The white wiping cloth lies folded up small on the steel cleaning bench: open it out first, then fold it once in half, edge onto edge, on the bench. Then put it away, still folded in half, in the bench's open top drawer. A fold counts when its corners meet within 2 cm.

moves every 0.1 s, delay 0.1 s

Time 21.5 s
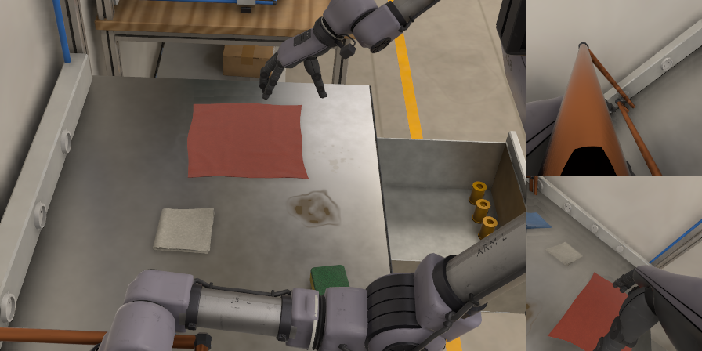C544 R522737558500600500400500503096t515488623i526605624m505606625r484606622l460602603e616647560 L444738377500600500600500497096t515512623i526395624m505394625r484394622l460398603e548689382

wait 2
Lr501511501l500502501
Lr504542494l505524507
Lr505563467l511553495
Lr503550448l512560467
Lr501522458l507538454
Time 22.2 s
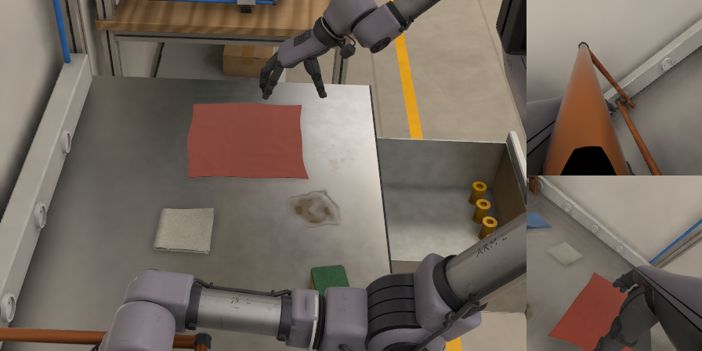C544 R522737558500600500400500503096t515488623i526605624m505606625r484606622l460602603e616647560 L444738377500600500600500497096t515512623i526395624m505394625r488438613l466426609e548689382

Lr500504479l501510466
Lr500501493l499498485
Lr500500495l500499494
hold
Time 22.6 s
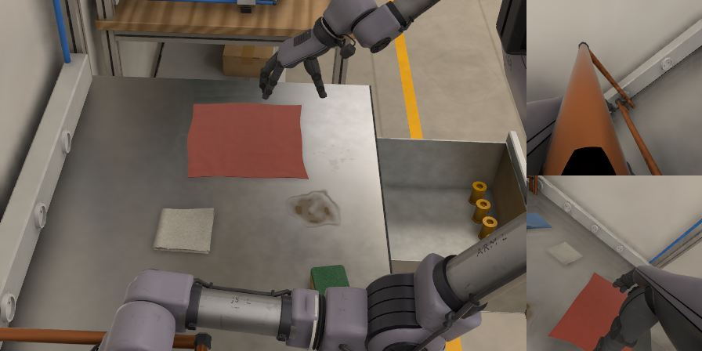C544 R522737558500600500400500503096t515488623i526605624m505606625r484606622l460602603e616647560 L444738377500600500600500497096t515512623i526395624m505394625r489461570l473462563e548689382

Rr501490501l500498501 Lr500499498
Rr504458494l505476507 Ll500500499
Rr505437467l511447495
Rr503449447l512440467
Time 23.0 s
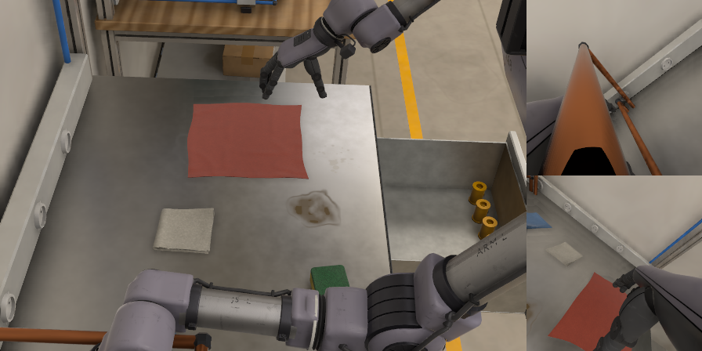C544 R522737558500600500400500503096t515488623i526605624m505606625r485590623l462595606e616647560 L444738377500600500600500497096t515512623i526395624m505394625r489460566l473463560e548689382

Rr501478457l507462454
Rr500496479l501490466
Rr500499494l499502485
Rr500501495l500501494
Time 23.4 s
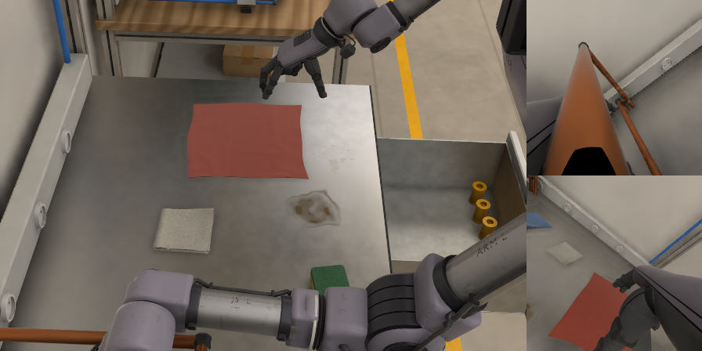C544 R522737558500600500400500503096t515488623i526605624m505606625r489539571l473536566e616647560 L444738377500600500600500497096t515512623i526395624m505394625r489460566l473462560e548689382

R498499495500498500500t500503501i500497501m500496500 L500494500t500497501i500503501m500504500
R494497487500496501500t500507501i499493501m500493500r500501498 L499485499t500493501i499507501m500507500
R489495476500493501500t500510501i499490501m500490500l500500499 L498470499t500490501i499510501m500510500
R483493465500489501500t500511501i499490500m500489500 L498456498t500489500i499510500m500511500
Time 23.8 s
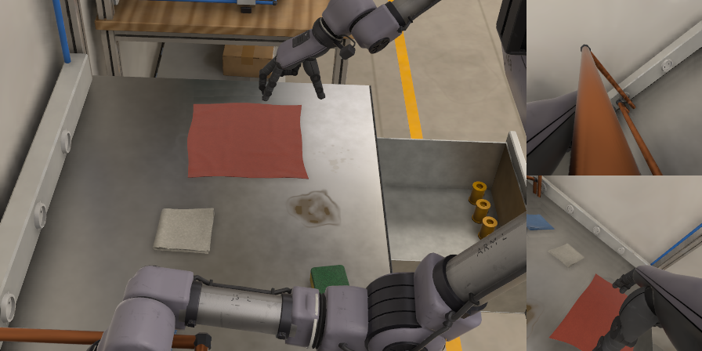C544 R521736555500600500400500500096t515491624i526602626m505603625r489540566l473537560e617648560 L443735377500600500600500497096t515509624i526398626m505398625r489460566l473462560e548689382

R479492458500486502500t500510500i499490500m500489500 L497448498t500490500i499510500m500511500
R478491455499486502500t500511500i499490500m500489500 L497445498t500490500i499510500m500511500
R479491454499486502500t500511500i499490500m500489500 L498444498t500489500i499510500m500511500
R479491454500485502500t500511500i499490500m500489500 L499444499500501500500t500489500i499510500m500511500
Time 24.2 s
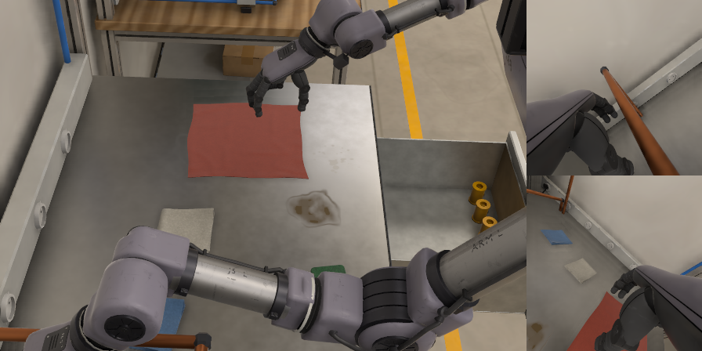C544 R513733539497600499402497483069t515504625i524588626m505589625r489540566l473538560e616664551 L443714376499600500600501497069t515496624i524412626m505412625r489460566l473462560e544687383

R480493452499483502500t500511500i499490500m500489500 L506448501500505501500t500489500i499510500m500511500
R481494452499482502500t500510500i499489500m500489500 L516456504501510502500t500490500i499511500m500511500
R482496450499479502500t500509500i499494500m500495500 L529470508501515503500t500490500i499511500m500511500
R482496448498476502500t500504500i499494500m500495500 L539483512502520504500t500491500i499506500m500505500
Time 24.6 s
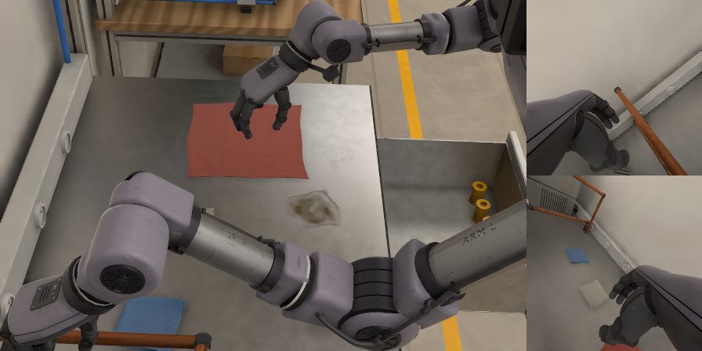C544 R504730519495600498409494460042t515518625i523575626m505575625r489540566l473538560e610682535 L445693377497600500599503490042t515482624i523425626m505426625r489460566l473462560e540684383

R483497448498475502500t500503500m500496500 L546495515502523504500t500497500i500504500m500504500
R483497448498475502500m500499500 L548500516503524504500t500497500
R483497449497475502500t500508499i500495499m500496499r500500499l500500499 L547503515503524504500t500498499i500503499m500503499
R483497449497475502500t500502500i500499500m500499500r500499500l500499500 L547503515503524504500t500493499i500505499m500504499r500500497l500500498
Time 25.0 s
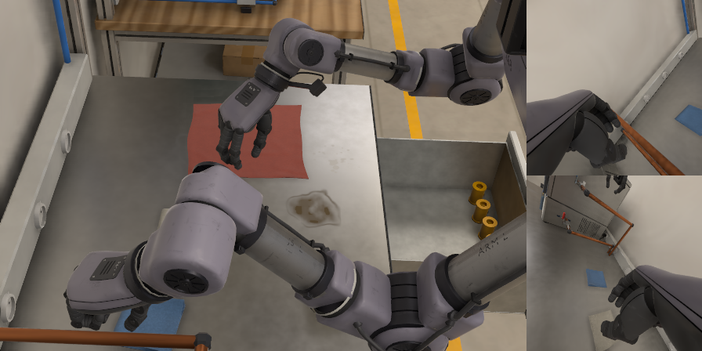C544 R496728493493599492432489427031t515523625i522569626m505570625r489540566l473538560e591697509 L466688383490599505589511456027t515475624i522432626m505433625r489460566l473462560e555693381

R486497457498479501500t500501500r500500501l500500501 L540503513503520503500t500499500i500499500m500499500r500501500l500501500
R490498469499485501500r500500501l500500501 L529502509503514502500r500500501l500500501
R493499484500491501500i500501500 L516501506502509501500l500500501
R497500494 L507501503i500499500
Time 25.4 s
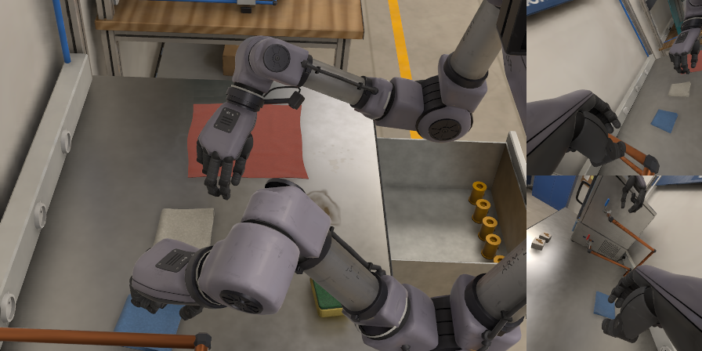C544 R491727477493599488454486412028t515526624i522568626m505568625r489540566l473537560e581699496 L479689388487599510576517437024t515472624i522433625m505433625r489460566l473463559e563696378

Lt500501500
R501500500
L500501500
B501498500
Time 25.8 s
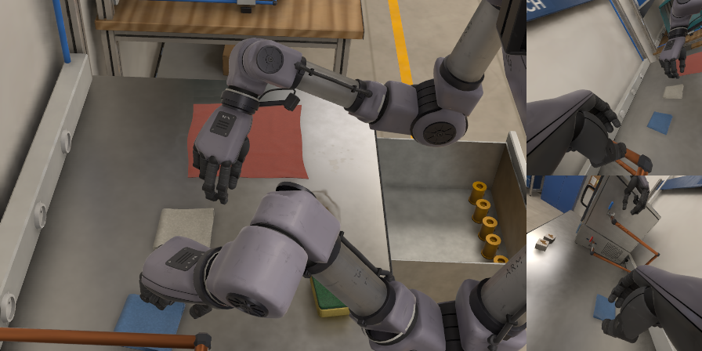C544 R490727476494599488457486411028t515526625i522569626m505568625r489540567l473537560e579699494 L481689389487598511573517434026t515473624i522432625m505432625r489460566l473463560e564697377

B502493500
B504486500
B506479500
B509472500
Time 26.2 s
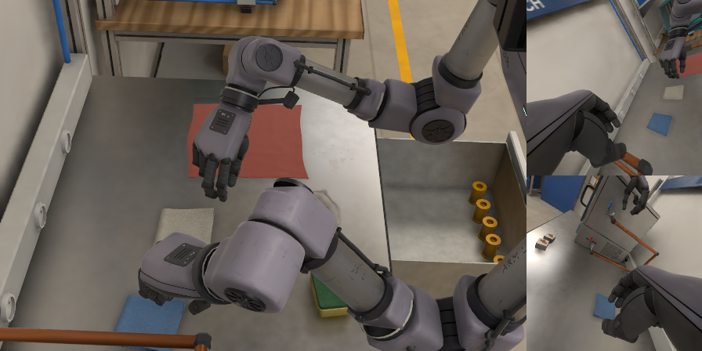C544 R489727479494599488457486411028t515526625i522569626m505568625r489540567l473537560e578699500 L480689392487598512573517434026t515474624i522432625m505432625r489460566l473463560e563697382

B511465500
B513459500
B515454500
B516450500
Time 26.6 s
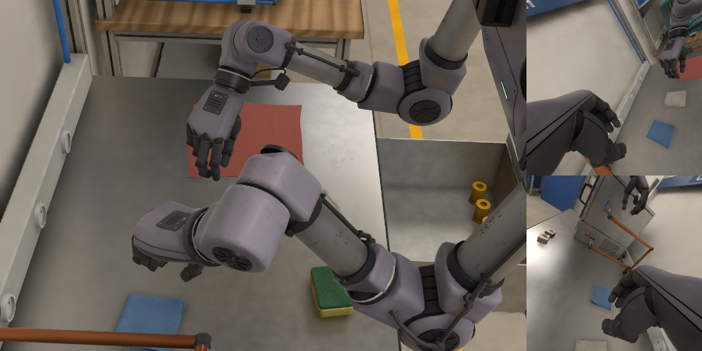C544 R486727493494599488457486411028t515526625i522569626m505568625r489540567l473537560e574699512 L476689406487598512573517434026t515474624i522432625m505432625r489460566l473463560e559697394

B517445500
B519441500
B520437500
B521433500
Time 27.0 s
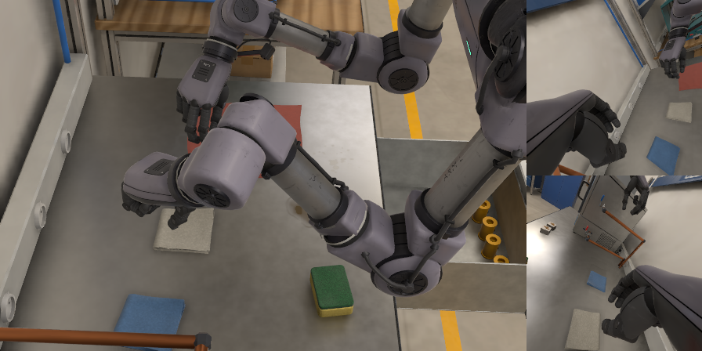C544 R479727516494599488457486411028t515526625i522569626m505568625r489540567l473537560e568699535 L470689429487598512573517434026t515474624i522432625m505432625r489460566l473463560e553697417

B521433500
B522432500
B522430500
B522429500
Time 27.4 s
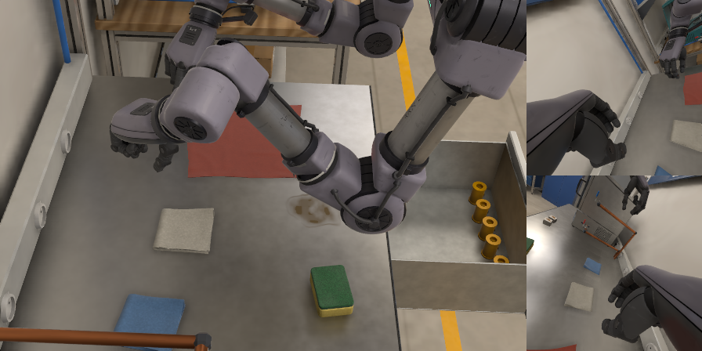C544 R471727545494599488457486411028t515526625i522569626m505568625r489540567l473537560e560699564 L462689458487598511573517434026t515474624i522432625m505432625r489460566l473463560e544697446

B522431500
B521433500
B520436500
B519439499
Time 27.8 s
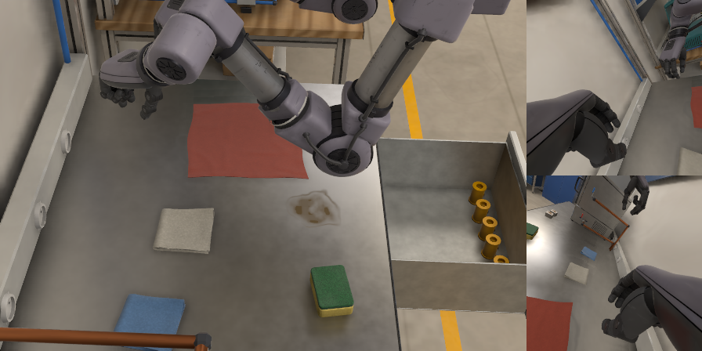C544 R462727576494599488457486411028t515526625i522569626m505568625r489540567l473537560e551699594 L453689488487598512573517434026t515474624i522432625m505432625r489460566l473463560e536697477

B519441499
B517446500
B515451500
B514456500
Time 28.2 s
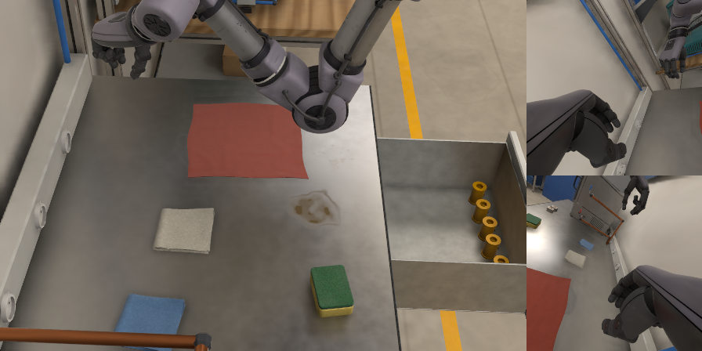C544 R455727602493599488457486411028t515526625i522569626m505568625r489540567l473537560e544699620 L446689514487598512573517434026t515474624i522432625m505432625r489460566l473463560e529697502

B512462500
B510468500
B508474500
B506481500
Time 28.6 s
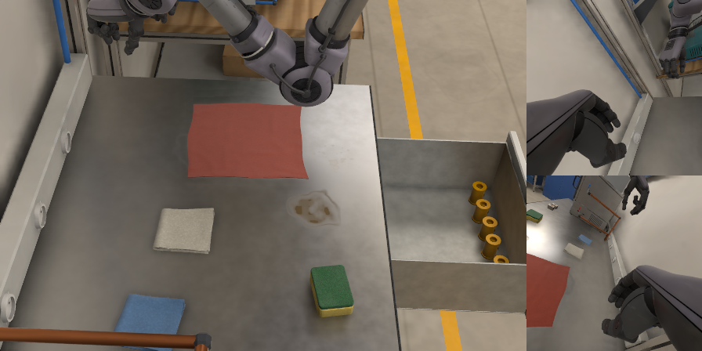C544 R450727620494599488457486411028t515526625i522569626m505568625r489540567l473537560e539699640 L441689533487598512573517434026t515474624i522432625m505432625r489460566l473463560e523697522

B504488500
B502495500
hold
hold
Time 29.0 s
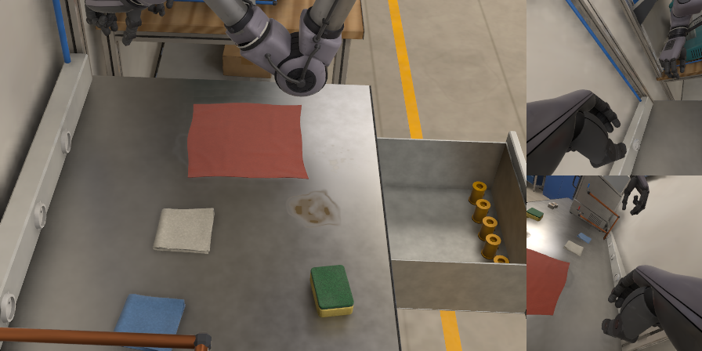C544 R449727625494599488457486411028t515526625i522569626m505568625r489540567l473537560e538699643 L440689537487598512573517434026t515474624i522432625m505432625r489460566l473463560e522697525

hold
hold
R500502500 L500502500
R500508500e500508500 L500508500e500508500
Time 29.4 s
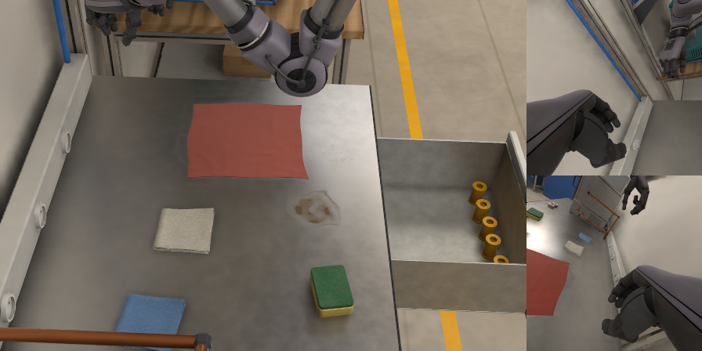C544 R449727624494599488457486411028t515526625i522569626m505568625r489540567l473537560e538699643 L440689537487598512573517434026t515474624i522432625m505432625r489460566l473463560e522697525

R500516500e500517500 L500516500e499517500
R500522500e500522500 L500522500e500522500
R500525500e501522500 L500525500e503522500
R500525500e501521499 L500525500e503522500
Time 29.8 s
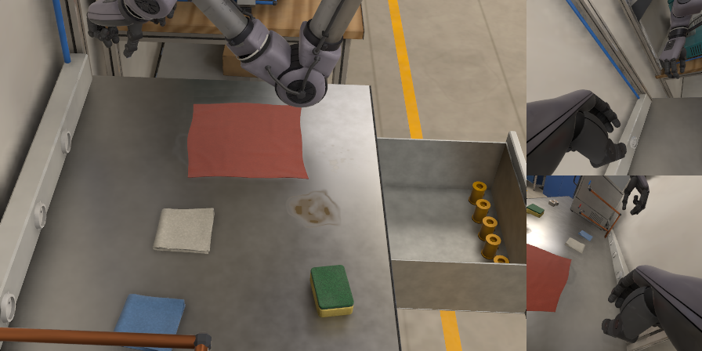C544 R449735624494599488457486411028t515526625i522569626m505568625r489540567l473537560e538705643 L440697537487598512573517434026t515474624i522432625m505432625r489460566l473463560e523703525

R501523500e501521500 L500523500e501522500
R500518500e500521500 L500518500e498520500
R500511500e499517501 L500511500e495516500
hold
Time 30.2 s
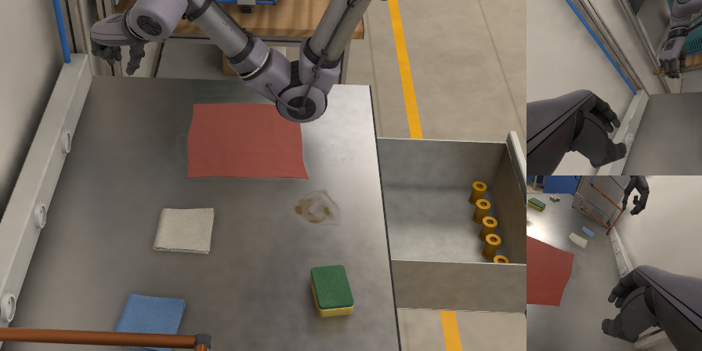C544 R449744624494599488457486411028t515526625i522569626m505568625r489540567l473537560e538714643 L440706537487599512573517434026t515474624i522432625m505432625r489460566l473463560e523712525

hold
hold
R500501500
hold
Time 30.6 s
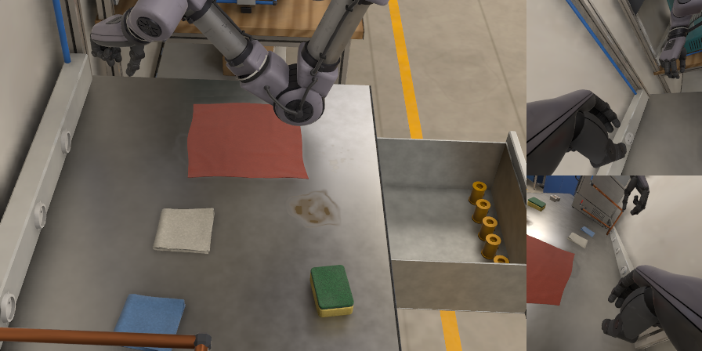C544 R449744624494599488457486411028t515526625i522569626m505568625r489540567l473537560e538716643 L440706537487598512573517434026t515474624i522432625m505432625r489460566l473463560e522714525

L503504498500502500500
L507510495499505500500
L514520490499509499500
L520531485499513499500
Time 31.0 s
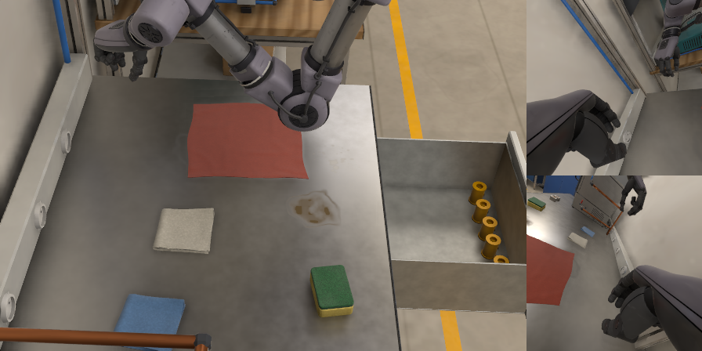C544 R449744624494599488457486411028t515526625i522569626m505568625r489540567l473537560e538716643 L442709536488599511570517430026t515474624i522432625m505432625r489460566l473463560e524714522

L526539481498517499500
L528541480498518499500
L528540481499518499500
L528541481499518499500
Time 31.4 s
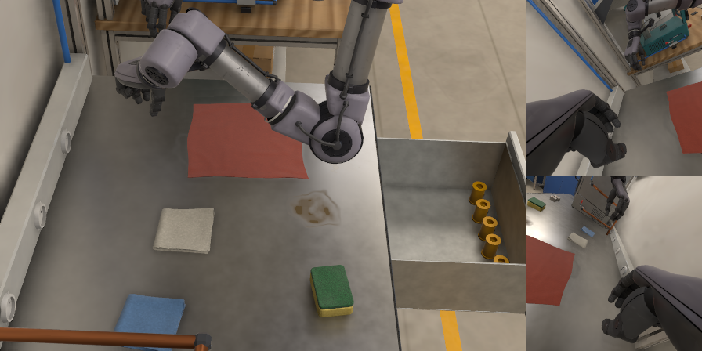C544 R449744624494599488457486411028t515526625i522569626m505568625r489540567l473537560e538716643 L453725528492599511551513415026t515474624i522432625m505432625r489460566l473463560e537715501

L528541480498518499500
L528542480498519498500
L527541481499518498500
L525540483499517499500
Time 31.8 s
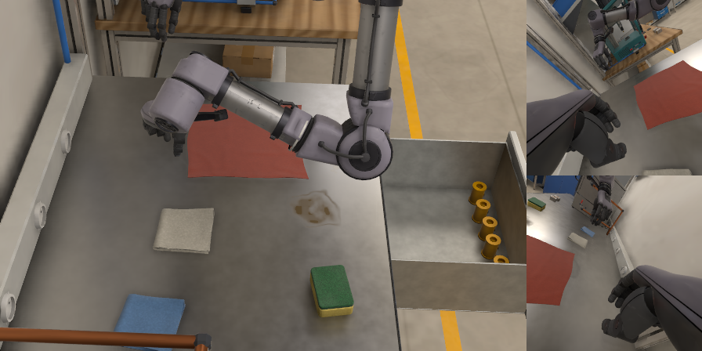C544 R449744624494599488457486411028t515526625i522569626m505568625r489540567l473537560e538716643 L465743520497600509527510404026t515474624i522432625m505432625r489460566l473463560e548711486

L521539487498515499500
L515537492498512500500
L512535495499510500500
L511534495499510500500
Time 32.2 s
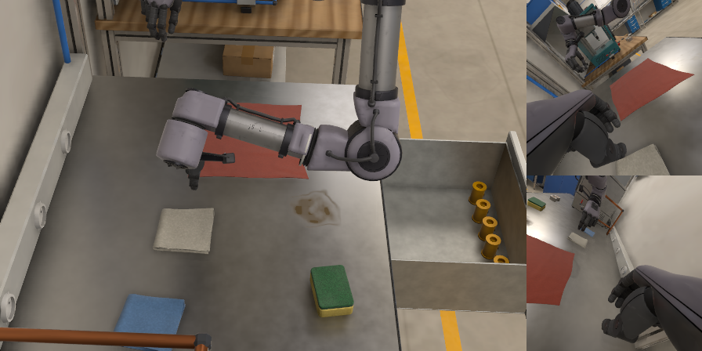C544 R449744624494599488457486411028t515526625i522569626m505568625r489540567l473537560e538716643 L473759515499600508507508401026t515474624i522432625m505432625r489460566l473463560e552710484

L509530495499509499500
L507522497499506499500
L504513498499503500500
hold
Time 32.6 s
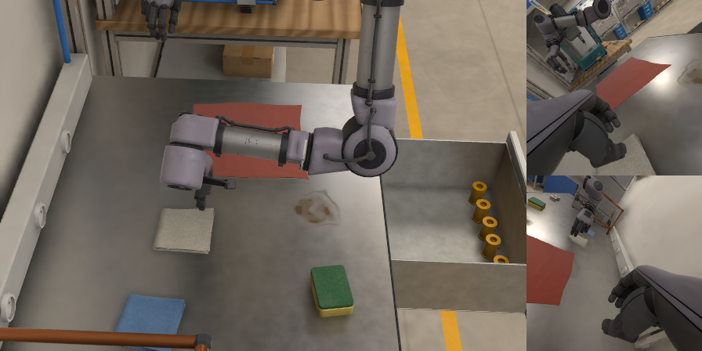C544 R449744624494599488457486411028t515526625i522569626m505568625r489540567l473537560e538716643 L477770513501600507496507400026t515474624i522432625m505432625r489460566l473463560e551712489

hold
hold
hold
L500503500
L500506500
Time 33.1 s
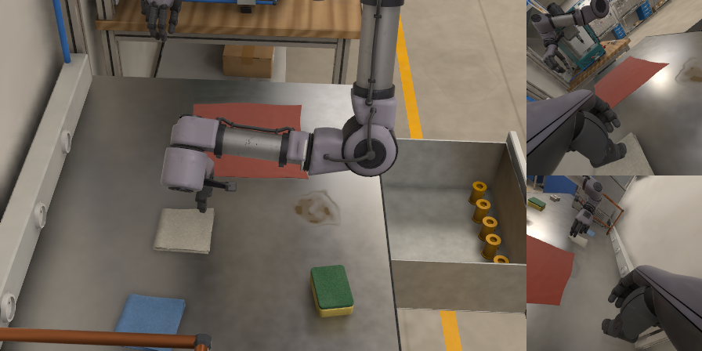C544 R449744624494599488457486411028t515526625i522569626m505568625r489540567l473537560e538716643 L477771513500600507495507400026t515474624i522432625m505432625r489460566l473463560e551712490

L500509500
L500511500500501500500
L499510500
L499507500
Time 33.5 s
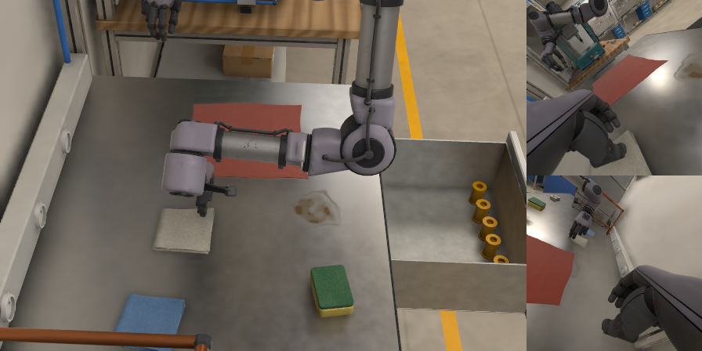C544 R449744624494599488457486411028t515526625i522569626m505568625r489540567l473537560e538716643 L477775513501600507495507400026t515474624i522432625m505432625r489460566l473463560e550713491

L500504500
hold
hold
hold
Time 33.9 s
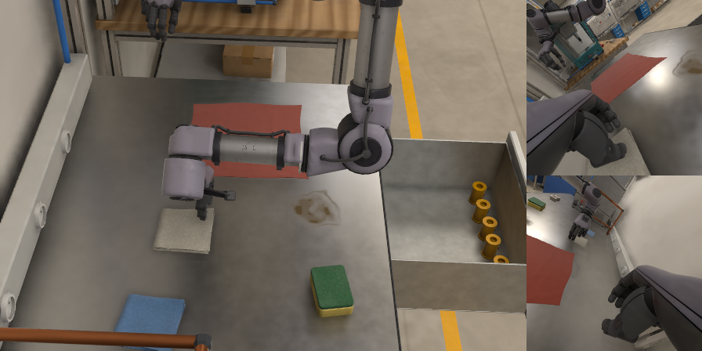C544 R449744624494599488457486411028t515526625i522569626m505568625r489540567l473537560e538716643 L477777513501600507494507400026t515474624i522432625m505432625r489460566l473463560e549713492

hold
L500501500
hold
L500502500
L500503500
L500503500
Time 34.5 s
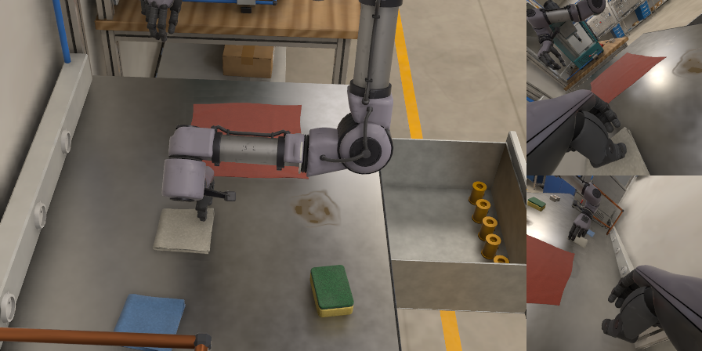C544 R449744624494599488457486411028t515526625i522569626m505568625r489540567l473537560e538716643 L477777513501600507494507400026t515474624i522432625m505432625r489460566l473463560e549713492

L500503500
L500503500500500501500
L500503500
L500503500
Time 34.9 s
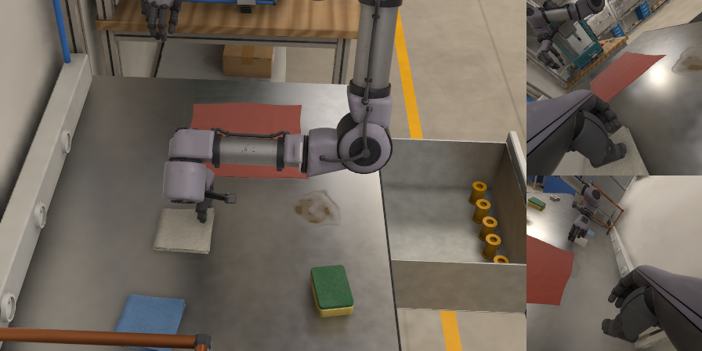C544 R449744624494599488457486411028t515526625i522569626m505568625r489540567l473537560e538716643 L477779513500600507494507400026t515474624i522432625m505432625r489460566l473463560e549714493

L499503500
L500500500
hold
hold
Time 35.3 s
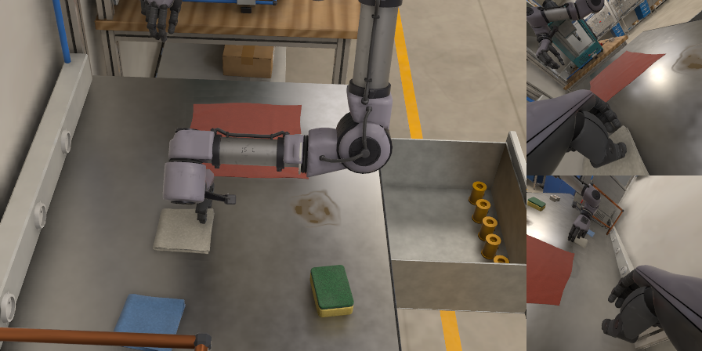C544 R449744624494599488457486411028t515526625i522569626m505568625r489540567l473537560e538716643 L477779513500600507494507400026t515473624i522432625m505432625r489460566l473463560e549714493

Lt499501501
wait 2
Lt500499500i500501500
Lt500496500i500504500m500504500
Lt500494500i500505500m500505500
Li499505500m500505500
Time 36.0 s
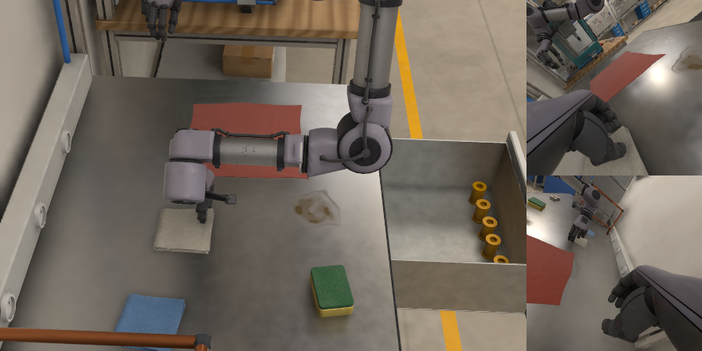C544 R449744624494599488457486411028t515526625i522569626m505568625r489540567l473537560e538716643 L477779513500600507494507400024t515472625i522433625m505433625r489460566l473463560e549714493

Lt500494500i499506500m500505500
Lt500495500i499506500m500505500
Lt500494500i499506500m500505500
Lt500494500i499506500m500505500
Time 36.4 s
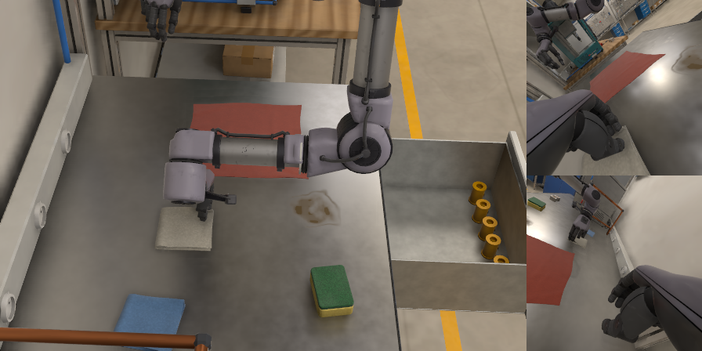C544 R449744624494599488457486411028t515526625i522569626m505568625r489540567l473537560e538716643 L477779513500600507494507400010t515465625i522441626m505440625r489460566l473463560e549714493

Lt500494500i499507500m500505500
Lt500493499i499507499m500505500
Lt500492499i499508498m500506500
Lm500506500
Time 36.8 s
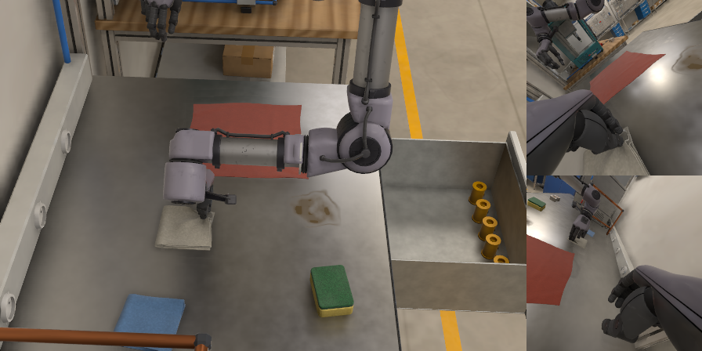C544 R449744624494599488457486411028t515526625i522569626m505568625r489540567l473537560e538716643 L477779513500600507494507400000t515460625i521446626m505446626r489460566l473463560e549714493

Lt501498499i500504499m500506499
Lt501492497i500506498m500503498r500500499
Lt502485495i499509497m500506496r500500497l500500498
Lt503479493i499510496m500507495
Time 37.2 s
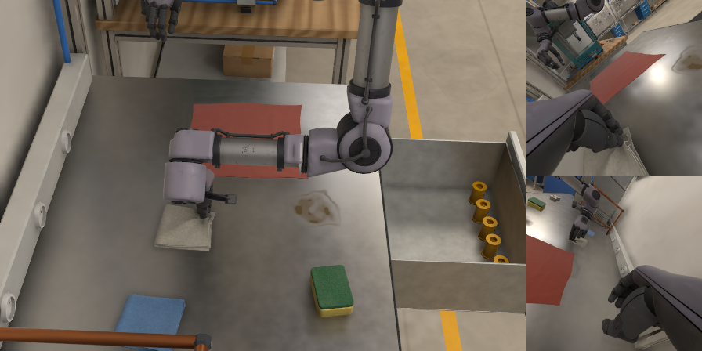C544 R449744624494599488457486411028t515526625i522569626m505568625r489540567l473537560e538716643 L477779513500600507494507400000t514460625i521448626m505449626r489460566l473463560e549714493

Li499511496m500508496r500500497l500500497
Lr500500497
Lr500500497l500500498
Lr500500497l500500498
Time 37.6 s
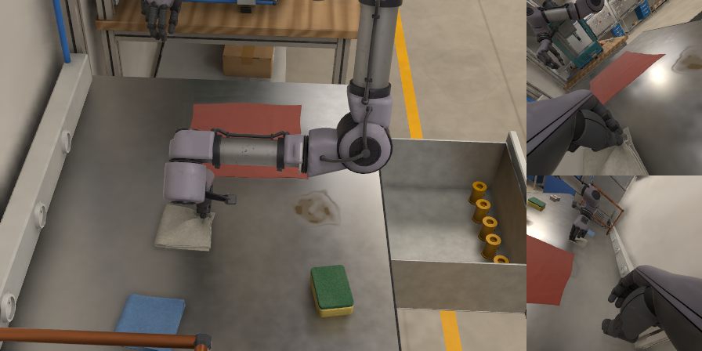C544 R449744624494599488457486411028t515526625i522569626m505568625r489540567l473537560e538716643 L477779513500600507494507400000t514459625i521448626m505450625r489460562l473463557e549714493

Lr500500497l500500498
Ll500500498
L499497500r500499497l500499498
L499492500l500499498
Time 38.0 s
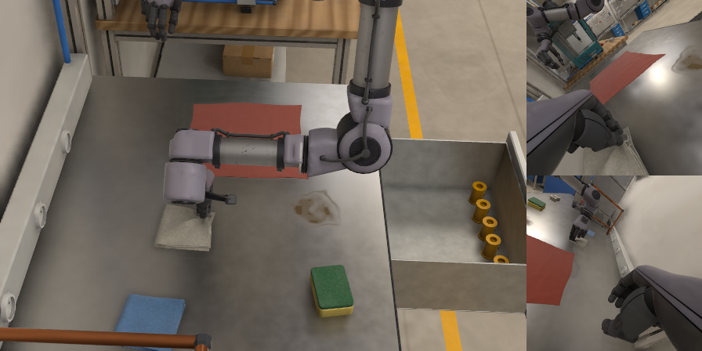C544 R449744624494599488457486411028t515526625i522569626m505568625r489540567l473537560e538716643 L477779513500600507494507400000t514459625i521448626m505450626r489460558l473463554e549714493

L496484499501499499500l500499498
L492475497r500499499
L489473496r500498499l500499499
L490477497
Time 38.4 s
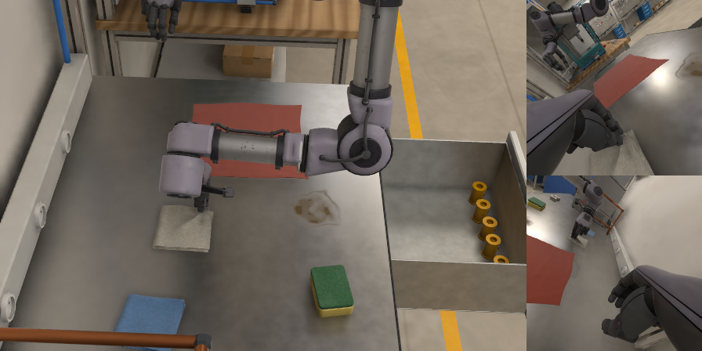C544 R449744624494599488457486411028t515526625i522569626m505568625r489540567l473537560e538716643 L475773512501600507495507400000t514459625i521448626m505450625r488459556l473461552e549713490

L494487498l500499499
L498495499500500500500
hold
Ll500499500
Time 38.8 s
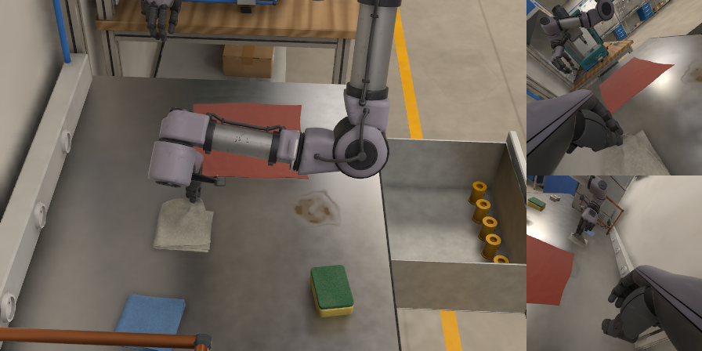C544 R449744624494599488457486411028t515526625i522569626m505568625r489540567l473537560e538716643 L472766511500600507495507400000t514459625i521448626m505450625r488457556l472460551e547712487

hold
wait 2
L494496501
L487492502
L477487503
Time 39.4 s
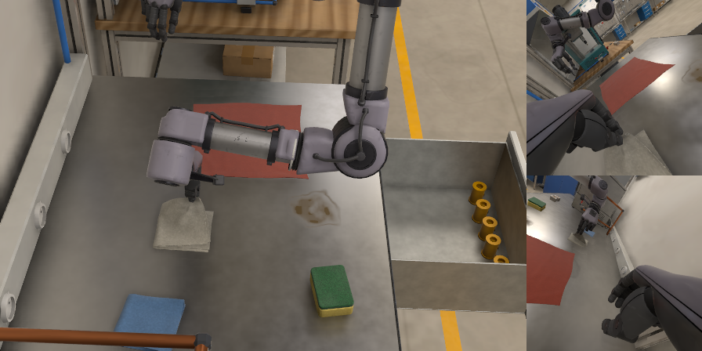C544 R449744624494599488457486411028t515526625i522569626m505568625r489540567l473537560e538716643 L471765512501600507495507400000t514459625i521448626m505450625r488457556l472459551e546712487

L470485504
L464487504
L462492504499501500500
L462499504
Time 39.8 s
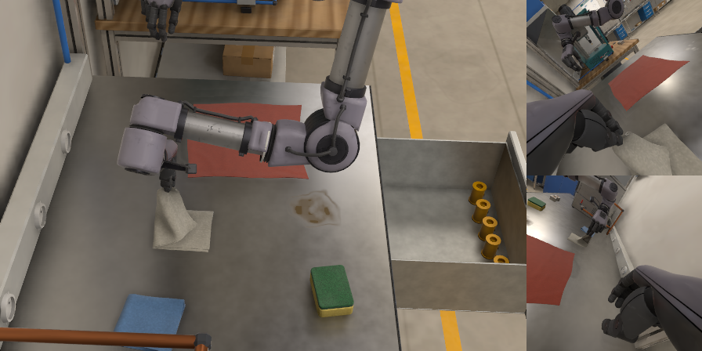C544 R449744624493599488457486411028t515526625i522569626m505568625r489540567l473537560e538716643 L457760513501600507495507400000t514459625i521448626m505450625r488457556l472459551e534712491

L464506504
L466513503
L467517503
L471520503
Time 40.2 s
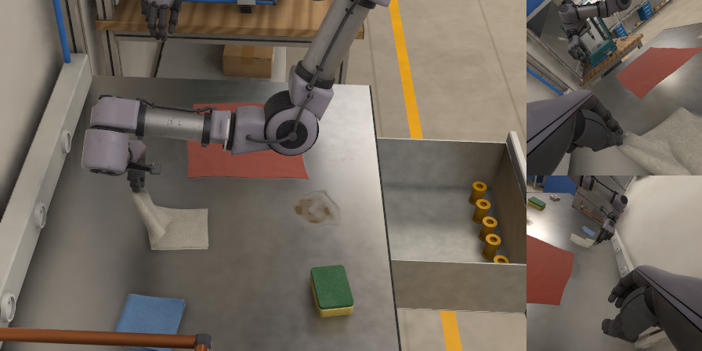C544 R449744624493599488457486411028t515526625i522569626m505568625r489540567l473537560e538716643 L442763514501600507494507400000t514459625i521448626m505450625r488457556l472459551e517709499

L475522503
L480522502
L484521502
L489517501
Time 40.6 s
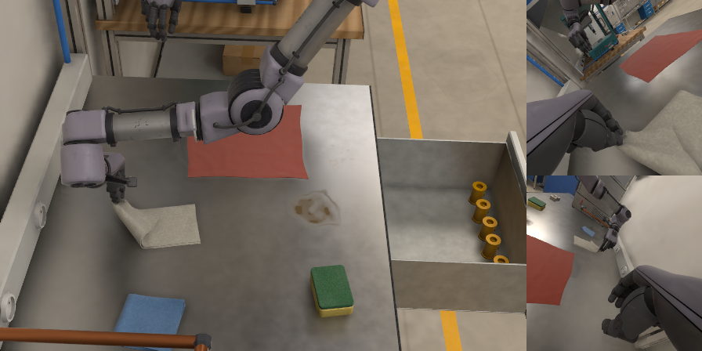C544 R449744624493599488457486411028t515526625i522569626m505568625r489540567l473537560e538716643 L432773516501600507494507400000t514459625i521448626m505450625r488457556l472459551e502702505

L493512501
L496505500
hold
hold
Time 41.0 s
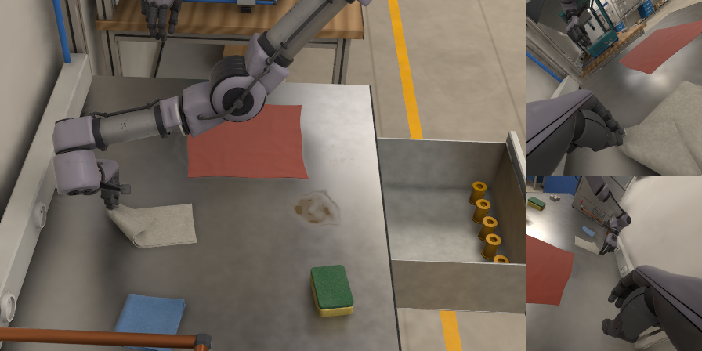C544 R449744624493599488457486411028t515526625i522569626m505568625r489540567l473537560e538716643 L429777516501600507494507400000t514459625i521448626m505450625r488457556l472459551e494697507

hold
Lt502483494i499509497m500505497r500500501l500501501
Lt502493497i500501499m500498498r500502504l500502503
Lt501505499i500497499m500491500r500500506l501502506
Lt501510499i501489500m500489500r500502508
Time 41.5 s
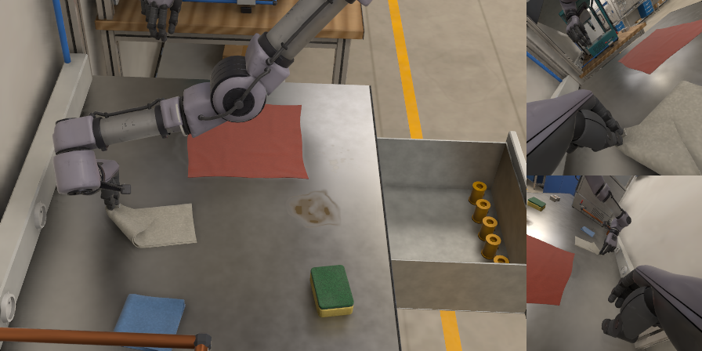C544 R449744624494599488457486411028t515526625i522569626m505568625r489540567l473537560e538716643 L429777516501600507494507400000t514459625i521448626m505449625r488458557l472460552e494697507

Lt501510499i501493498m500490501r500502507l500501505
Li501490499m500495500
Lt500502500i500496500
Li500498501l500500501
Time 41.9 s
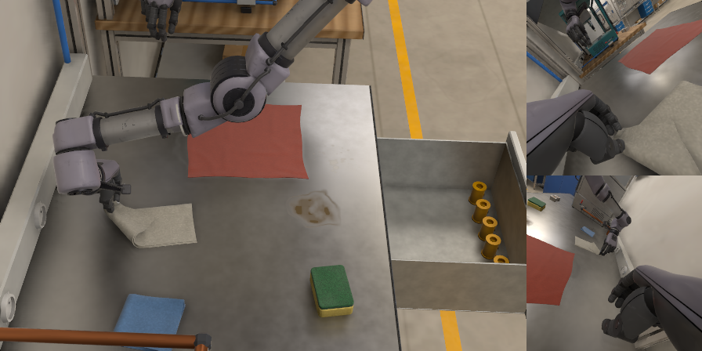C544 R449744624494599488457486411028t515526625i522569626m505568625r489540567l473537560e538716643 L429777516501600507494507400017t515469624i522438625m505437625r489460566l473462559e494697507

hold
hold
hold
L500492500
L502483499501499500500
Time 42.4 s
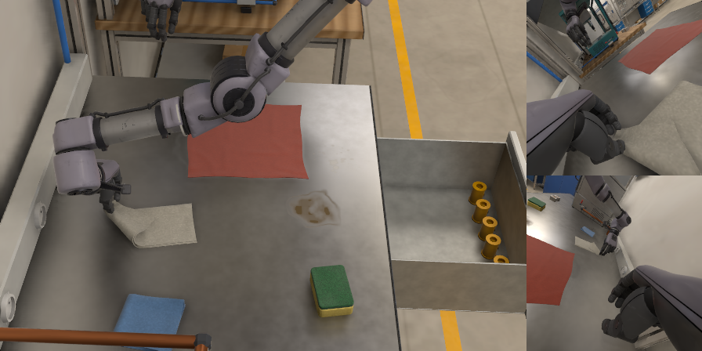C544 R449744624494599488457486411028t515526625i522569626m505568625r489540567l473537560e538716643 L429777516501600507494507400017t515469624i522438626m505437625r489460566l473462559e494697507

L509477494500499500500
L519476488
L531479482499500500500
L539486478498500500500
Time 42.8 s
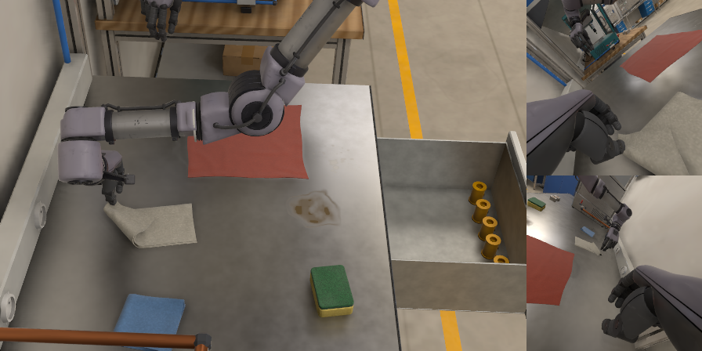C544 R449744624494599488457486411028t515526625i522569626m505568625r489540567l473537560e538716643 L433768513500600506495506400016t515469624i522438626m505437625r489460566l473462559e504704503

L542492476498500500500
L543495476
L543501477499500499500
L545507478
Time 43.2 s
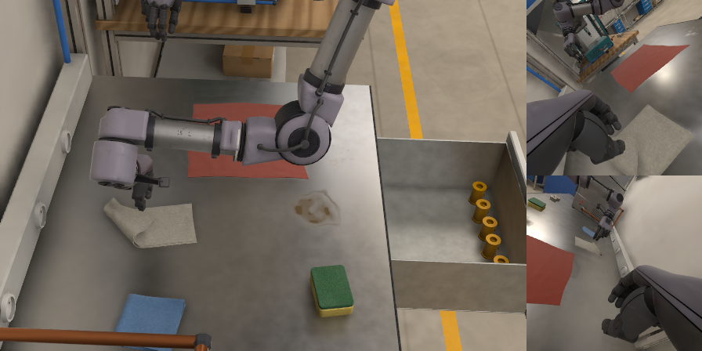C544 R449744624494599488457486411028t515526625i522569626m505568625r489540567l473537560e538716643 L450763504499600503495503400016t515469624i522438626m505437625r489460566l473462559e524709490

L545511480
L541513481
L535516485
L526517491
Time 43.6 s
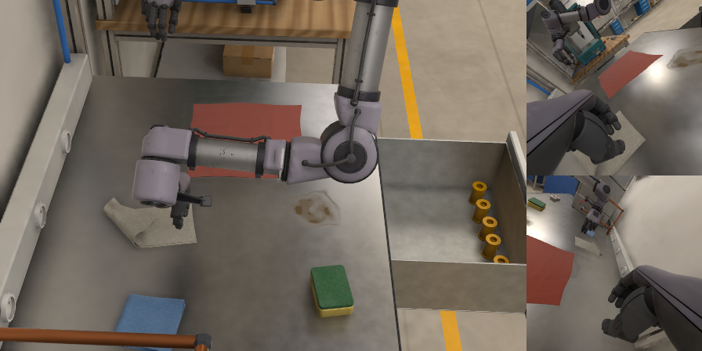C544 R449744624494599488457486411028t515526625i522569626m505568625r489540567l473537560e538716643 L469767495500600502495502400016t515469624i522438626m505437625r489460566l473462559e543707477

L516515497
L509511499
L504506499
hold
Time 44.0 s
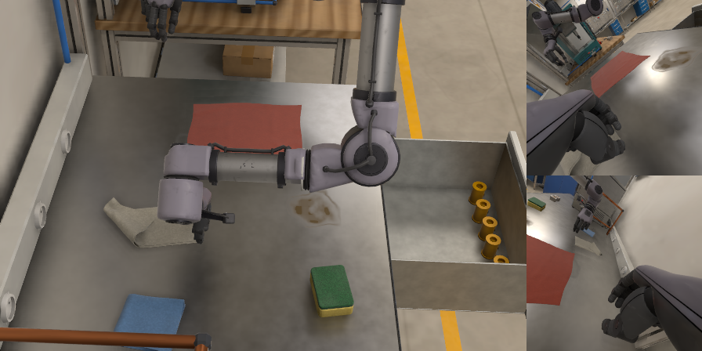C544 R449744624494599488457486411028t515526625i522569626m505568625r489540567l473537560e538716643 L477773493500600503495503400016t515469624i522438626m505437625r489460566l473462559e549705475

L500500500
hold
hold
L497501501
L494503503
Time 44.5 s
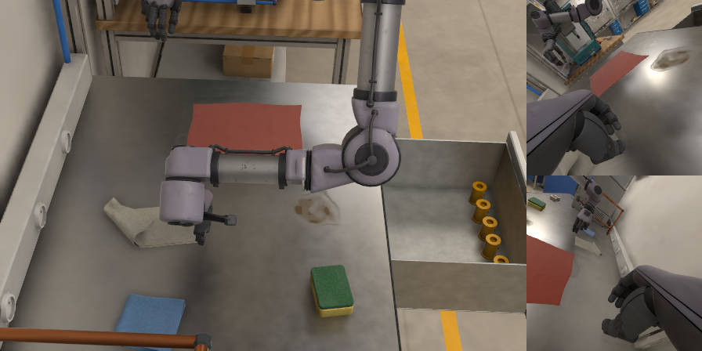C544 R449744624494599488457486411028t515526625i522569626m505568625r489540567l473537560e538716643 L477774493500600503495503400016t515469624i522438626m505437625r489460566l473462559e549706475

L489504506501499500500
L486506508
L484506508
L485506507
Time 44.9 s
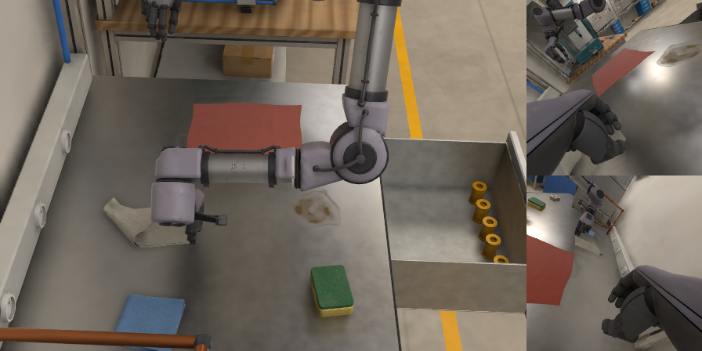C544 R449744624493599488457486411028t515526625i522569626m505568625r489540567l473537560e538716643 L471776496500600504496504400016t515469624i522438626m505437625r489460566l473462559e543708481

L489505506
L493503504500499500500
L496501502
hold
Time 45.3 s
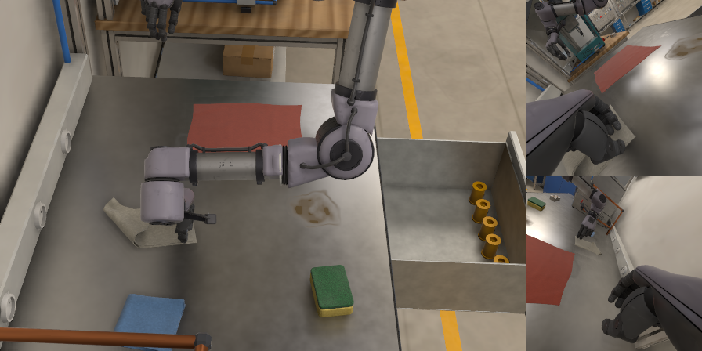C544 R449744624494599488457486411028t515526625i522569626m505568625r489540567l473537560e538716643 L468778497500600504497504400016t515469624i522438626m505437625r489460566l473462559e539710484

hold
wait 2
L500501500
L500502501
L500502501
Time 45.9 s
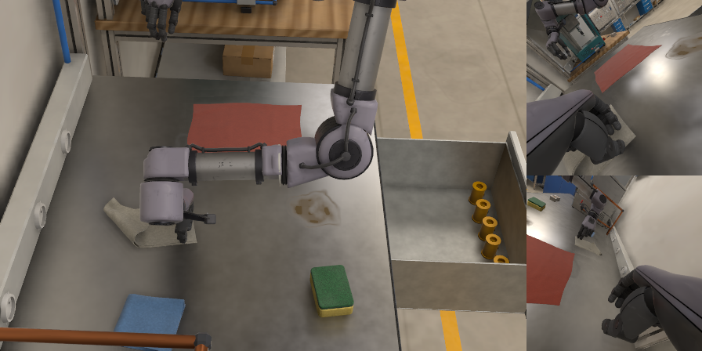C544 R449744624494599488457486411028t515526625i522569626m505568625r489540567l473537560e538716643 L468778497500600504497504400016t515469624i522438626m505437625r489460566l473462559e539710484

L500502501
L500503500500501500500
L500503500
L500502500
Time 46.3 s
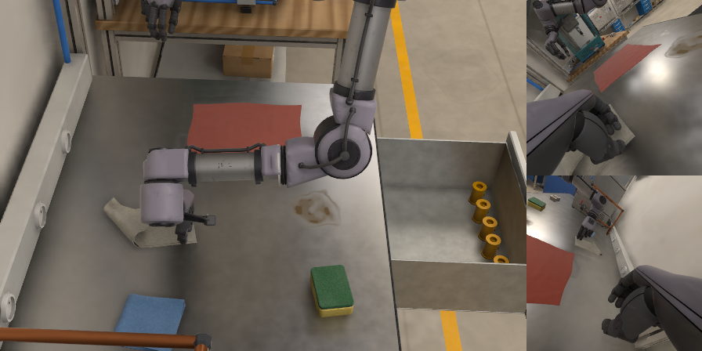C544 R449744624494599488457486411028t515526625i522569626m505568625r489540567l473537560e538716643 L468779498500600504496504400016t515469624i522438626m505437625r489460566l473462559e539710485

L500502500
L500502500
L500502500
L500500500
hold
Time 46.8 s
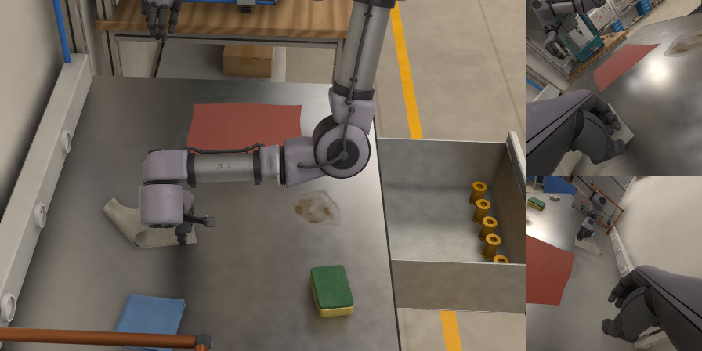C544 R449744624494599488457486411028t515526625i522569626m505568625r489540567l473537560e538716643 L468780498500600504496504400016t515469624i522438626m505437625r489460566l473462559e538710485

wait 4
L500500501t500504500i500496499m500497500
L500501503t500507500i501491499m500493500
L500501504t500510500i501487499m500490500
L500500504t500512500i501489500m500489500
L501500504t500511500i501494501
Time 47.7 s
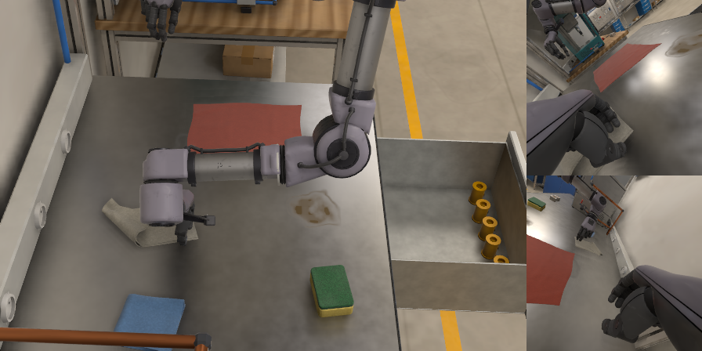C544 R449744624494599488457486411028t515526625i522569626m505568625r489540567l473537560e538716643 L467780499500600504496504400029t515474624i523430624m505431625r489460566l473462559e539710486

L501501504t500509500
L500501504499500501500t500506500
L500501503
L500500503t500502500
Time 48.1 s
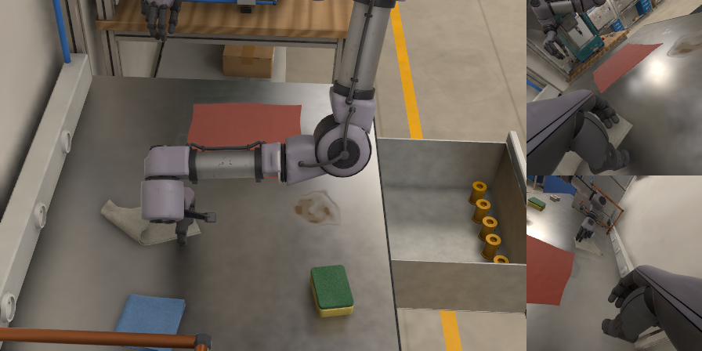C544 R449744624494599488457486411028t515526625i522569626m505568625r489540567l473537560e538716643 L468780500500600503496503400047t515485624i523424625m505423625r489460566l473462559e539711487

L500501504t500499500
L501501504t500497500
Lt500496500
hold
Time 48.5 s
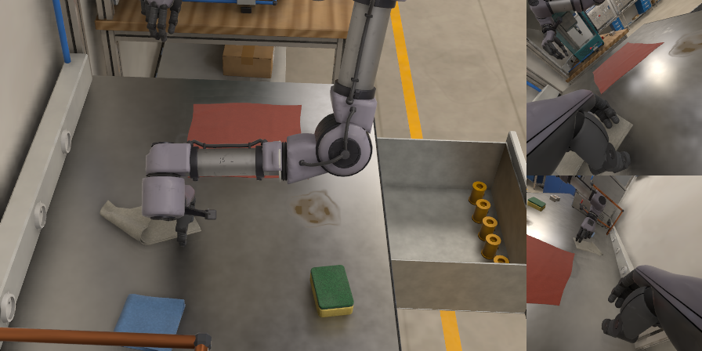C544 R449744624494599488457486411028t515526625i522569626m505568625r489540567l473537560e538716643 L468780502499600503496503400048t515486624i523424625m505423625r489460566l473462559e540711488

Lt500497500
Lt500497500
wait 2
L500498501500499500500t500497500i500503500m500503500
L500494501500498500500t500494500i499507500m500507500
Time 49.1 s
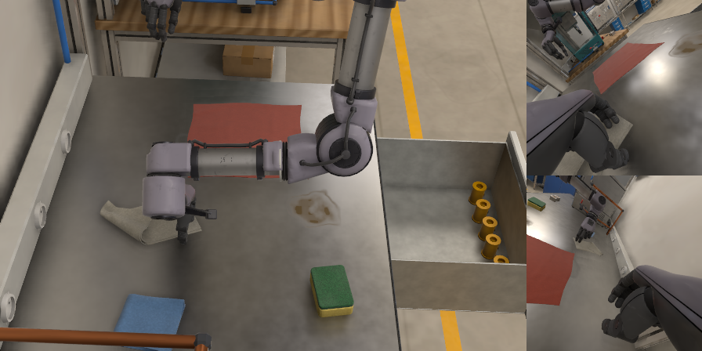C544 R449744624494599488457486411028t515526625i522569626m505568625r489540567l473537560e538716643 L468780502499600503496503400044t515482624i523424625m505423625r489460566l473462559e540711488

L500492502500495500500t500492500i499510500m500509500
L501493503501490500500t500490500i500505500m500510500
L502496505501485499500t500497500i500505500m500505500
L503499506501483499500t500497500i500504500m500504500
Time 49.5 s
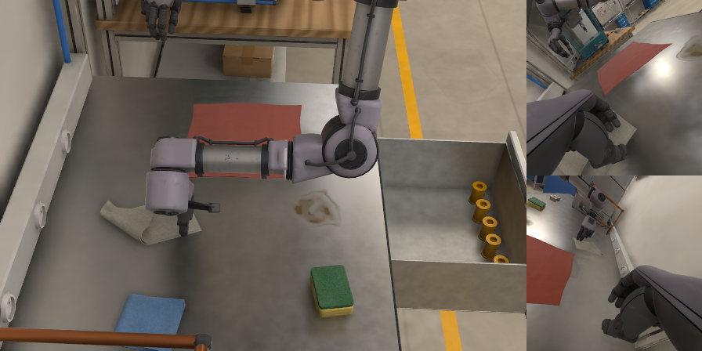C544 R449744624494599488457486411028t515526625i522569626m505568625r489540567l473537560e538716643 L468777503499600503504503400027t515474624i522433625m505433625r489460566l473462559e543711487

L502502506501484500500t500499500i500502500m500501500
L501503505501487501500t500494499i500503499m500503499r500500498l500500499
L501504503501492501500t500499500i500501500m500501500r500499500l500500501
L501504501t500499500i500502500l500500501
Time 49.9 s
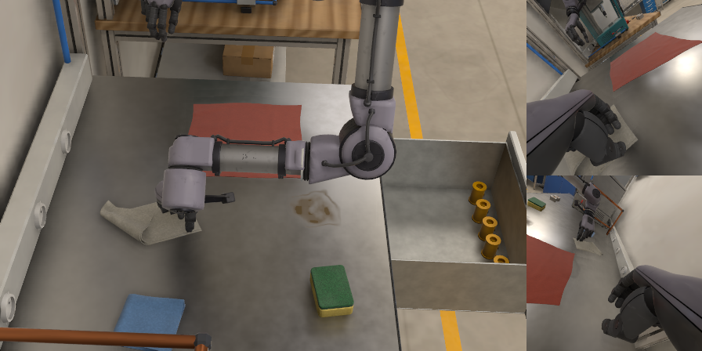C544 R449744624494599488457486411028t515526625i522569626m505568625r489540567l473537560e538716643 L469777505499600504527504404020t515471624i522436625m505436625r489460566l473462559e550711486

L500503500t501495498i500504499m500503499r500500499l500500499
L499501500500500500500t500500501i500501500m500500501r500501500l500500499
Lt500501501i500498501m500499501
Li500497501m500498501r500500501l500500501
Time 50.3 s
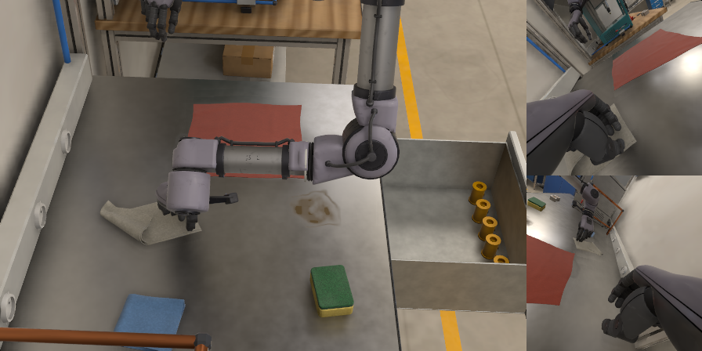C544 R449744624494599488457486411028t515526625i522569626m505568625r489540567l473537560e538716643 L469779505499600505530505405013t516467623i522439625m505439625r489460565l473462559e551711487

hold
L501501500
L501503499
L501503499
L500503499
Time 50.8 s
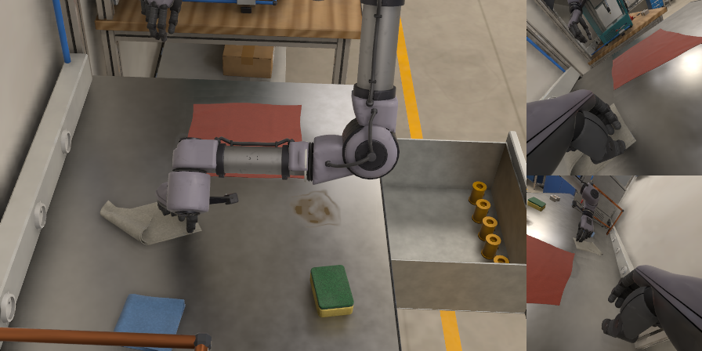C544 R449744624494599488457486411028t515526625i522569626m505568625r489540567l473537560e538716643 L469779505499600505530505405018t515470625i522436626m505437626r489460566l473462560e551711487

hold
L500502500
hold
Lt499501500
hold
Lt499502500
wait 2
L500501501t499505500i500497499m500497499
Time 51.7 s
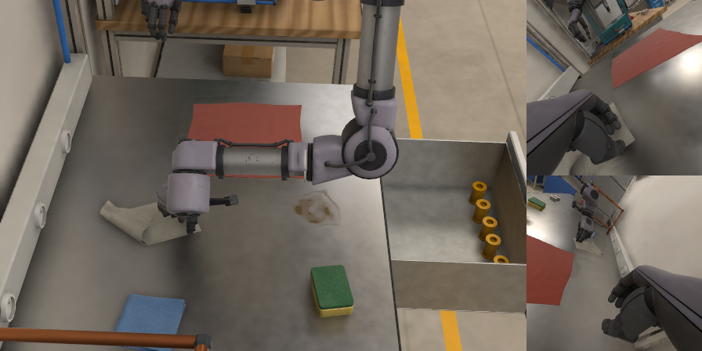C544 R449744624494599488457486411028t515526625i522569626m505568625r489540567l473537560e538716643 L469780505499600505530505405018t515469624i522436626m505437626r489460566l473462560e551711487

L500501502499500499500t499510500i501493499m500493500
L499501504498500499500t499515500i501489500m500490500
L499501504t500518500i501489501m500489501
L499501504499500500500t500516500m500492500
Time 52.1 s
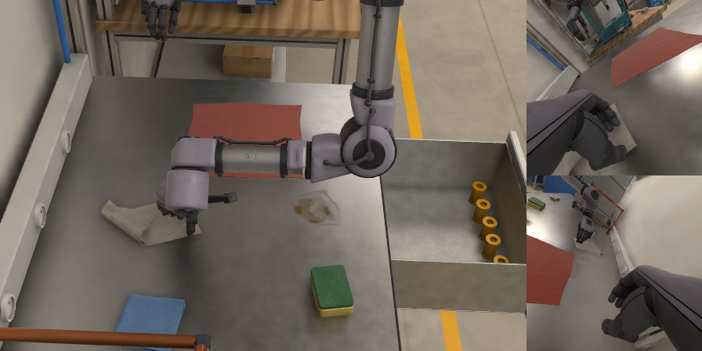C544 R449744624494599488457486411028t515526625i522569626m505568625r489540567l473537560e538716643 L469780506500600503530503405036t514479624i523428625m505428625r489460566l473462560e550712488

L500501503i500495500m500496500
L499501504t501500500
L499501504t501494500
L499501503499500500500t500493500
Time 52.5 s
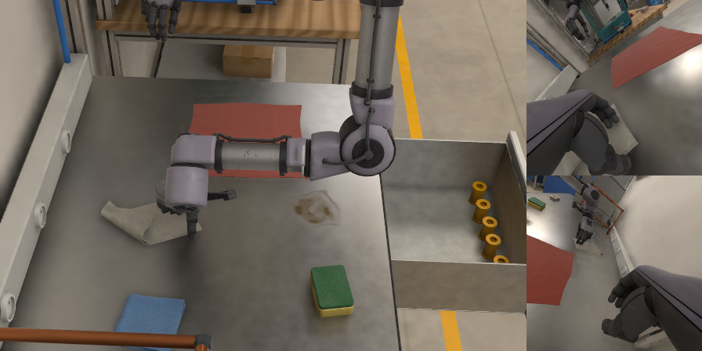C544 R449744624494599488457486411028t515526625i522569626m505568625r489540567l473537560e538716643 L468780507499600502530503404052t515490624i523422625m505423625r489460566l473462560e550713490

L499501503
L499501503m500499500
L500502502
hold
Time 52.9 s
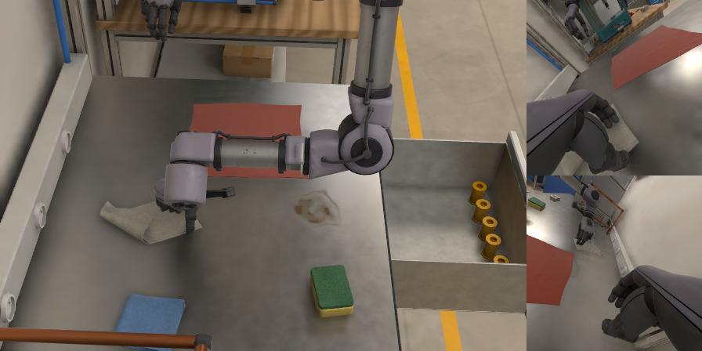C544 R449744624494599488457486411028t515526625i522569626m505568625r489540567l473537560e538716643 L468780509499600502530502404047t515485624i523422625m505423625r489460566l473462560e550713492

hold
L501498501t500497500i500502500m500503500
L500494502t500495500i500504500m500505500
L498490506499499499500
L495489511499497499500t501500500i500500501m500501500
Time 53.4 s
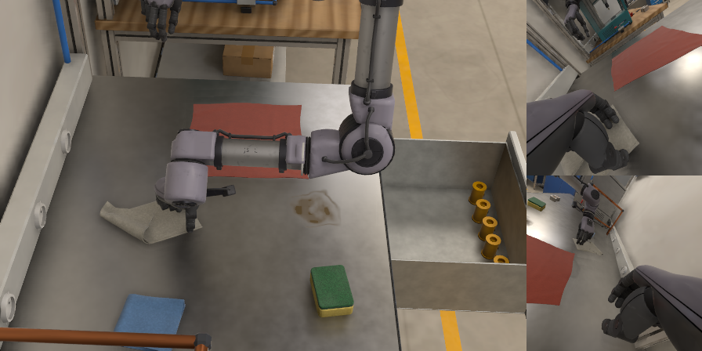C544 R449744624494599488457486411028t515526625i522569626m505568625r489540567l473537560e538716643 L468779509500600502530502405042t515482624i523424625m505425625r489460566l473462560e550713492

L492492520498495499500t501496500i500502500m500502500r500500499l500500499
L489497527497493499500t500500501i500501500m500500501r500500501l500501500
L488499530497493499500m500501500r500500501l500501500
L489501527497494499500t500495499i500504499m500503499r500500499l500500499
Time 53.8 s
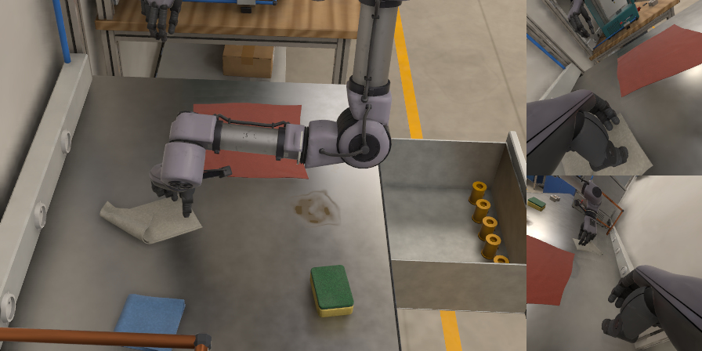C544 R449744624494599488457486411028t515526625i522569626m505568625r489540567l473537560e538716643 L465776516501600499536499407037t515479624i523427625m505428625r489460566l473462559e549716500

L493505518498496499500t500499500i500501500m500500499r500500499l500499500
L496508510499498500500m500499500
L499508504r500500501l500500501
L500506501
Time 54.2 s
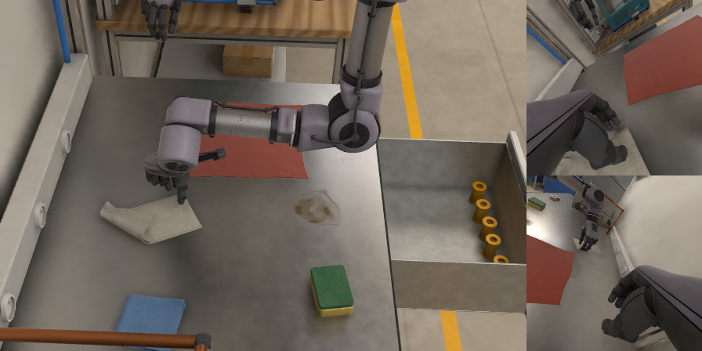C544 R449744624494599488457486411028t515526625i522569626m505568625r489540567l473537560e538716643 L461778525503600496542496409035t515478624i523428625m505429625r489460565l473462559e547718512

hold
hold
L500500500
hold
hold
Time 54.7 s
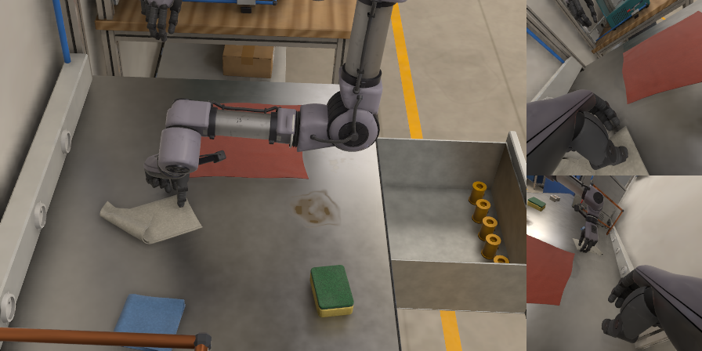C544 R449744624494599488457486411028t515526625i522569626m505568625r489540567l473537560e538716643 L461779525502600496542496409036t515479625i523428625m505428625r489460566l473462560e546718512

L500501500
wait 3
L500501500
hold
hold
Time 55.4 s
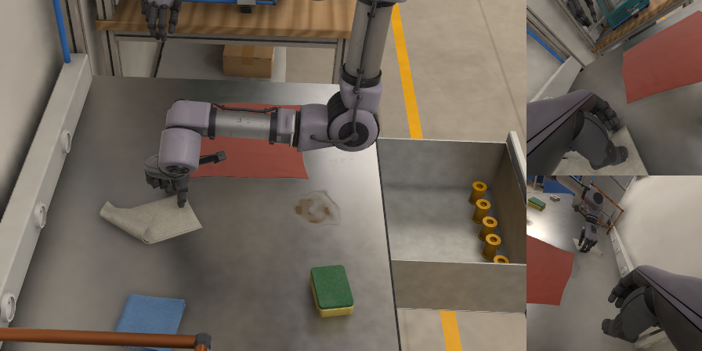C544 R449744624494599488457486411028t515526625i522569626m505568625r489540567l473537560e538716643 L461780525502600496542496409036t515479625i523428625m505428625r489460566l473462560e546718512

hold
Lt500495500i500503500m500503500
L500501500t500494500i500505500m500505500
L500501500499500499500t500494500
Lt500494500i500505500m500505500
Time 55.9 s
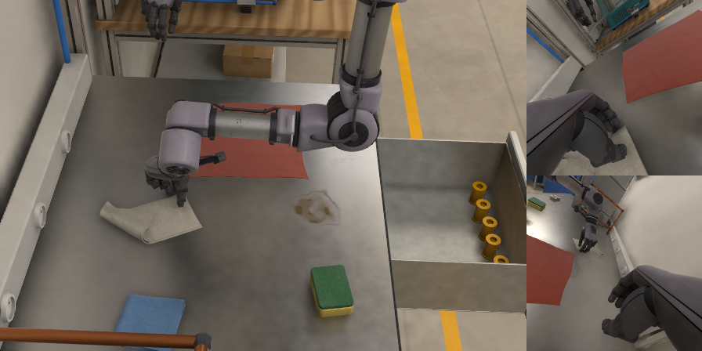C544 R449744624494599488457486411028t515526625i522569626m505568625r489540567l473537560e538716643 L461780525502600496542495409028t515474625i522431625m505432625r489460566l473462560e546718512

Lt500495500i500505500m500504500
L500500500499500500500t500495500i500505500m500505500
L500500500498500500500t500495500i500505500m500505500
L500500500498500499500t500495500i500505500m500505500
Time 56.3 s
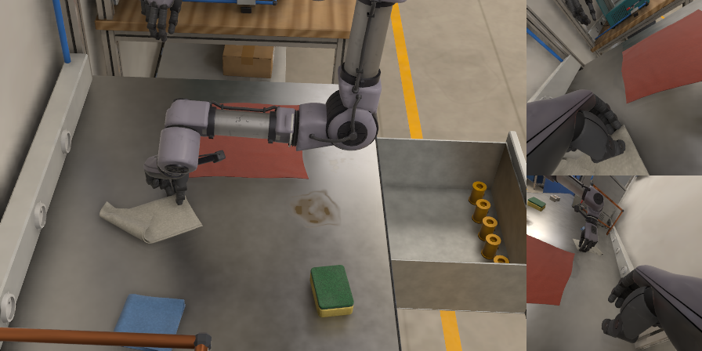C544 R449744624494599488457486411028t515526625i522569626m505568625r489540567l473537560e538716643 L461780525503600495542494409016t515468625i522437625m505437625r489460566l473462560e546718513

Lt500495500i500505500m500505500
L500501500499500499500t500494500i500505500m500505500
L500501500498500500500t500494500i499505500m500505500
L500500500498500500500t500494500i499506500m500505500
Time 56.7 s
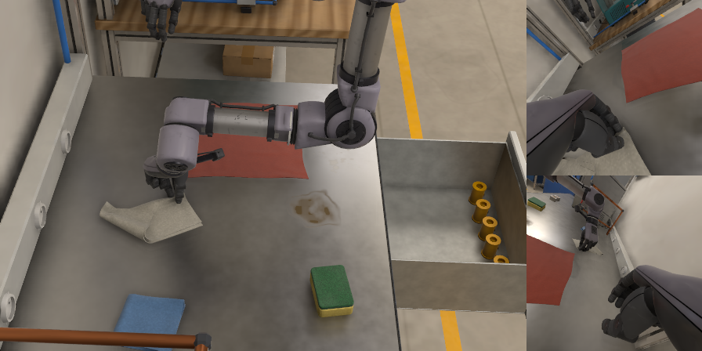C544 R449744624494599488457486411028t515526625i522569626m505568625r489540567l473537560e538716643 L461780525504600493542491410005t515462625i521442626m505443625r489460566l473462560e545718514

Lt500493500i499506500m500505500
Lt500493499i499507499m500506499
Li499508498m500506499
Lt500495498m500506499
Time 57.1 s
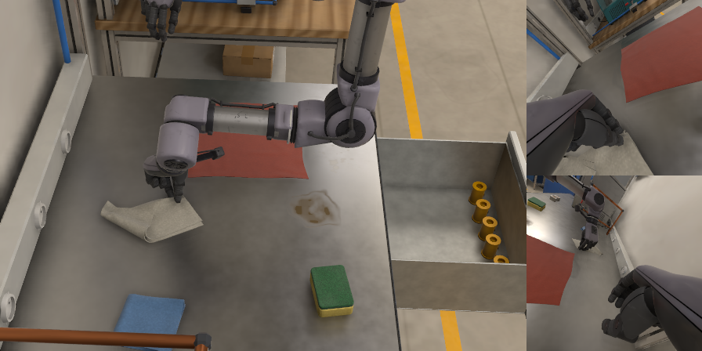C544 R449744624494599488457486411028t515526625i522569626m505568625r489540567l473537560e538716643 L461780525504600491542490410000t515460626i521446627m505448626r489460566l473462560e545718515

Lt501488497m500503498r500500499l500500499
Lt502481495i499508497m500505497r500500497l500500497
Lt502479493i499509496m500506496
L500499501t501487496i500505498m500502498r500500499l500500499
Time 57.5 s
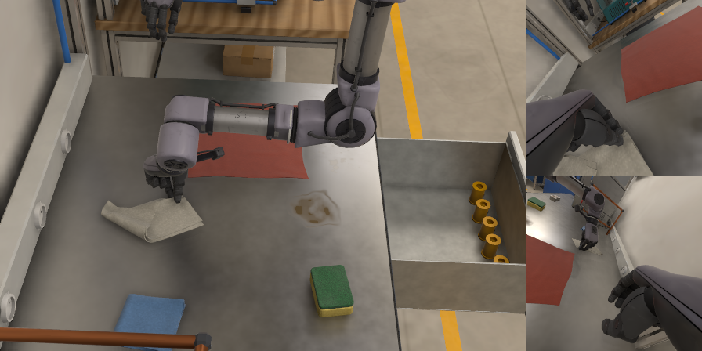C544 R449744624494599488457486411028t515526625i522569626m505568625r489540567l473537560e538716643 L461780525504600491542490410000t515459626i521447626m505448626r489460564l473462558e545718515

L500498501t500504499i500497499m500495499r500500501l500500501
L500497500t500512499i501491499m500490499r500500502l500500502
L500496500t501511498i501488500m500490499r500500502l500500502
L500496500i501493500
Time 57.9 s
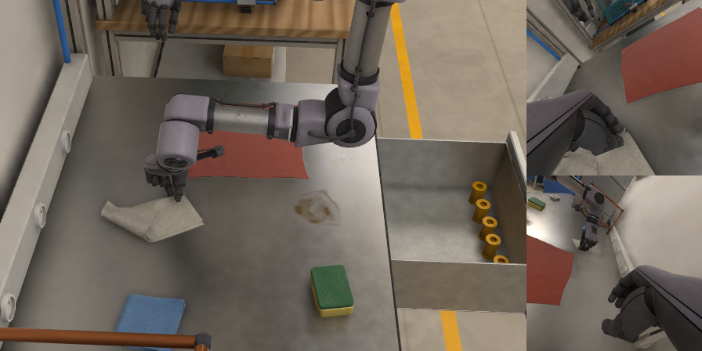C544 R449744624494599488457486411028t515526625i522569626m505568625r489540567l473537560e538716643 L461779525504600491542490410008t515464625i521441625m505441625r489460565l473462559e545718515

L500495499t500503500m500497501
L502492496501500500500
L505490491502500500500i500501500
L510492481504500501500m500501500
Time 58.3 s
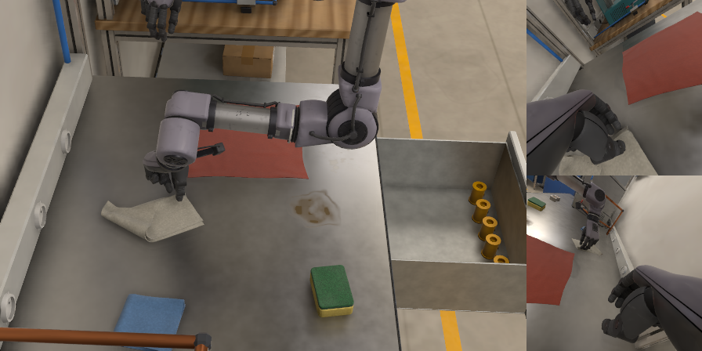C544 R449744624494599488457486411028t515526625i522569626m505568625r489540567l473537560e538716643 L462776524504600492542491410018t515470625i522436626m505436626r489460566l473462559e546718514

L513496472506500503500
L515500468507499503500
L515502469507499503500
L512506477505500503500
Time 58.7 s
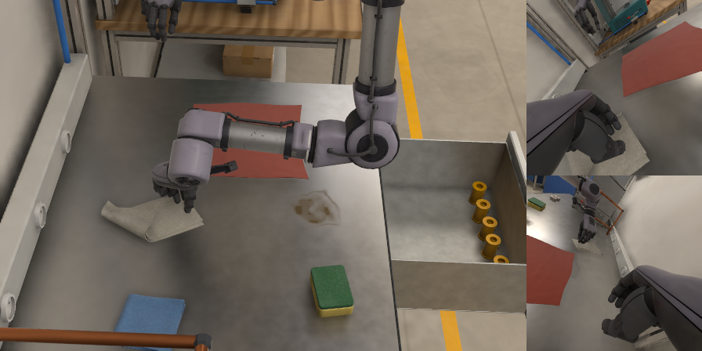C544 R449744624494599488457486411028t515526625i522569626m505568625r489540567l473537560e538716643 L467774513501600500543500410018t515470625i522437626m505437625r489460566l473462559e553715498

L507509486503500502500
L503509495
L501507498501500500500
L500504500
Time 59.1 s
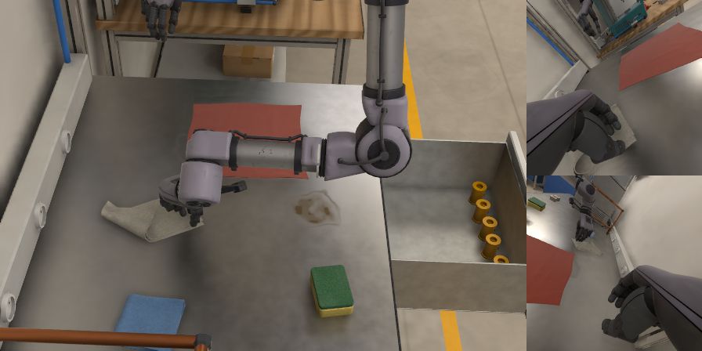C544 R449744624494599488457486411028t515526625i522569626m505568625r489540567l473537560e538716643 L470778508498600504543505410018t515470625i522437626m505437625r489460566l473462559e557712488

hold
hold
hold
L500501501
L499504502
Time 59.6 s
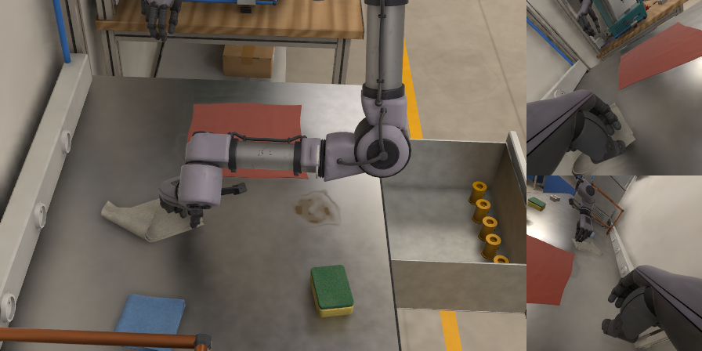C544 R449744624494599488457486411028t515526625i522569626m505568625r489540567l473537560e538716643 L470778508498600505543505410018t515470625i522437626m505437625r489460566l473462559e556712488

L498505503499500500500
L499505502
L500505500
L501505500
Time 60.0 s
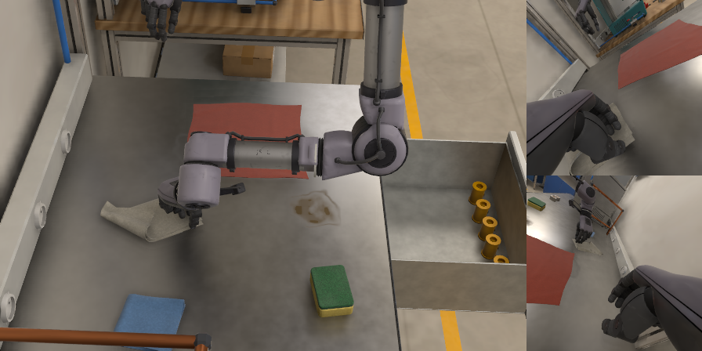C544 R449744624493599488457486411028t515526625i522569626m505568625r489540567l473537560e538716643 L469780509498600504543504410017t515469625i522437626m505437625r489460566l473462559e556712490

hold
L502503501
Lt499500500
L501503500
L501503500
hold
Lt500501500
L501503501t500504500i500496499m500497500
L500503502500500499500t500509500i501492499m500493500
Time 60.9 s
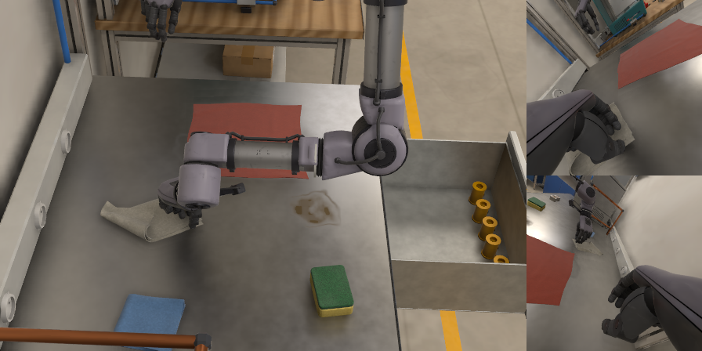C544 R449744624494599488457486411028t515526625i522569626m505568625r489540567l473537560e538716643 L469780508498600503543504410016t515469624i522437626m505437625r489460566l473462559e555713490

L500502503t500513500i501487499m500490500
L500502504t500518500i501485500m500487500
L500502503t500519500i501491501m500487500
L500503503t500516499m500489499
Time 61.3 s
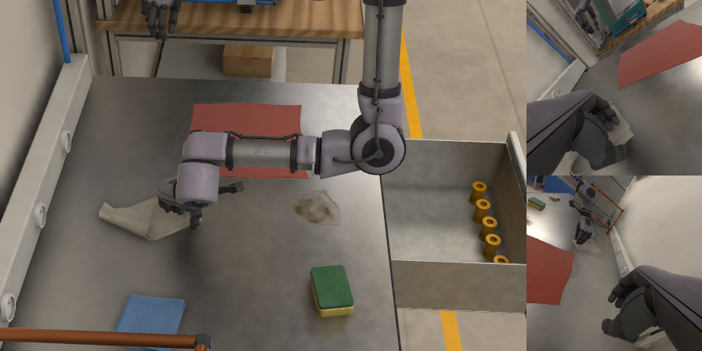C544 R449744624494599488457486411028t515526625i522569626m505568625r489540567l473537560e538716643 L469780510499600503543503410038t515479624i523425624m505427625r489460566l473462559e555713492

L499503503499500500500m500497500
L500503503i500501500m500502500
L500502503t500503500
L499502503t500494501
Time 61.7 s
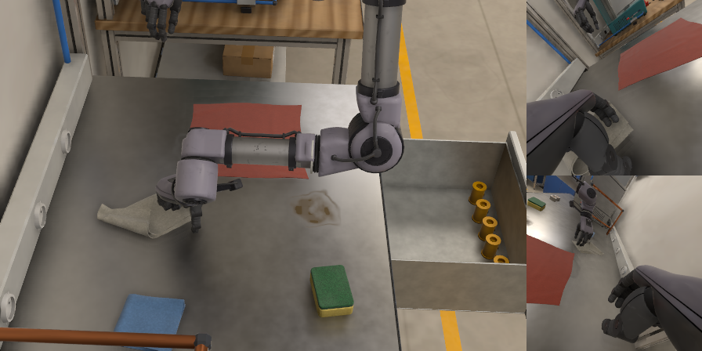C544 R449744624494599488457486411028t515526625i522569626m505568625r489540567l473537560e538716643 L468780511499600503542503410058t515494623i523422625m505420625r489460566l473462559e554714494

L499502503t500491501m500501500
L500503503t500491501
Lt500491501m500501501
Lt500491501m500500501
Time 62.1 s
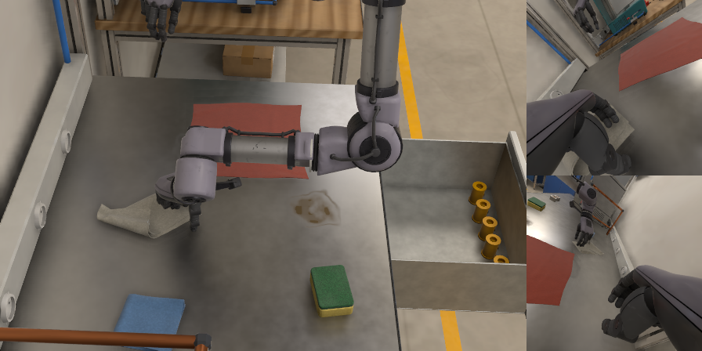C544 R449744624494599488457486411028t515526625i522569626m505568625r489540567l473537560e538716643 L468780512499600502542503410053t515490624i523423625m505422625r489460566l473462559e554714495

hold
Lt501492500i500498501
Lt501492500
L501502502t500495499i500503500m500504499
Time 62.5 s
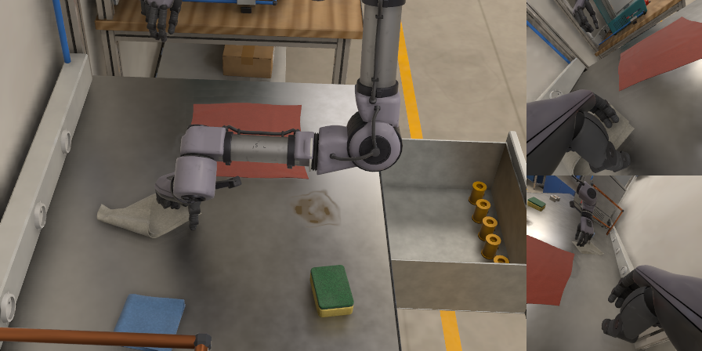C544 R449744624494599488457486411028t515526625i522569626m505568625r489540567l473537560e538716643 L468780512499600502543502410050t515486625i523422626m505422626r489460566l473462559e554714495

L501500501t500495500i499507500m500508500
L501498502501499500500t500494500i499510500m500511500
L500494503501496500500t500491500i499511500m500511500
L500494506501493500500t500489500i499506500m500505500
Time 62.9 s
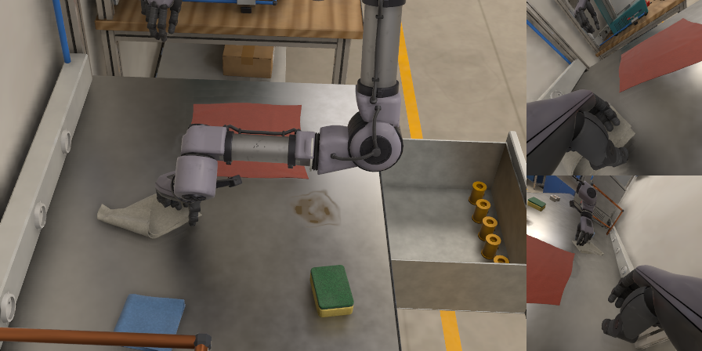C544 R449744624494599488457486411028t515526625i522569626m505568625r489540567l473537560e538716643 L468779513499600503545503411030t515478625i522432626m505433626r489460566l473462559e555714495

L500497509501490500500t500495500i500505500m500504500
L501501510501490500500m500501500
L501503508500492500500t500496499i500505499m500504499r500500499
L500504504500495500500t500498500i500501500m500501500r500500501
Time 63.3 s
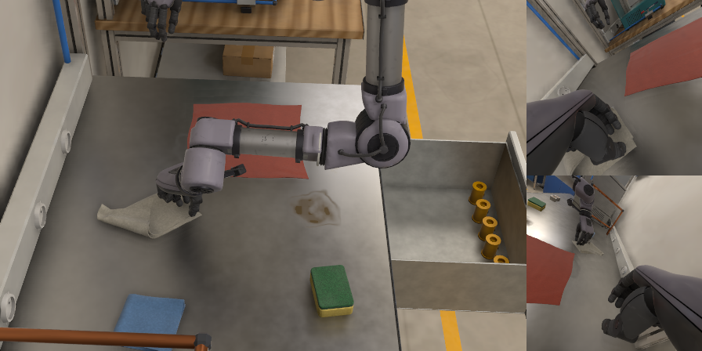C544 R449744624494599488457486411028t515526625i522569626m505568625r489540567l473537560e538716643 L468778517499600504556504417020t515471625i522437626m505437625r489460566l473462559e558715499

L500504501r500500501
L500503500m500499500r500500501
Li500499500
Lr500500499
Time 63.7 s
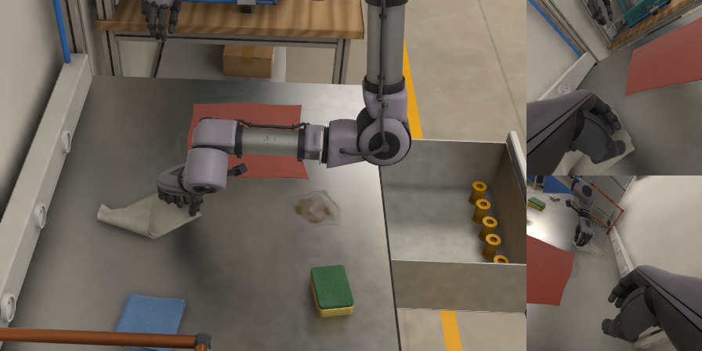C544 R449744624494599488457486411028t515526625i522569626m505568625r489540567l473537560e538716643 L468780517499600504558504418018t515470625i522437626m505437625r489460567l473462559e559715500

hold
Lt500500499
L500500500
L500499500499500501500
L500498499
L501498499
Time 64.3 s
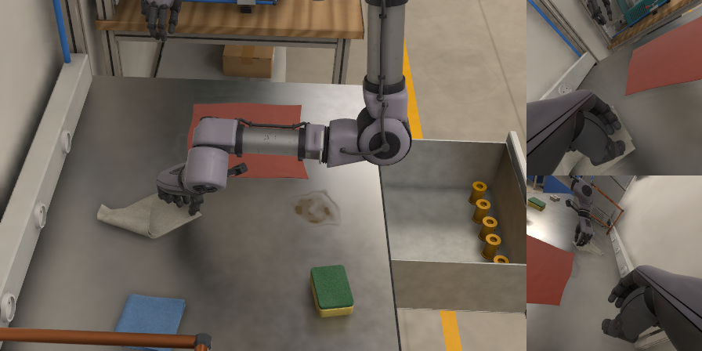C544 R449744624494599488457486411028t515526625i522569626m505568625r489540567l473537560e538716643 L468779517498600503558504418018t515470624i522437626m505437625r489460566l473462559e559715500

L501499498
L501499497
L501500497
L501500497
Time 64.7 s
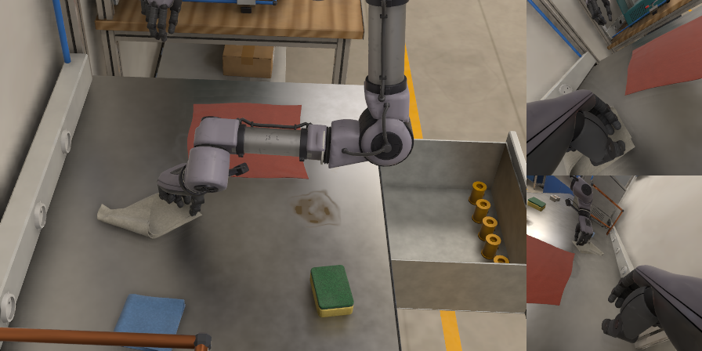C544 R449744624494599488457486411028t515526625i522569626m505568625r489540567l473537560e538716643 L468779516498600503558504418018t515470624i522437626m505437625r489460566l473462559e560715499

hold
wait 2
L499501500
L499502500
L500503500
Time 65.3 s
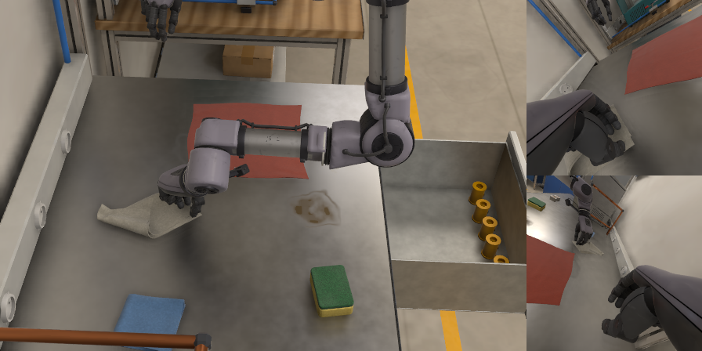C544 R449744624494599488457486411028t515526625i522569626m505568625r489540567l473537560e538716643 L469779515498600503558504418018t515470624i522437626m505437625r489460566l473462559e560715499

hold
L500502500
L500502500
hold
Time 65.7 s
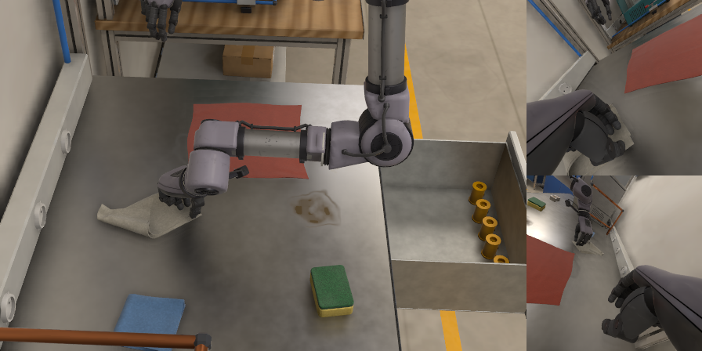C544 R449744624494599488457486411028t515526625i522569626m505568625r489540567l473537560e538716643 L468780515498600503558504418018t515470624i522437626m505437625r489460566l473462559e559715499

hold
Lt500500501
Li500500499
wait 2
Li500499500
L500502501t500505500i500496500m500496500
L500501502t500509500i501493501m500493500
L499501502t500512500i501492501m500492500
L499501502t500512500
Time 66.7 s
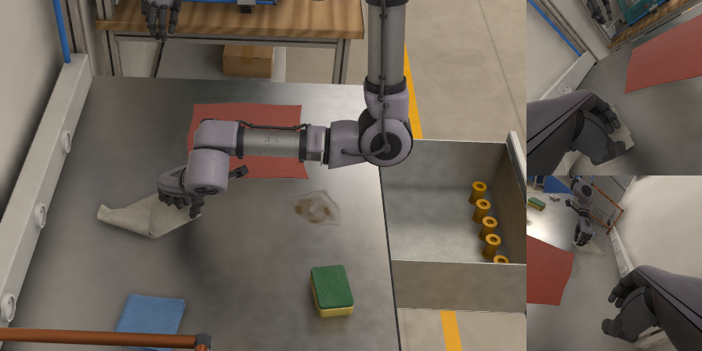C544 R449744624494599488457486411028t515526625i522569626m505568625r489540567l473537560e538716643 L468780516498600503558504418024t515472624i522433625m505433625r489460566l473462559e559715499

L499501502t500509500m500497500
L499501502t500506500i500498500
L499501502
L500501502t500502500
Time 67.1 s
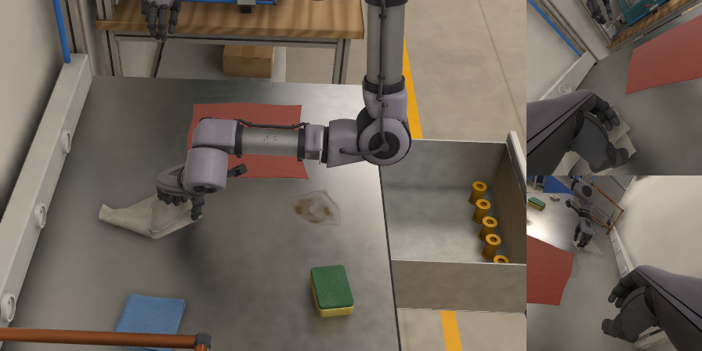C544 R449744624494599488457486411028t515526625i522569626m505568625r489540567l473537560e538716643 L467780517498600503558504418040t515483624i523428625m505428625r489460566l473462559e558715501

Lt500496500i500502500m500501500
Lt500490499i500505499m500503499r500500498l500500498
Lt501485498i499507499m500506499r500500497
Lt501487498i500506499r500500497l500500497
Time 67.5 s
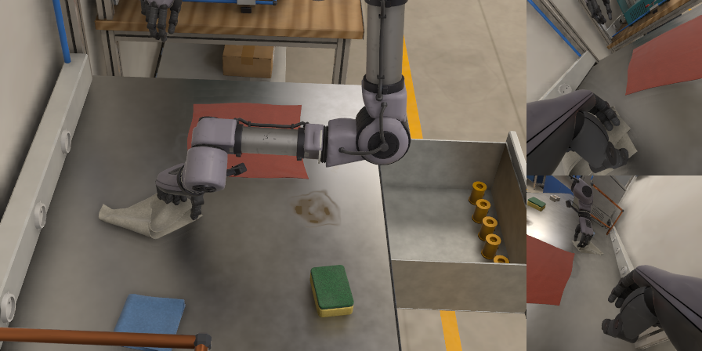C544 R449744624494599488457486411028t515526625i522569626m505568625r489540567l473537560e538716643 L467780517498600503558503418036t515480624i523430625m505429625r489460565l473462559e558715501

Lt500494499r500500497
Lt500500501m500502500r500500497l500500498
Lt500503501m500501500r500500497l500500498
Lt500503501r500499498
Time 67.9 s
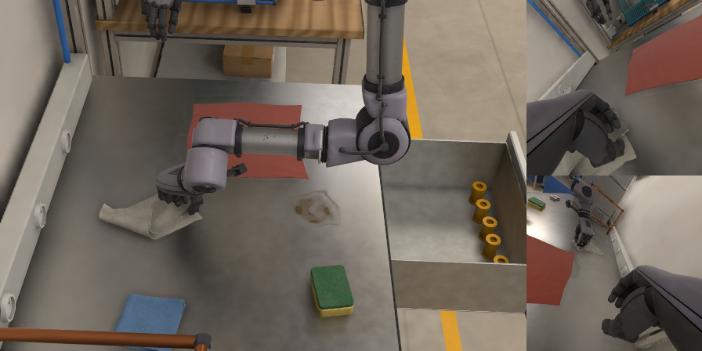C544 R449744624494599488457486411028t515526625i522569626m505568625r489540567l473537560e538716643 L467780517498600503558504418019t516469623i522435624m505434624r489460561l473462556e558715501

Li500500501m500500501l500499499
Lt500502501r500499501l500499500
Lt500502501i500499501m500499501r500500502l500499501
L499501501499500500500t500507501i501493501m500493501r500501503l500500502
L498501502t499514500i501485500m500486500r500501505l500501504
L498501503t499517500i502483500m500484500r500501505l500501504
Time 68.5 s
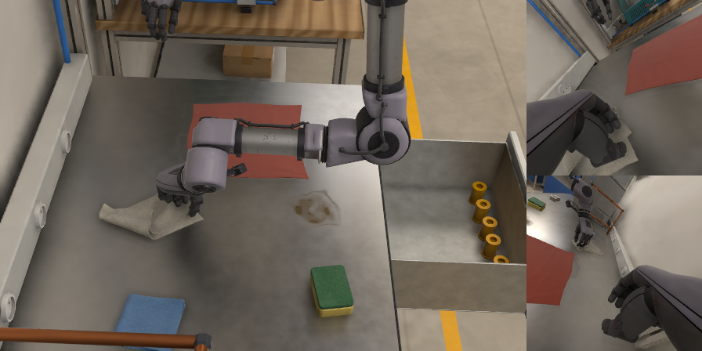C544 R449744624494599488457486411028t515526625i522569626m505568625r489540567l473537560e538716643 L467780517498600502558503418025t516473624i522434625m505432625r489459561l473461555e558715501

L499501502t499515500i501485500
L499501502t500512500i501490500
L499501502t500508500i501493500
L498501502t500506500
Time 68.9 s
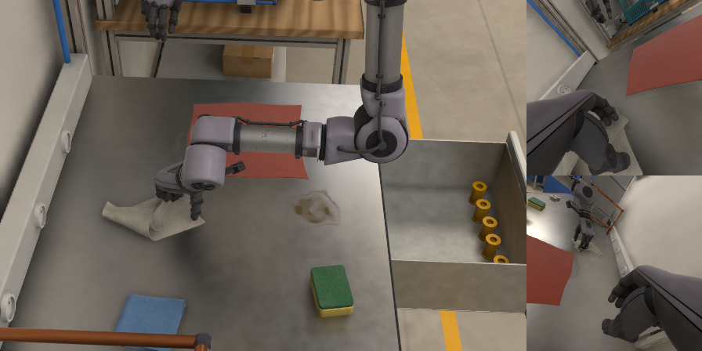C544 R449744624494599488457486411028t515526625i522569626m505568625r489540567l473537560e538716643 L467780518498600502558503418058t515489624i524416625m505417625r489460566l473462559e558716503

L498501502i500499500
L499501503t500502500i500499500
L499501503500500499500t500493500i500502500m500502500r500500499
L498501503t501486500i500505500m500505499r500500497l500500498
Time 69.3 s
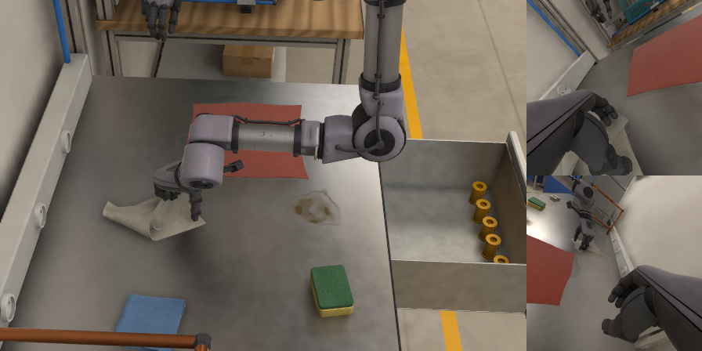C544 R449744624494599488457486411028t515526625i522569626m505568625r489540567l473537560e538716643 L466780519498600502558503418065t515494624i524413625m505417625r489460566l473462559e557716504

L498501502500500500500t501482499i499507500m500507499
L499501502i500506500m500506499r500500497l500500497
L499501502t500494500i500505500m500504500r500500497
Lt500499500i500504500m500503500r500500497l500500498
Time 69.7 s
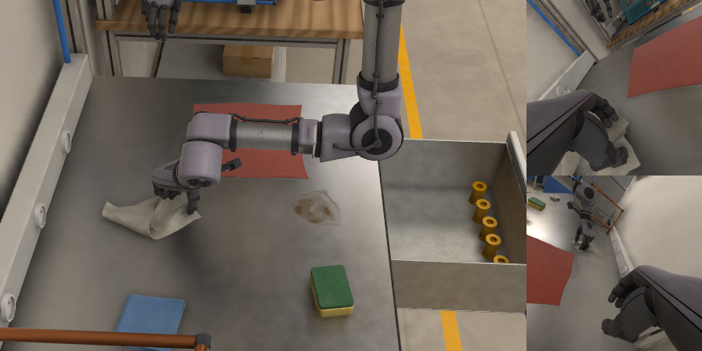C544 R449744624494599488457486411028t515526625i522569626m505568625r489540567l473537560e538716643 L465780520499600502558502418042t515478624i524418625m505424624r489460563l473462557e556716505

Lr500500497l500500498
Lt500501500i500503500m500502500r500499498l500499498
Lm500501501r500499500l500499499
Lt500502501r500499502l500499501
L501499499t500498500i500503500m500502500r500500503l500500502
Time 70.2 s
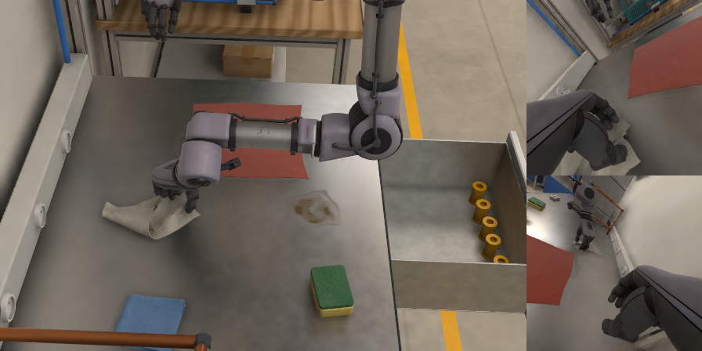C544 R449744624494599488457486411028t515526625i522569626m505568625r489540567l473537560e538716643 L465780520498600502558503418038t515477624i523422625m505427625r489459560l473462554e556717505

L501495499499499500500t500493499i500505499m500505499r500500501l500500501
L501491498499495500500t501487497i499508499m500508498r500499498l500500498
L501490496500488500500t501488497i499507499r500500497
L502492493500482499500t501491498i500506499m500505499r500499497
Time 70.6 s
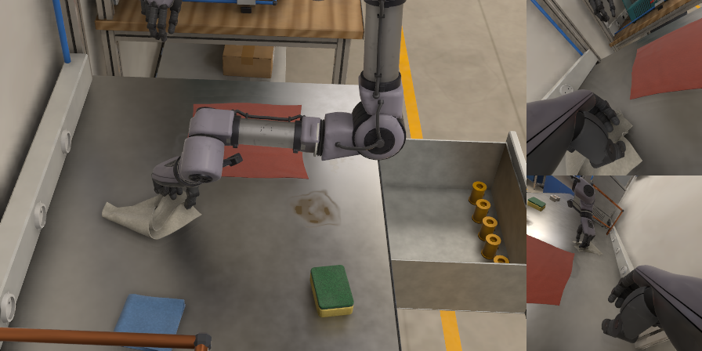C544 R449744624494599488457486411028t515526625i522569626m505568625r489540567l473537560e538716643 L465777520499600501562502421023t516469622i523429625m505433624r488459560l473461554e557716505

L503495490499477499500i500504500m500504500r500499497l500499498
L503498491499477500500t499510503i500498501m500496502r500501507l500501506
L502500496500487500500i500499501r500503507l500502506
Li500499501r500502507
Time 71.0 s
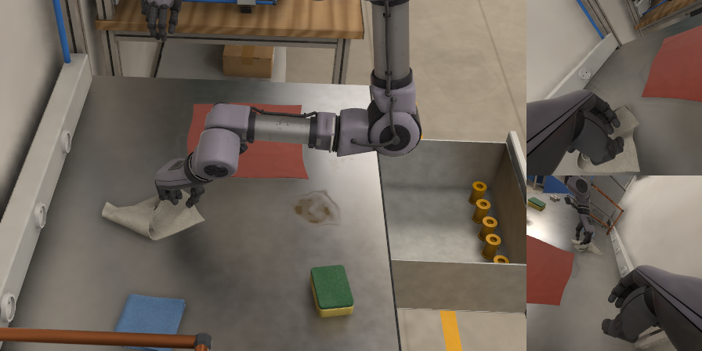C544 R449744624494599488457486411028t515526625i522569626m505568625r489540567l473537560e538716643 L467776516499600501583501444020t516468623i522432625m505434624r489460562l473462556e564716507

Lr500500503l500500502
L500500500499500500500r500499501
hold
hold
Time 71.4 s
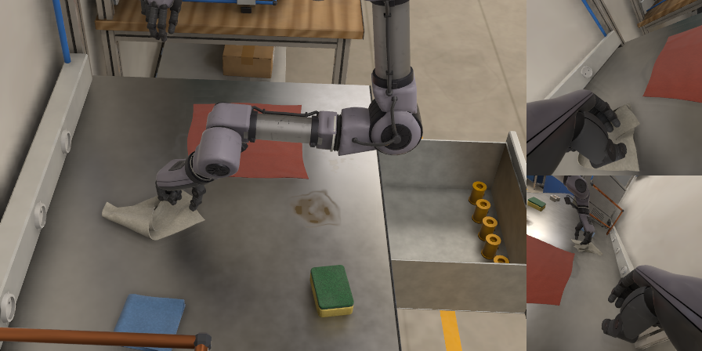C544 R449744624494599488457486411028t515526625i522569626m505568625r489540567l473537560e538716643 L466775516499600500583500445028t515474624i522432626m505432625r489460566l473463560e565716508

L502501497
L504501494
L507503490500499500500
L508504488
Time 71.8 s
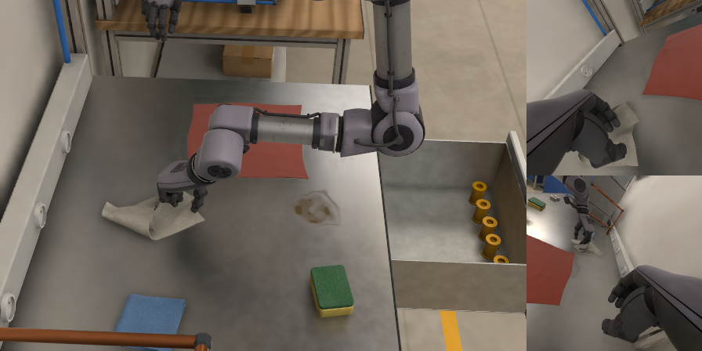C544 R449744624494599488457486411028t515526625i522569626m505568625r489540567l473537560e538716643 L468776514499600500583500445028t515474624i522432626m505432625r489460566l473463560e566715507

L507506490
L505506493
L502506497
L500505499
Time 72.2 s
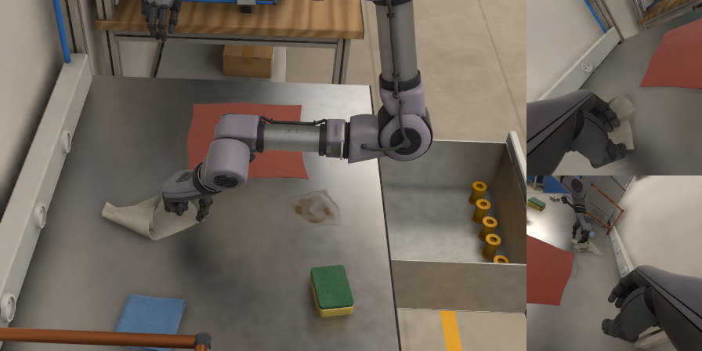C544 R449744624494599488457486411028t515526625i522569626m505568625r489540567l473537560e538716643 L470778511500600500584500445028t515474624i522432626m505432625r489460566l473463560e568714502

hold
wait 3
L500501500
L500502500
L500503500
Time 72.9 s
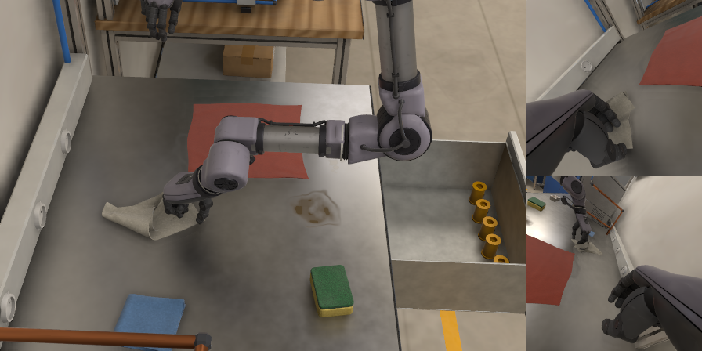C544 R449744624494599488457486411028t515526625i522569626m505568625r489540567l473537560e538716643 L470779510499600500584500445028t515474624i522432626m505432625r489460566l473463560e568714502

L500503500
L501503500
L501504500
Li500499500
L501503500
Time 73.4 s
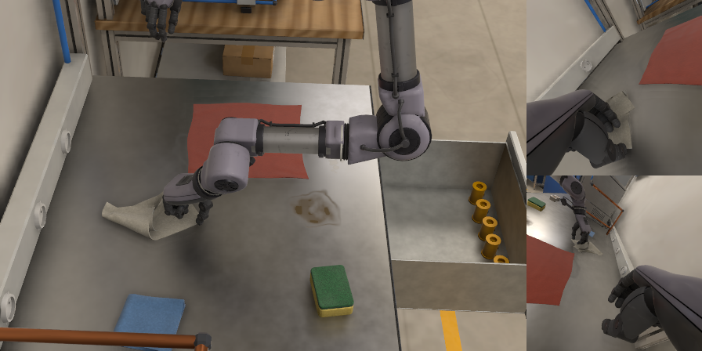C544 R449744624494599488457486411028t515526625i522569626m505568625r489540567l473537560e538716643 L470780511499600500584501445027t515474624i522433625m505432625r489460566l473463560e568714503

hold
Lt500501500
Li500498500
Lt499501501
Lt500500501i500500501m500501501
Lt500496500i500503500m500504500
Lt500495500i500504500m500505500
Lt500494500i500505500m500505500
Li500504500m500505500
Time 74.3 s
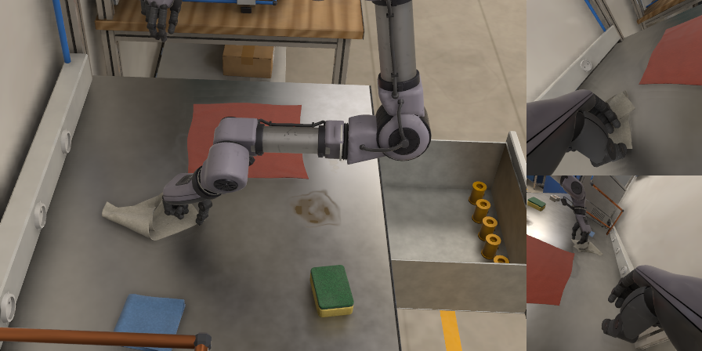C544 R449744624494599488457486411028t515526625i522569626m505568625r489540567l473537560e538716643 L470780510499600500584500445024t515474625i522434625m505435625r489460566l473463560e568714503

Lt499494499i500505500m500505500
Lt499492499i500505500m500505500
Li500505500m500505500
Lt500494500i500505500m500505500
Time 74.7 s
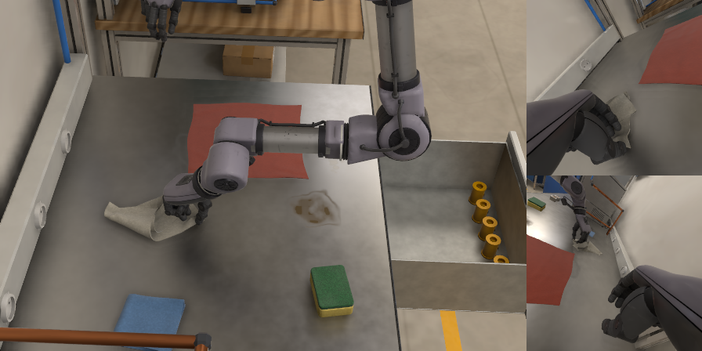C544 R449744624494599488457486411028t515526625i522569626m505568625r489540567l473537560e538716643 L470780510500600500584500445015t515470625i522440625m505441625r489460566l473463560e568714503

Lt500495500i500505500m500505500
Lt500494500i500505500m500505500
Lt500493500i500505500m500505500
Lt500492499i500505500m500505500
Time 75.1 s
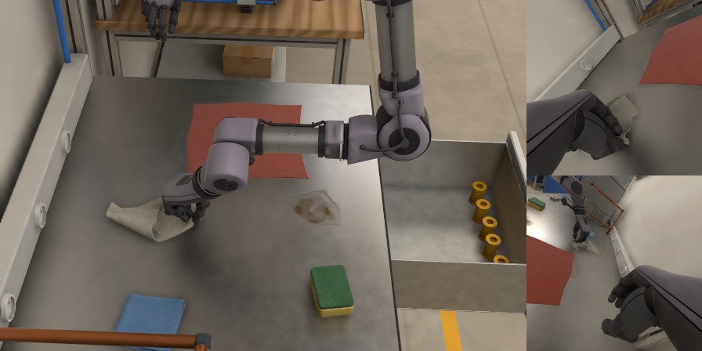C544 R449744624494599488457486411028t515526625i522569626m505568625r489540567l473537560e538716643 L470780510500600500584500445004t515465625i521446625m505447626r489460566l473463560e568714503

Lt500491499i500505499m500505500
Lt501490499i500505499
Lt501492498i500502499m500502499
Lt501486496i499506498m500506497r500500499l500500499
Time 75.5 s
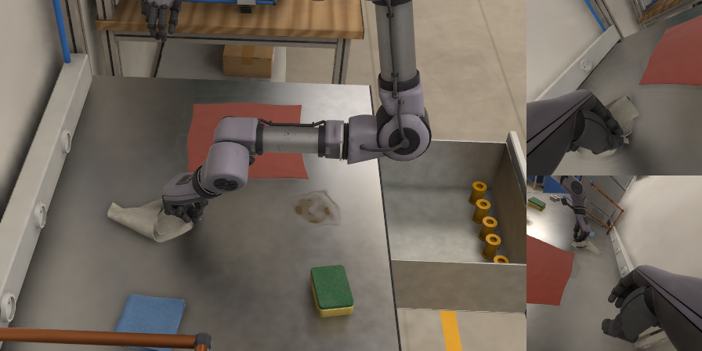C544 R449744624494599488457486411028t515526625i522569626m505568625r489540567l473537560e538716643 L470780510500600500584500445000t514464626i521450626m505451626r489460566l473463560e568714503

Lt502479492i499510496m500509495r500500497l500500497
Lt503475490i499512495m500511494
Lr500500497l500500497
Lt503475491r500500497l500500498
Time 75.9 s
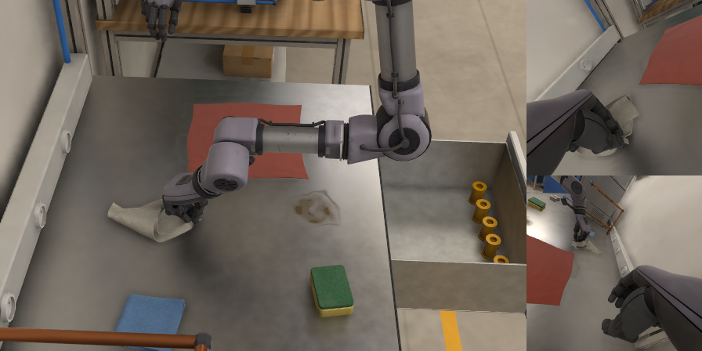C544 R449744624494599488457486411028t515526625i522569626m505568625r489540567l473537560e538716643 L470780510500600500584500445000t514463626i521451625m505452626r489460563l473462557e568714503

Ll500500498
Lr500500497l500500498
Ll500499498
Lr500499497l500499498
L501503501l500499498
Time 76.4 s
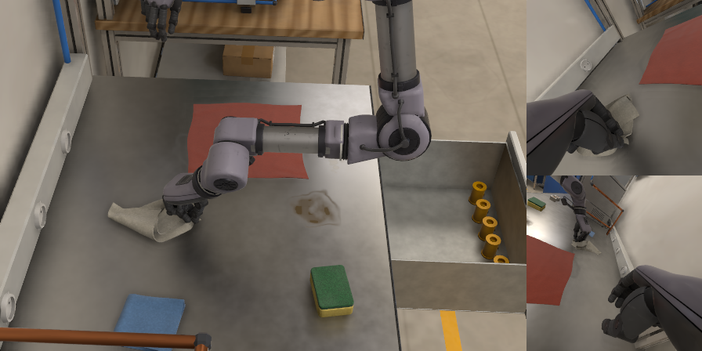C544 R449744624494599488457486411028t515526625i522569626m505568625r489540567l473537560e538716643 L470780510500600500584500445000t514463626i521451625m505452626r489460559l473462554e568714503

L501499501r500499498l500499498
L500493502501500500500r500499498
L497483503r500499499l500499499
L494473505501501500500r500499499l500499499
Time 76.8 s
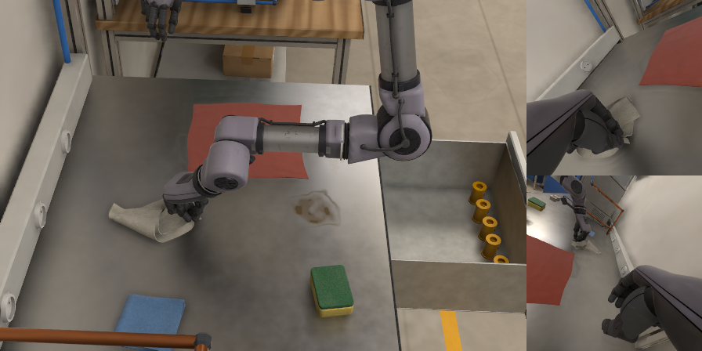C544 R449744624494599488457486411028t515526625i522569626m505568625r489540567l473537560e538716643 L470779511500600500584500445000t514463626i521450625m505452626r488458557l472461551e568714502

L489466509501503501500
L485461511501506501500r500499500
L482459514501507501500
L480457515501508501500
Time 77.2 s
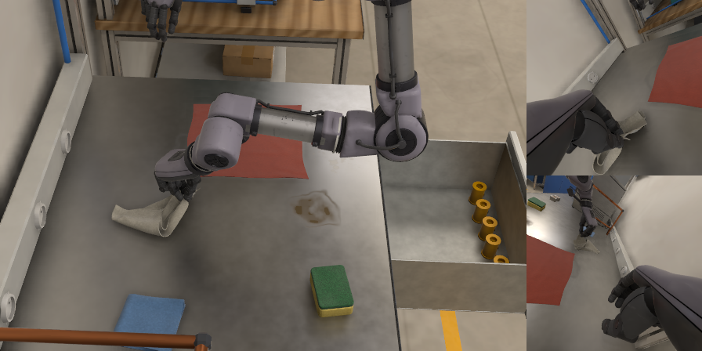C544 R449744624494599488457486411028t515526625i522569626m505568625r489540567l473537560e538716643 L466765514499600501581502442000t514463626i521450625m505452626r488457556l472460551e565715502

L479456516502508501500
L479456515502508502500
L479458516502508502500
L478458518502508501500
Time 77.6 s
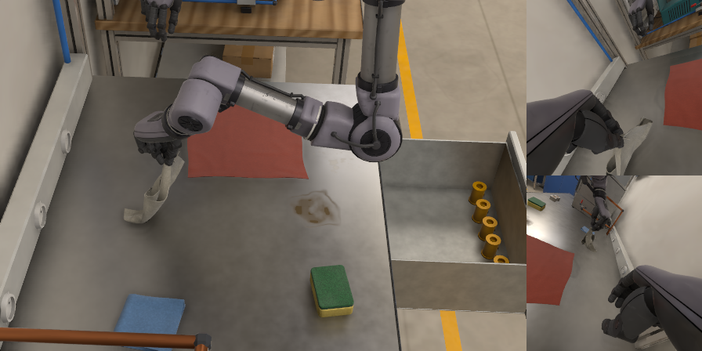C544 R449744624494599488457486411028t515526625i522569626m505568625r489540567l473537560e538716643 L456744522496600504573506432000t514463626i521450625m505452626r488457556l472460551e550717505

L476458518502508501500
L477459518502507501500
L477460518502507501500
L479462518502507501500
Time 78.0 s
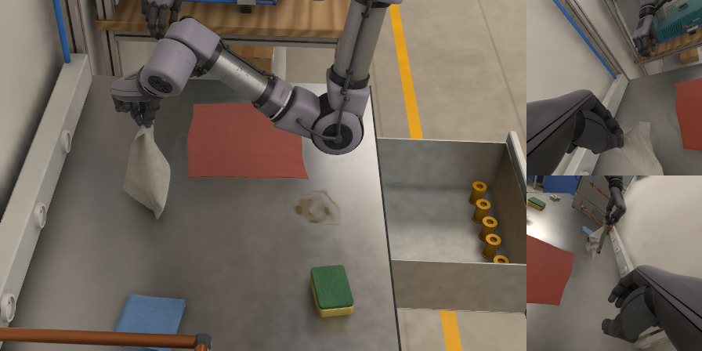C544 R449744624493599488457486411028t515526625i522569626m505568625r489540567l473537560e538716643 L447726529495600507565509424000t514463626i521450625m505452626r488457556l472460551e532716512

L483470513501506501500
L489480509
L494490505501501500500
L498497502501501500500
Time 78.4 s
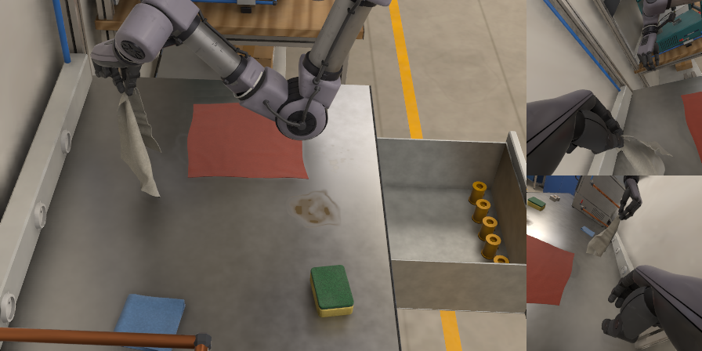C544 R449744624493599488457486411028t515526625i522569626m505568625r489540567l473537560e538716643 L440715534494599508559510420000t514463626i521450625m505452626r488457556l472460551e522714516

hold
hold
L500500500
hold
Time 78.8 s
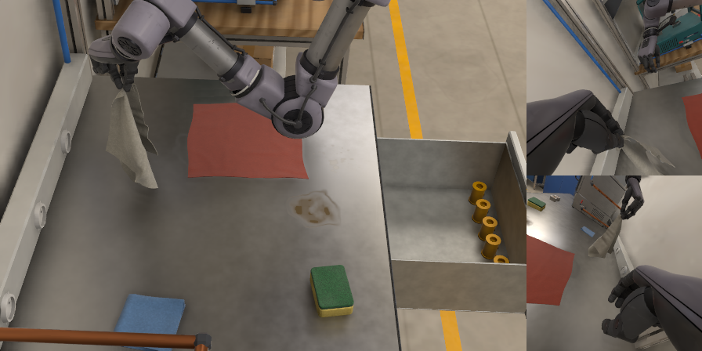C544 R449744624494599488457486411028t515526625i522569626m505568625r489540567l473537560e538716643 L440714535494599509559511420000t515463626i521450625m505452626r488457556l472460551e521713516

hold
hold
hold
hold
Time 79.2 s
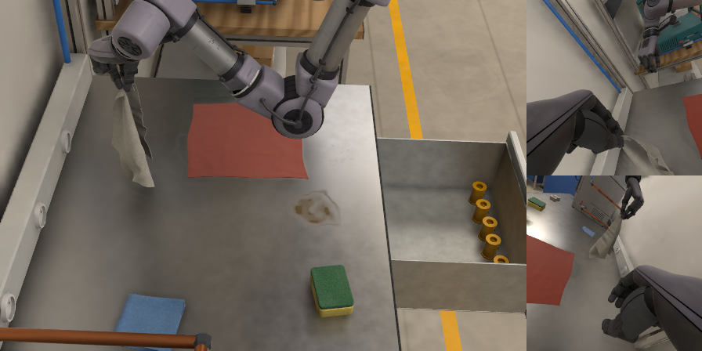C544 R449744624494599488457486411028t515526625i522569626m505568625r489540567l473537560e538716643 L440714535494599509559511420000t515463626i521450625m505452626r488457556l472460551e521713516

hold
hold
hold
hold
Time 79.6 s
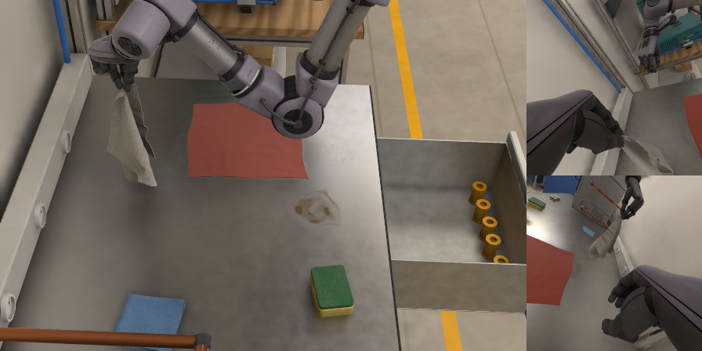C544 R449744624494599488457486411028t515526625i522569626m505568625r489540567l473537560e538716643 L440714535494599509559511420000t515463626i521450625m505452626r488457556l472460551e521713516

hold
hold
hold
hold
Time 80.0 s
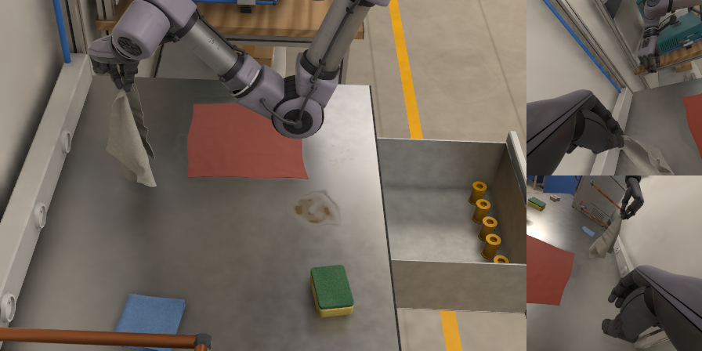C544 R449744624494599488457486411028t515526625i522569626m505568625r489540567l473537560e538716643 L440714535494599509559511420000t515463626i521450625m505452626r488457556l472460551e521713516

hold
hold
hold
hold
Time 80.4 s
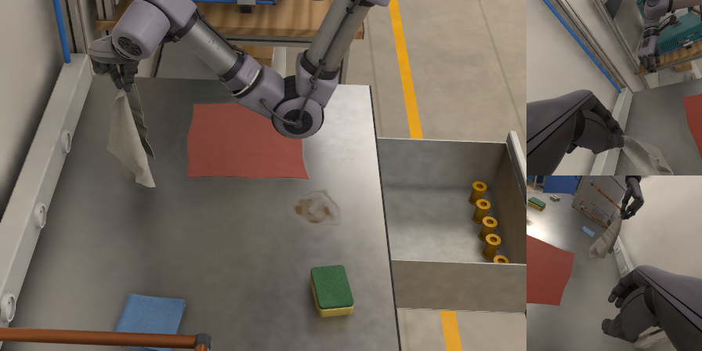C544 R449744624494599488457486411028t515526625i522569626m505568625r489540567l473537560e538716643 L440714535494599509559511420000t515463626i521450625m505452626r488457556l472460551e521713516

hold
hold
hold
hold
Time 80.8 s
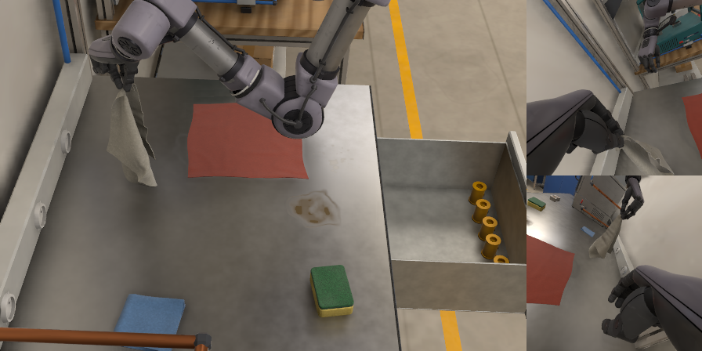C544 R449744624494599488457486411028t515526625i522569626m505568625r489540567l473537560e538716643 L440714535494599509559511420000t515463626i521450625m505452626r488457556l472460551e521713516

hold
hold
hold
hold
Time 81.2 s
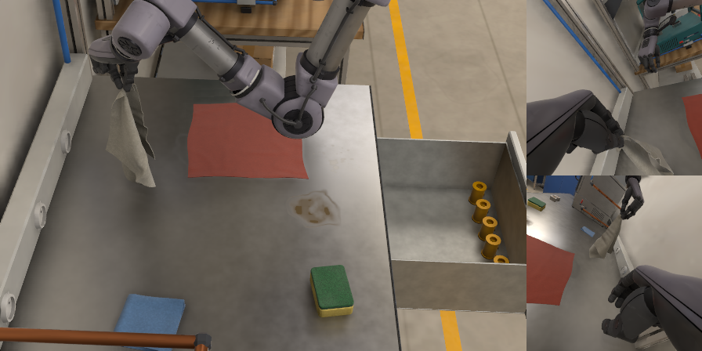C544 R449744624494599488457486411028t515526625i522569626m505568625r489540567l473537560e538716643 L440714535494599509559511420000t515463626i521450625m505452626r488457556l472460551e521713516

hold
hold
hold
hold
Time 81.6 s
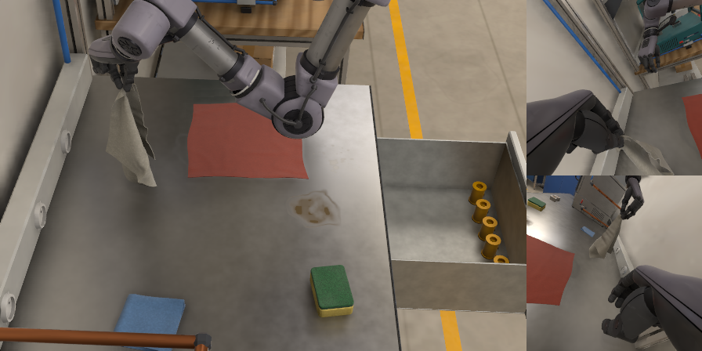C544 R449744624494599488457486411028t515526625i522569626m505568625r489540567l473537560e538716643 L440714535494599509559511420000t515463626i521450625m505452626r488457556l472460551e521713516

hold
hold
hold
hold
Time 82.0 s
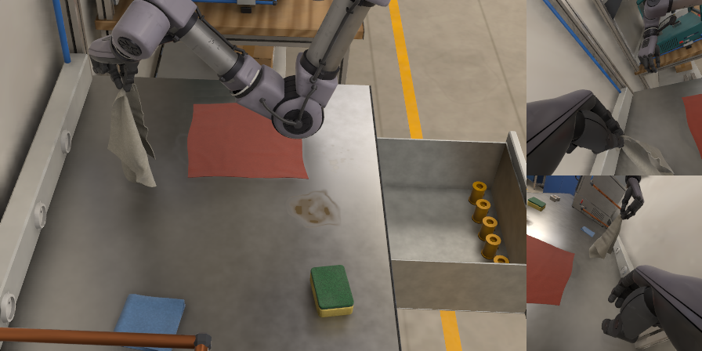C544 R449744624494599488457486411028t515526625i522569626m505568625r489540567l473537560e538716643 L440714535494599509559511420000t515463626i521450625m505452626r488457556l472460551e521713516

hold
hold
hold
hold
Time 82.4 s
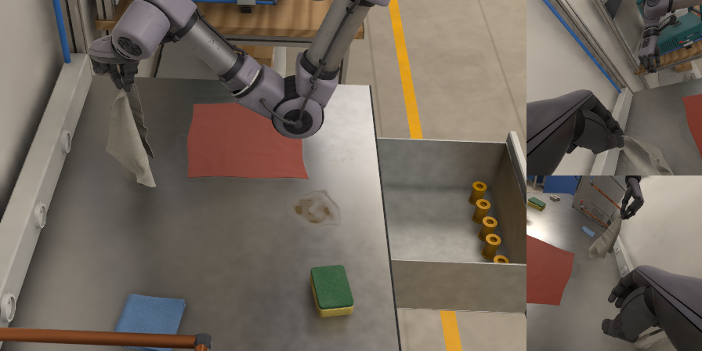C544 R449744624494599488457486411028t515526625i522569626m505568625r489540567l473537560e538716643 L440714535494599509559511420000t515463626i521450625m505452626r488457556l472460551e521713516

hold
hold
hold
hold
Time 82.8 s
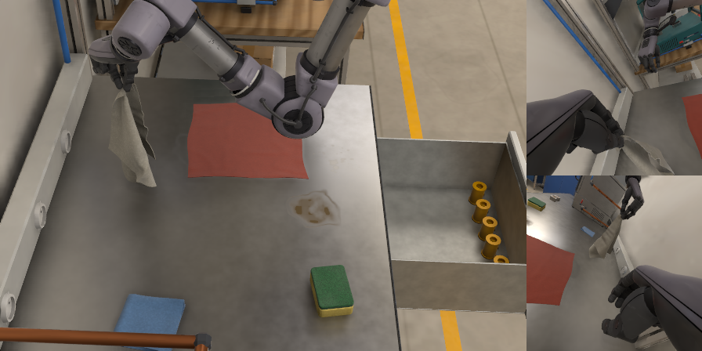C544 R449744624494599488457486411028t515526625i522569626m505568625r489540567l473537560e538716643 L440714535494599509559511420000t515463626i521450625m505452626r488457556l472460551e521713516

hold
hold
hold
hold
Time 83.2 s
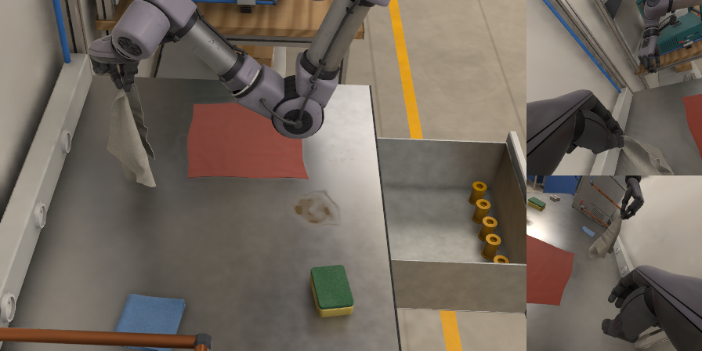C544 R449744624494599488457486411028t515526625i522569626m505568625r489540567l473537560e538716643 L440714535494599509559511420000t515463626i521450625m505452626r488457556l472460551e521713516

hold
hold
hold
hold
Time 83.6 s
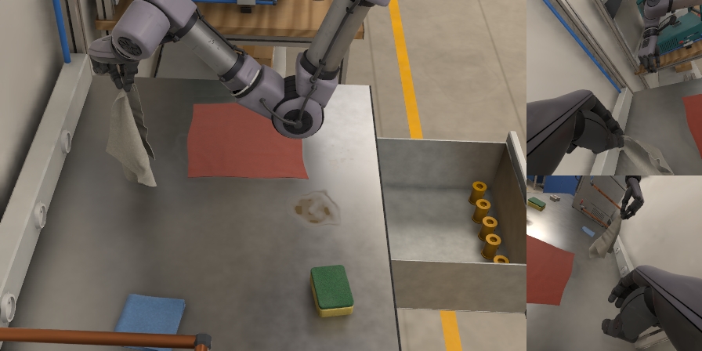C544 R449744624494599488457486411028t515526625i522569626m505568625r489540567l473537560e538716643 L440714535494599509559511420000t515463626i521450625m505452626r488457556l472460551e521713516

hold
hold
hold
hold
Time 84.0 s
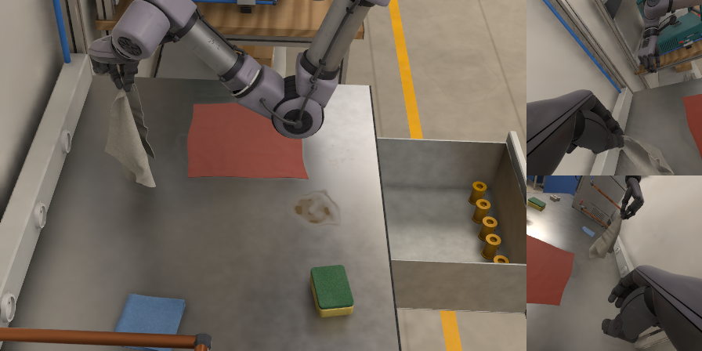C544 R449744624494599488457486411028t515526625i522569626m505568625r489540567l473537560e538716643 L440714535494599509559511420000t515463626i521450625m505452626r488457556l472460551e521713516

hold
hold
hold
hold
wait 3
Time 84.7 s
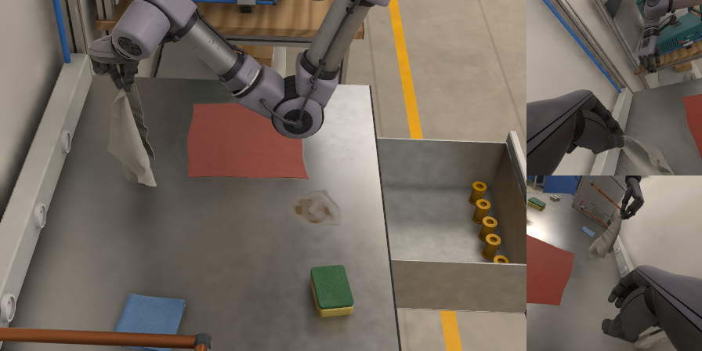C544 R449744624494599488457486411028t515526625i522569626m505568625r489540567l473537560e538716643 L440714535494599509559511420000t515463626i521450625m505452626r488457556l472460551e521713516

hold
hold
hold
hold
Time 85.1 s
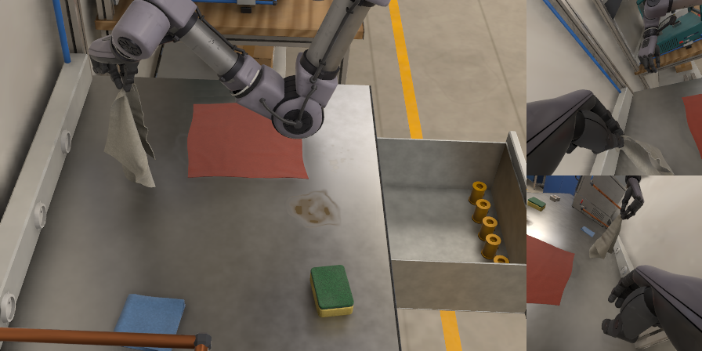C544 R449744624494599488457486411028t515526625i522569626m505568625r489540567l473537560e538716643 L440714535494599509559511420000t515463626i521450625m505452626r488457556l472460551e521713516

hold
hold
hold
hold
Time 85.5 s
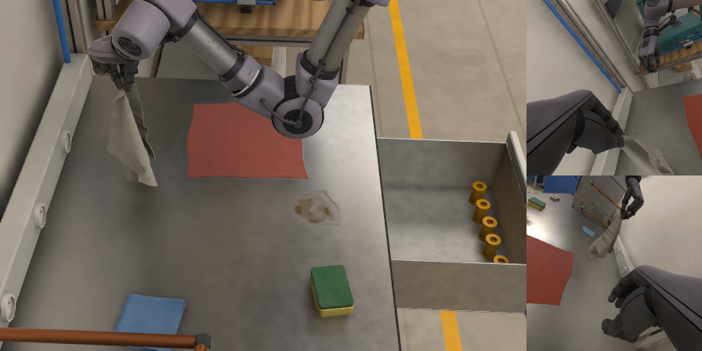C544 R449744624494599488457486411028t515526625i522569626m505568625r489540567l473537560e538716643 L440714535494599509559511420000t515463626i521450625m505452626r488457556l472460551e521713516

hold
hold
hold
hold
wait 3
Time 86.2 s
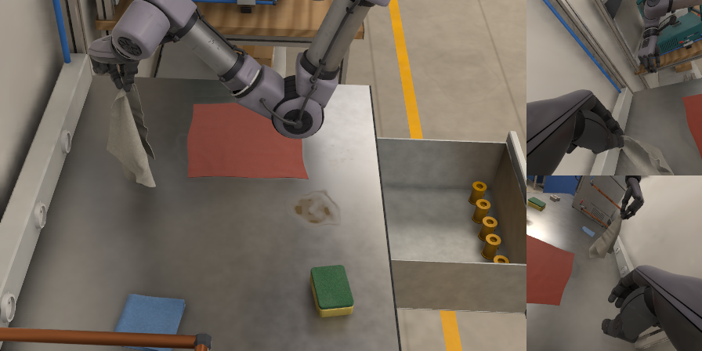C544 R449744624494599488457486411028t515526625i522569626m505568625r489540567l473537560e538716643 L440714535494599509559511420000t515463626i521450625m505452626r488457556l472460551e521713516

hold
hold
hold
hold
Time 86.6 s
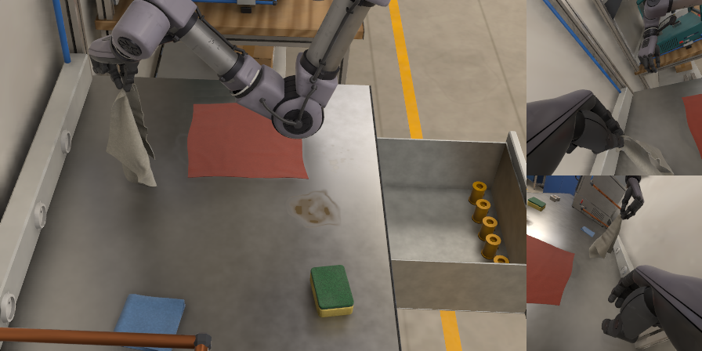C544 R449744624494599488457486411028t515526625i522569626m505568625r489540567l473537560e538716643 L440714535494599509559511420000t515463626i521450625m505452626r488457556l472460551e521713516

hold
hold
hold
hold
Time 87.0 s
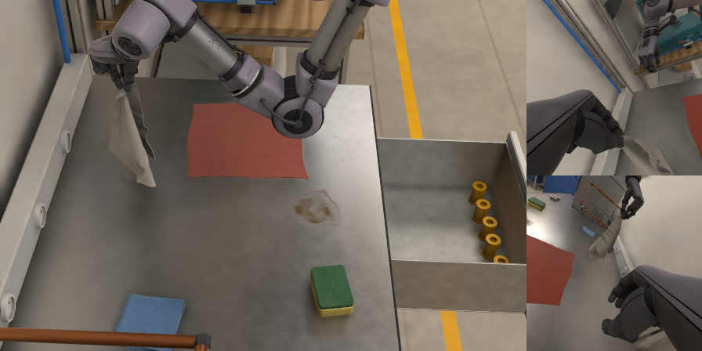C544 R449744624494599488457486411028t515526625i522569626m505568625r489540567l473537560e538716643 L440714535494599509559511420000t515463626i521450625m505452626r488457556l472460551e521713516

hold
hold
hold
hold
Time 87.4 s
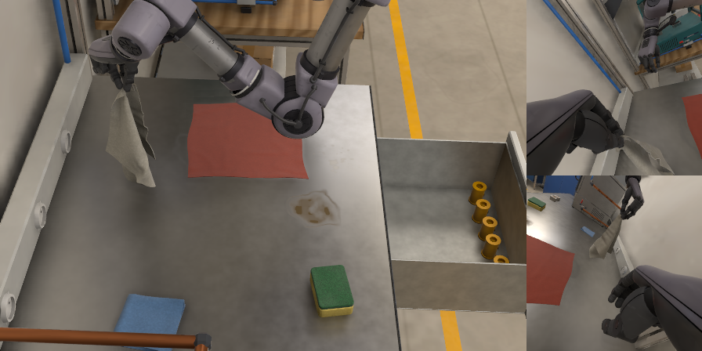C544 R449744624494599488457486411028t515526625i522569626m505568625r489540567l473537560e538716643 L440714535494599509559511420000t515463626i521450625m505452626r488457556l472460551e521713516

hold
hold
hold
hold
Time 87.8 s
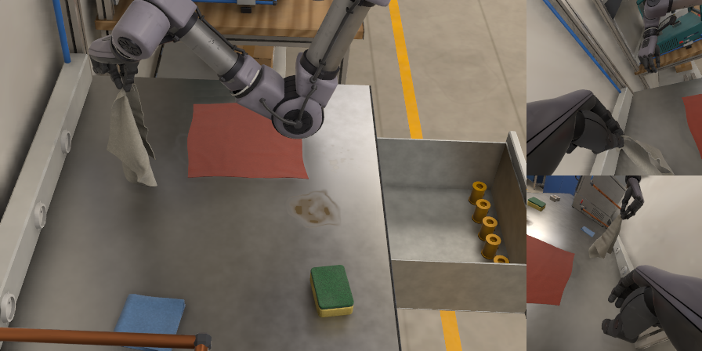C544 R449744624494599488457486411028t515526625i522569626m505568625r489540567l473537560e538716643 L440714535494599509559511420000t515463626i521450625m505452626r488457556l472460551e521713516

hold
hold
hold
L501501499
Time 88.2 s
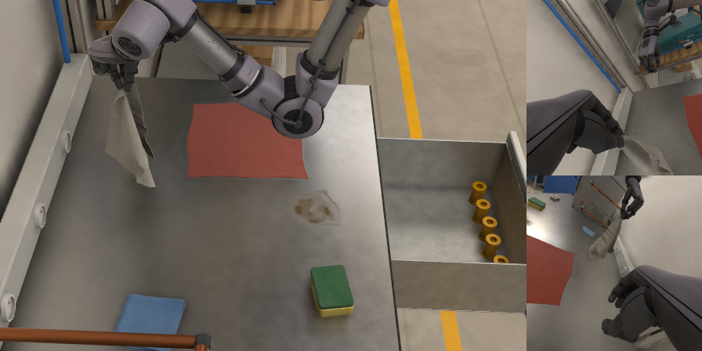C544 R449744624494599488457486411028t515526625i522569626m505568625r489540567l473537560e538716643 L440714535494599509559511420000t515463626i521450625m505452626r488457556l472460551e521713516

L504503496
L507507491
L513513483499500500500
L517517478
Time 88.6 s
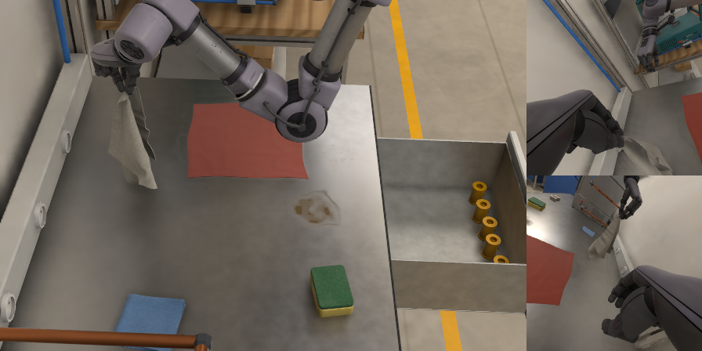C544 R449744624494599488457486411028t515526625i522569626m505568625r489540567l473537560e538716643 L441716533494599509559511420000t515463626i521450625m505452626r488457556l472460551e524714512

L519522476
L519525476
L518527477
L518528477
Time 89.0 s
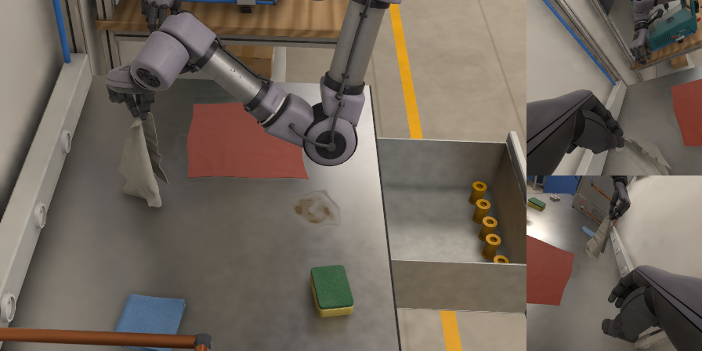C544 R449744624494599488457486411028t515526625i522569626m505568625r489540567l473537560e538716643 L449725523494599508559510420000t515463626i521450625m505452626r488457556l472460551e536714496

L517528478
L517529478
L517529478
L517528478
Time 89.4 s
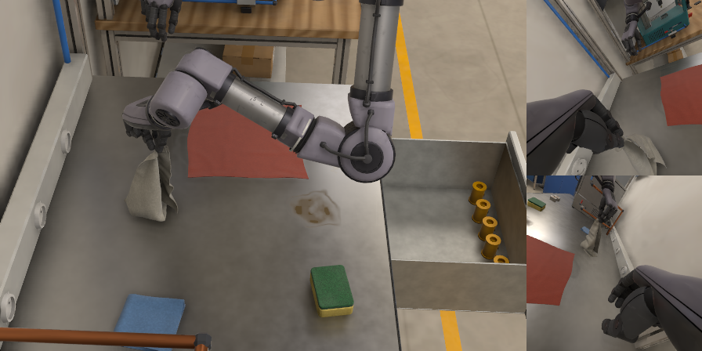C544 R449744624494599488457486411028t515526625i522569626m505568625r489540567l473537560e538716643 L456737514494599508559510420000t515463626i521450625m505452626r488457556l472460551e550708480

L517528478
L517528478
L516527480499500500500
L515526480
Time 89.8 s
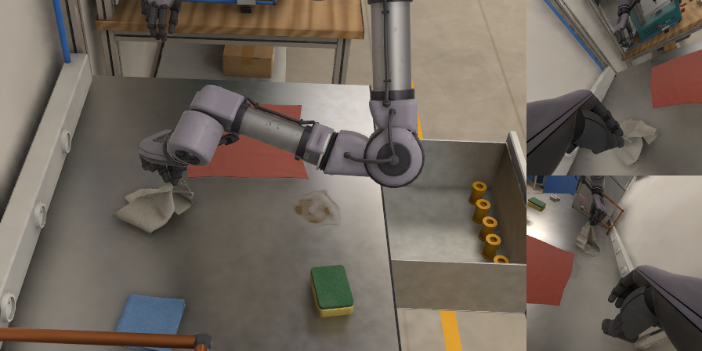C544 R449744624494599488457486411028t515526625i522569626m505568625r489540567l473537560e538716643 L464749504494599508559510420000t515463626i521450625m505452626r488457556l472460551e559701470

L515526481
L515526481499500500500
L515526482499500499500
L514525482499500499500
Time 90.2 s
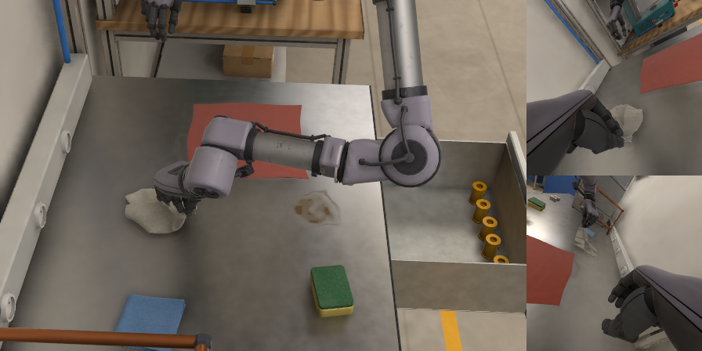C544 R449744624494599488457486411028t515526625i522569626m505568625r489540567l473537560e538716643 L470760496494600507559509420000t515463626i521450625m505452626r488457556l472460551e564697465

L514525481
L514524482499500499500
L511519486
L507512491499500500500
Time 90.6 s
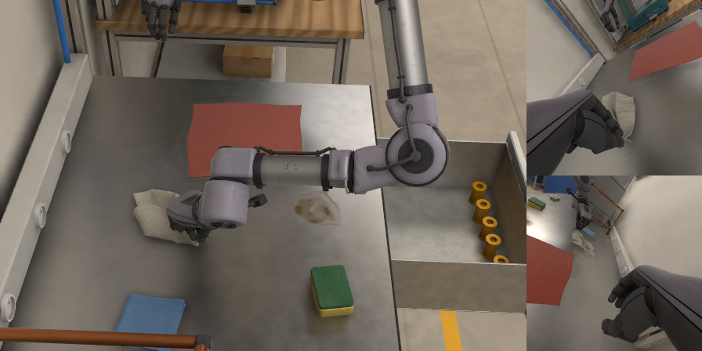C544 R449744624494599488457486411028t515526625i522569626m505568625r489540567l473537560e538716643 L476771488495600506559508419000t515463626i521450625m505452626r488457556l472460551e566695464

L504506495
hold
hold
hold
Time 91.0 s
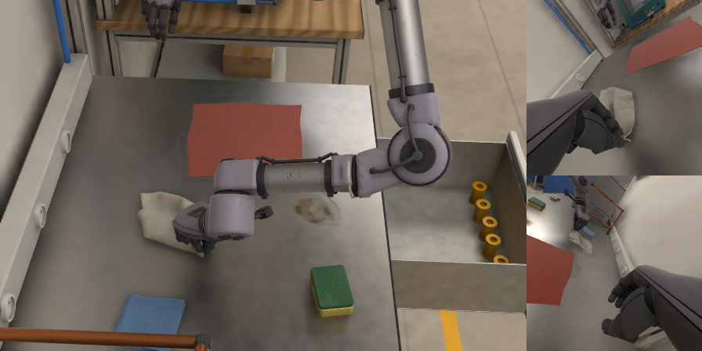C544 R449744624494599488457486411028t515526625i522569626m505568625r489540567l473537560e538716643 L478775486495600505559507419000t515463626i521450625m505452626r488457556l472460551e566695464

hold
L500494504
L499486508
L500476512500501500500
L500468517
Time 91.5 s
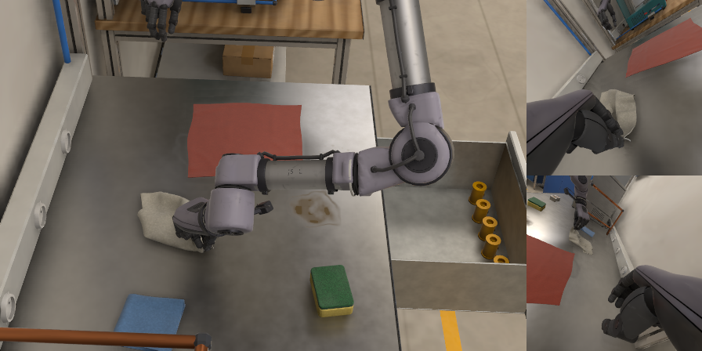C544 R449744624494599488457486411028t515526625i522569626m505568625r489540567l473537560e538716643 L478772487495600505559507419000t515463626i521450625m505452626r488457556l472460551e567694463

L500464519500502499500
L500464520501502499500
L498465523501502500500
L497469526
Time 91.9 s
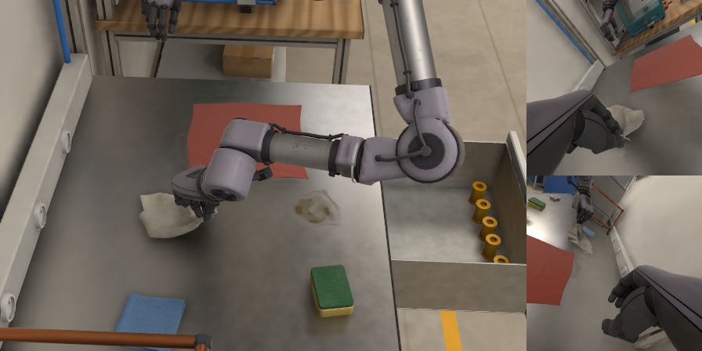C544 R449744624494599488457486411028t515526625i522569626m505568625r489540567l473537560e538716643 L478757495496600505557507418000t515463626i521450625m505452626r488457556l472460551e568688458

L496472530501501500500
L495474532
L494475534501501500500
L494476534501502500500
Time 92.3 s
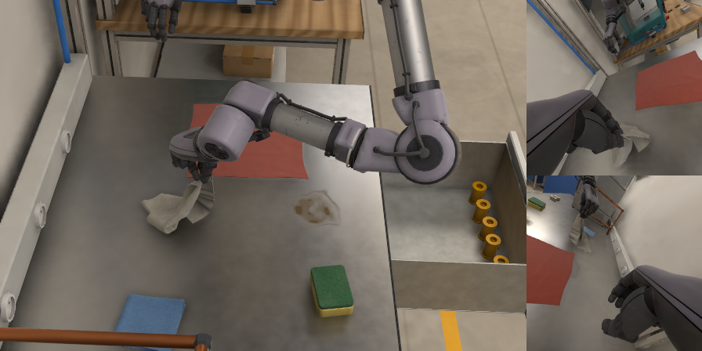C544 R449744624494599488457486411028t515526625i522569626m505568625r489540567l473537560e538716643 L477744507496600506555507417000t515462626i521450625m505452626r488457556l472460551e568693462

L494476533
L494476531500501500500
L495481525
L497487517500501500500
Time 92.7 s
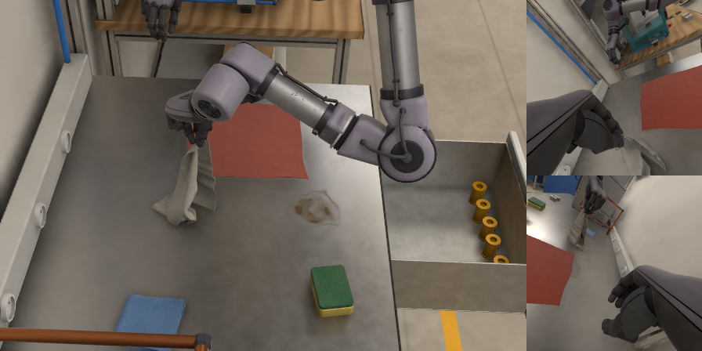C544 R449744624494599488457486411028t515526625i522569626m505568625r489540567l473537560e538716643 L474734521496600507554508416000t515462626i521450625m505452626r488457556l472460551e564708482

L499493508
hold
L500500500
hold
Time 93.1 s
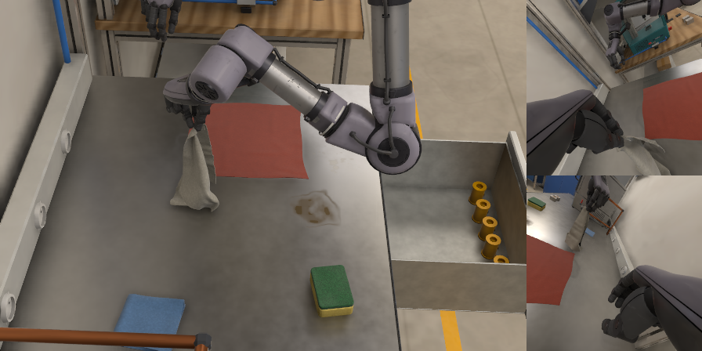C544 R449744624494599488457486411028t515526625i522569626m505568625r489540567l473537560e538716643 L473730526496600507553508416000t515462626i521450625m505452626r488457556l472460551e561712491

hold
hold
hold
hold
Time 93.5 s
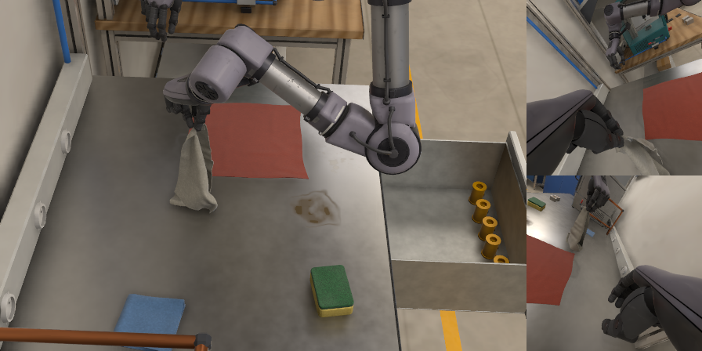C544 R449744624494599488457486411028t515526625i522569626m505568625r489540567l473537560e538716643 L473731526496600507553508416000t515462626i521450625m505452626r488457556l472460551e561712491

hold
hold
hold
hold
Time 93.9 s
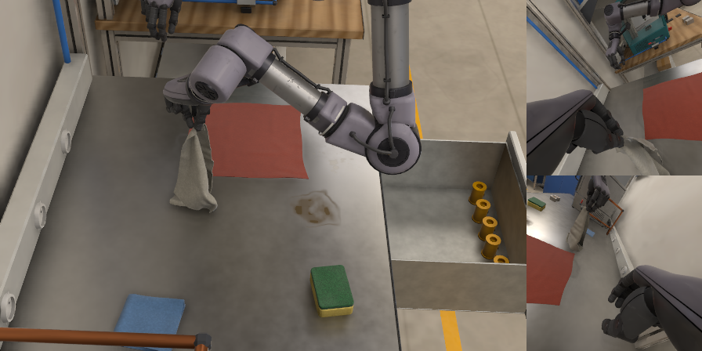C544 R449744624494599488457486411028t515526625i522569626m505568625r489540567l473537560e538716643 L473731526496600507553508416000t515462626i521450625m505452626r488457556l472460551e561712491

hold
hold
hold
hold
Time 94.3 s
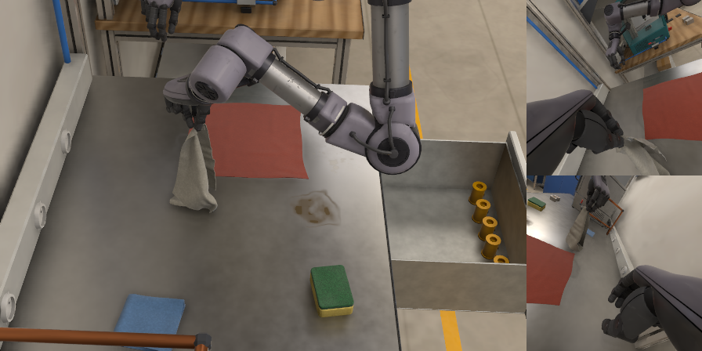C544 R449744624494599488457486411028t515526625i522569626m505568625r489540567l473537560e538716643 L473731526496600507553508416000t515462626i521450625m505452626r488457556l472460551e561712491

hold
hold
hold
hold
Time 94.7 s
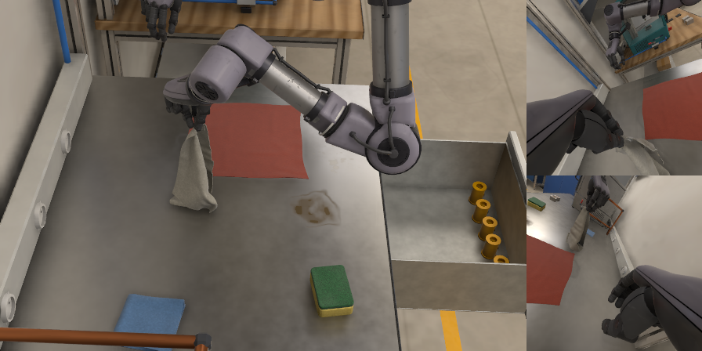C544 R449744624494599488457486411028t515526625i522569626m505568625r489540567l473537560e538716643 L473731526496600507553508416000t515462626i521450625m505452626r488457556l472460551e561712491

hold
hold
hold
B498500500
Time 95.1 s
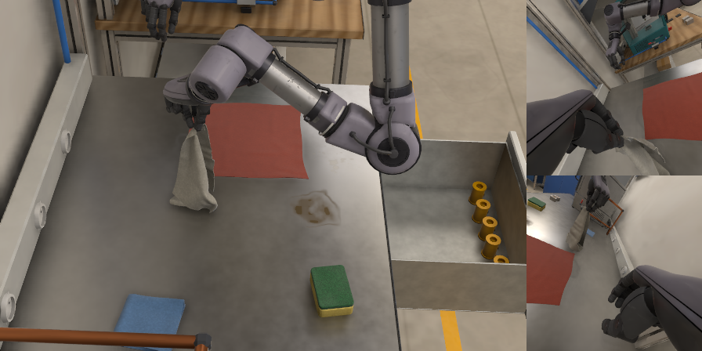C544 R449744624494599488457486411028t515526625i522569626m505568625r489540567l473537560e538716643 L473731526496600507553508416000t515462626i521450625m505452626r488457556l472460551e561712491

B489501500
B474502500
B459504501
B451504501
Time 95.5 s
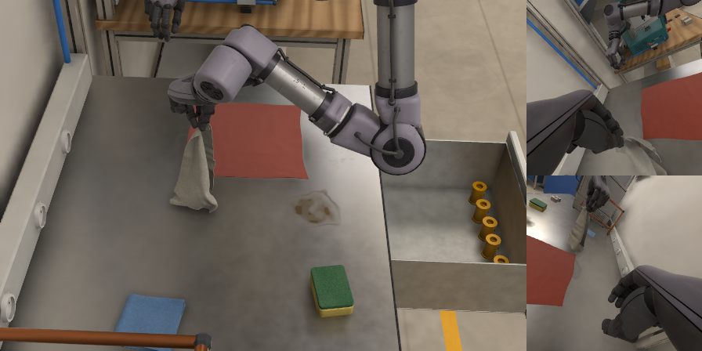C544 R453744624493599488457486411028t515526625i522569626m505568625r489540567l473537560e543716642 L477730525496600507553508416000t515462626i521450625m505452626r488457556l472460551e566712490

B448504501
B455504500
B469503500
B486501500
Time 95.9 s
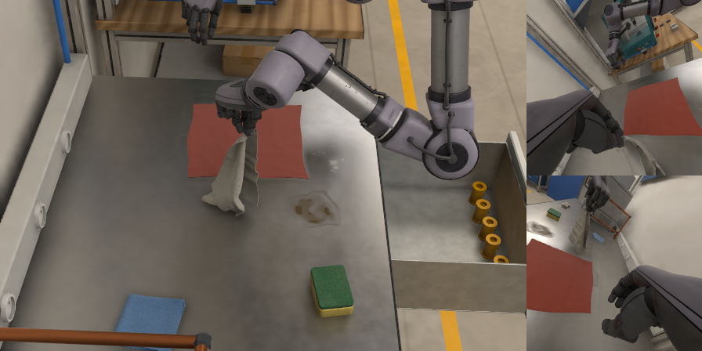C544 R475745621494599488457486411028t515526625i522569626m505568625r489540567l473537560e563716640 L500731523496600507553508416000t515462626i521450625m505452626r488457556l472460551e587712488

hold
hold
L499500500
hold
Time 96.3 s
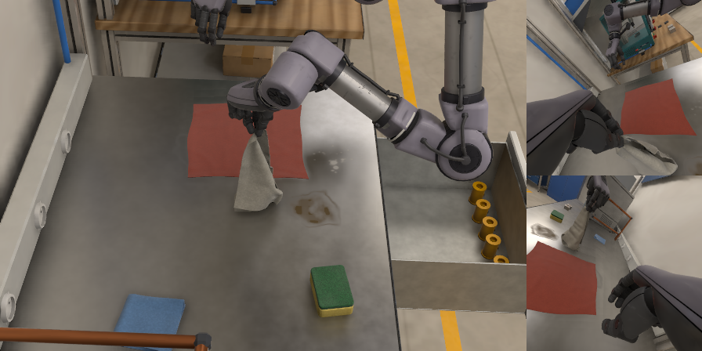C544 R478744621493599488457486411028t515526625i522569626m505568625r489540567l473537560e567716639 L502730522496600507553508416000t515462626i521450625m505452626r488457556l472460551e590712487

hold
hold
hold
hold
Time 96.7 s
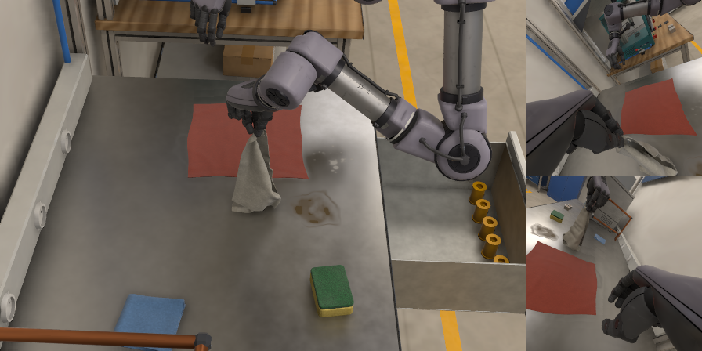C544 R478744621494599488457486411028t515526625i522569626m505568625r489540567l473537560e566716639 L502731522496600507553508416000t515462626i521450625m505452626r488457556l472460551e590712488

hold
hold
hold
hold
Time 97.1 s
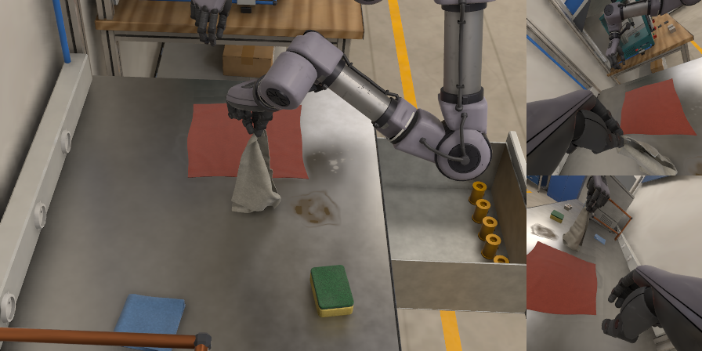C544 R478744621494599488457486411028t515526625i522569626m505568625r489540567l473537560e566716639 L502731522496600507553508416000t515462626i521450625m505452626r488457556l472460551e590712488

hold
hold
hold
hold
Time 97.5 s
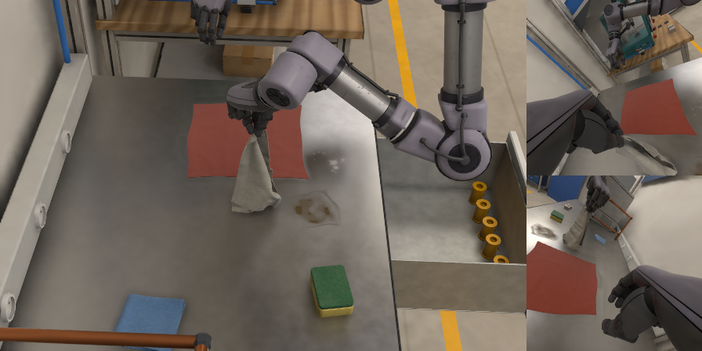C544 R478744621494599488457486411028t515526625i522569626m505568625r489540567l473537560e567716639 L502731522496600507553508416000t515462626i521450625m505452626r488457556l472460551e590712488

hold
hold
hold
hold
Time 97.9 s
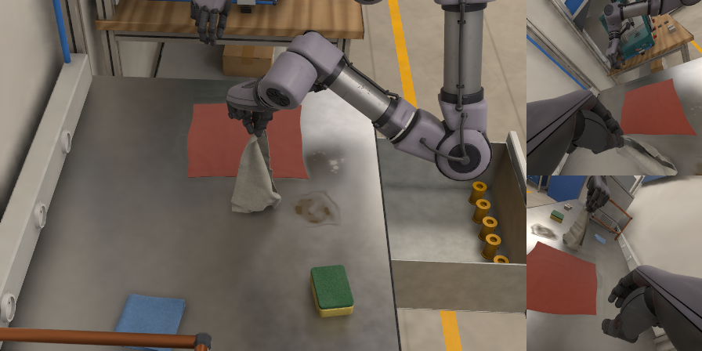C544 R478744621494599488457486411028t515526625i522569626m505568625r489540567l473537560e567716639 L502731522496600507553508416000t515462626i521450625m505452626r488457556l472460551e590712488

hold
hold
hold
L499497500
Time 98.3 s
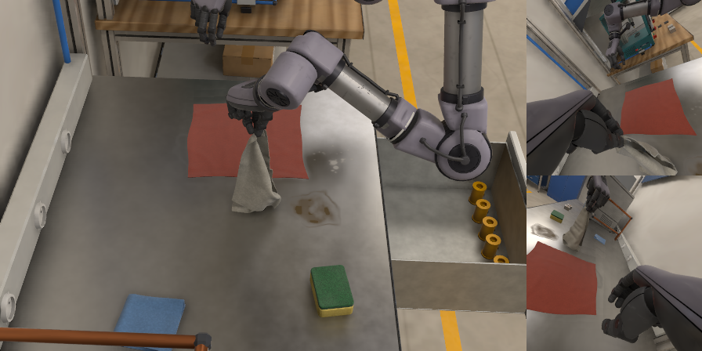C544 R478744621494599488457486411028t515526625i522569626m505568625r489540567l473537560e567716639 L502731522496600507553508416000t515462626i521450625m505452626r488457556l472460551e590712488

L497493501
L494488501500499500500
L492485502501499501500
L489480502501499501500
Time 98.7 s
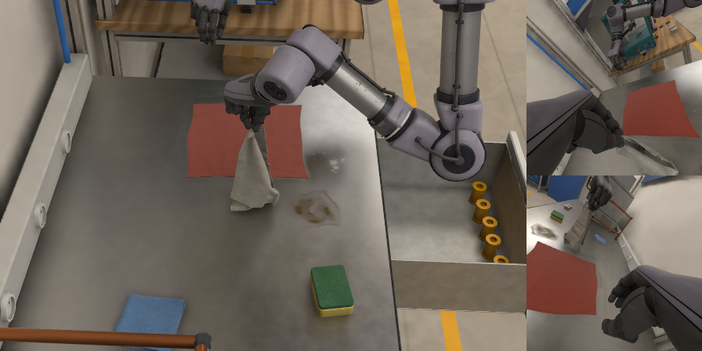C544 R478744621494599488457486411028t515526625i522569626m505568625r489540567l473537560e567716639 L501727523496600507554509416000t515462626i521450625m505452626r488457556l472460551e588712488

L487478502501499500500
L485478503501499500500
L485481504
L484483506500499501500
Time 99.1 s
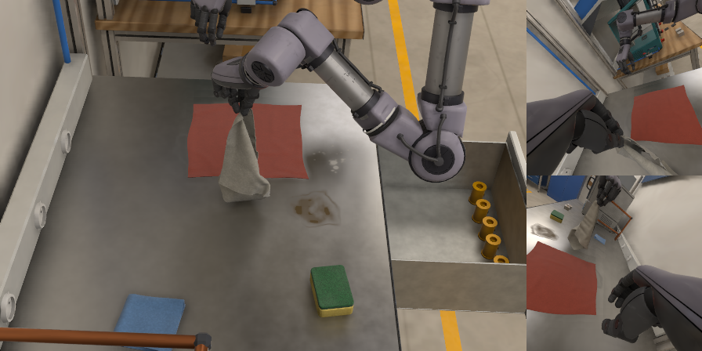C544 R478744621494599488457486411028t515526625i522569626m505568625r489540567l473537560e567716639 L495718524495599509555510417000t515462626i521450625m505452626r488457556l472460551e579713487

L483485507
L484487506
L486489504
L491493503
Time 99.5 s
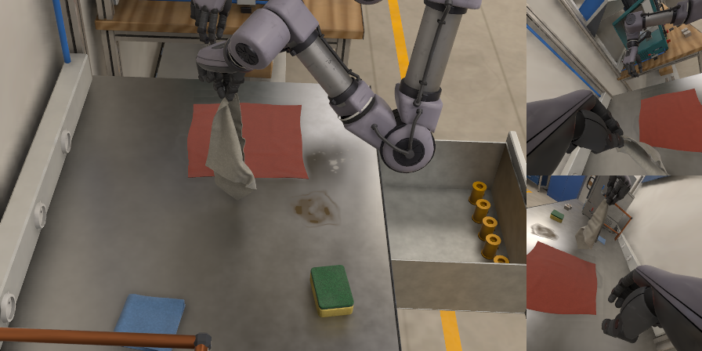C544 R478744621493599488457486411028t515526625i522569626m505568625r489540567l473537560e567716639 L488712526494599509556511418000t515462626i521450625m505452626r488457556l472460551e568715495

L494495503
hold
hold
L500500500
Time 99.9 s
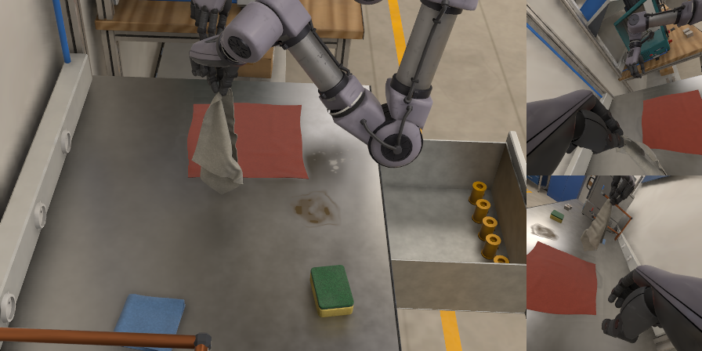C544 R478744621494599488457486411028t515526625i522569626m505568625r489540567l473537560e567716639 L486710527494599508556510418000t515462626i521450625m505452626r488457556l472460551e563715498

hold
hold
hold
hold
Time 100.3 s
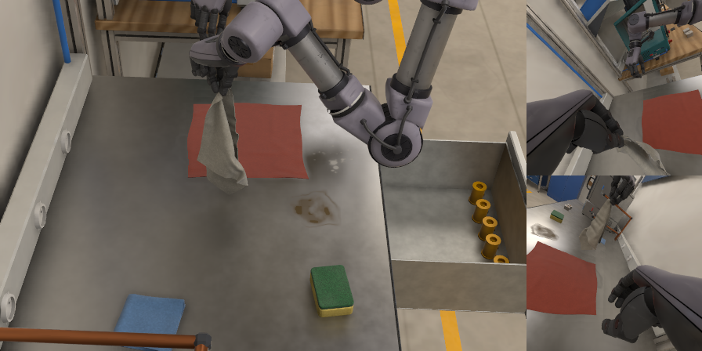C544 R478744621494599488457486411028t515526625i522569626m505568625r489540567l473537560e567716639 L486710527494599508556510418000t515462626i521450625m505452626r488457556l472460551e563715499

hold
hold
hold
hold
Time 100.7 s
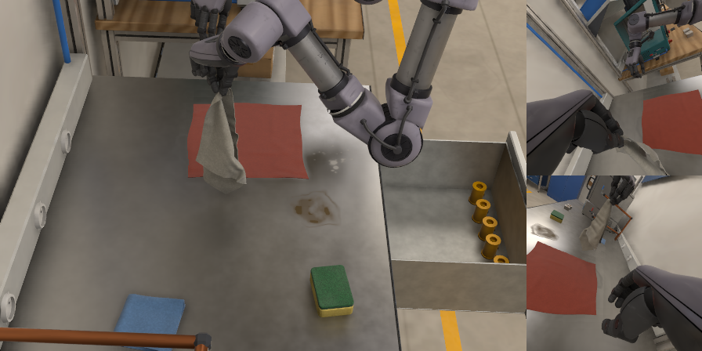C544 R478744621494599488457486411028t515526625i522569626m505568625r489540567l473537560e567716639 L486710527494599508556510418000t515462626i521450625m505452626r488457556l472460551e563715499

hold
hold
hold
hold
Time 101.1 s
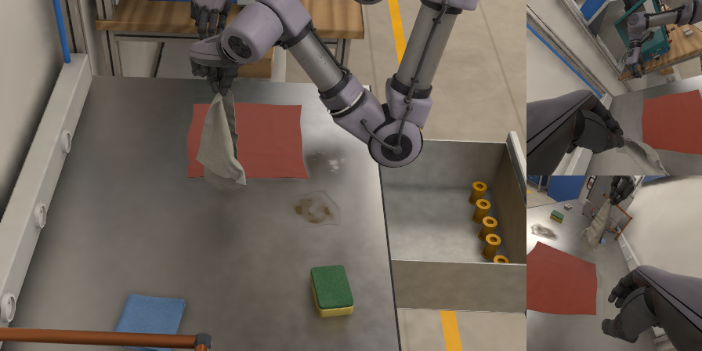C544 R478744621494599488457486411028t515526625i522569626m505568625r489540567l473537560e567716639 L486710527494599508556510418000t515462626i521450625m505452626r488457556l472460551e563715499

hold
hold
hold
hold
hold
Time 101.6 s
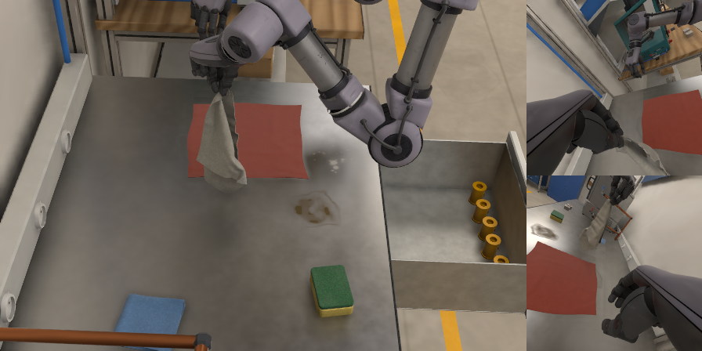C544 R478744621494599488457486411028t515526625i522569626m505568625r489540567l473537560e567716639 L486710527494599508556510418000t515462626i521450625m505452626r488457556l472460551e563715499

L499501499
L496504494
L491508487
L485514478
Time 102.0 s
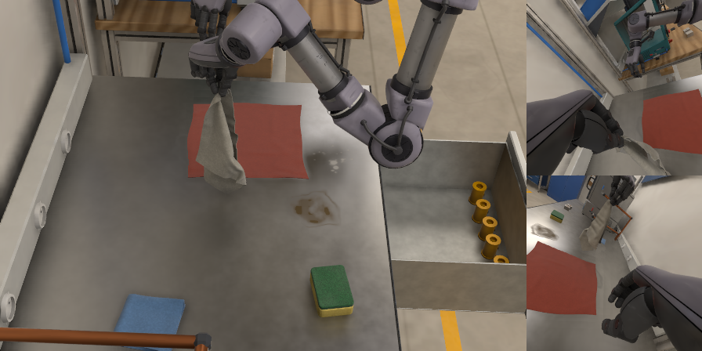C544 R478744621494599488457486411028t515526625i522569626m505568625r489540567l473537560e567716639 L485711526494599508556511418000t515462626i521450625m505452626r488457556l472460551e563714497

L480519472
L480523470501499500500
L480526471
L481527472500498500500
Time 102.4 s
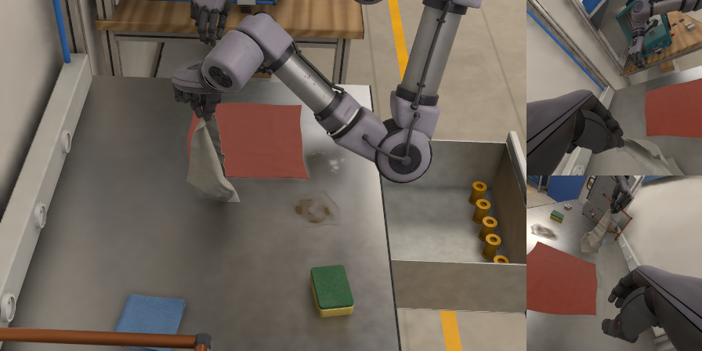C544 R478744621494599488457486411028t515526625i522569626m505568625r489540567l473537560e567716639 L478718516494599509556510418000t515462626i521450625m505452626r488457556l472460551e563709481

L481528473
L481528473500498500500
L482527474500498501500
L484528476500497501500
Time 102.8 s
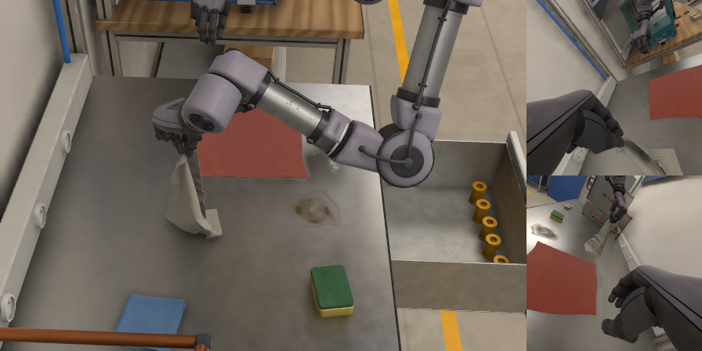C544 R478744621494599488457486411028t515526625i522569626m505568625r489540567l473537560e567716639 L469730504495599509558510419000t515462626i521450625m505452626r488457556l472460551e562706475

L485530477499497500500
L485529479499496500500
L486529481500495501500
L487529481500495501500
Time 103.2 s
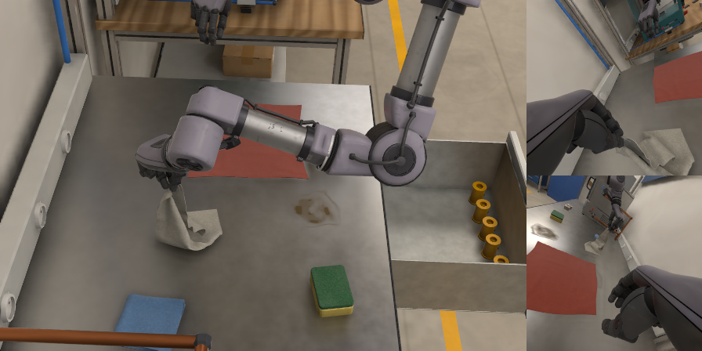C544 R478744621494599488457486411028t515526625i522569626m505568625r489540567l473537560e567716639 L463743494494599509561510422000t515462626i521450625m505452626r488457556l472460551e558705475

L488529481499495500500
L490529481499495500500
L493529481499495500500
L497528481499494500500
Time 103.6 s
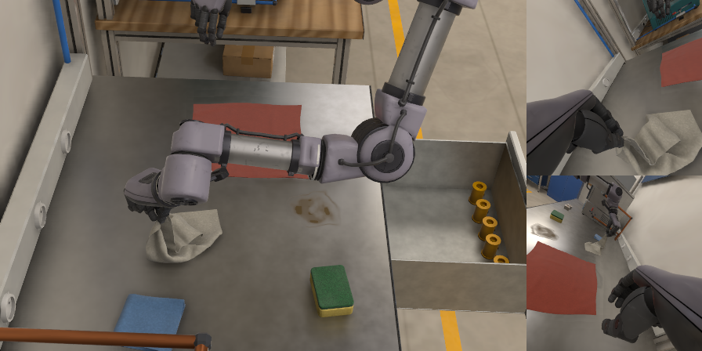C544 R478744621493599488457486411028t515526625i522569626m505568625r489540567l473537560e567716639 L457755486494599509567510426000t515462626i521450625m505452626r488457556l472460551e554704477

L499528483499494500500
L500529483499494500500
L500527483499494500500
L500520487499495500500
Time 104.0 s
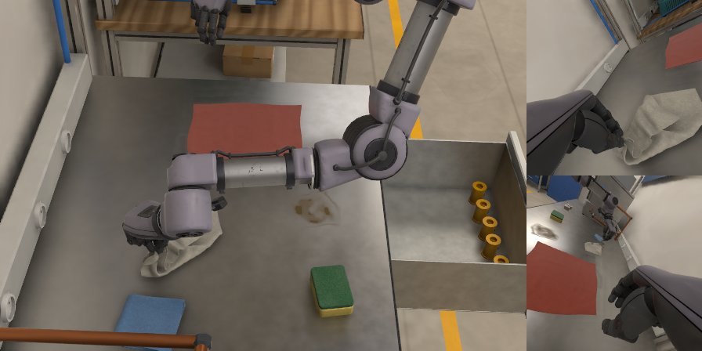C544 R478744621494599488457486411028t515526625i522569626m505568625r489540567l473537560e567716639 L457769477494600507574510433000t515462626i521450625m505452626r488457556l472460551e550704478

L500514491499497500500
L500508496
L500502499499499500500
L500500500
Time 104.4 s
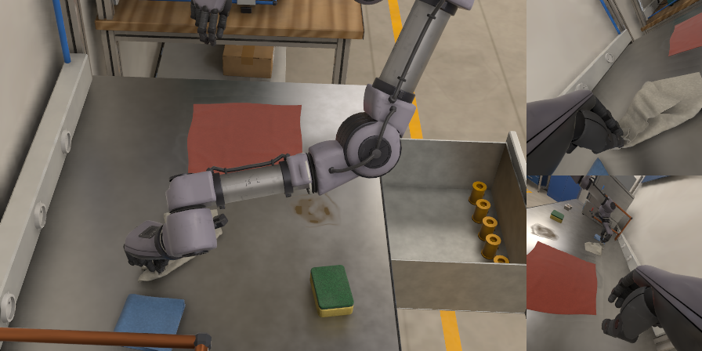C544 R478744621494599488457486411028t515526625i522569626m505568625r489540567l473537560e567716639 L457774473493600506576509436000t515462626i521450625m505452626r488457556l472460551e548703479

hold
hold
hold
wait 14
Lt502479492i499509496m500507495l500500501
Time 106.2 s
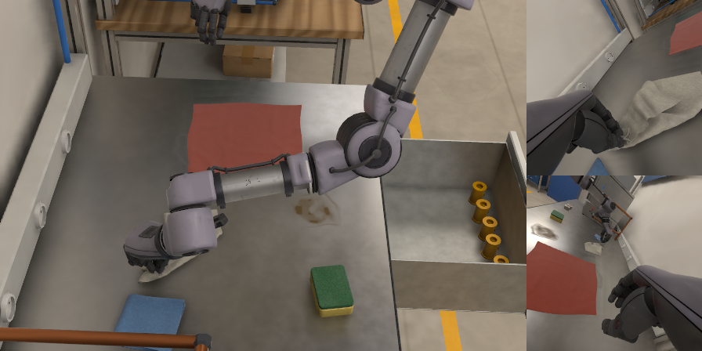C544 R478744621494599488457486411028t515526625i522569626m505568625r489540567l473537560e567716639 L457774473494600506577508436000t515462626i521450625m505452626r488457556l472460551e549704479

Lt501492496i500498499m500496498r500502504l500501504
Lt501507498i501487500m500482501r500501505l501503506
Lt500513499i502483501m500485500r500503507l500501505
Lt500516500i501485500m500484500r500502507l500501505
Lt500509501m500493500r500501505
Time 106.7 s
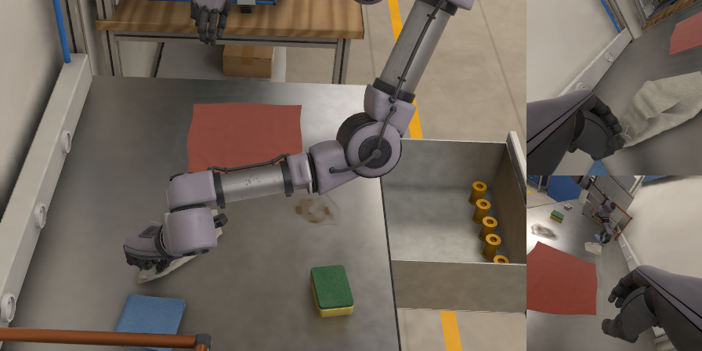C544 R478744621494599488457486411028t515526625i522569626m505568625r489540567l473537560e567716639 L457774473494600506577508436012t515466624i522439625m505439626r488459561l473462556e549703479

Lt500503500m500496500
hold
Lt500499500
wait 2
L500493500500499500500
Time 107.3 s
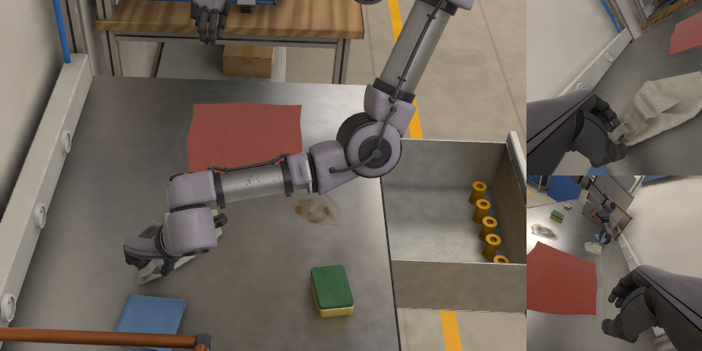C544 R478744621494599488457486411028t515526625i522569626m505568625r489540567l473537560e567716639 L457774473494600506577508436028t515475625i522431625m505432625r489460566l473462559e549704479

L500486501500497500500
L502479503499494499500
L505476509499491498500
L512480520499486498500
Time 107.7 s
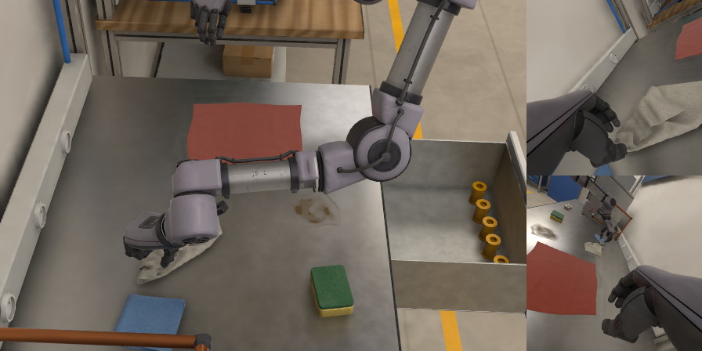C544 R478744621494599488457486411028t515526625i522569626m505568625r489540567l473537560e566716639 L457766475495600504582507443028t515475625i522431625m505432625r489460566l473462559e555705477

L518489531499481498500
L522495540500478498500
L523497544500476498500
L523501544499476498500
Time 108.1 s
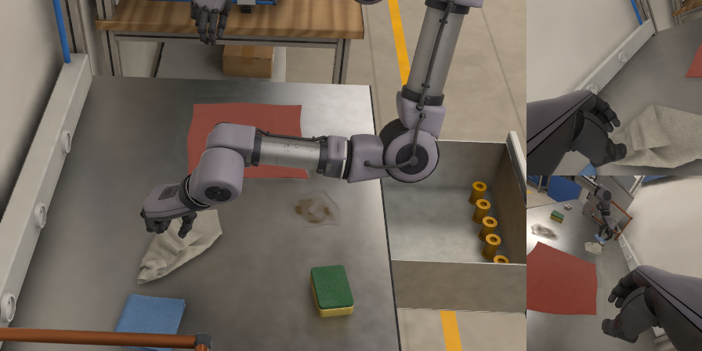C544 R478744621494599488457486411028t515526625i522569626m505568625r489540567l473537560e566716639 L466762490497600502596504471028t515475625i522431625m505432625r489460566l473462559e570714490

L523506542499477498500
L522513541499478498500
L519520537499481498500
L514524529500486498500
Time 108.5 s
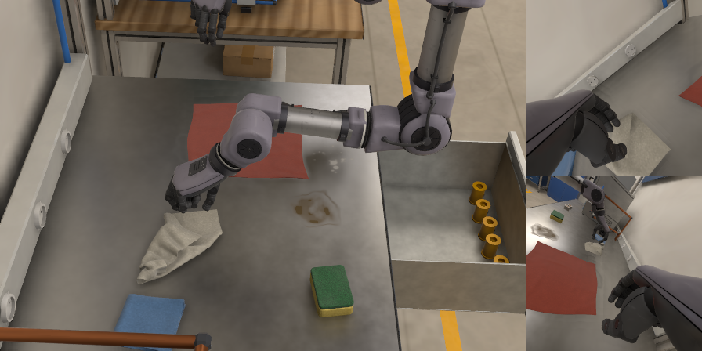C544 R478744621494599488457486411028t515526625i522569626m505568625r489540567l473537560e566716639 L474766505498600500600502499028t515475625i522431625m505432625r489460566l473462559e578718511

L509524518500492499500
L504519507500496500500
L502513502500499500500
L500506500
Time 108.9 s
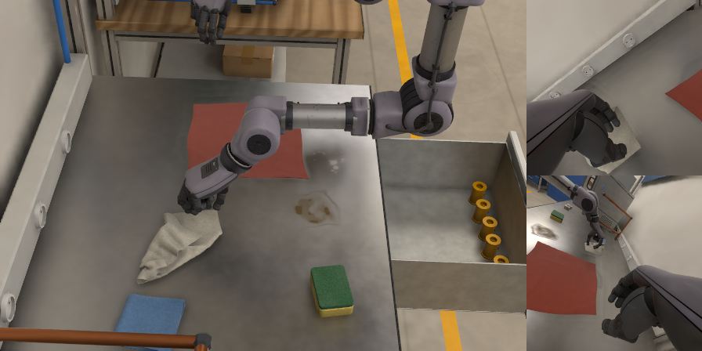C544 R478744621494599488457486411028t515526625i522569626m505568625r489540567l473537560e566716639 L478775512499600501599501511028t515475625i522431625m505432625r489460566l473462559e582718524

hold
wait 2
L500501500
L500503500
L500506500
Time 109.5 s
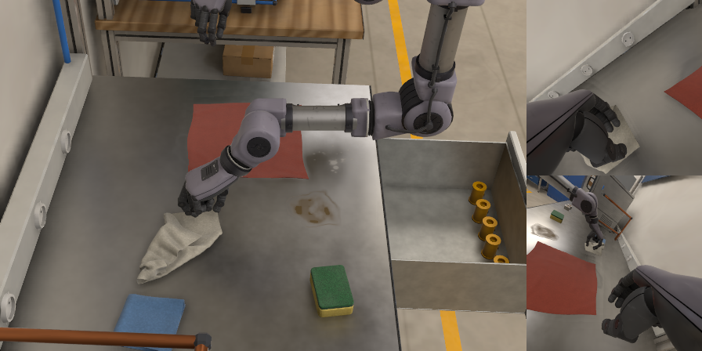C544 R478744621494599488457486411028t515526625i522569626m505568625r489540567l473537560e567716639 L478776512500600500599500510028t515475625i522431625m505432625r489460566l473462559e581718523

L500507500499499500500
L500506500
L500505501
hold
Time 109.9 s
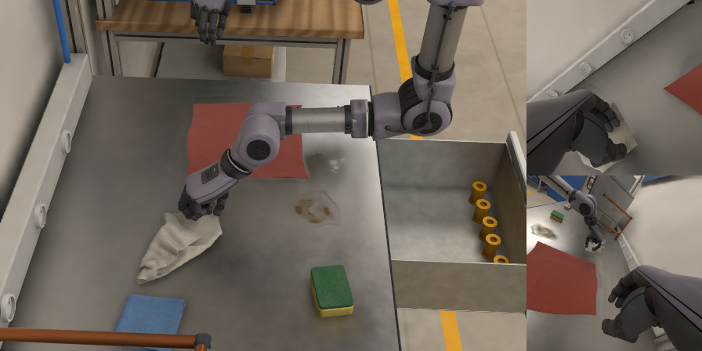C544 R478744621494599488457486411028t515526625i522569626m505568625r489540567l473537560e567716639 L478778512500600500599500511028t515475625i522431625m505432625r489460566l473462559e581718524

L500501500
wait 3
L500501500
L500503500
L500504500
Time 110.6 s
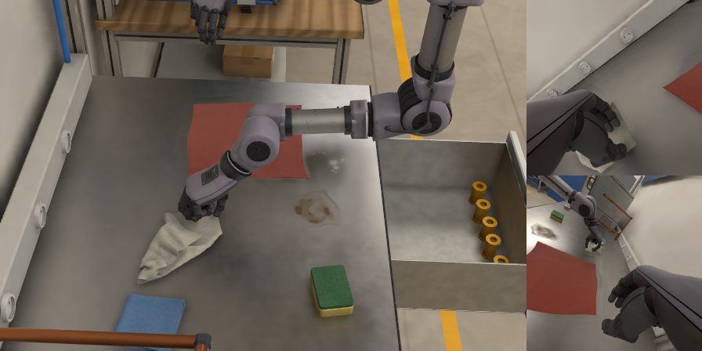C544 R478744621494599488457486411028t515526625i522569626m505568625r489540567l473537560e567716639 L478779512500600500599500511028t515475625i522431625m505432625r489460566l473462559e581718524

L500503500
L501504500
hold
L501503500
Li500500501
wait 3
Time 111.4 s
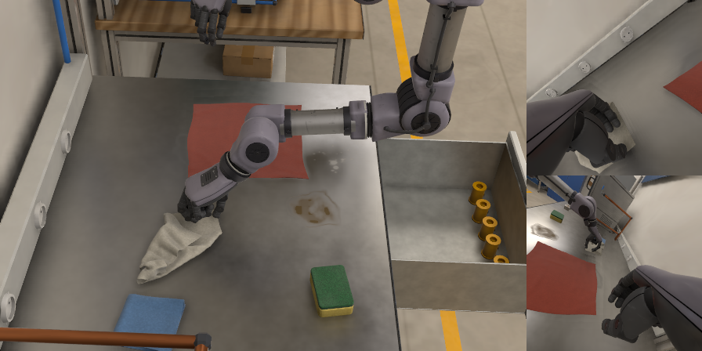C544 R478744621494599488457486411028t515526625i522569626m505568625r489540567l473537560e567716639 L477780512499600500599501511028t515475625i522432626m505432625r489460566l473462559e581718524

Lt500497500i500503500m500502500
Lt500494500i499506500m500505500
L502503500
Lt500495500i499506500m500505500
Lt500495500i499506500m500505500
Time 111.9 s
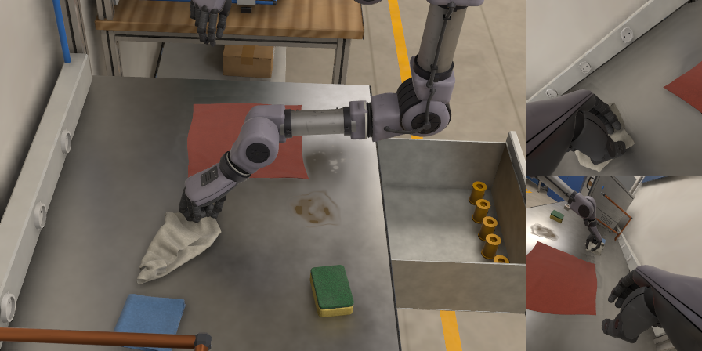C544 R478744621494599488457486411028t515526625i522569626m505568625r489540567l473537560e567716639 L477780512499600500599501511018t515470625i522438626m505436625r489460566l473462559e581718524

Lt500495500i499506500m500505500
Lt500495500i499506500m500505500
Lt500495500i499506500m500505500
Lt500495500i499506500m500505500
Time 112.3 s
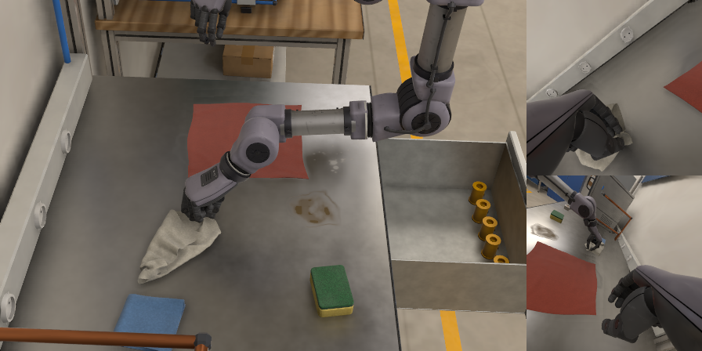C544 R478744621494599488457486411028t515526625i522569626m505568625r489540567l473537560e567716639 L477780512499600500599501511006t515465625i521445626m505442625r489460566l473462559e581718524

Lt500494500i499506499m500505500
Lt500493499i500506498m500505500
Lt500497499i500504499m500506500
Lm500506500
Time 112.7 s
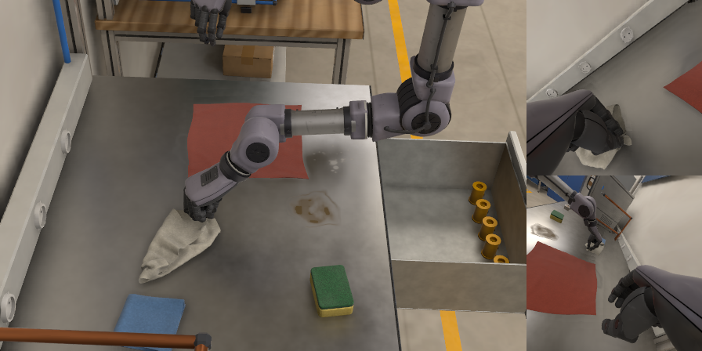C544 R478744621494599488457486411028t515526625i522569626m505568625r489540567l473537560e567716639 L477780512499600500599501511000t514462625i521448626m505448626r489460566l473462559e581718524

Lt501492498i500505499m500502499
Lt502485496i499508497m500503497r500500498l500500499
Lt503479493i499511496m500505496r500500497l500500497
Lt503478491i499512495m500506496r500500497
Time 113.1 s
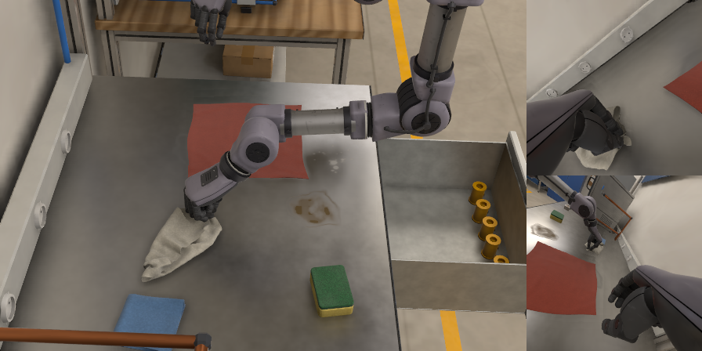C544 R478744621494599488457486411028t515526625i522569626m505568625r489540567l473537560e567716639 L477780512499600500599501511000t514461625i521449626m505453624r489460564l473462558e581718524

Lt503478492r500500497
Lr500500497l500500498
Li499513495r500500497l500500498
Lr500500497l500500498
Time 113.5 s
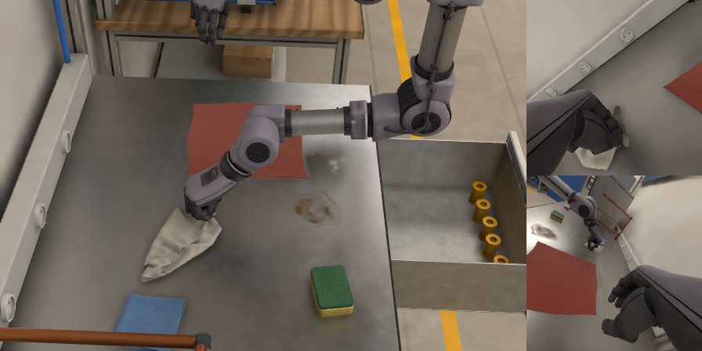C544 R478744621494599488457486411028t515526625i522569626m505568625r489540567l473537560e567716639 L477780512499600500599501511000t514460625i521448626m505454623r489460561l473462555e581718524

Lr500499497l500499498
Lr500499497l500499498
Ll500499498
Lr500499498l500499498
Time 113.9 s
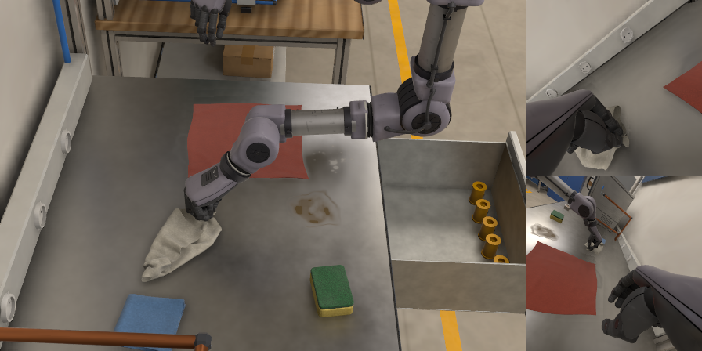C544 R478744621494599488457486411028t515526625i522569626m505568625r489540567l473537560e567716639 L477780512499600500599501511000t514460625i521448626m505454623r488459557l473461553e581718524

hold
Lr500498499l500499499
L501501500
L501496500
L500489500
L498480500
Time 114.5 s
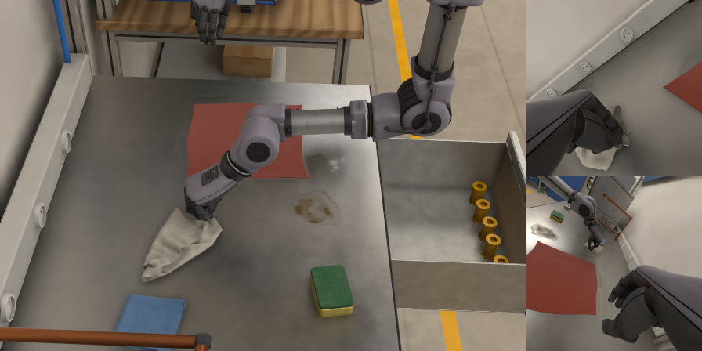C544 R478744621494599488457486411028t515526625i522569626m505568625r489540567l473537560e567716639 L478779512500600500599501511000t514459625i521447626m505454623r488457555l472460551e581718524

L496473500501501500500
L493470501
L491470501
L490469501
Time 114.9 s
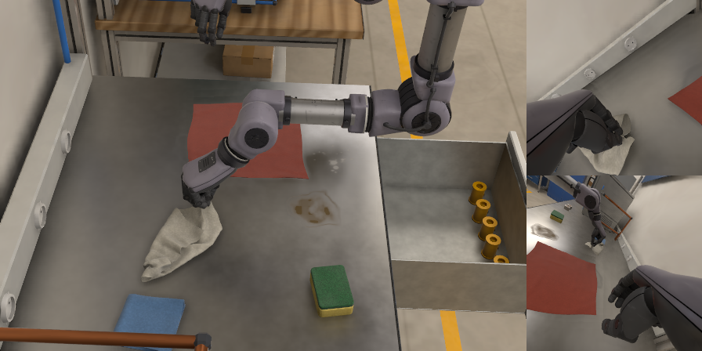C544 R478744621494599488457486411028t515526625i522569626m505568625r489540567l473537560e566716639 L476769512499600500599500510000t514459625i521447626m505453623r488457556l472460551e580718524

L490472500
L492479500
L495488500
hold
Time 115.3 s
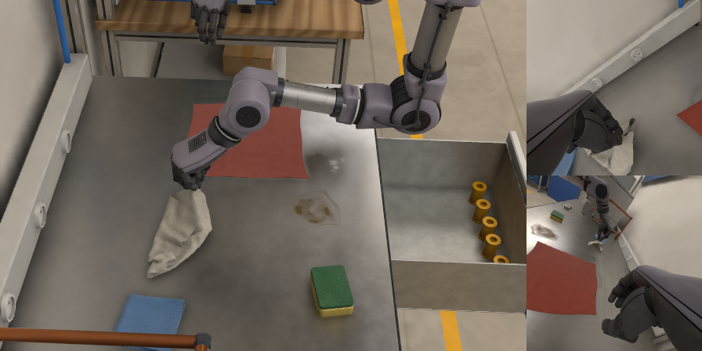C544 R478744621494599488457486411028t515526625i522569626m505568625r489540567l473537560e567716639 L472757512499600500599500510000t514459625i521447626m505453623r488457556l472460551e576718525

L500499500
hold
hold
L500500500
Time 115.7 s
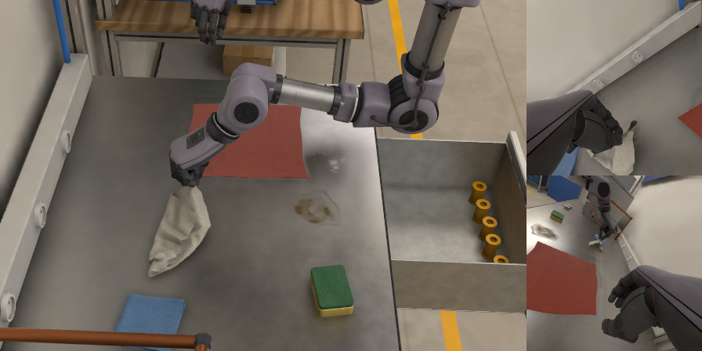C544 R478744621494599488457486411028t515526625i522569626m505568625r489540567l473537560e567716639 L472756512500600500599500510000t514459625i521447626m505453623r488457556l472460551e575718525

hold
hold
hold
hold
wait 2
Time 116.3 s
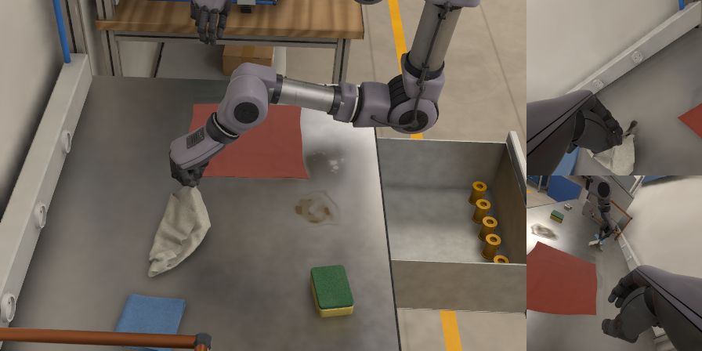C544 R478744621494599488457486411028t515526625i522569626m505568625r489540567l473537560e567716639 L472756512500600500599500510000t514459625i521447626m505453623r488457556l472460551e575718525

hold
hold
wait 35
R499500500499502498500t500499500i500501500m500501500 L497492501502501500500
R497501500497505495500t500495500i500504500m500505500 L494483502506503500500
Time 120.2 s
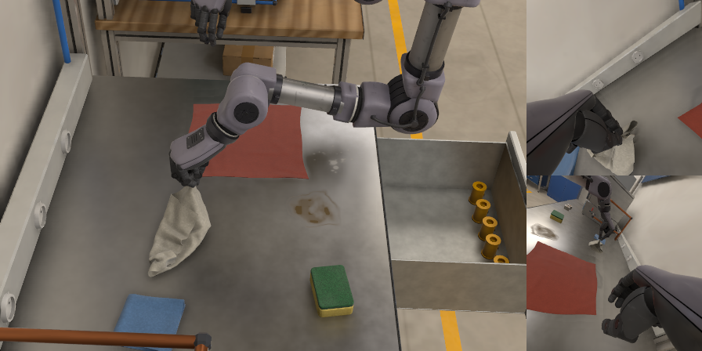C544 R478744621494599488457486411028t515526625i522569626m505568625r489540567l473537560e567716639 L472756512500600501599500510000t514459625i521447626m505453623r488457556l472460551e575718525

R495502499495508492500t500492500i501508500m500508500 L489471504511506501500
R494502499494511489500 L486464505514507502500
R494502499493512488500 L484459506515508502500
R493503500492512488500 L484458508516508501500
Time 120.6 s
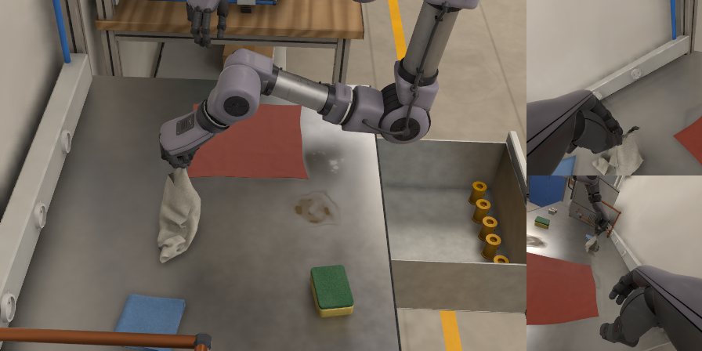C544 R476745620505598480443486419043t515518625i523576626m505576625r489540567l473537560e564715640 L467743515498599517600501502000t514459625i521447626m505453623r488457556l472460551e570718518

R494505500492512488500 L485460512516508501500
R493505499491511488500 L487464517514507500500
R493505499490511488500 L488467521513506500500
R493506499489511488500 L488468524513505500500
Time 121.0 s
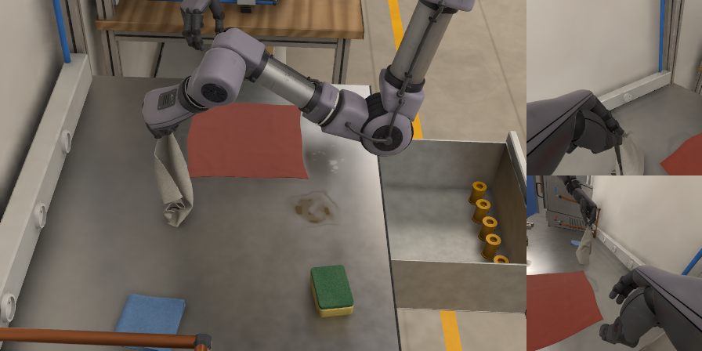C544 R474747619518592466428489431044t515518625i523577626m505576625r489540567l473537560e561714643 L461727521501593537600503491000t514459625i521447626m505453623r488457556l472460551e560716507

R494506498489511489500 L490470525513505500500
R494507498490511490500 L490471525512506499500
R494507497489512490500 L491474527511506499500
R494507496488512490500 L491478530510505499500
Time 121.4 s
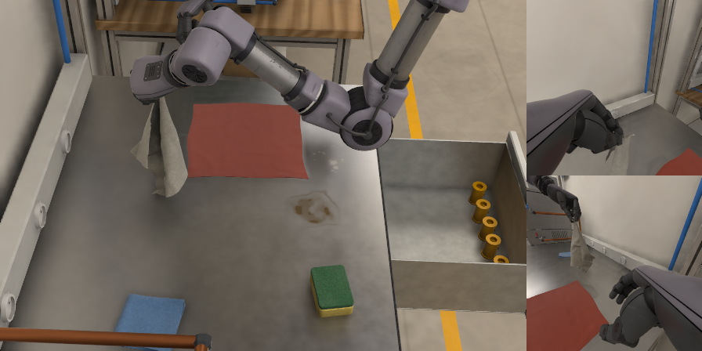C544 R471749617526580446415492448044t515518625i523577626m505576625r489540567l473537560e558713646 L456712534505584554598505483000t514459625i521447626m505453623r488457556l472460551e549712509

R495507496488512491500 L494484533509505498500
R495507495488511493500 L495487533507505499500
R496506495491509495500 L496491526505504499500
R498504497494506496500 L498494518504503499500
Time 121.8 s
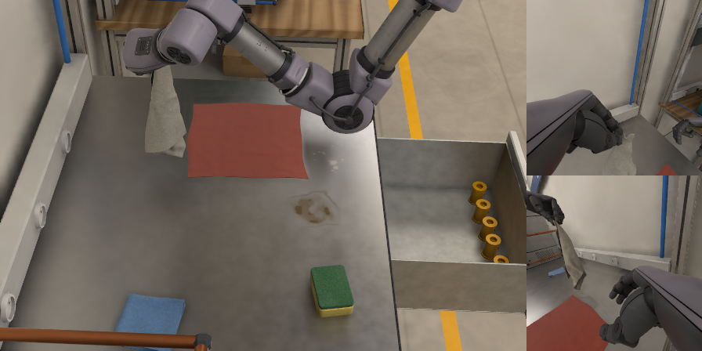C544 R469752615525568431408495462044t515518625i523577626m505576625r489540567l473537560e558713647 L454706547510578561597505477000t514459625i521447626m505453623r488457556l472460551e544711517

R499502498497503498500 L499497508
hold
hold
hold
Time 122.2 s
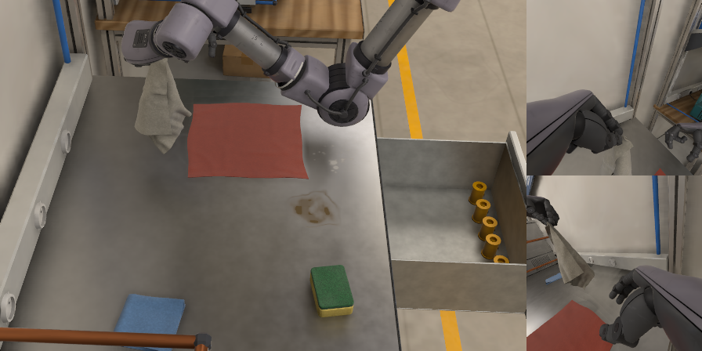C544 R469752614524564427406496466044t515518625i523577626m505576625r489540567l473537560e559713647 L454705550512577563597505476000t514458625i521447626m505453623r488457556l472460551e542710521

hold
hold
hold
B499505500
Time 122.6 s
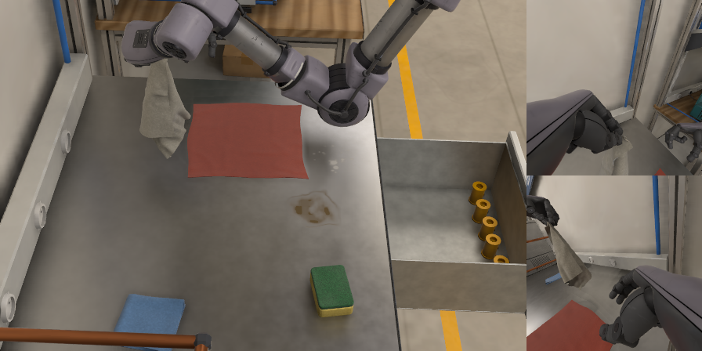C544 R469752614524564427406496466044t515518625i523577626m505576625r489540567l473537560e559713647 L454705550512577563597505476000t514458625i521447626m505453623r488457556l472460551e542710521

B496515500
B493527500
B490538500
L500500499 B487548500
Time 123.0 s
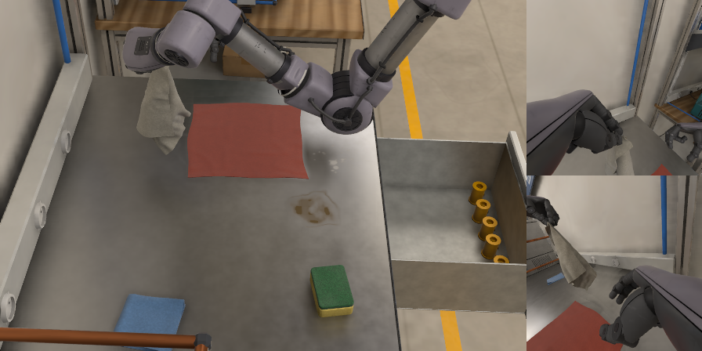C544 R470752607524564427406496465044t515518625i523577626m505576625r489540567l473537560e560713641 L456705542512577563597505476000t514458625i521447626m505453623r488457556l472460551e543710515

B485554499
B483560499
B483562500
B483562500
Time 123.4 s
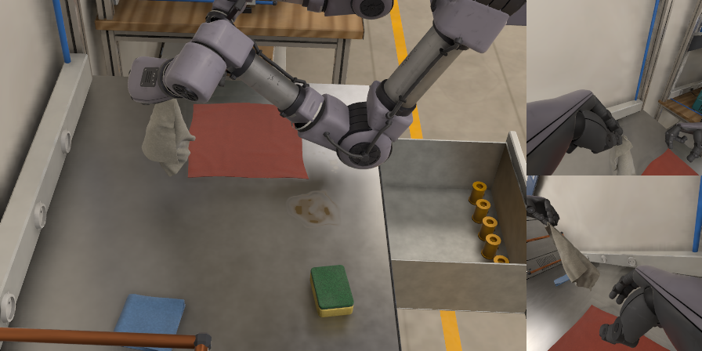C544 R476752582524564427406496466044t515518625i523577626m505576625r489540567l473537560e566713618 L461705518512577563597505475000t514458625i521447626m505453623r488457556l472460551e549710492

B483561500
B484558499
B486553499
B488545500
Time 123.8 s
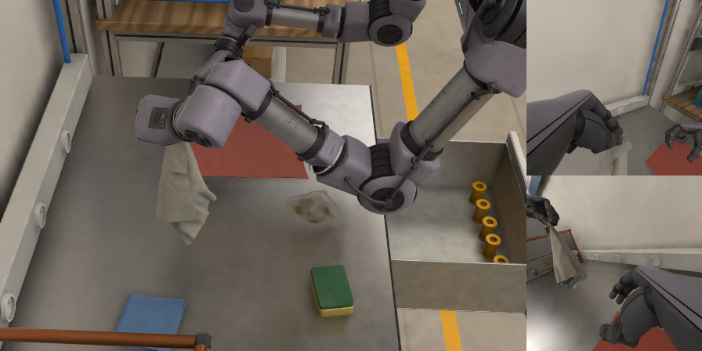C544 R483752556524564427406496466044t515518625i523577626m505576625r489540567l473537560e572713592 L468705492512577563597505475000t514458625i521447626m505453623r488457556l472460551e555710465

B490535500
B493524500
B496513500
hold
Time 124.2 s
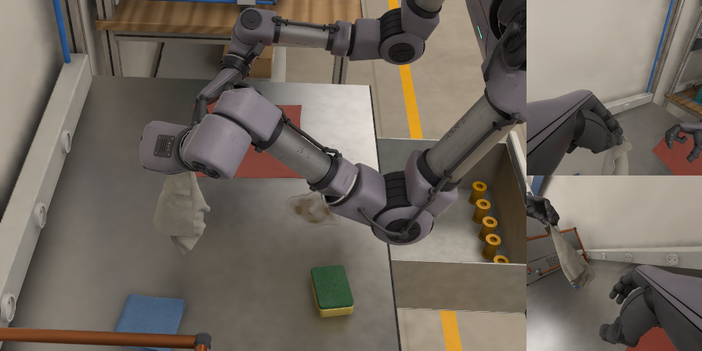C544 R486752542524564427406496466044t515518625i523577626m505576625r489540567l473537560e576713575 L471705478512577563597505475000t514458625i521447626m505453623r488457556l472460551e559710449

hold
hold
hold
hold
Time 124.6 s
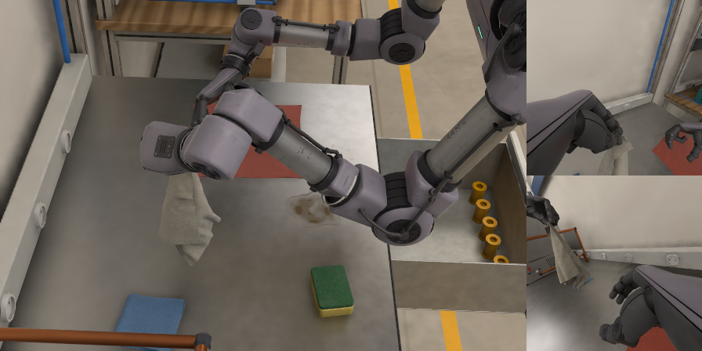C544 R486752542524564427406496466044t515518625i523577626m505576625r489540567l473537560e576713575 L471705478512577563597505475000t514458625i521447626m505453623r488457556l472460551e559710449

hold
hold
hold
hold
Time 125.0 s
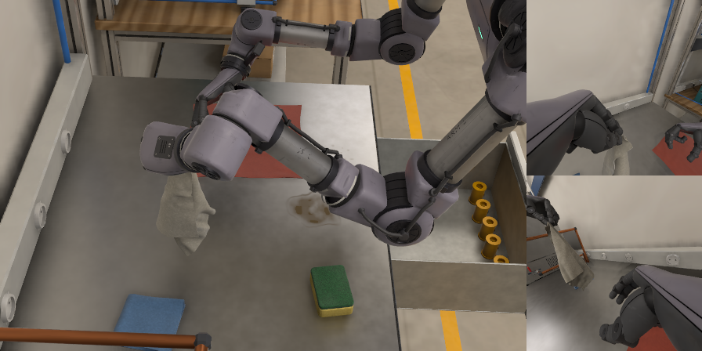C544 R486752542524564427406496466044t515518625i523577626m505576625r489540567l473537560e576713575 L471705478512577563597505475000t514458625i521447626m505453623r488457556l472460551e559710448

hold
hold
hold
hold
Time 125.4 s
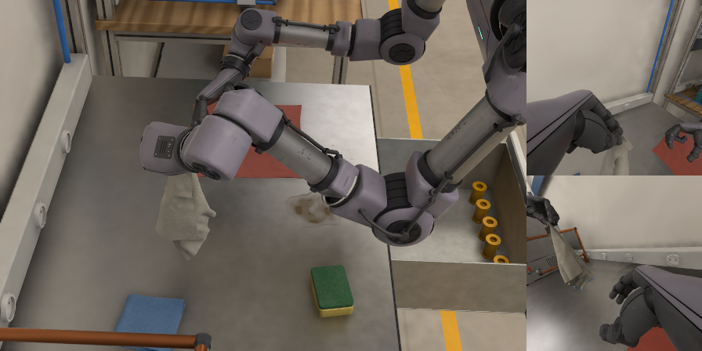C544 R486752542524564427406496466044t515518625i523577626m505576625r489540567l473537560e576713574 L471705478512577563597505475000t514458625i521447626m505453623r488457556l472460551e559710448

hold
hold
hold
hold
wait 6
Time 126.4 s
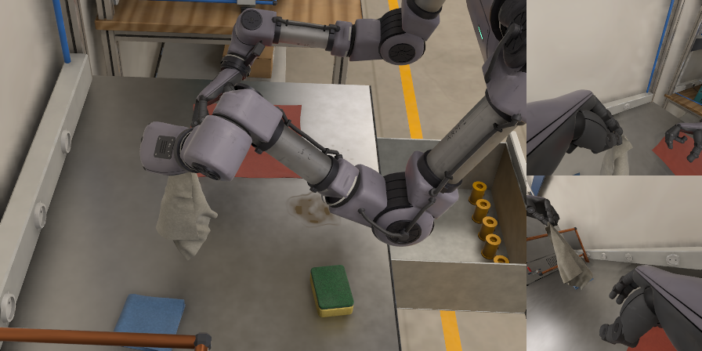C544 R486752542524564427406496466044t515518625i523577626m505576625r489540567l473537560e576713574 L471705478512577563597505475000t514458625i521447626m505453623r488457556l472460551e559710448

hold
hold
hold
hold
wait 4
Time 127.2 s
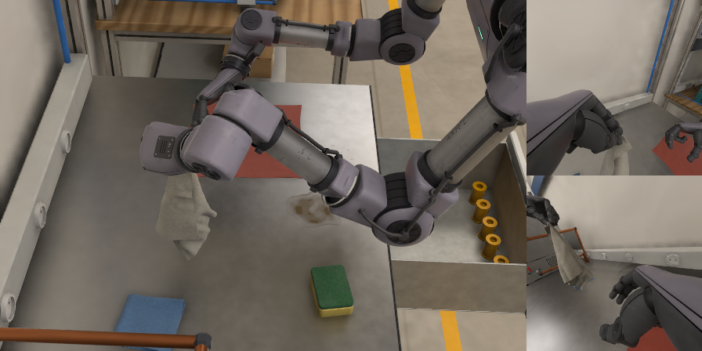C544 R486752542524564427406496466044t515518625i523577626m505576625r489540567l473537560e576713574 L471705478512577563597505475000t514458625i521447626m505453623r488457556l472460551e559710448

hold
hold
hold
hold
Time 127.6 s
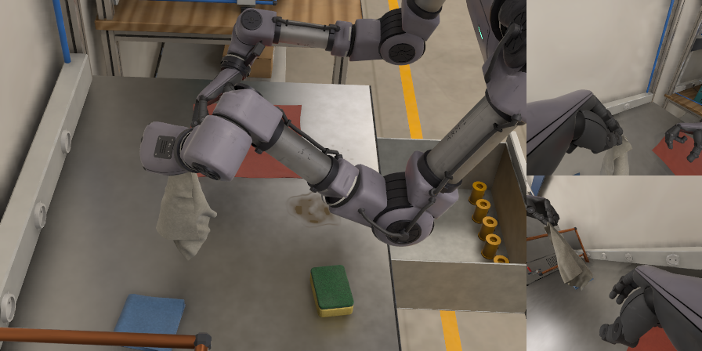C544 R486752542524564427406496466044t515518625i523577626m505576625r489540567l473537560e576713574 L471705478512577563597505475000t514458625i521447626m505453623r488457556l472460551e559710448

hold
hold
hold
hold
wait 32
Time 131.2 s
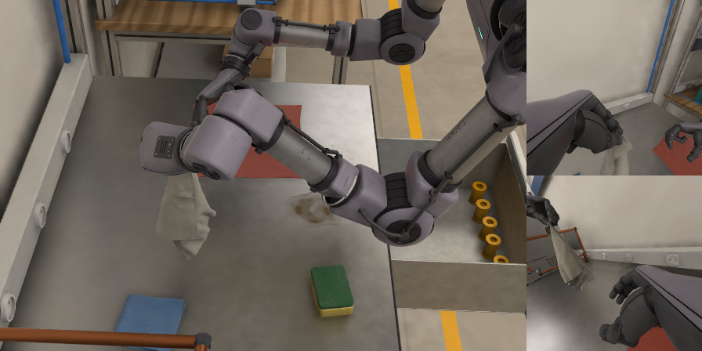C544 R486752542524564427406496466044t515518625i523577626m505576625r489540567l473537560e576713574 L471705478512577563597505475000t514458625i521447626m505453623r488457556l472460551e559710448

hold
hold
hold
hold
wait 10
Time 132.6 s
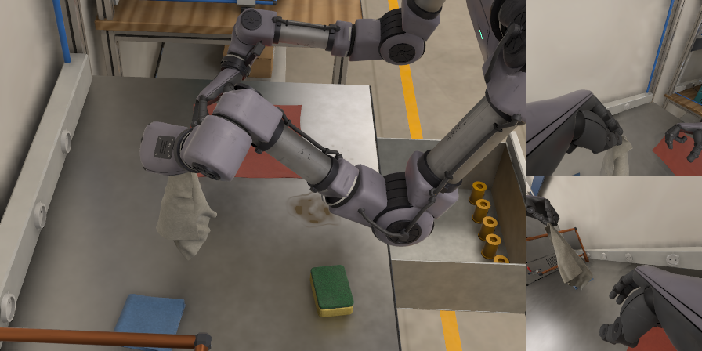C544 R486752542524564427406496466044t515518625i523577626m505576625r489540567l473537560e576713574 L471705478512577563597505475000t514458625i521447626m505453623r488457556l472460551e559710448

hold
R499500499i500499500m500499500
R496499492497500499500t500497500i500502500m500503500
R491498482493500497500t500494500i501506500m500506500
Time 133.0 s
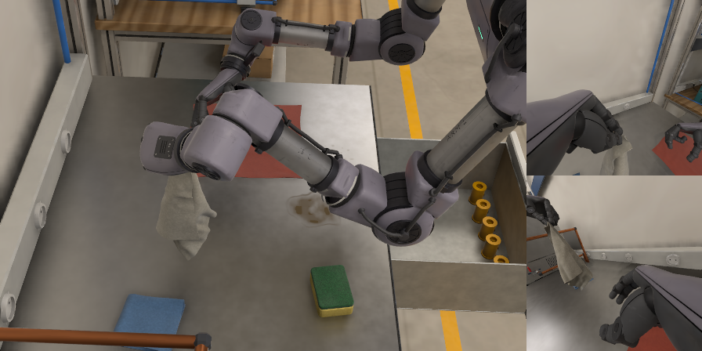C544 R486752542524564427406496466044t515517625i523576626m505576625r489540567l473537560e576713574 L471705478512577563597505475000t514458625i521447626m505453623r488457556l472460551e559710448

R483497468489501495500
R478497458486501493500
R475496452484501493500
R476496453484501493500
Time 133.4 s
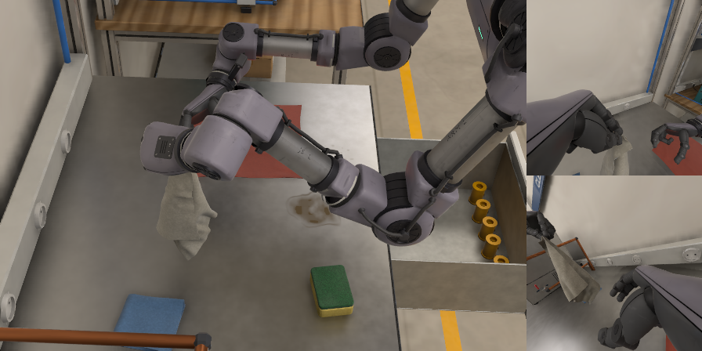C544 R478750526528548417406498467055t515512624i524582626m505582625r489540567l473537560e568711567 L471705478512577563597505475000t514458625i521447626m505453623r488457556l472460551e559710449

R480497456486501493500
R483498459488501495500
R487499463491501496500
R490500467493501497500
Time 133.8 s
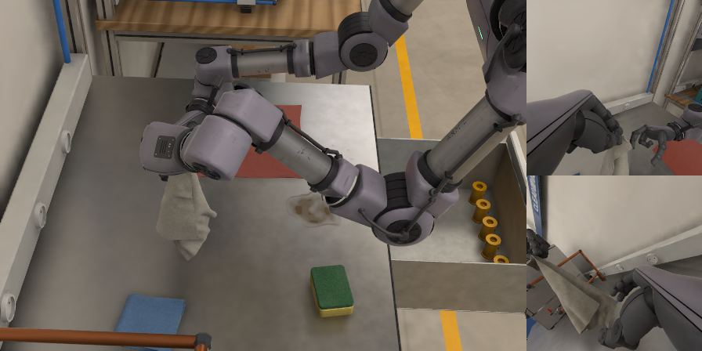C544 R470748508530527409405499468056t515512624i524582626m505582625r489540567l473537560e554705557 L471705478512577563597505475000t514458625i521447626m505453623r488457556l472460551e559710449

R493501475495501498500
R496500484496500499500
R498500493
R499500497
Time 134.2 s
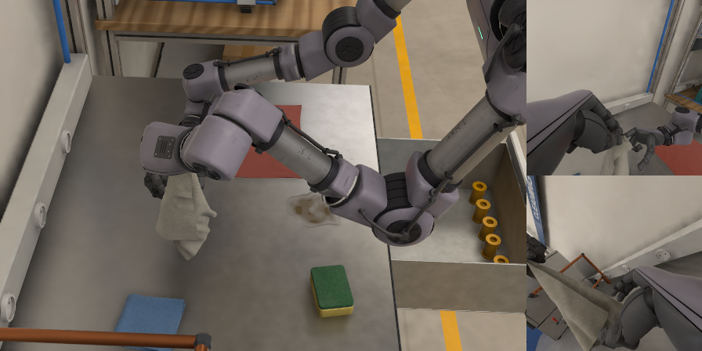C544 R468748498531519407405500469056t515512624i524582626m505582625r489540567l473537560e546699553 L471705478512577563597505475000t514458625i521447626m505453623r488457556l472460551e559710448

hold
hold
hold
hold
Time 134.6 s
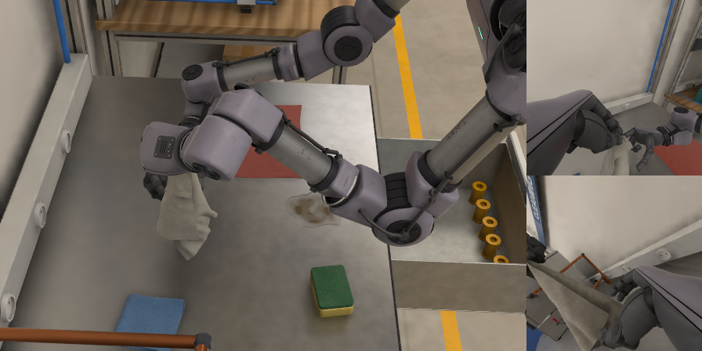C544 R468748498531519407405500469056t515512624i524582626m505582625r489540567l473537560e545699552 L471705478512577563597505475000t514458625i521447626m505453623r488457556l472460551e559710448

hold
hold
hold
hold
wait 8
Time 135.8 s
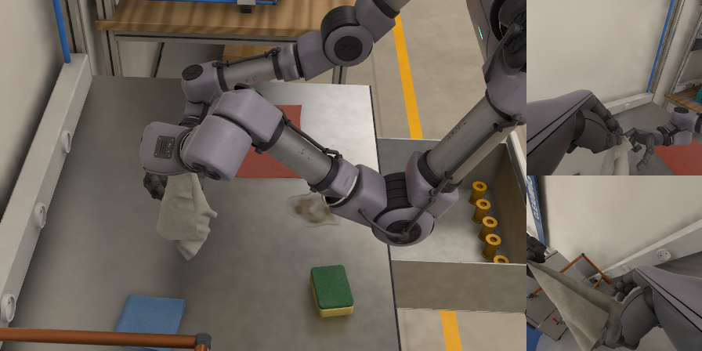C544 R468748498531519407405500469056t515512624i524582626m505582625r489540567l473537560e545699552 L471705478512577563597505475000t514458625i521447626m505453623r488457556l472460551e559710448

hold
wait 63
R501500498
R503499495
R506499490500499499500
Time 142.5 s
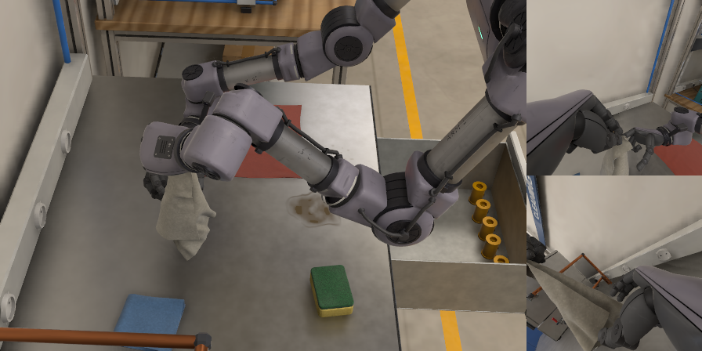C544 R468748497531519407405500469056t515512624i524582626m505582625r489540567l473537560e545699552 L471705478512577563597505475000t514458625i521447626m505453623r488457556l472460551e559710448

R507498487500498499500
R507498487500497500500
R507499489500496500500
R507500490500496500500
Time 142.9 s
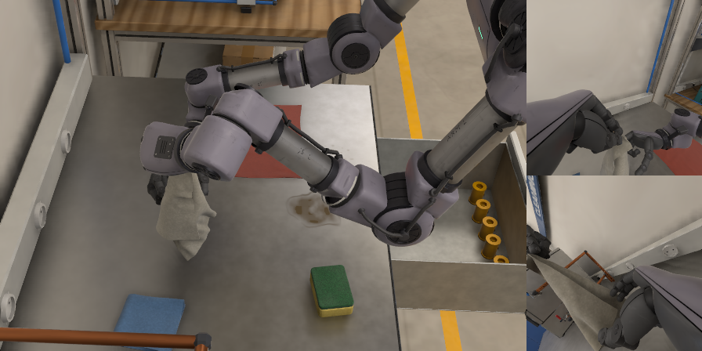C544 R470747493533519408406500466056t515512624i524582626m505582625r489540567l473537560e548701549 L471705478512577563597505475000t514458625i521447626m505453623r488457556l472460551e559710448

R507499491500495500500
R507499493500495500500
R506500494501495501500
R505500496
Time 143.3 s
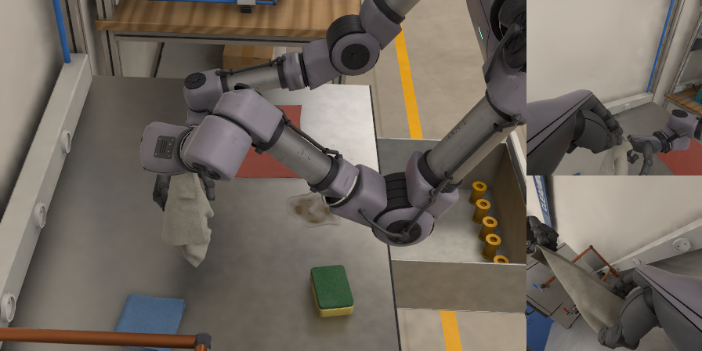C544 R474747489539519410408500460056t515512624i524582626m505582625r489540567l473537560e548700547 L471705478512577563597505475000t514458625i521447626m505453623r488457556l472460551e559710448

R503499497501498500500
hold
R501500499500499500500
R500500500
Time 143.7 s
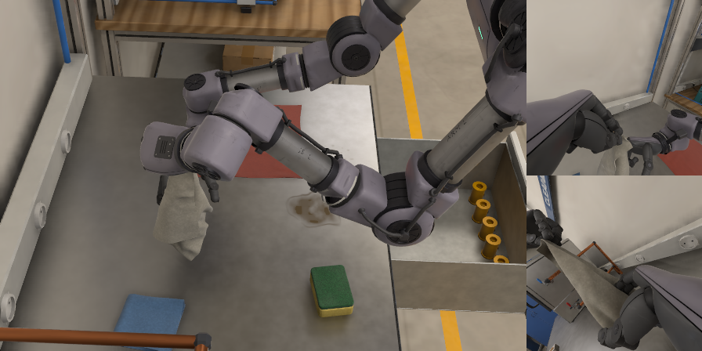C544 R475747488543521412410501457056t515512624i524582626m505582625r489540567l473537560e548700546 L471705478512577563597505475000t514458625i521447626m505453623r488457556l472460551e559710448

hold
hold
hold
hold
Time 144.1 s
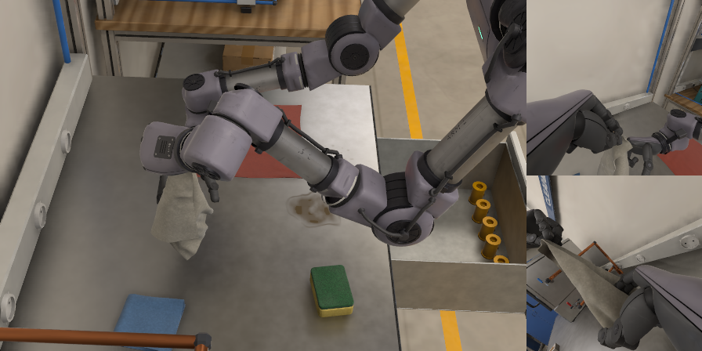C544 R475747488543521412410500456056t515512624i524582626m505582625r489540567l473537560e547700546 L471705478512577563597505475000t514458625i521447626m505453623r488457556l472460551e559710448

hold
hold
hold
hold
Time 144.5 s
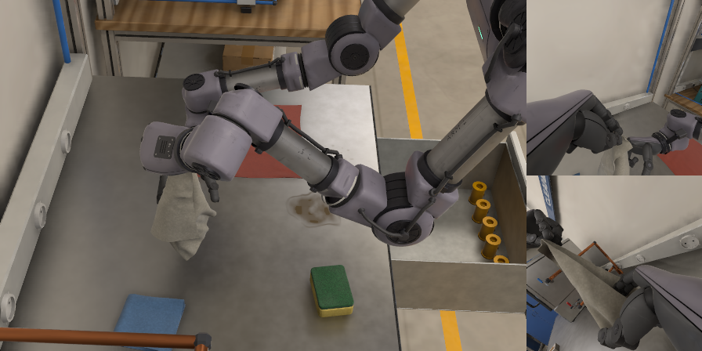C544 R475747488543521412410500456056t515512624i524582626m505582625r489540567l473537560e547700546 L471705478512577563597505475000t514458625i521447626m505453623r488457556l472460551e559710448

hold
hold
hold
hold
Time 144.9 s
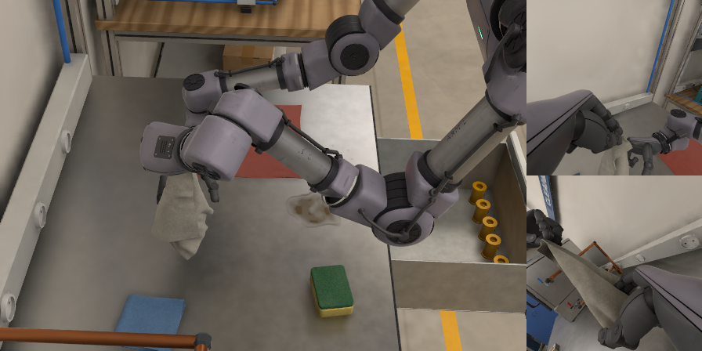C544 R475747488543521412410500456056t515512624i524582626m505582625r489540567l473537560e547700546 L471705478512577563597505475000t514458625i521447626m505453623r488457556l472460551e559710448

hold
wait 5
Rt500505500i500497500m500497500
Rt500507500i500495500m500495500
Rm500495500
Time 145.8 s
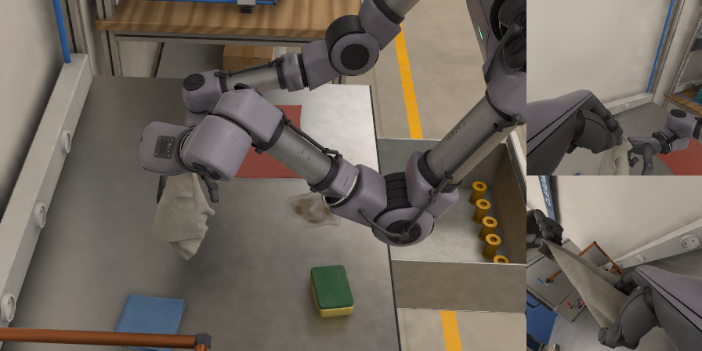C544 R475747488543521412410500456052t515514625i524581626m505581625r489540567l473537560e547700546 L471705478512577563597505475000t514458625i521447626m505453623r488457556l472460551e559710448

Rt500504500i500495500m500495500
Rt500504500i499494500m500495500
Ri499494500m500495500
Rt500504500i499494500m500495500
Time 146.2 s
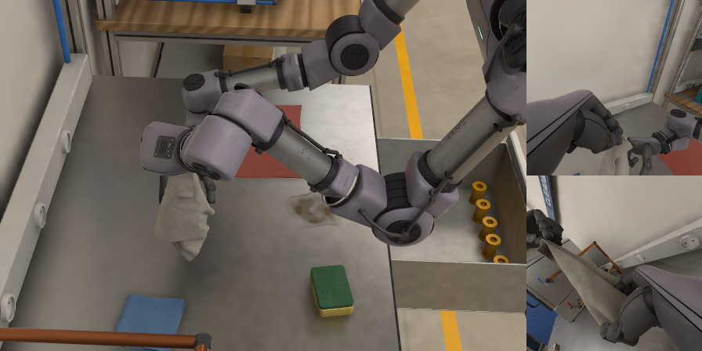C544 R475747488543521412410500456039t515520625i523574626m505574625r489540567l473537560e547700546 L471705478512577563597505475000t514458625i521447626m505453623r488457556l472460551e559710448

Rt500504500i499494500m500495500
Rt500504500i499494500m500495500
Rt500505500i499493500m500495500
Rt500505500i499493500m500495500
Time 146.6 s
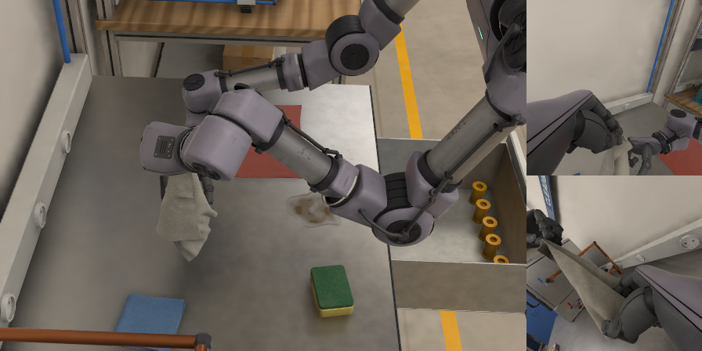C544 R475747488543521412410500456028t515525625i522566626m505568625r489540567l473537560e547700546 L471705478512577563597505475000t514458625i521447626m505453623r488457556l472460551e559710448

Rt500505500i499493500m500495500
Rt500505500i499493500m500495500
Rt500505500i499493500m500495500
Rt500505500i499493500m500495500
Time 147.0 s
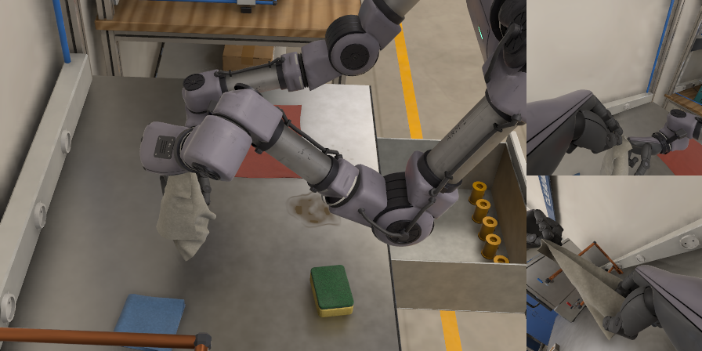C544 R475747488543521412410500456014t515531625i521558626m505562626r489540567l473537560e547700546 L471705478512577563597505475000t514458625i521447626m505453623r488457556l472460551e559710448

Rt500505500i499492499m500494500
Rt500506500i499492498m500494500
Rt500506500m500494500
Rt500506500m500494500
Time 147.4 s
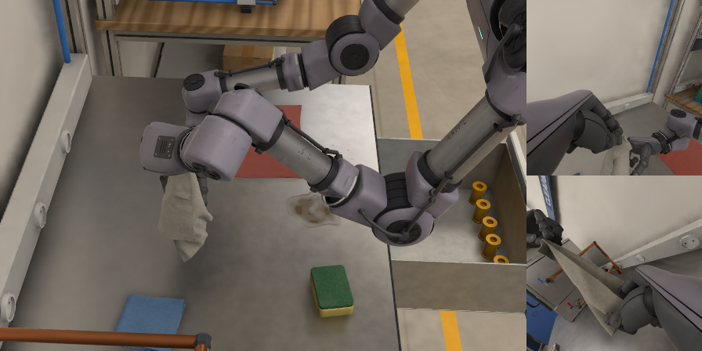C544 R475747488543521412410500456001t515536625i521550625m505554626r489540567l473537560e547700546 L471705478512577563597505475000t514458625i521447626m505453623r488457556l472460551e559710448

Rt500508499m500494499
Rt500508499m500494499
Rt501511497i500495498m500497498r500500499l500500499
Rt502517494i499491497m500494496r500500497l500500497
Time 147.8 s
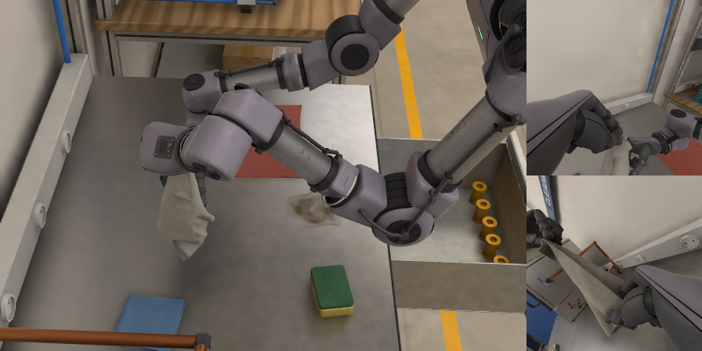C544 R475747488543521412410500456000t514538626i521551626m505550626r489540567l473537560e547700546 L471705478512577563597505475000t514458625i521447626m505453623r488457556l472460551e559710448

Rt503523491i499487495m500490494
Rr500500497l500500497
Rr500500497l500500498
Rr500500497l500500498
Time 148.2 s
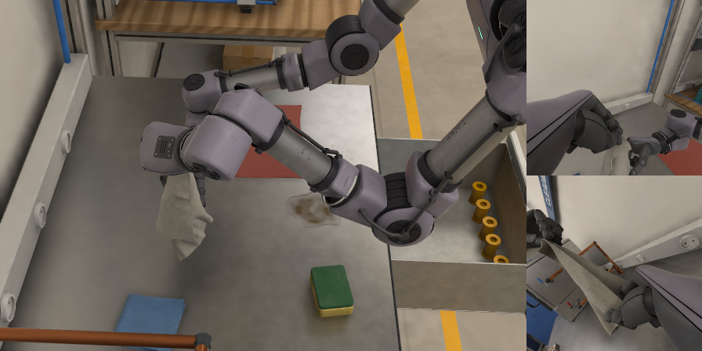C544 R475747488543521412410500456000t514539625i521551626m505550626r489540563l473537557e547700546 L471705478512577563597505475000t514458625i521447626m505453623r488457556l472460551e559710448

Rr500500497l500500498
Rr500500497l500500498
Rl500501498
Rr500501497l500501498
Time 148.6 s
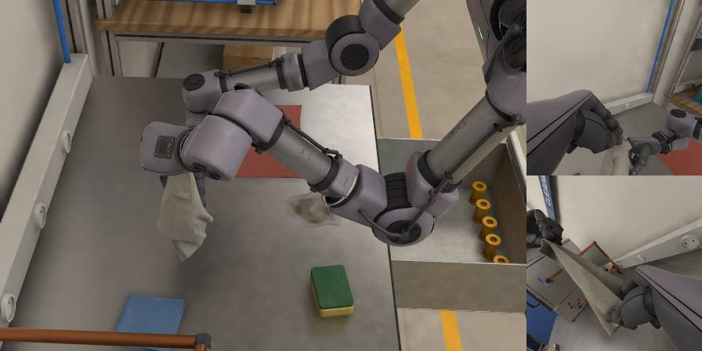C544 R475747488543521412410500456000t514539625i521551626m505550626r489540559l473537554e547700546 L471705478512577563597505475000t514458625i521447626m505453623r488457556l472460551e559710448

Rl500501498
hold
Rr500501499l500501499
Rr500502499
Rl500501499
Rl500501499
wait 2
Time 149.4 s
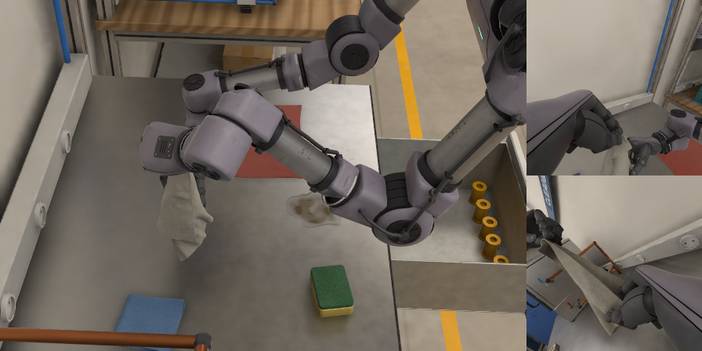C544 R475747488543521412410500456000t514539625i521551626m505550626r488543556l472540551e547700546 L471705478512577563597505475000t514458625i521447626m505453623r488457556l472460551e559710448

hold
hold
hold
hold
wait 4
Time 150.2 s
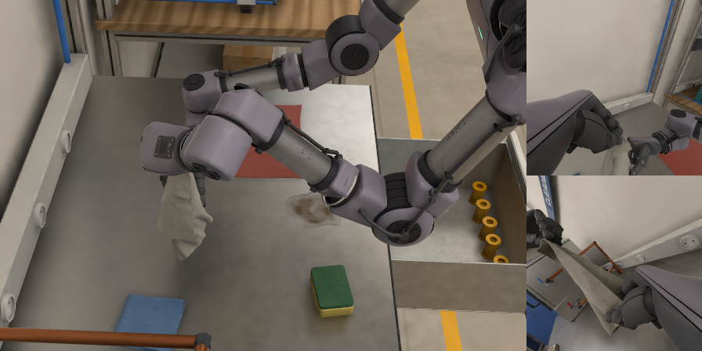C544 R475747488543521412410500456000t514539625i521551626m505550626r488543556l472540551e547700546 L471705478512577563597505475000t514458625i521447626m505453623r488457556l472460551e559710448

hold
hold
hold
hold
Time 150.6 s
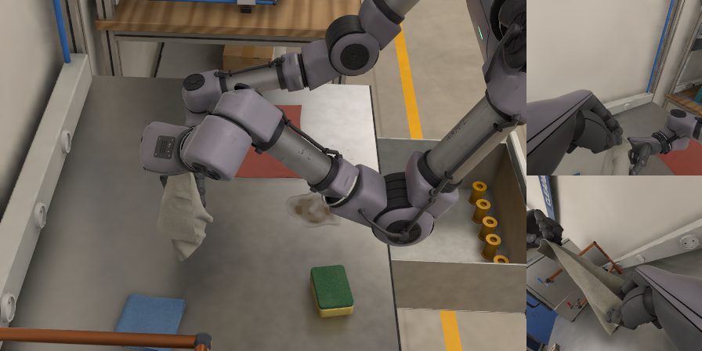C544 R475747488543521412410500456000t514539625i521551626m505550626r488543556l472540551e547700546 L471705478512577563597505475000t514458625i521447626m505453623r488457556l472460551e559710448

hold
hold
hold
hold
hold
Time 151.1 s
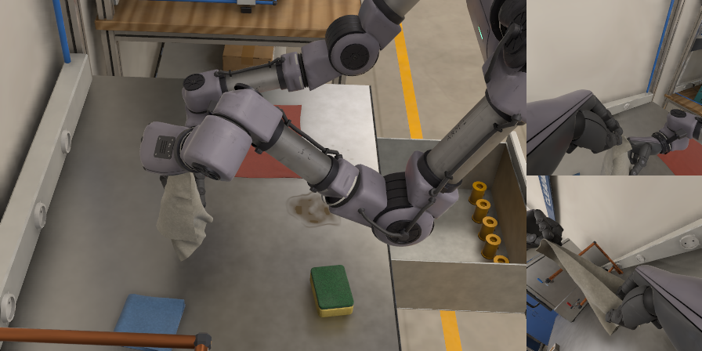C544 R475747488543521412410500456000t514539625i521551626m505550626r488543556l472540551e547700546 L471705478512577563597505475000t514458625i521447626m505453623r488457556l472460551e559710448

hold
hold
hold
hold
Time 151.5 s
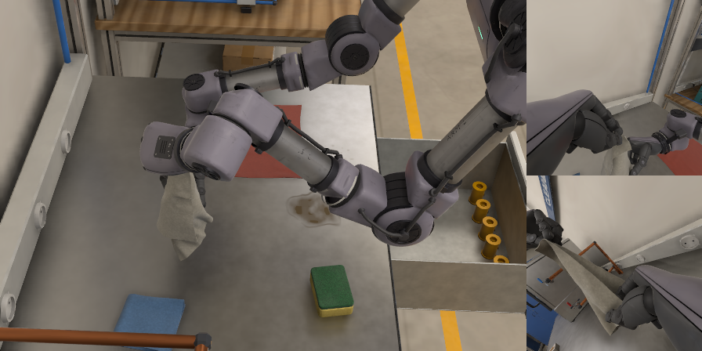C544 R475747488543521412410500456000t514539625i521551626m505550626r488543556l472540551e547700546 L471705478512577563597505475000t514458625i521447626m505453623r488457556l472460551e559710448

hold
hold
hold
hold
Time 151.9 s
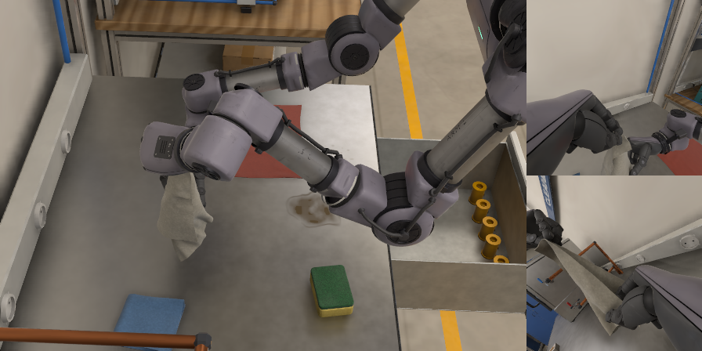C544 R475747488543521412410500456000t514539625i521550626m505550626r488543556l472540551e547700546 L471705478512577563597505475000t514458625i521447626m505453623r488457556l472460551e559710448

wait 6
R499499504501501500500 L498502501499503501500
R497497509502502501500 L496504501497506502500
R495495516503503502500 L492506502495511503500
R493494521504504502500 L490508503494514504500
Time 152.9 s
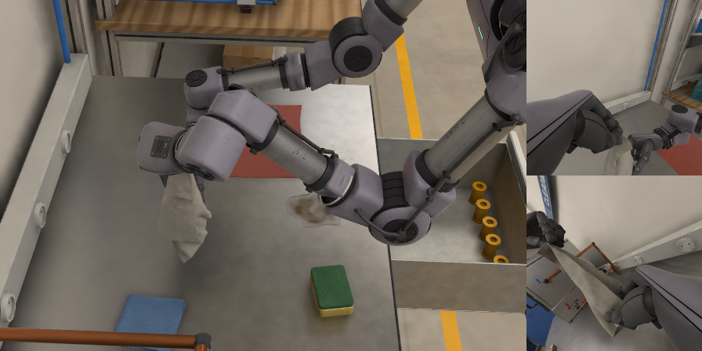C544 R475746490541523412409500458000t514539625i521550626m505550626r488543556l472540551e549701547 L470707478515579560595506469000t514458625i521447626m505453623r488457556l472460551e558709448

R492493523505504503500 L489509503493516505500
R492493523506504503500 L489509504492517505500
R490491522507503503500 L488509504492517506500
R488489522508503504500 L488510505493516507500
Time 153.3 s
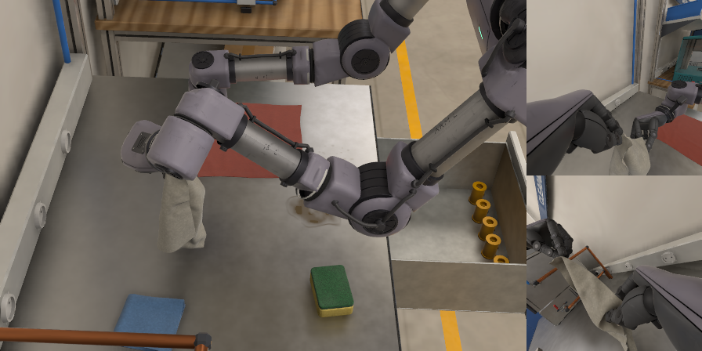C544 R471744500535532412407500463000t514539625i521550626m505550626r488543556l472540551e553705550 L465711479522586547584508446000t514458625i521447626m505453623r488457556l472460551e549705448

R486488521510503505500 L488510505494516507500
R487488520511502505500 L489510505493516507500
R485487519511502505500 L488510505493516507500
R486487519511502505500 L488510505494516507500
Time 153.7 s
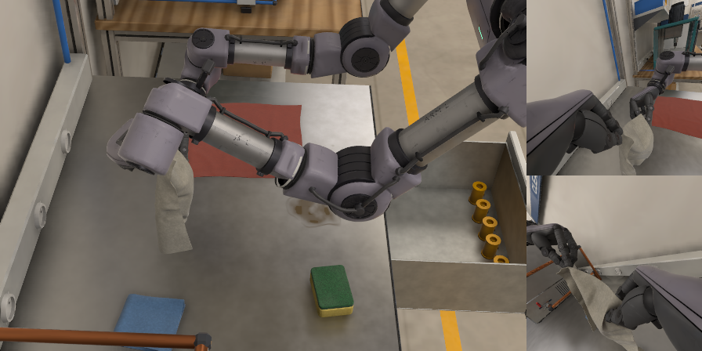C544 R464739510528549417406498467000t514539625i521550626m505550626r488543556l472540551e553705553 L460716481522592531565509425000t514458625i521447626m505453623r488457556l472460551e540697452

R487488517512502505500 L489509505494516508500
R488488515513501505500 L491509505495516509500
R489488513513501505500 L492508505496516509500
R489487512513501506500 L492507504497516509500
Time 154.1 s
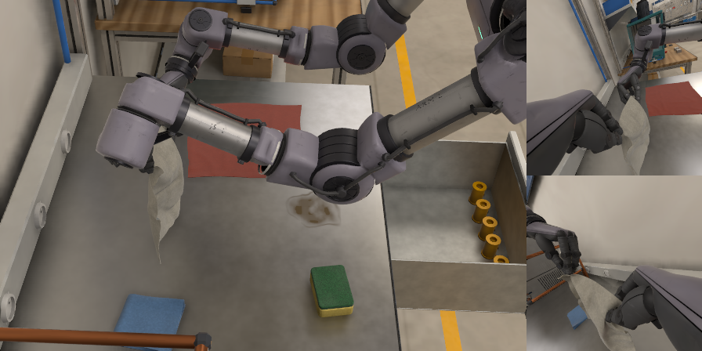C544 R459735517523563426405497469000t514539625i521550626m505550626r488543556l472540551e552704553 L456720483518596520547510412000t514458625i521447626m505453623r488457556l472460551e535693454

R489488511514501506500 L492507504497516509500
R490489510513501506500 L493507505498515509500
R493491507510501505500 L495505504498512507500
R495494505507501503500 L497503502498509505500
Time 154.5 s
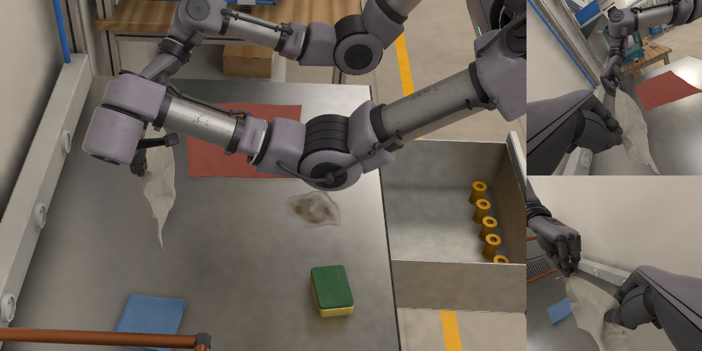C544 R454730522515578439405495470000t514539625i521550626m505550626r488543556l472540551e550702551 L452723484509599514524511404000t514458625i521447626m505453623r488457556l472460551e531688456

R497498502504500501500 L498501500
R499499501
hold
hold
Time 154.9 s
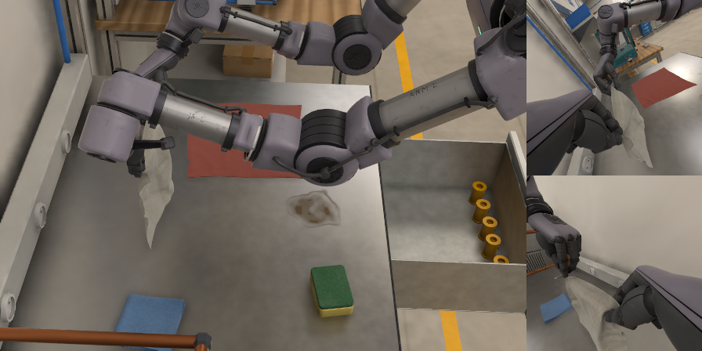C544 R453729523514581443405495470000t514539625i521550626m505550626r488543556l472540551e549702549 L452724484507599512518510402000t514458625i521447626m505453623r488457556l472460551e529686456

hold
hold
hold
hold
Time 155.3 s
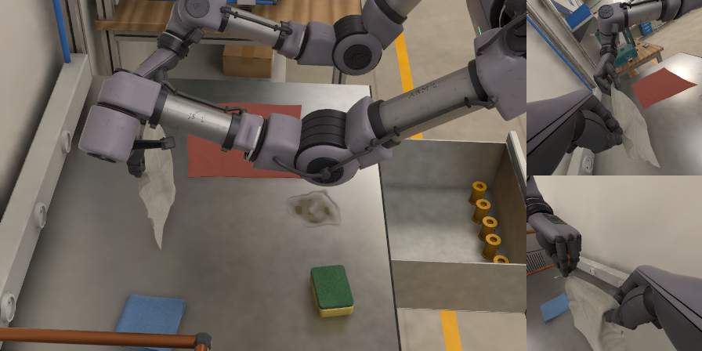C544 R453729523514581443405495470000t514539625i521550626m505550626r488543556l472540551e549702549 L452724484507599512519510402000t514458625i521447626m505453623r488457556l472460551e529686456

hold
hold
hold
hold
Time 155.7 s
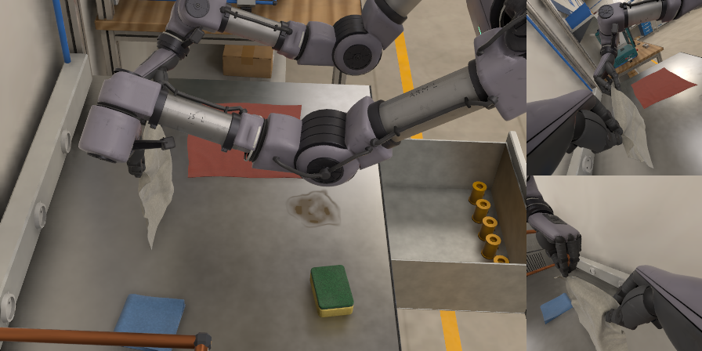C544 R453729523514581443405495470000t514539625i521550626m505550626r488543556l472540551e549702549 L452724484507599512519510402000t514458625i521447626m505453623r488457556l472460551e529686456

hold
hold
hold
hold
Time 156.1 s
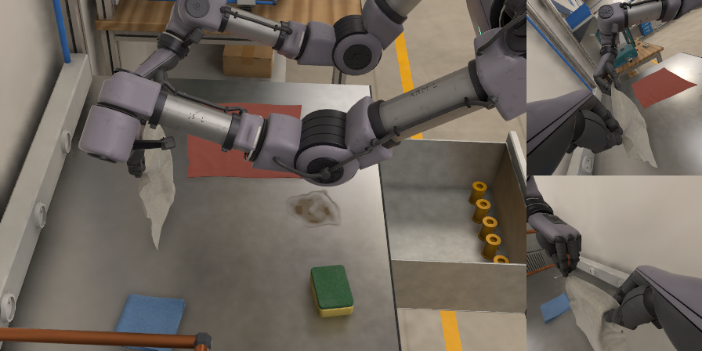C544 R453729523514581443405495470000t514539625i521550626m505550626r488543556l472540551e549702549 L452724484507599512519510402000t514458625i521447626m505453623r488457556l472460551e529686456

hold
hold
hold
hold
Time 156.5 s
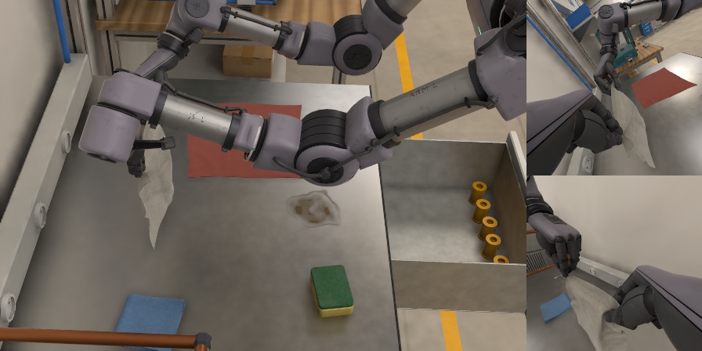C544 R453729523514581443405495470000t514539625i521550626m505550626r488543556l472540551e549702549 L452724484507599512519510402000t514458625i521447626m505453623r488457556l472460551e529686456

hold
hold
hold
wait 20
R500505499500500501500 L500504500500501500500
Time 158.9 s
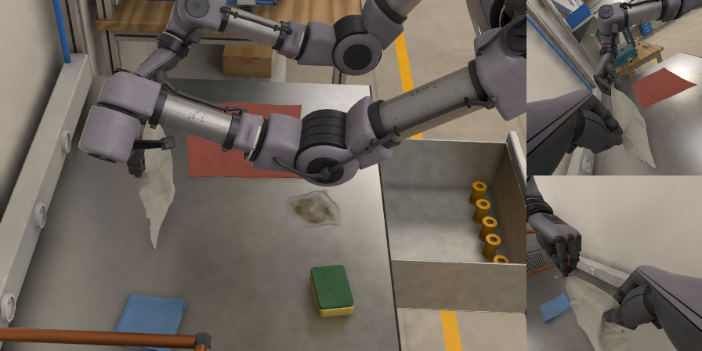C544 R453729523514581443405495470000t514539625i521550626m505550626r488543556l472540551e549702549 L452724484507599512519510402000t514458625i521447626m505453623r488457556l472460551e529686456

R501511498 L502509500
R507518498501500503500 L507515500501501500500
R513523498501500505500 L514521500502502501500
R522525497501500506500 L523525499502502501500
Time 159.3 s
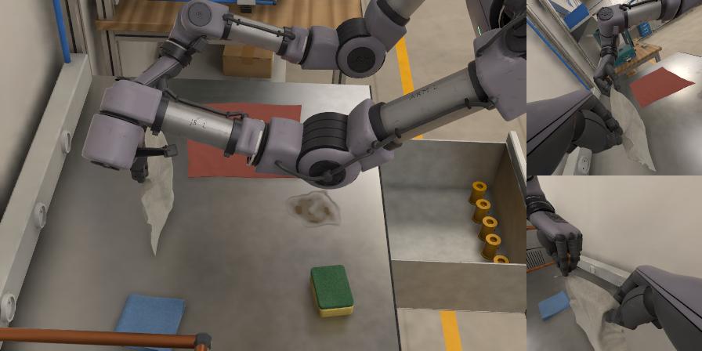C544 R455735522511582443405492469000t514539625i521550626m505550626r488543556l472540551e551703549 L453728484507599513517511402000t514458625i521447626m505453623r488457556l472460551e530687456

R527525498500501506500 L529527498502502501500
R528526499500502506500 L531530499502502501500
R526527499500502507500 L529532499502502501500
R525529499500501507500 L527533499501502501500
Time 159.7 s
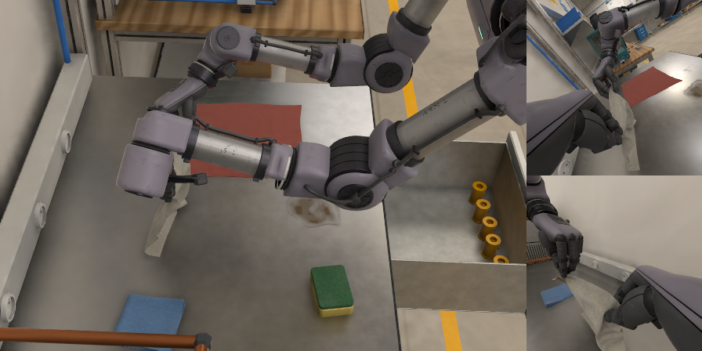C544 R466746522503583444406483471000t514539625i521550626m505550626r488543556l472540551e565710547 L465740484505599515514514402000t514458625i521447626m505453623r488457556l472460551e541698455

R524530498500501506500 L526534499501503501500
R521530499500502506500 L524535500501503502500
R519529499500502505500 L522535499501503502500
R517530500500501504500 L520535499501503501500
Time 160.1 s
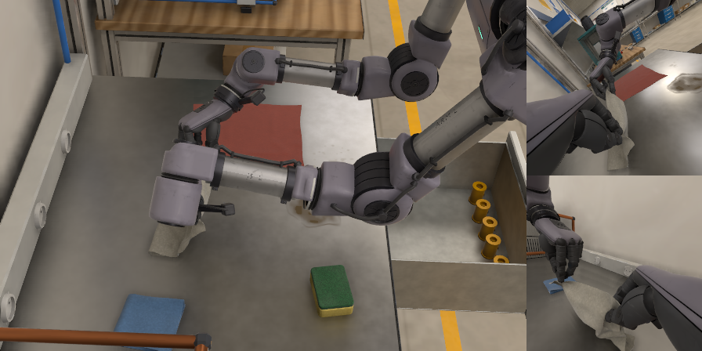C544 R475758521494583444407475473000t514539625i521550626m505550626r488543556l472540551e578715546 L476755484504599517510516402000t514458625i521447626m505453623r488457556l472460551e552705455

R514529500500501505500 L518535499500503501500
R512527500500501505500 L517533499500502501500
R512527500500501504500 L516532499501502501500
R510522499500501502500 L513527500
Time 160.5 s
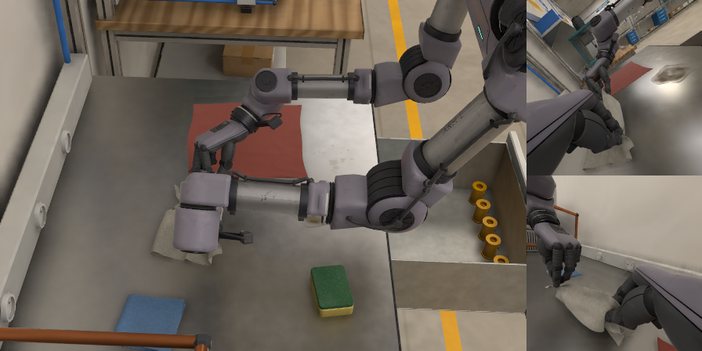C544 R481770521488582444409469474000t514539625i521550625m505550626r488543556l472540551e585716548 L484770483503598517506517402000t514458625i521447626m505453623r488457556l472460551e558709454

R507518499500501501500 L509521500
R504512500 L507514500
R502507500 L504507500
R500502500 L501503500
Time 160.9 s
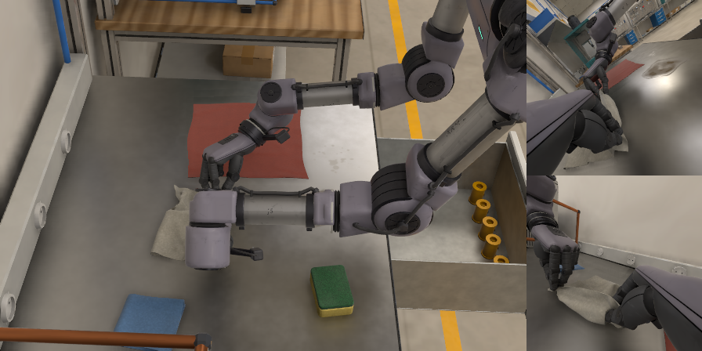C544 R483777521486582444409467475000t514539625i521550625m505550626r488543556l472540551e586717549 L488778483503598518505518402000t514458625i521447626m505453623r488457556l472460551e560710453

hold
hold
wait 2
L500500500500501500500
hold
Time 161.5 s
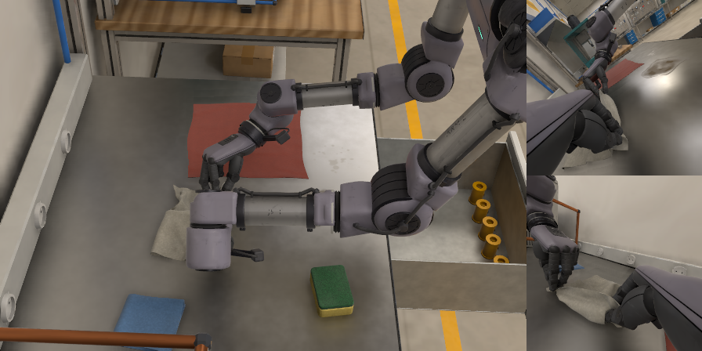C544 R483778521486582444409467475000t514539625i521550625m505550626r488543556l472540551e586717549 L488778483503598518505518402000t514458625i521447626m505453623r488457556l472460551e560710453

hold
hold
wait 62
R496485501501498499500 L493483500499499500500
R491469501502496497500 L485464500498498499500
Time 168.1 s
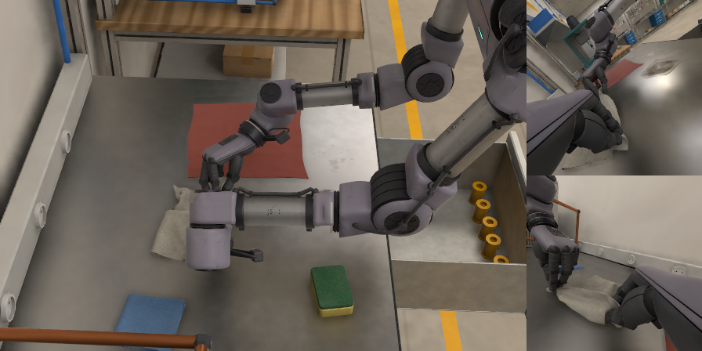C544 R483777521486582444409468475000t514539625i521550625m505550626r488543556l472540551e586717549 L488778483503598518504517402000t514458625i521447626m505453623r488457556l472460551e559710453

R485458501501497495500 L478451501498498499500
R482453500500499493500 L477445501498497499500
R480451500499499493500 L475442501498497499500
R477450501499499493500 L472441501498497499500
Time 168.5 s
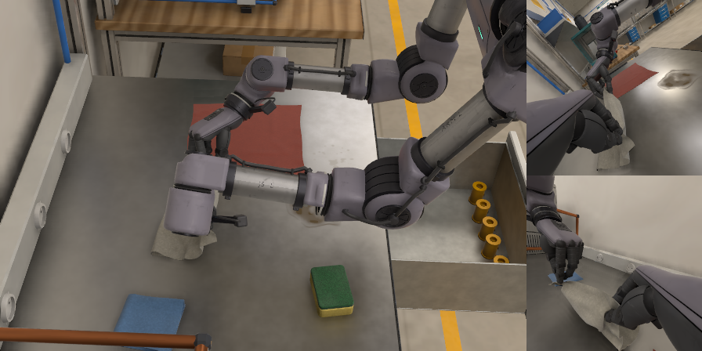C544 R478759521494583445407475472000t514539625i521550626m505550626r488543556l472540551e582716547 L479756483503599515508514401000t514458625i521447626m505453623r488457556l472460551e556708455

R475450501499500493500 L470441502498497500500
R473451501499500493500 L469442502498497500500
R469458501499499494500 L466450502498497499500
R462464502499499495500 L461459502
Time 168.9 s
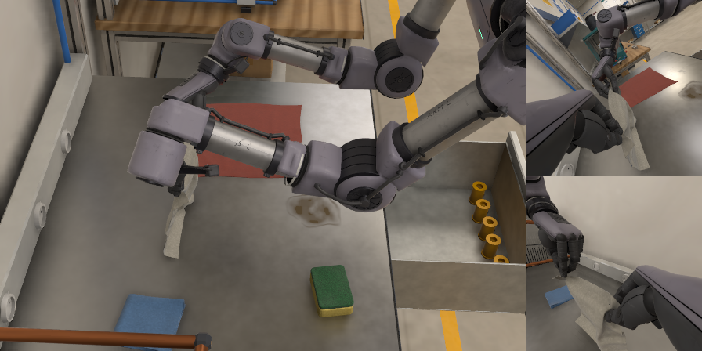C544 R467738521503582443406484471000t514539625i521550626m505550626r488543556l472540551e570712546 L466732484503599512513511401000t514458625i521447626m505453623r488457556l472460551e545701457

R455475502 L455473502
R453487501 L453486502
R480506501500500502500 L479507501
R517526500501501504500 L517529499501501501500
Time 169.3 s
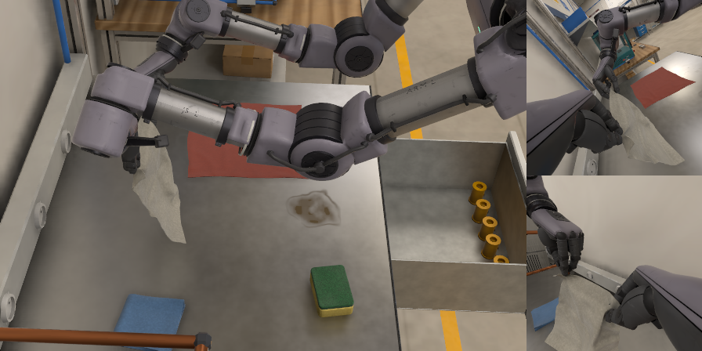C544 R449729522506582443405487471000t514539625i521550626m505550626r488543556l472540551e550702548 L447722485504599511513510401000t514458625i521447626m505453623r488457556l472460551e527683457

R551545499500502506500 L552551497
R561550497499503509500 L564557497502502501500
R559548498499503511500 L562557498502503501500
R555547498499503510500 L559556498502504500500
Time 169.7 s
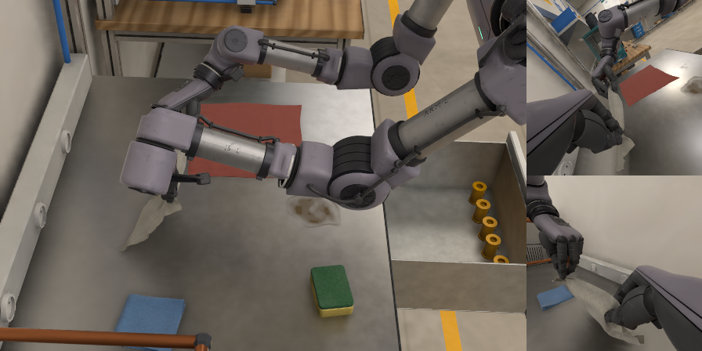C544 R468747522496582443406477473000t514539625i521550625m505550626r488543556l472540551e568712547 L468742484503599513511513401000t514458625i521447626m505453623r488457556l472460551e542699457

R552549498499503510500 L557558497502504499500
R550550498499502511500 L555559497503503499500
R540544499499502510500 L544552497502503500500
R528537500499502508500 L532543498502503500500
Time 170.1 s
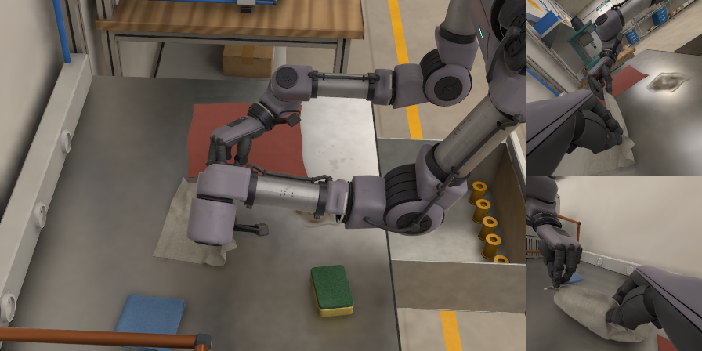C544 R489767521481579442410462477000t514539625i521550625m505550626r488543556l472540551e594717547 L492766483504599516506516401000t514458625i521447626m505453623r488457556l472460551e565712455

R517526500499501506500 L521530499
R511516500 L513518499
R505507500500500502500 L506508500
R502502500
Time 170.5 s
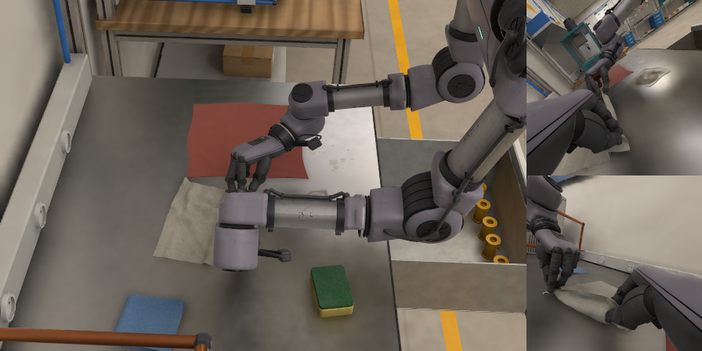C544 R496777521474577442413455479000t514539625i521550625m505550626r488543556l472540551e602718550 L500778483505598518504517402000t514458625i521447626m505453623r488457556l472460551e573715454

hold
hold
L500500500
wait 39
Lt503482493m500504498
Rt503516494i499494497m500495497r500499502l500500501 Lt502488495i499509497m500500499r500501502l500500501
Rt502501498i501506500m500507499r500499505l500499504 Lt501502498i501494500m500489501r500501505l500501504
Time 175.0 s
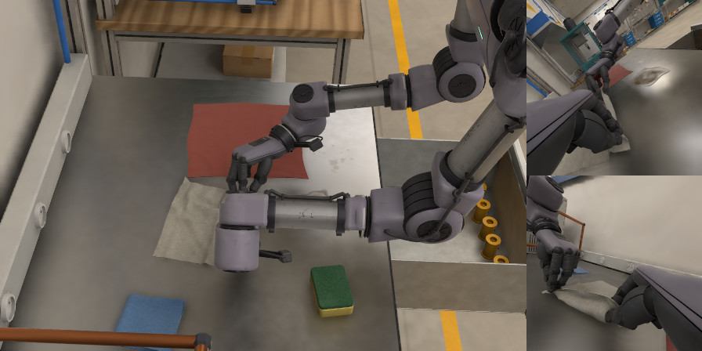C544 R496777521474577442413455479000t514539625i521550625m505550625r488543556l472540551e602718550 L500778483505598517504517402000t514458625i521447626m505453623r488457556l472460551e573715454

Rt501489499i501515501m500515500r500496507l501498508 Lt501514500i501487499m500484502r500503507l501502506
Rt501485500i501516501m500516500r500498507 Lt500518500i501485500m500481502r500501506l500501505
Ri501514500m500513501r500499506 Lt500514501i501488499r500501505l500501504
Ri501506499m500506500l500499502 Li501493499r500501504l500501503
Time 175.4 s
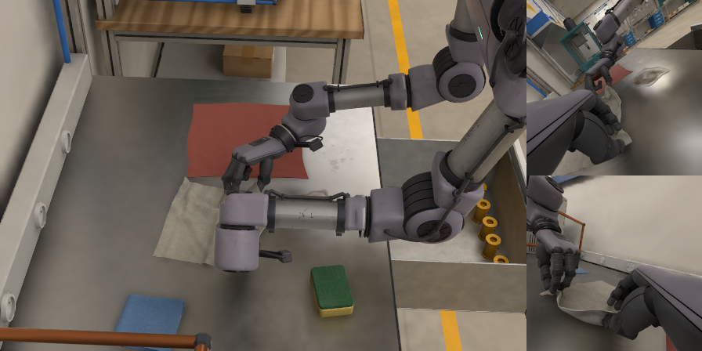C544 R496777521474577442413455479021t515529625i522565626m505565625r489540564l473538558e602718550 L500778483505598517504517402020t515471624i522436626m505435625r489459563l473462557e573715454

Rt500498500m500502500
Ll500500501
hold
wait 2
R501498504500499499500 L500496500
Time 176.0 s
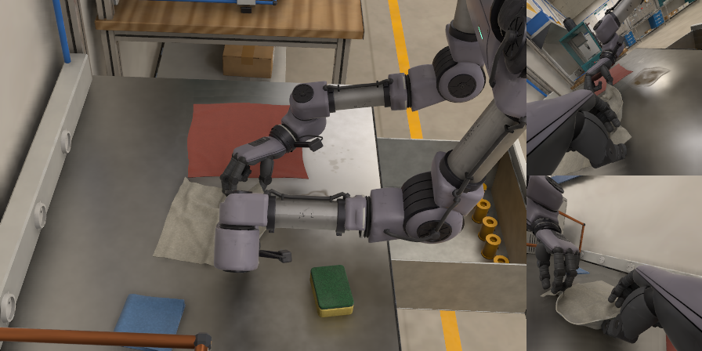C544 R496777521474577442413455479029t515525625i522568625m505569625r489540566l473537560e602718550 L500778483505598517504517402028t515475624i522431625m505431625r489460566l473462560e573715454

R503494510501498498500 L500492500499501501500
R505490517503497498500 L499487501498501501500
R506488521504494497500 L499483501497502500500
R503486518506491497500 L497484500497502499500
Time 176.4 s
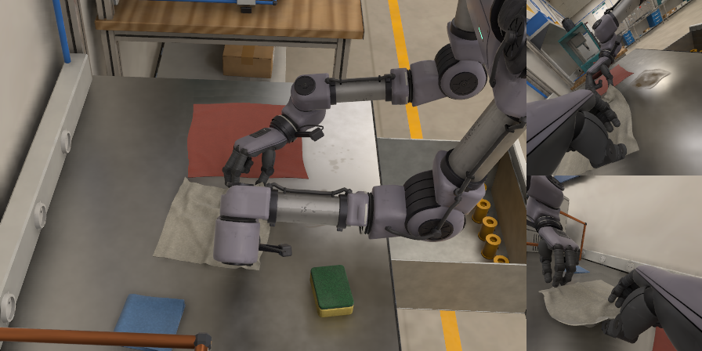C544 R499774527480580443413459473029t515525625i522568625m505569625r489540566l473537560e604718555 L500773483504599515502515401028t515475624i522431625m505431625r489460566l473462560e573715456

R499484515507489498500 L494487499497502499500
R498484511508487498500 L492489498497502499500
R498485510509486498500 L491490498498503499500
R496485508510485499500 L492491498498503499500
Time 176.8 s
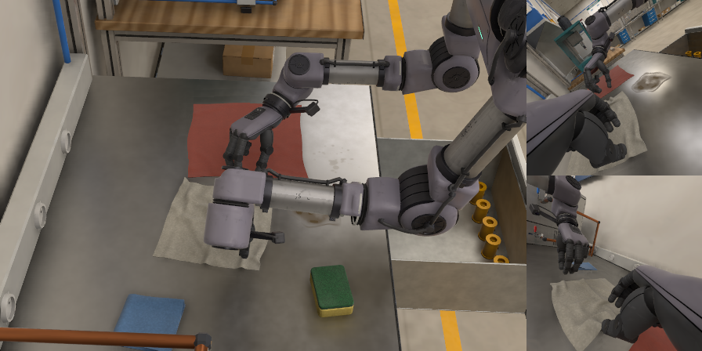C544 R499768532490586450418465456029t515525625i522568625m505569625r489540566l473537560e601718559 L498768482506599511500511401028t515475624i522431625m505431625r489460566l473462560e571714457

R496487507510485499500 L492492497498502499500
R495489503509485500500 L493495498498502499500
R494493499508485500500 L494496499
R493495497508485500500 L495497499499501500500
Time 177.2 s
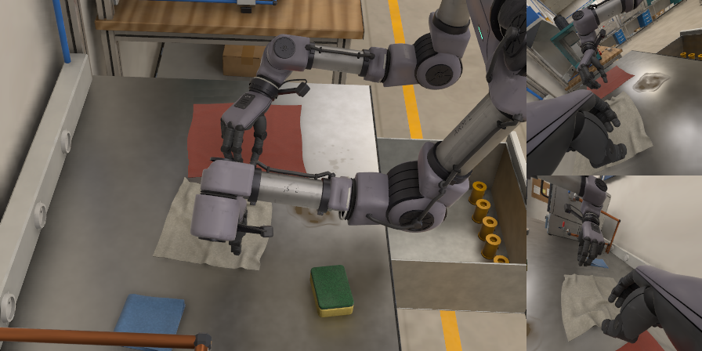C544 R498763535500592461430473434029t515525625i522568625m505569625r489540566l473537560e593718560 L494765481507599508497508400028t515475624i522431625m505431625r489460566l473462560e566712457

R492496497509485501500 L495497499499501500500
R493496496509485501500 L494497499499501500500
R493495495509485501500 L495497499499501500500
R493496496509486501500 L495498499499501501500
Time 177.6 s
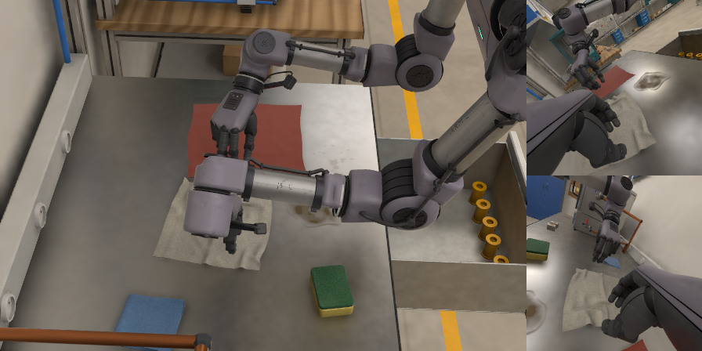C544 R495762534506596474447481417029t515525625i522568625m505569625r489540566l473537560e582716557 L492764481507600507495507400028t515475624i522431625m505431625r489460566l473462560e564711458

R493496496508486501500 L495498499499501501500
R495497497506489501500 L496498499499501500500
R496497498505492500500 L497498500
hold
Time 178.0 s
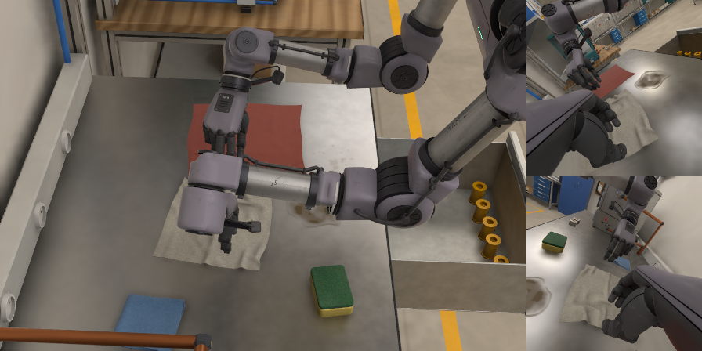C544 R492760533508599486463490408029t515525625i522568625m505569625r489540566l473537560e574714552 L490763480507600505494506400028t515475624i522431625m505431625r489460566l473462560e561710458

L500500500
R500501500500500500500
hold
B499500500
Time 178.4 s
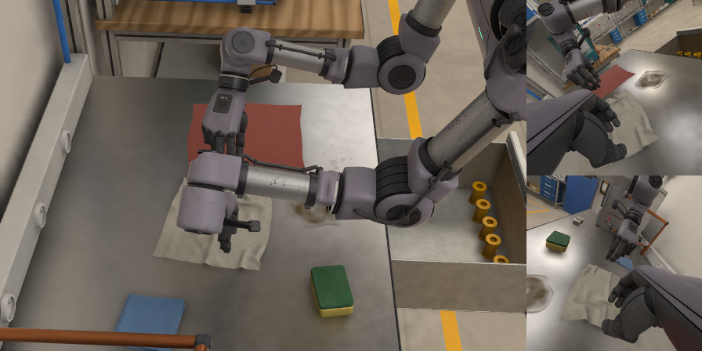C544 R492760533509599488465492407029t515525625i522568625m505569625r489540566l473537560e572714551 L490763480507600505494506400028t515475624i522431625m505431625r489460566l473462560e561710458

B490500500
B475501500
B461502501
B454503501
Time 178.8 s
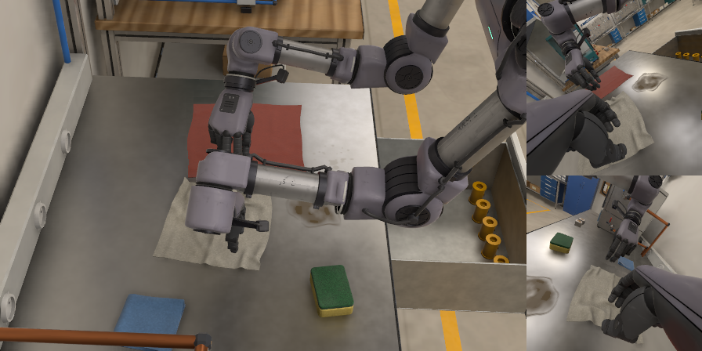C544 R498760532509599488465491407029t515525625i522568625m505569625r489540566l473537560e576713550 L496763480507600505494506400028t515475624i522431625m505431625r489460566l473462560e565710458

B457502501
B470502500
B486501500
hold
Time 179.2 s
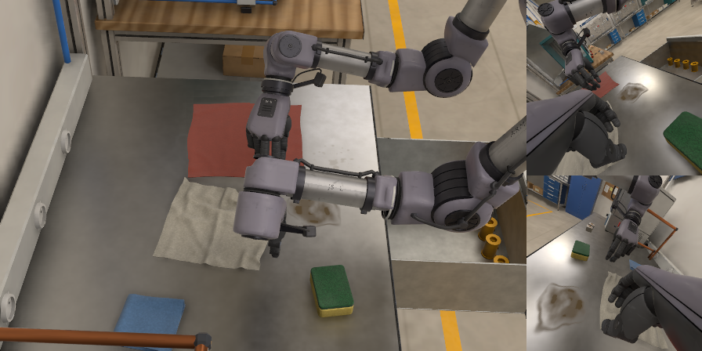C544 R515760531509599488465492407029t515525625i522568625m505569625r489540566l473537560e594714549 L513763478507600505494506400028t515475624i522431625m505431625r489460566l473462560e583710456

hold
hold
hold
hold
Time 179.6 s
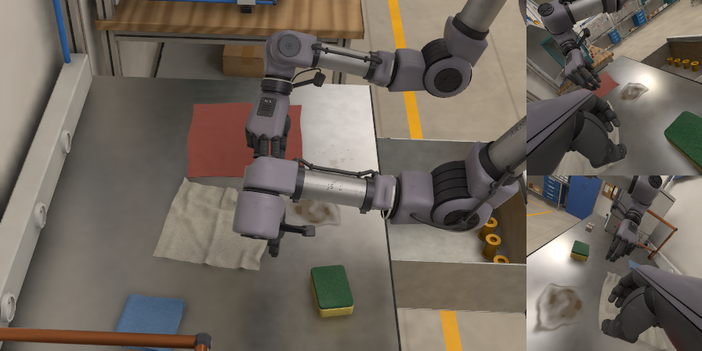C544 R514760530509599488465491407029t515525625i522568625m505569625r489540566l473537560e594714548 L512763478507600505494506400028t515475624i522431625m505431625r489460566l473462560e583710456

hold
R498504497501497501500 L496503503499501501500
R495510494503494503500 L492507505499501502500
R490516490505490505500 L485512509499502503500
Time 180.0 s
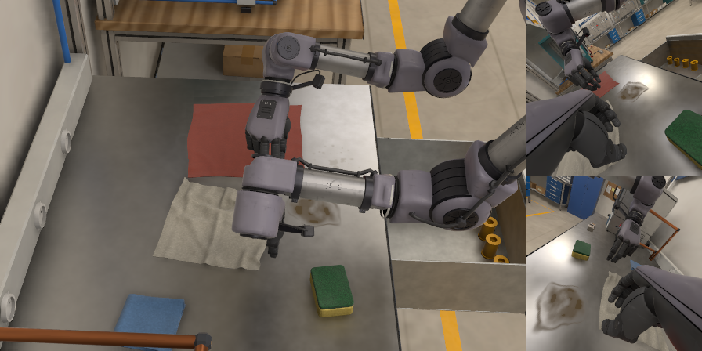C544 R513762530508599489468492406029t515525625i522568625m505569625r489540566l473537560e593713548 L511764479506600504493505400028t515475624i522431625m505431625r489460566l473462560e583710456

R489521487506487505500 L481516512498503504500
R489523486506487505500 L480518513497503504500
R490522488505489505500 L483518511497502503500
R492521492503493503500 L488519507499502502500
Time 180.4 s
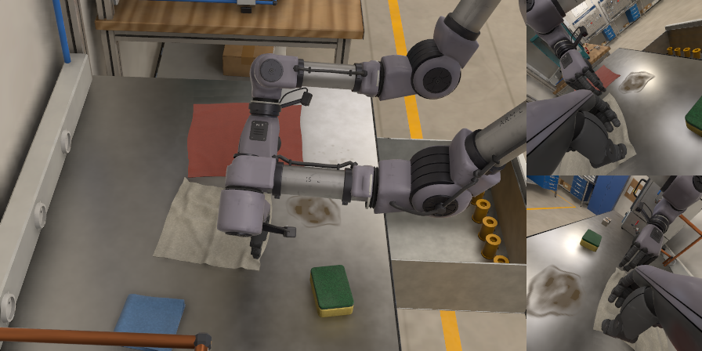C544 R509771525502600498485498401029t515525625i522568625m505569625r489540566l473537560e587710542 L503771483502600501489501401028t515475624i522431625m505431625r489460566l473462560e575705459

R494519496501497502500 L493517504
R496514498 L496513502500500501500
R499510499 L498510502
hold
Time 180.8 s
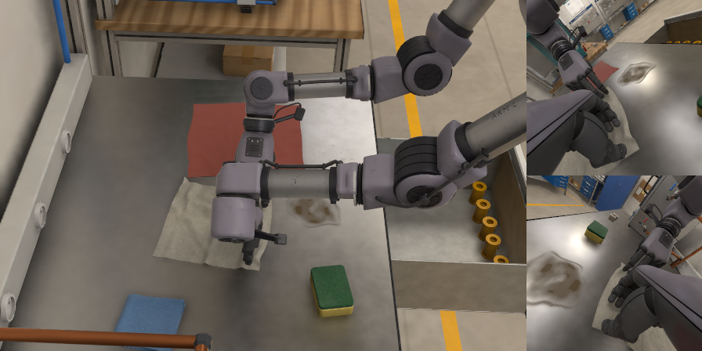C544 R506778523500600500490500401029t515525625i522568625m505569625r489540566l473537560e582707541 L501778485500600501488501401028t515475624i522431625m505431625r489460566l473462560e568701459

hold
R500500500
hold
L500501500
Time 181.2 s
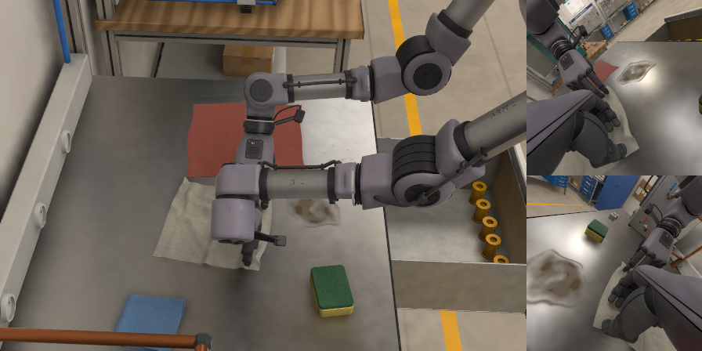C544 R506779523500600500490500401029t515525625i522568625m505569625r489540566l473537560e581707541 L500778485500600501488501401028t515475624i522431625m505431625r489460566l473462560e567700459

R499500499
R498501497 L500502500
R497502496
R498502497 L500501499
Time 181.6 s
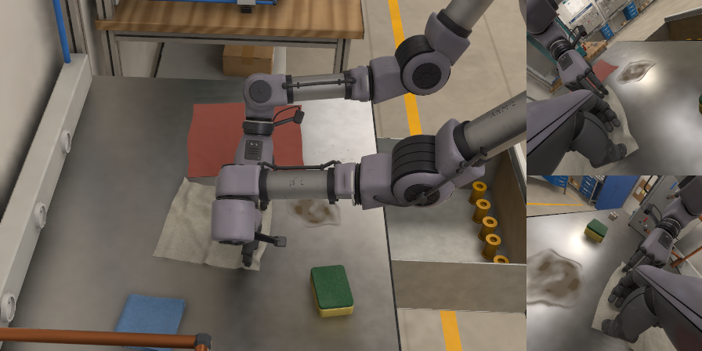C544 R506779522500600500490500401029t515525625i522568625m505569625r489540566l473537560e581707541 L500779485500600501488501401028t515475624i522431625m505431625r489460566l473462560e567700459

L500501500
hold
R500500500
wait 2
R500501500 L500501500
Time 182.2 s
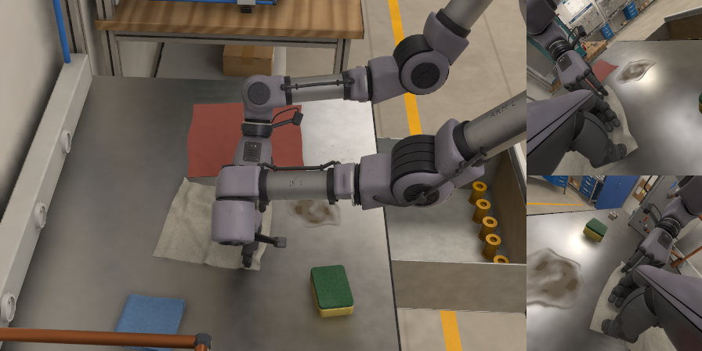C544 R505779522500600500490500401029t515525625i522568625m505569625r489540566l473537560e580706541 L500779485500600501488501401028t515475624i522431625m505431625r489460566l473462560e567700459

R500503500 L500502500
R500503500 L500503499
R500503500 L500504500
hold
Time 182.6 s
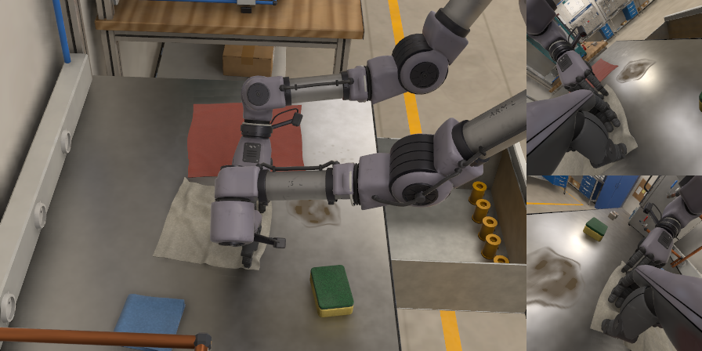C544 R505780522500600500490500401029t515525625i522568625m505569625r489540566l473537560e580706541 L500780485500600500488500401028t515474624i522431625m505431625r489460566l473462560e567699459

Rt499500500
R502503500 L502503500500500500500
hold
Rt499500500
Lt499501500
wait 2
Rt500503500i500497500m500497500 L502503499t499498500i500503500m500503500
Rt500505500i500495500m500495500 Lt500497500i500504500m500504500
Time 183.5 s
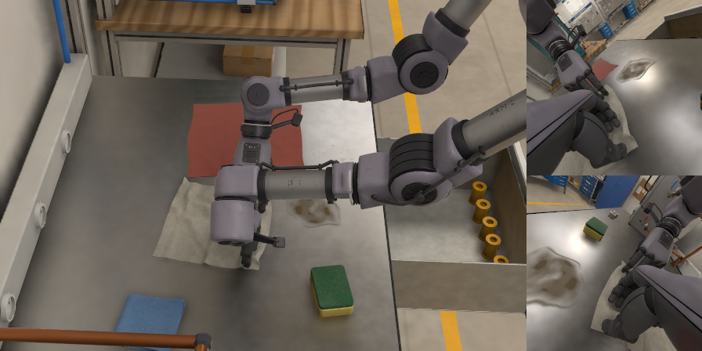C544 R505780522500600500490500401028t515525624i522568625m505569625r489540566l473537560e580706541 L500780485500600500488500401028t515474624i522432625m505431625r489460566l473462560e566699459

Lt500497500m500504500
Rt500505500i500495500m500495500 Lt500497500i500504500m500504500
Rt500504500i500495500m500495500 Lt500497500i500504500m500504500
Rt500504500i499494500m500495500 Li500505500m500504500
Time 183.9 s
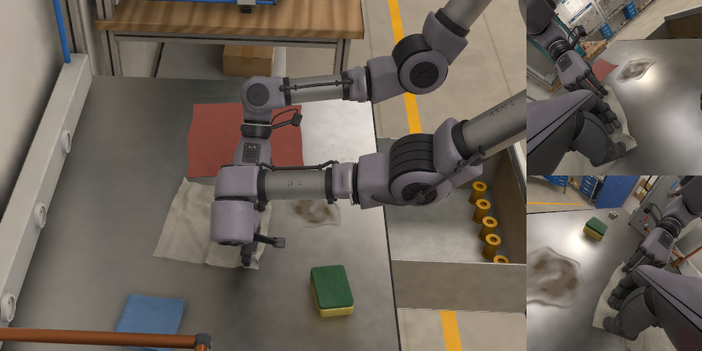C544 R505780522500600500490500401019t515530624i522564626m505564625r489540566l473537560e580706541 L500780485500600500488500401021t515472624i522435625m505436625r489460566l473462560e566699459

Rt500504500i499493499m500495500 L502503499t500497500i499506500m500504500
Rt500504500i499492499m500495500 Lt500497500m500505500
Rt500504500i500497499m500495500 Lt500497500i500501499m500505500
Rt500504500m500495500 Lt500497500m500505500
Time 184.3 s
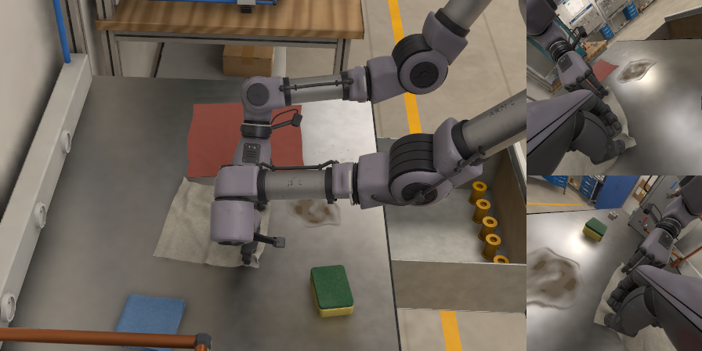C544 R505780521500600499490499401009t515535624i522561626m505557625r489540566l473537560e579706541 L500780486500600501488501401014t515468624i522437626m505441625r489460566l473462560e566699459

Rt500504500m500495500 Lt500497500m500505500
Rt500504500m500494500 Lt500497501m500505500
Rt500504500m500494499 Lt500497501i500501500m500505500
Rt500505500m500499499 Lt500496500m500506500
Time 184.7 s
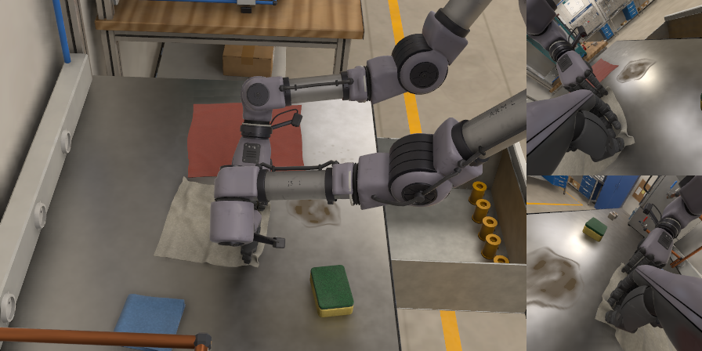C544 R505780521500600499490499401002t515539624i522560626m505552626r489540566l473537560e579706541 L500780485500600501488501401008t515465624i522437625m505446626r489460566l473462560e566699459

Rt500506500 Lt500494499i500499500m500501499
Rt500506500m500499499 Lt500494500
Rt500505499
Rt501509496i500495499m500493497r500500499l500500499 Lt500495500
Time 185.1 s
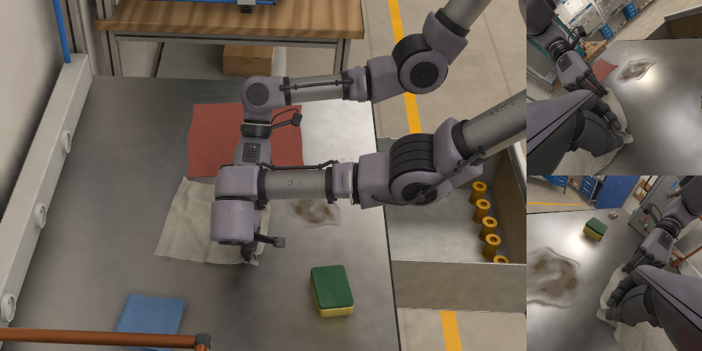C544 R505780522499600499490499401000t515542625i522559625m505554626r489540566l473537560e580706541 L500780485500600500488500401003t515460624i522436625m505447626r489460566l473462560e566699459

Rt502515494i499491498m500489496r500500497l500500498 Lt500494499
Rt502519492i499490497m500487494l500500497 Lt500496499i500501500m500503499
Rr500500497 Lt501489496i500505499m500507497r500499498l500500498
Rr500500497l500500498 Lt502483493i499508498m500510495r500500497
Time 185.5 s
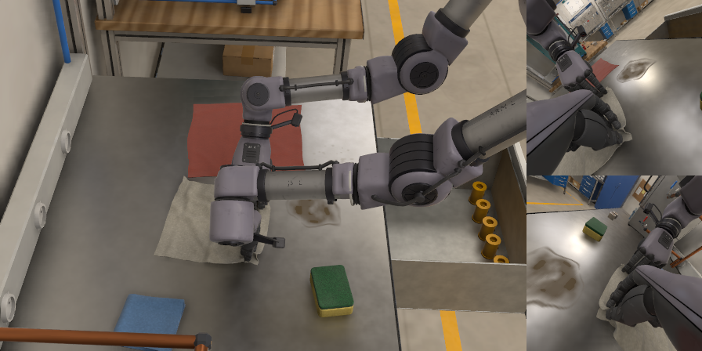C544 R505780521499600499490499401000t515543625i521556625m505552626r489540564l473537558e580706541 L500780485500600500488500401001t515457625i522436625m505446626r489460566l473462560e566699459

Rr500500497l500500498 Lt502483493i499508498m500511495r500500497l500500497
Rr500500497l500500498 Lr500500497
Rr500501497l500500498 Lr500500497l500500498
Rl500501498 Lr500500497l500500498
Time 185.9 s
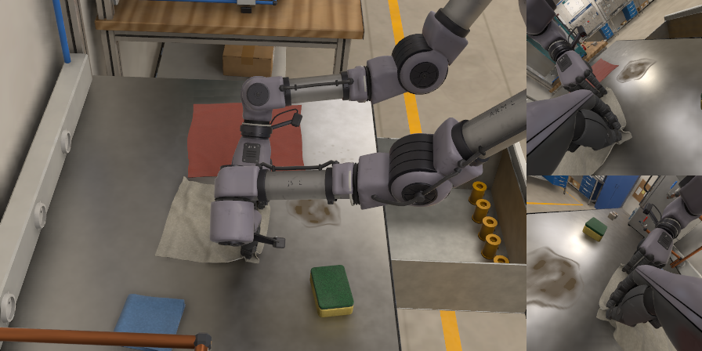C544 R505780521499600499490499401000t515543625i521556625m505552626r489540560l473537555e580706541 L500780485500600501488501401000t516453624i522440625m505447625r489460563l473462557e566699459

Rr500501498l500501498 Lr500500497l500500498
Rr500501498l500501498 Lr500499497l500500498
Lr500499497l500499498
R501501502500500499500r500501499l500501499 L502500498500499499500l500499498
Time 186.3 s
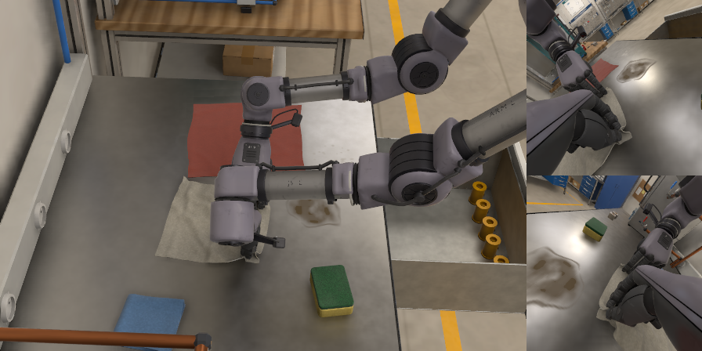C544 R505780521499600499490499401000t515543625i521556625m505552626r488541557l473538552e580706541 L500780485500600501488501401000t516453624i522440625m505447625r489459559l473462554e566699459

R500496502r500501499 L501495498500498499500r500499498l500499498
R496488501499501498500r500501499l500501499 L499487498501497498500
R492479500497502497500l500501499 L496479498502495498500r500499499l500499499
R490478500497501498500 L495478498502494498500t501487494r500499500
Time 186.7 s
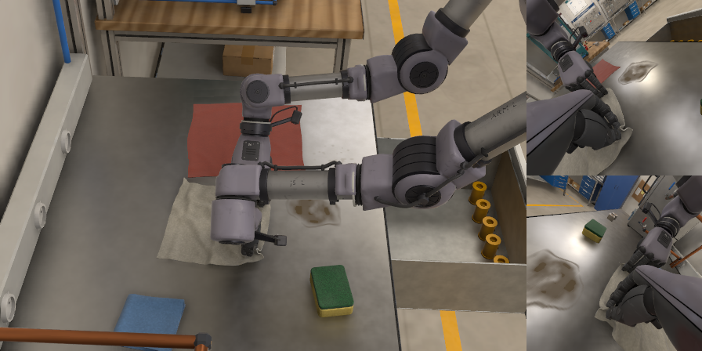C544 R504778522501600498489499401000t515543625i521556625m505552626r488543556l472539551e579706541 L500777485501600502490502400000t516451623i522439625m505451624r488458556l473461552e568700459

R494483501498501498500 L497483499502496498500r500499500l500499499
R497490500 L498490499501498498500
L499496499501499499500
hold
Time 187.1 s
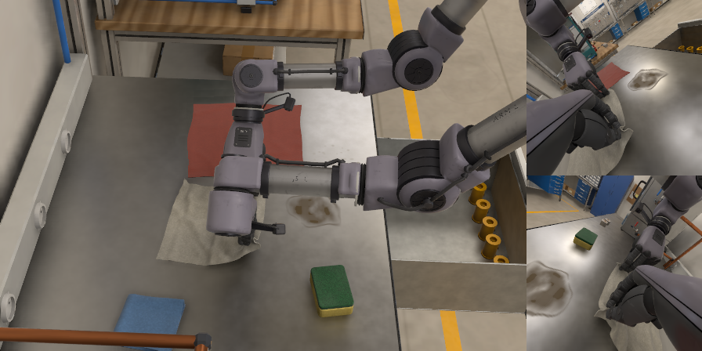C544 R502770521504600495487496401000t515543625i521556625m505552626r488543556l472540551e577705542 L499770485504600504496504400000t516451623i522439625m505451624r488457556l472460551e569702458

hold
hold
hold
R484475499498498501500 L487476499501497500500
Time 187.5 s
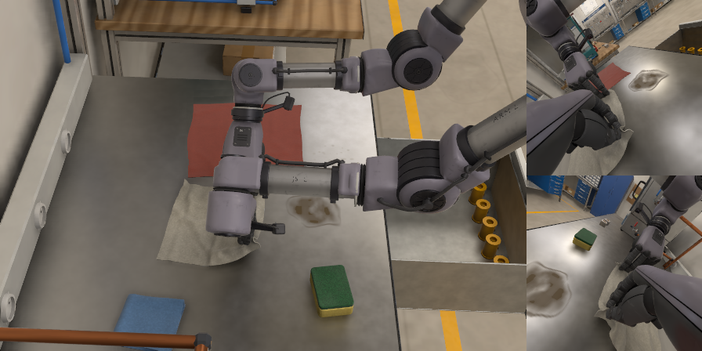C544 R501770521504600495488496401000t515543625i521556625m505552626r488543556l472540551e577705542 L499770485504600505497505400000t516451623i522439625m505451624r488457556l472460551e569702458

R468449498497496501500 L473451500502494500500
R457434499498498501500 L462435501501494500500
R464434501499501500500 L466435501
R483435501500502499500 L482435501500498499500
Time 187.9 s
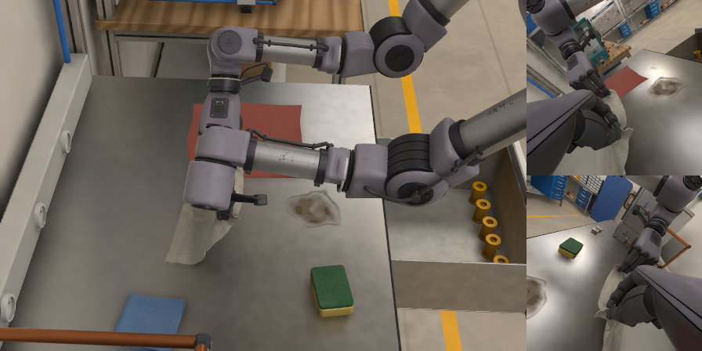C544 R488749521503600493490493401000t515543625i521556625m505552626r488543556l472540551e567698543 L487749485503600506504506400000t516451623i522439625m505451624r488457556l472460551e564698458

R499434500500502498500 L499434500500497498500
R522447499499502497500 L523446500500497497500
R534466499499502498500 L534467499
R510501500500501500500 L510502500500500500500
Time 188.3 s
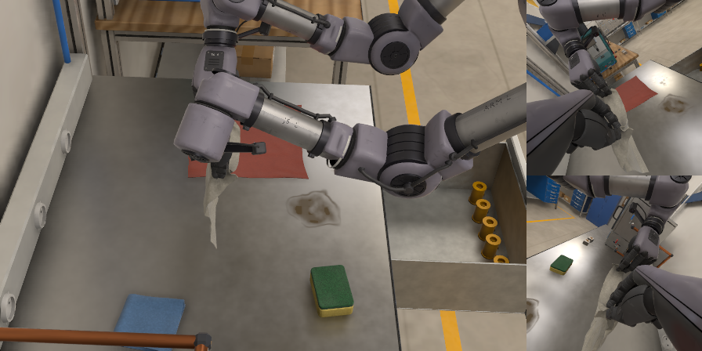C544 R491724521504600492487492401000t515543625i521556625m505552626r488543556l472540551e565696541 L490724485505600507507506400000t516451623i522439625m505451624r488457556l472460551e562696460

R471531500501499502500 L471531501500502502500
R455545501501496505500 L454545501500503505500
R463551502500495506500 L463550500500504506500
R480552501500497506500 L481552500500504506500
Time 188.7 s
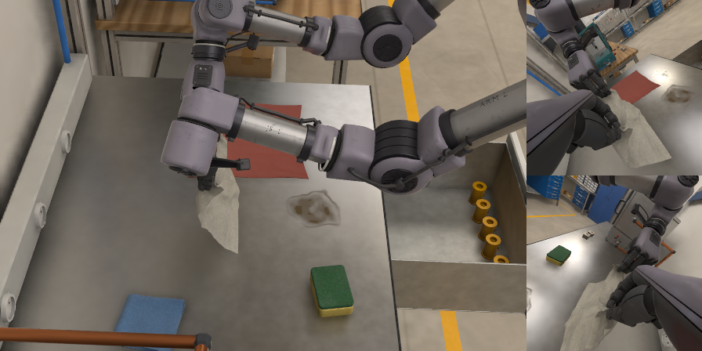C544 R481737521500600493490493401000t515543625i521556625m505552626r488543556l472540551e561693542 L480737485501600507504507400000t516451623i522439625m505451624r488457556l472460551e558692458

R489543501501498506500 L489544500500503506500
R496530500501499505500 L496530500500501505500
R499517500 L499517499
R500507500500500501500
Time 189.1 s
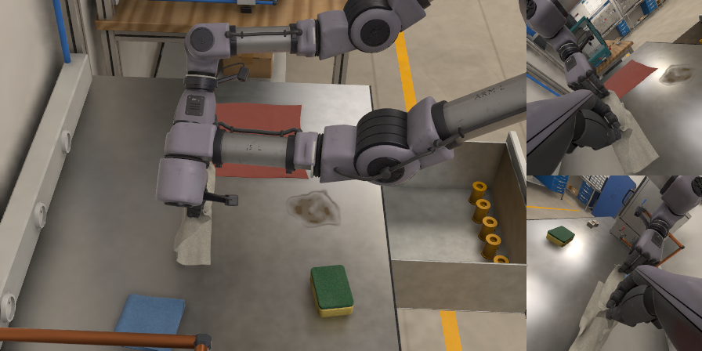C544 R477752521495600493494493400000t515543625i521556625m505552626r488543556l472540551e554686545 L475752485495600507500507400000t516451623i522439625m505451624r488457556l472460551e551685456

L500502500
hold
hold
hold
hold
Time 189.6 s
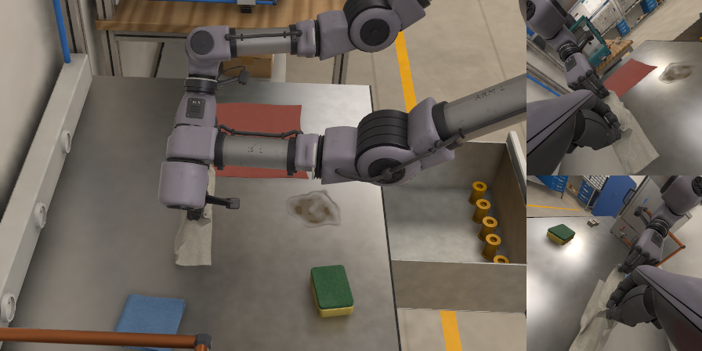C544 R477753521494600493494493400000t515543625i521556625m505552626r488543556l472540551e554685545 L475753485495600507500507400000t516451623i522439625m505451624r488457556l472460551e552686456

R500501500 L500502500
R500507500e500508500 L500508500e499506500
R500516500e500517500 L500516500e499515500
R501524500e499521500 L500524499e498520500
R500527500e498518501 L500526499e497518499
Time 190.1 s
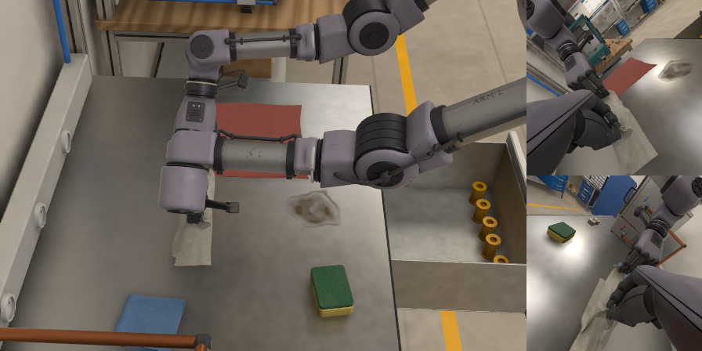C544 R477758521494600493494493400000t515543625i521556625m505552626r488543556l472540551e554691545 L476759485495600507500507400000t516451623i522439625m505451624r488457556l472460551e551691456

R499524500e498519501 L499524500e498519500
R500520500e500521500 L500520500e500520500
R500520500e501522500 L500519500e500521500
R500516500e502524500 L500516500e502524501
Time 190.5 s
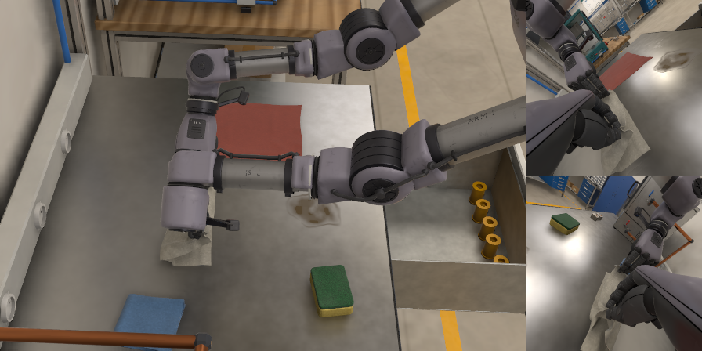C544 R477767521494600493494493400000t515543625i521556625m505552626r488543556l472540551e554697545 L475767485495600507500507400000t516451623i522439625m505451624r488457556l472460551e551697456

R500507500e503518499 L500508500e503518501
R500502500e502508500 Le501507500
hold
hold
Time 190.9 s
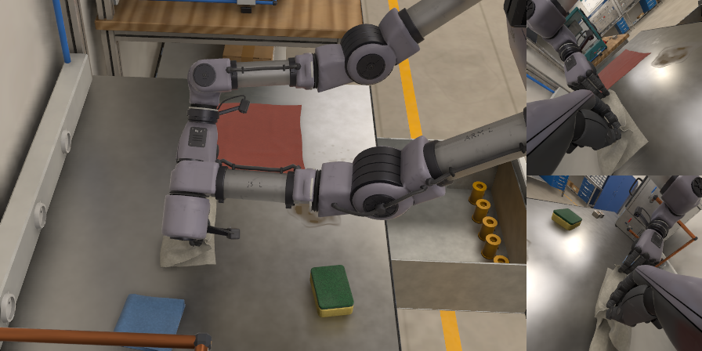C544 R477771521494600493494493400000t515543625i521556625m505552626r488543556l472540551e554704545 L476771485495600507500507400000t516451623i522439625m505451624r488457556l472460551e552704456

hold
R499502502501498502500 L501502501500499499500
R497504502501497504500 L502504502499497498500
R495506503501495507500 L504506504499495497500
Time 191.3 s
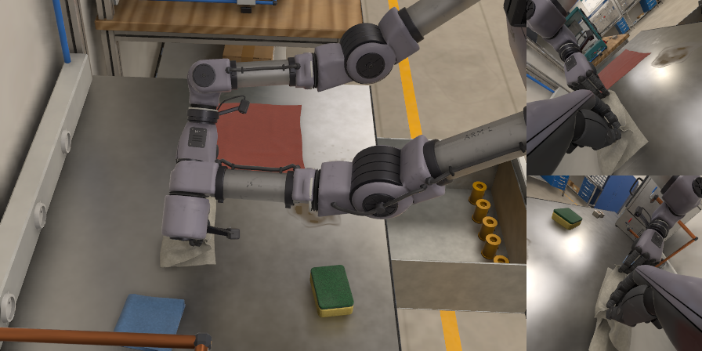C544 R476772521493600493495493400000t515543625i521556625m505552626r488543556l472540551e554703545 L476772485495600507501507400000t516451623i522439625m505451624r488457556l472460551e551703456

R494509504501494508500 L505509505499494496500
R495510504501496507500 L505511504500495497500
R496509502501498506500 L502509503500497499500
R498508501501499504500 L502508501500498500500
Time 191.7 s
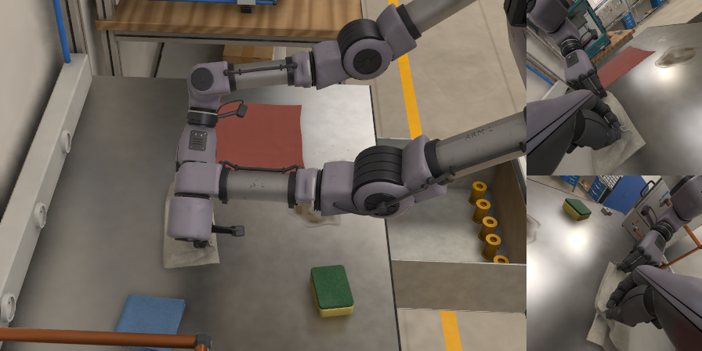C544 R473775523483598494503495400000t515543625i521556625m505552626r488543556l472540551e553702546 L478776487500600506509506401000t516451623i522439625m505451624r488457556l472460551e553705458

R499507500500500502500 L501506501
hold
R500501500500500501500
hold
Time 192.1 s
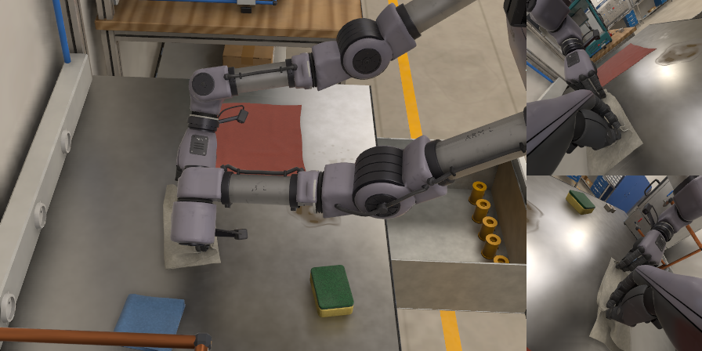C544 R473777523480598494503495400000t515543625i521556625m505552626r488543556l472540551e553702546 L478778487500600505510505401000t516451623i522439625m505451624r488457556l472460551e553705458

hold
hold
R500498501499500499500
R499496501 L500499500
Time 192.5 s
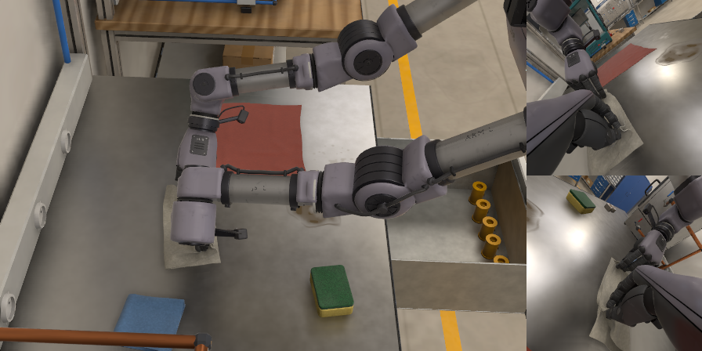C544 R473777523479598494503495400000t515543625i521556625m505552626r488543556l472540551e553702546 L478778487499600505510505401000t516451623i522439625m505451624r488457556l472460551e553705458

R498494501498499498500 L500498500
R499492501497498498500 L500498500
R498492502497499498500 L500498501
R499496501498499498500
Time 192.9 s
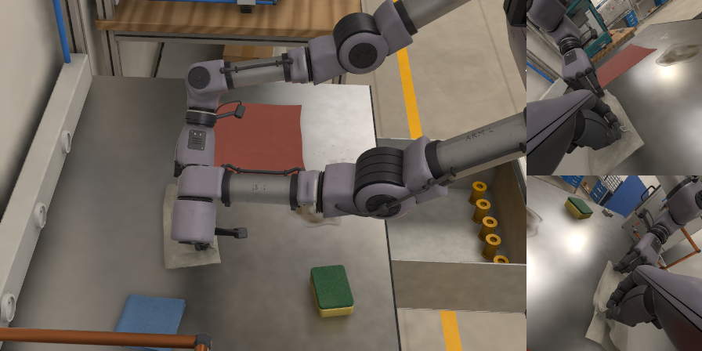C544 R473775523482598491505491400000t515543625i521556625m505552626r488543556l472540551e551699547 L478777487499600505510505401000t516451623i522439625m505451624r488457556l472460551e553705458

hold
R500499500
L501500499
hold
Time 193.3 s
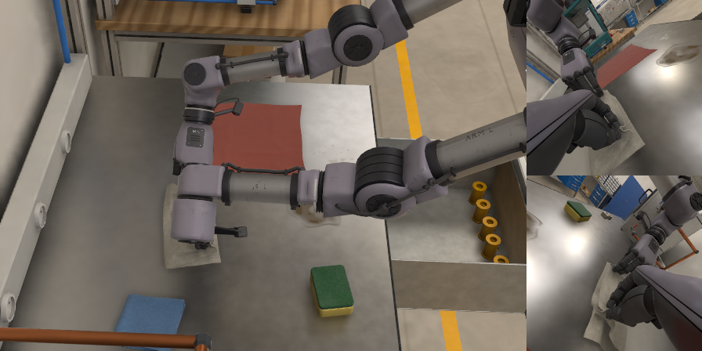C544 R472774523483598489505490401000t515543625i521556625m505552626r488543556l472540551e548696548 L478777488499600505510505401000t516451623i522439625m505451624r488457556l472460551e553705458

hold
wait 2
Rt502516493i500494497m500491495r500500501l500500501 Lt501491496i500506498m500503498l500500501
Rt501503498i500501499m500501498r500498504l500499504 Lt500503499i500501499m500494500r500502504l500501504
Rt500488500i501509500m500512499r500497507l500499504 Lt499518501i500495500m500485501r500503507l501502507
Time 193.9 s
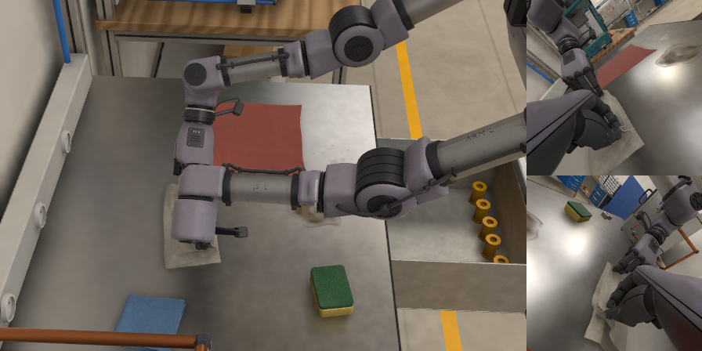C544 R473774523483598489505490401000t515543625i521556625m505552626r488543556l472540551e549696548 L478777487499600505510505401000t516451623i522439625m505451624r488457556l472460551e554706458

Rt500483500i501511501m500515500r500499506l501498506 Lt500517502i501493501m500487501r500501506l500500506
Rt499482500i501510501m500514500r500499506l500499506 Lt499521502m500486502r500501506l500501505
Rt500491500i500504500m500506500r500500504l500499504 Lt500511501
Rt500497500
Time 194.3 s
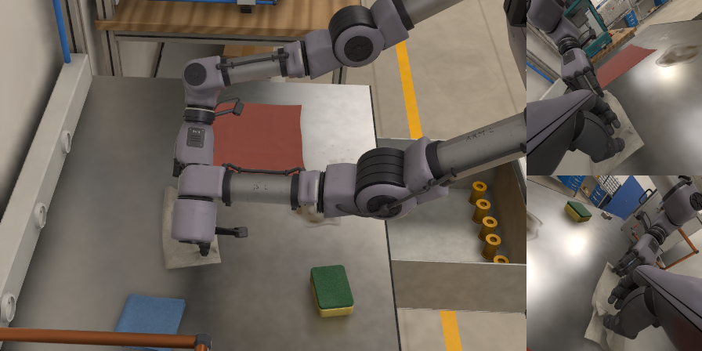C544 R473774523483598489505490401023t515529624i522567625m505567625r489541563l473538558e549696548 L478777487499600505510505401019t516469624i522433625m505437625r489459563l473461558e554706458

Lr500500501
hold
hold
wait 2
R500495500 L500494500
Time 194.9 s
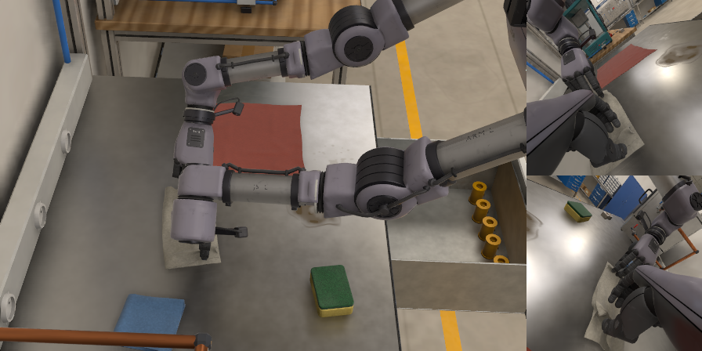C544 R473774523483598489505490401027t515526624i522568625m505568625r489540566l473538559e549696548 L478777487499600505510505401028t515475625i522432626m505432626r489460566l473462559e554706458

R501489501500500499500 L501487499
R504482505502499496500 L505479494501499500500
R506479508504498493500 L508473490503499500500
R505481509504498493500 L509475488504500500500
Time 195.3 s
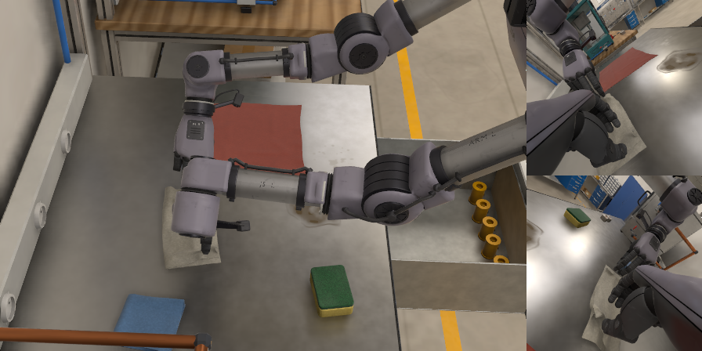C544 R474768525487599491506492401027t515526624i522568625m505568625r489540566l473538559e551700548 L479770486499600506511506401028t515475625i522432626m505432626r489460566l473462559e557709458

R505487507503499493500 L508483489
R503493505 L505492494
R501497502501499498500 L502497498501500500500
hold
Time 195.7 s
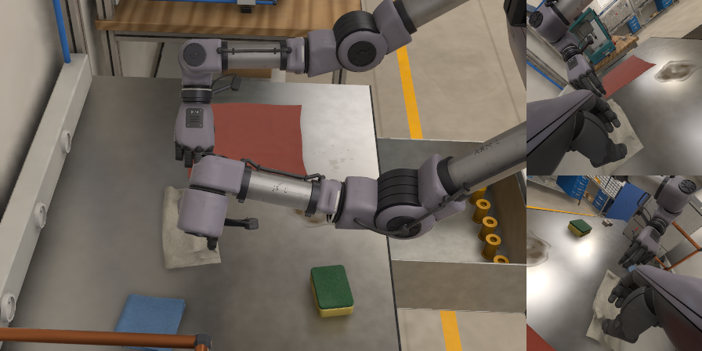C544 R476764528495600494507495400027t515526624i522568625m505568625r489540566l473538559e550699548 L482764483499600510511510401028t515475625i522432626m505432626r489460566l473462559e562714455

R500500499500500500500
L500500500
R500500500
Rt500498500i500502500m500502500 L501500499
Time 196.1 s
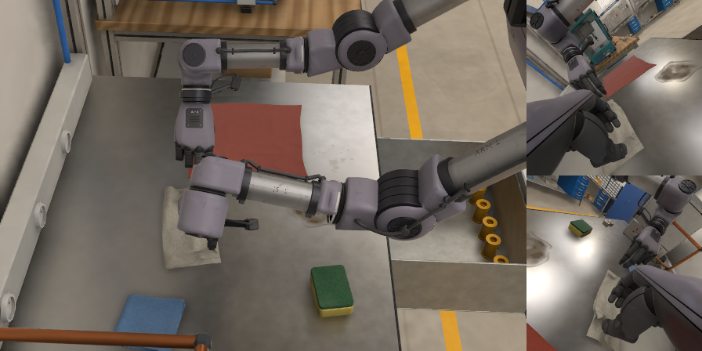C544 R476764528495600495507495400027t515526624i522568625m505568625r489540566l473538559e550698548 L482764483499599510511510401028t515475625i522432626m505432626r489460566l473462559e562714455

R499501502498502501500t500496500i500504500m500503500 L503498496500500499500
R500503503496505502500t500497500 L507496493501499499500
R501505505493509503500t500498500 L512493488502499498500
R501505507491512504500 L516492483503499498500
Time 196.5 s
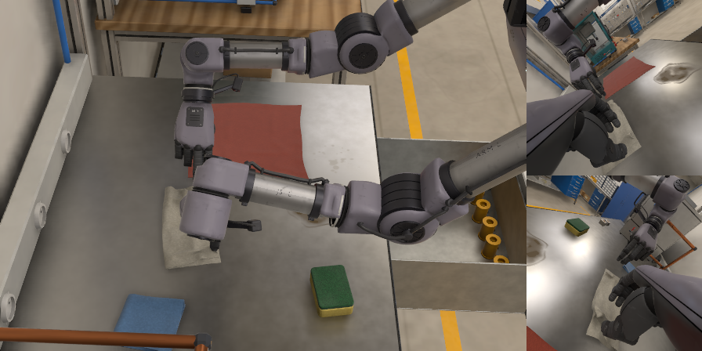C544 R475764528493599491502491400033t515523624i523571625m505571625r489540566l473538559e552700549 L484762481500599511512511401028t515475625i522432626m505432626r489460566l473462559e563716454

R500506508490513505500 L517490481503498498500
R499506507489513506500 L519490481503498497500
R499507507489513506500 L520489479503498497500
R498509506489513506500 L522489477504498497500t500499500
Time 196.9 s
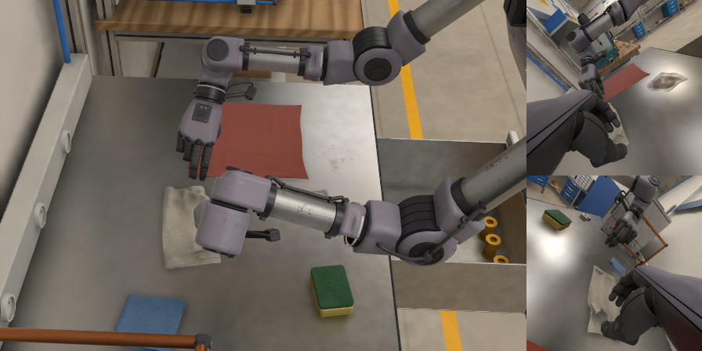C544 R475766531483596478485476404034t515522624i523572625m505571625r489540566l473538559e561711554 L492758472502599515515515402028t515475625i522432626m505432626r489460566l473462559e570721448

R496511505488513507500 L524489476504497498500
R495512505488512507500 L526489475504496498500
R495512505489512508500 L526489475505496498500
R495511504489511508500 L525490476505496498500
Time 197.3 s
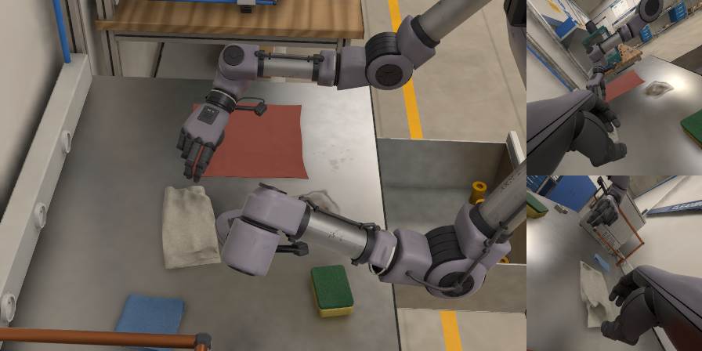C544 R472770533469589467471458414034t515522624i523572625m505571625r489540566l473538559e568718559 L503753462504598521520520404027t515474625i522432626m505432626r489460566l473462559e579727436

R497509502492509506500 L519492481504497498500
R497506502494507504500 L513494487503498498500
R498502501 L506497494
hold
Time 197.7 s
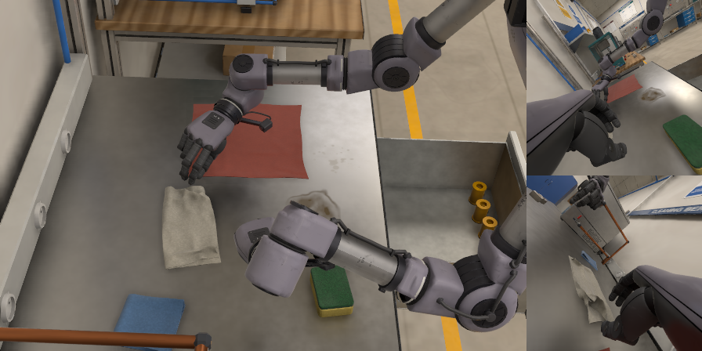C544 R471774533458582462464447423034t515522624i523572625m505571625r489540566l473538559e572720562 L510749455505597526524524406027t515474625i522432626m505432626r489460566l473462559e588728423

hold
hold
hold
hold
L495503506498499500500
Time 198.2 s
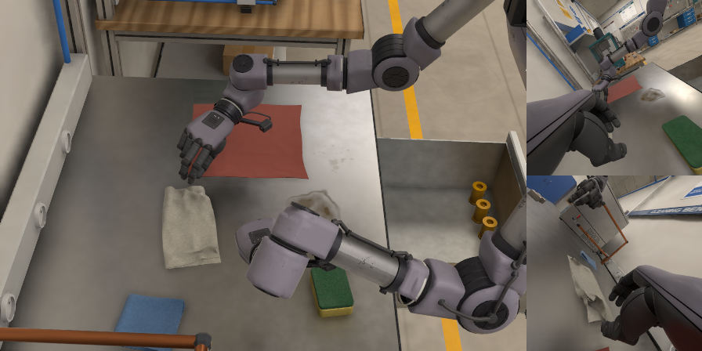C544 R471774534458582462465447423034t515522624i523572625m505571625r489540566l473538559e572720562 L510749455505596526524524406027t515474625i522432626m505432626r489460566l473462559e589728422

R500500499 L488507513496498501500
R499500500 L480513523494498501500
R499500499 L473517530492498501500
L470518534491498501500
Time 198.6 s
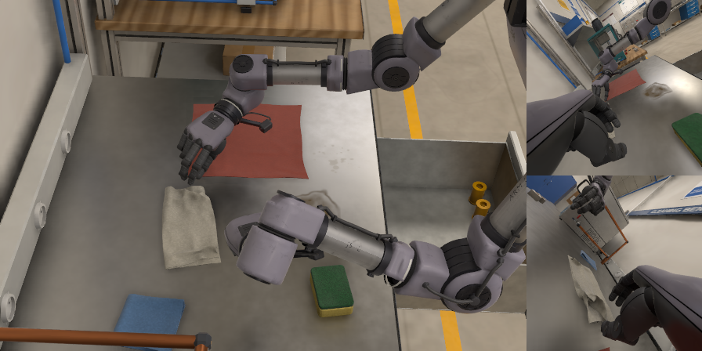C544 R471774533458582462465447423034t515522624i523572625m505571625r489540566l473538559e572720562 L504754462504598520526518405027t515474625i522432626m505432626r489460566l473462559e585729431

R499499498 L469518535490497502500
L469519535490497502500
R499500497 L469520535490497502500
R499500495 L469521535490497501500
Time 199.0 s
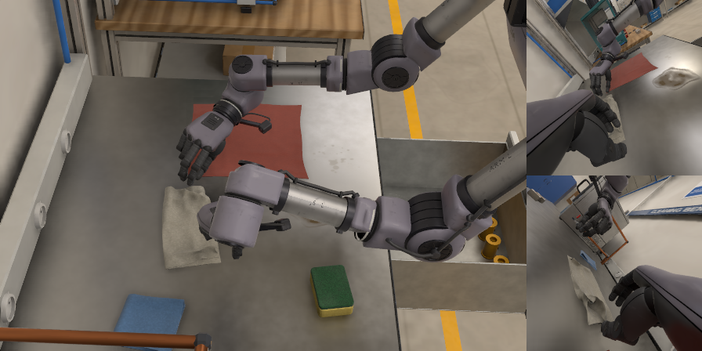C544 R470774533458582462465447423034t515522624i523572625m505571625r489540566l473538559e572720561 L491762476502600507530506405027t515474625i522432626m505432626r489460566l473462559e574724452

R499500493 L470522535491497501500
R499501492 L472523532492498500500
R499501491 L475523528493498500500
R498501491 L481520521495498501500
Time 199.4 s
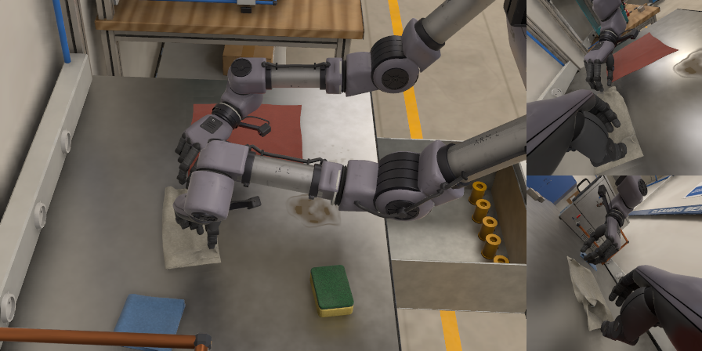C544 R470774529458582462465447423034t515522624i523572625m505571625r489540566l473538559e572720559 L478773491504600494533493406027t515474625i522432626m505432626r489460566l473462559e559709466

R498501492 L489517514
R500501494 L495513507499499501500
R500501495 L497508502
L498504500
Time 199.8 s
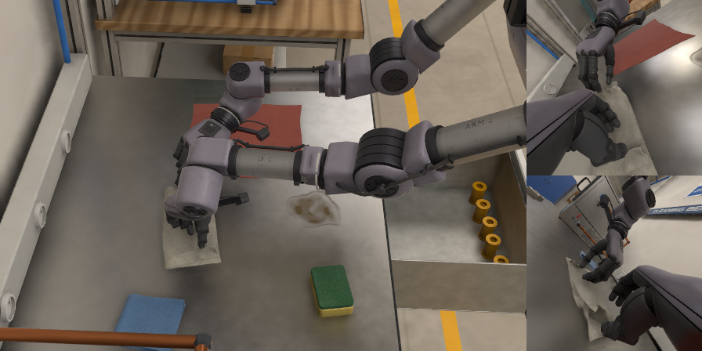C544 R469774527458582462465447423034t515522624i523572625m505571625r489540566l473538559e571720558 L475778495503600492534491407027t515474625i522432626m505432626r489460566l473462559e554703467

hold
hold
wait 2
L500501500
L501502500
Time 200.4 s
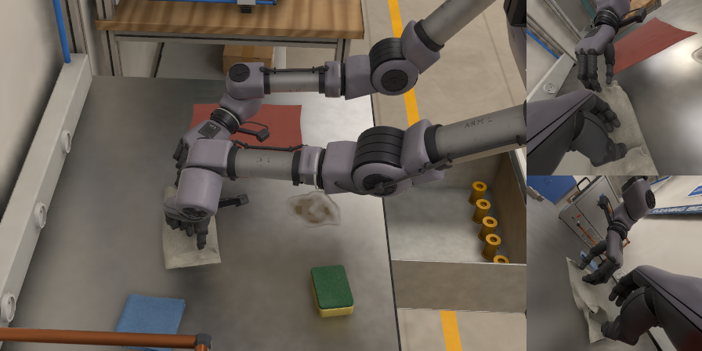C544 R469774526458582462465447423034t515522624i523572625m505571625r489540566l473538559e571720557 L474779495503600492535491407027t515474625i522432626m505432626r489460566l473462559e553702467

L500502500
L500502500
L500503499
hold
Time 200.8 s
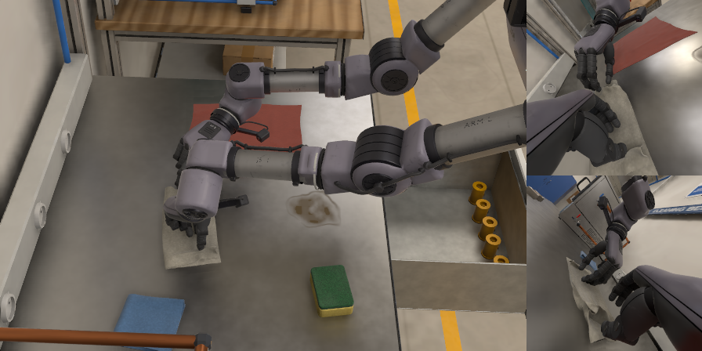C544 R469774526458582462465447423034t515522624i523572625m505571625r489540566l473538559e571720557 L474779495503600492535491407027t515474625i522432626m505432626r489460566l473462559e553702467

Li500499500
R501500500 Lm500499500
hold
hold
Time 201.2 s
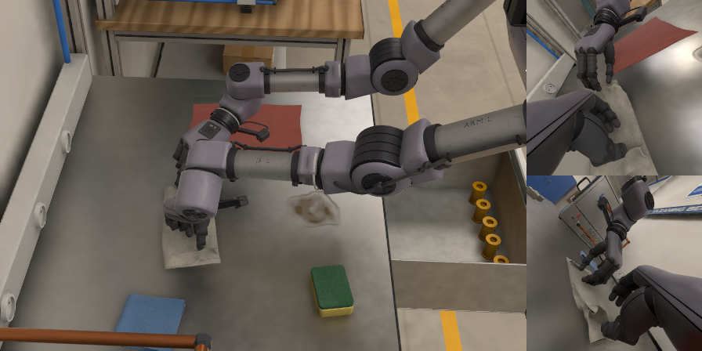C544 R469774526458582462465447423034t515522624i523572625m505571625r489540566l473538559e571720557 L474779495503600492535492407026t515474625i522433625m505432625r489460566l473462559e553702467

hold
R500500498 Li500498500
R499500496
R499501493
R499501492
R499501491 Li500499501
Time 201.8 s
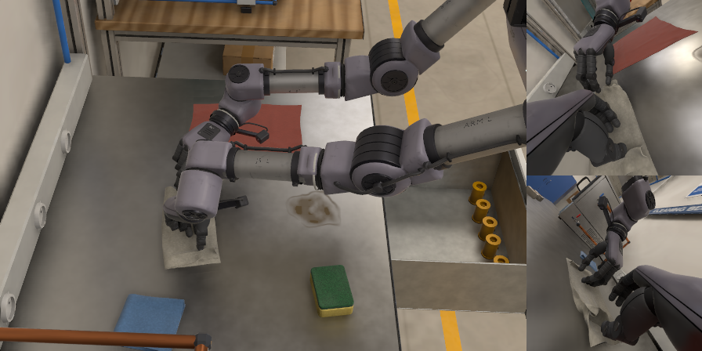C544 R469774525458582462465447423034t515522624i523572625m505571625r489540566l473538559e571719557 L474779495503600492535492407027t515474625i522432625m505432625r489460566l473462559e553702467

R499501490
R499501490
R499502492 Li500498501
R499502493
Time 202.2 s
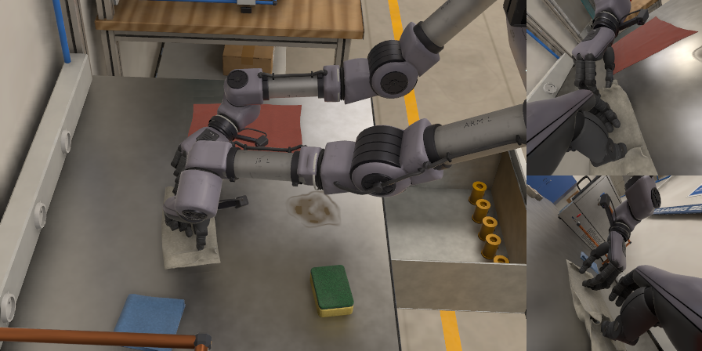C544 R468775521458582462465446423034t515522624i523572625m505571625r489540566l473538559e570719554 L474779495503600492535492407027t515474625i522433625m505432625r489460566l473462559e553702467

R499502494
R499501495
R500501497 L502502500
hold
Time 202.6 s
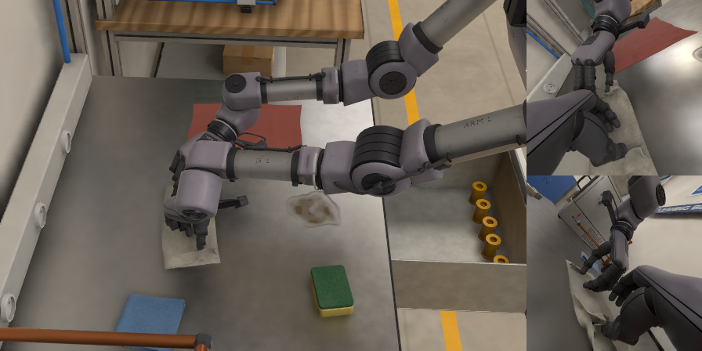C544 R468775518458582462465447423034t515522624i523572625m505571625r489540566l473538559e569718553 L474779495503600492535492407027t515474625i522433626m505432625r489460566l473462559e553702467

R501501499
hold
Li500497500
hold
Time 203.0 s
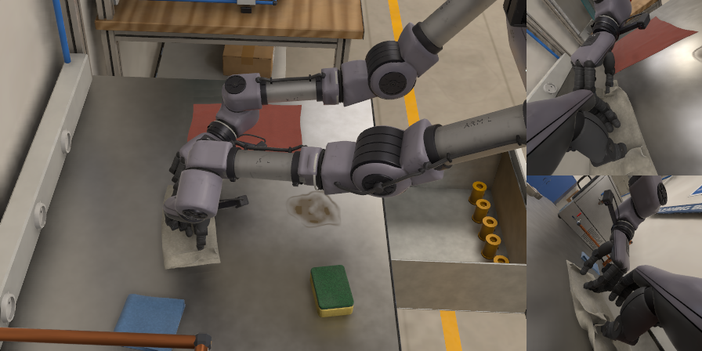C544 R468776518458582462465447423034t515522624i523572625m505571625r489540566l473538559e569718552 L474779495503600492535492407027t515474625i522432625m505432625r489460566l473462559e553702467

hold
R500501500 L501502500
hold
R499501500
hold
R500501500
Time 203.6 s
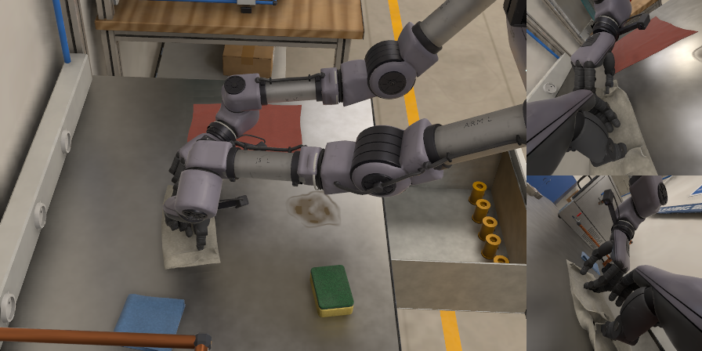C544 R468776518458582462465447423034t515522624i523572625m505571625r489540566l473538559e568718552 L474779495503600492535492407027t515474625i522432625m505432625r489460566l473462559e553702467

hold
R500501500
hold
R500501500 Lm500501500
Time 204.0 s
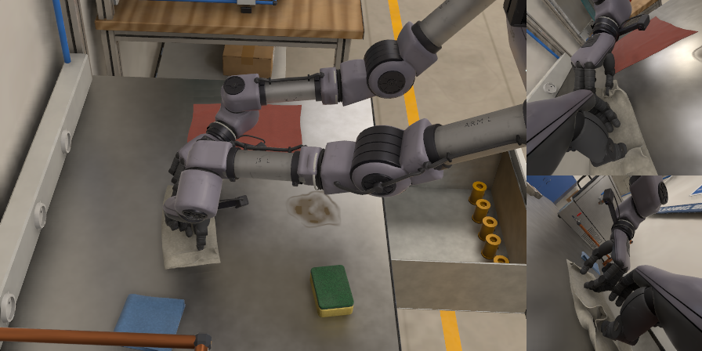C544 R467776517458582462465447423034t515522624i523572625m505571625r489540566l473538559e568717552 L474779495503600492535492407027t515474625i522432625m505432625r489460566l473462559e553702467

hold
Li500498501
hold
Lm500499501
R501500502 Lm500499500
R501501505t500499500
R501502508
R501502509
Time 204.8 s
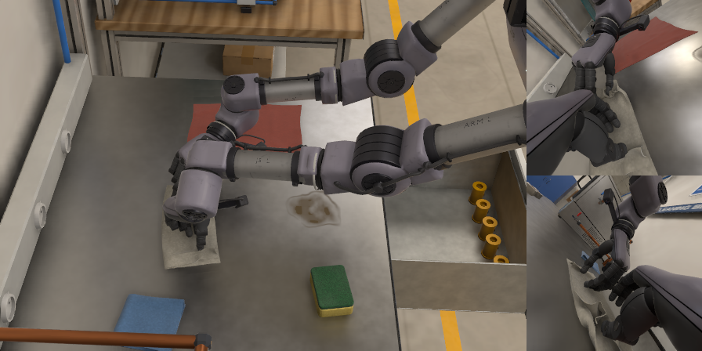C544 R468777518458582462465447423034t515523624i523572625m505571625r489540566l473538559e568717553 L474779495503600492535492407027t515474625i522432626m505432625r489460566l473462559e553702467

R501501508
R501502507 L502503499
Rt500497501
Rt499496501 Li500498500
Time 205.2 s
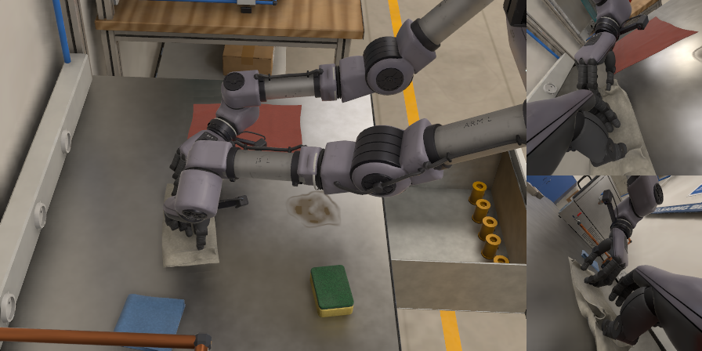C544 R468777522458582462465446423032t515525624i523572625m505571625r489540566l473538559e568717555 L474779495503600492535492407027t515474625i522432626m505432625r489460566l473462559e553702467

Rt499495501 L502502500
Rt499494501 Li500498500
L501503500
Rt499493501
Rt499493501
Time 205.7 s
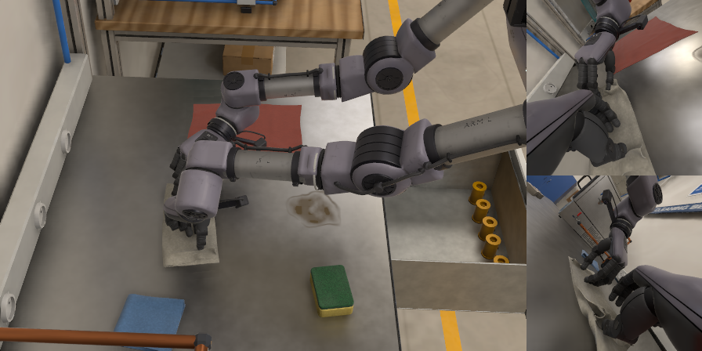C544 R468777522458582462465447423032t515525624i523572625m505571625r489540566l473538559e568717555 L474779495503600492535492407027t515474625i522432625m505432625r489460566l473462559e553702467

R501501501t499492501
R501499502502501499500
R501497503504501498500t499492501
R501495500506501496500 L502502499
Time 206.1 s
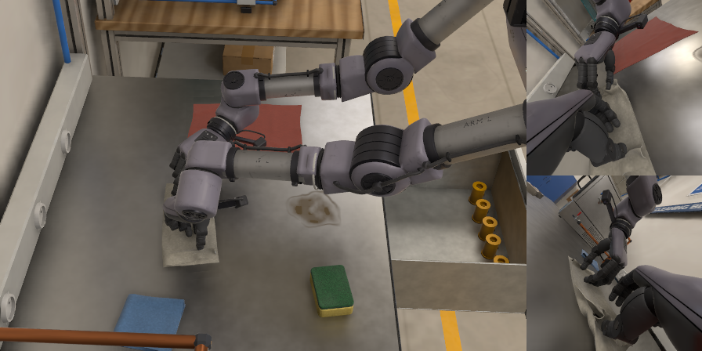C544 R468776523458583464463448422036t515521625i523572625m505571625r489540566l473538559e569718554 L474779495503600492535492407027t515474625i522432625m505432625r489460566l473462559e553701467

R500493498508502495500
R499494493507502495500t500501499
R499497489506502496500t501505499 Lm500500501
R498499488504501498500
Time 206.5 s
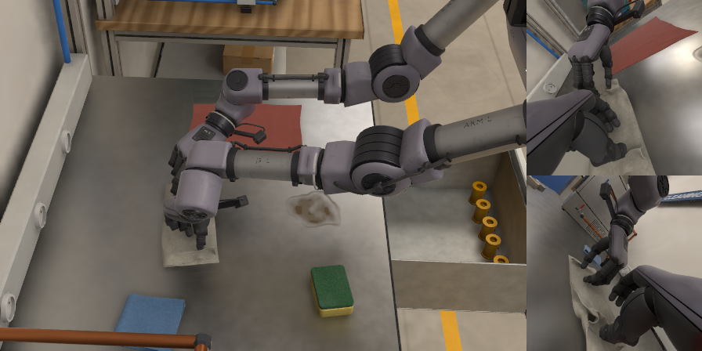C544 R468775522463589472459458419039t514517625i523572625m505571625r489540566l473538559e570719550 L474779495503600492535492407027t515474625i522432625m505432625r489460566l473462559e553702467

R499499488502501499500 Li500499501
R499500489502501499500
R500502489t500501500
R500503491 L502503499
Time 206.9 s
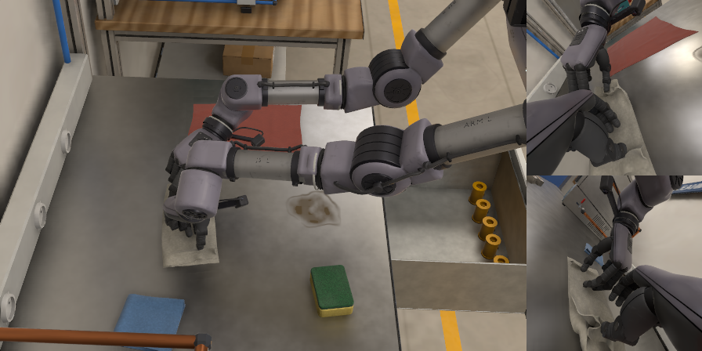C544 R467774517465591477457462418035t515521624i523572625m505571625r489540566l473538559e570718545 L474779495503600492535492407027t515474625i522432626m505433626r489460566l473462559e553702467

R500504492 Lm500499500
R501506494
R502507496i500503501 Li500499500
R503507497i500504501 L502502501m500495500
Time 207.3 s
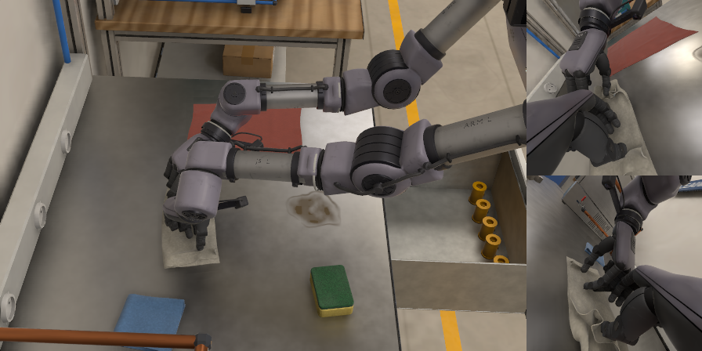C544 R466775515464591478456463418033t515522624i522569625m505571625r489540566l473538559e569718544 L474779494503600492535492407025t515474625i522432626m505436625r489460566l473462559e553702466

R503506497i500504501
Ri500504501 Lm500494500
Ri500505501 Lm500492501
hold
R503504497 Lm500491502
Ri500505500 Lm500491501
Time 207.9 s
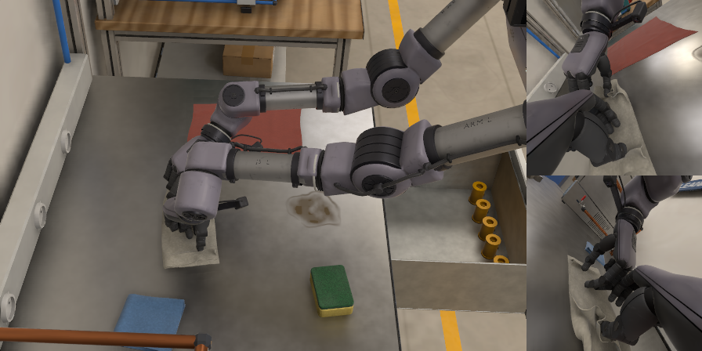C544 R466776515464591477456462418034t515522624i523570626m505571625r489540566l473538559e569717544 L474779494503600492535492407026t515474625i522432625m505435625r489460566l473462559e553702466

Lm500491501
Li500500501m500491501
hold
R504504497i501506500 Lm500491501
R504505498
R504505500 Lm500491501
R504505500 Li500499500
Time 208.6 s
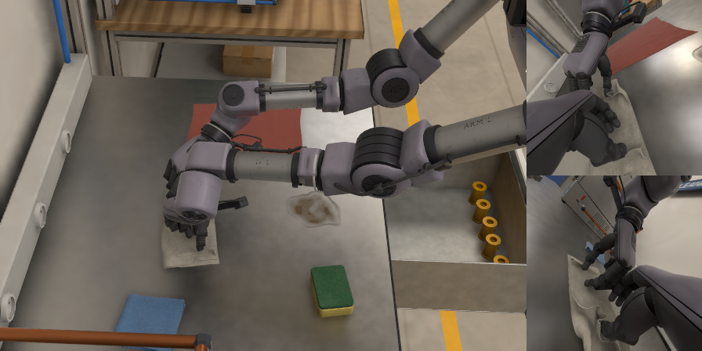C544 R466777515464591477456462418034t515522624i523571625m505571625r489540566l473538559e568717545 L474779494503600492535492407027t515474625i522432626m505433625r489460566l473462559e553702466

R504505500
R504505500
hold
Lm500494501
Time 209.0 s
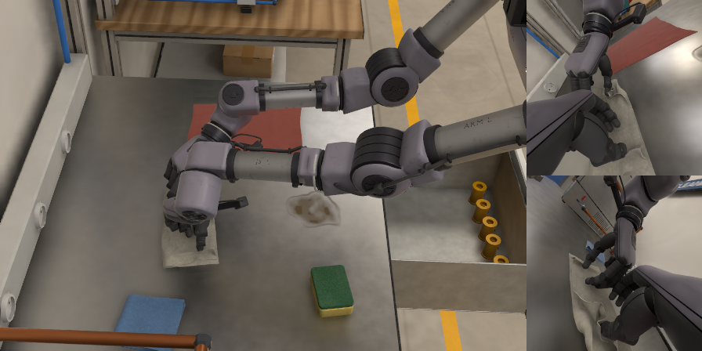C544 R466777516464591477456462418035t515522624i523574625m505571625r489540566l473538559e568717545 L474779494503600492535492407027t515474625i522432625m505431625r489460566l473462559e553702466

R503504498i500501501 Li500499500
Ri500500501
Lm500495501
Ri500499500
Rt500499500
Lm500496501
R503503500t500498501i500500499
R504503502
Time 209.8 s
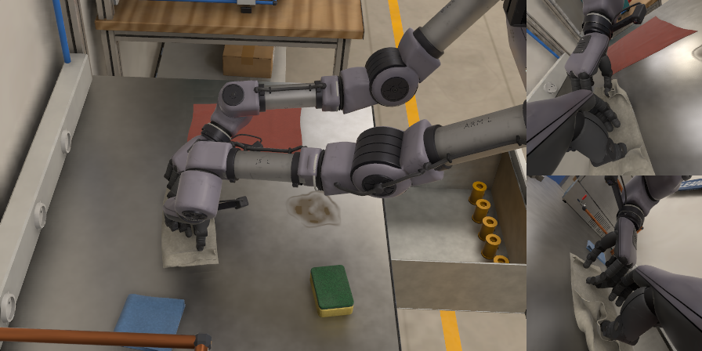C544 R466777516464591478456463418033t515523624i523572626m505571625r489540566l473538559e568717545 L474779494503600492535492407027t515474625i522432625m505431625r489460566l473462559e553702466

R504503504
R504504506t500497500 Lm500497501
R503504506t500495500 Lm500498501
L502503501
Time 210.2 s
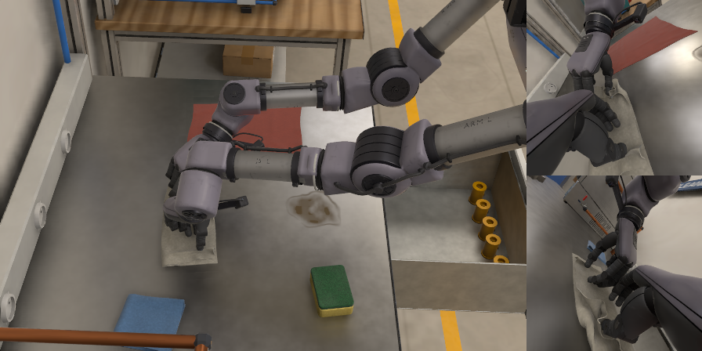C544 R467778518465591478457463418031t515526624i523572625m505571625r489540566l473538559e569718546 L474779495503600492535492407028t515474625i522432625m505430625r489460566l473462559e553702467

Rt500493501i500499500 Lm500499501
Rt500493501 Lm500499501
Rt500492501 Lm500499501
Rt500491501 Lm500499501
R503502502 Lm500500501
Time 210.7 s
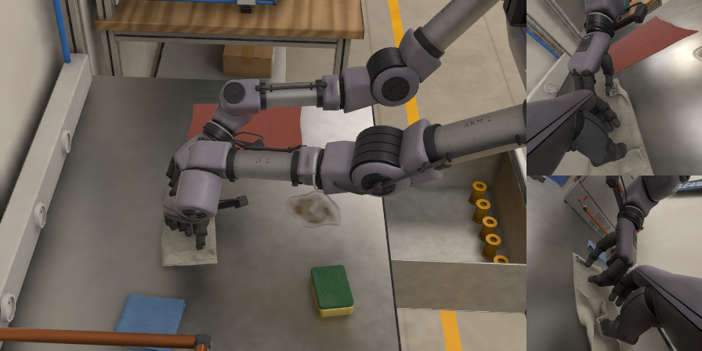C544 R467778518465591478457463418031t515525624i523571625m505571625r489540566l473538559e569718546 L474779495502600492535492407028t515474625i522432625m505431625r489460566l473462559e553702467

R503503504t500491501
R503503506t500492501
R504503507
R505504507
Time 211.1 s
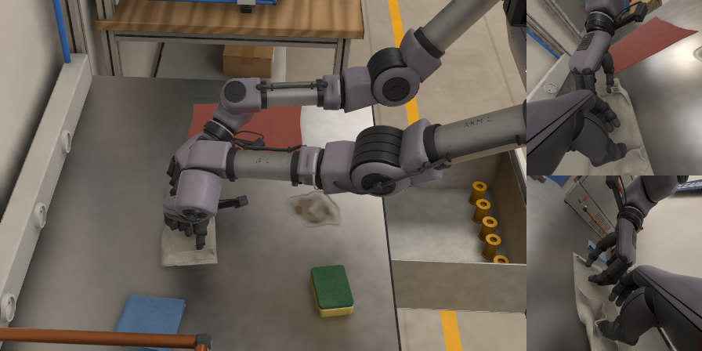C544 R468778519465591478457463418034t516523624i523571625m505571625r489540566l473538559e569718547 L474779495502600492535492407027t515474625i522432625m505431626r489460566l473462559e553702467

R504504507 Lm500500501
R504504508t499492502
R505505508
R505505507t499491501
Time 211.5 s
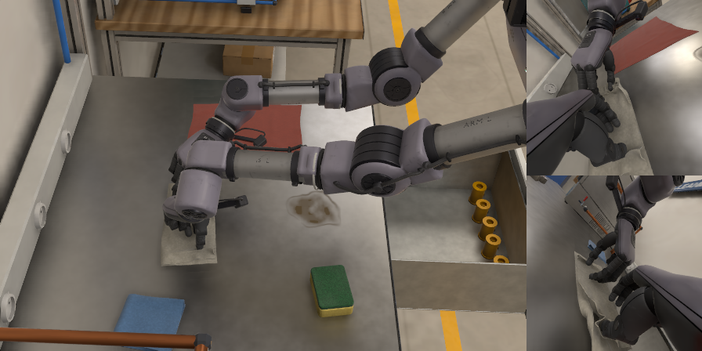C544 R468778522464591478457463418033t516524624i523571625m505571625r489540566l473538559e570719548 L474779495502600492535492407027t515474625i522432625m505432626r489460566l473462559e553702467

R505505507
Rt499489501 Lm500499500
Rt499488501 Li500501501m500500499
hold
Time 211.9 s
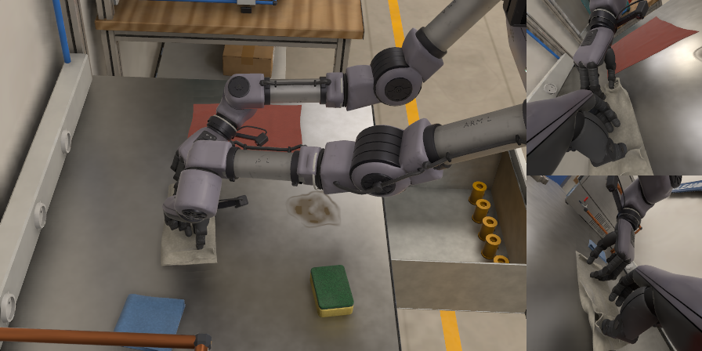C544 R469778523465591477457463418032t515525624i523571625m505571625r489540566l473538559e571720549 L474779495502600492535492407028t515474625i522431626m505432626r489460566l473462559e553702467

Rt499487501 Li500501500
Rt499487501
R503504503t499487501 L503503498
R504504504t499487501
R504503505t499487501 Li500502500
R504503506
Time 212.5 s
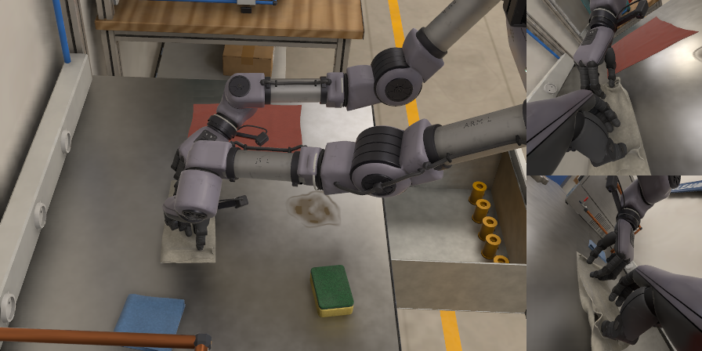C544 R469777524465591478457463418035t515522625i523571625m505571625r489540566l473538559e572720550 L474779495503600492535492407028t515474625i522431626m505432625r489460566l473462559e553702467

R504504506 Li500502499
R504505506 Li500502499
R504505507t500490500 Li500502499
R504505508
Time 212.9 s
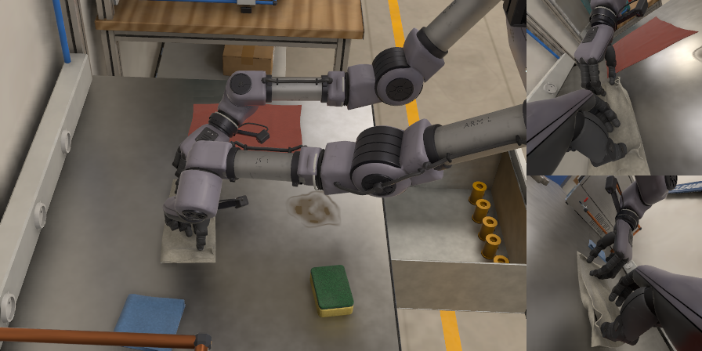C544 R470777525464591477457463418035t515521625i523571625m505571625r489540566l473538559e572721551 L474779495503600492535492407027t515474625i522431625m505432625r489460566l473462559e553702467

R504505508t500490500
R504504507 L502503499i500503500
Rt498489501
R503504504
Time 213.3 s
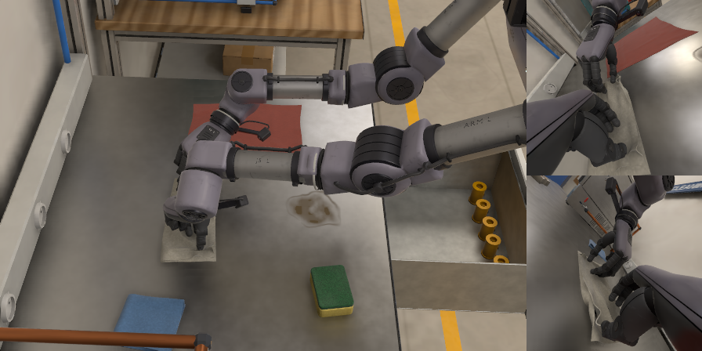C544 R470778528465591477457463418034t516522624i523571625m505571625r489540566l473538559e573721552 L474779495503600492535492407027t515474625i522431625m505432625r489460566l473462559e553702467

Li500503500
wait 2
R502502502t499498501i500498500m500497500 L502502498i500503499
R503498502t499499500i500501500m500499499 L502499498
R503492503t500506499i500498500m500496499r500500499l500500499 L503493497500500500500i500503499
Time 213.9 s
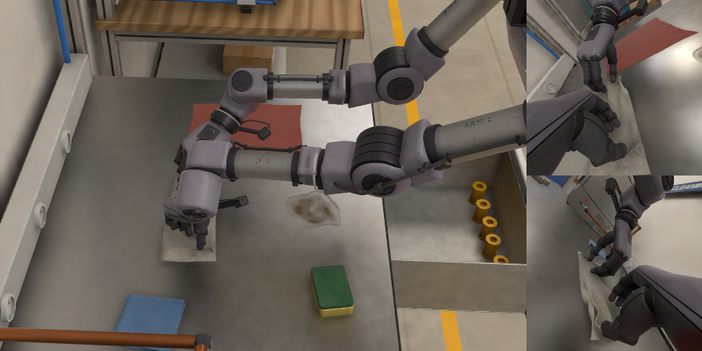C544 R471777528465591478457463418033t516523624i523570625m505570625r489540566l473538559e573721552 L474779495503600492535492407027t515474625i522432625m505432625r489460566l473462559e553702467

R502485503t500502500m500499500r500500501l500500501 L505485494502500501500
R503478504501498499500t500503500i500499500r500499500l500500501 L511477486505500501500i500499501
R507477505502496498500t500508498i500496499m500496499r500500498l500500498 L518471476507500501500i500498501
R509481504503493497500t500499500i500501500m500501500r500499500l500500499 L525469468508500500500
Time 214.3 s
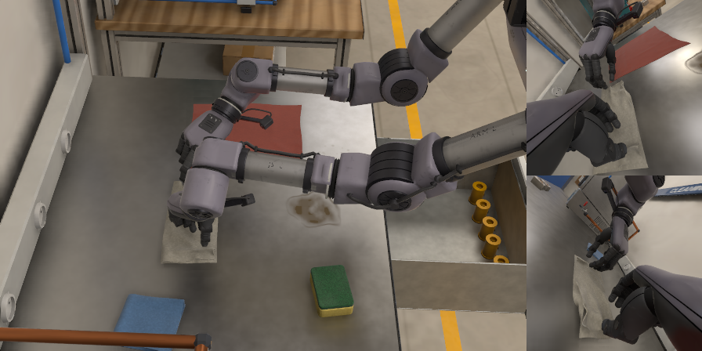C544 R472770530466591478458464417028t515525624i522569625m505568625r489540566l473538560e575723552 L478771491501600497535497406026t515474625i522434625m505432625r489460566l473462559e560709466

R510488503505489495500t500504500i500499500m500498500r500501500 L528472464508499499500i500499500
R509490503506487494500t500496501i500501501m500502501r500500501l500500501 L529473461508499497500
R509492502506486494500l500500501 L528473460508499497500
R510493501507485493500 L530473460508498497500
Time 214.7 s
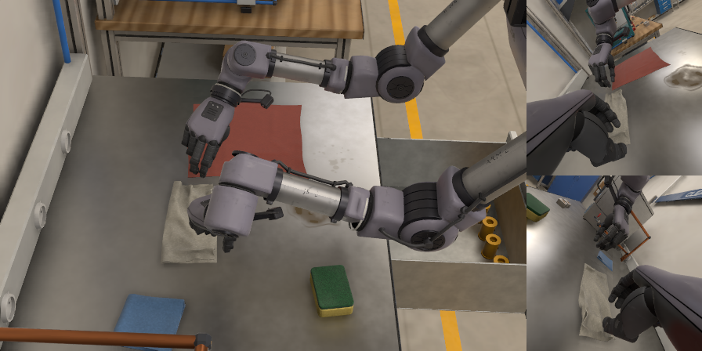C544 R477765531476595480470473409025t515528624i522569625m505567625r489540566l473538559e573721554 L489759476502600508536507407027t515474625i522432626m505432625r489460566l473462559e572722456

R511494501507486493500 L532474460508497497500
R510495500507487493500 L532475463508497497500
R510497499507487493500 L534475465508497498500
R510497498507487492500 L535474466508496498500
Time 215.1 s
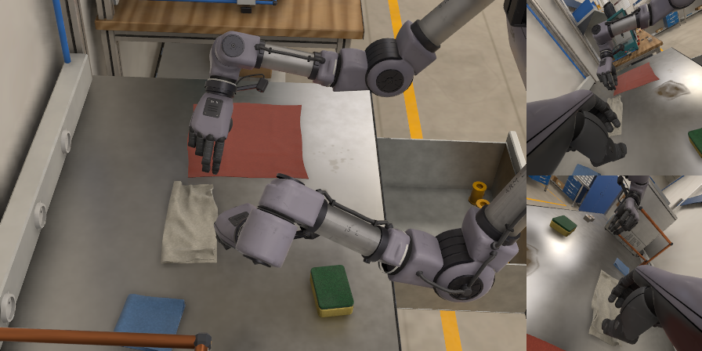C544 R482763532488598487487485402028t515526624i522569625m505568625r489540566l473538559e567717553 L503748460504598519541516410027t515474625i522432626m505432625r489460566l473462559e583729436

R510498499507488492500 L535476468508496498500
R507498499505491494500 L527481476506497498500
R505498499503493496500 L519487484505498499500
L509493492
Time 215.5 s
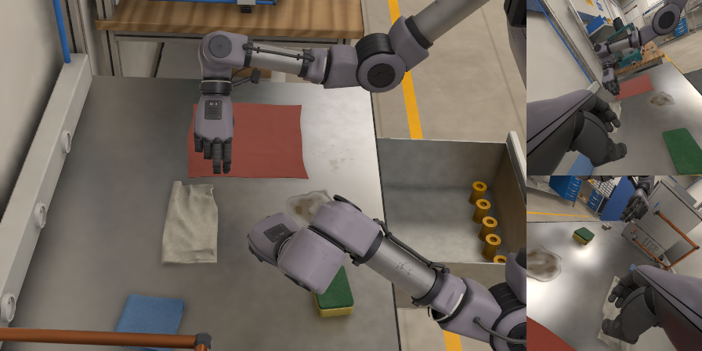C544 R486762531499600494502494400028t515526624i522569625m505568625r489540566l473538559e562712550 L516738448504596528545523414027t515474625i522432626m505432625r489460566l473462559e597726409

hold
L500500500
hold
B501500500
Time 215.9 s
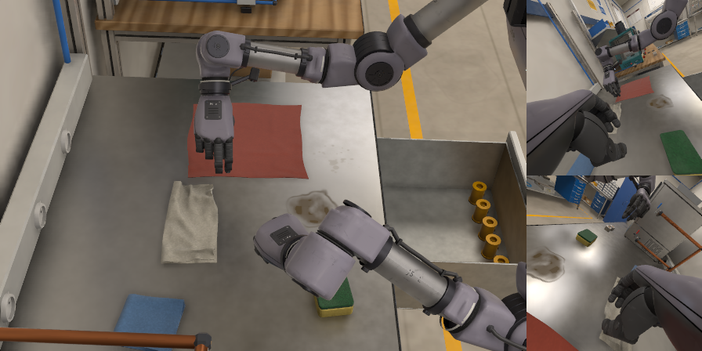C544 R486761532501600495504495400028t515526624i522569625m505568625r489540566l473538559e561711549 L518737447504595530546525415027t515474625i522432626m505432625r489460566l473462559e600724402

B510498500
B525495500
B539492500
L496498501500500500500 B545491500
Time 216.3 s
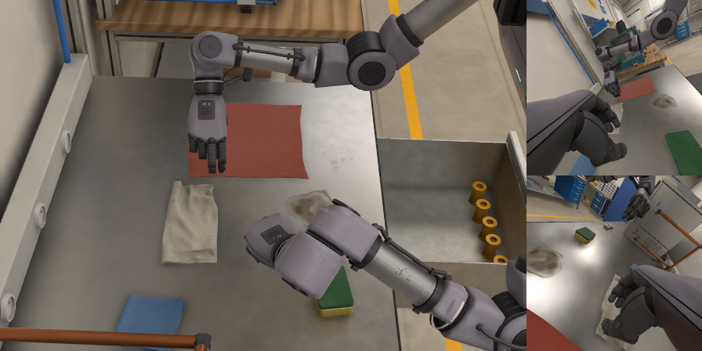C544 R481762533501600495504495400028t515526624i522569625m505568625r489540566l473538559e556711550 L512737449504595530546525415027t515474625i522432626m505432625r489460566l473462559e596724403

B542492499
B529495499
B512498500
hold
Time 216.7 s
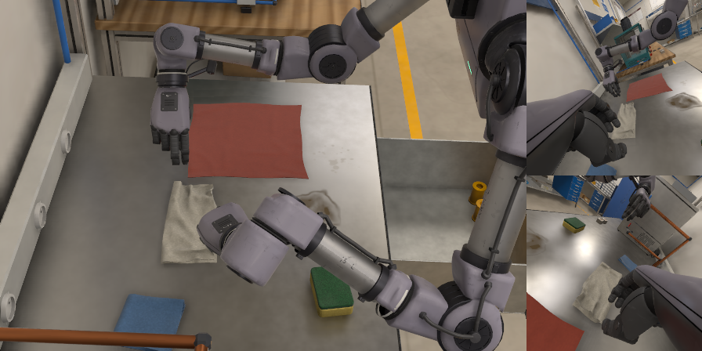C544 R464761537500600495504495400028t515526624i522569625m505568625r489540566l473538559e539711554 L495737453504595530546525415027t515474625i522432626m505432625r489460566l473462559e579724407

hold
hold
hold
hold
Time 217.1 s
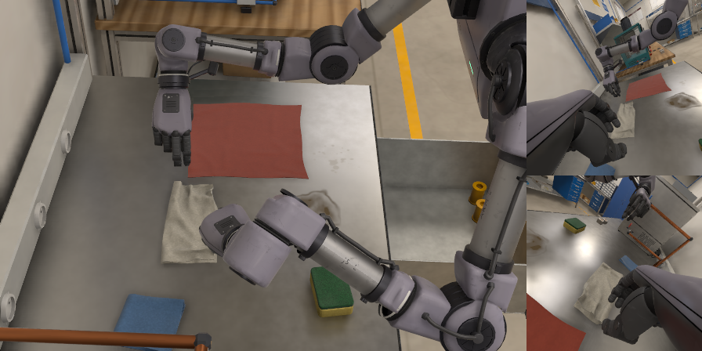C544 R465761537501600495504495400028t515526624i522569625m505568625r489540566l473538559e539711554 L496737452504595530546525415027t515474625i522432626m505432625r489460566l473462559e579724407

hold
R500503500 L500503500
R500510500e500509500 L500510500e500509500
R500518500e500518500 L500518500e500518500
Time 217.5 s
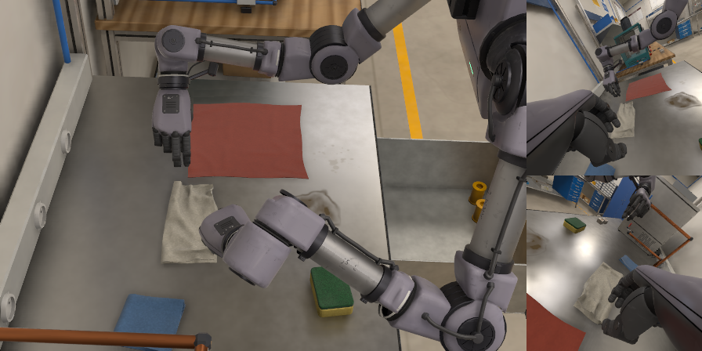C544 R465762537501600495504495400028t515526624i522569625m505568625r489540566l473538559e539711554 L496738452504595530546525415027t515474625i522432626m505432625r489460566l473462559e579724407

R501522500e500523500 L500523500e500523500
R500520500e500521500 L500520500e500521500
R499517500e500520500 L500516500e499519499
R500509500e500512500 L500509500
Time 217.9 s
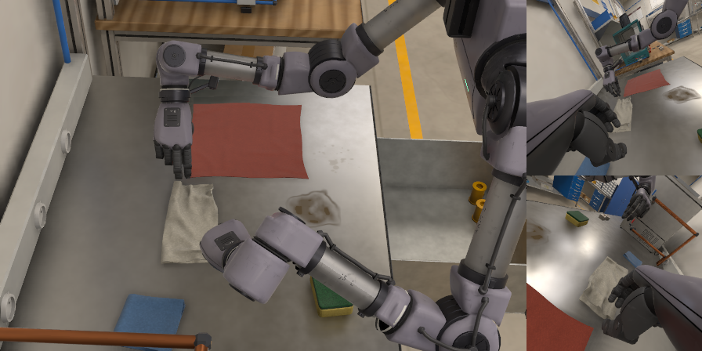C544 R465772537501600495504495400028t515526624i522569625m505568625r489540566l473538559e539719554 L496747452504595530546525415027t515474625i522432626m505432625r489460566l473462559e579732407

R500502500
hold
L500500500
hold
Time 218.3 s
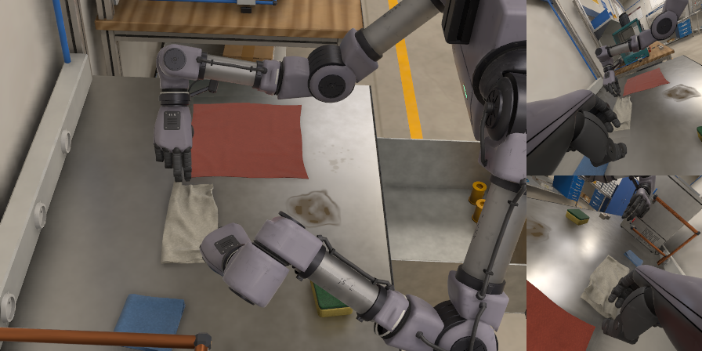C544 R465773537501600495504495400028t515526624i522569625m505568625r489540566l473538559e539722554 L496748452504595530546525415027t515474625i522432626m505432625r489460566l473462559e579735407

hold
R502500496501501500500
R505500491
R508501483502502500500
R511501477503503500500
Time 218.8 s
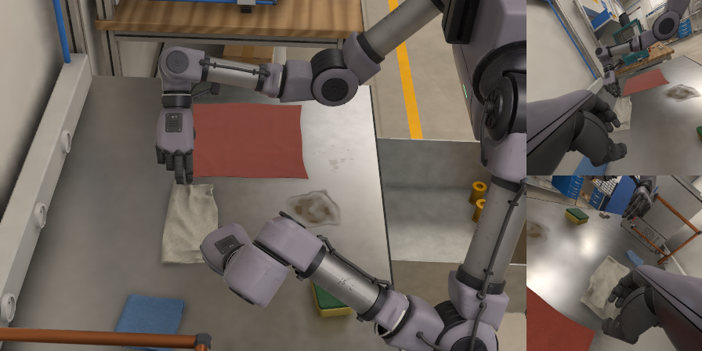C544 R466773534500600496503496400028t515526624i522569625m505568625r489540566l473538559e541723553 L496748452504595530546525415027t515474625i522432626m505432625r489460566l473462559e579735407

R510504477503503500500
R508507482502502500500
R505508490
R503508495501501500500
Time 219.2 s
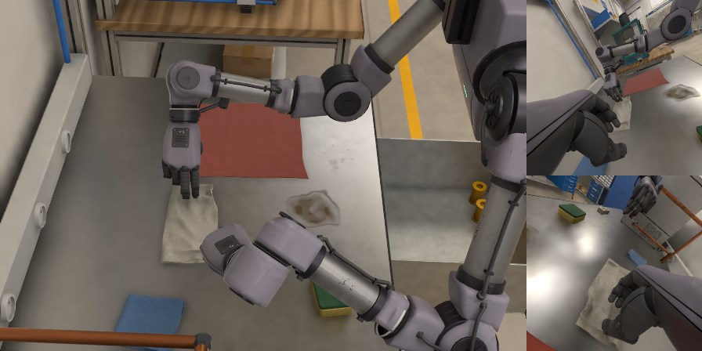C544 R470775526500600499499499400028t515526624i522569625m505568625r489540566l473538559e546727545 L496748452504595530546525415027t515474625i522432626m505432625r489460566l473462559e579735407

R501505498
hold
hold
R499502500
R500505499
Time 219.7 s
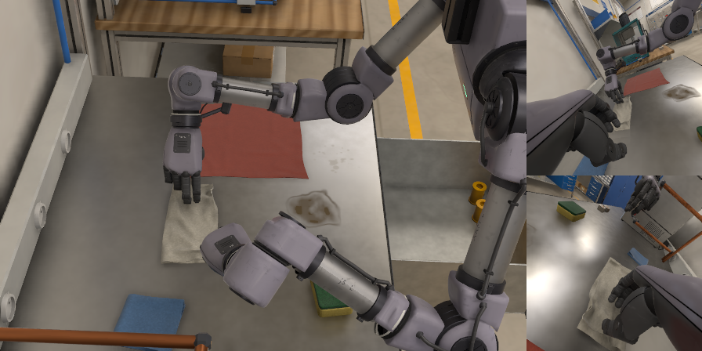C544 R471776525500600500498500400028t515526624i522569625m505568625r489540566l473538559e547727543 L496748452504595530546525415027t515474625i522432626m505432625r489460566l473462559e579735407

R500506498
R500506498500499501500
R500503498
hold
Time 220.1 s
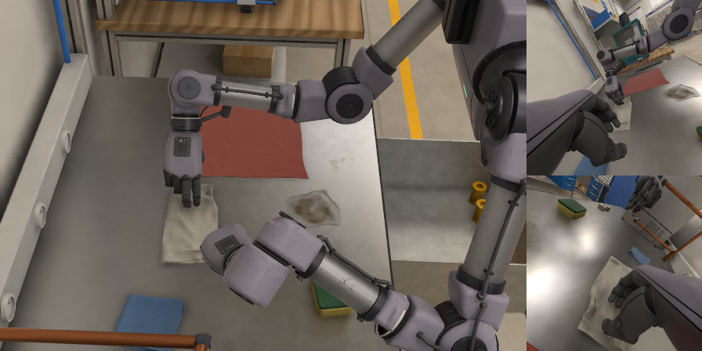C544 R471779524500600500499500400028t515526624i522569625m505568625r489540566l473538559e547727543 L496748452504595530546525415027t515474625i522432626m505432625r489460566l473462559e579735407

R500500500
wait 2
R500501500
R500503500
R500504500
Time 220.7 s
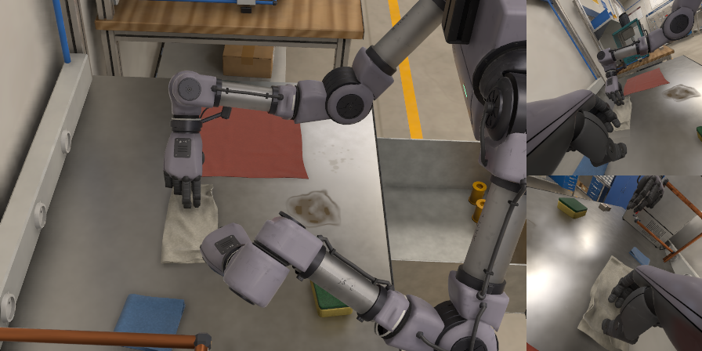C544 R471779524499600500499500400028t515526624i522569625m505568625r489540566l473538559e547727543 L496748452504595530546525415027t515474625i522432626m505432625r489460566l473462559e579735407

R500503500
R500503500
hold
hold
Rt499499501m500501500
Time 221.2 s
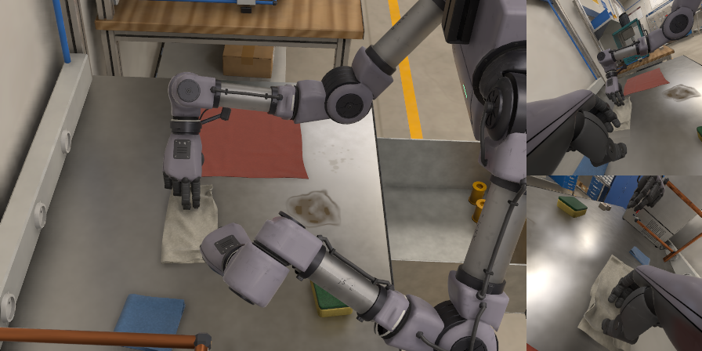C544 R470780524499600500499500400028t516526624i522568625m505568625r489540566l473538559e547727543 L496748452504595530546525415027t515474625i522432626m505432625r489460566l473462559e579735407

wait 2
Rt499502500i500497500m500497500
Rt499505500i500495500m500496500
Rm500495500
Rt500505500i500495500m500495500
R502504500t500504500i500495500m500495500
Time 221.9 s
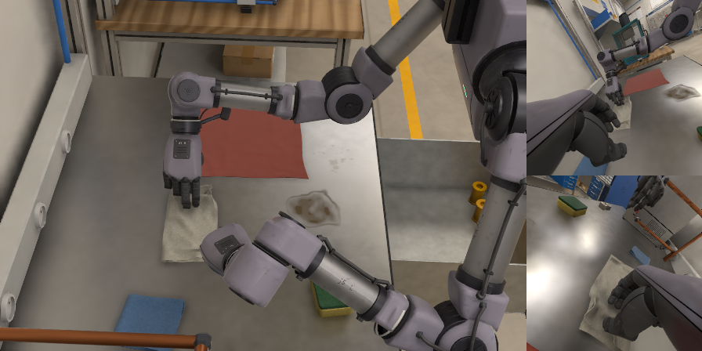C544 R470780524499600500499500400021t515529624i522564625m505565625r489540566l473538559e547727543 L496748452504595530546525415027t515474625i522432626m505432625r489460566l473462559e579735407

Rt500504500i500495500m500495500
Rt500504500i500495500m500495500
Rt500505500i500495500m500495500
Rt501505500i500495500m500495500
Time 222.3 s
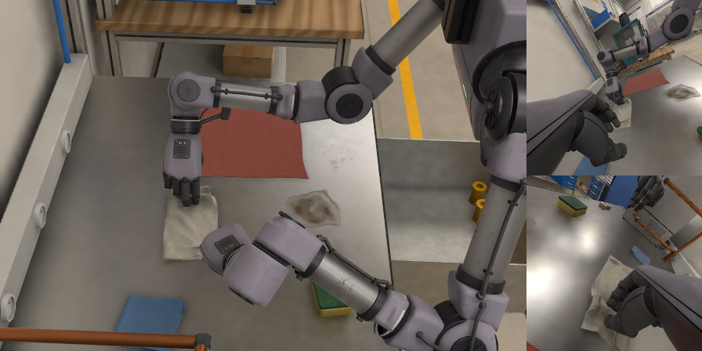C544 R470780524499600500499500400010t514534624i521559625m505559625r489540566l473538559e547727543 L496748452504595530546525415027t515474625i522432626m505432625r489460566l473462559e579735407

Rt501505500i499495500m500495500
Rt501505500i499494500m500495500
Rt500506500i499494499m500495500
Rt500502499i499493498m500494499
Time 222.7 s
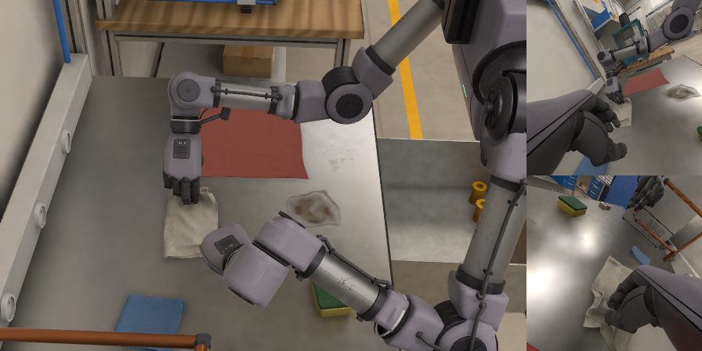C544 R470780524499600500499500400001t515537625i521554626m505553626r489540566l473538559e547727543 L496748452504595530546525415027t515474625i522432626m505432625r489460566l473462559e579735407

Rt501505499i500496499m500498499
Rt501512496i499493497m500496497r500500499l500500499
Rt502518494i499490496m500494496r500500497l500500497
Rt502521493i499488496m500491496
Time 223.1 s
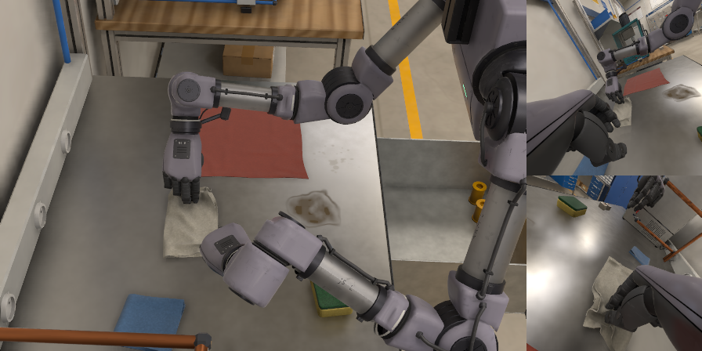C544 R470780524499600500499500400000t514537625i521552626m505552626r489540565l473538559e547727543 L496748452504595530546525415027t515474625i522432626m505432625r489460566l473462559e579735407

R502504500r500500497
Rr500500497l500500498
Rl500500498
Rm500491495r500500497l500500498
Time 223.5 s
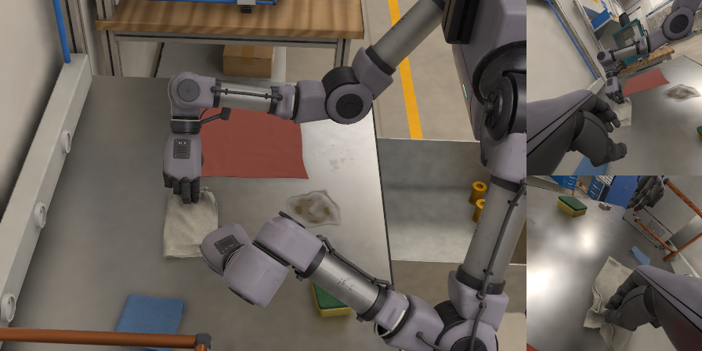C544 R470780524499600500499500400000t514538625i521552626m505551626r489540561l473538556e547727543 L496748452504595530546525415027t515474625i522432626m505432625r489460566l473462559e579735407

Rl500501498
Rr500501497l500501498
Rl500501498
Rr500501498l500501498
R502501500499500499500r500501499
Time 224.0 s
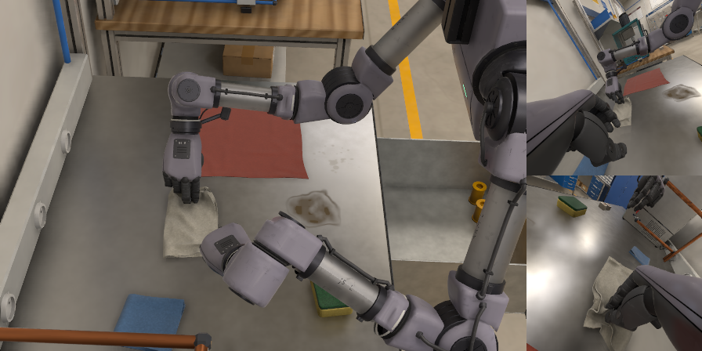C544 R470780524499600500499500400000t514538625i521552626m505551626r488541557l473539553e547727543 L496748452504595530546525415027t515474625i522432626m505432625r489460566l473462559e579735407

R503496499r500501499l500501499
R502488498499500499500r500502499l500501499
R501477495498501499500
R500469493497501499500
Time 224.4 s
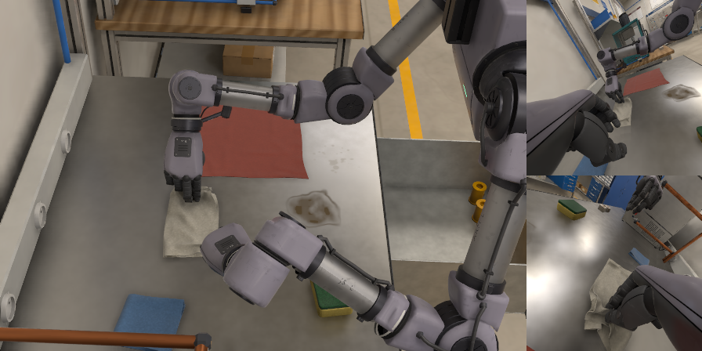C544 R471777524500600499499499400000t514538625i521552626m505551626r488542556l472540551e547727543 L496748452504595530546525415027t515474625i522432626m505432625r489460566l473462559e579735407

R501466492496501500500
R500470492496501500500
R500478493
R499486496498500499500
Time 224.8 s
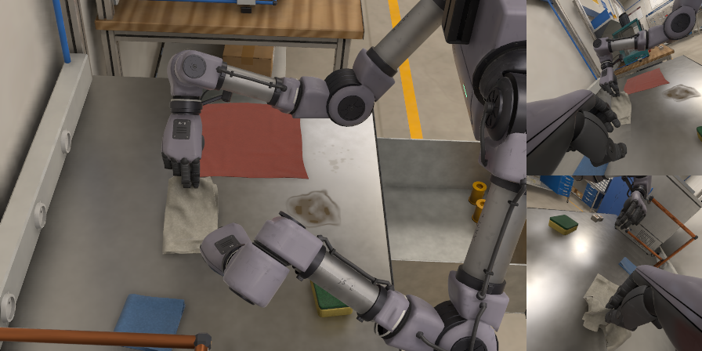C544 R471764520500600494497494400000t514538625i521552626m505551626r488543556l472540551e547727541 L496748452504595530546525415027t515474625i522432626m505432625r489460566l473462559e579735407

R500494498
hold
R500500500
hold
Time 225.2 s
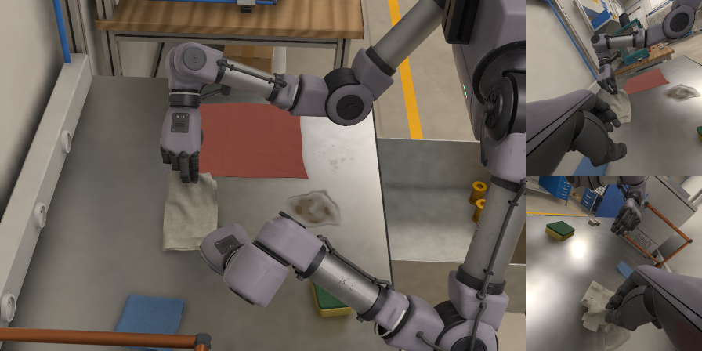C544 R471760519501600492497492400000t514538625i521552626m505551626r488543556l472540551e546726541 L496748452504595530546525415027t515474625i522432626m505432625r489460566l473462559e579735407

hold
hold
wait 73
R500491501497501501500
R501480501493501501500
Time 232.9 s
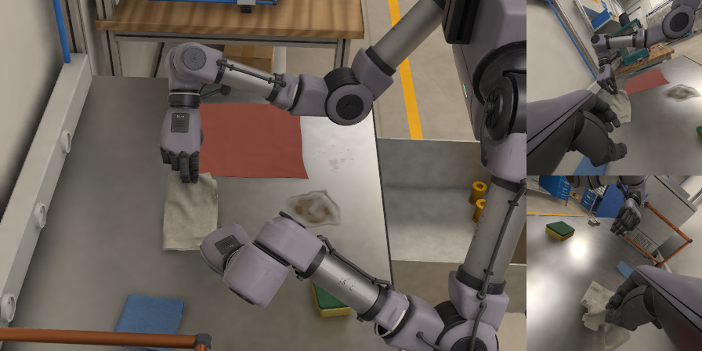C544 R471759519500600491496491400000t514538625i521552626m505551626r488543556l472540551e546726541 L496748452504595530546525415027t515474625i522432626m505432625r489460566l473462559e579735407

R502467502489501501500
R504458504485501501500
R509456512484502501500
R516458519485502501500
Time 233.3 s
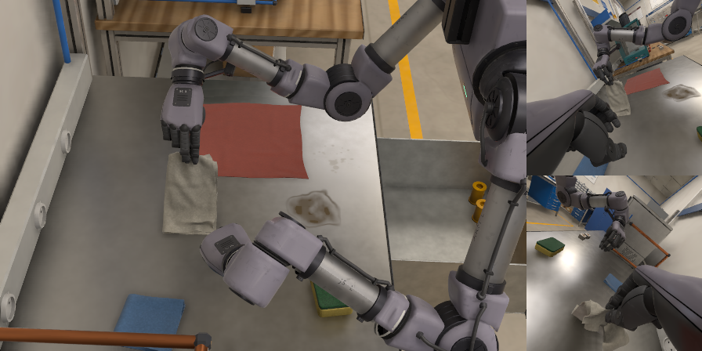C544 R472745520498597475495475403000t514538625i521552626m505551626r488543556l472540551e547727546 L496748452504595530546525415027t515474625i522432626m505432625r489460566l473462559e579735407

R523466526488502500500
R529474529490502500500
R536484532
R539493533498499499500
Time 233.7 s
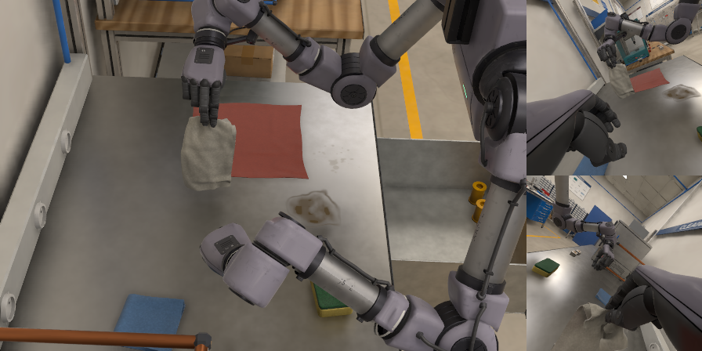C544 R485731532495592460492460409000t514538625i521552626m505551626r488543556l472540551e556734569 L496748452504595530546525415027t515474625i522432626m505432625r489460566l473462559e579735407

R541498533500499499500
R541499533501499499500
R543500533502498499500
R543501532503498499500
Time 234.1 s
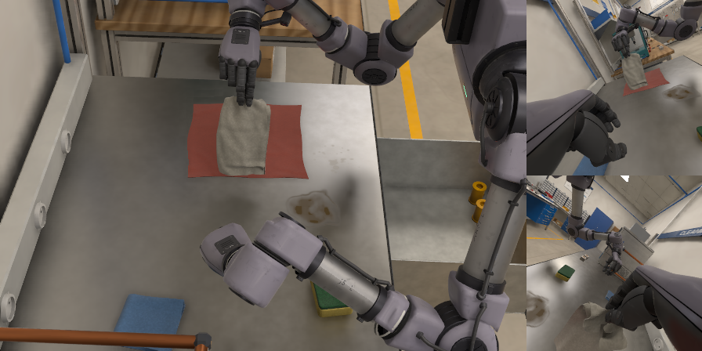C544 R500730544496592462493461408000t514538625i521552626m505551626r488543556l472540551e567736587 L496748452504595530546525415027t515474625i522432626m505432625r489460566l473462559e579735407

R544501530504498499500
R542501527505498499500
R534501521504498499500
R523501514502498499500
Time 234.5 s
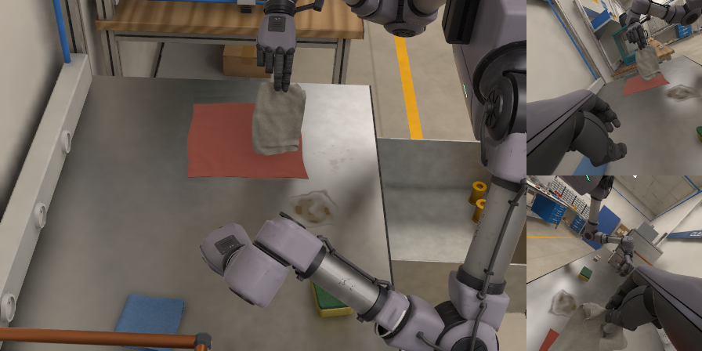C544 R518730557497595468496468405000t514538625i521552626m505551626r488543556l472540551e586724616 L496748452504595530546525415027t515474625i522432626m505432625r489460566l473462559e579735407

R510500506
R503500502
hold
hold
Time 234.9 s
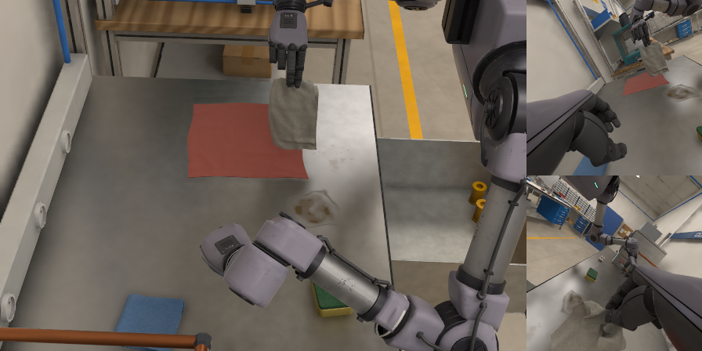C544 R522730559498595469497469405000t514538625i521552626m505551626r488543556l472540551e593714627 L496748452504595530546525415027t515474625i522432626m505432625r489460566l473462559e579735407

hold
hold
B499500500
B494502500
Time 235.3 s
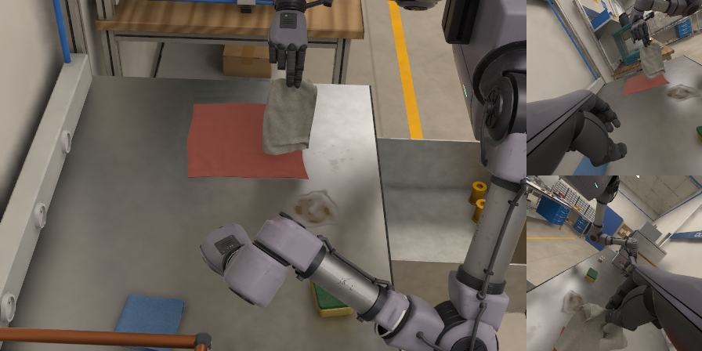C544 R522730559499595469497469405000t514538625i521552626m505551626r488543556l472540551e593714627 L496748452504595530546525415027t515474625i522432626m505432625r489460566l473462559e579735407

B484505500
B473509500
B464512500
B456515500
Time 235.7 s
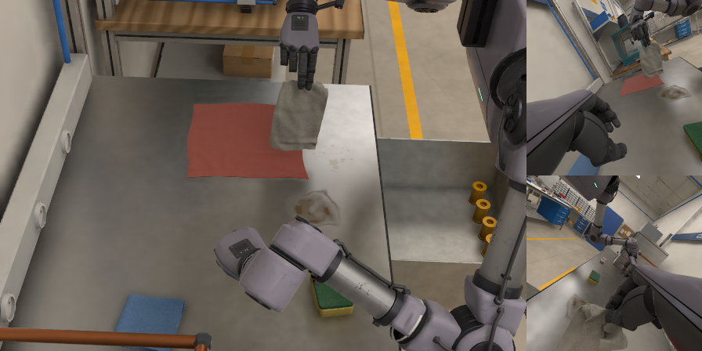C544 R532730556499595469497469405000t514538625i521552626m505551626r488543556l472540551e603714623 L506748449504595530546525415027t515474625i522432626m505432625r489460566l473462559e589735403

B447518500
B442519500
B437520500
B435521499
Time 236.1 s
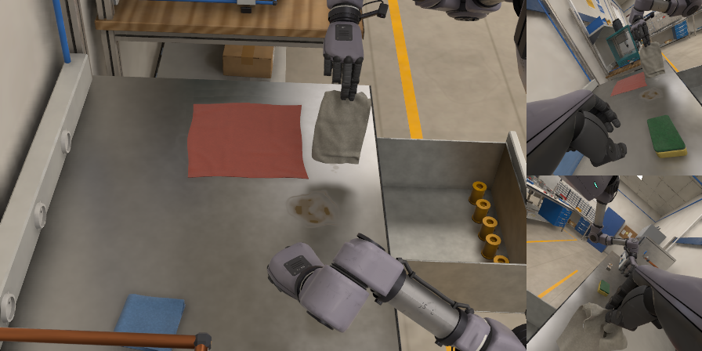C544 R556730547499595469497469405000t514538625i521552626m505551626r488543556l472540551e626714614 L530748440504595530546525415027t515474625i522432626m505432625r489460566l473462559e613735394

B435522499
B436521500
B441519500
B445518500
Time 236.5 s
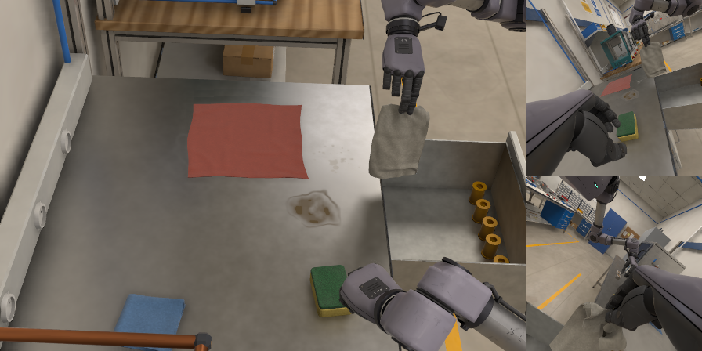C544 R580730538499595469497469405000t514538625i521552626m505551626r488543556l472540551e647714607 L554748431504595530546524415027t515474625i522432626m505432625r489460566l473462559e633735387

B452516500
B460514500
B469510500
B478507500
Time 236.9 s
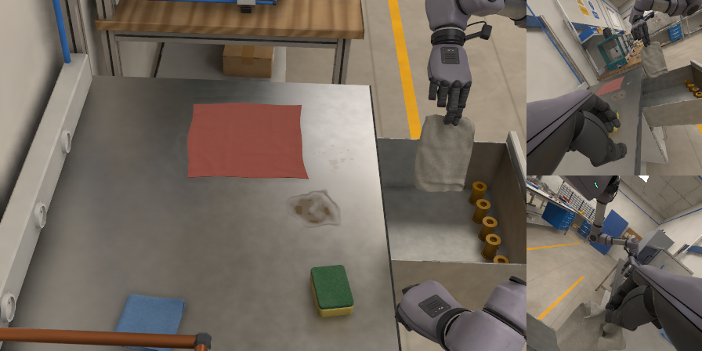C544 R599730531498595469496469405000t514538625i521552626m505551626r488543556l472540551e668714599 L574748424504595530546525415027t515474625i522432626m505432625r489460566l473462559e654735379

B489504500
hold
hold
hold
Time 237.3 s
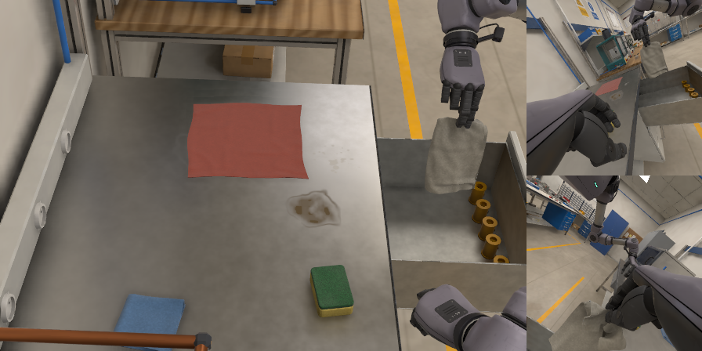C544 R603730529498595469497469405000t514538625i521552626m505551626r488543556l472540551e674714597 L577748422504595530546525415027t515474625i522432626m505432625r489460566l473462559e660735377

hold
hold
hold
hold
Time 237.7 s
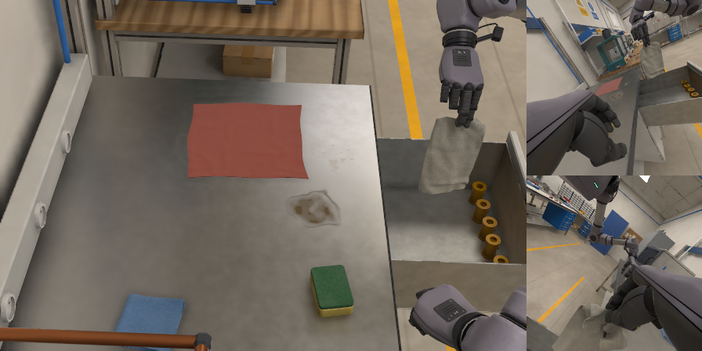C544 R603730529498595469497469405000t514538625i521552626m505551626r488543556l472540551e674714597 L577748422504595530546525415027t515474625i522432626m505432625r489460566l473462559e660735377

hold
hold
hold
hold
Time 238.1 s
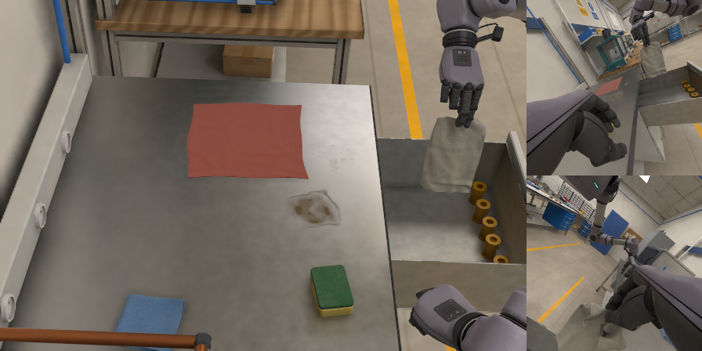C544 R603730529498595469497469405000t514538625i521552626m505551626r488543556l472540551e674714597 L577748422504595530546525415027t515474625i522432626m505432625r489460566l473462559e660735377

hold
hold
hold
hold
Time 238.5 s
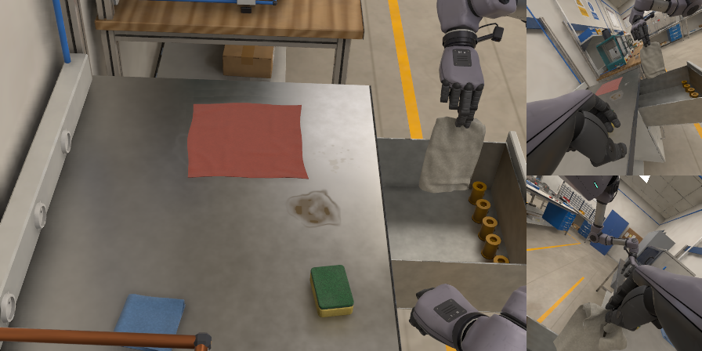C544 R603730529498595469497469405000t514538625i521552626m505551626r488543556l472540551e674714597 L577748422504595530546525415027t515474625i522432626m505432625r489460566l473462559e660735377

hold
hold
hold
hold
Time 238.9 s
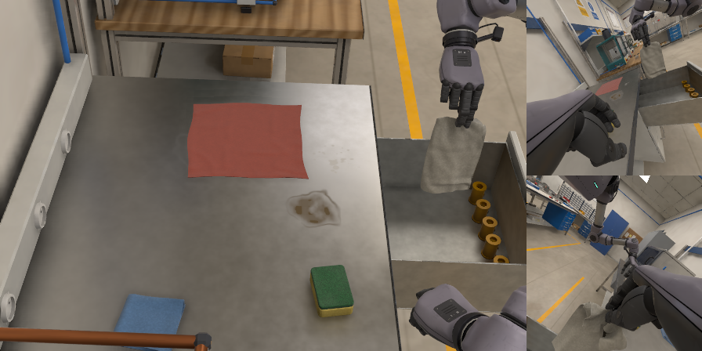C544 R603730529498595469497469405000t514538625i521552626m505551626r488543556l472540551e674714597 L577748422504595530546525415027t515474625i522432626m505432625r489460566l473462559e660735377

hold
hold
hold
hold
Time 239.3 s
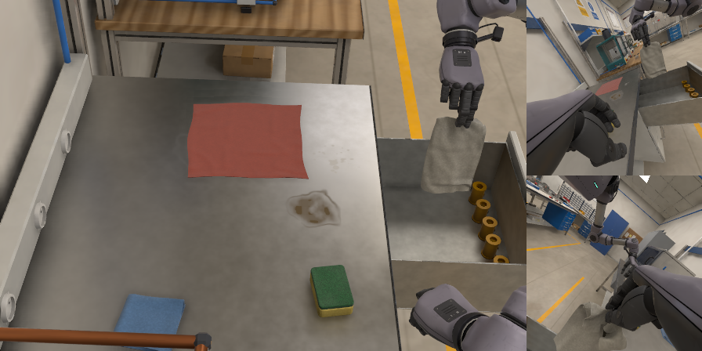C544 R603730529498595469497469405000t514538625i521552626m505551626r488543556l472540551e674714597 L577748422504595530546525415027t515474625i522432626m505432625r489460566l473462559e660735377

hold
hold
hold
hold
hold
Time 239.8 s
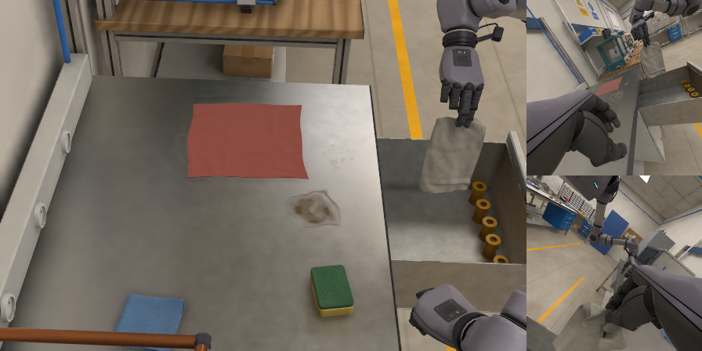C544 R603730529498595469497469405000t514538625i521552626m505551626r488543556l472540551e674714597 L577748422504595530546525415027t515474625i522432626m505432625r489460566l473462559e660735377

hold
hold
hold
hold
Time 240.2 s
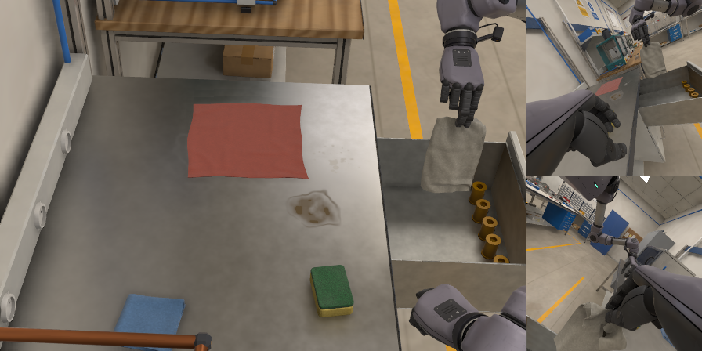C544 R603730529498595469497469405000t514538625i521552626m505551626r488543556l472540551e674714597 L577748422504595530546525415027t515474625i522432626m505432625r489460566l473462559e660735377

hold
hold
hold
hold
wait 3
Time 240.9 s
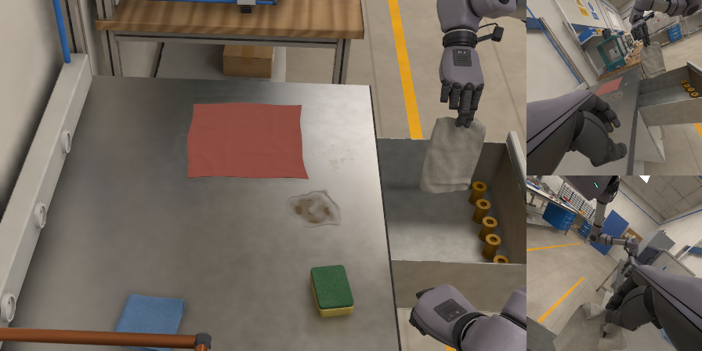C544 R603730529498595469497469405000t514538625i521552626m505551626r488543556l472540551e674714597 L577748422504595530546525415027t515474625i522432626m505432625r489460566l473462559e660735377

hold
hold
R500521501501500500500
R500543501502500500500
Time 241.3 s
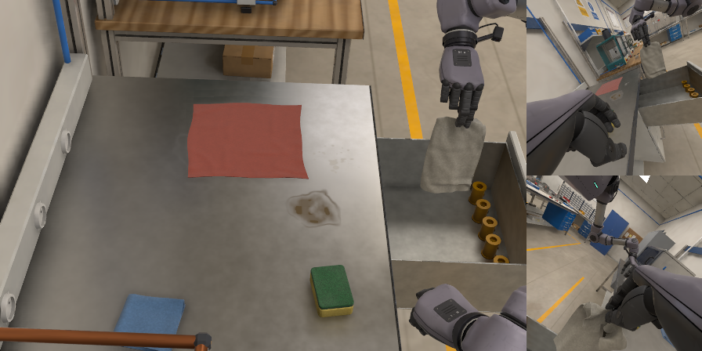C544 R603731530498595469497469405000t514538625i521552626m505551626r488543556l472540551e674714597 L577748422504595530546525415027t515474625i522432626m505432625r489460566l473462559e660735377

R502555501503499499500
R501554503505499499500
R500554505506500500500
R500554505505500500500
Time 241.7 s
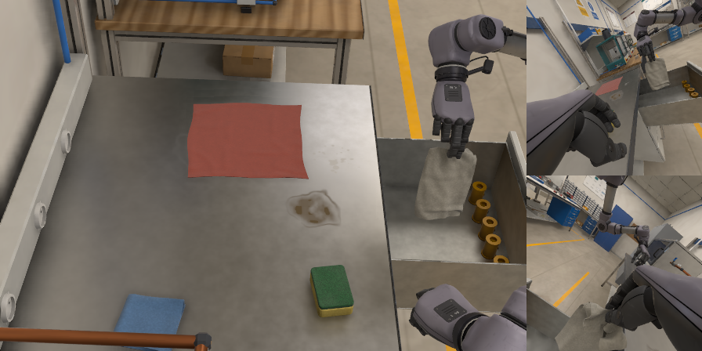C544 R603754531500596474497474404000t514538625i521552626m505551626r488543556l472540551e678728583 L577748422504595530546525415027t515474625i522432626m505432625r489460566l473462559e660735377

R501555505505500500500
R500554505506500500500
R500552503506500500500
R500550496506500501500
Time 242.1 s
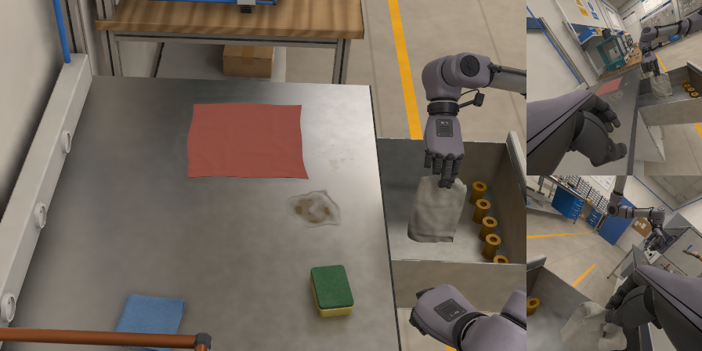C544 R604780533500598481497481402000t514538625i521552626m505551626r488543556l472540551e681740564 L577748422504595530546525415027t515474625i522432626m505432625r489460566l473462559e660735377

R499547476506500501500
R498545463506500500500
R499542487507500500500
R500543528509500500500
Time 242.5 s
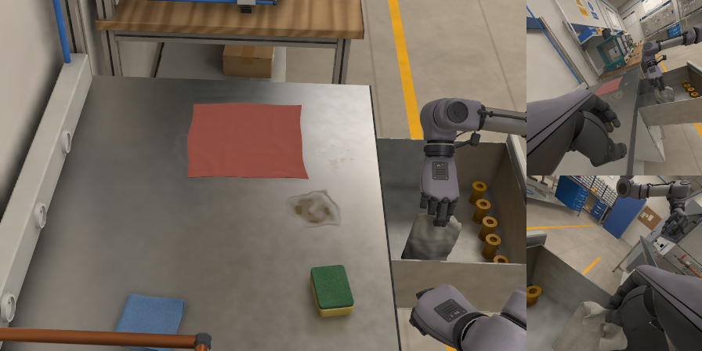C544 R603800524500599489497489401000t514538625i521552626m505551626r488543556l472540551e679746543 L577748421504596529546524415027t515474625i522432626m505432625r489460566l473462559e660735377

R502547555511500500500
R502550559512500500500
R501551555512501501500
R501548553511501501500
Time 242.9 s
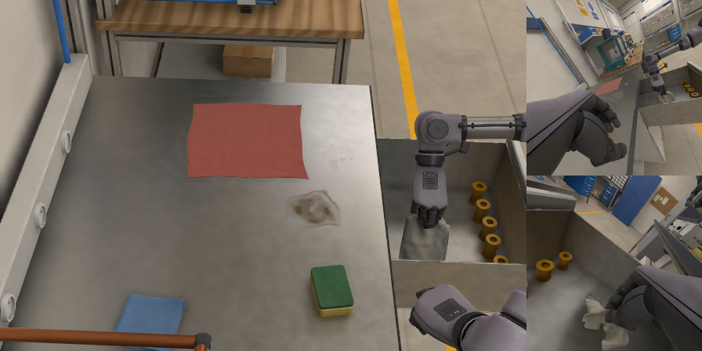C544 R604819546501600503497503400000t514538625i521552626m505551626r488543556l472540551e675744550 L577748422504595530546525415027t515474625i522432626m505432625r489460566l473462559e660735377

R501539548509500500500
R501531539508500500500
R500524523506500501500
R500519510504500501500
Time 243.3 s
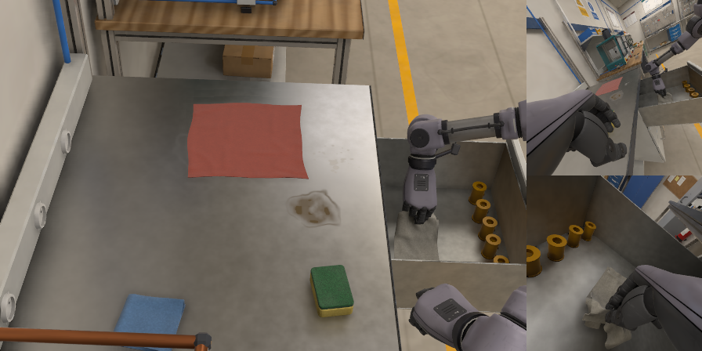C544 R605835565501599515497515401000t514538625i521552626m505551626r488543556l472540551e665742554 L577748422504595530546525415027t515474625i522432626m505432625r489460566l473462559e660735377

R500515502
R499513499
R499507498501500500500
hold
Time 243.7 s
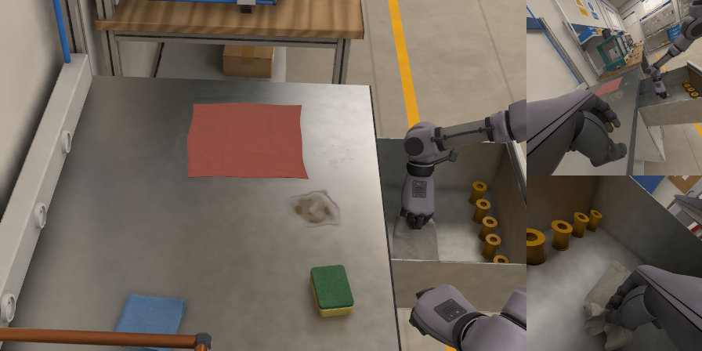C544 R605841565501599517497517402000t514538625i521552626m505551626r488543556l472540551e658740553 L577748422504595530546525415027t515474625i522432626m505432625r489460566l473462559e660735377

R500500500
hold
hold
R500501499
R500502498
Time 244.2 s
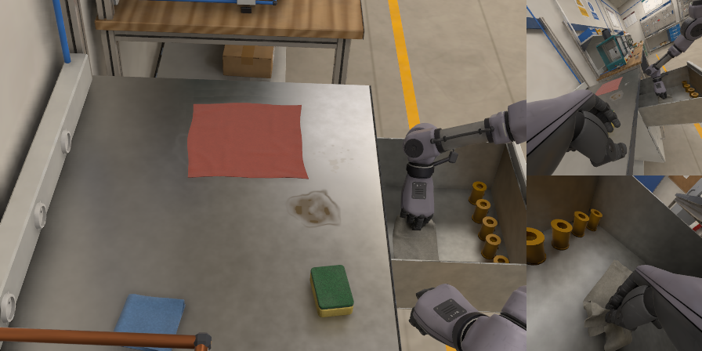C544 R605841565501598518497518402000t514538625i521552626m505551626r488543556l472540551e658740553 L577748422504595530546525415027t515474625i522432626m505432625r489460566l473462559e660735377

R500503497
R499504496
R500504497
R500503498
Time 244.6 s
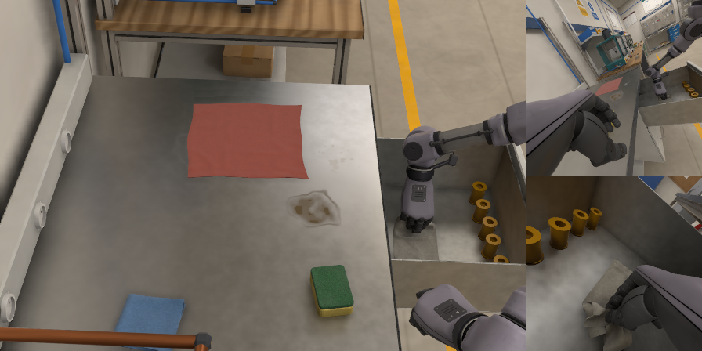C544 R604843564501598517497518402000t514538625i521552626m505551626r488543556l472540551e657740552 L577748422504595530546525415027t515474625i522432626m505432625r489460566l473462559e660735377

R500501499
hold
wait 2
Rt503517493i499491496m500494496r500499501l500500501
Rt502506497i500501499m500503498r500498504l500499504
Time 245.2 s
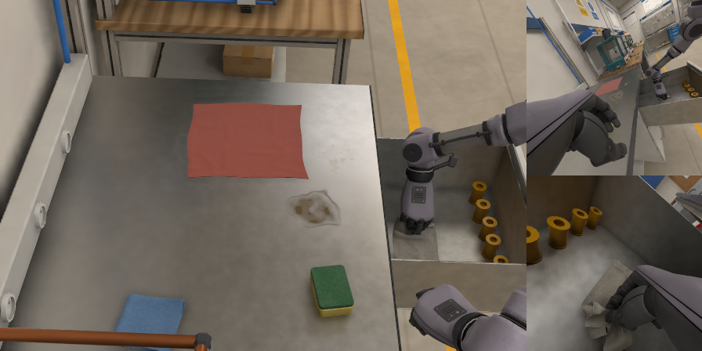C544 R604843564501598518497518402000t514538625i521552626m505551626r488543556l472540551e656740551 L577748422504595530546525415027t515474625i522432626m505432625r489460566l473462559e660735377

Rt501493499i501512500m500513500r500497509l501497506
Rt501488499i501514500m500516500r500499507l500499505
Rt500486500i501515500m500513501r500499506l500499505
Rt500492500i501507499m500506500
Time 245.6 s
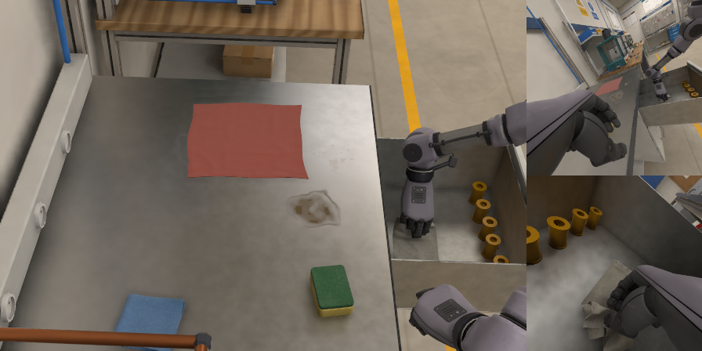C544 R604843564501598518497518402018t515531624i522564626m505564625r489541564l473538557e656740551 L577748422504595530546525415027t515474625i522432626m505432625r489460566l473462559e660735377

Ri500502499
Ri500499500
hold
Rt500501500
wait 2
R501497500
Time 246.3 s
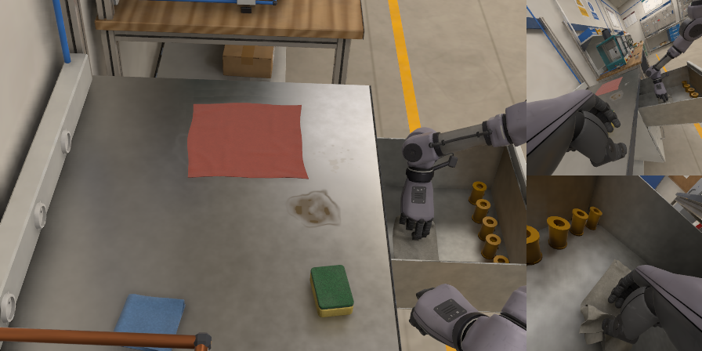C544 R604843564501598518497518402027t515526624i522567626m505568625r489540566l473538559e656740551 L577748422504595530546525415027t515474625i522432626m505432625r489460566l473462559e660735377

R501492499
R501484500
R500477501
R500470503
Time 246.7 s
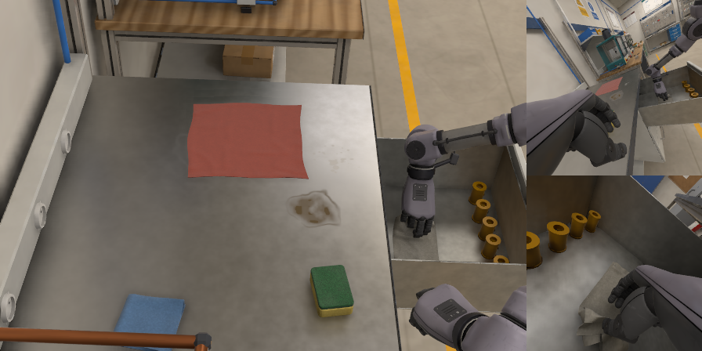C544 R605840563501598518497518402026t515527624i522567626m505568625r489540566l473538559e661741552 L577748422504595530546525415027t515474625i522432626m505432625r489460566l473462559e660735377

R500467503
R500473502
R500482502
R500491501
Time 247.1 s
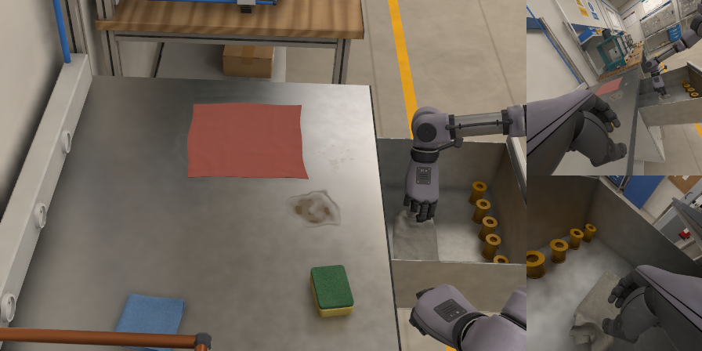C544 R605827565500598518497518402026t515527624i522567626m505568625r489540566l473538559e670742556 L577748422504595530546525415027t515474625i522432626m505432625r489460566l473462559e660735377

R500497501
hold
hold
hold
R499500501499503500500
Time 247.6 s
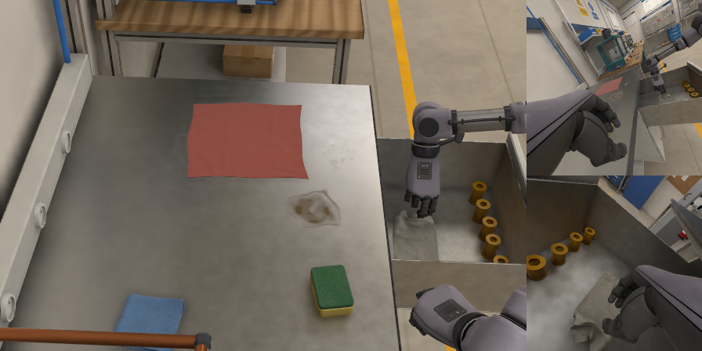C544 R605825565501598518497518402026t515527624i522567626m505568625r489540566l473538559e671742557 L577748422504595530546525415027t515474625i522432626m505432625r489460566l473462559e660735377

R499501502499507501500
R499502504499512502500
R499503504498516502500
R499503505498518503500
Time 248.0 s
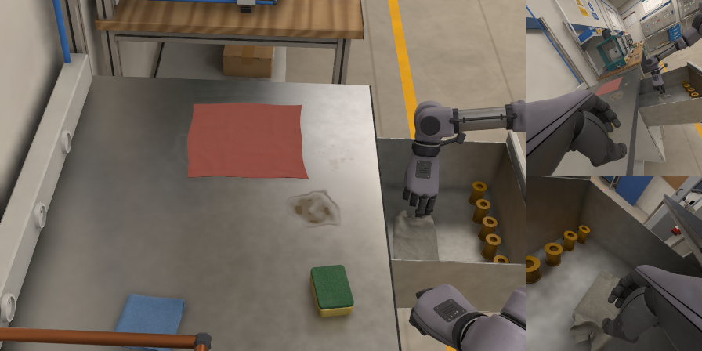C544 R604825566501599516484516403026t515527624i522567626m505568625r489540566l473538559e674741559 L577748422504595530546525415027t515474625i522432626m505432625r489460566l473462559e660735377

R498502506498519503500
R499502505498518503500
R499503505498518503500
R499503505498519503500
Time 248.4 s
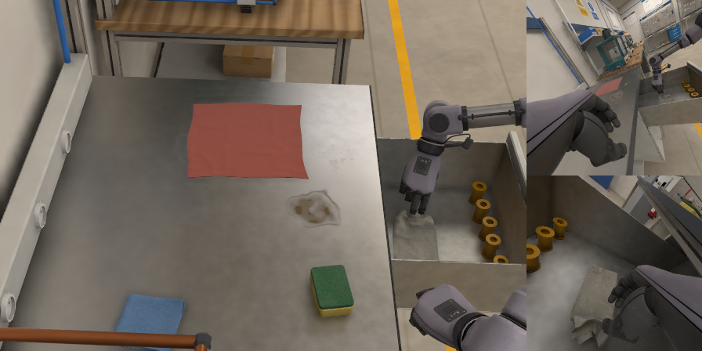C544 R604826568501599513460512409026t515527624i522567626m505568625r489540566l473538559e678741561 L577748422504595530546525415027t515474625i522432626m505432625r489460566l473462559e660735377

R499503506498519504500
R498503505498518504500
R499503505498518503500
R499503505498519503500
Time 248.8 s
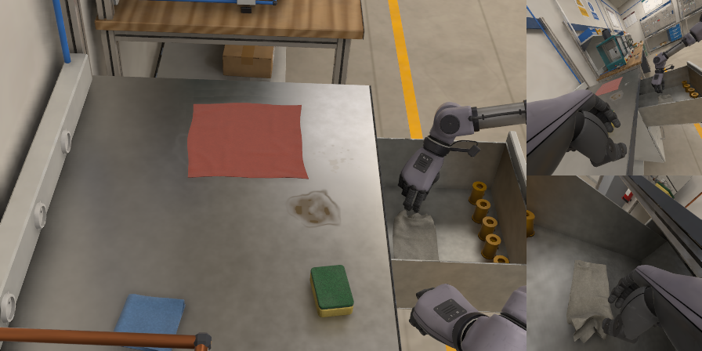C544 R603828570500600510436507423026t515527624i522567626m505568625r489540566l473538559e684740563 L577748422504595530546525415027t515474625i522432626m505432625r489460566l473462559e660735377

R499505505499519503500
R499506505499519503500
R499507504500519503500
R499508505501518503500
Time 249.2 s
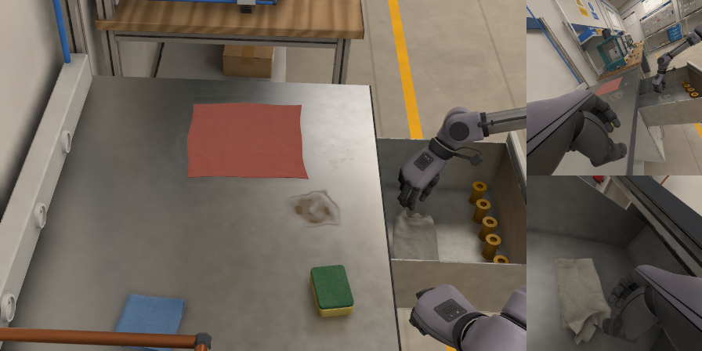C544 R602830572499600507417503444026t515527624i522567626m505568625r489540566l473538559e688740562 L577748422504595530546525415027t515474625i522432626m505432625r489460566l473462559e660735377

R499508505501518503500
R499509505500519503500
R499508505501519503500
R499508505501518503500
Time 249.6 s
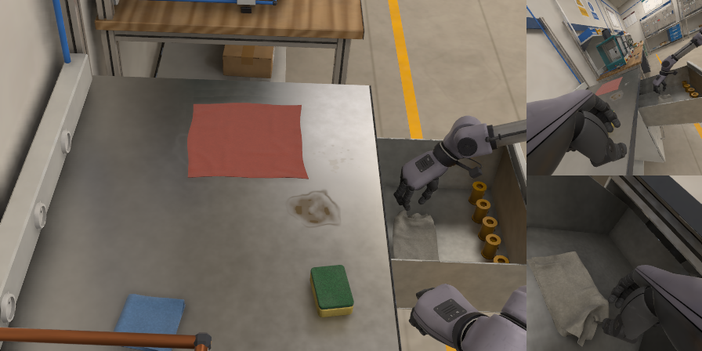C544 R602833574497600508405499469026t515527624i522567626m505568625r489540566l473538559e690742557 L577748422504595530546525415027t515474625i522432626m505432625r489460566l473462559e660735377

R499508504501517503500
R499507504501514502500
R499504502501509502500
R499502501501505501500
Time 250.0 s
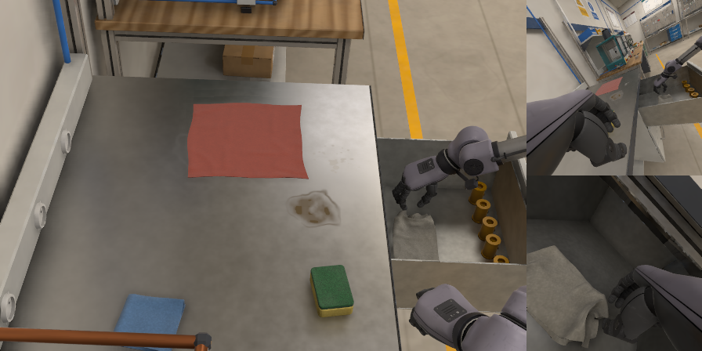C544 R602836576495599509400496493026t515527624i522567626m505568625r489540566l473538559e690744551 L577748422504595530546525415027t515474625i522432626m505432625r489460566l473462559e660735377

hold
hold
hold
R501502499500498501500
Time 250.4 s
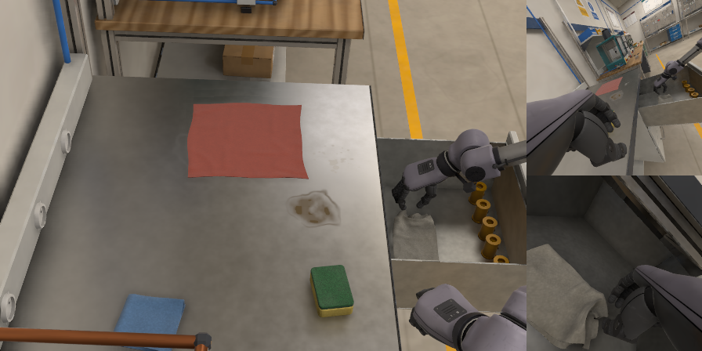C544 R601837577495599510400495497026t515527624i522567626m505568625r489540566l473538559e690744550 L577748422504595530546525415027t515474625i522432626m505432625r489460566l473462559e660735377

R502504499500497502500
R502506499500496502500
R502506499500495502500
R501505499499495502500
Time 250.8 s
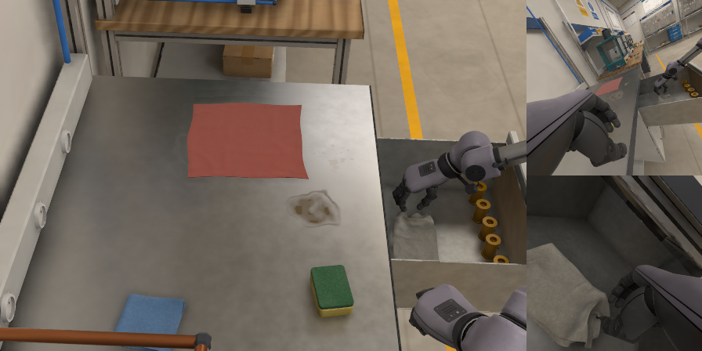C544 R602838576492599510400493494026t515527624i522567626m505568625r489540566l473538559e690744550 L577748422504595530546525415027t515474625i522432626m505432625r489460566l473462559e660735377

R502505499499496502500
R501505499500497502500
R501504499
R500503499
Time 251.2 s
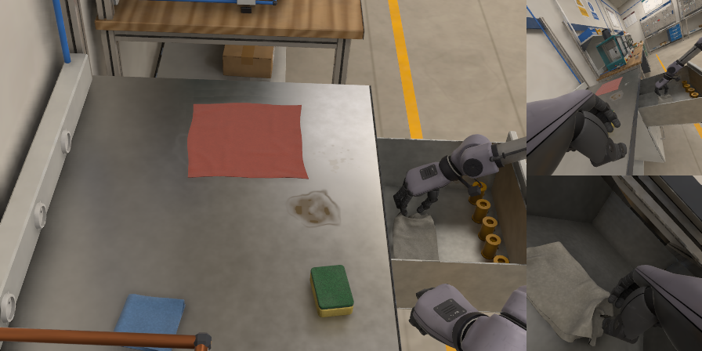C544 R602840576489599509401490488026t515527624i522567626m505568625r489540566l473538559e689744552 L577748422504595530546525415027t515474625i522432626m505432625r489460566l473462559e660735377

R500503500
R500504500
R500503500
R500503500
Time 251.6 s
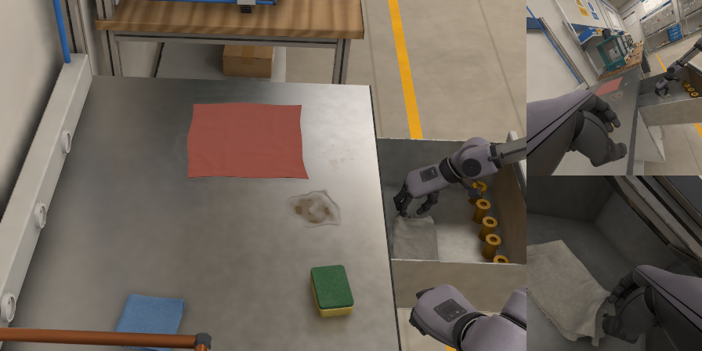C544 R602842576488599509401490487026t515527624i522567626m505568625r489540566l473538559e688744552 L577748422504595530546525415027t515474625i522432626m505432625r489460566l473462559e660735377

R500503500
R500503500
R500503500
R500503500
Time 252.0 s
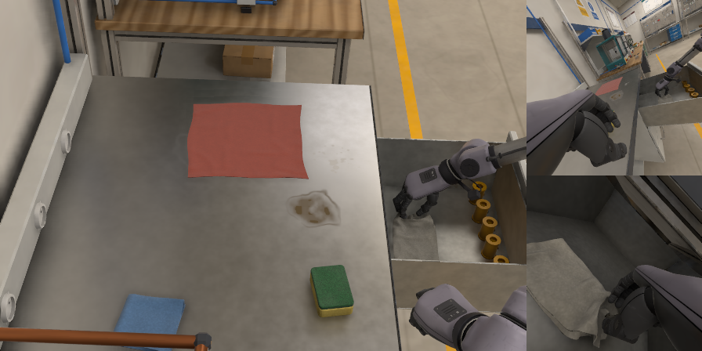C544 R602843576488599509401489487026t515527624i522567626m505568625r489540566l473538559e687744552 L577748422504595530546525415027t515474625i522432626m505432625r489460566l473462559e660735377

R500503500
R500503500
R500503500
R500503500
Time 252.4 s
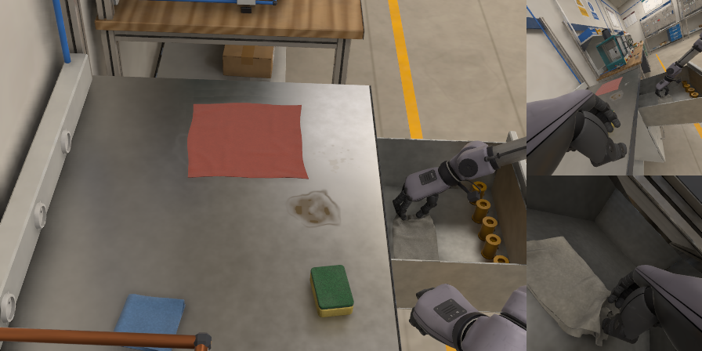C544 R602845576488599509401490487026t515527624i522567626m505568625r489540566l473538559e686744552 L577748422504595530546525415027t515474625i522432626m505432625r489460566l473462559e660735377

R500503500
R500503500
R500500500t500499501
hold
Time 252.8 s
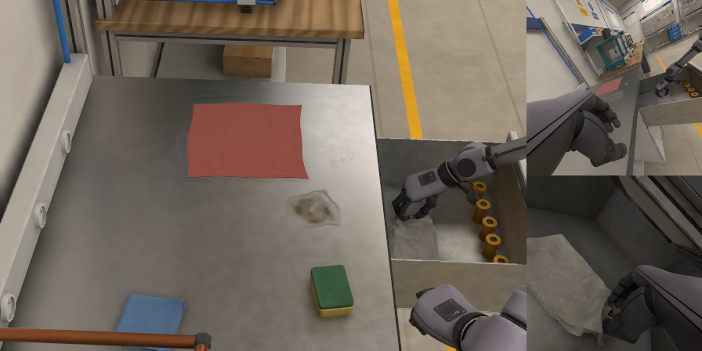C544 R602845576488599509401489487026t515527624i522567626m505568625r489540566l473538559e685744552 L577748422504595530546525415027t515474625i522432626m505432625r489460566l473462559e660735377

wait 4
Rt500497500i500501500m500501500
Rt500493500i500505500m500504500
R501501501t500488500i501508500m500508500
R501501502t501484500i501510500m500510500
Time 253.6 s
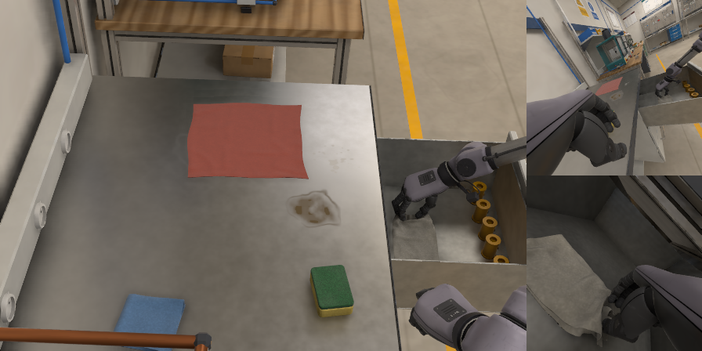C544 R602845576488599509401490487031t515524624i523570626m505570625r489540566l473538559e685744552 L577748422504595530546525415027t515474625i522432626m505432625r489460566l473462559e660735377

R501501503500501499500t501481499i501511500m500511500
R502501503t501480499i501511500m500511501
R502501502t500480498i501511500m500511500
R502501502t500481498i501511500m500511500
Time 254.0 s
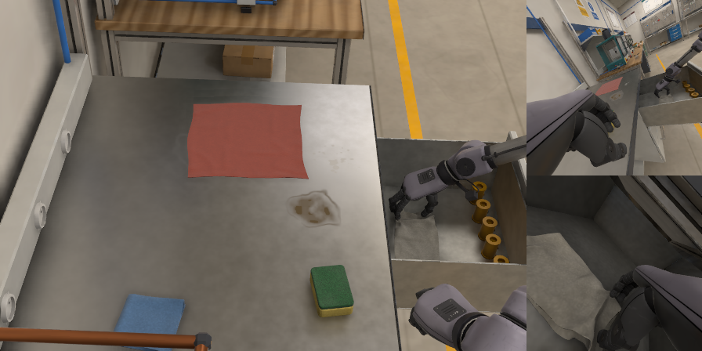C544 R602845577489599509401490488065t515504624i524584626m505584626r489540566l473538559e684744553 L577748422504595530546525415027t515474625i522432626m505432625r489460566l473462559e660735377

R501501503500501499500t501484498i501510500m500509500
R501501503m500506500
R500500503500501500500t500497500
R500499503500501500500t500502501
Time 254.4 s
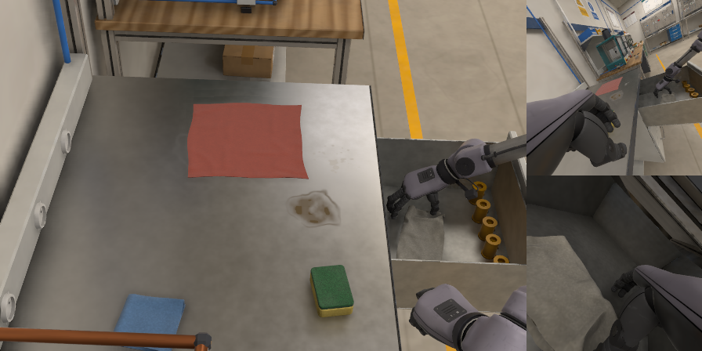C544 R602845578491599509401492489094t516486622i525595626m505594626r489540566l473538559e684744553 L577748422504595530546525415027t515474625i522432626m505432625r489460566l473462559e660735377

R500500504500501499500t499505501
R500501504t500507501
R500501504500501500500t499509501
R500501503501501500500t500508502
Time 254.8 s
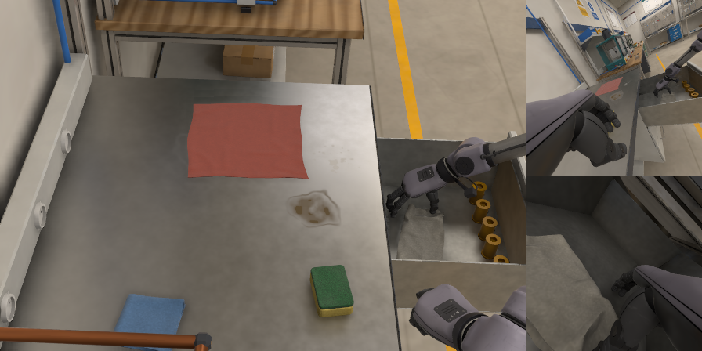C544 R603845580492599509401493490091t515490623i525595626m505595625r489540566l473538559e683744553 L577748422504595530546525415027t515474625i522432626m505432625r489460566l473462559e660735377

R500501503501501499500t500507501
R500501502500501499500t500507501
R500501503
R501500503t500505501
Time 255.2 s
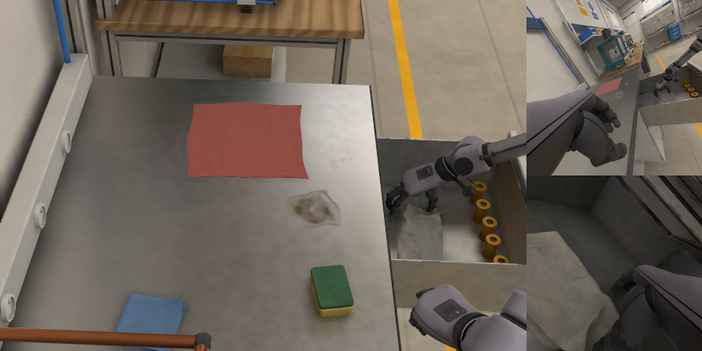C544 R603845581494599510400494492084t515497624i525595626m505595625r489540566l473538559e683743553 L577748422504595530546525415027t515474625i522432626m505432625r489460566l473462559e660735377

R501500503500501500500t500504501
R501501503
R500500503500501500500
hold
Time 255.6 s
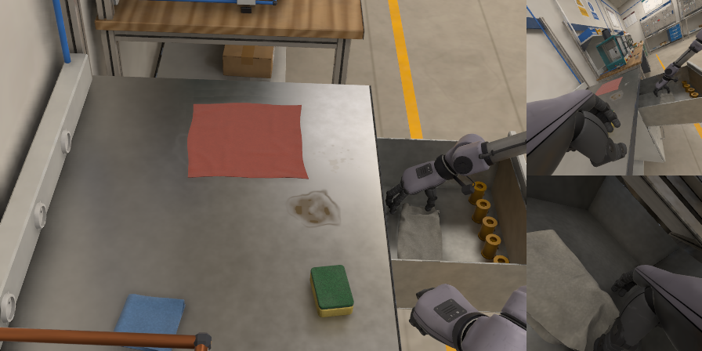C544 R603845583494599510400495493080t515500625i525595626m505595625r489540566l473538559e682743554 L577748422504595530546525415027t515474625i522432626m505432625r489460566l473462559e660735377

R501501501t499500500
hold
Rt500499500
Rt500499500
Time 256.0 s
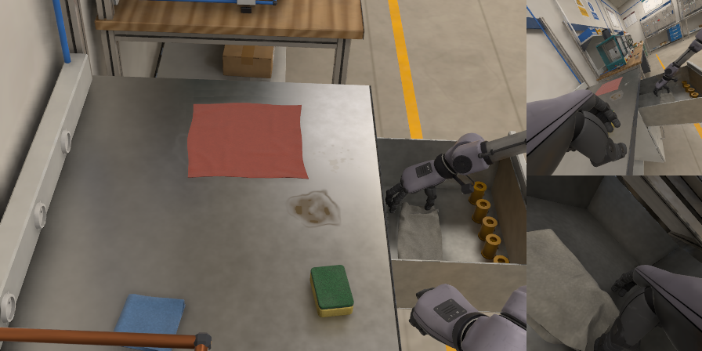C544 R603845583494599510400495494080t515501625i525595626m505595625r489540566l473538559e682743554 L577748422504595530546525415027t515474625i522432626m505432625r489460566l473462559e660735377

Rt500498500
R501500500
R501497500t500498500
R501494499
R500488498
R500483496500498499500
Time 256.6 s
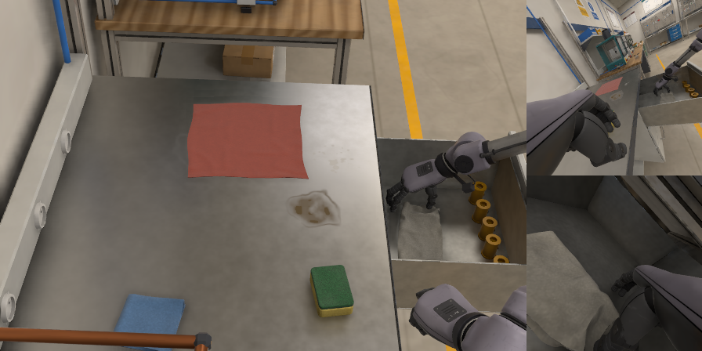C544 R603844583494599510400495493082t514498625i525595626m505595625r489540566l473538559e684743555 L577748422504595530546525415027t515474625i522432626m505432625r489460566l473462559e660735377

R503480490500495498500
R504478483499492498500
R505477478498489498500
R505477478498488498500
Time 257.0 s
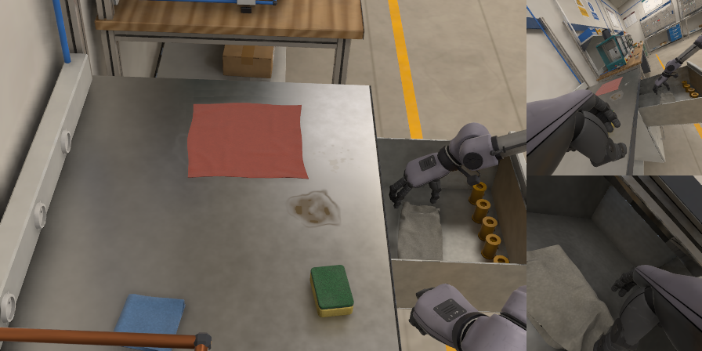C544 R604836579496599509401497487083t514498625i525595626m505595625r489540566l473538559e692742555 L577748422504595530546525415027t515474625i522432626m505432625r489460566l473462559e660735377

R504481482499491498500
R503488487499494498500
R502495493
R500498498
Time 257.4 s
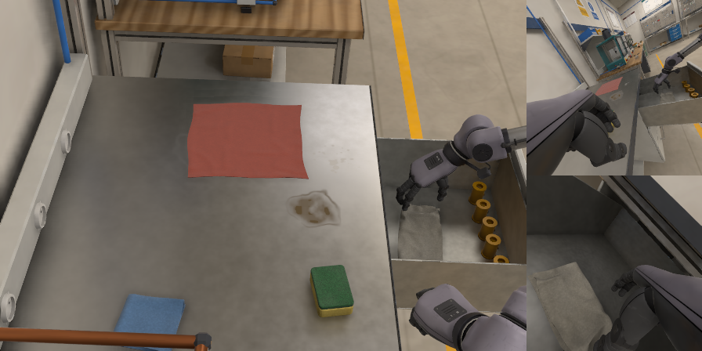C544 R606828571498600508404500474083t514498625i525595626m505595625r489540566l473538559e698741556 L577748422504595530546525415027t515474625i522432626m505432625r489460566l473462559e660735377

hold
hold
R500491498499499500500
R501480496498498501500
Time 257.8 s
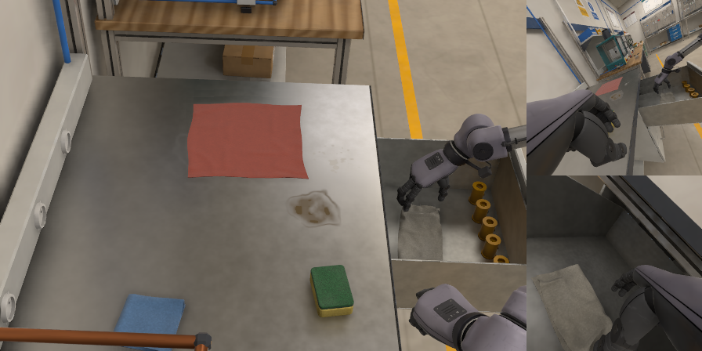C544 R606827570498600507404500473083t514498625i525595626m505595625r489540566l473538559e698741556 L577748422504595530546525415027t515474625i522432626m505432625r489460566l473462559e660735377

R502467494498497501500
R503457491497496501500
R502451489497496501500
R502449488496496501500
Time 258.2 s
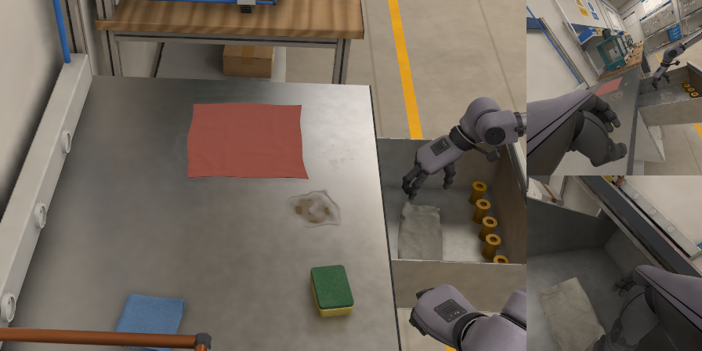C544 R607812567496600504405497468083t514498625i525595626m505595625r489540566l473538559e705737561 L577748422504595530546525415027t515474625i522432626m505432625r489460566l473462559e660735377

R502449487496496501500
R502449486497496501500
R501451486498497501500
R501453487497497501500
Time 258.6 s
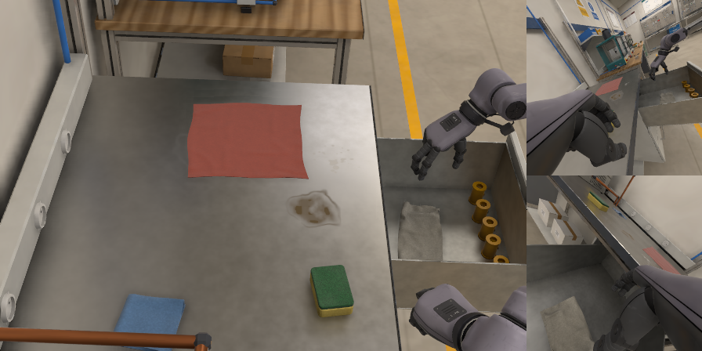C544 R608790561494600500407494463083t514498625i525595626m505595625r489540566l473538559e712730571 L577748422504595530546525415027t515474625i522432626m505432625r489460566l473462559e660735377

R501463490
R501475493498498500500
R500487495
hold
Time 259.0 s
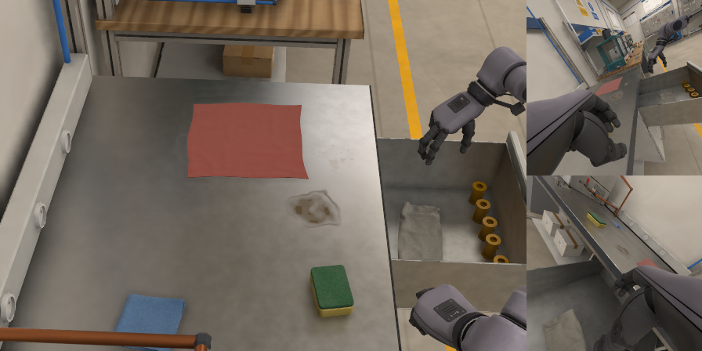C544 R608776557494600497408493460083t514498625i525595626m505595625r489540566l473538559e713722581 L577748422504595530546525415027t515474625i522432626m505432625r489460566l473462559e660735377

hold
hold
hold
R500502501500503500500i500499500m500498500
R501505502500507500500t501504500i500496500m500495500
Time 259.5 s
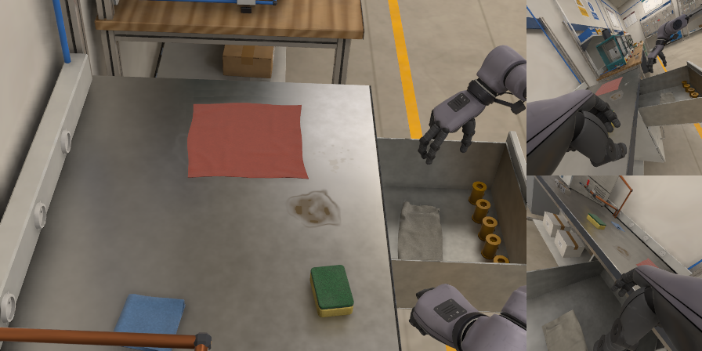C544 R608776557494600497408493462082t514498625i525595626m505595625r489540566l473538559e713721582 L577748422504595530546525415027t515474625i522432626m505432625r489460566l473462559e660735377

R502509503500512499500t501507500i499493500m500492500
R502512504500516499500t500510500i499491500m500490500
R501512504500518500500t500510500i499490500m500489500
R501513504501518500500t500510500i499490500m500494500
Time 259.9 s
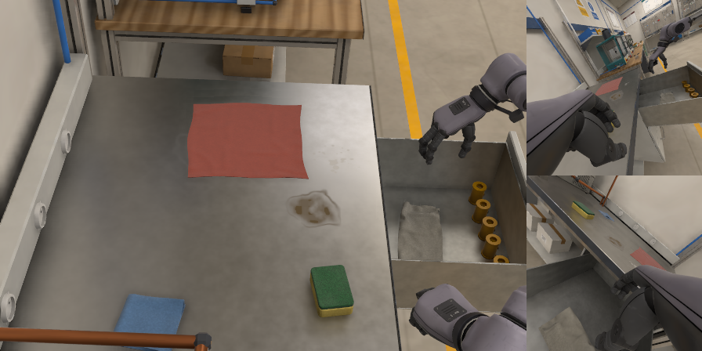C544 R609780559494600497402494479065t515506625i524587626m505586625r489540566l473538559e715726574 L577748422504595530546525415027t515474625i522432626m505432625r489460566l473462559e660735377

R501513504501518500500t500508500i500496500m500495500
R501513505500518499500t500502500i500496500m500496500
R501513505500518499500t500502500i500497500
R501513505501518500500
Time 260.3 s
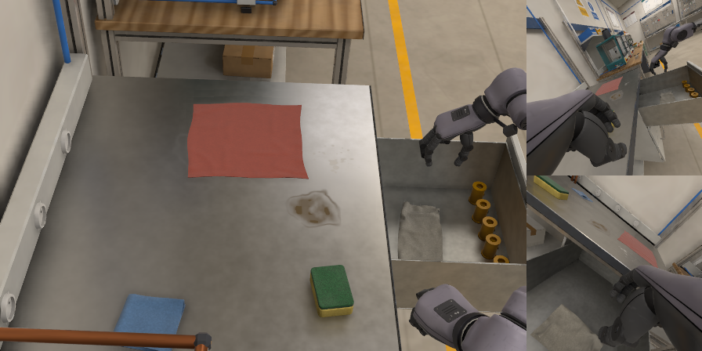C544 R609785561494600499400495506050t515514625i523579626m505578625r489540566l473538559e717733560 L577748422504595530546525415027t515474625i522432626m505432625r489460566l473462559e660735377

R501513504501519500500t500508499i500495499m500496499r500500498l500500499
R502513504501519499500t500501500i500500499m500500499r500500501l500500501
R501513504500518499500i500501500m500501500r500500501l500500501
R501513504500518500500r500500501
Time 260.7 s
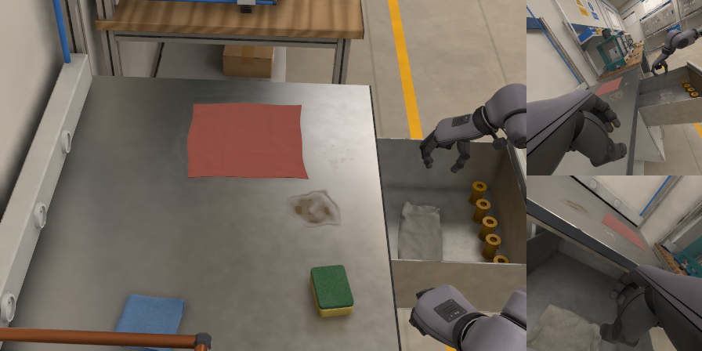C544 R610791563495600501406495533043t515518624i523576625m505576625r489540566l473538560e716738547 L577748422504595530546525415027t515474625i522432626m505432625r489460566l473462559e660735377

R501513505501518500500t500499500
R502513505501518499500
R501513505500518499500l500500499
R501513505500518500500
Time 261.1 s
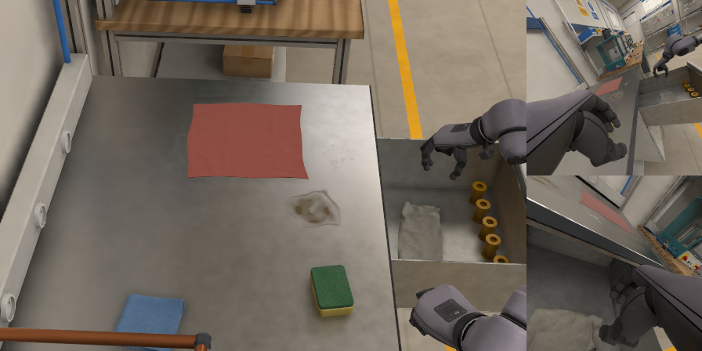C544 R610796565496600502418496557047t515516625i523578625m505578625r489540566l473538560e713740539 L577748422504595530546525415027t515474625i522432626m505432625r489460566l473462559e660735377

R501513504501518500500
R501515504501518499500
R502519505500519499500
R502522507499519500500
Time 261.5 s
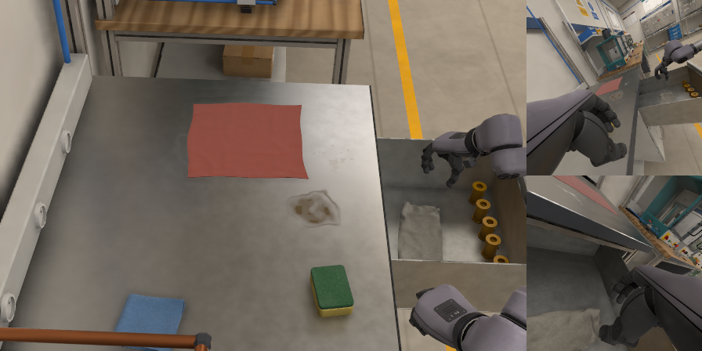C544 R611802567497600503436496577046t515516625i523578625m505578625r489540566l473538559e708743533 L577748422504595530546525415027t515474625i522432626m505432625r489460566l473462559e660735377

R502527507499518500500
R502529507500518499500
R502530507500518499500
R503530508499519500500
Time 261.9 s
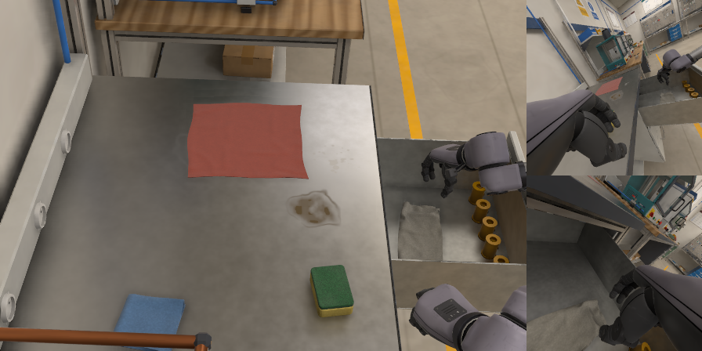C544 R612814570499600502459497591046t515516625i523578625m505578625r489540566l473538559e701745532 L577748422504595530546525415027t515474625i522432626m505432625r489460566l473462559e660735377

R503530508499518500500
R503530508499518499500
R502529507499518499500
R502527507500517500500
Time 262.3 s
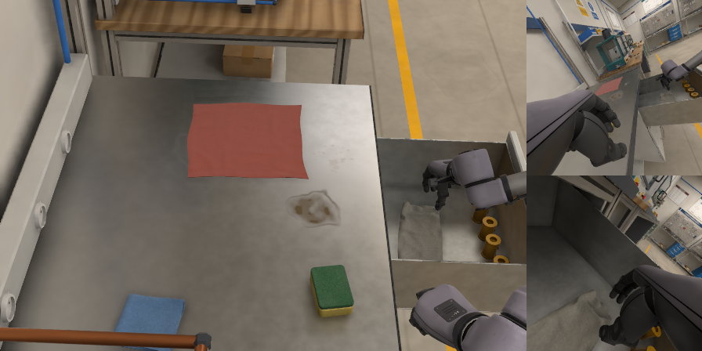C544 R613827573500600501485499599046t515516625i523578625m505578625r489540566l473538559e692746532 L577748422504595530546525415027t515474625i522432626m505432625r489460566l473462559e660735377

R502521505500513500500
R502514503500509500500
R501507502
hold
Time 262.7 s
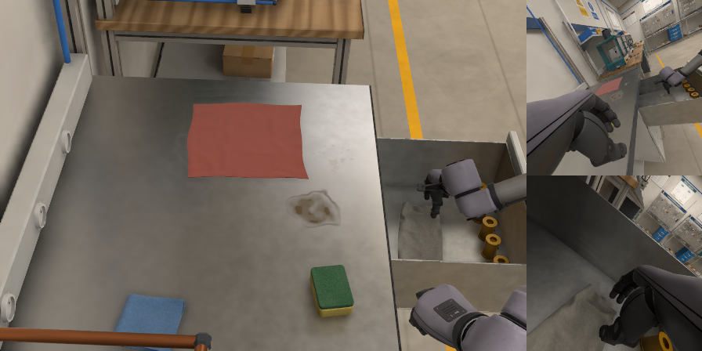C544 R614836575499600501503499600046t515516625i523578625m505578625r489540566l473538559e682747533 L577748422504595530546525415027t515474625i522432626m505432625r489460566l473462559e660735377

hold
hold
R501502500
R501504499
R500505499
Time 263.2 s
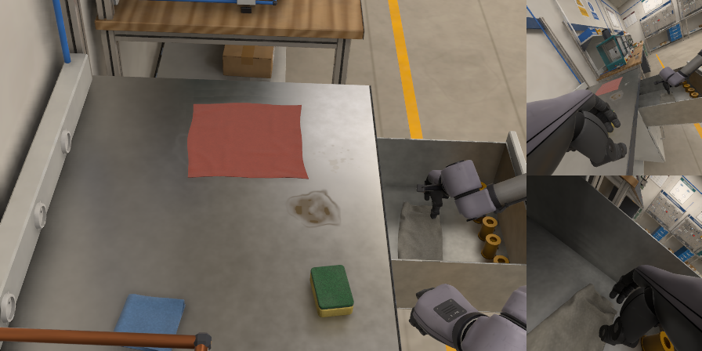C544 R614836575500600501503499600046t515516625i523578625m505578625r489540566l473538559e682747533 L577748422504595530546525415027t515474625i522432626m505432625r489460566l473462559e660735377

R500505499
R500506499500500499500
R500506499
R500506499
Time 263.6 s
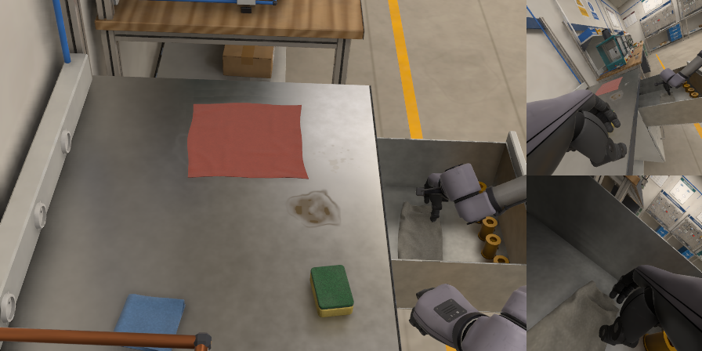C544 R614839575500600501503499600046t515516625i523578625m505578625r489540566l473538559e680747532 L577748422504595530546525415027t515474625i522432626m505432625r489460566l473462559e660735377

R500505499
R500506499
R500506499
R500506499
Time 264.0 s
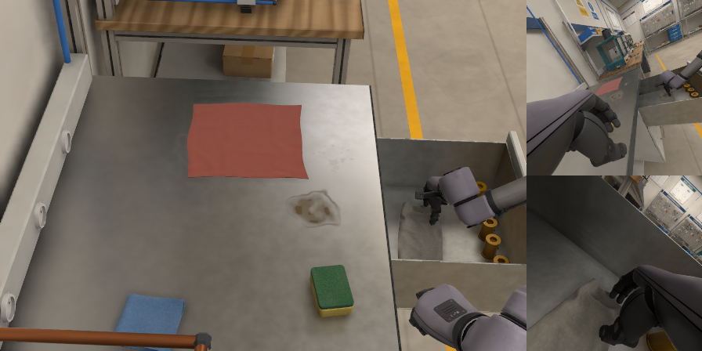C544 R614841574501600501503499600046t515516625i523578625m505578625r489540566l473538559e679747532 L577748422504595530546525415027t515474625i522432626m505432625r489460566l473462559e660735377

R500504499
R500503500
R500503500
R500503500
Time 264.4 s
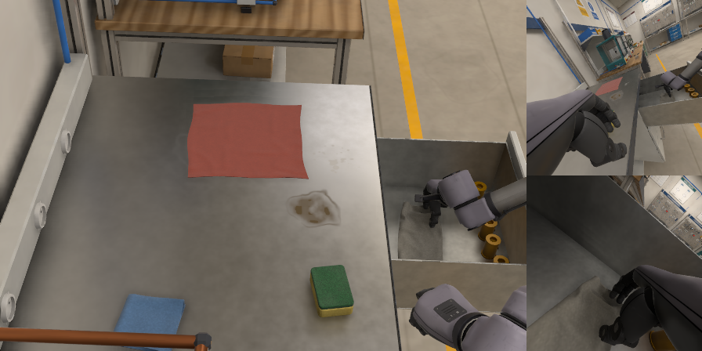C544 R614843574500600501503499600046t515516625i523578625m505578625r489540566l473538559e677747532 L577748422504595530546525415027t515474625i522432626m505432625r489460566l473462559e660735377

R500503500
R500503500
R500503500
R501503500
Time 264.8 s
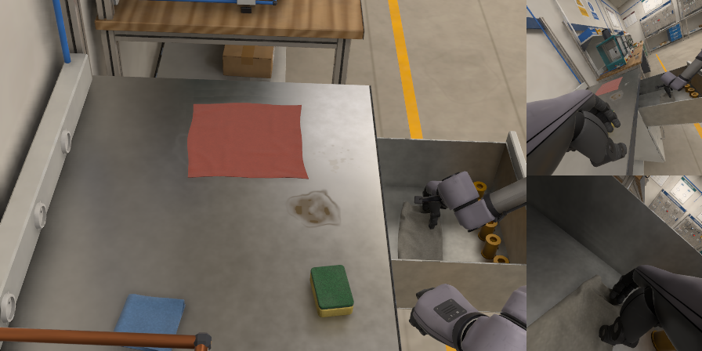C544 R614844574500600501503499600046t515516625i523578625m505578625r489540566l473538559e676747532 L577748422504595530546525415027t515474625i522432626m505432625r489460566l473462559e660735377

R500503500
R500503500
R500503500
R500503500
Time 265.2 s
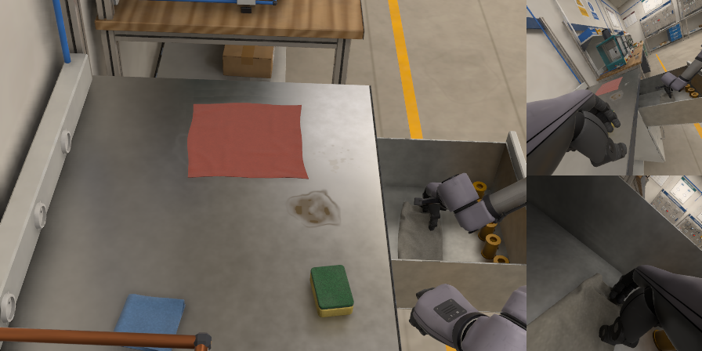C544 R614846574501600501503499600046t515516625i523578625m505577625r489540566l473538559e675747532 L577748422504595530546525415027t515474625i522432626m505432625r489460566l473462559e660735377

R500503500
R500500500
hold
hold
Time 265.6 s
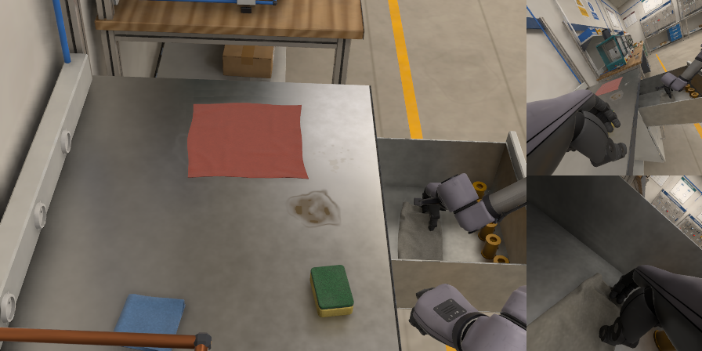C544 R614846574500600501503499600047t515516625i523577625m505577625r489540566l473538559e674747532 L577748422504595530546525415027t515474625i522432626m505432625r489460566l473462559e660735377

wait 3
Rt500499500i500501500m500502501
R500501500t500496500i500504500m500506501
R500501501t500492500i501508500m500511501
R500502502t500490500i501510500m500515500
R501502502501501500500t500492500i501508500m500515500
R501502503t500494500m500512500
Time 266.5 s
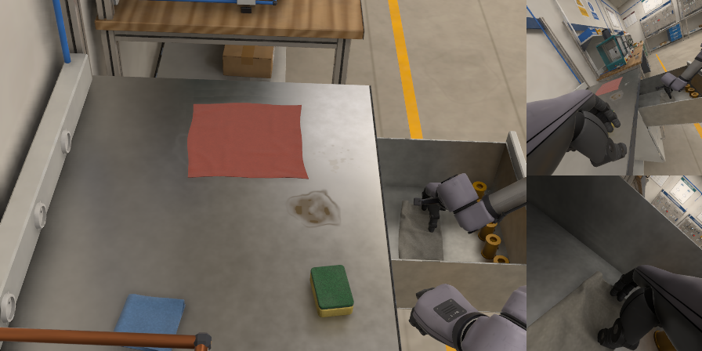C544 R614846575500600501503499600061t515509625i524585626m505585625r489540566l473538559e674747533 L577748422504595530546525415027t515474625i522432626m505432625r489460566l473462559e660735377

R501502503500500500500
R501502503t501496500
R502501503m500505500
R502501503t501504500i500498500m500498500r500500499
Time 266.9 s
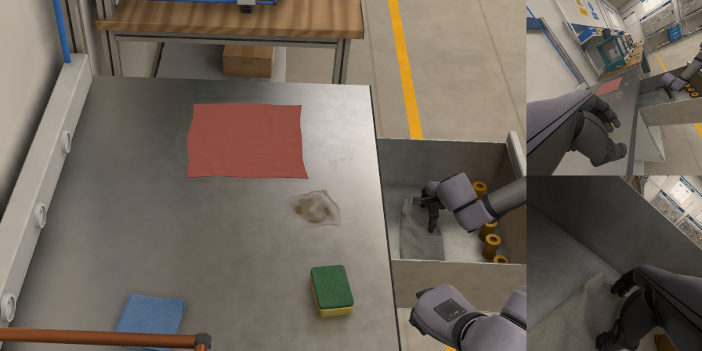C544 R614846576500600502504498600073t515504625i524589626m505594625r489540566l473538559e674747533 L577748422504595530546525415027t515474625i522432626m505432625r489460566l473462559e660735377

R502502503501500500500t500511500i500495500m500494500r500500497l500500498
Rt500517499i499493500m500490500
R501502501t501514499r500500497l500500497
Rt501508499i500495500m500494500r500500497
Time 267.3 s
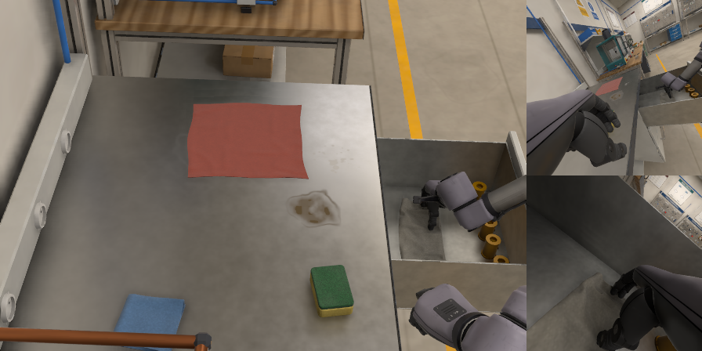C544 R614846577500600502503498600056t515515624i524584626m505587625r489540563l473538557e674747534 L577748422504595530546525415027t515474625i522432626m505432625r489460566l473462559e660735377

R501501501i500495500m500495500l500500498
Rr500500497l500500498
Rm500497500r500501498l500501498
Ri500498499m500498500
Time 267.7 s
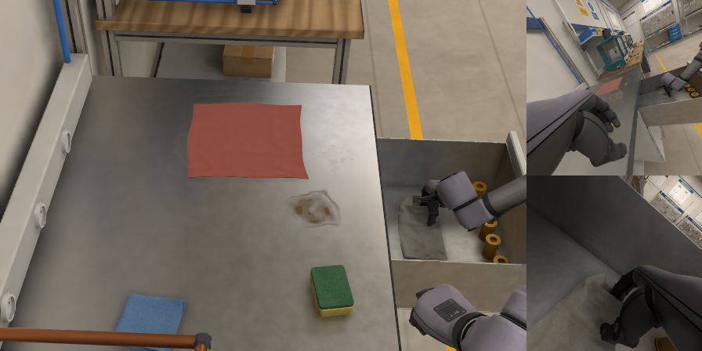C544 R614846577500600503504497600046t516519624i523579626m505582625r489540560l473538555e673747534 L577748422504595530546525415027t515474625i522432626m505432625r489460566l473462559e660735377

Rt500499501i500498500r500501501l500501501
Rr500500503l500500502
hold
Rt500496500i500503500m500502500r500500502l500499502
Rt499489501i501510501m500507501r500499503l500499503
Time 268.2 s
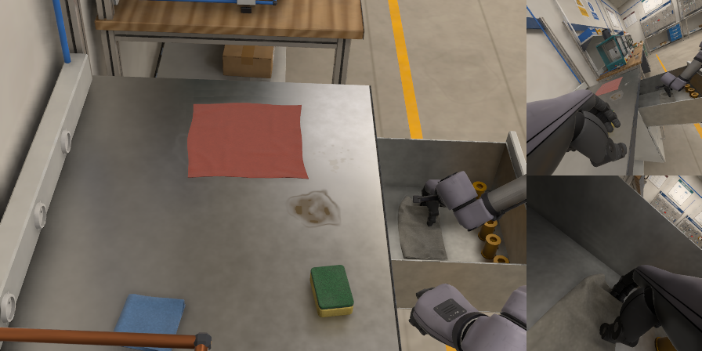C544 R614846577500600502504498600045t515519624i523577626m505580625r489541562l473538556e673747534 L577748422504595530546525415027t515474625i522432626m505432625r489460566l473462559e660735377

R501502500t500483500i501515500m500512500r500499504l500499503
Rt500484500i501513500m500511501
Rt500486499m500509500l500500501
Rt500491499
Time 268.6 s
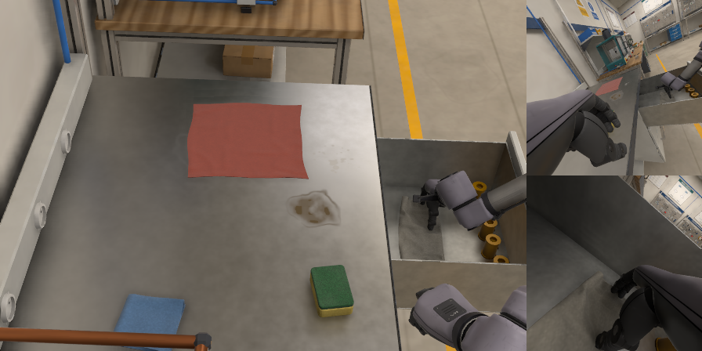C544 R614846578500600502504498600074t515503625i525592626m505592625r489540566l473537559e673747534 L577748422504595530546525415027t515474625i522432626m505432625r489460566l473462559e660735377

Rt500493499m500504500
hold
R501501500
R501501501t500503501i500501500m500499500
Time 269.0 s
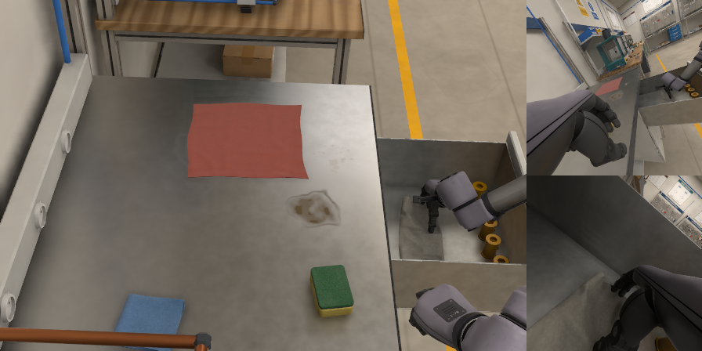C544 R614846577500600503504497600083t515496624i525593626m505594625r489540566l473538559e673747534 L577748422504595530546525415027t515474625i522432626m505432625r489460566l473462559e660735377

R501501503t500510501i500498500m500496500r500500498l500500499
R501501503t500515501i500496500m500494500r500500497l500500497
R501502503t501516501i500495500m500494500
R501502502t501510500i500496500m500495500r500500497
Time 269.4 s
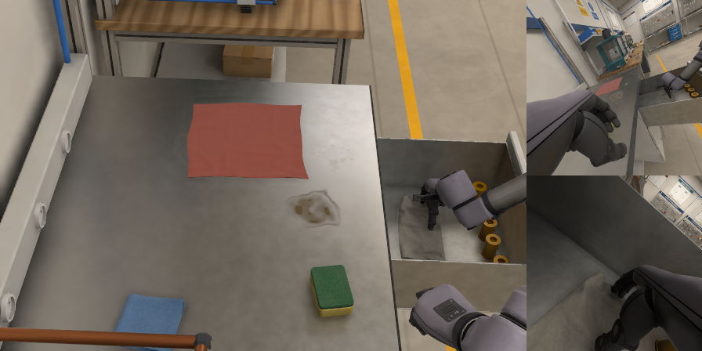C544 R614846579500600502504498600068t514506625i524590626m505589625r489540563l473538557e673747535 L577748422504595530546525415027t515474625i522432626m505432625r489460566l473462559e660735377

R502501502t501505500i500497500r500500497l500500498
R502501502m500497500l500500498
R502501503i500498500r500501498
R501501503l500501499
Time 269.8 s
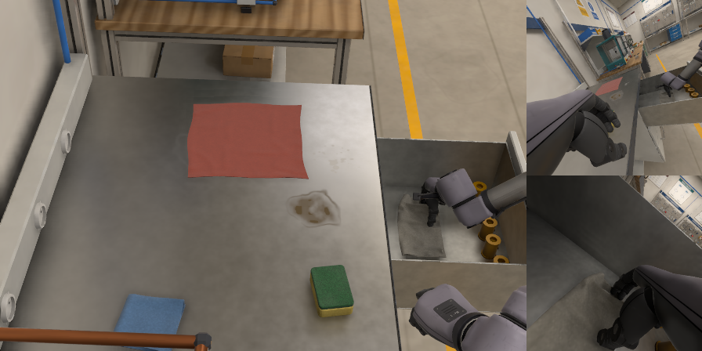C544 R614846579500600502504498600061t515510625i524587626m505585625r489540561l473538555e674747535 L577748422504595530546525415027t515474625i522432626m505432625r489460566l473462559e660735377

R501501503t500500499r500501500l500501500
Rr500500502l500501501
Rm500499500r500500503l500500502
Ri500499499l500500502
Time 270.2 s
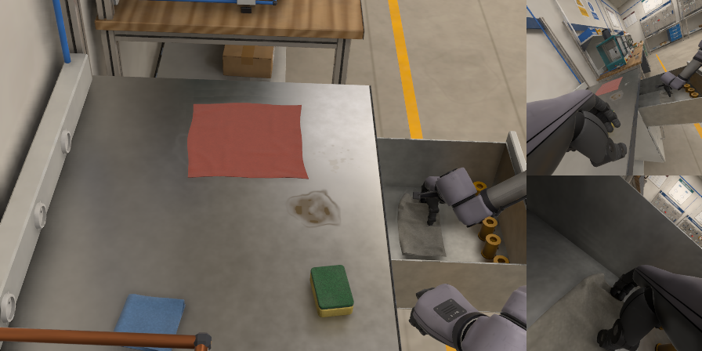C544 R614846580500600502504498600061t515510624i524586626m505584625r489541561l473539555e673747536 L577748422504595530546525415027t515474625i522432626m505432625r489460566l473462559e660735377

Rr500500502l500499502
Ri500499500
Rt500501500i500499500m500499500r500499502l500500502
Rl500500501
hold
R500500500m500499500
R500499500
Rl500500501
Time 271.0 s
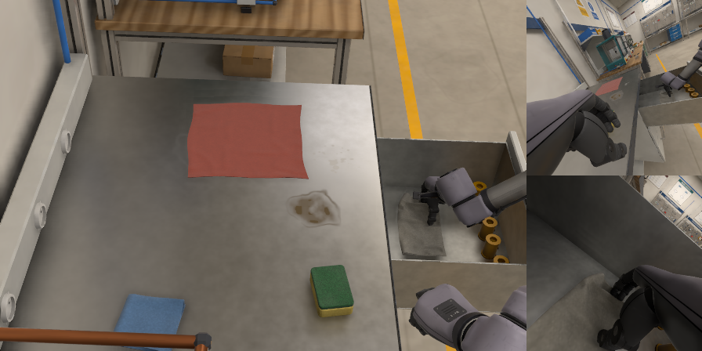C544 R614846580500600502504498600058t515510624i524584625m505583625r489540565l473538558e673747536 L577748422504595530546525415027t515474625i522432626m505432625r489460566l473462559e660735377

R500499500t500501500i500499500
R500497500
R500494500t500500501m500501500r500500501l500500501
R500489498t500496500i500503500m500505500
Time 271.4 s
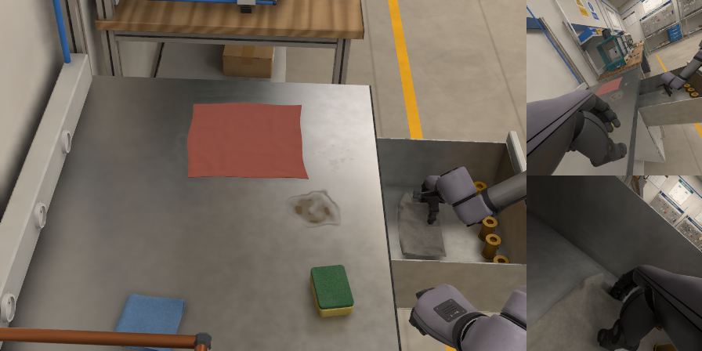C544 R614845580500600502504498600057t515511624i524583625m505582625r489540565l473538559e674747536 L577748422504595530546525415027t515474625i522432626m505432625r489460566l473462559e660735377

R500482496t500492500i501507500m500508500r500500501
R500477492t500490500i501509500m500510500
R500476489
R499479489
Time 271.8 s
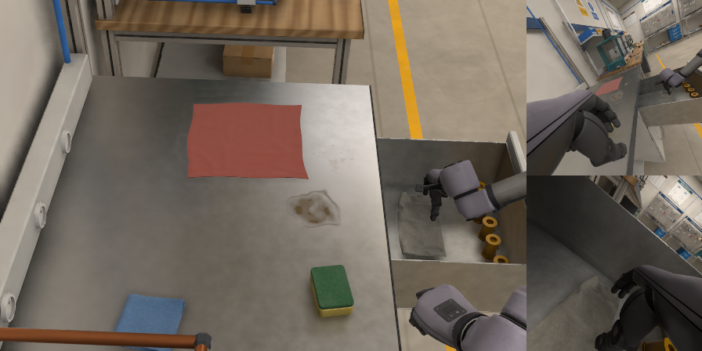C544 R614835577500600502504498600076t515501624i525592625m505593625r489540566l473538560e682747534 L577748422504595530546525415027t515474625i522432626m505432625r489460566l473462559e660735377

R499485491
R500491495
hold
R500500500
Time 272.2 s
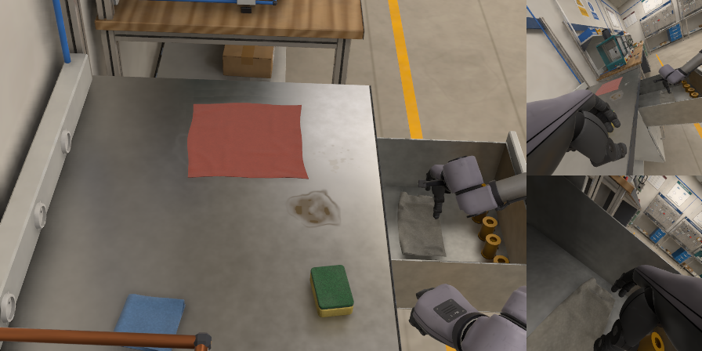C544 R614831575500600503504497600078t515500624i525593625m505594625r489540566l473538560e685747532 L577748422504595530546525415027t515474625i522432626m505432625r489460566l473462559e660735377

hold
hold
hold
R500500500500497500500
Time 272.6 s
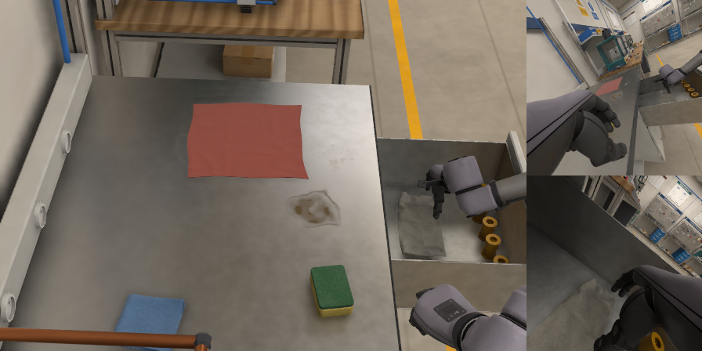C544 R614831575500600502504498600078t515500624i525593625m505594625r489540566l473538560e685747532 L577748422504595530546525415027t515474625i522432626m505432625r489460566l473462559e660735377

R499499501500493500500
R499499502500488500500
R499498503500485500500
R499498503500483500500
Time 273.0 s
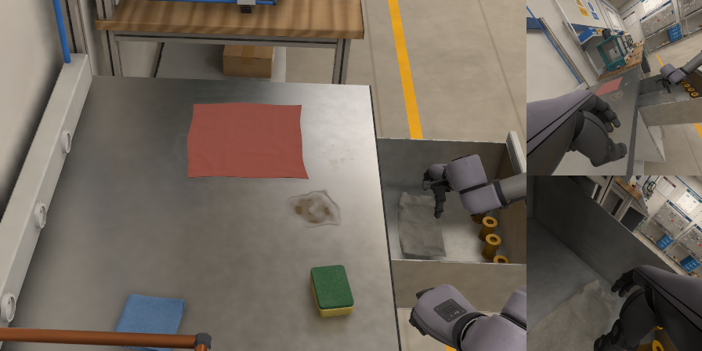C544 R614831575500600502491498600078t515500624i525593625m505594625r489540566l473538560e687747533 L577748422504595530546525415027t515474625i522432626m505432625r489460566l473462559e660735377

R499498502500482500500
R499498502500482500500
R499498503499482500500
R499498503499482500500
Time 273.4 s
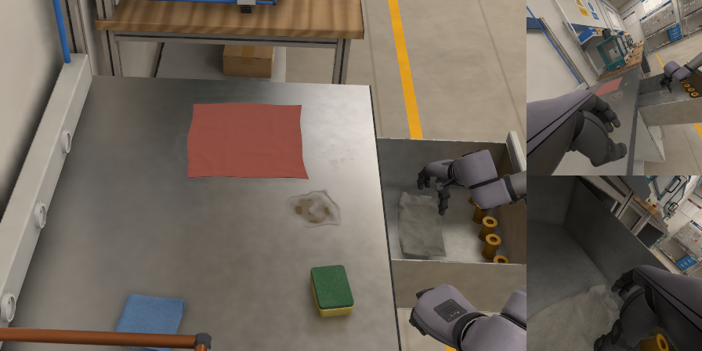C544 R613830576500600503465498594078t515500624i525593625m505594625r489540566l473538560e693746535 L577748422504595530546525415027t515474625i522432626m505432625r489460566l473462559e660735377

R499497503500482500500
R499497502500482500500
R498498502499482501500
R498498503499482501500
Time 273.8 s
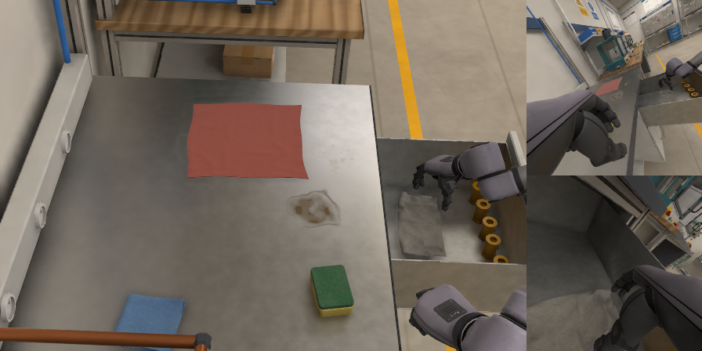C544 R613829577500600502441498581078t515500624i525593625m505594625r489540566l473538560e698745540 L577748422504595530546525415027t515474625i522432626m505432625r489460566l473462559e660735377

R498498503500483500500
R499498503500483500500
R499498503500482500500
R499497503499482500500
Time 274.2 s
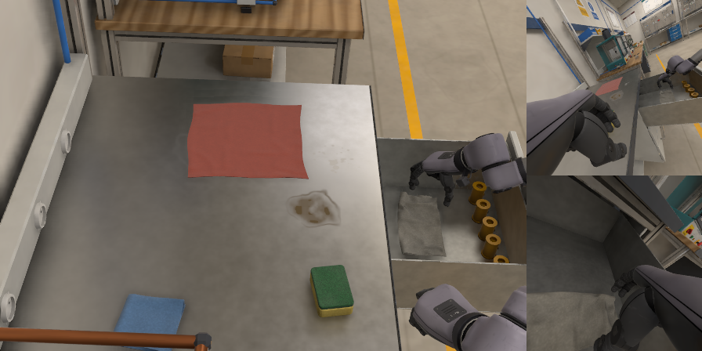C544 R612828579499600502422498563078t515500624i525593625m505594625r489540566l473538560e701743544 L577748422504595530546525415027t515474625i522432626m505432625r489460566l473462559e660735377

R498497503499482500500
R498498502500483500500
R499498503500482499500
R499498503499482499500
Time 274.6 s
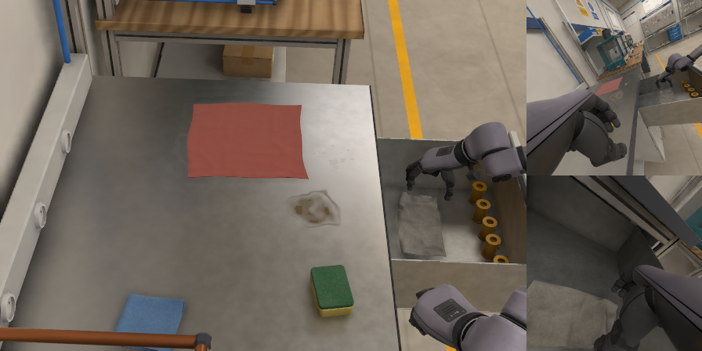C544 R611827580499600501408499540078t515500624i525593625m505594625r489540566l473538560e703742550 L577748422504595530546525415027t515474625i522432626m505432625r489460566l473462559e660735377

R499498503500482500500
R499498503500482500500
R499498502500483500500
R498498502499487500500
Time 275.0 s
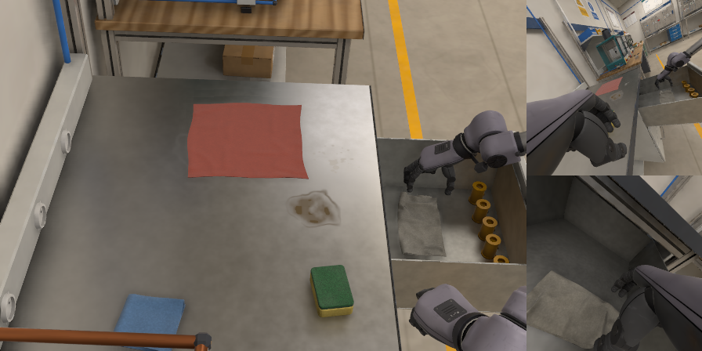C544 R611826581499600501401499515078t515500624i525593625m505594625r489540566l473538560e703740556 L577748422504595530546525415027t515474625i522432626m505432625r489460566l473462559e660735377

R499498501499491500500
hold
hold
R500500500500500499500
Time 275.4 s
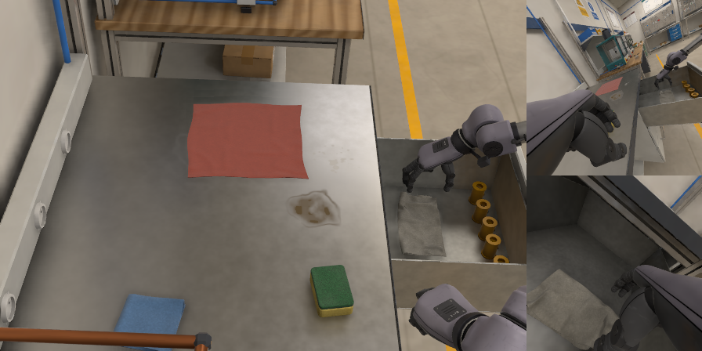C544 R611826581499600500400499504078t515500624i525593625m505594625r489540566l473538560e703738561 L577748422504595530546525415027t515474625i522432626m505432625r489460566l473462559e660735377

hold
hold
R500500500500497500500
R499499500500494500500
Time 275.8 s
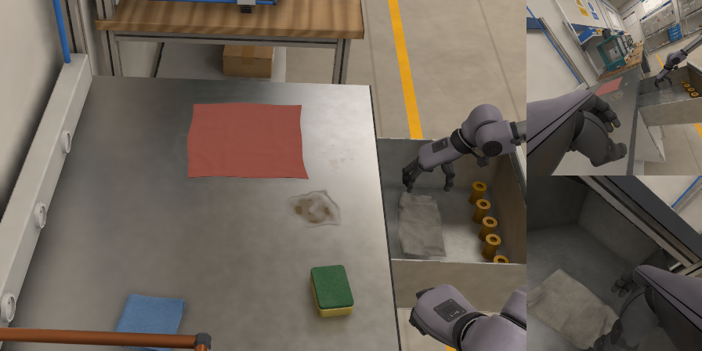C544 R611826581500600500400500503078t515500624i525593625m505594625r489540566l473538560e703738561 L577748422504595530546525415027t515474625i522432626m505432625r489460566l473462559e660735377

R498498500500490500500
R497498500500488500500
R497498500500486500500
R497498500500485500500
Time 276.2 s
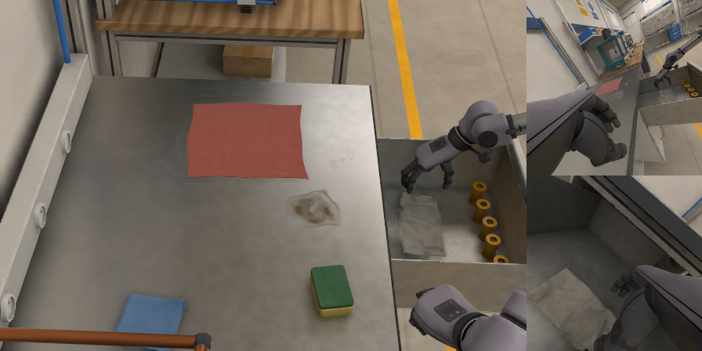C544 R609825581500600501401500485078t515500624i525593625m505594625r489540566l473538560e700737565 L577748422504595530546525415027t515474625i522432626m505432625r489460566l473462559e660735377

R497497499499485500500
R497497499499486500500
R498498500500489500500
R499499500500492500500
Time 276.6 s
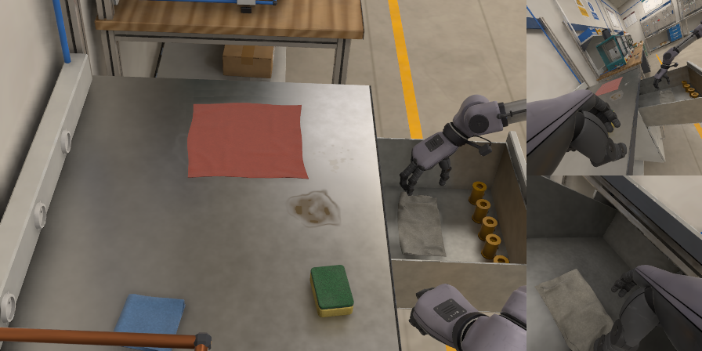C544 R608824581500600500406500467078t515500624i525593625m505594625r489540566l473538560e698735569 L577748422504595530546525415027t515474625i522432626m505432625r489460566l473462559e660735377

hold
hold
hold
R500492498
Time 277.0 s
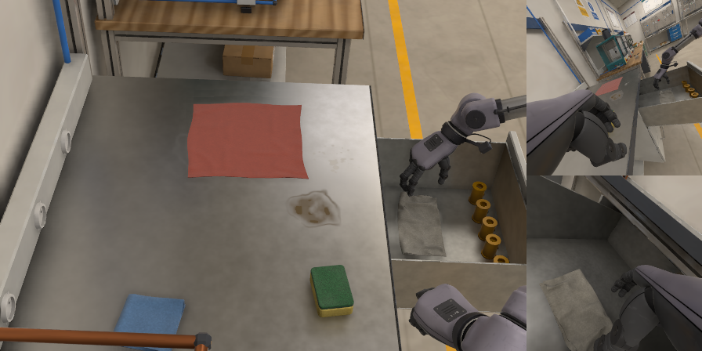C544 R608824581500600500407500462078t515500624i525593625m505594625r489540566l473538560e697735571 L577748422504595530546525415027t515474625i522432626m505432625r489460566l473462559e660735377

R500481495
R501469492
R501459489499500501500
R501454486
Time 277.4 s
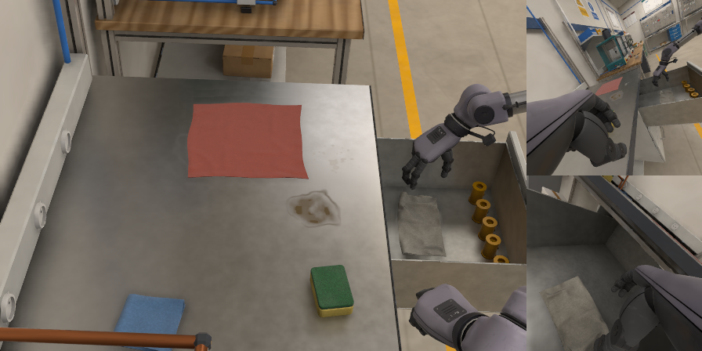C544 R608814578499600500407499463078t515500624i525593625m505594625r489540566l473538560e701732573 L577748422504595530546525415027t515474625i522432626m505432625r489460566l473462559e660735377

R500453484498499501500
R500454482498499502500
R500454481
R500454481499499502500
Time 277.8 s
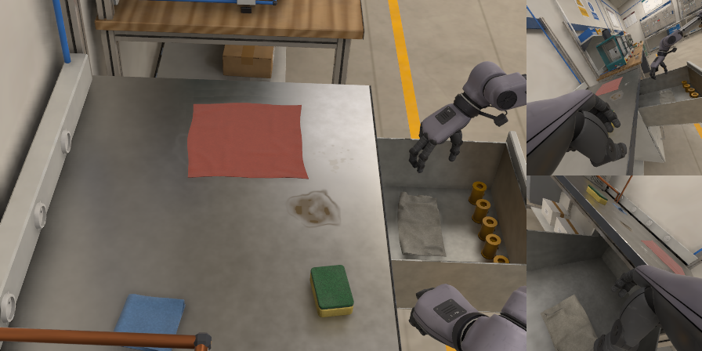C544 R608791570497600499408496462078t515500624i525593625m505594625r489540566l473538560e710721583 L577748422504595530546525415027t515474625i522432626m505432625r489460566l473462559e660735377

R499458482499499502500
R499466485499499502500
R500478490
R500489495499500501500
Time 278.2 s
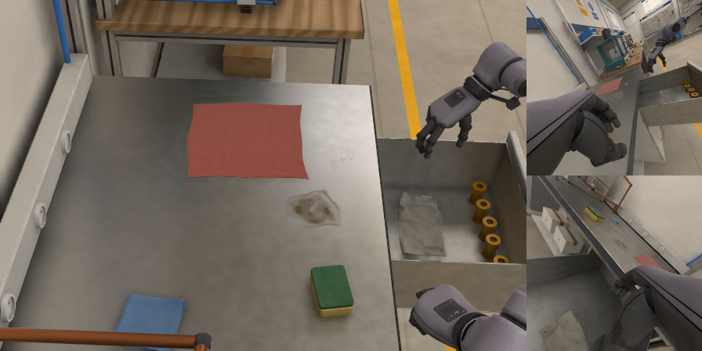C544 R608778564494600498408494461078t515500624i525593625m505594625r489540566l473538560e711715589 L577748422504595530546525415027t515474625i522432626m505432625r489460566l473462559e660735377

R500496498
hold
hold
hold
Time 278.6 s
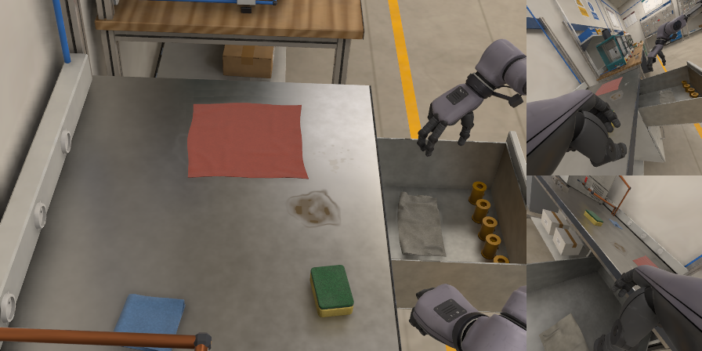C544 R608776563494600497408493461078t515500624i525593625m505594625r489540566l473538560e711713591 L577748422504595530546525415027t515474625i522432626m505432625r489460566l473462559e660735377

hold
hold
hold
hold
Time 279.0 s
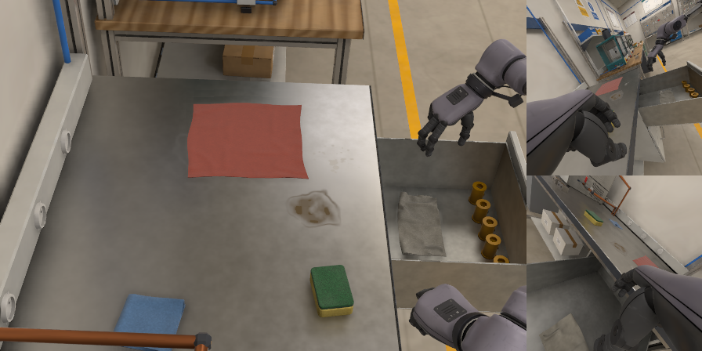C544 R608776563494600497408493461078t515500624i525593625m505594625r489540566l473538560e711713591 L577748422504595530546525415027t515474625i522432626m505432625r489460566l473462559e660735377

hold
hold
hold
hold
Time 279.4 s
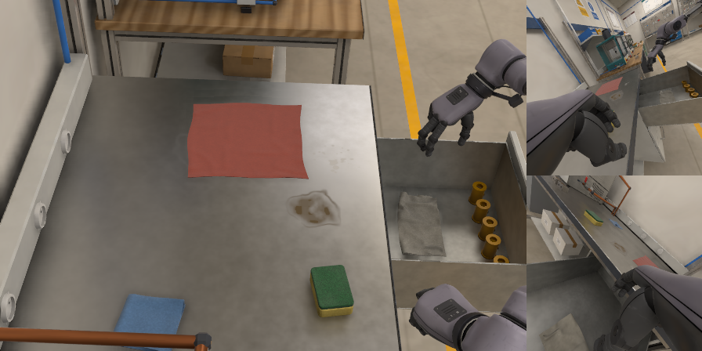C544 R608776563494600497408493461078t515500624i525593625m505594625r489540566l473538560e711713591 L577748422504595530546525415027t515474625i522432626m505432625r489460566l473462559e660735377

done
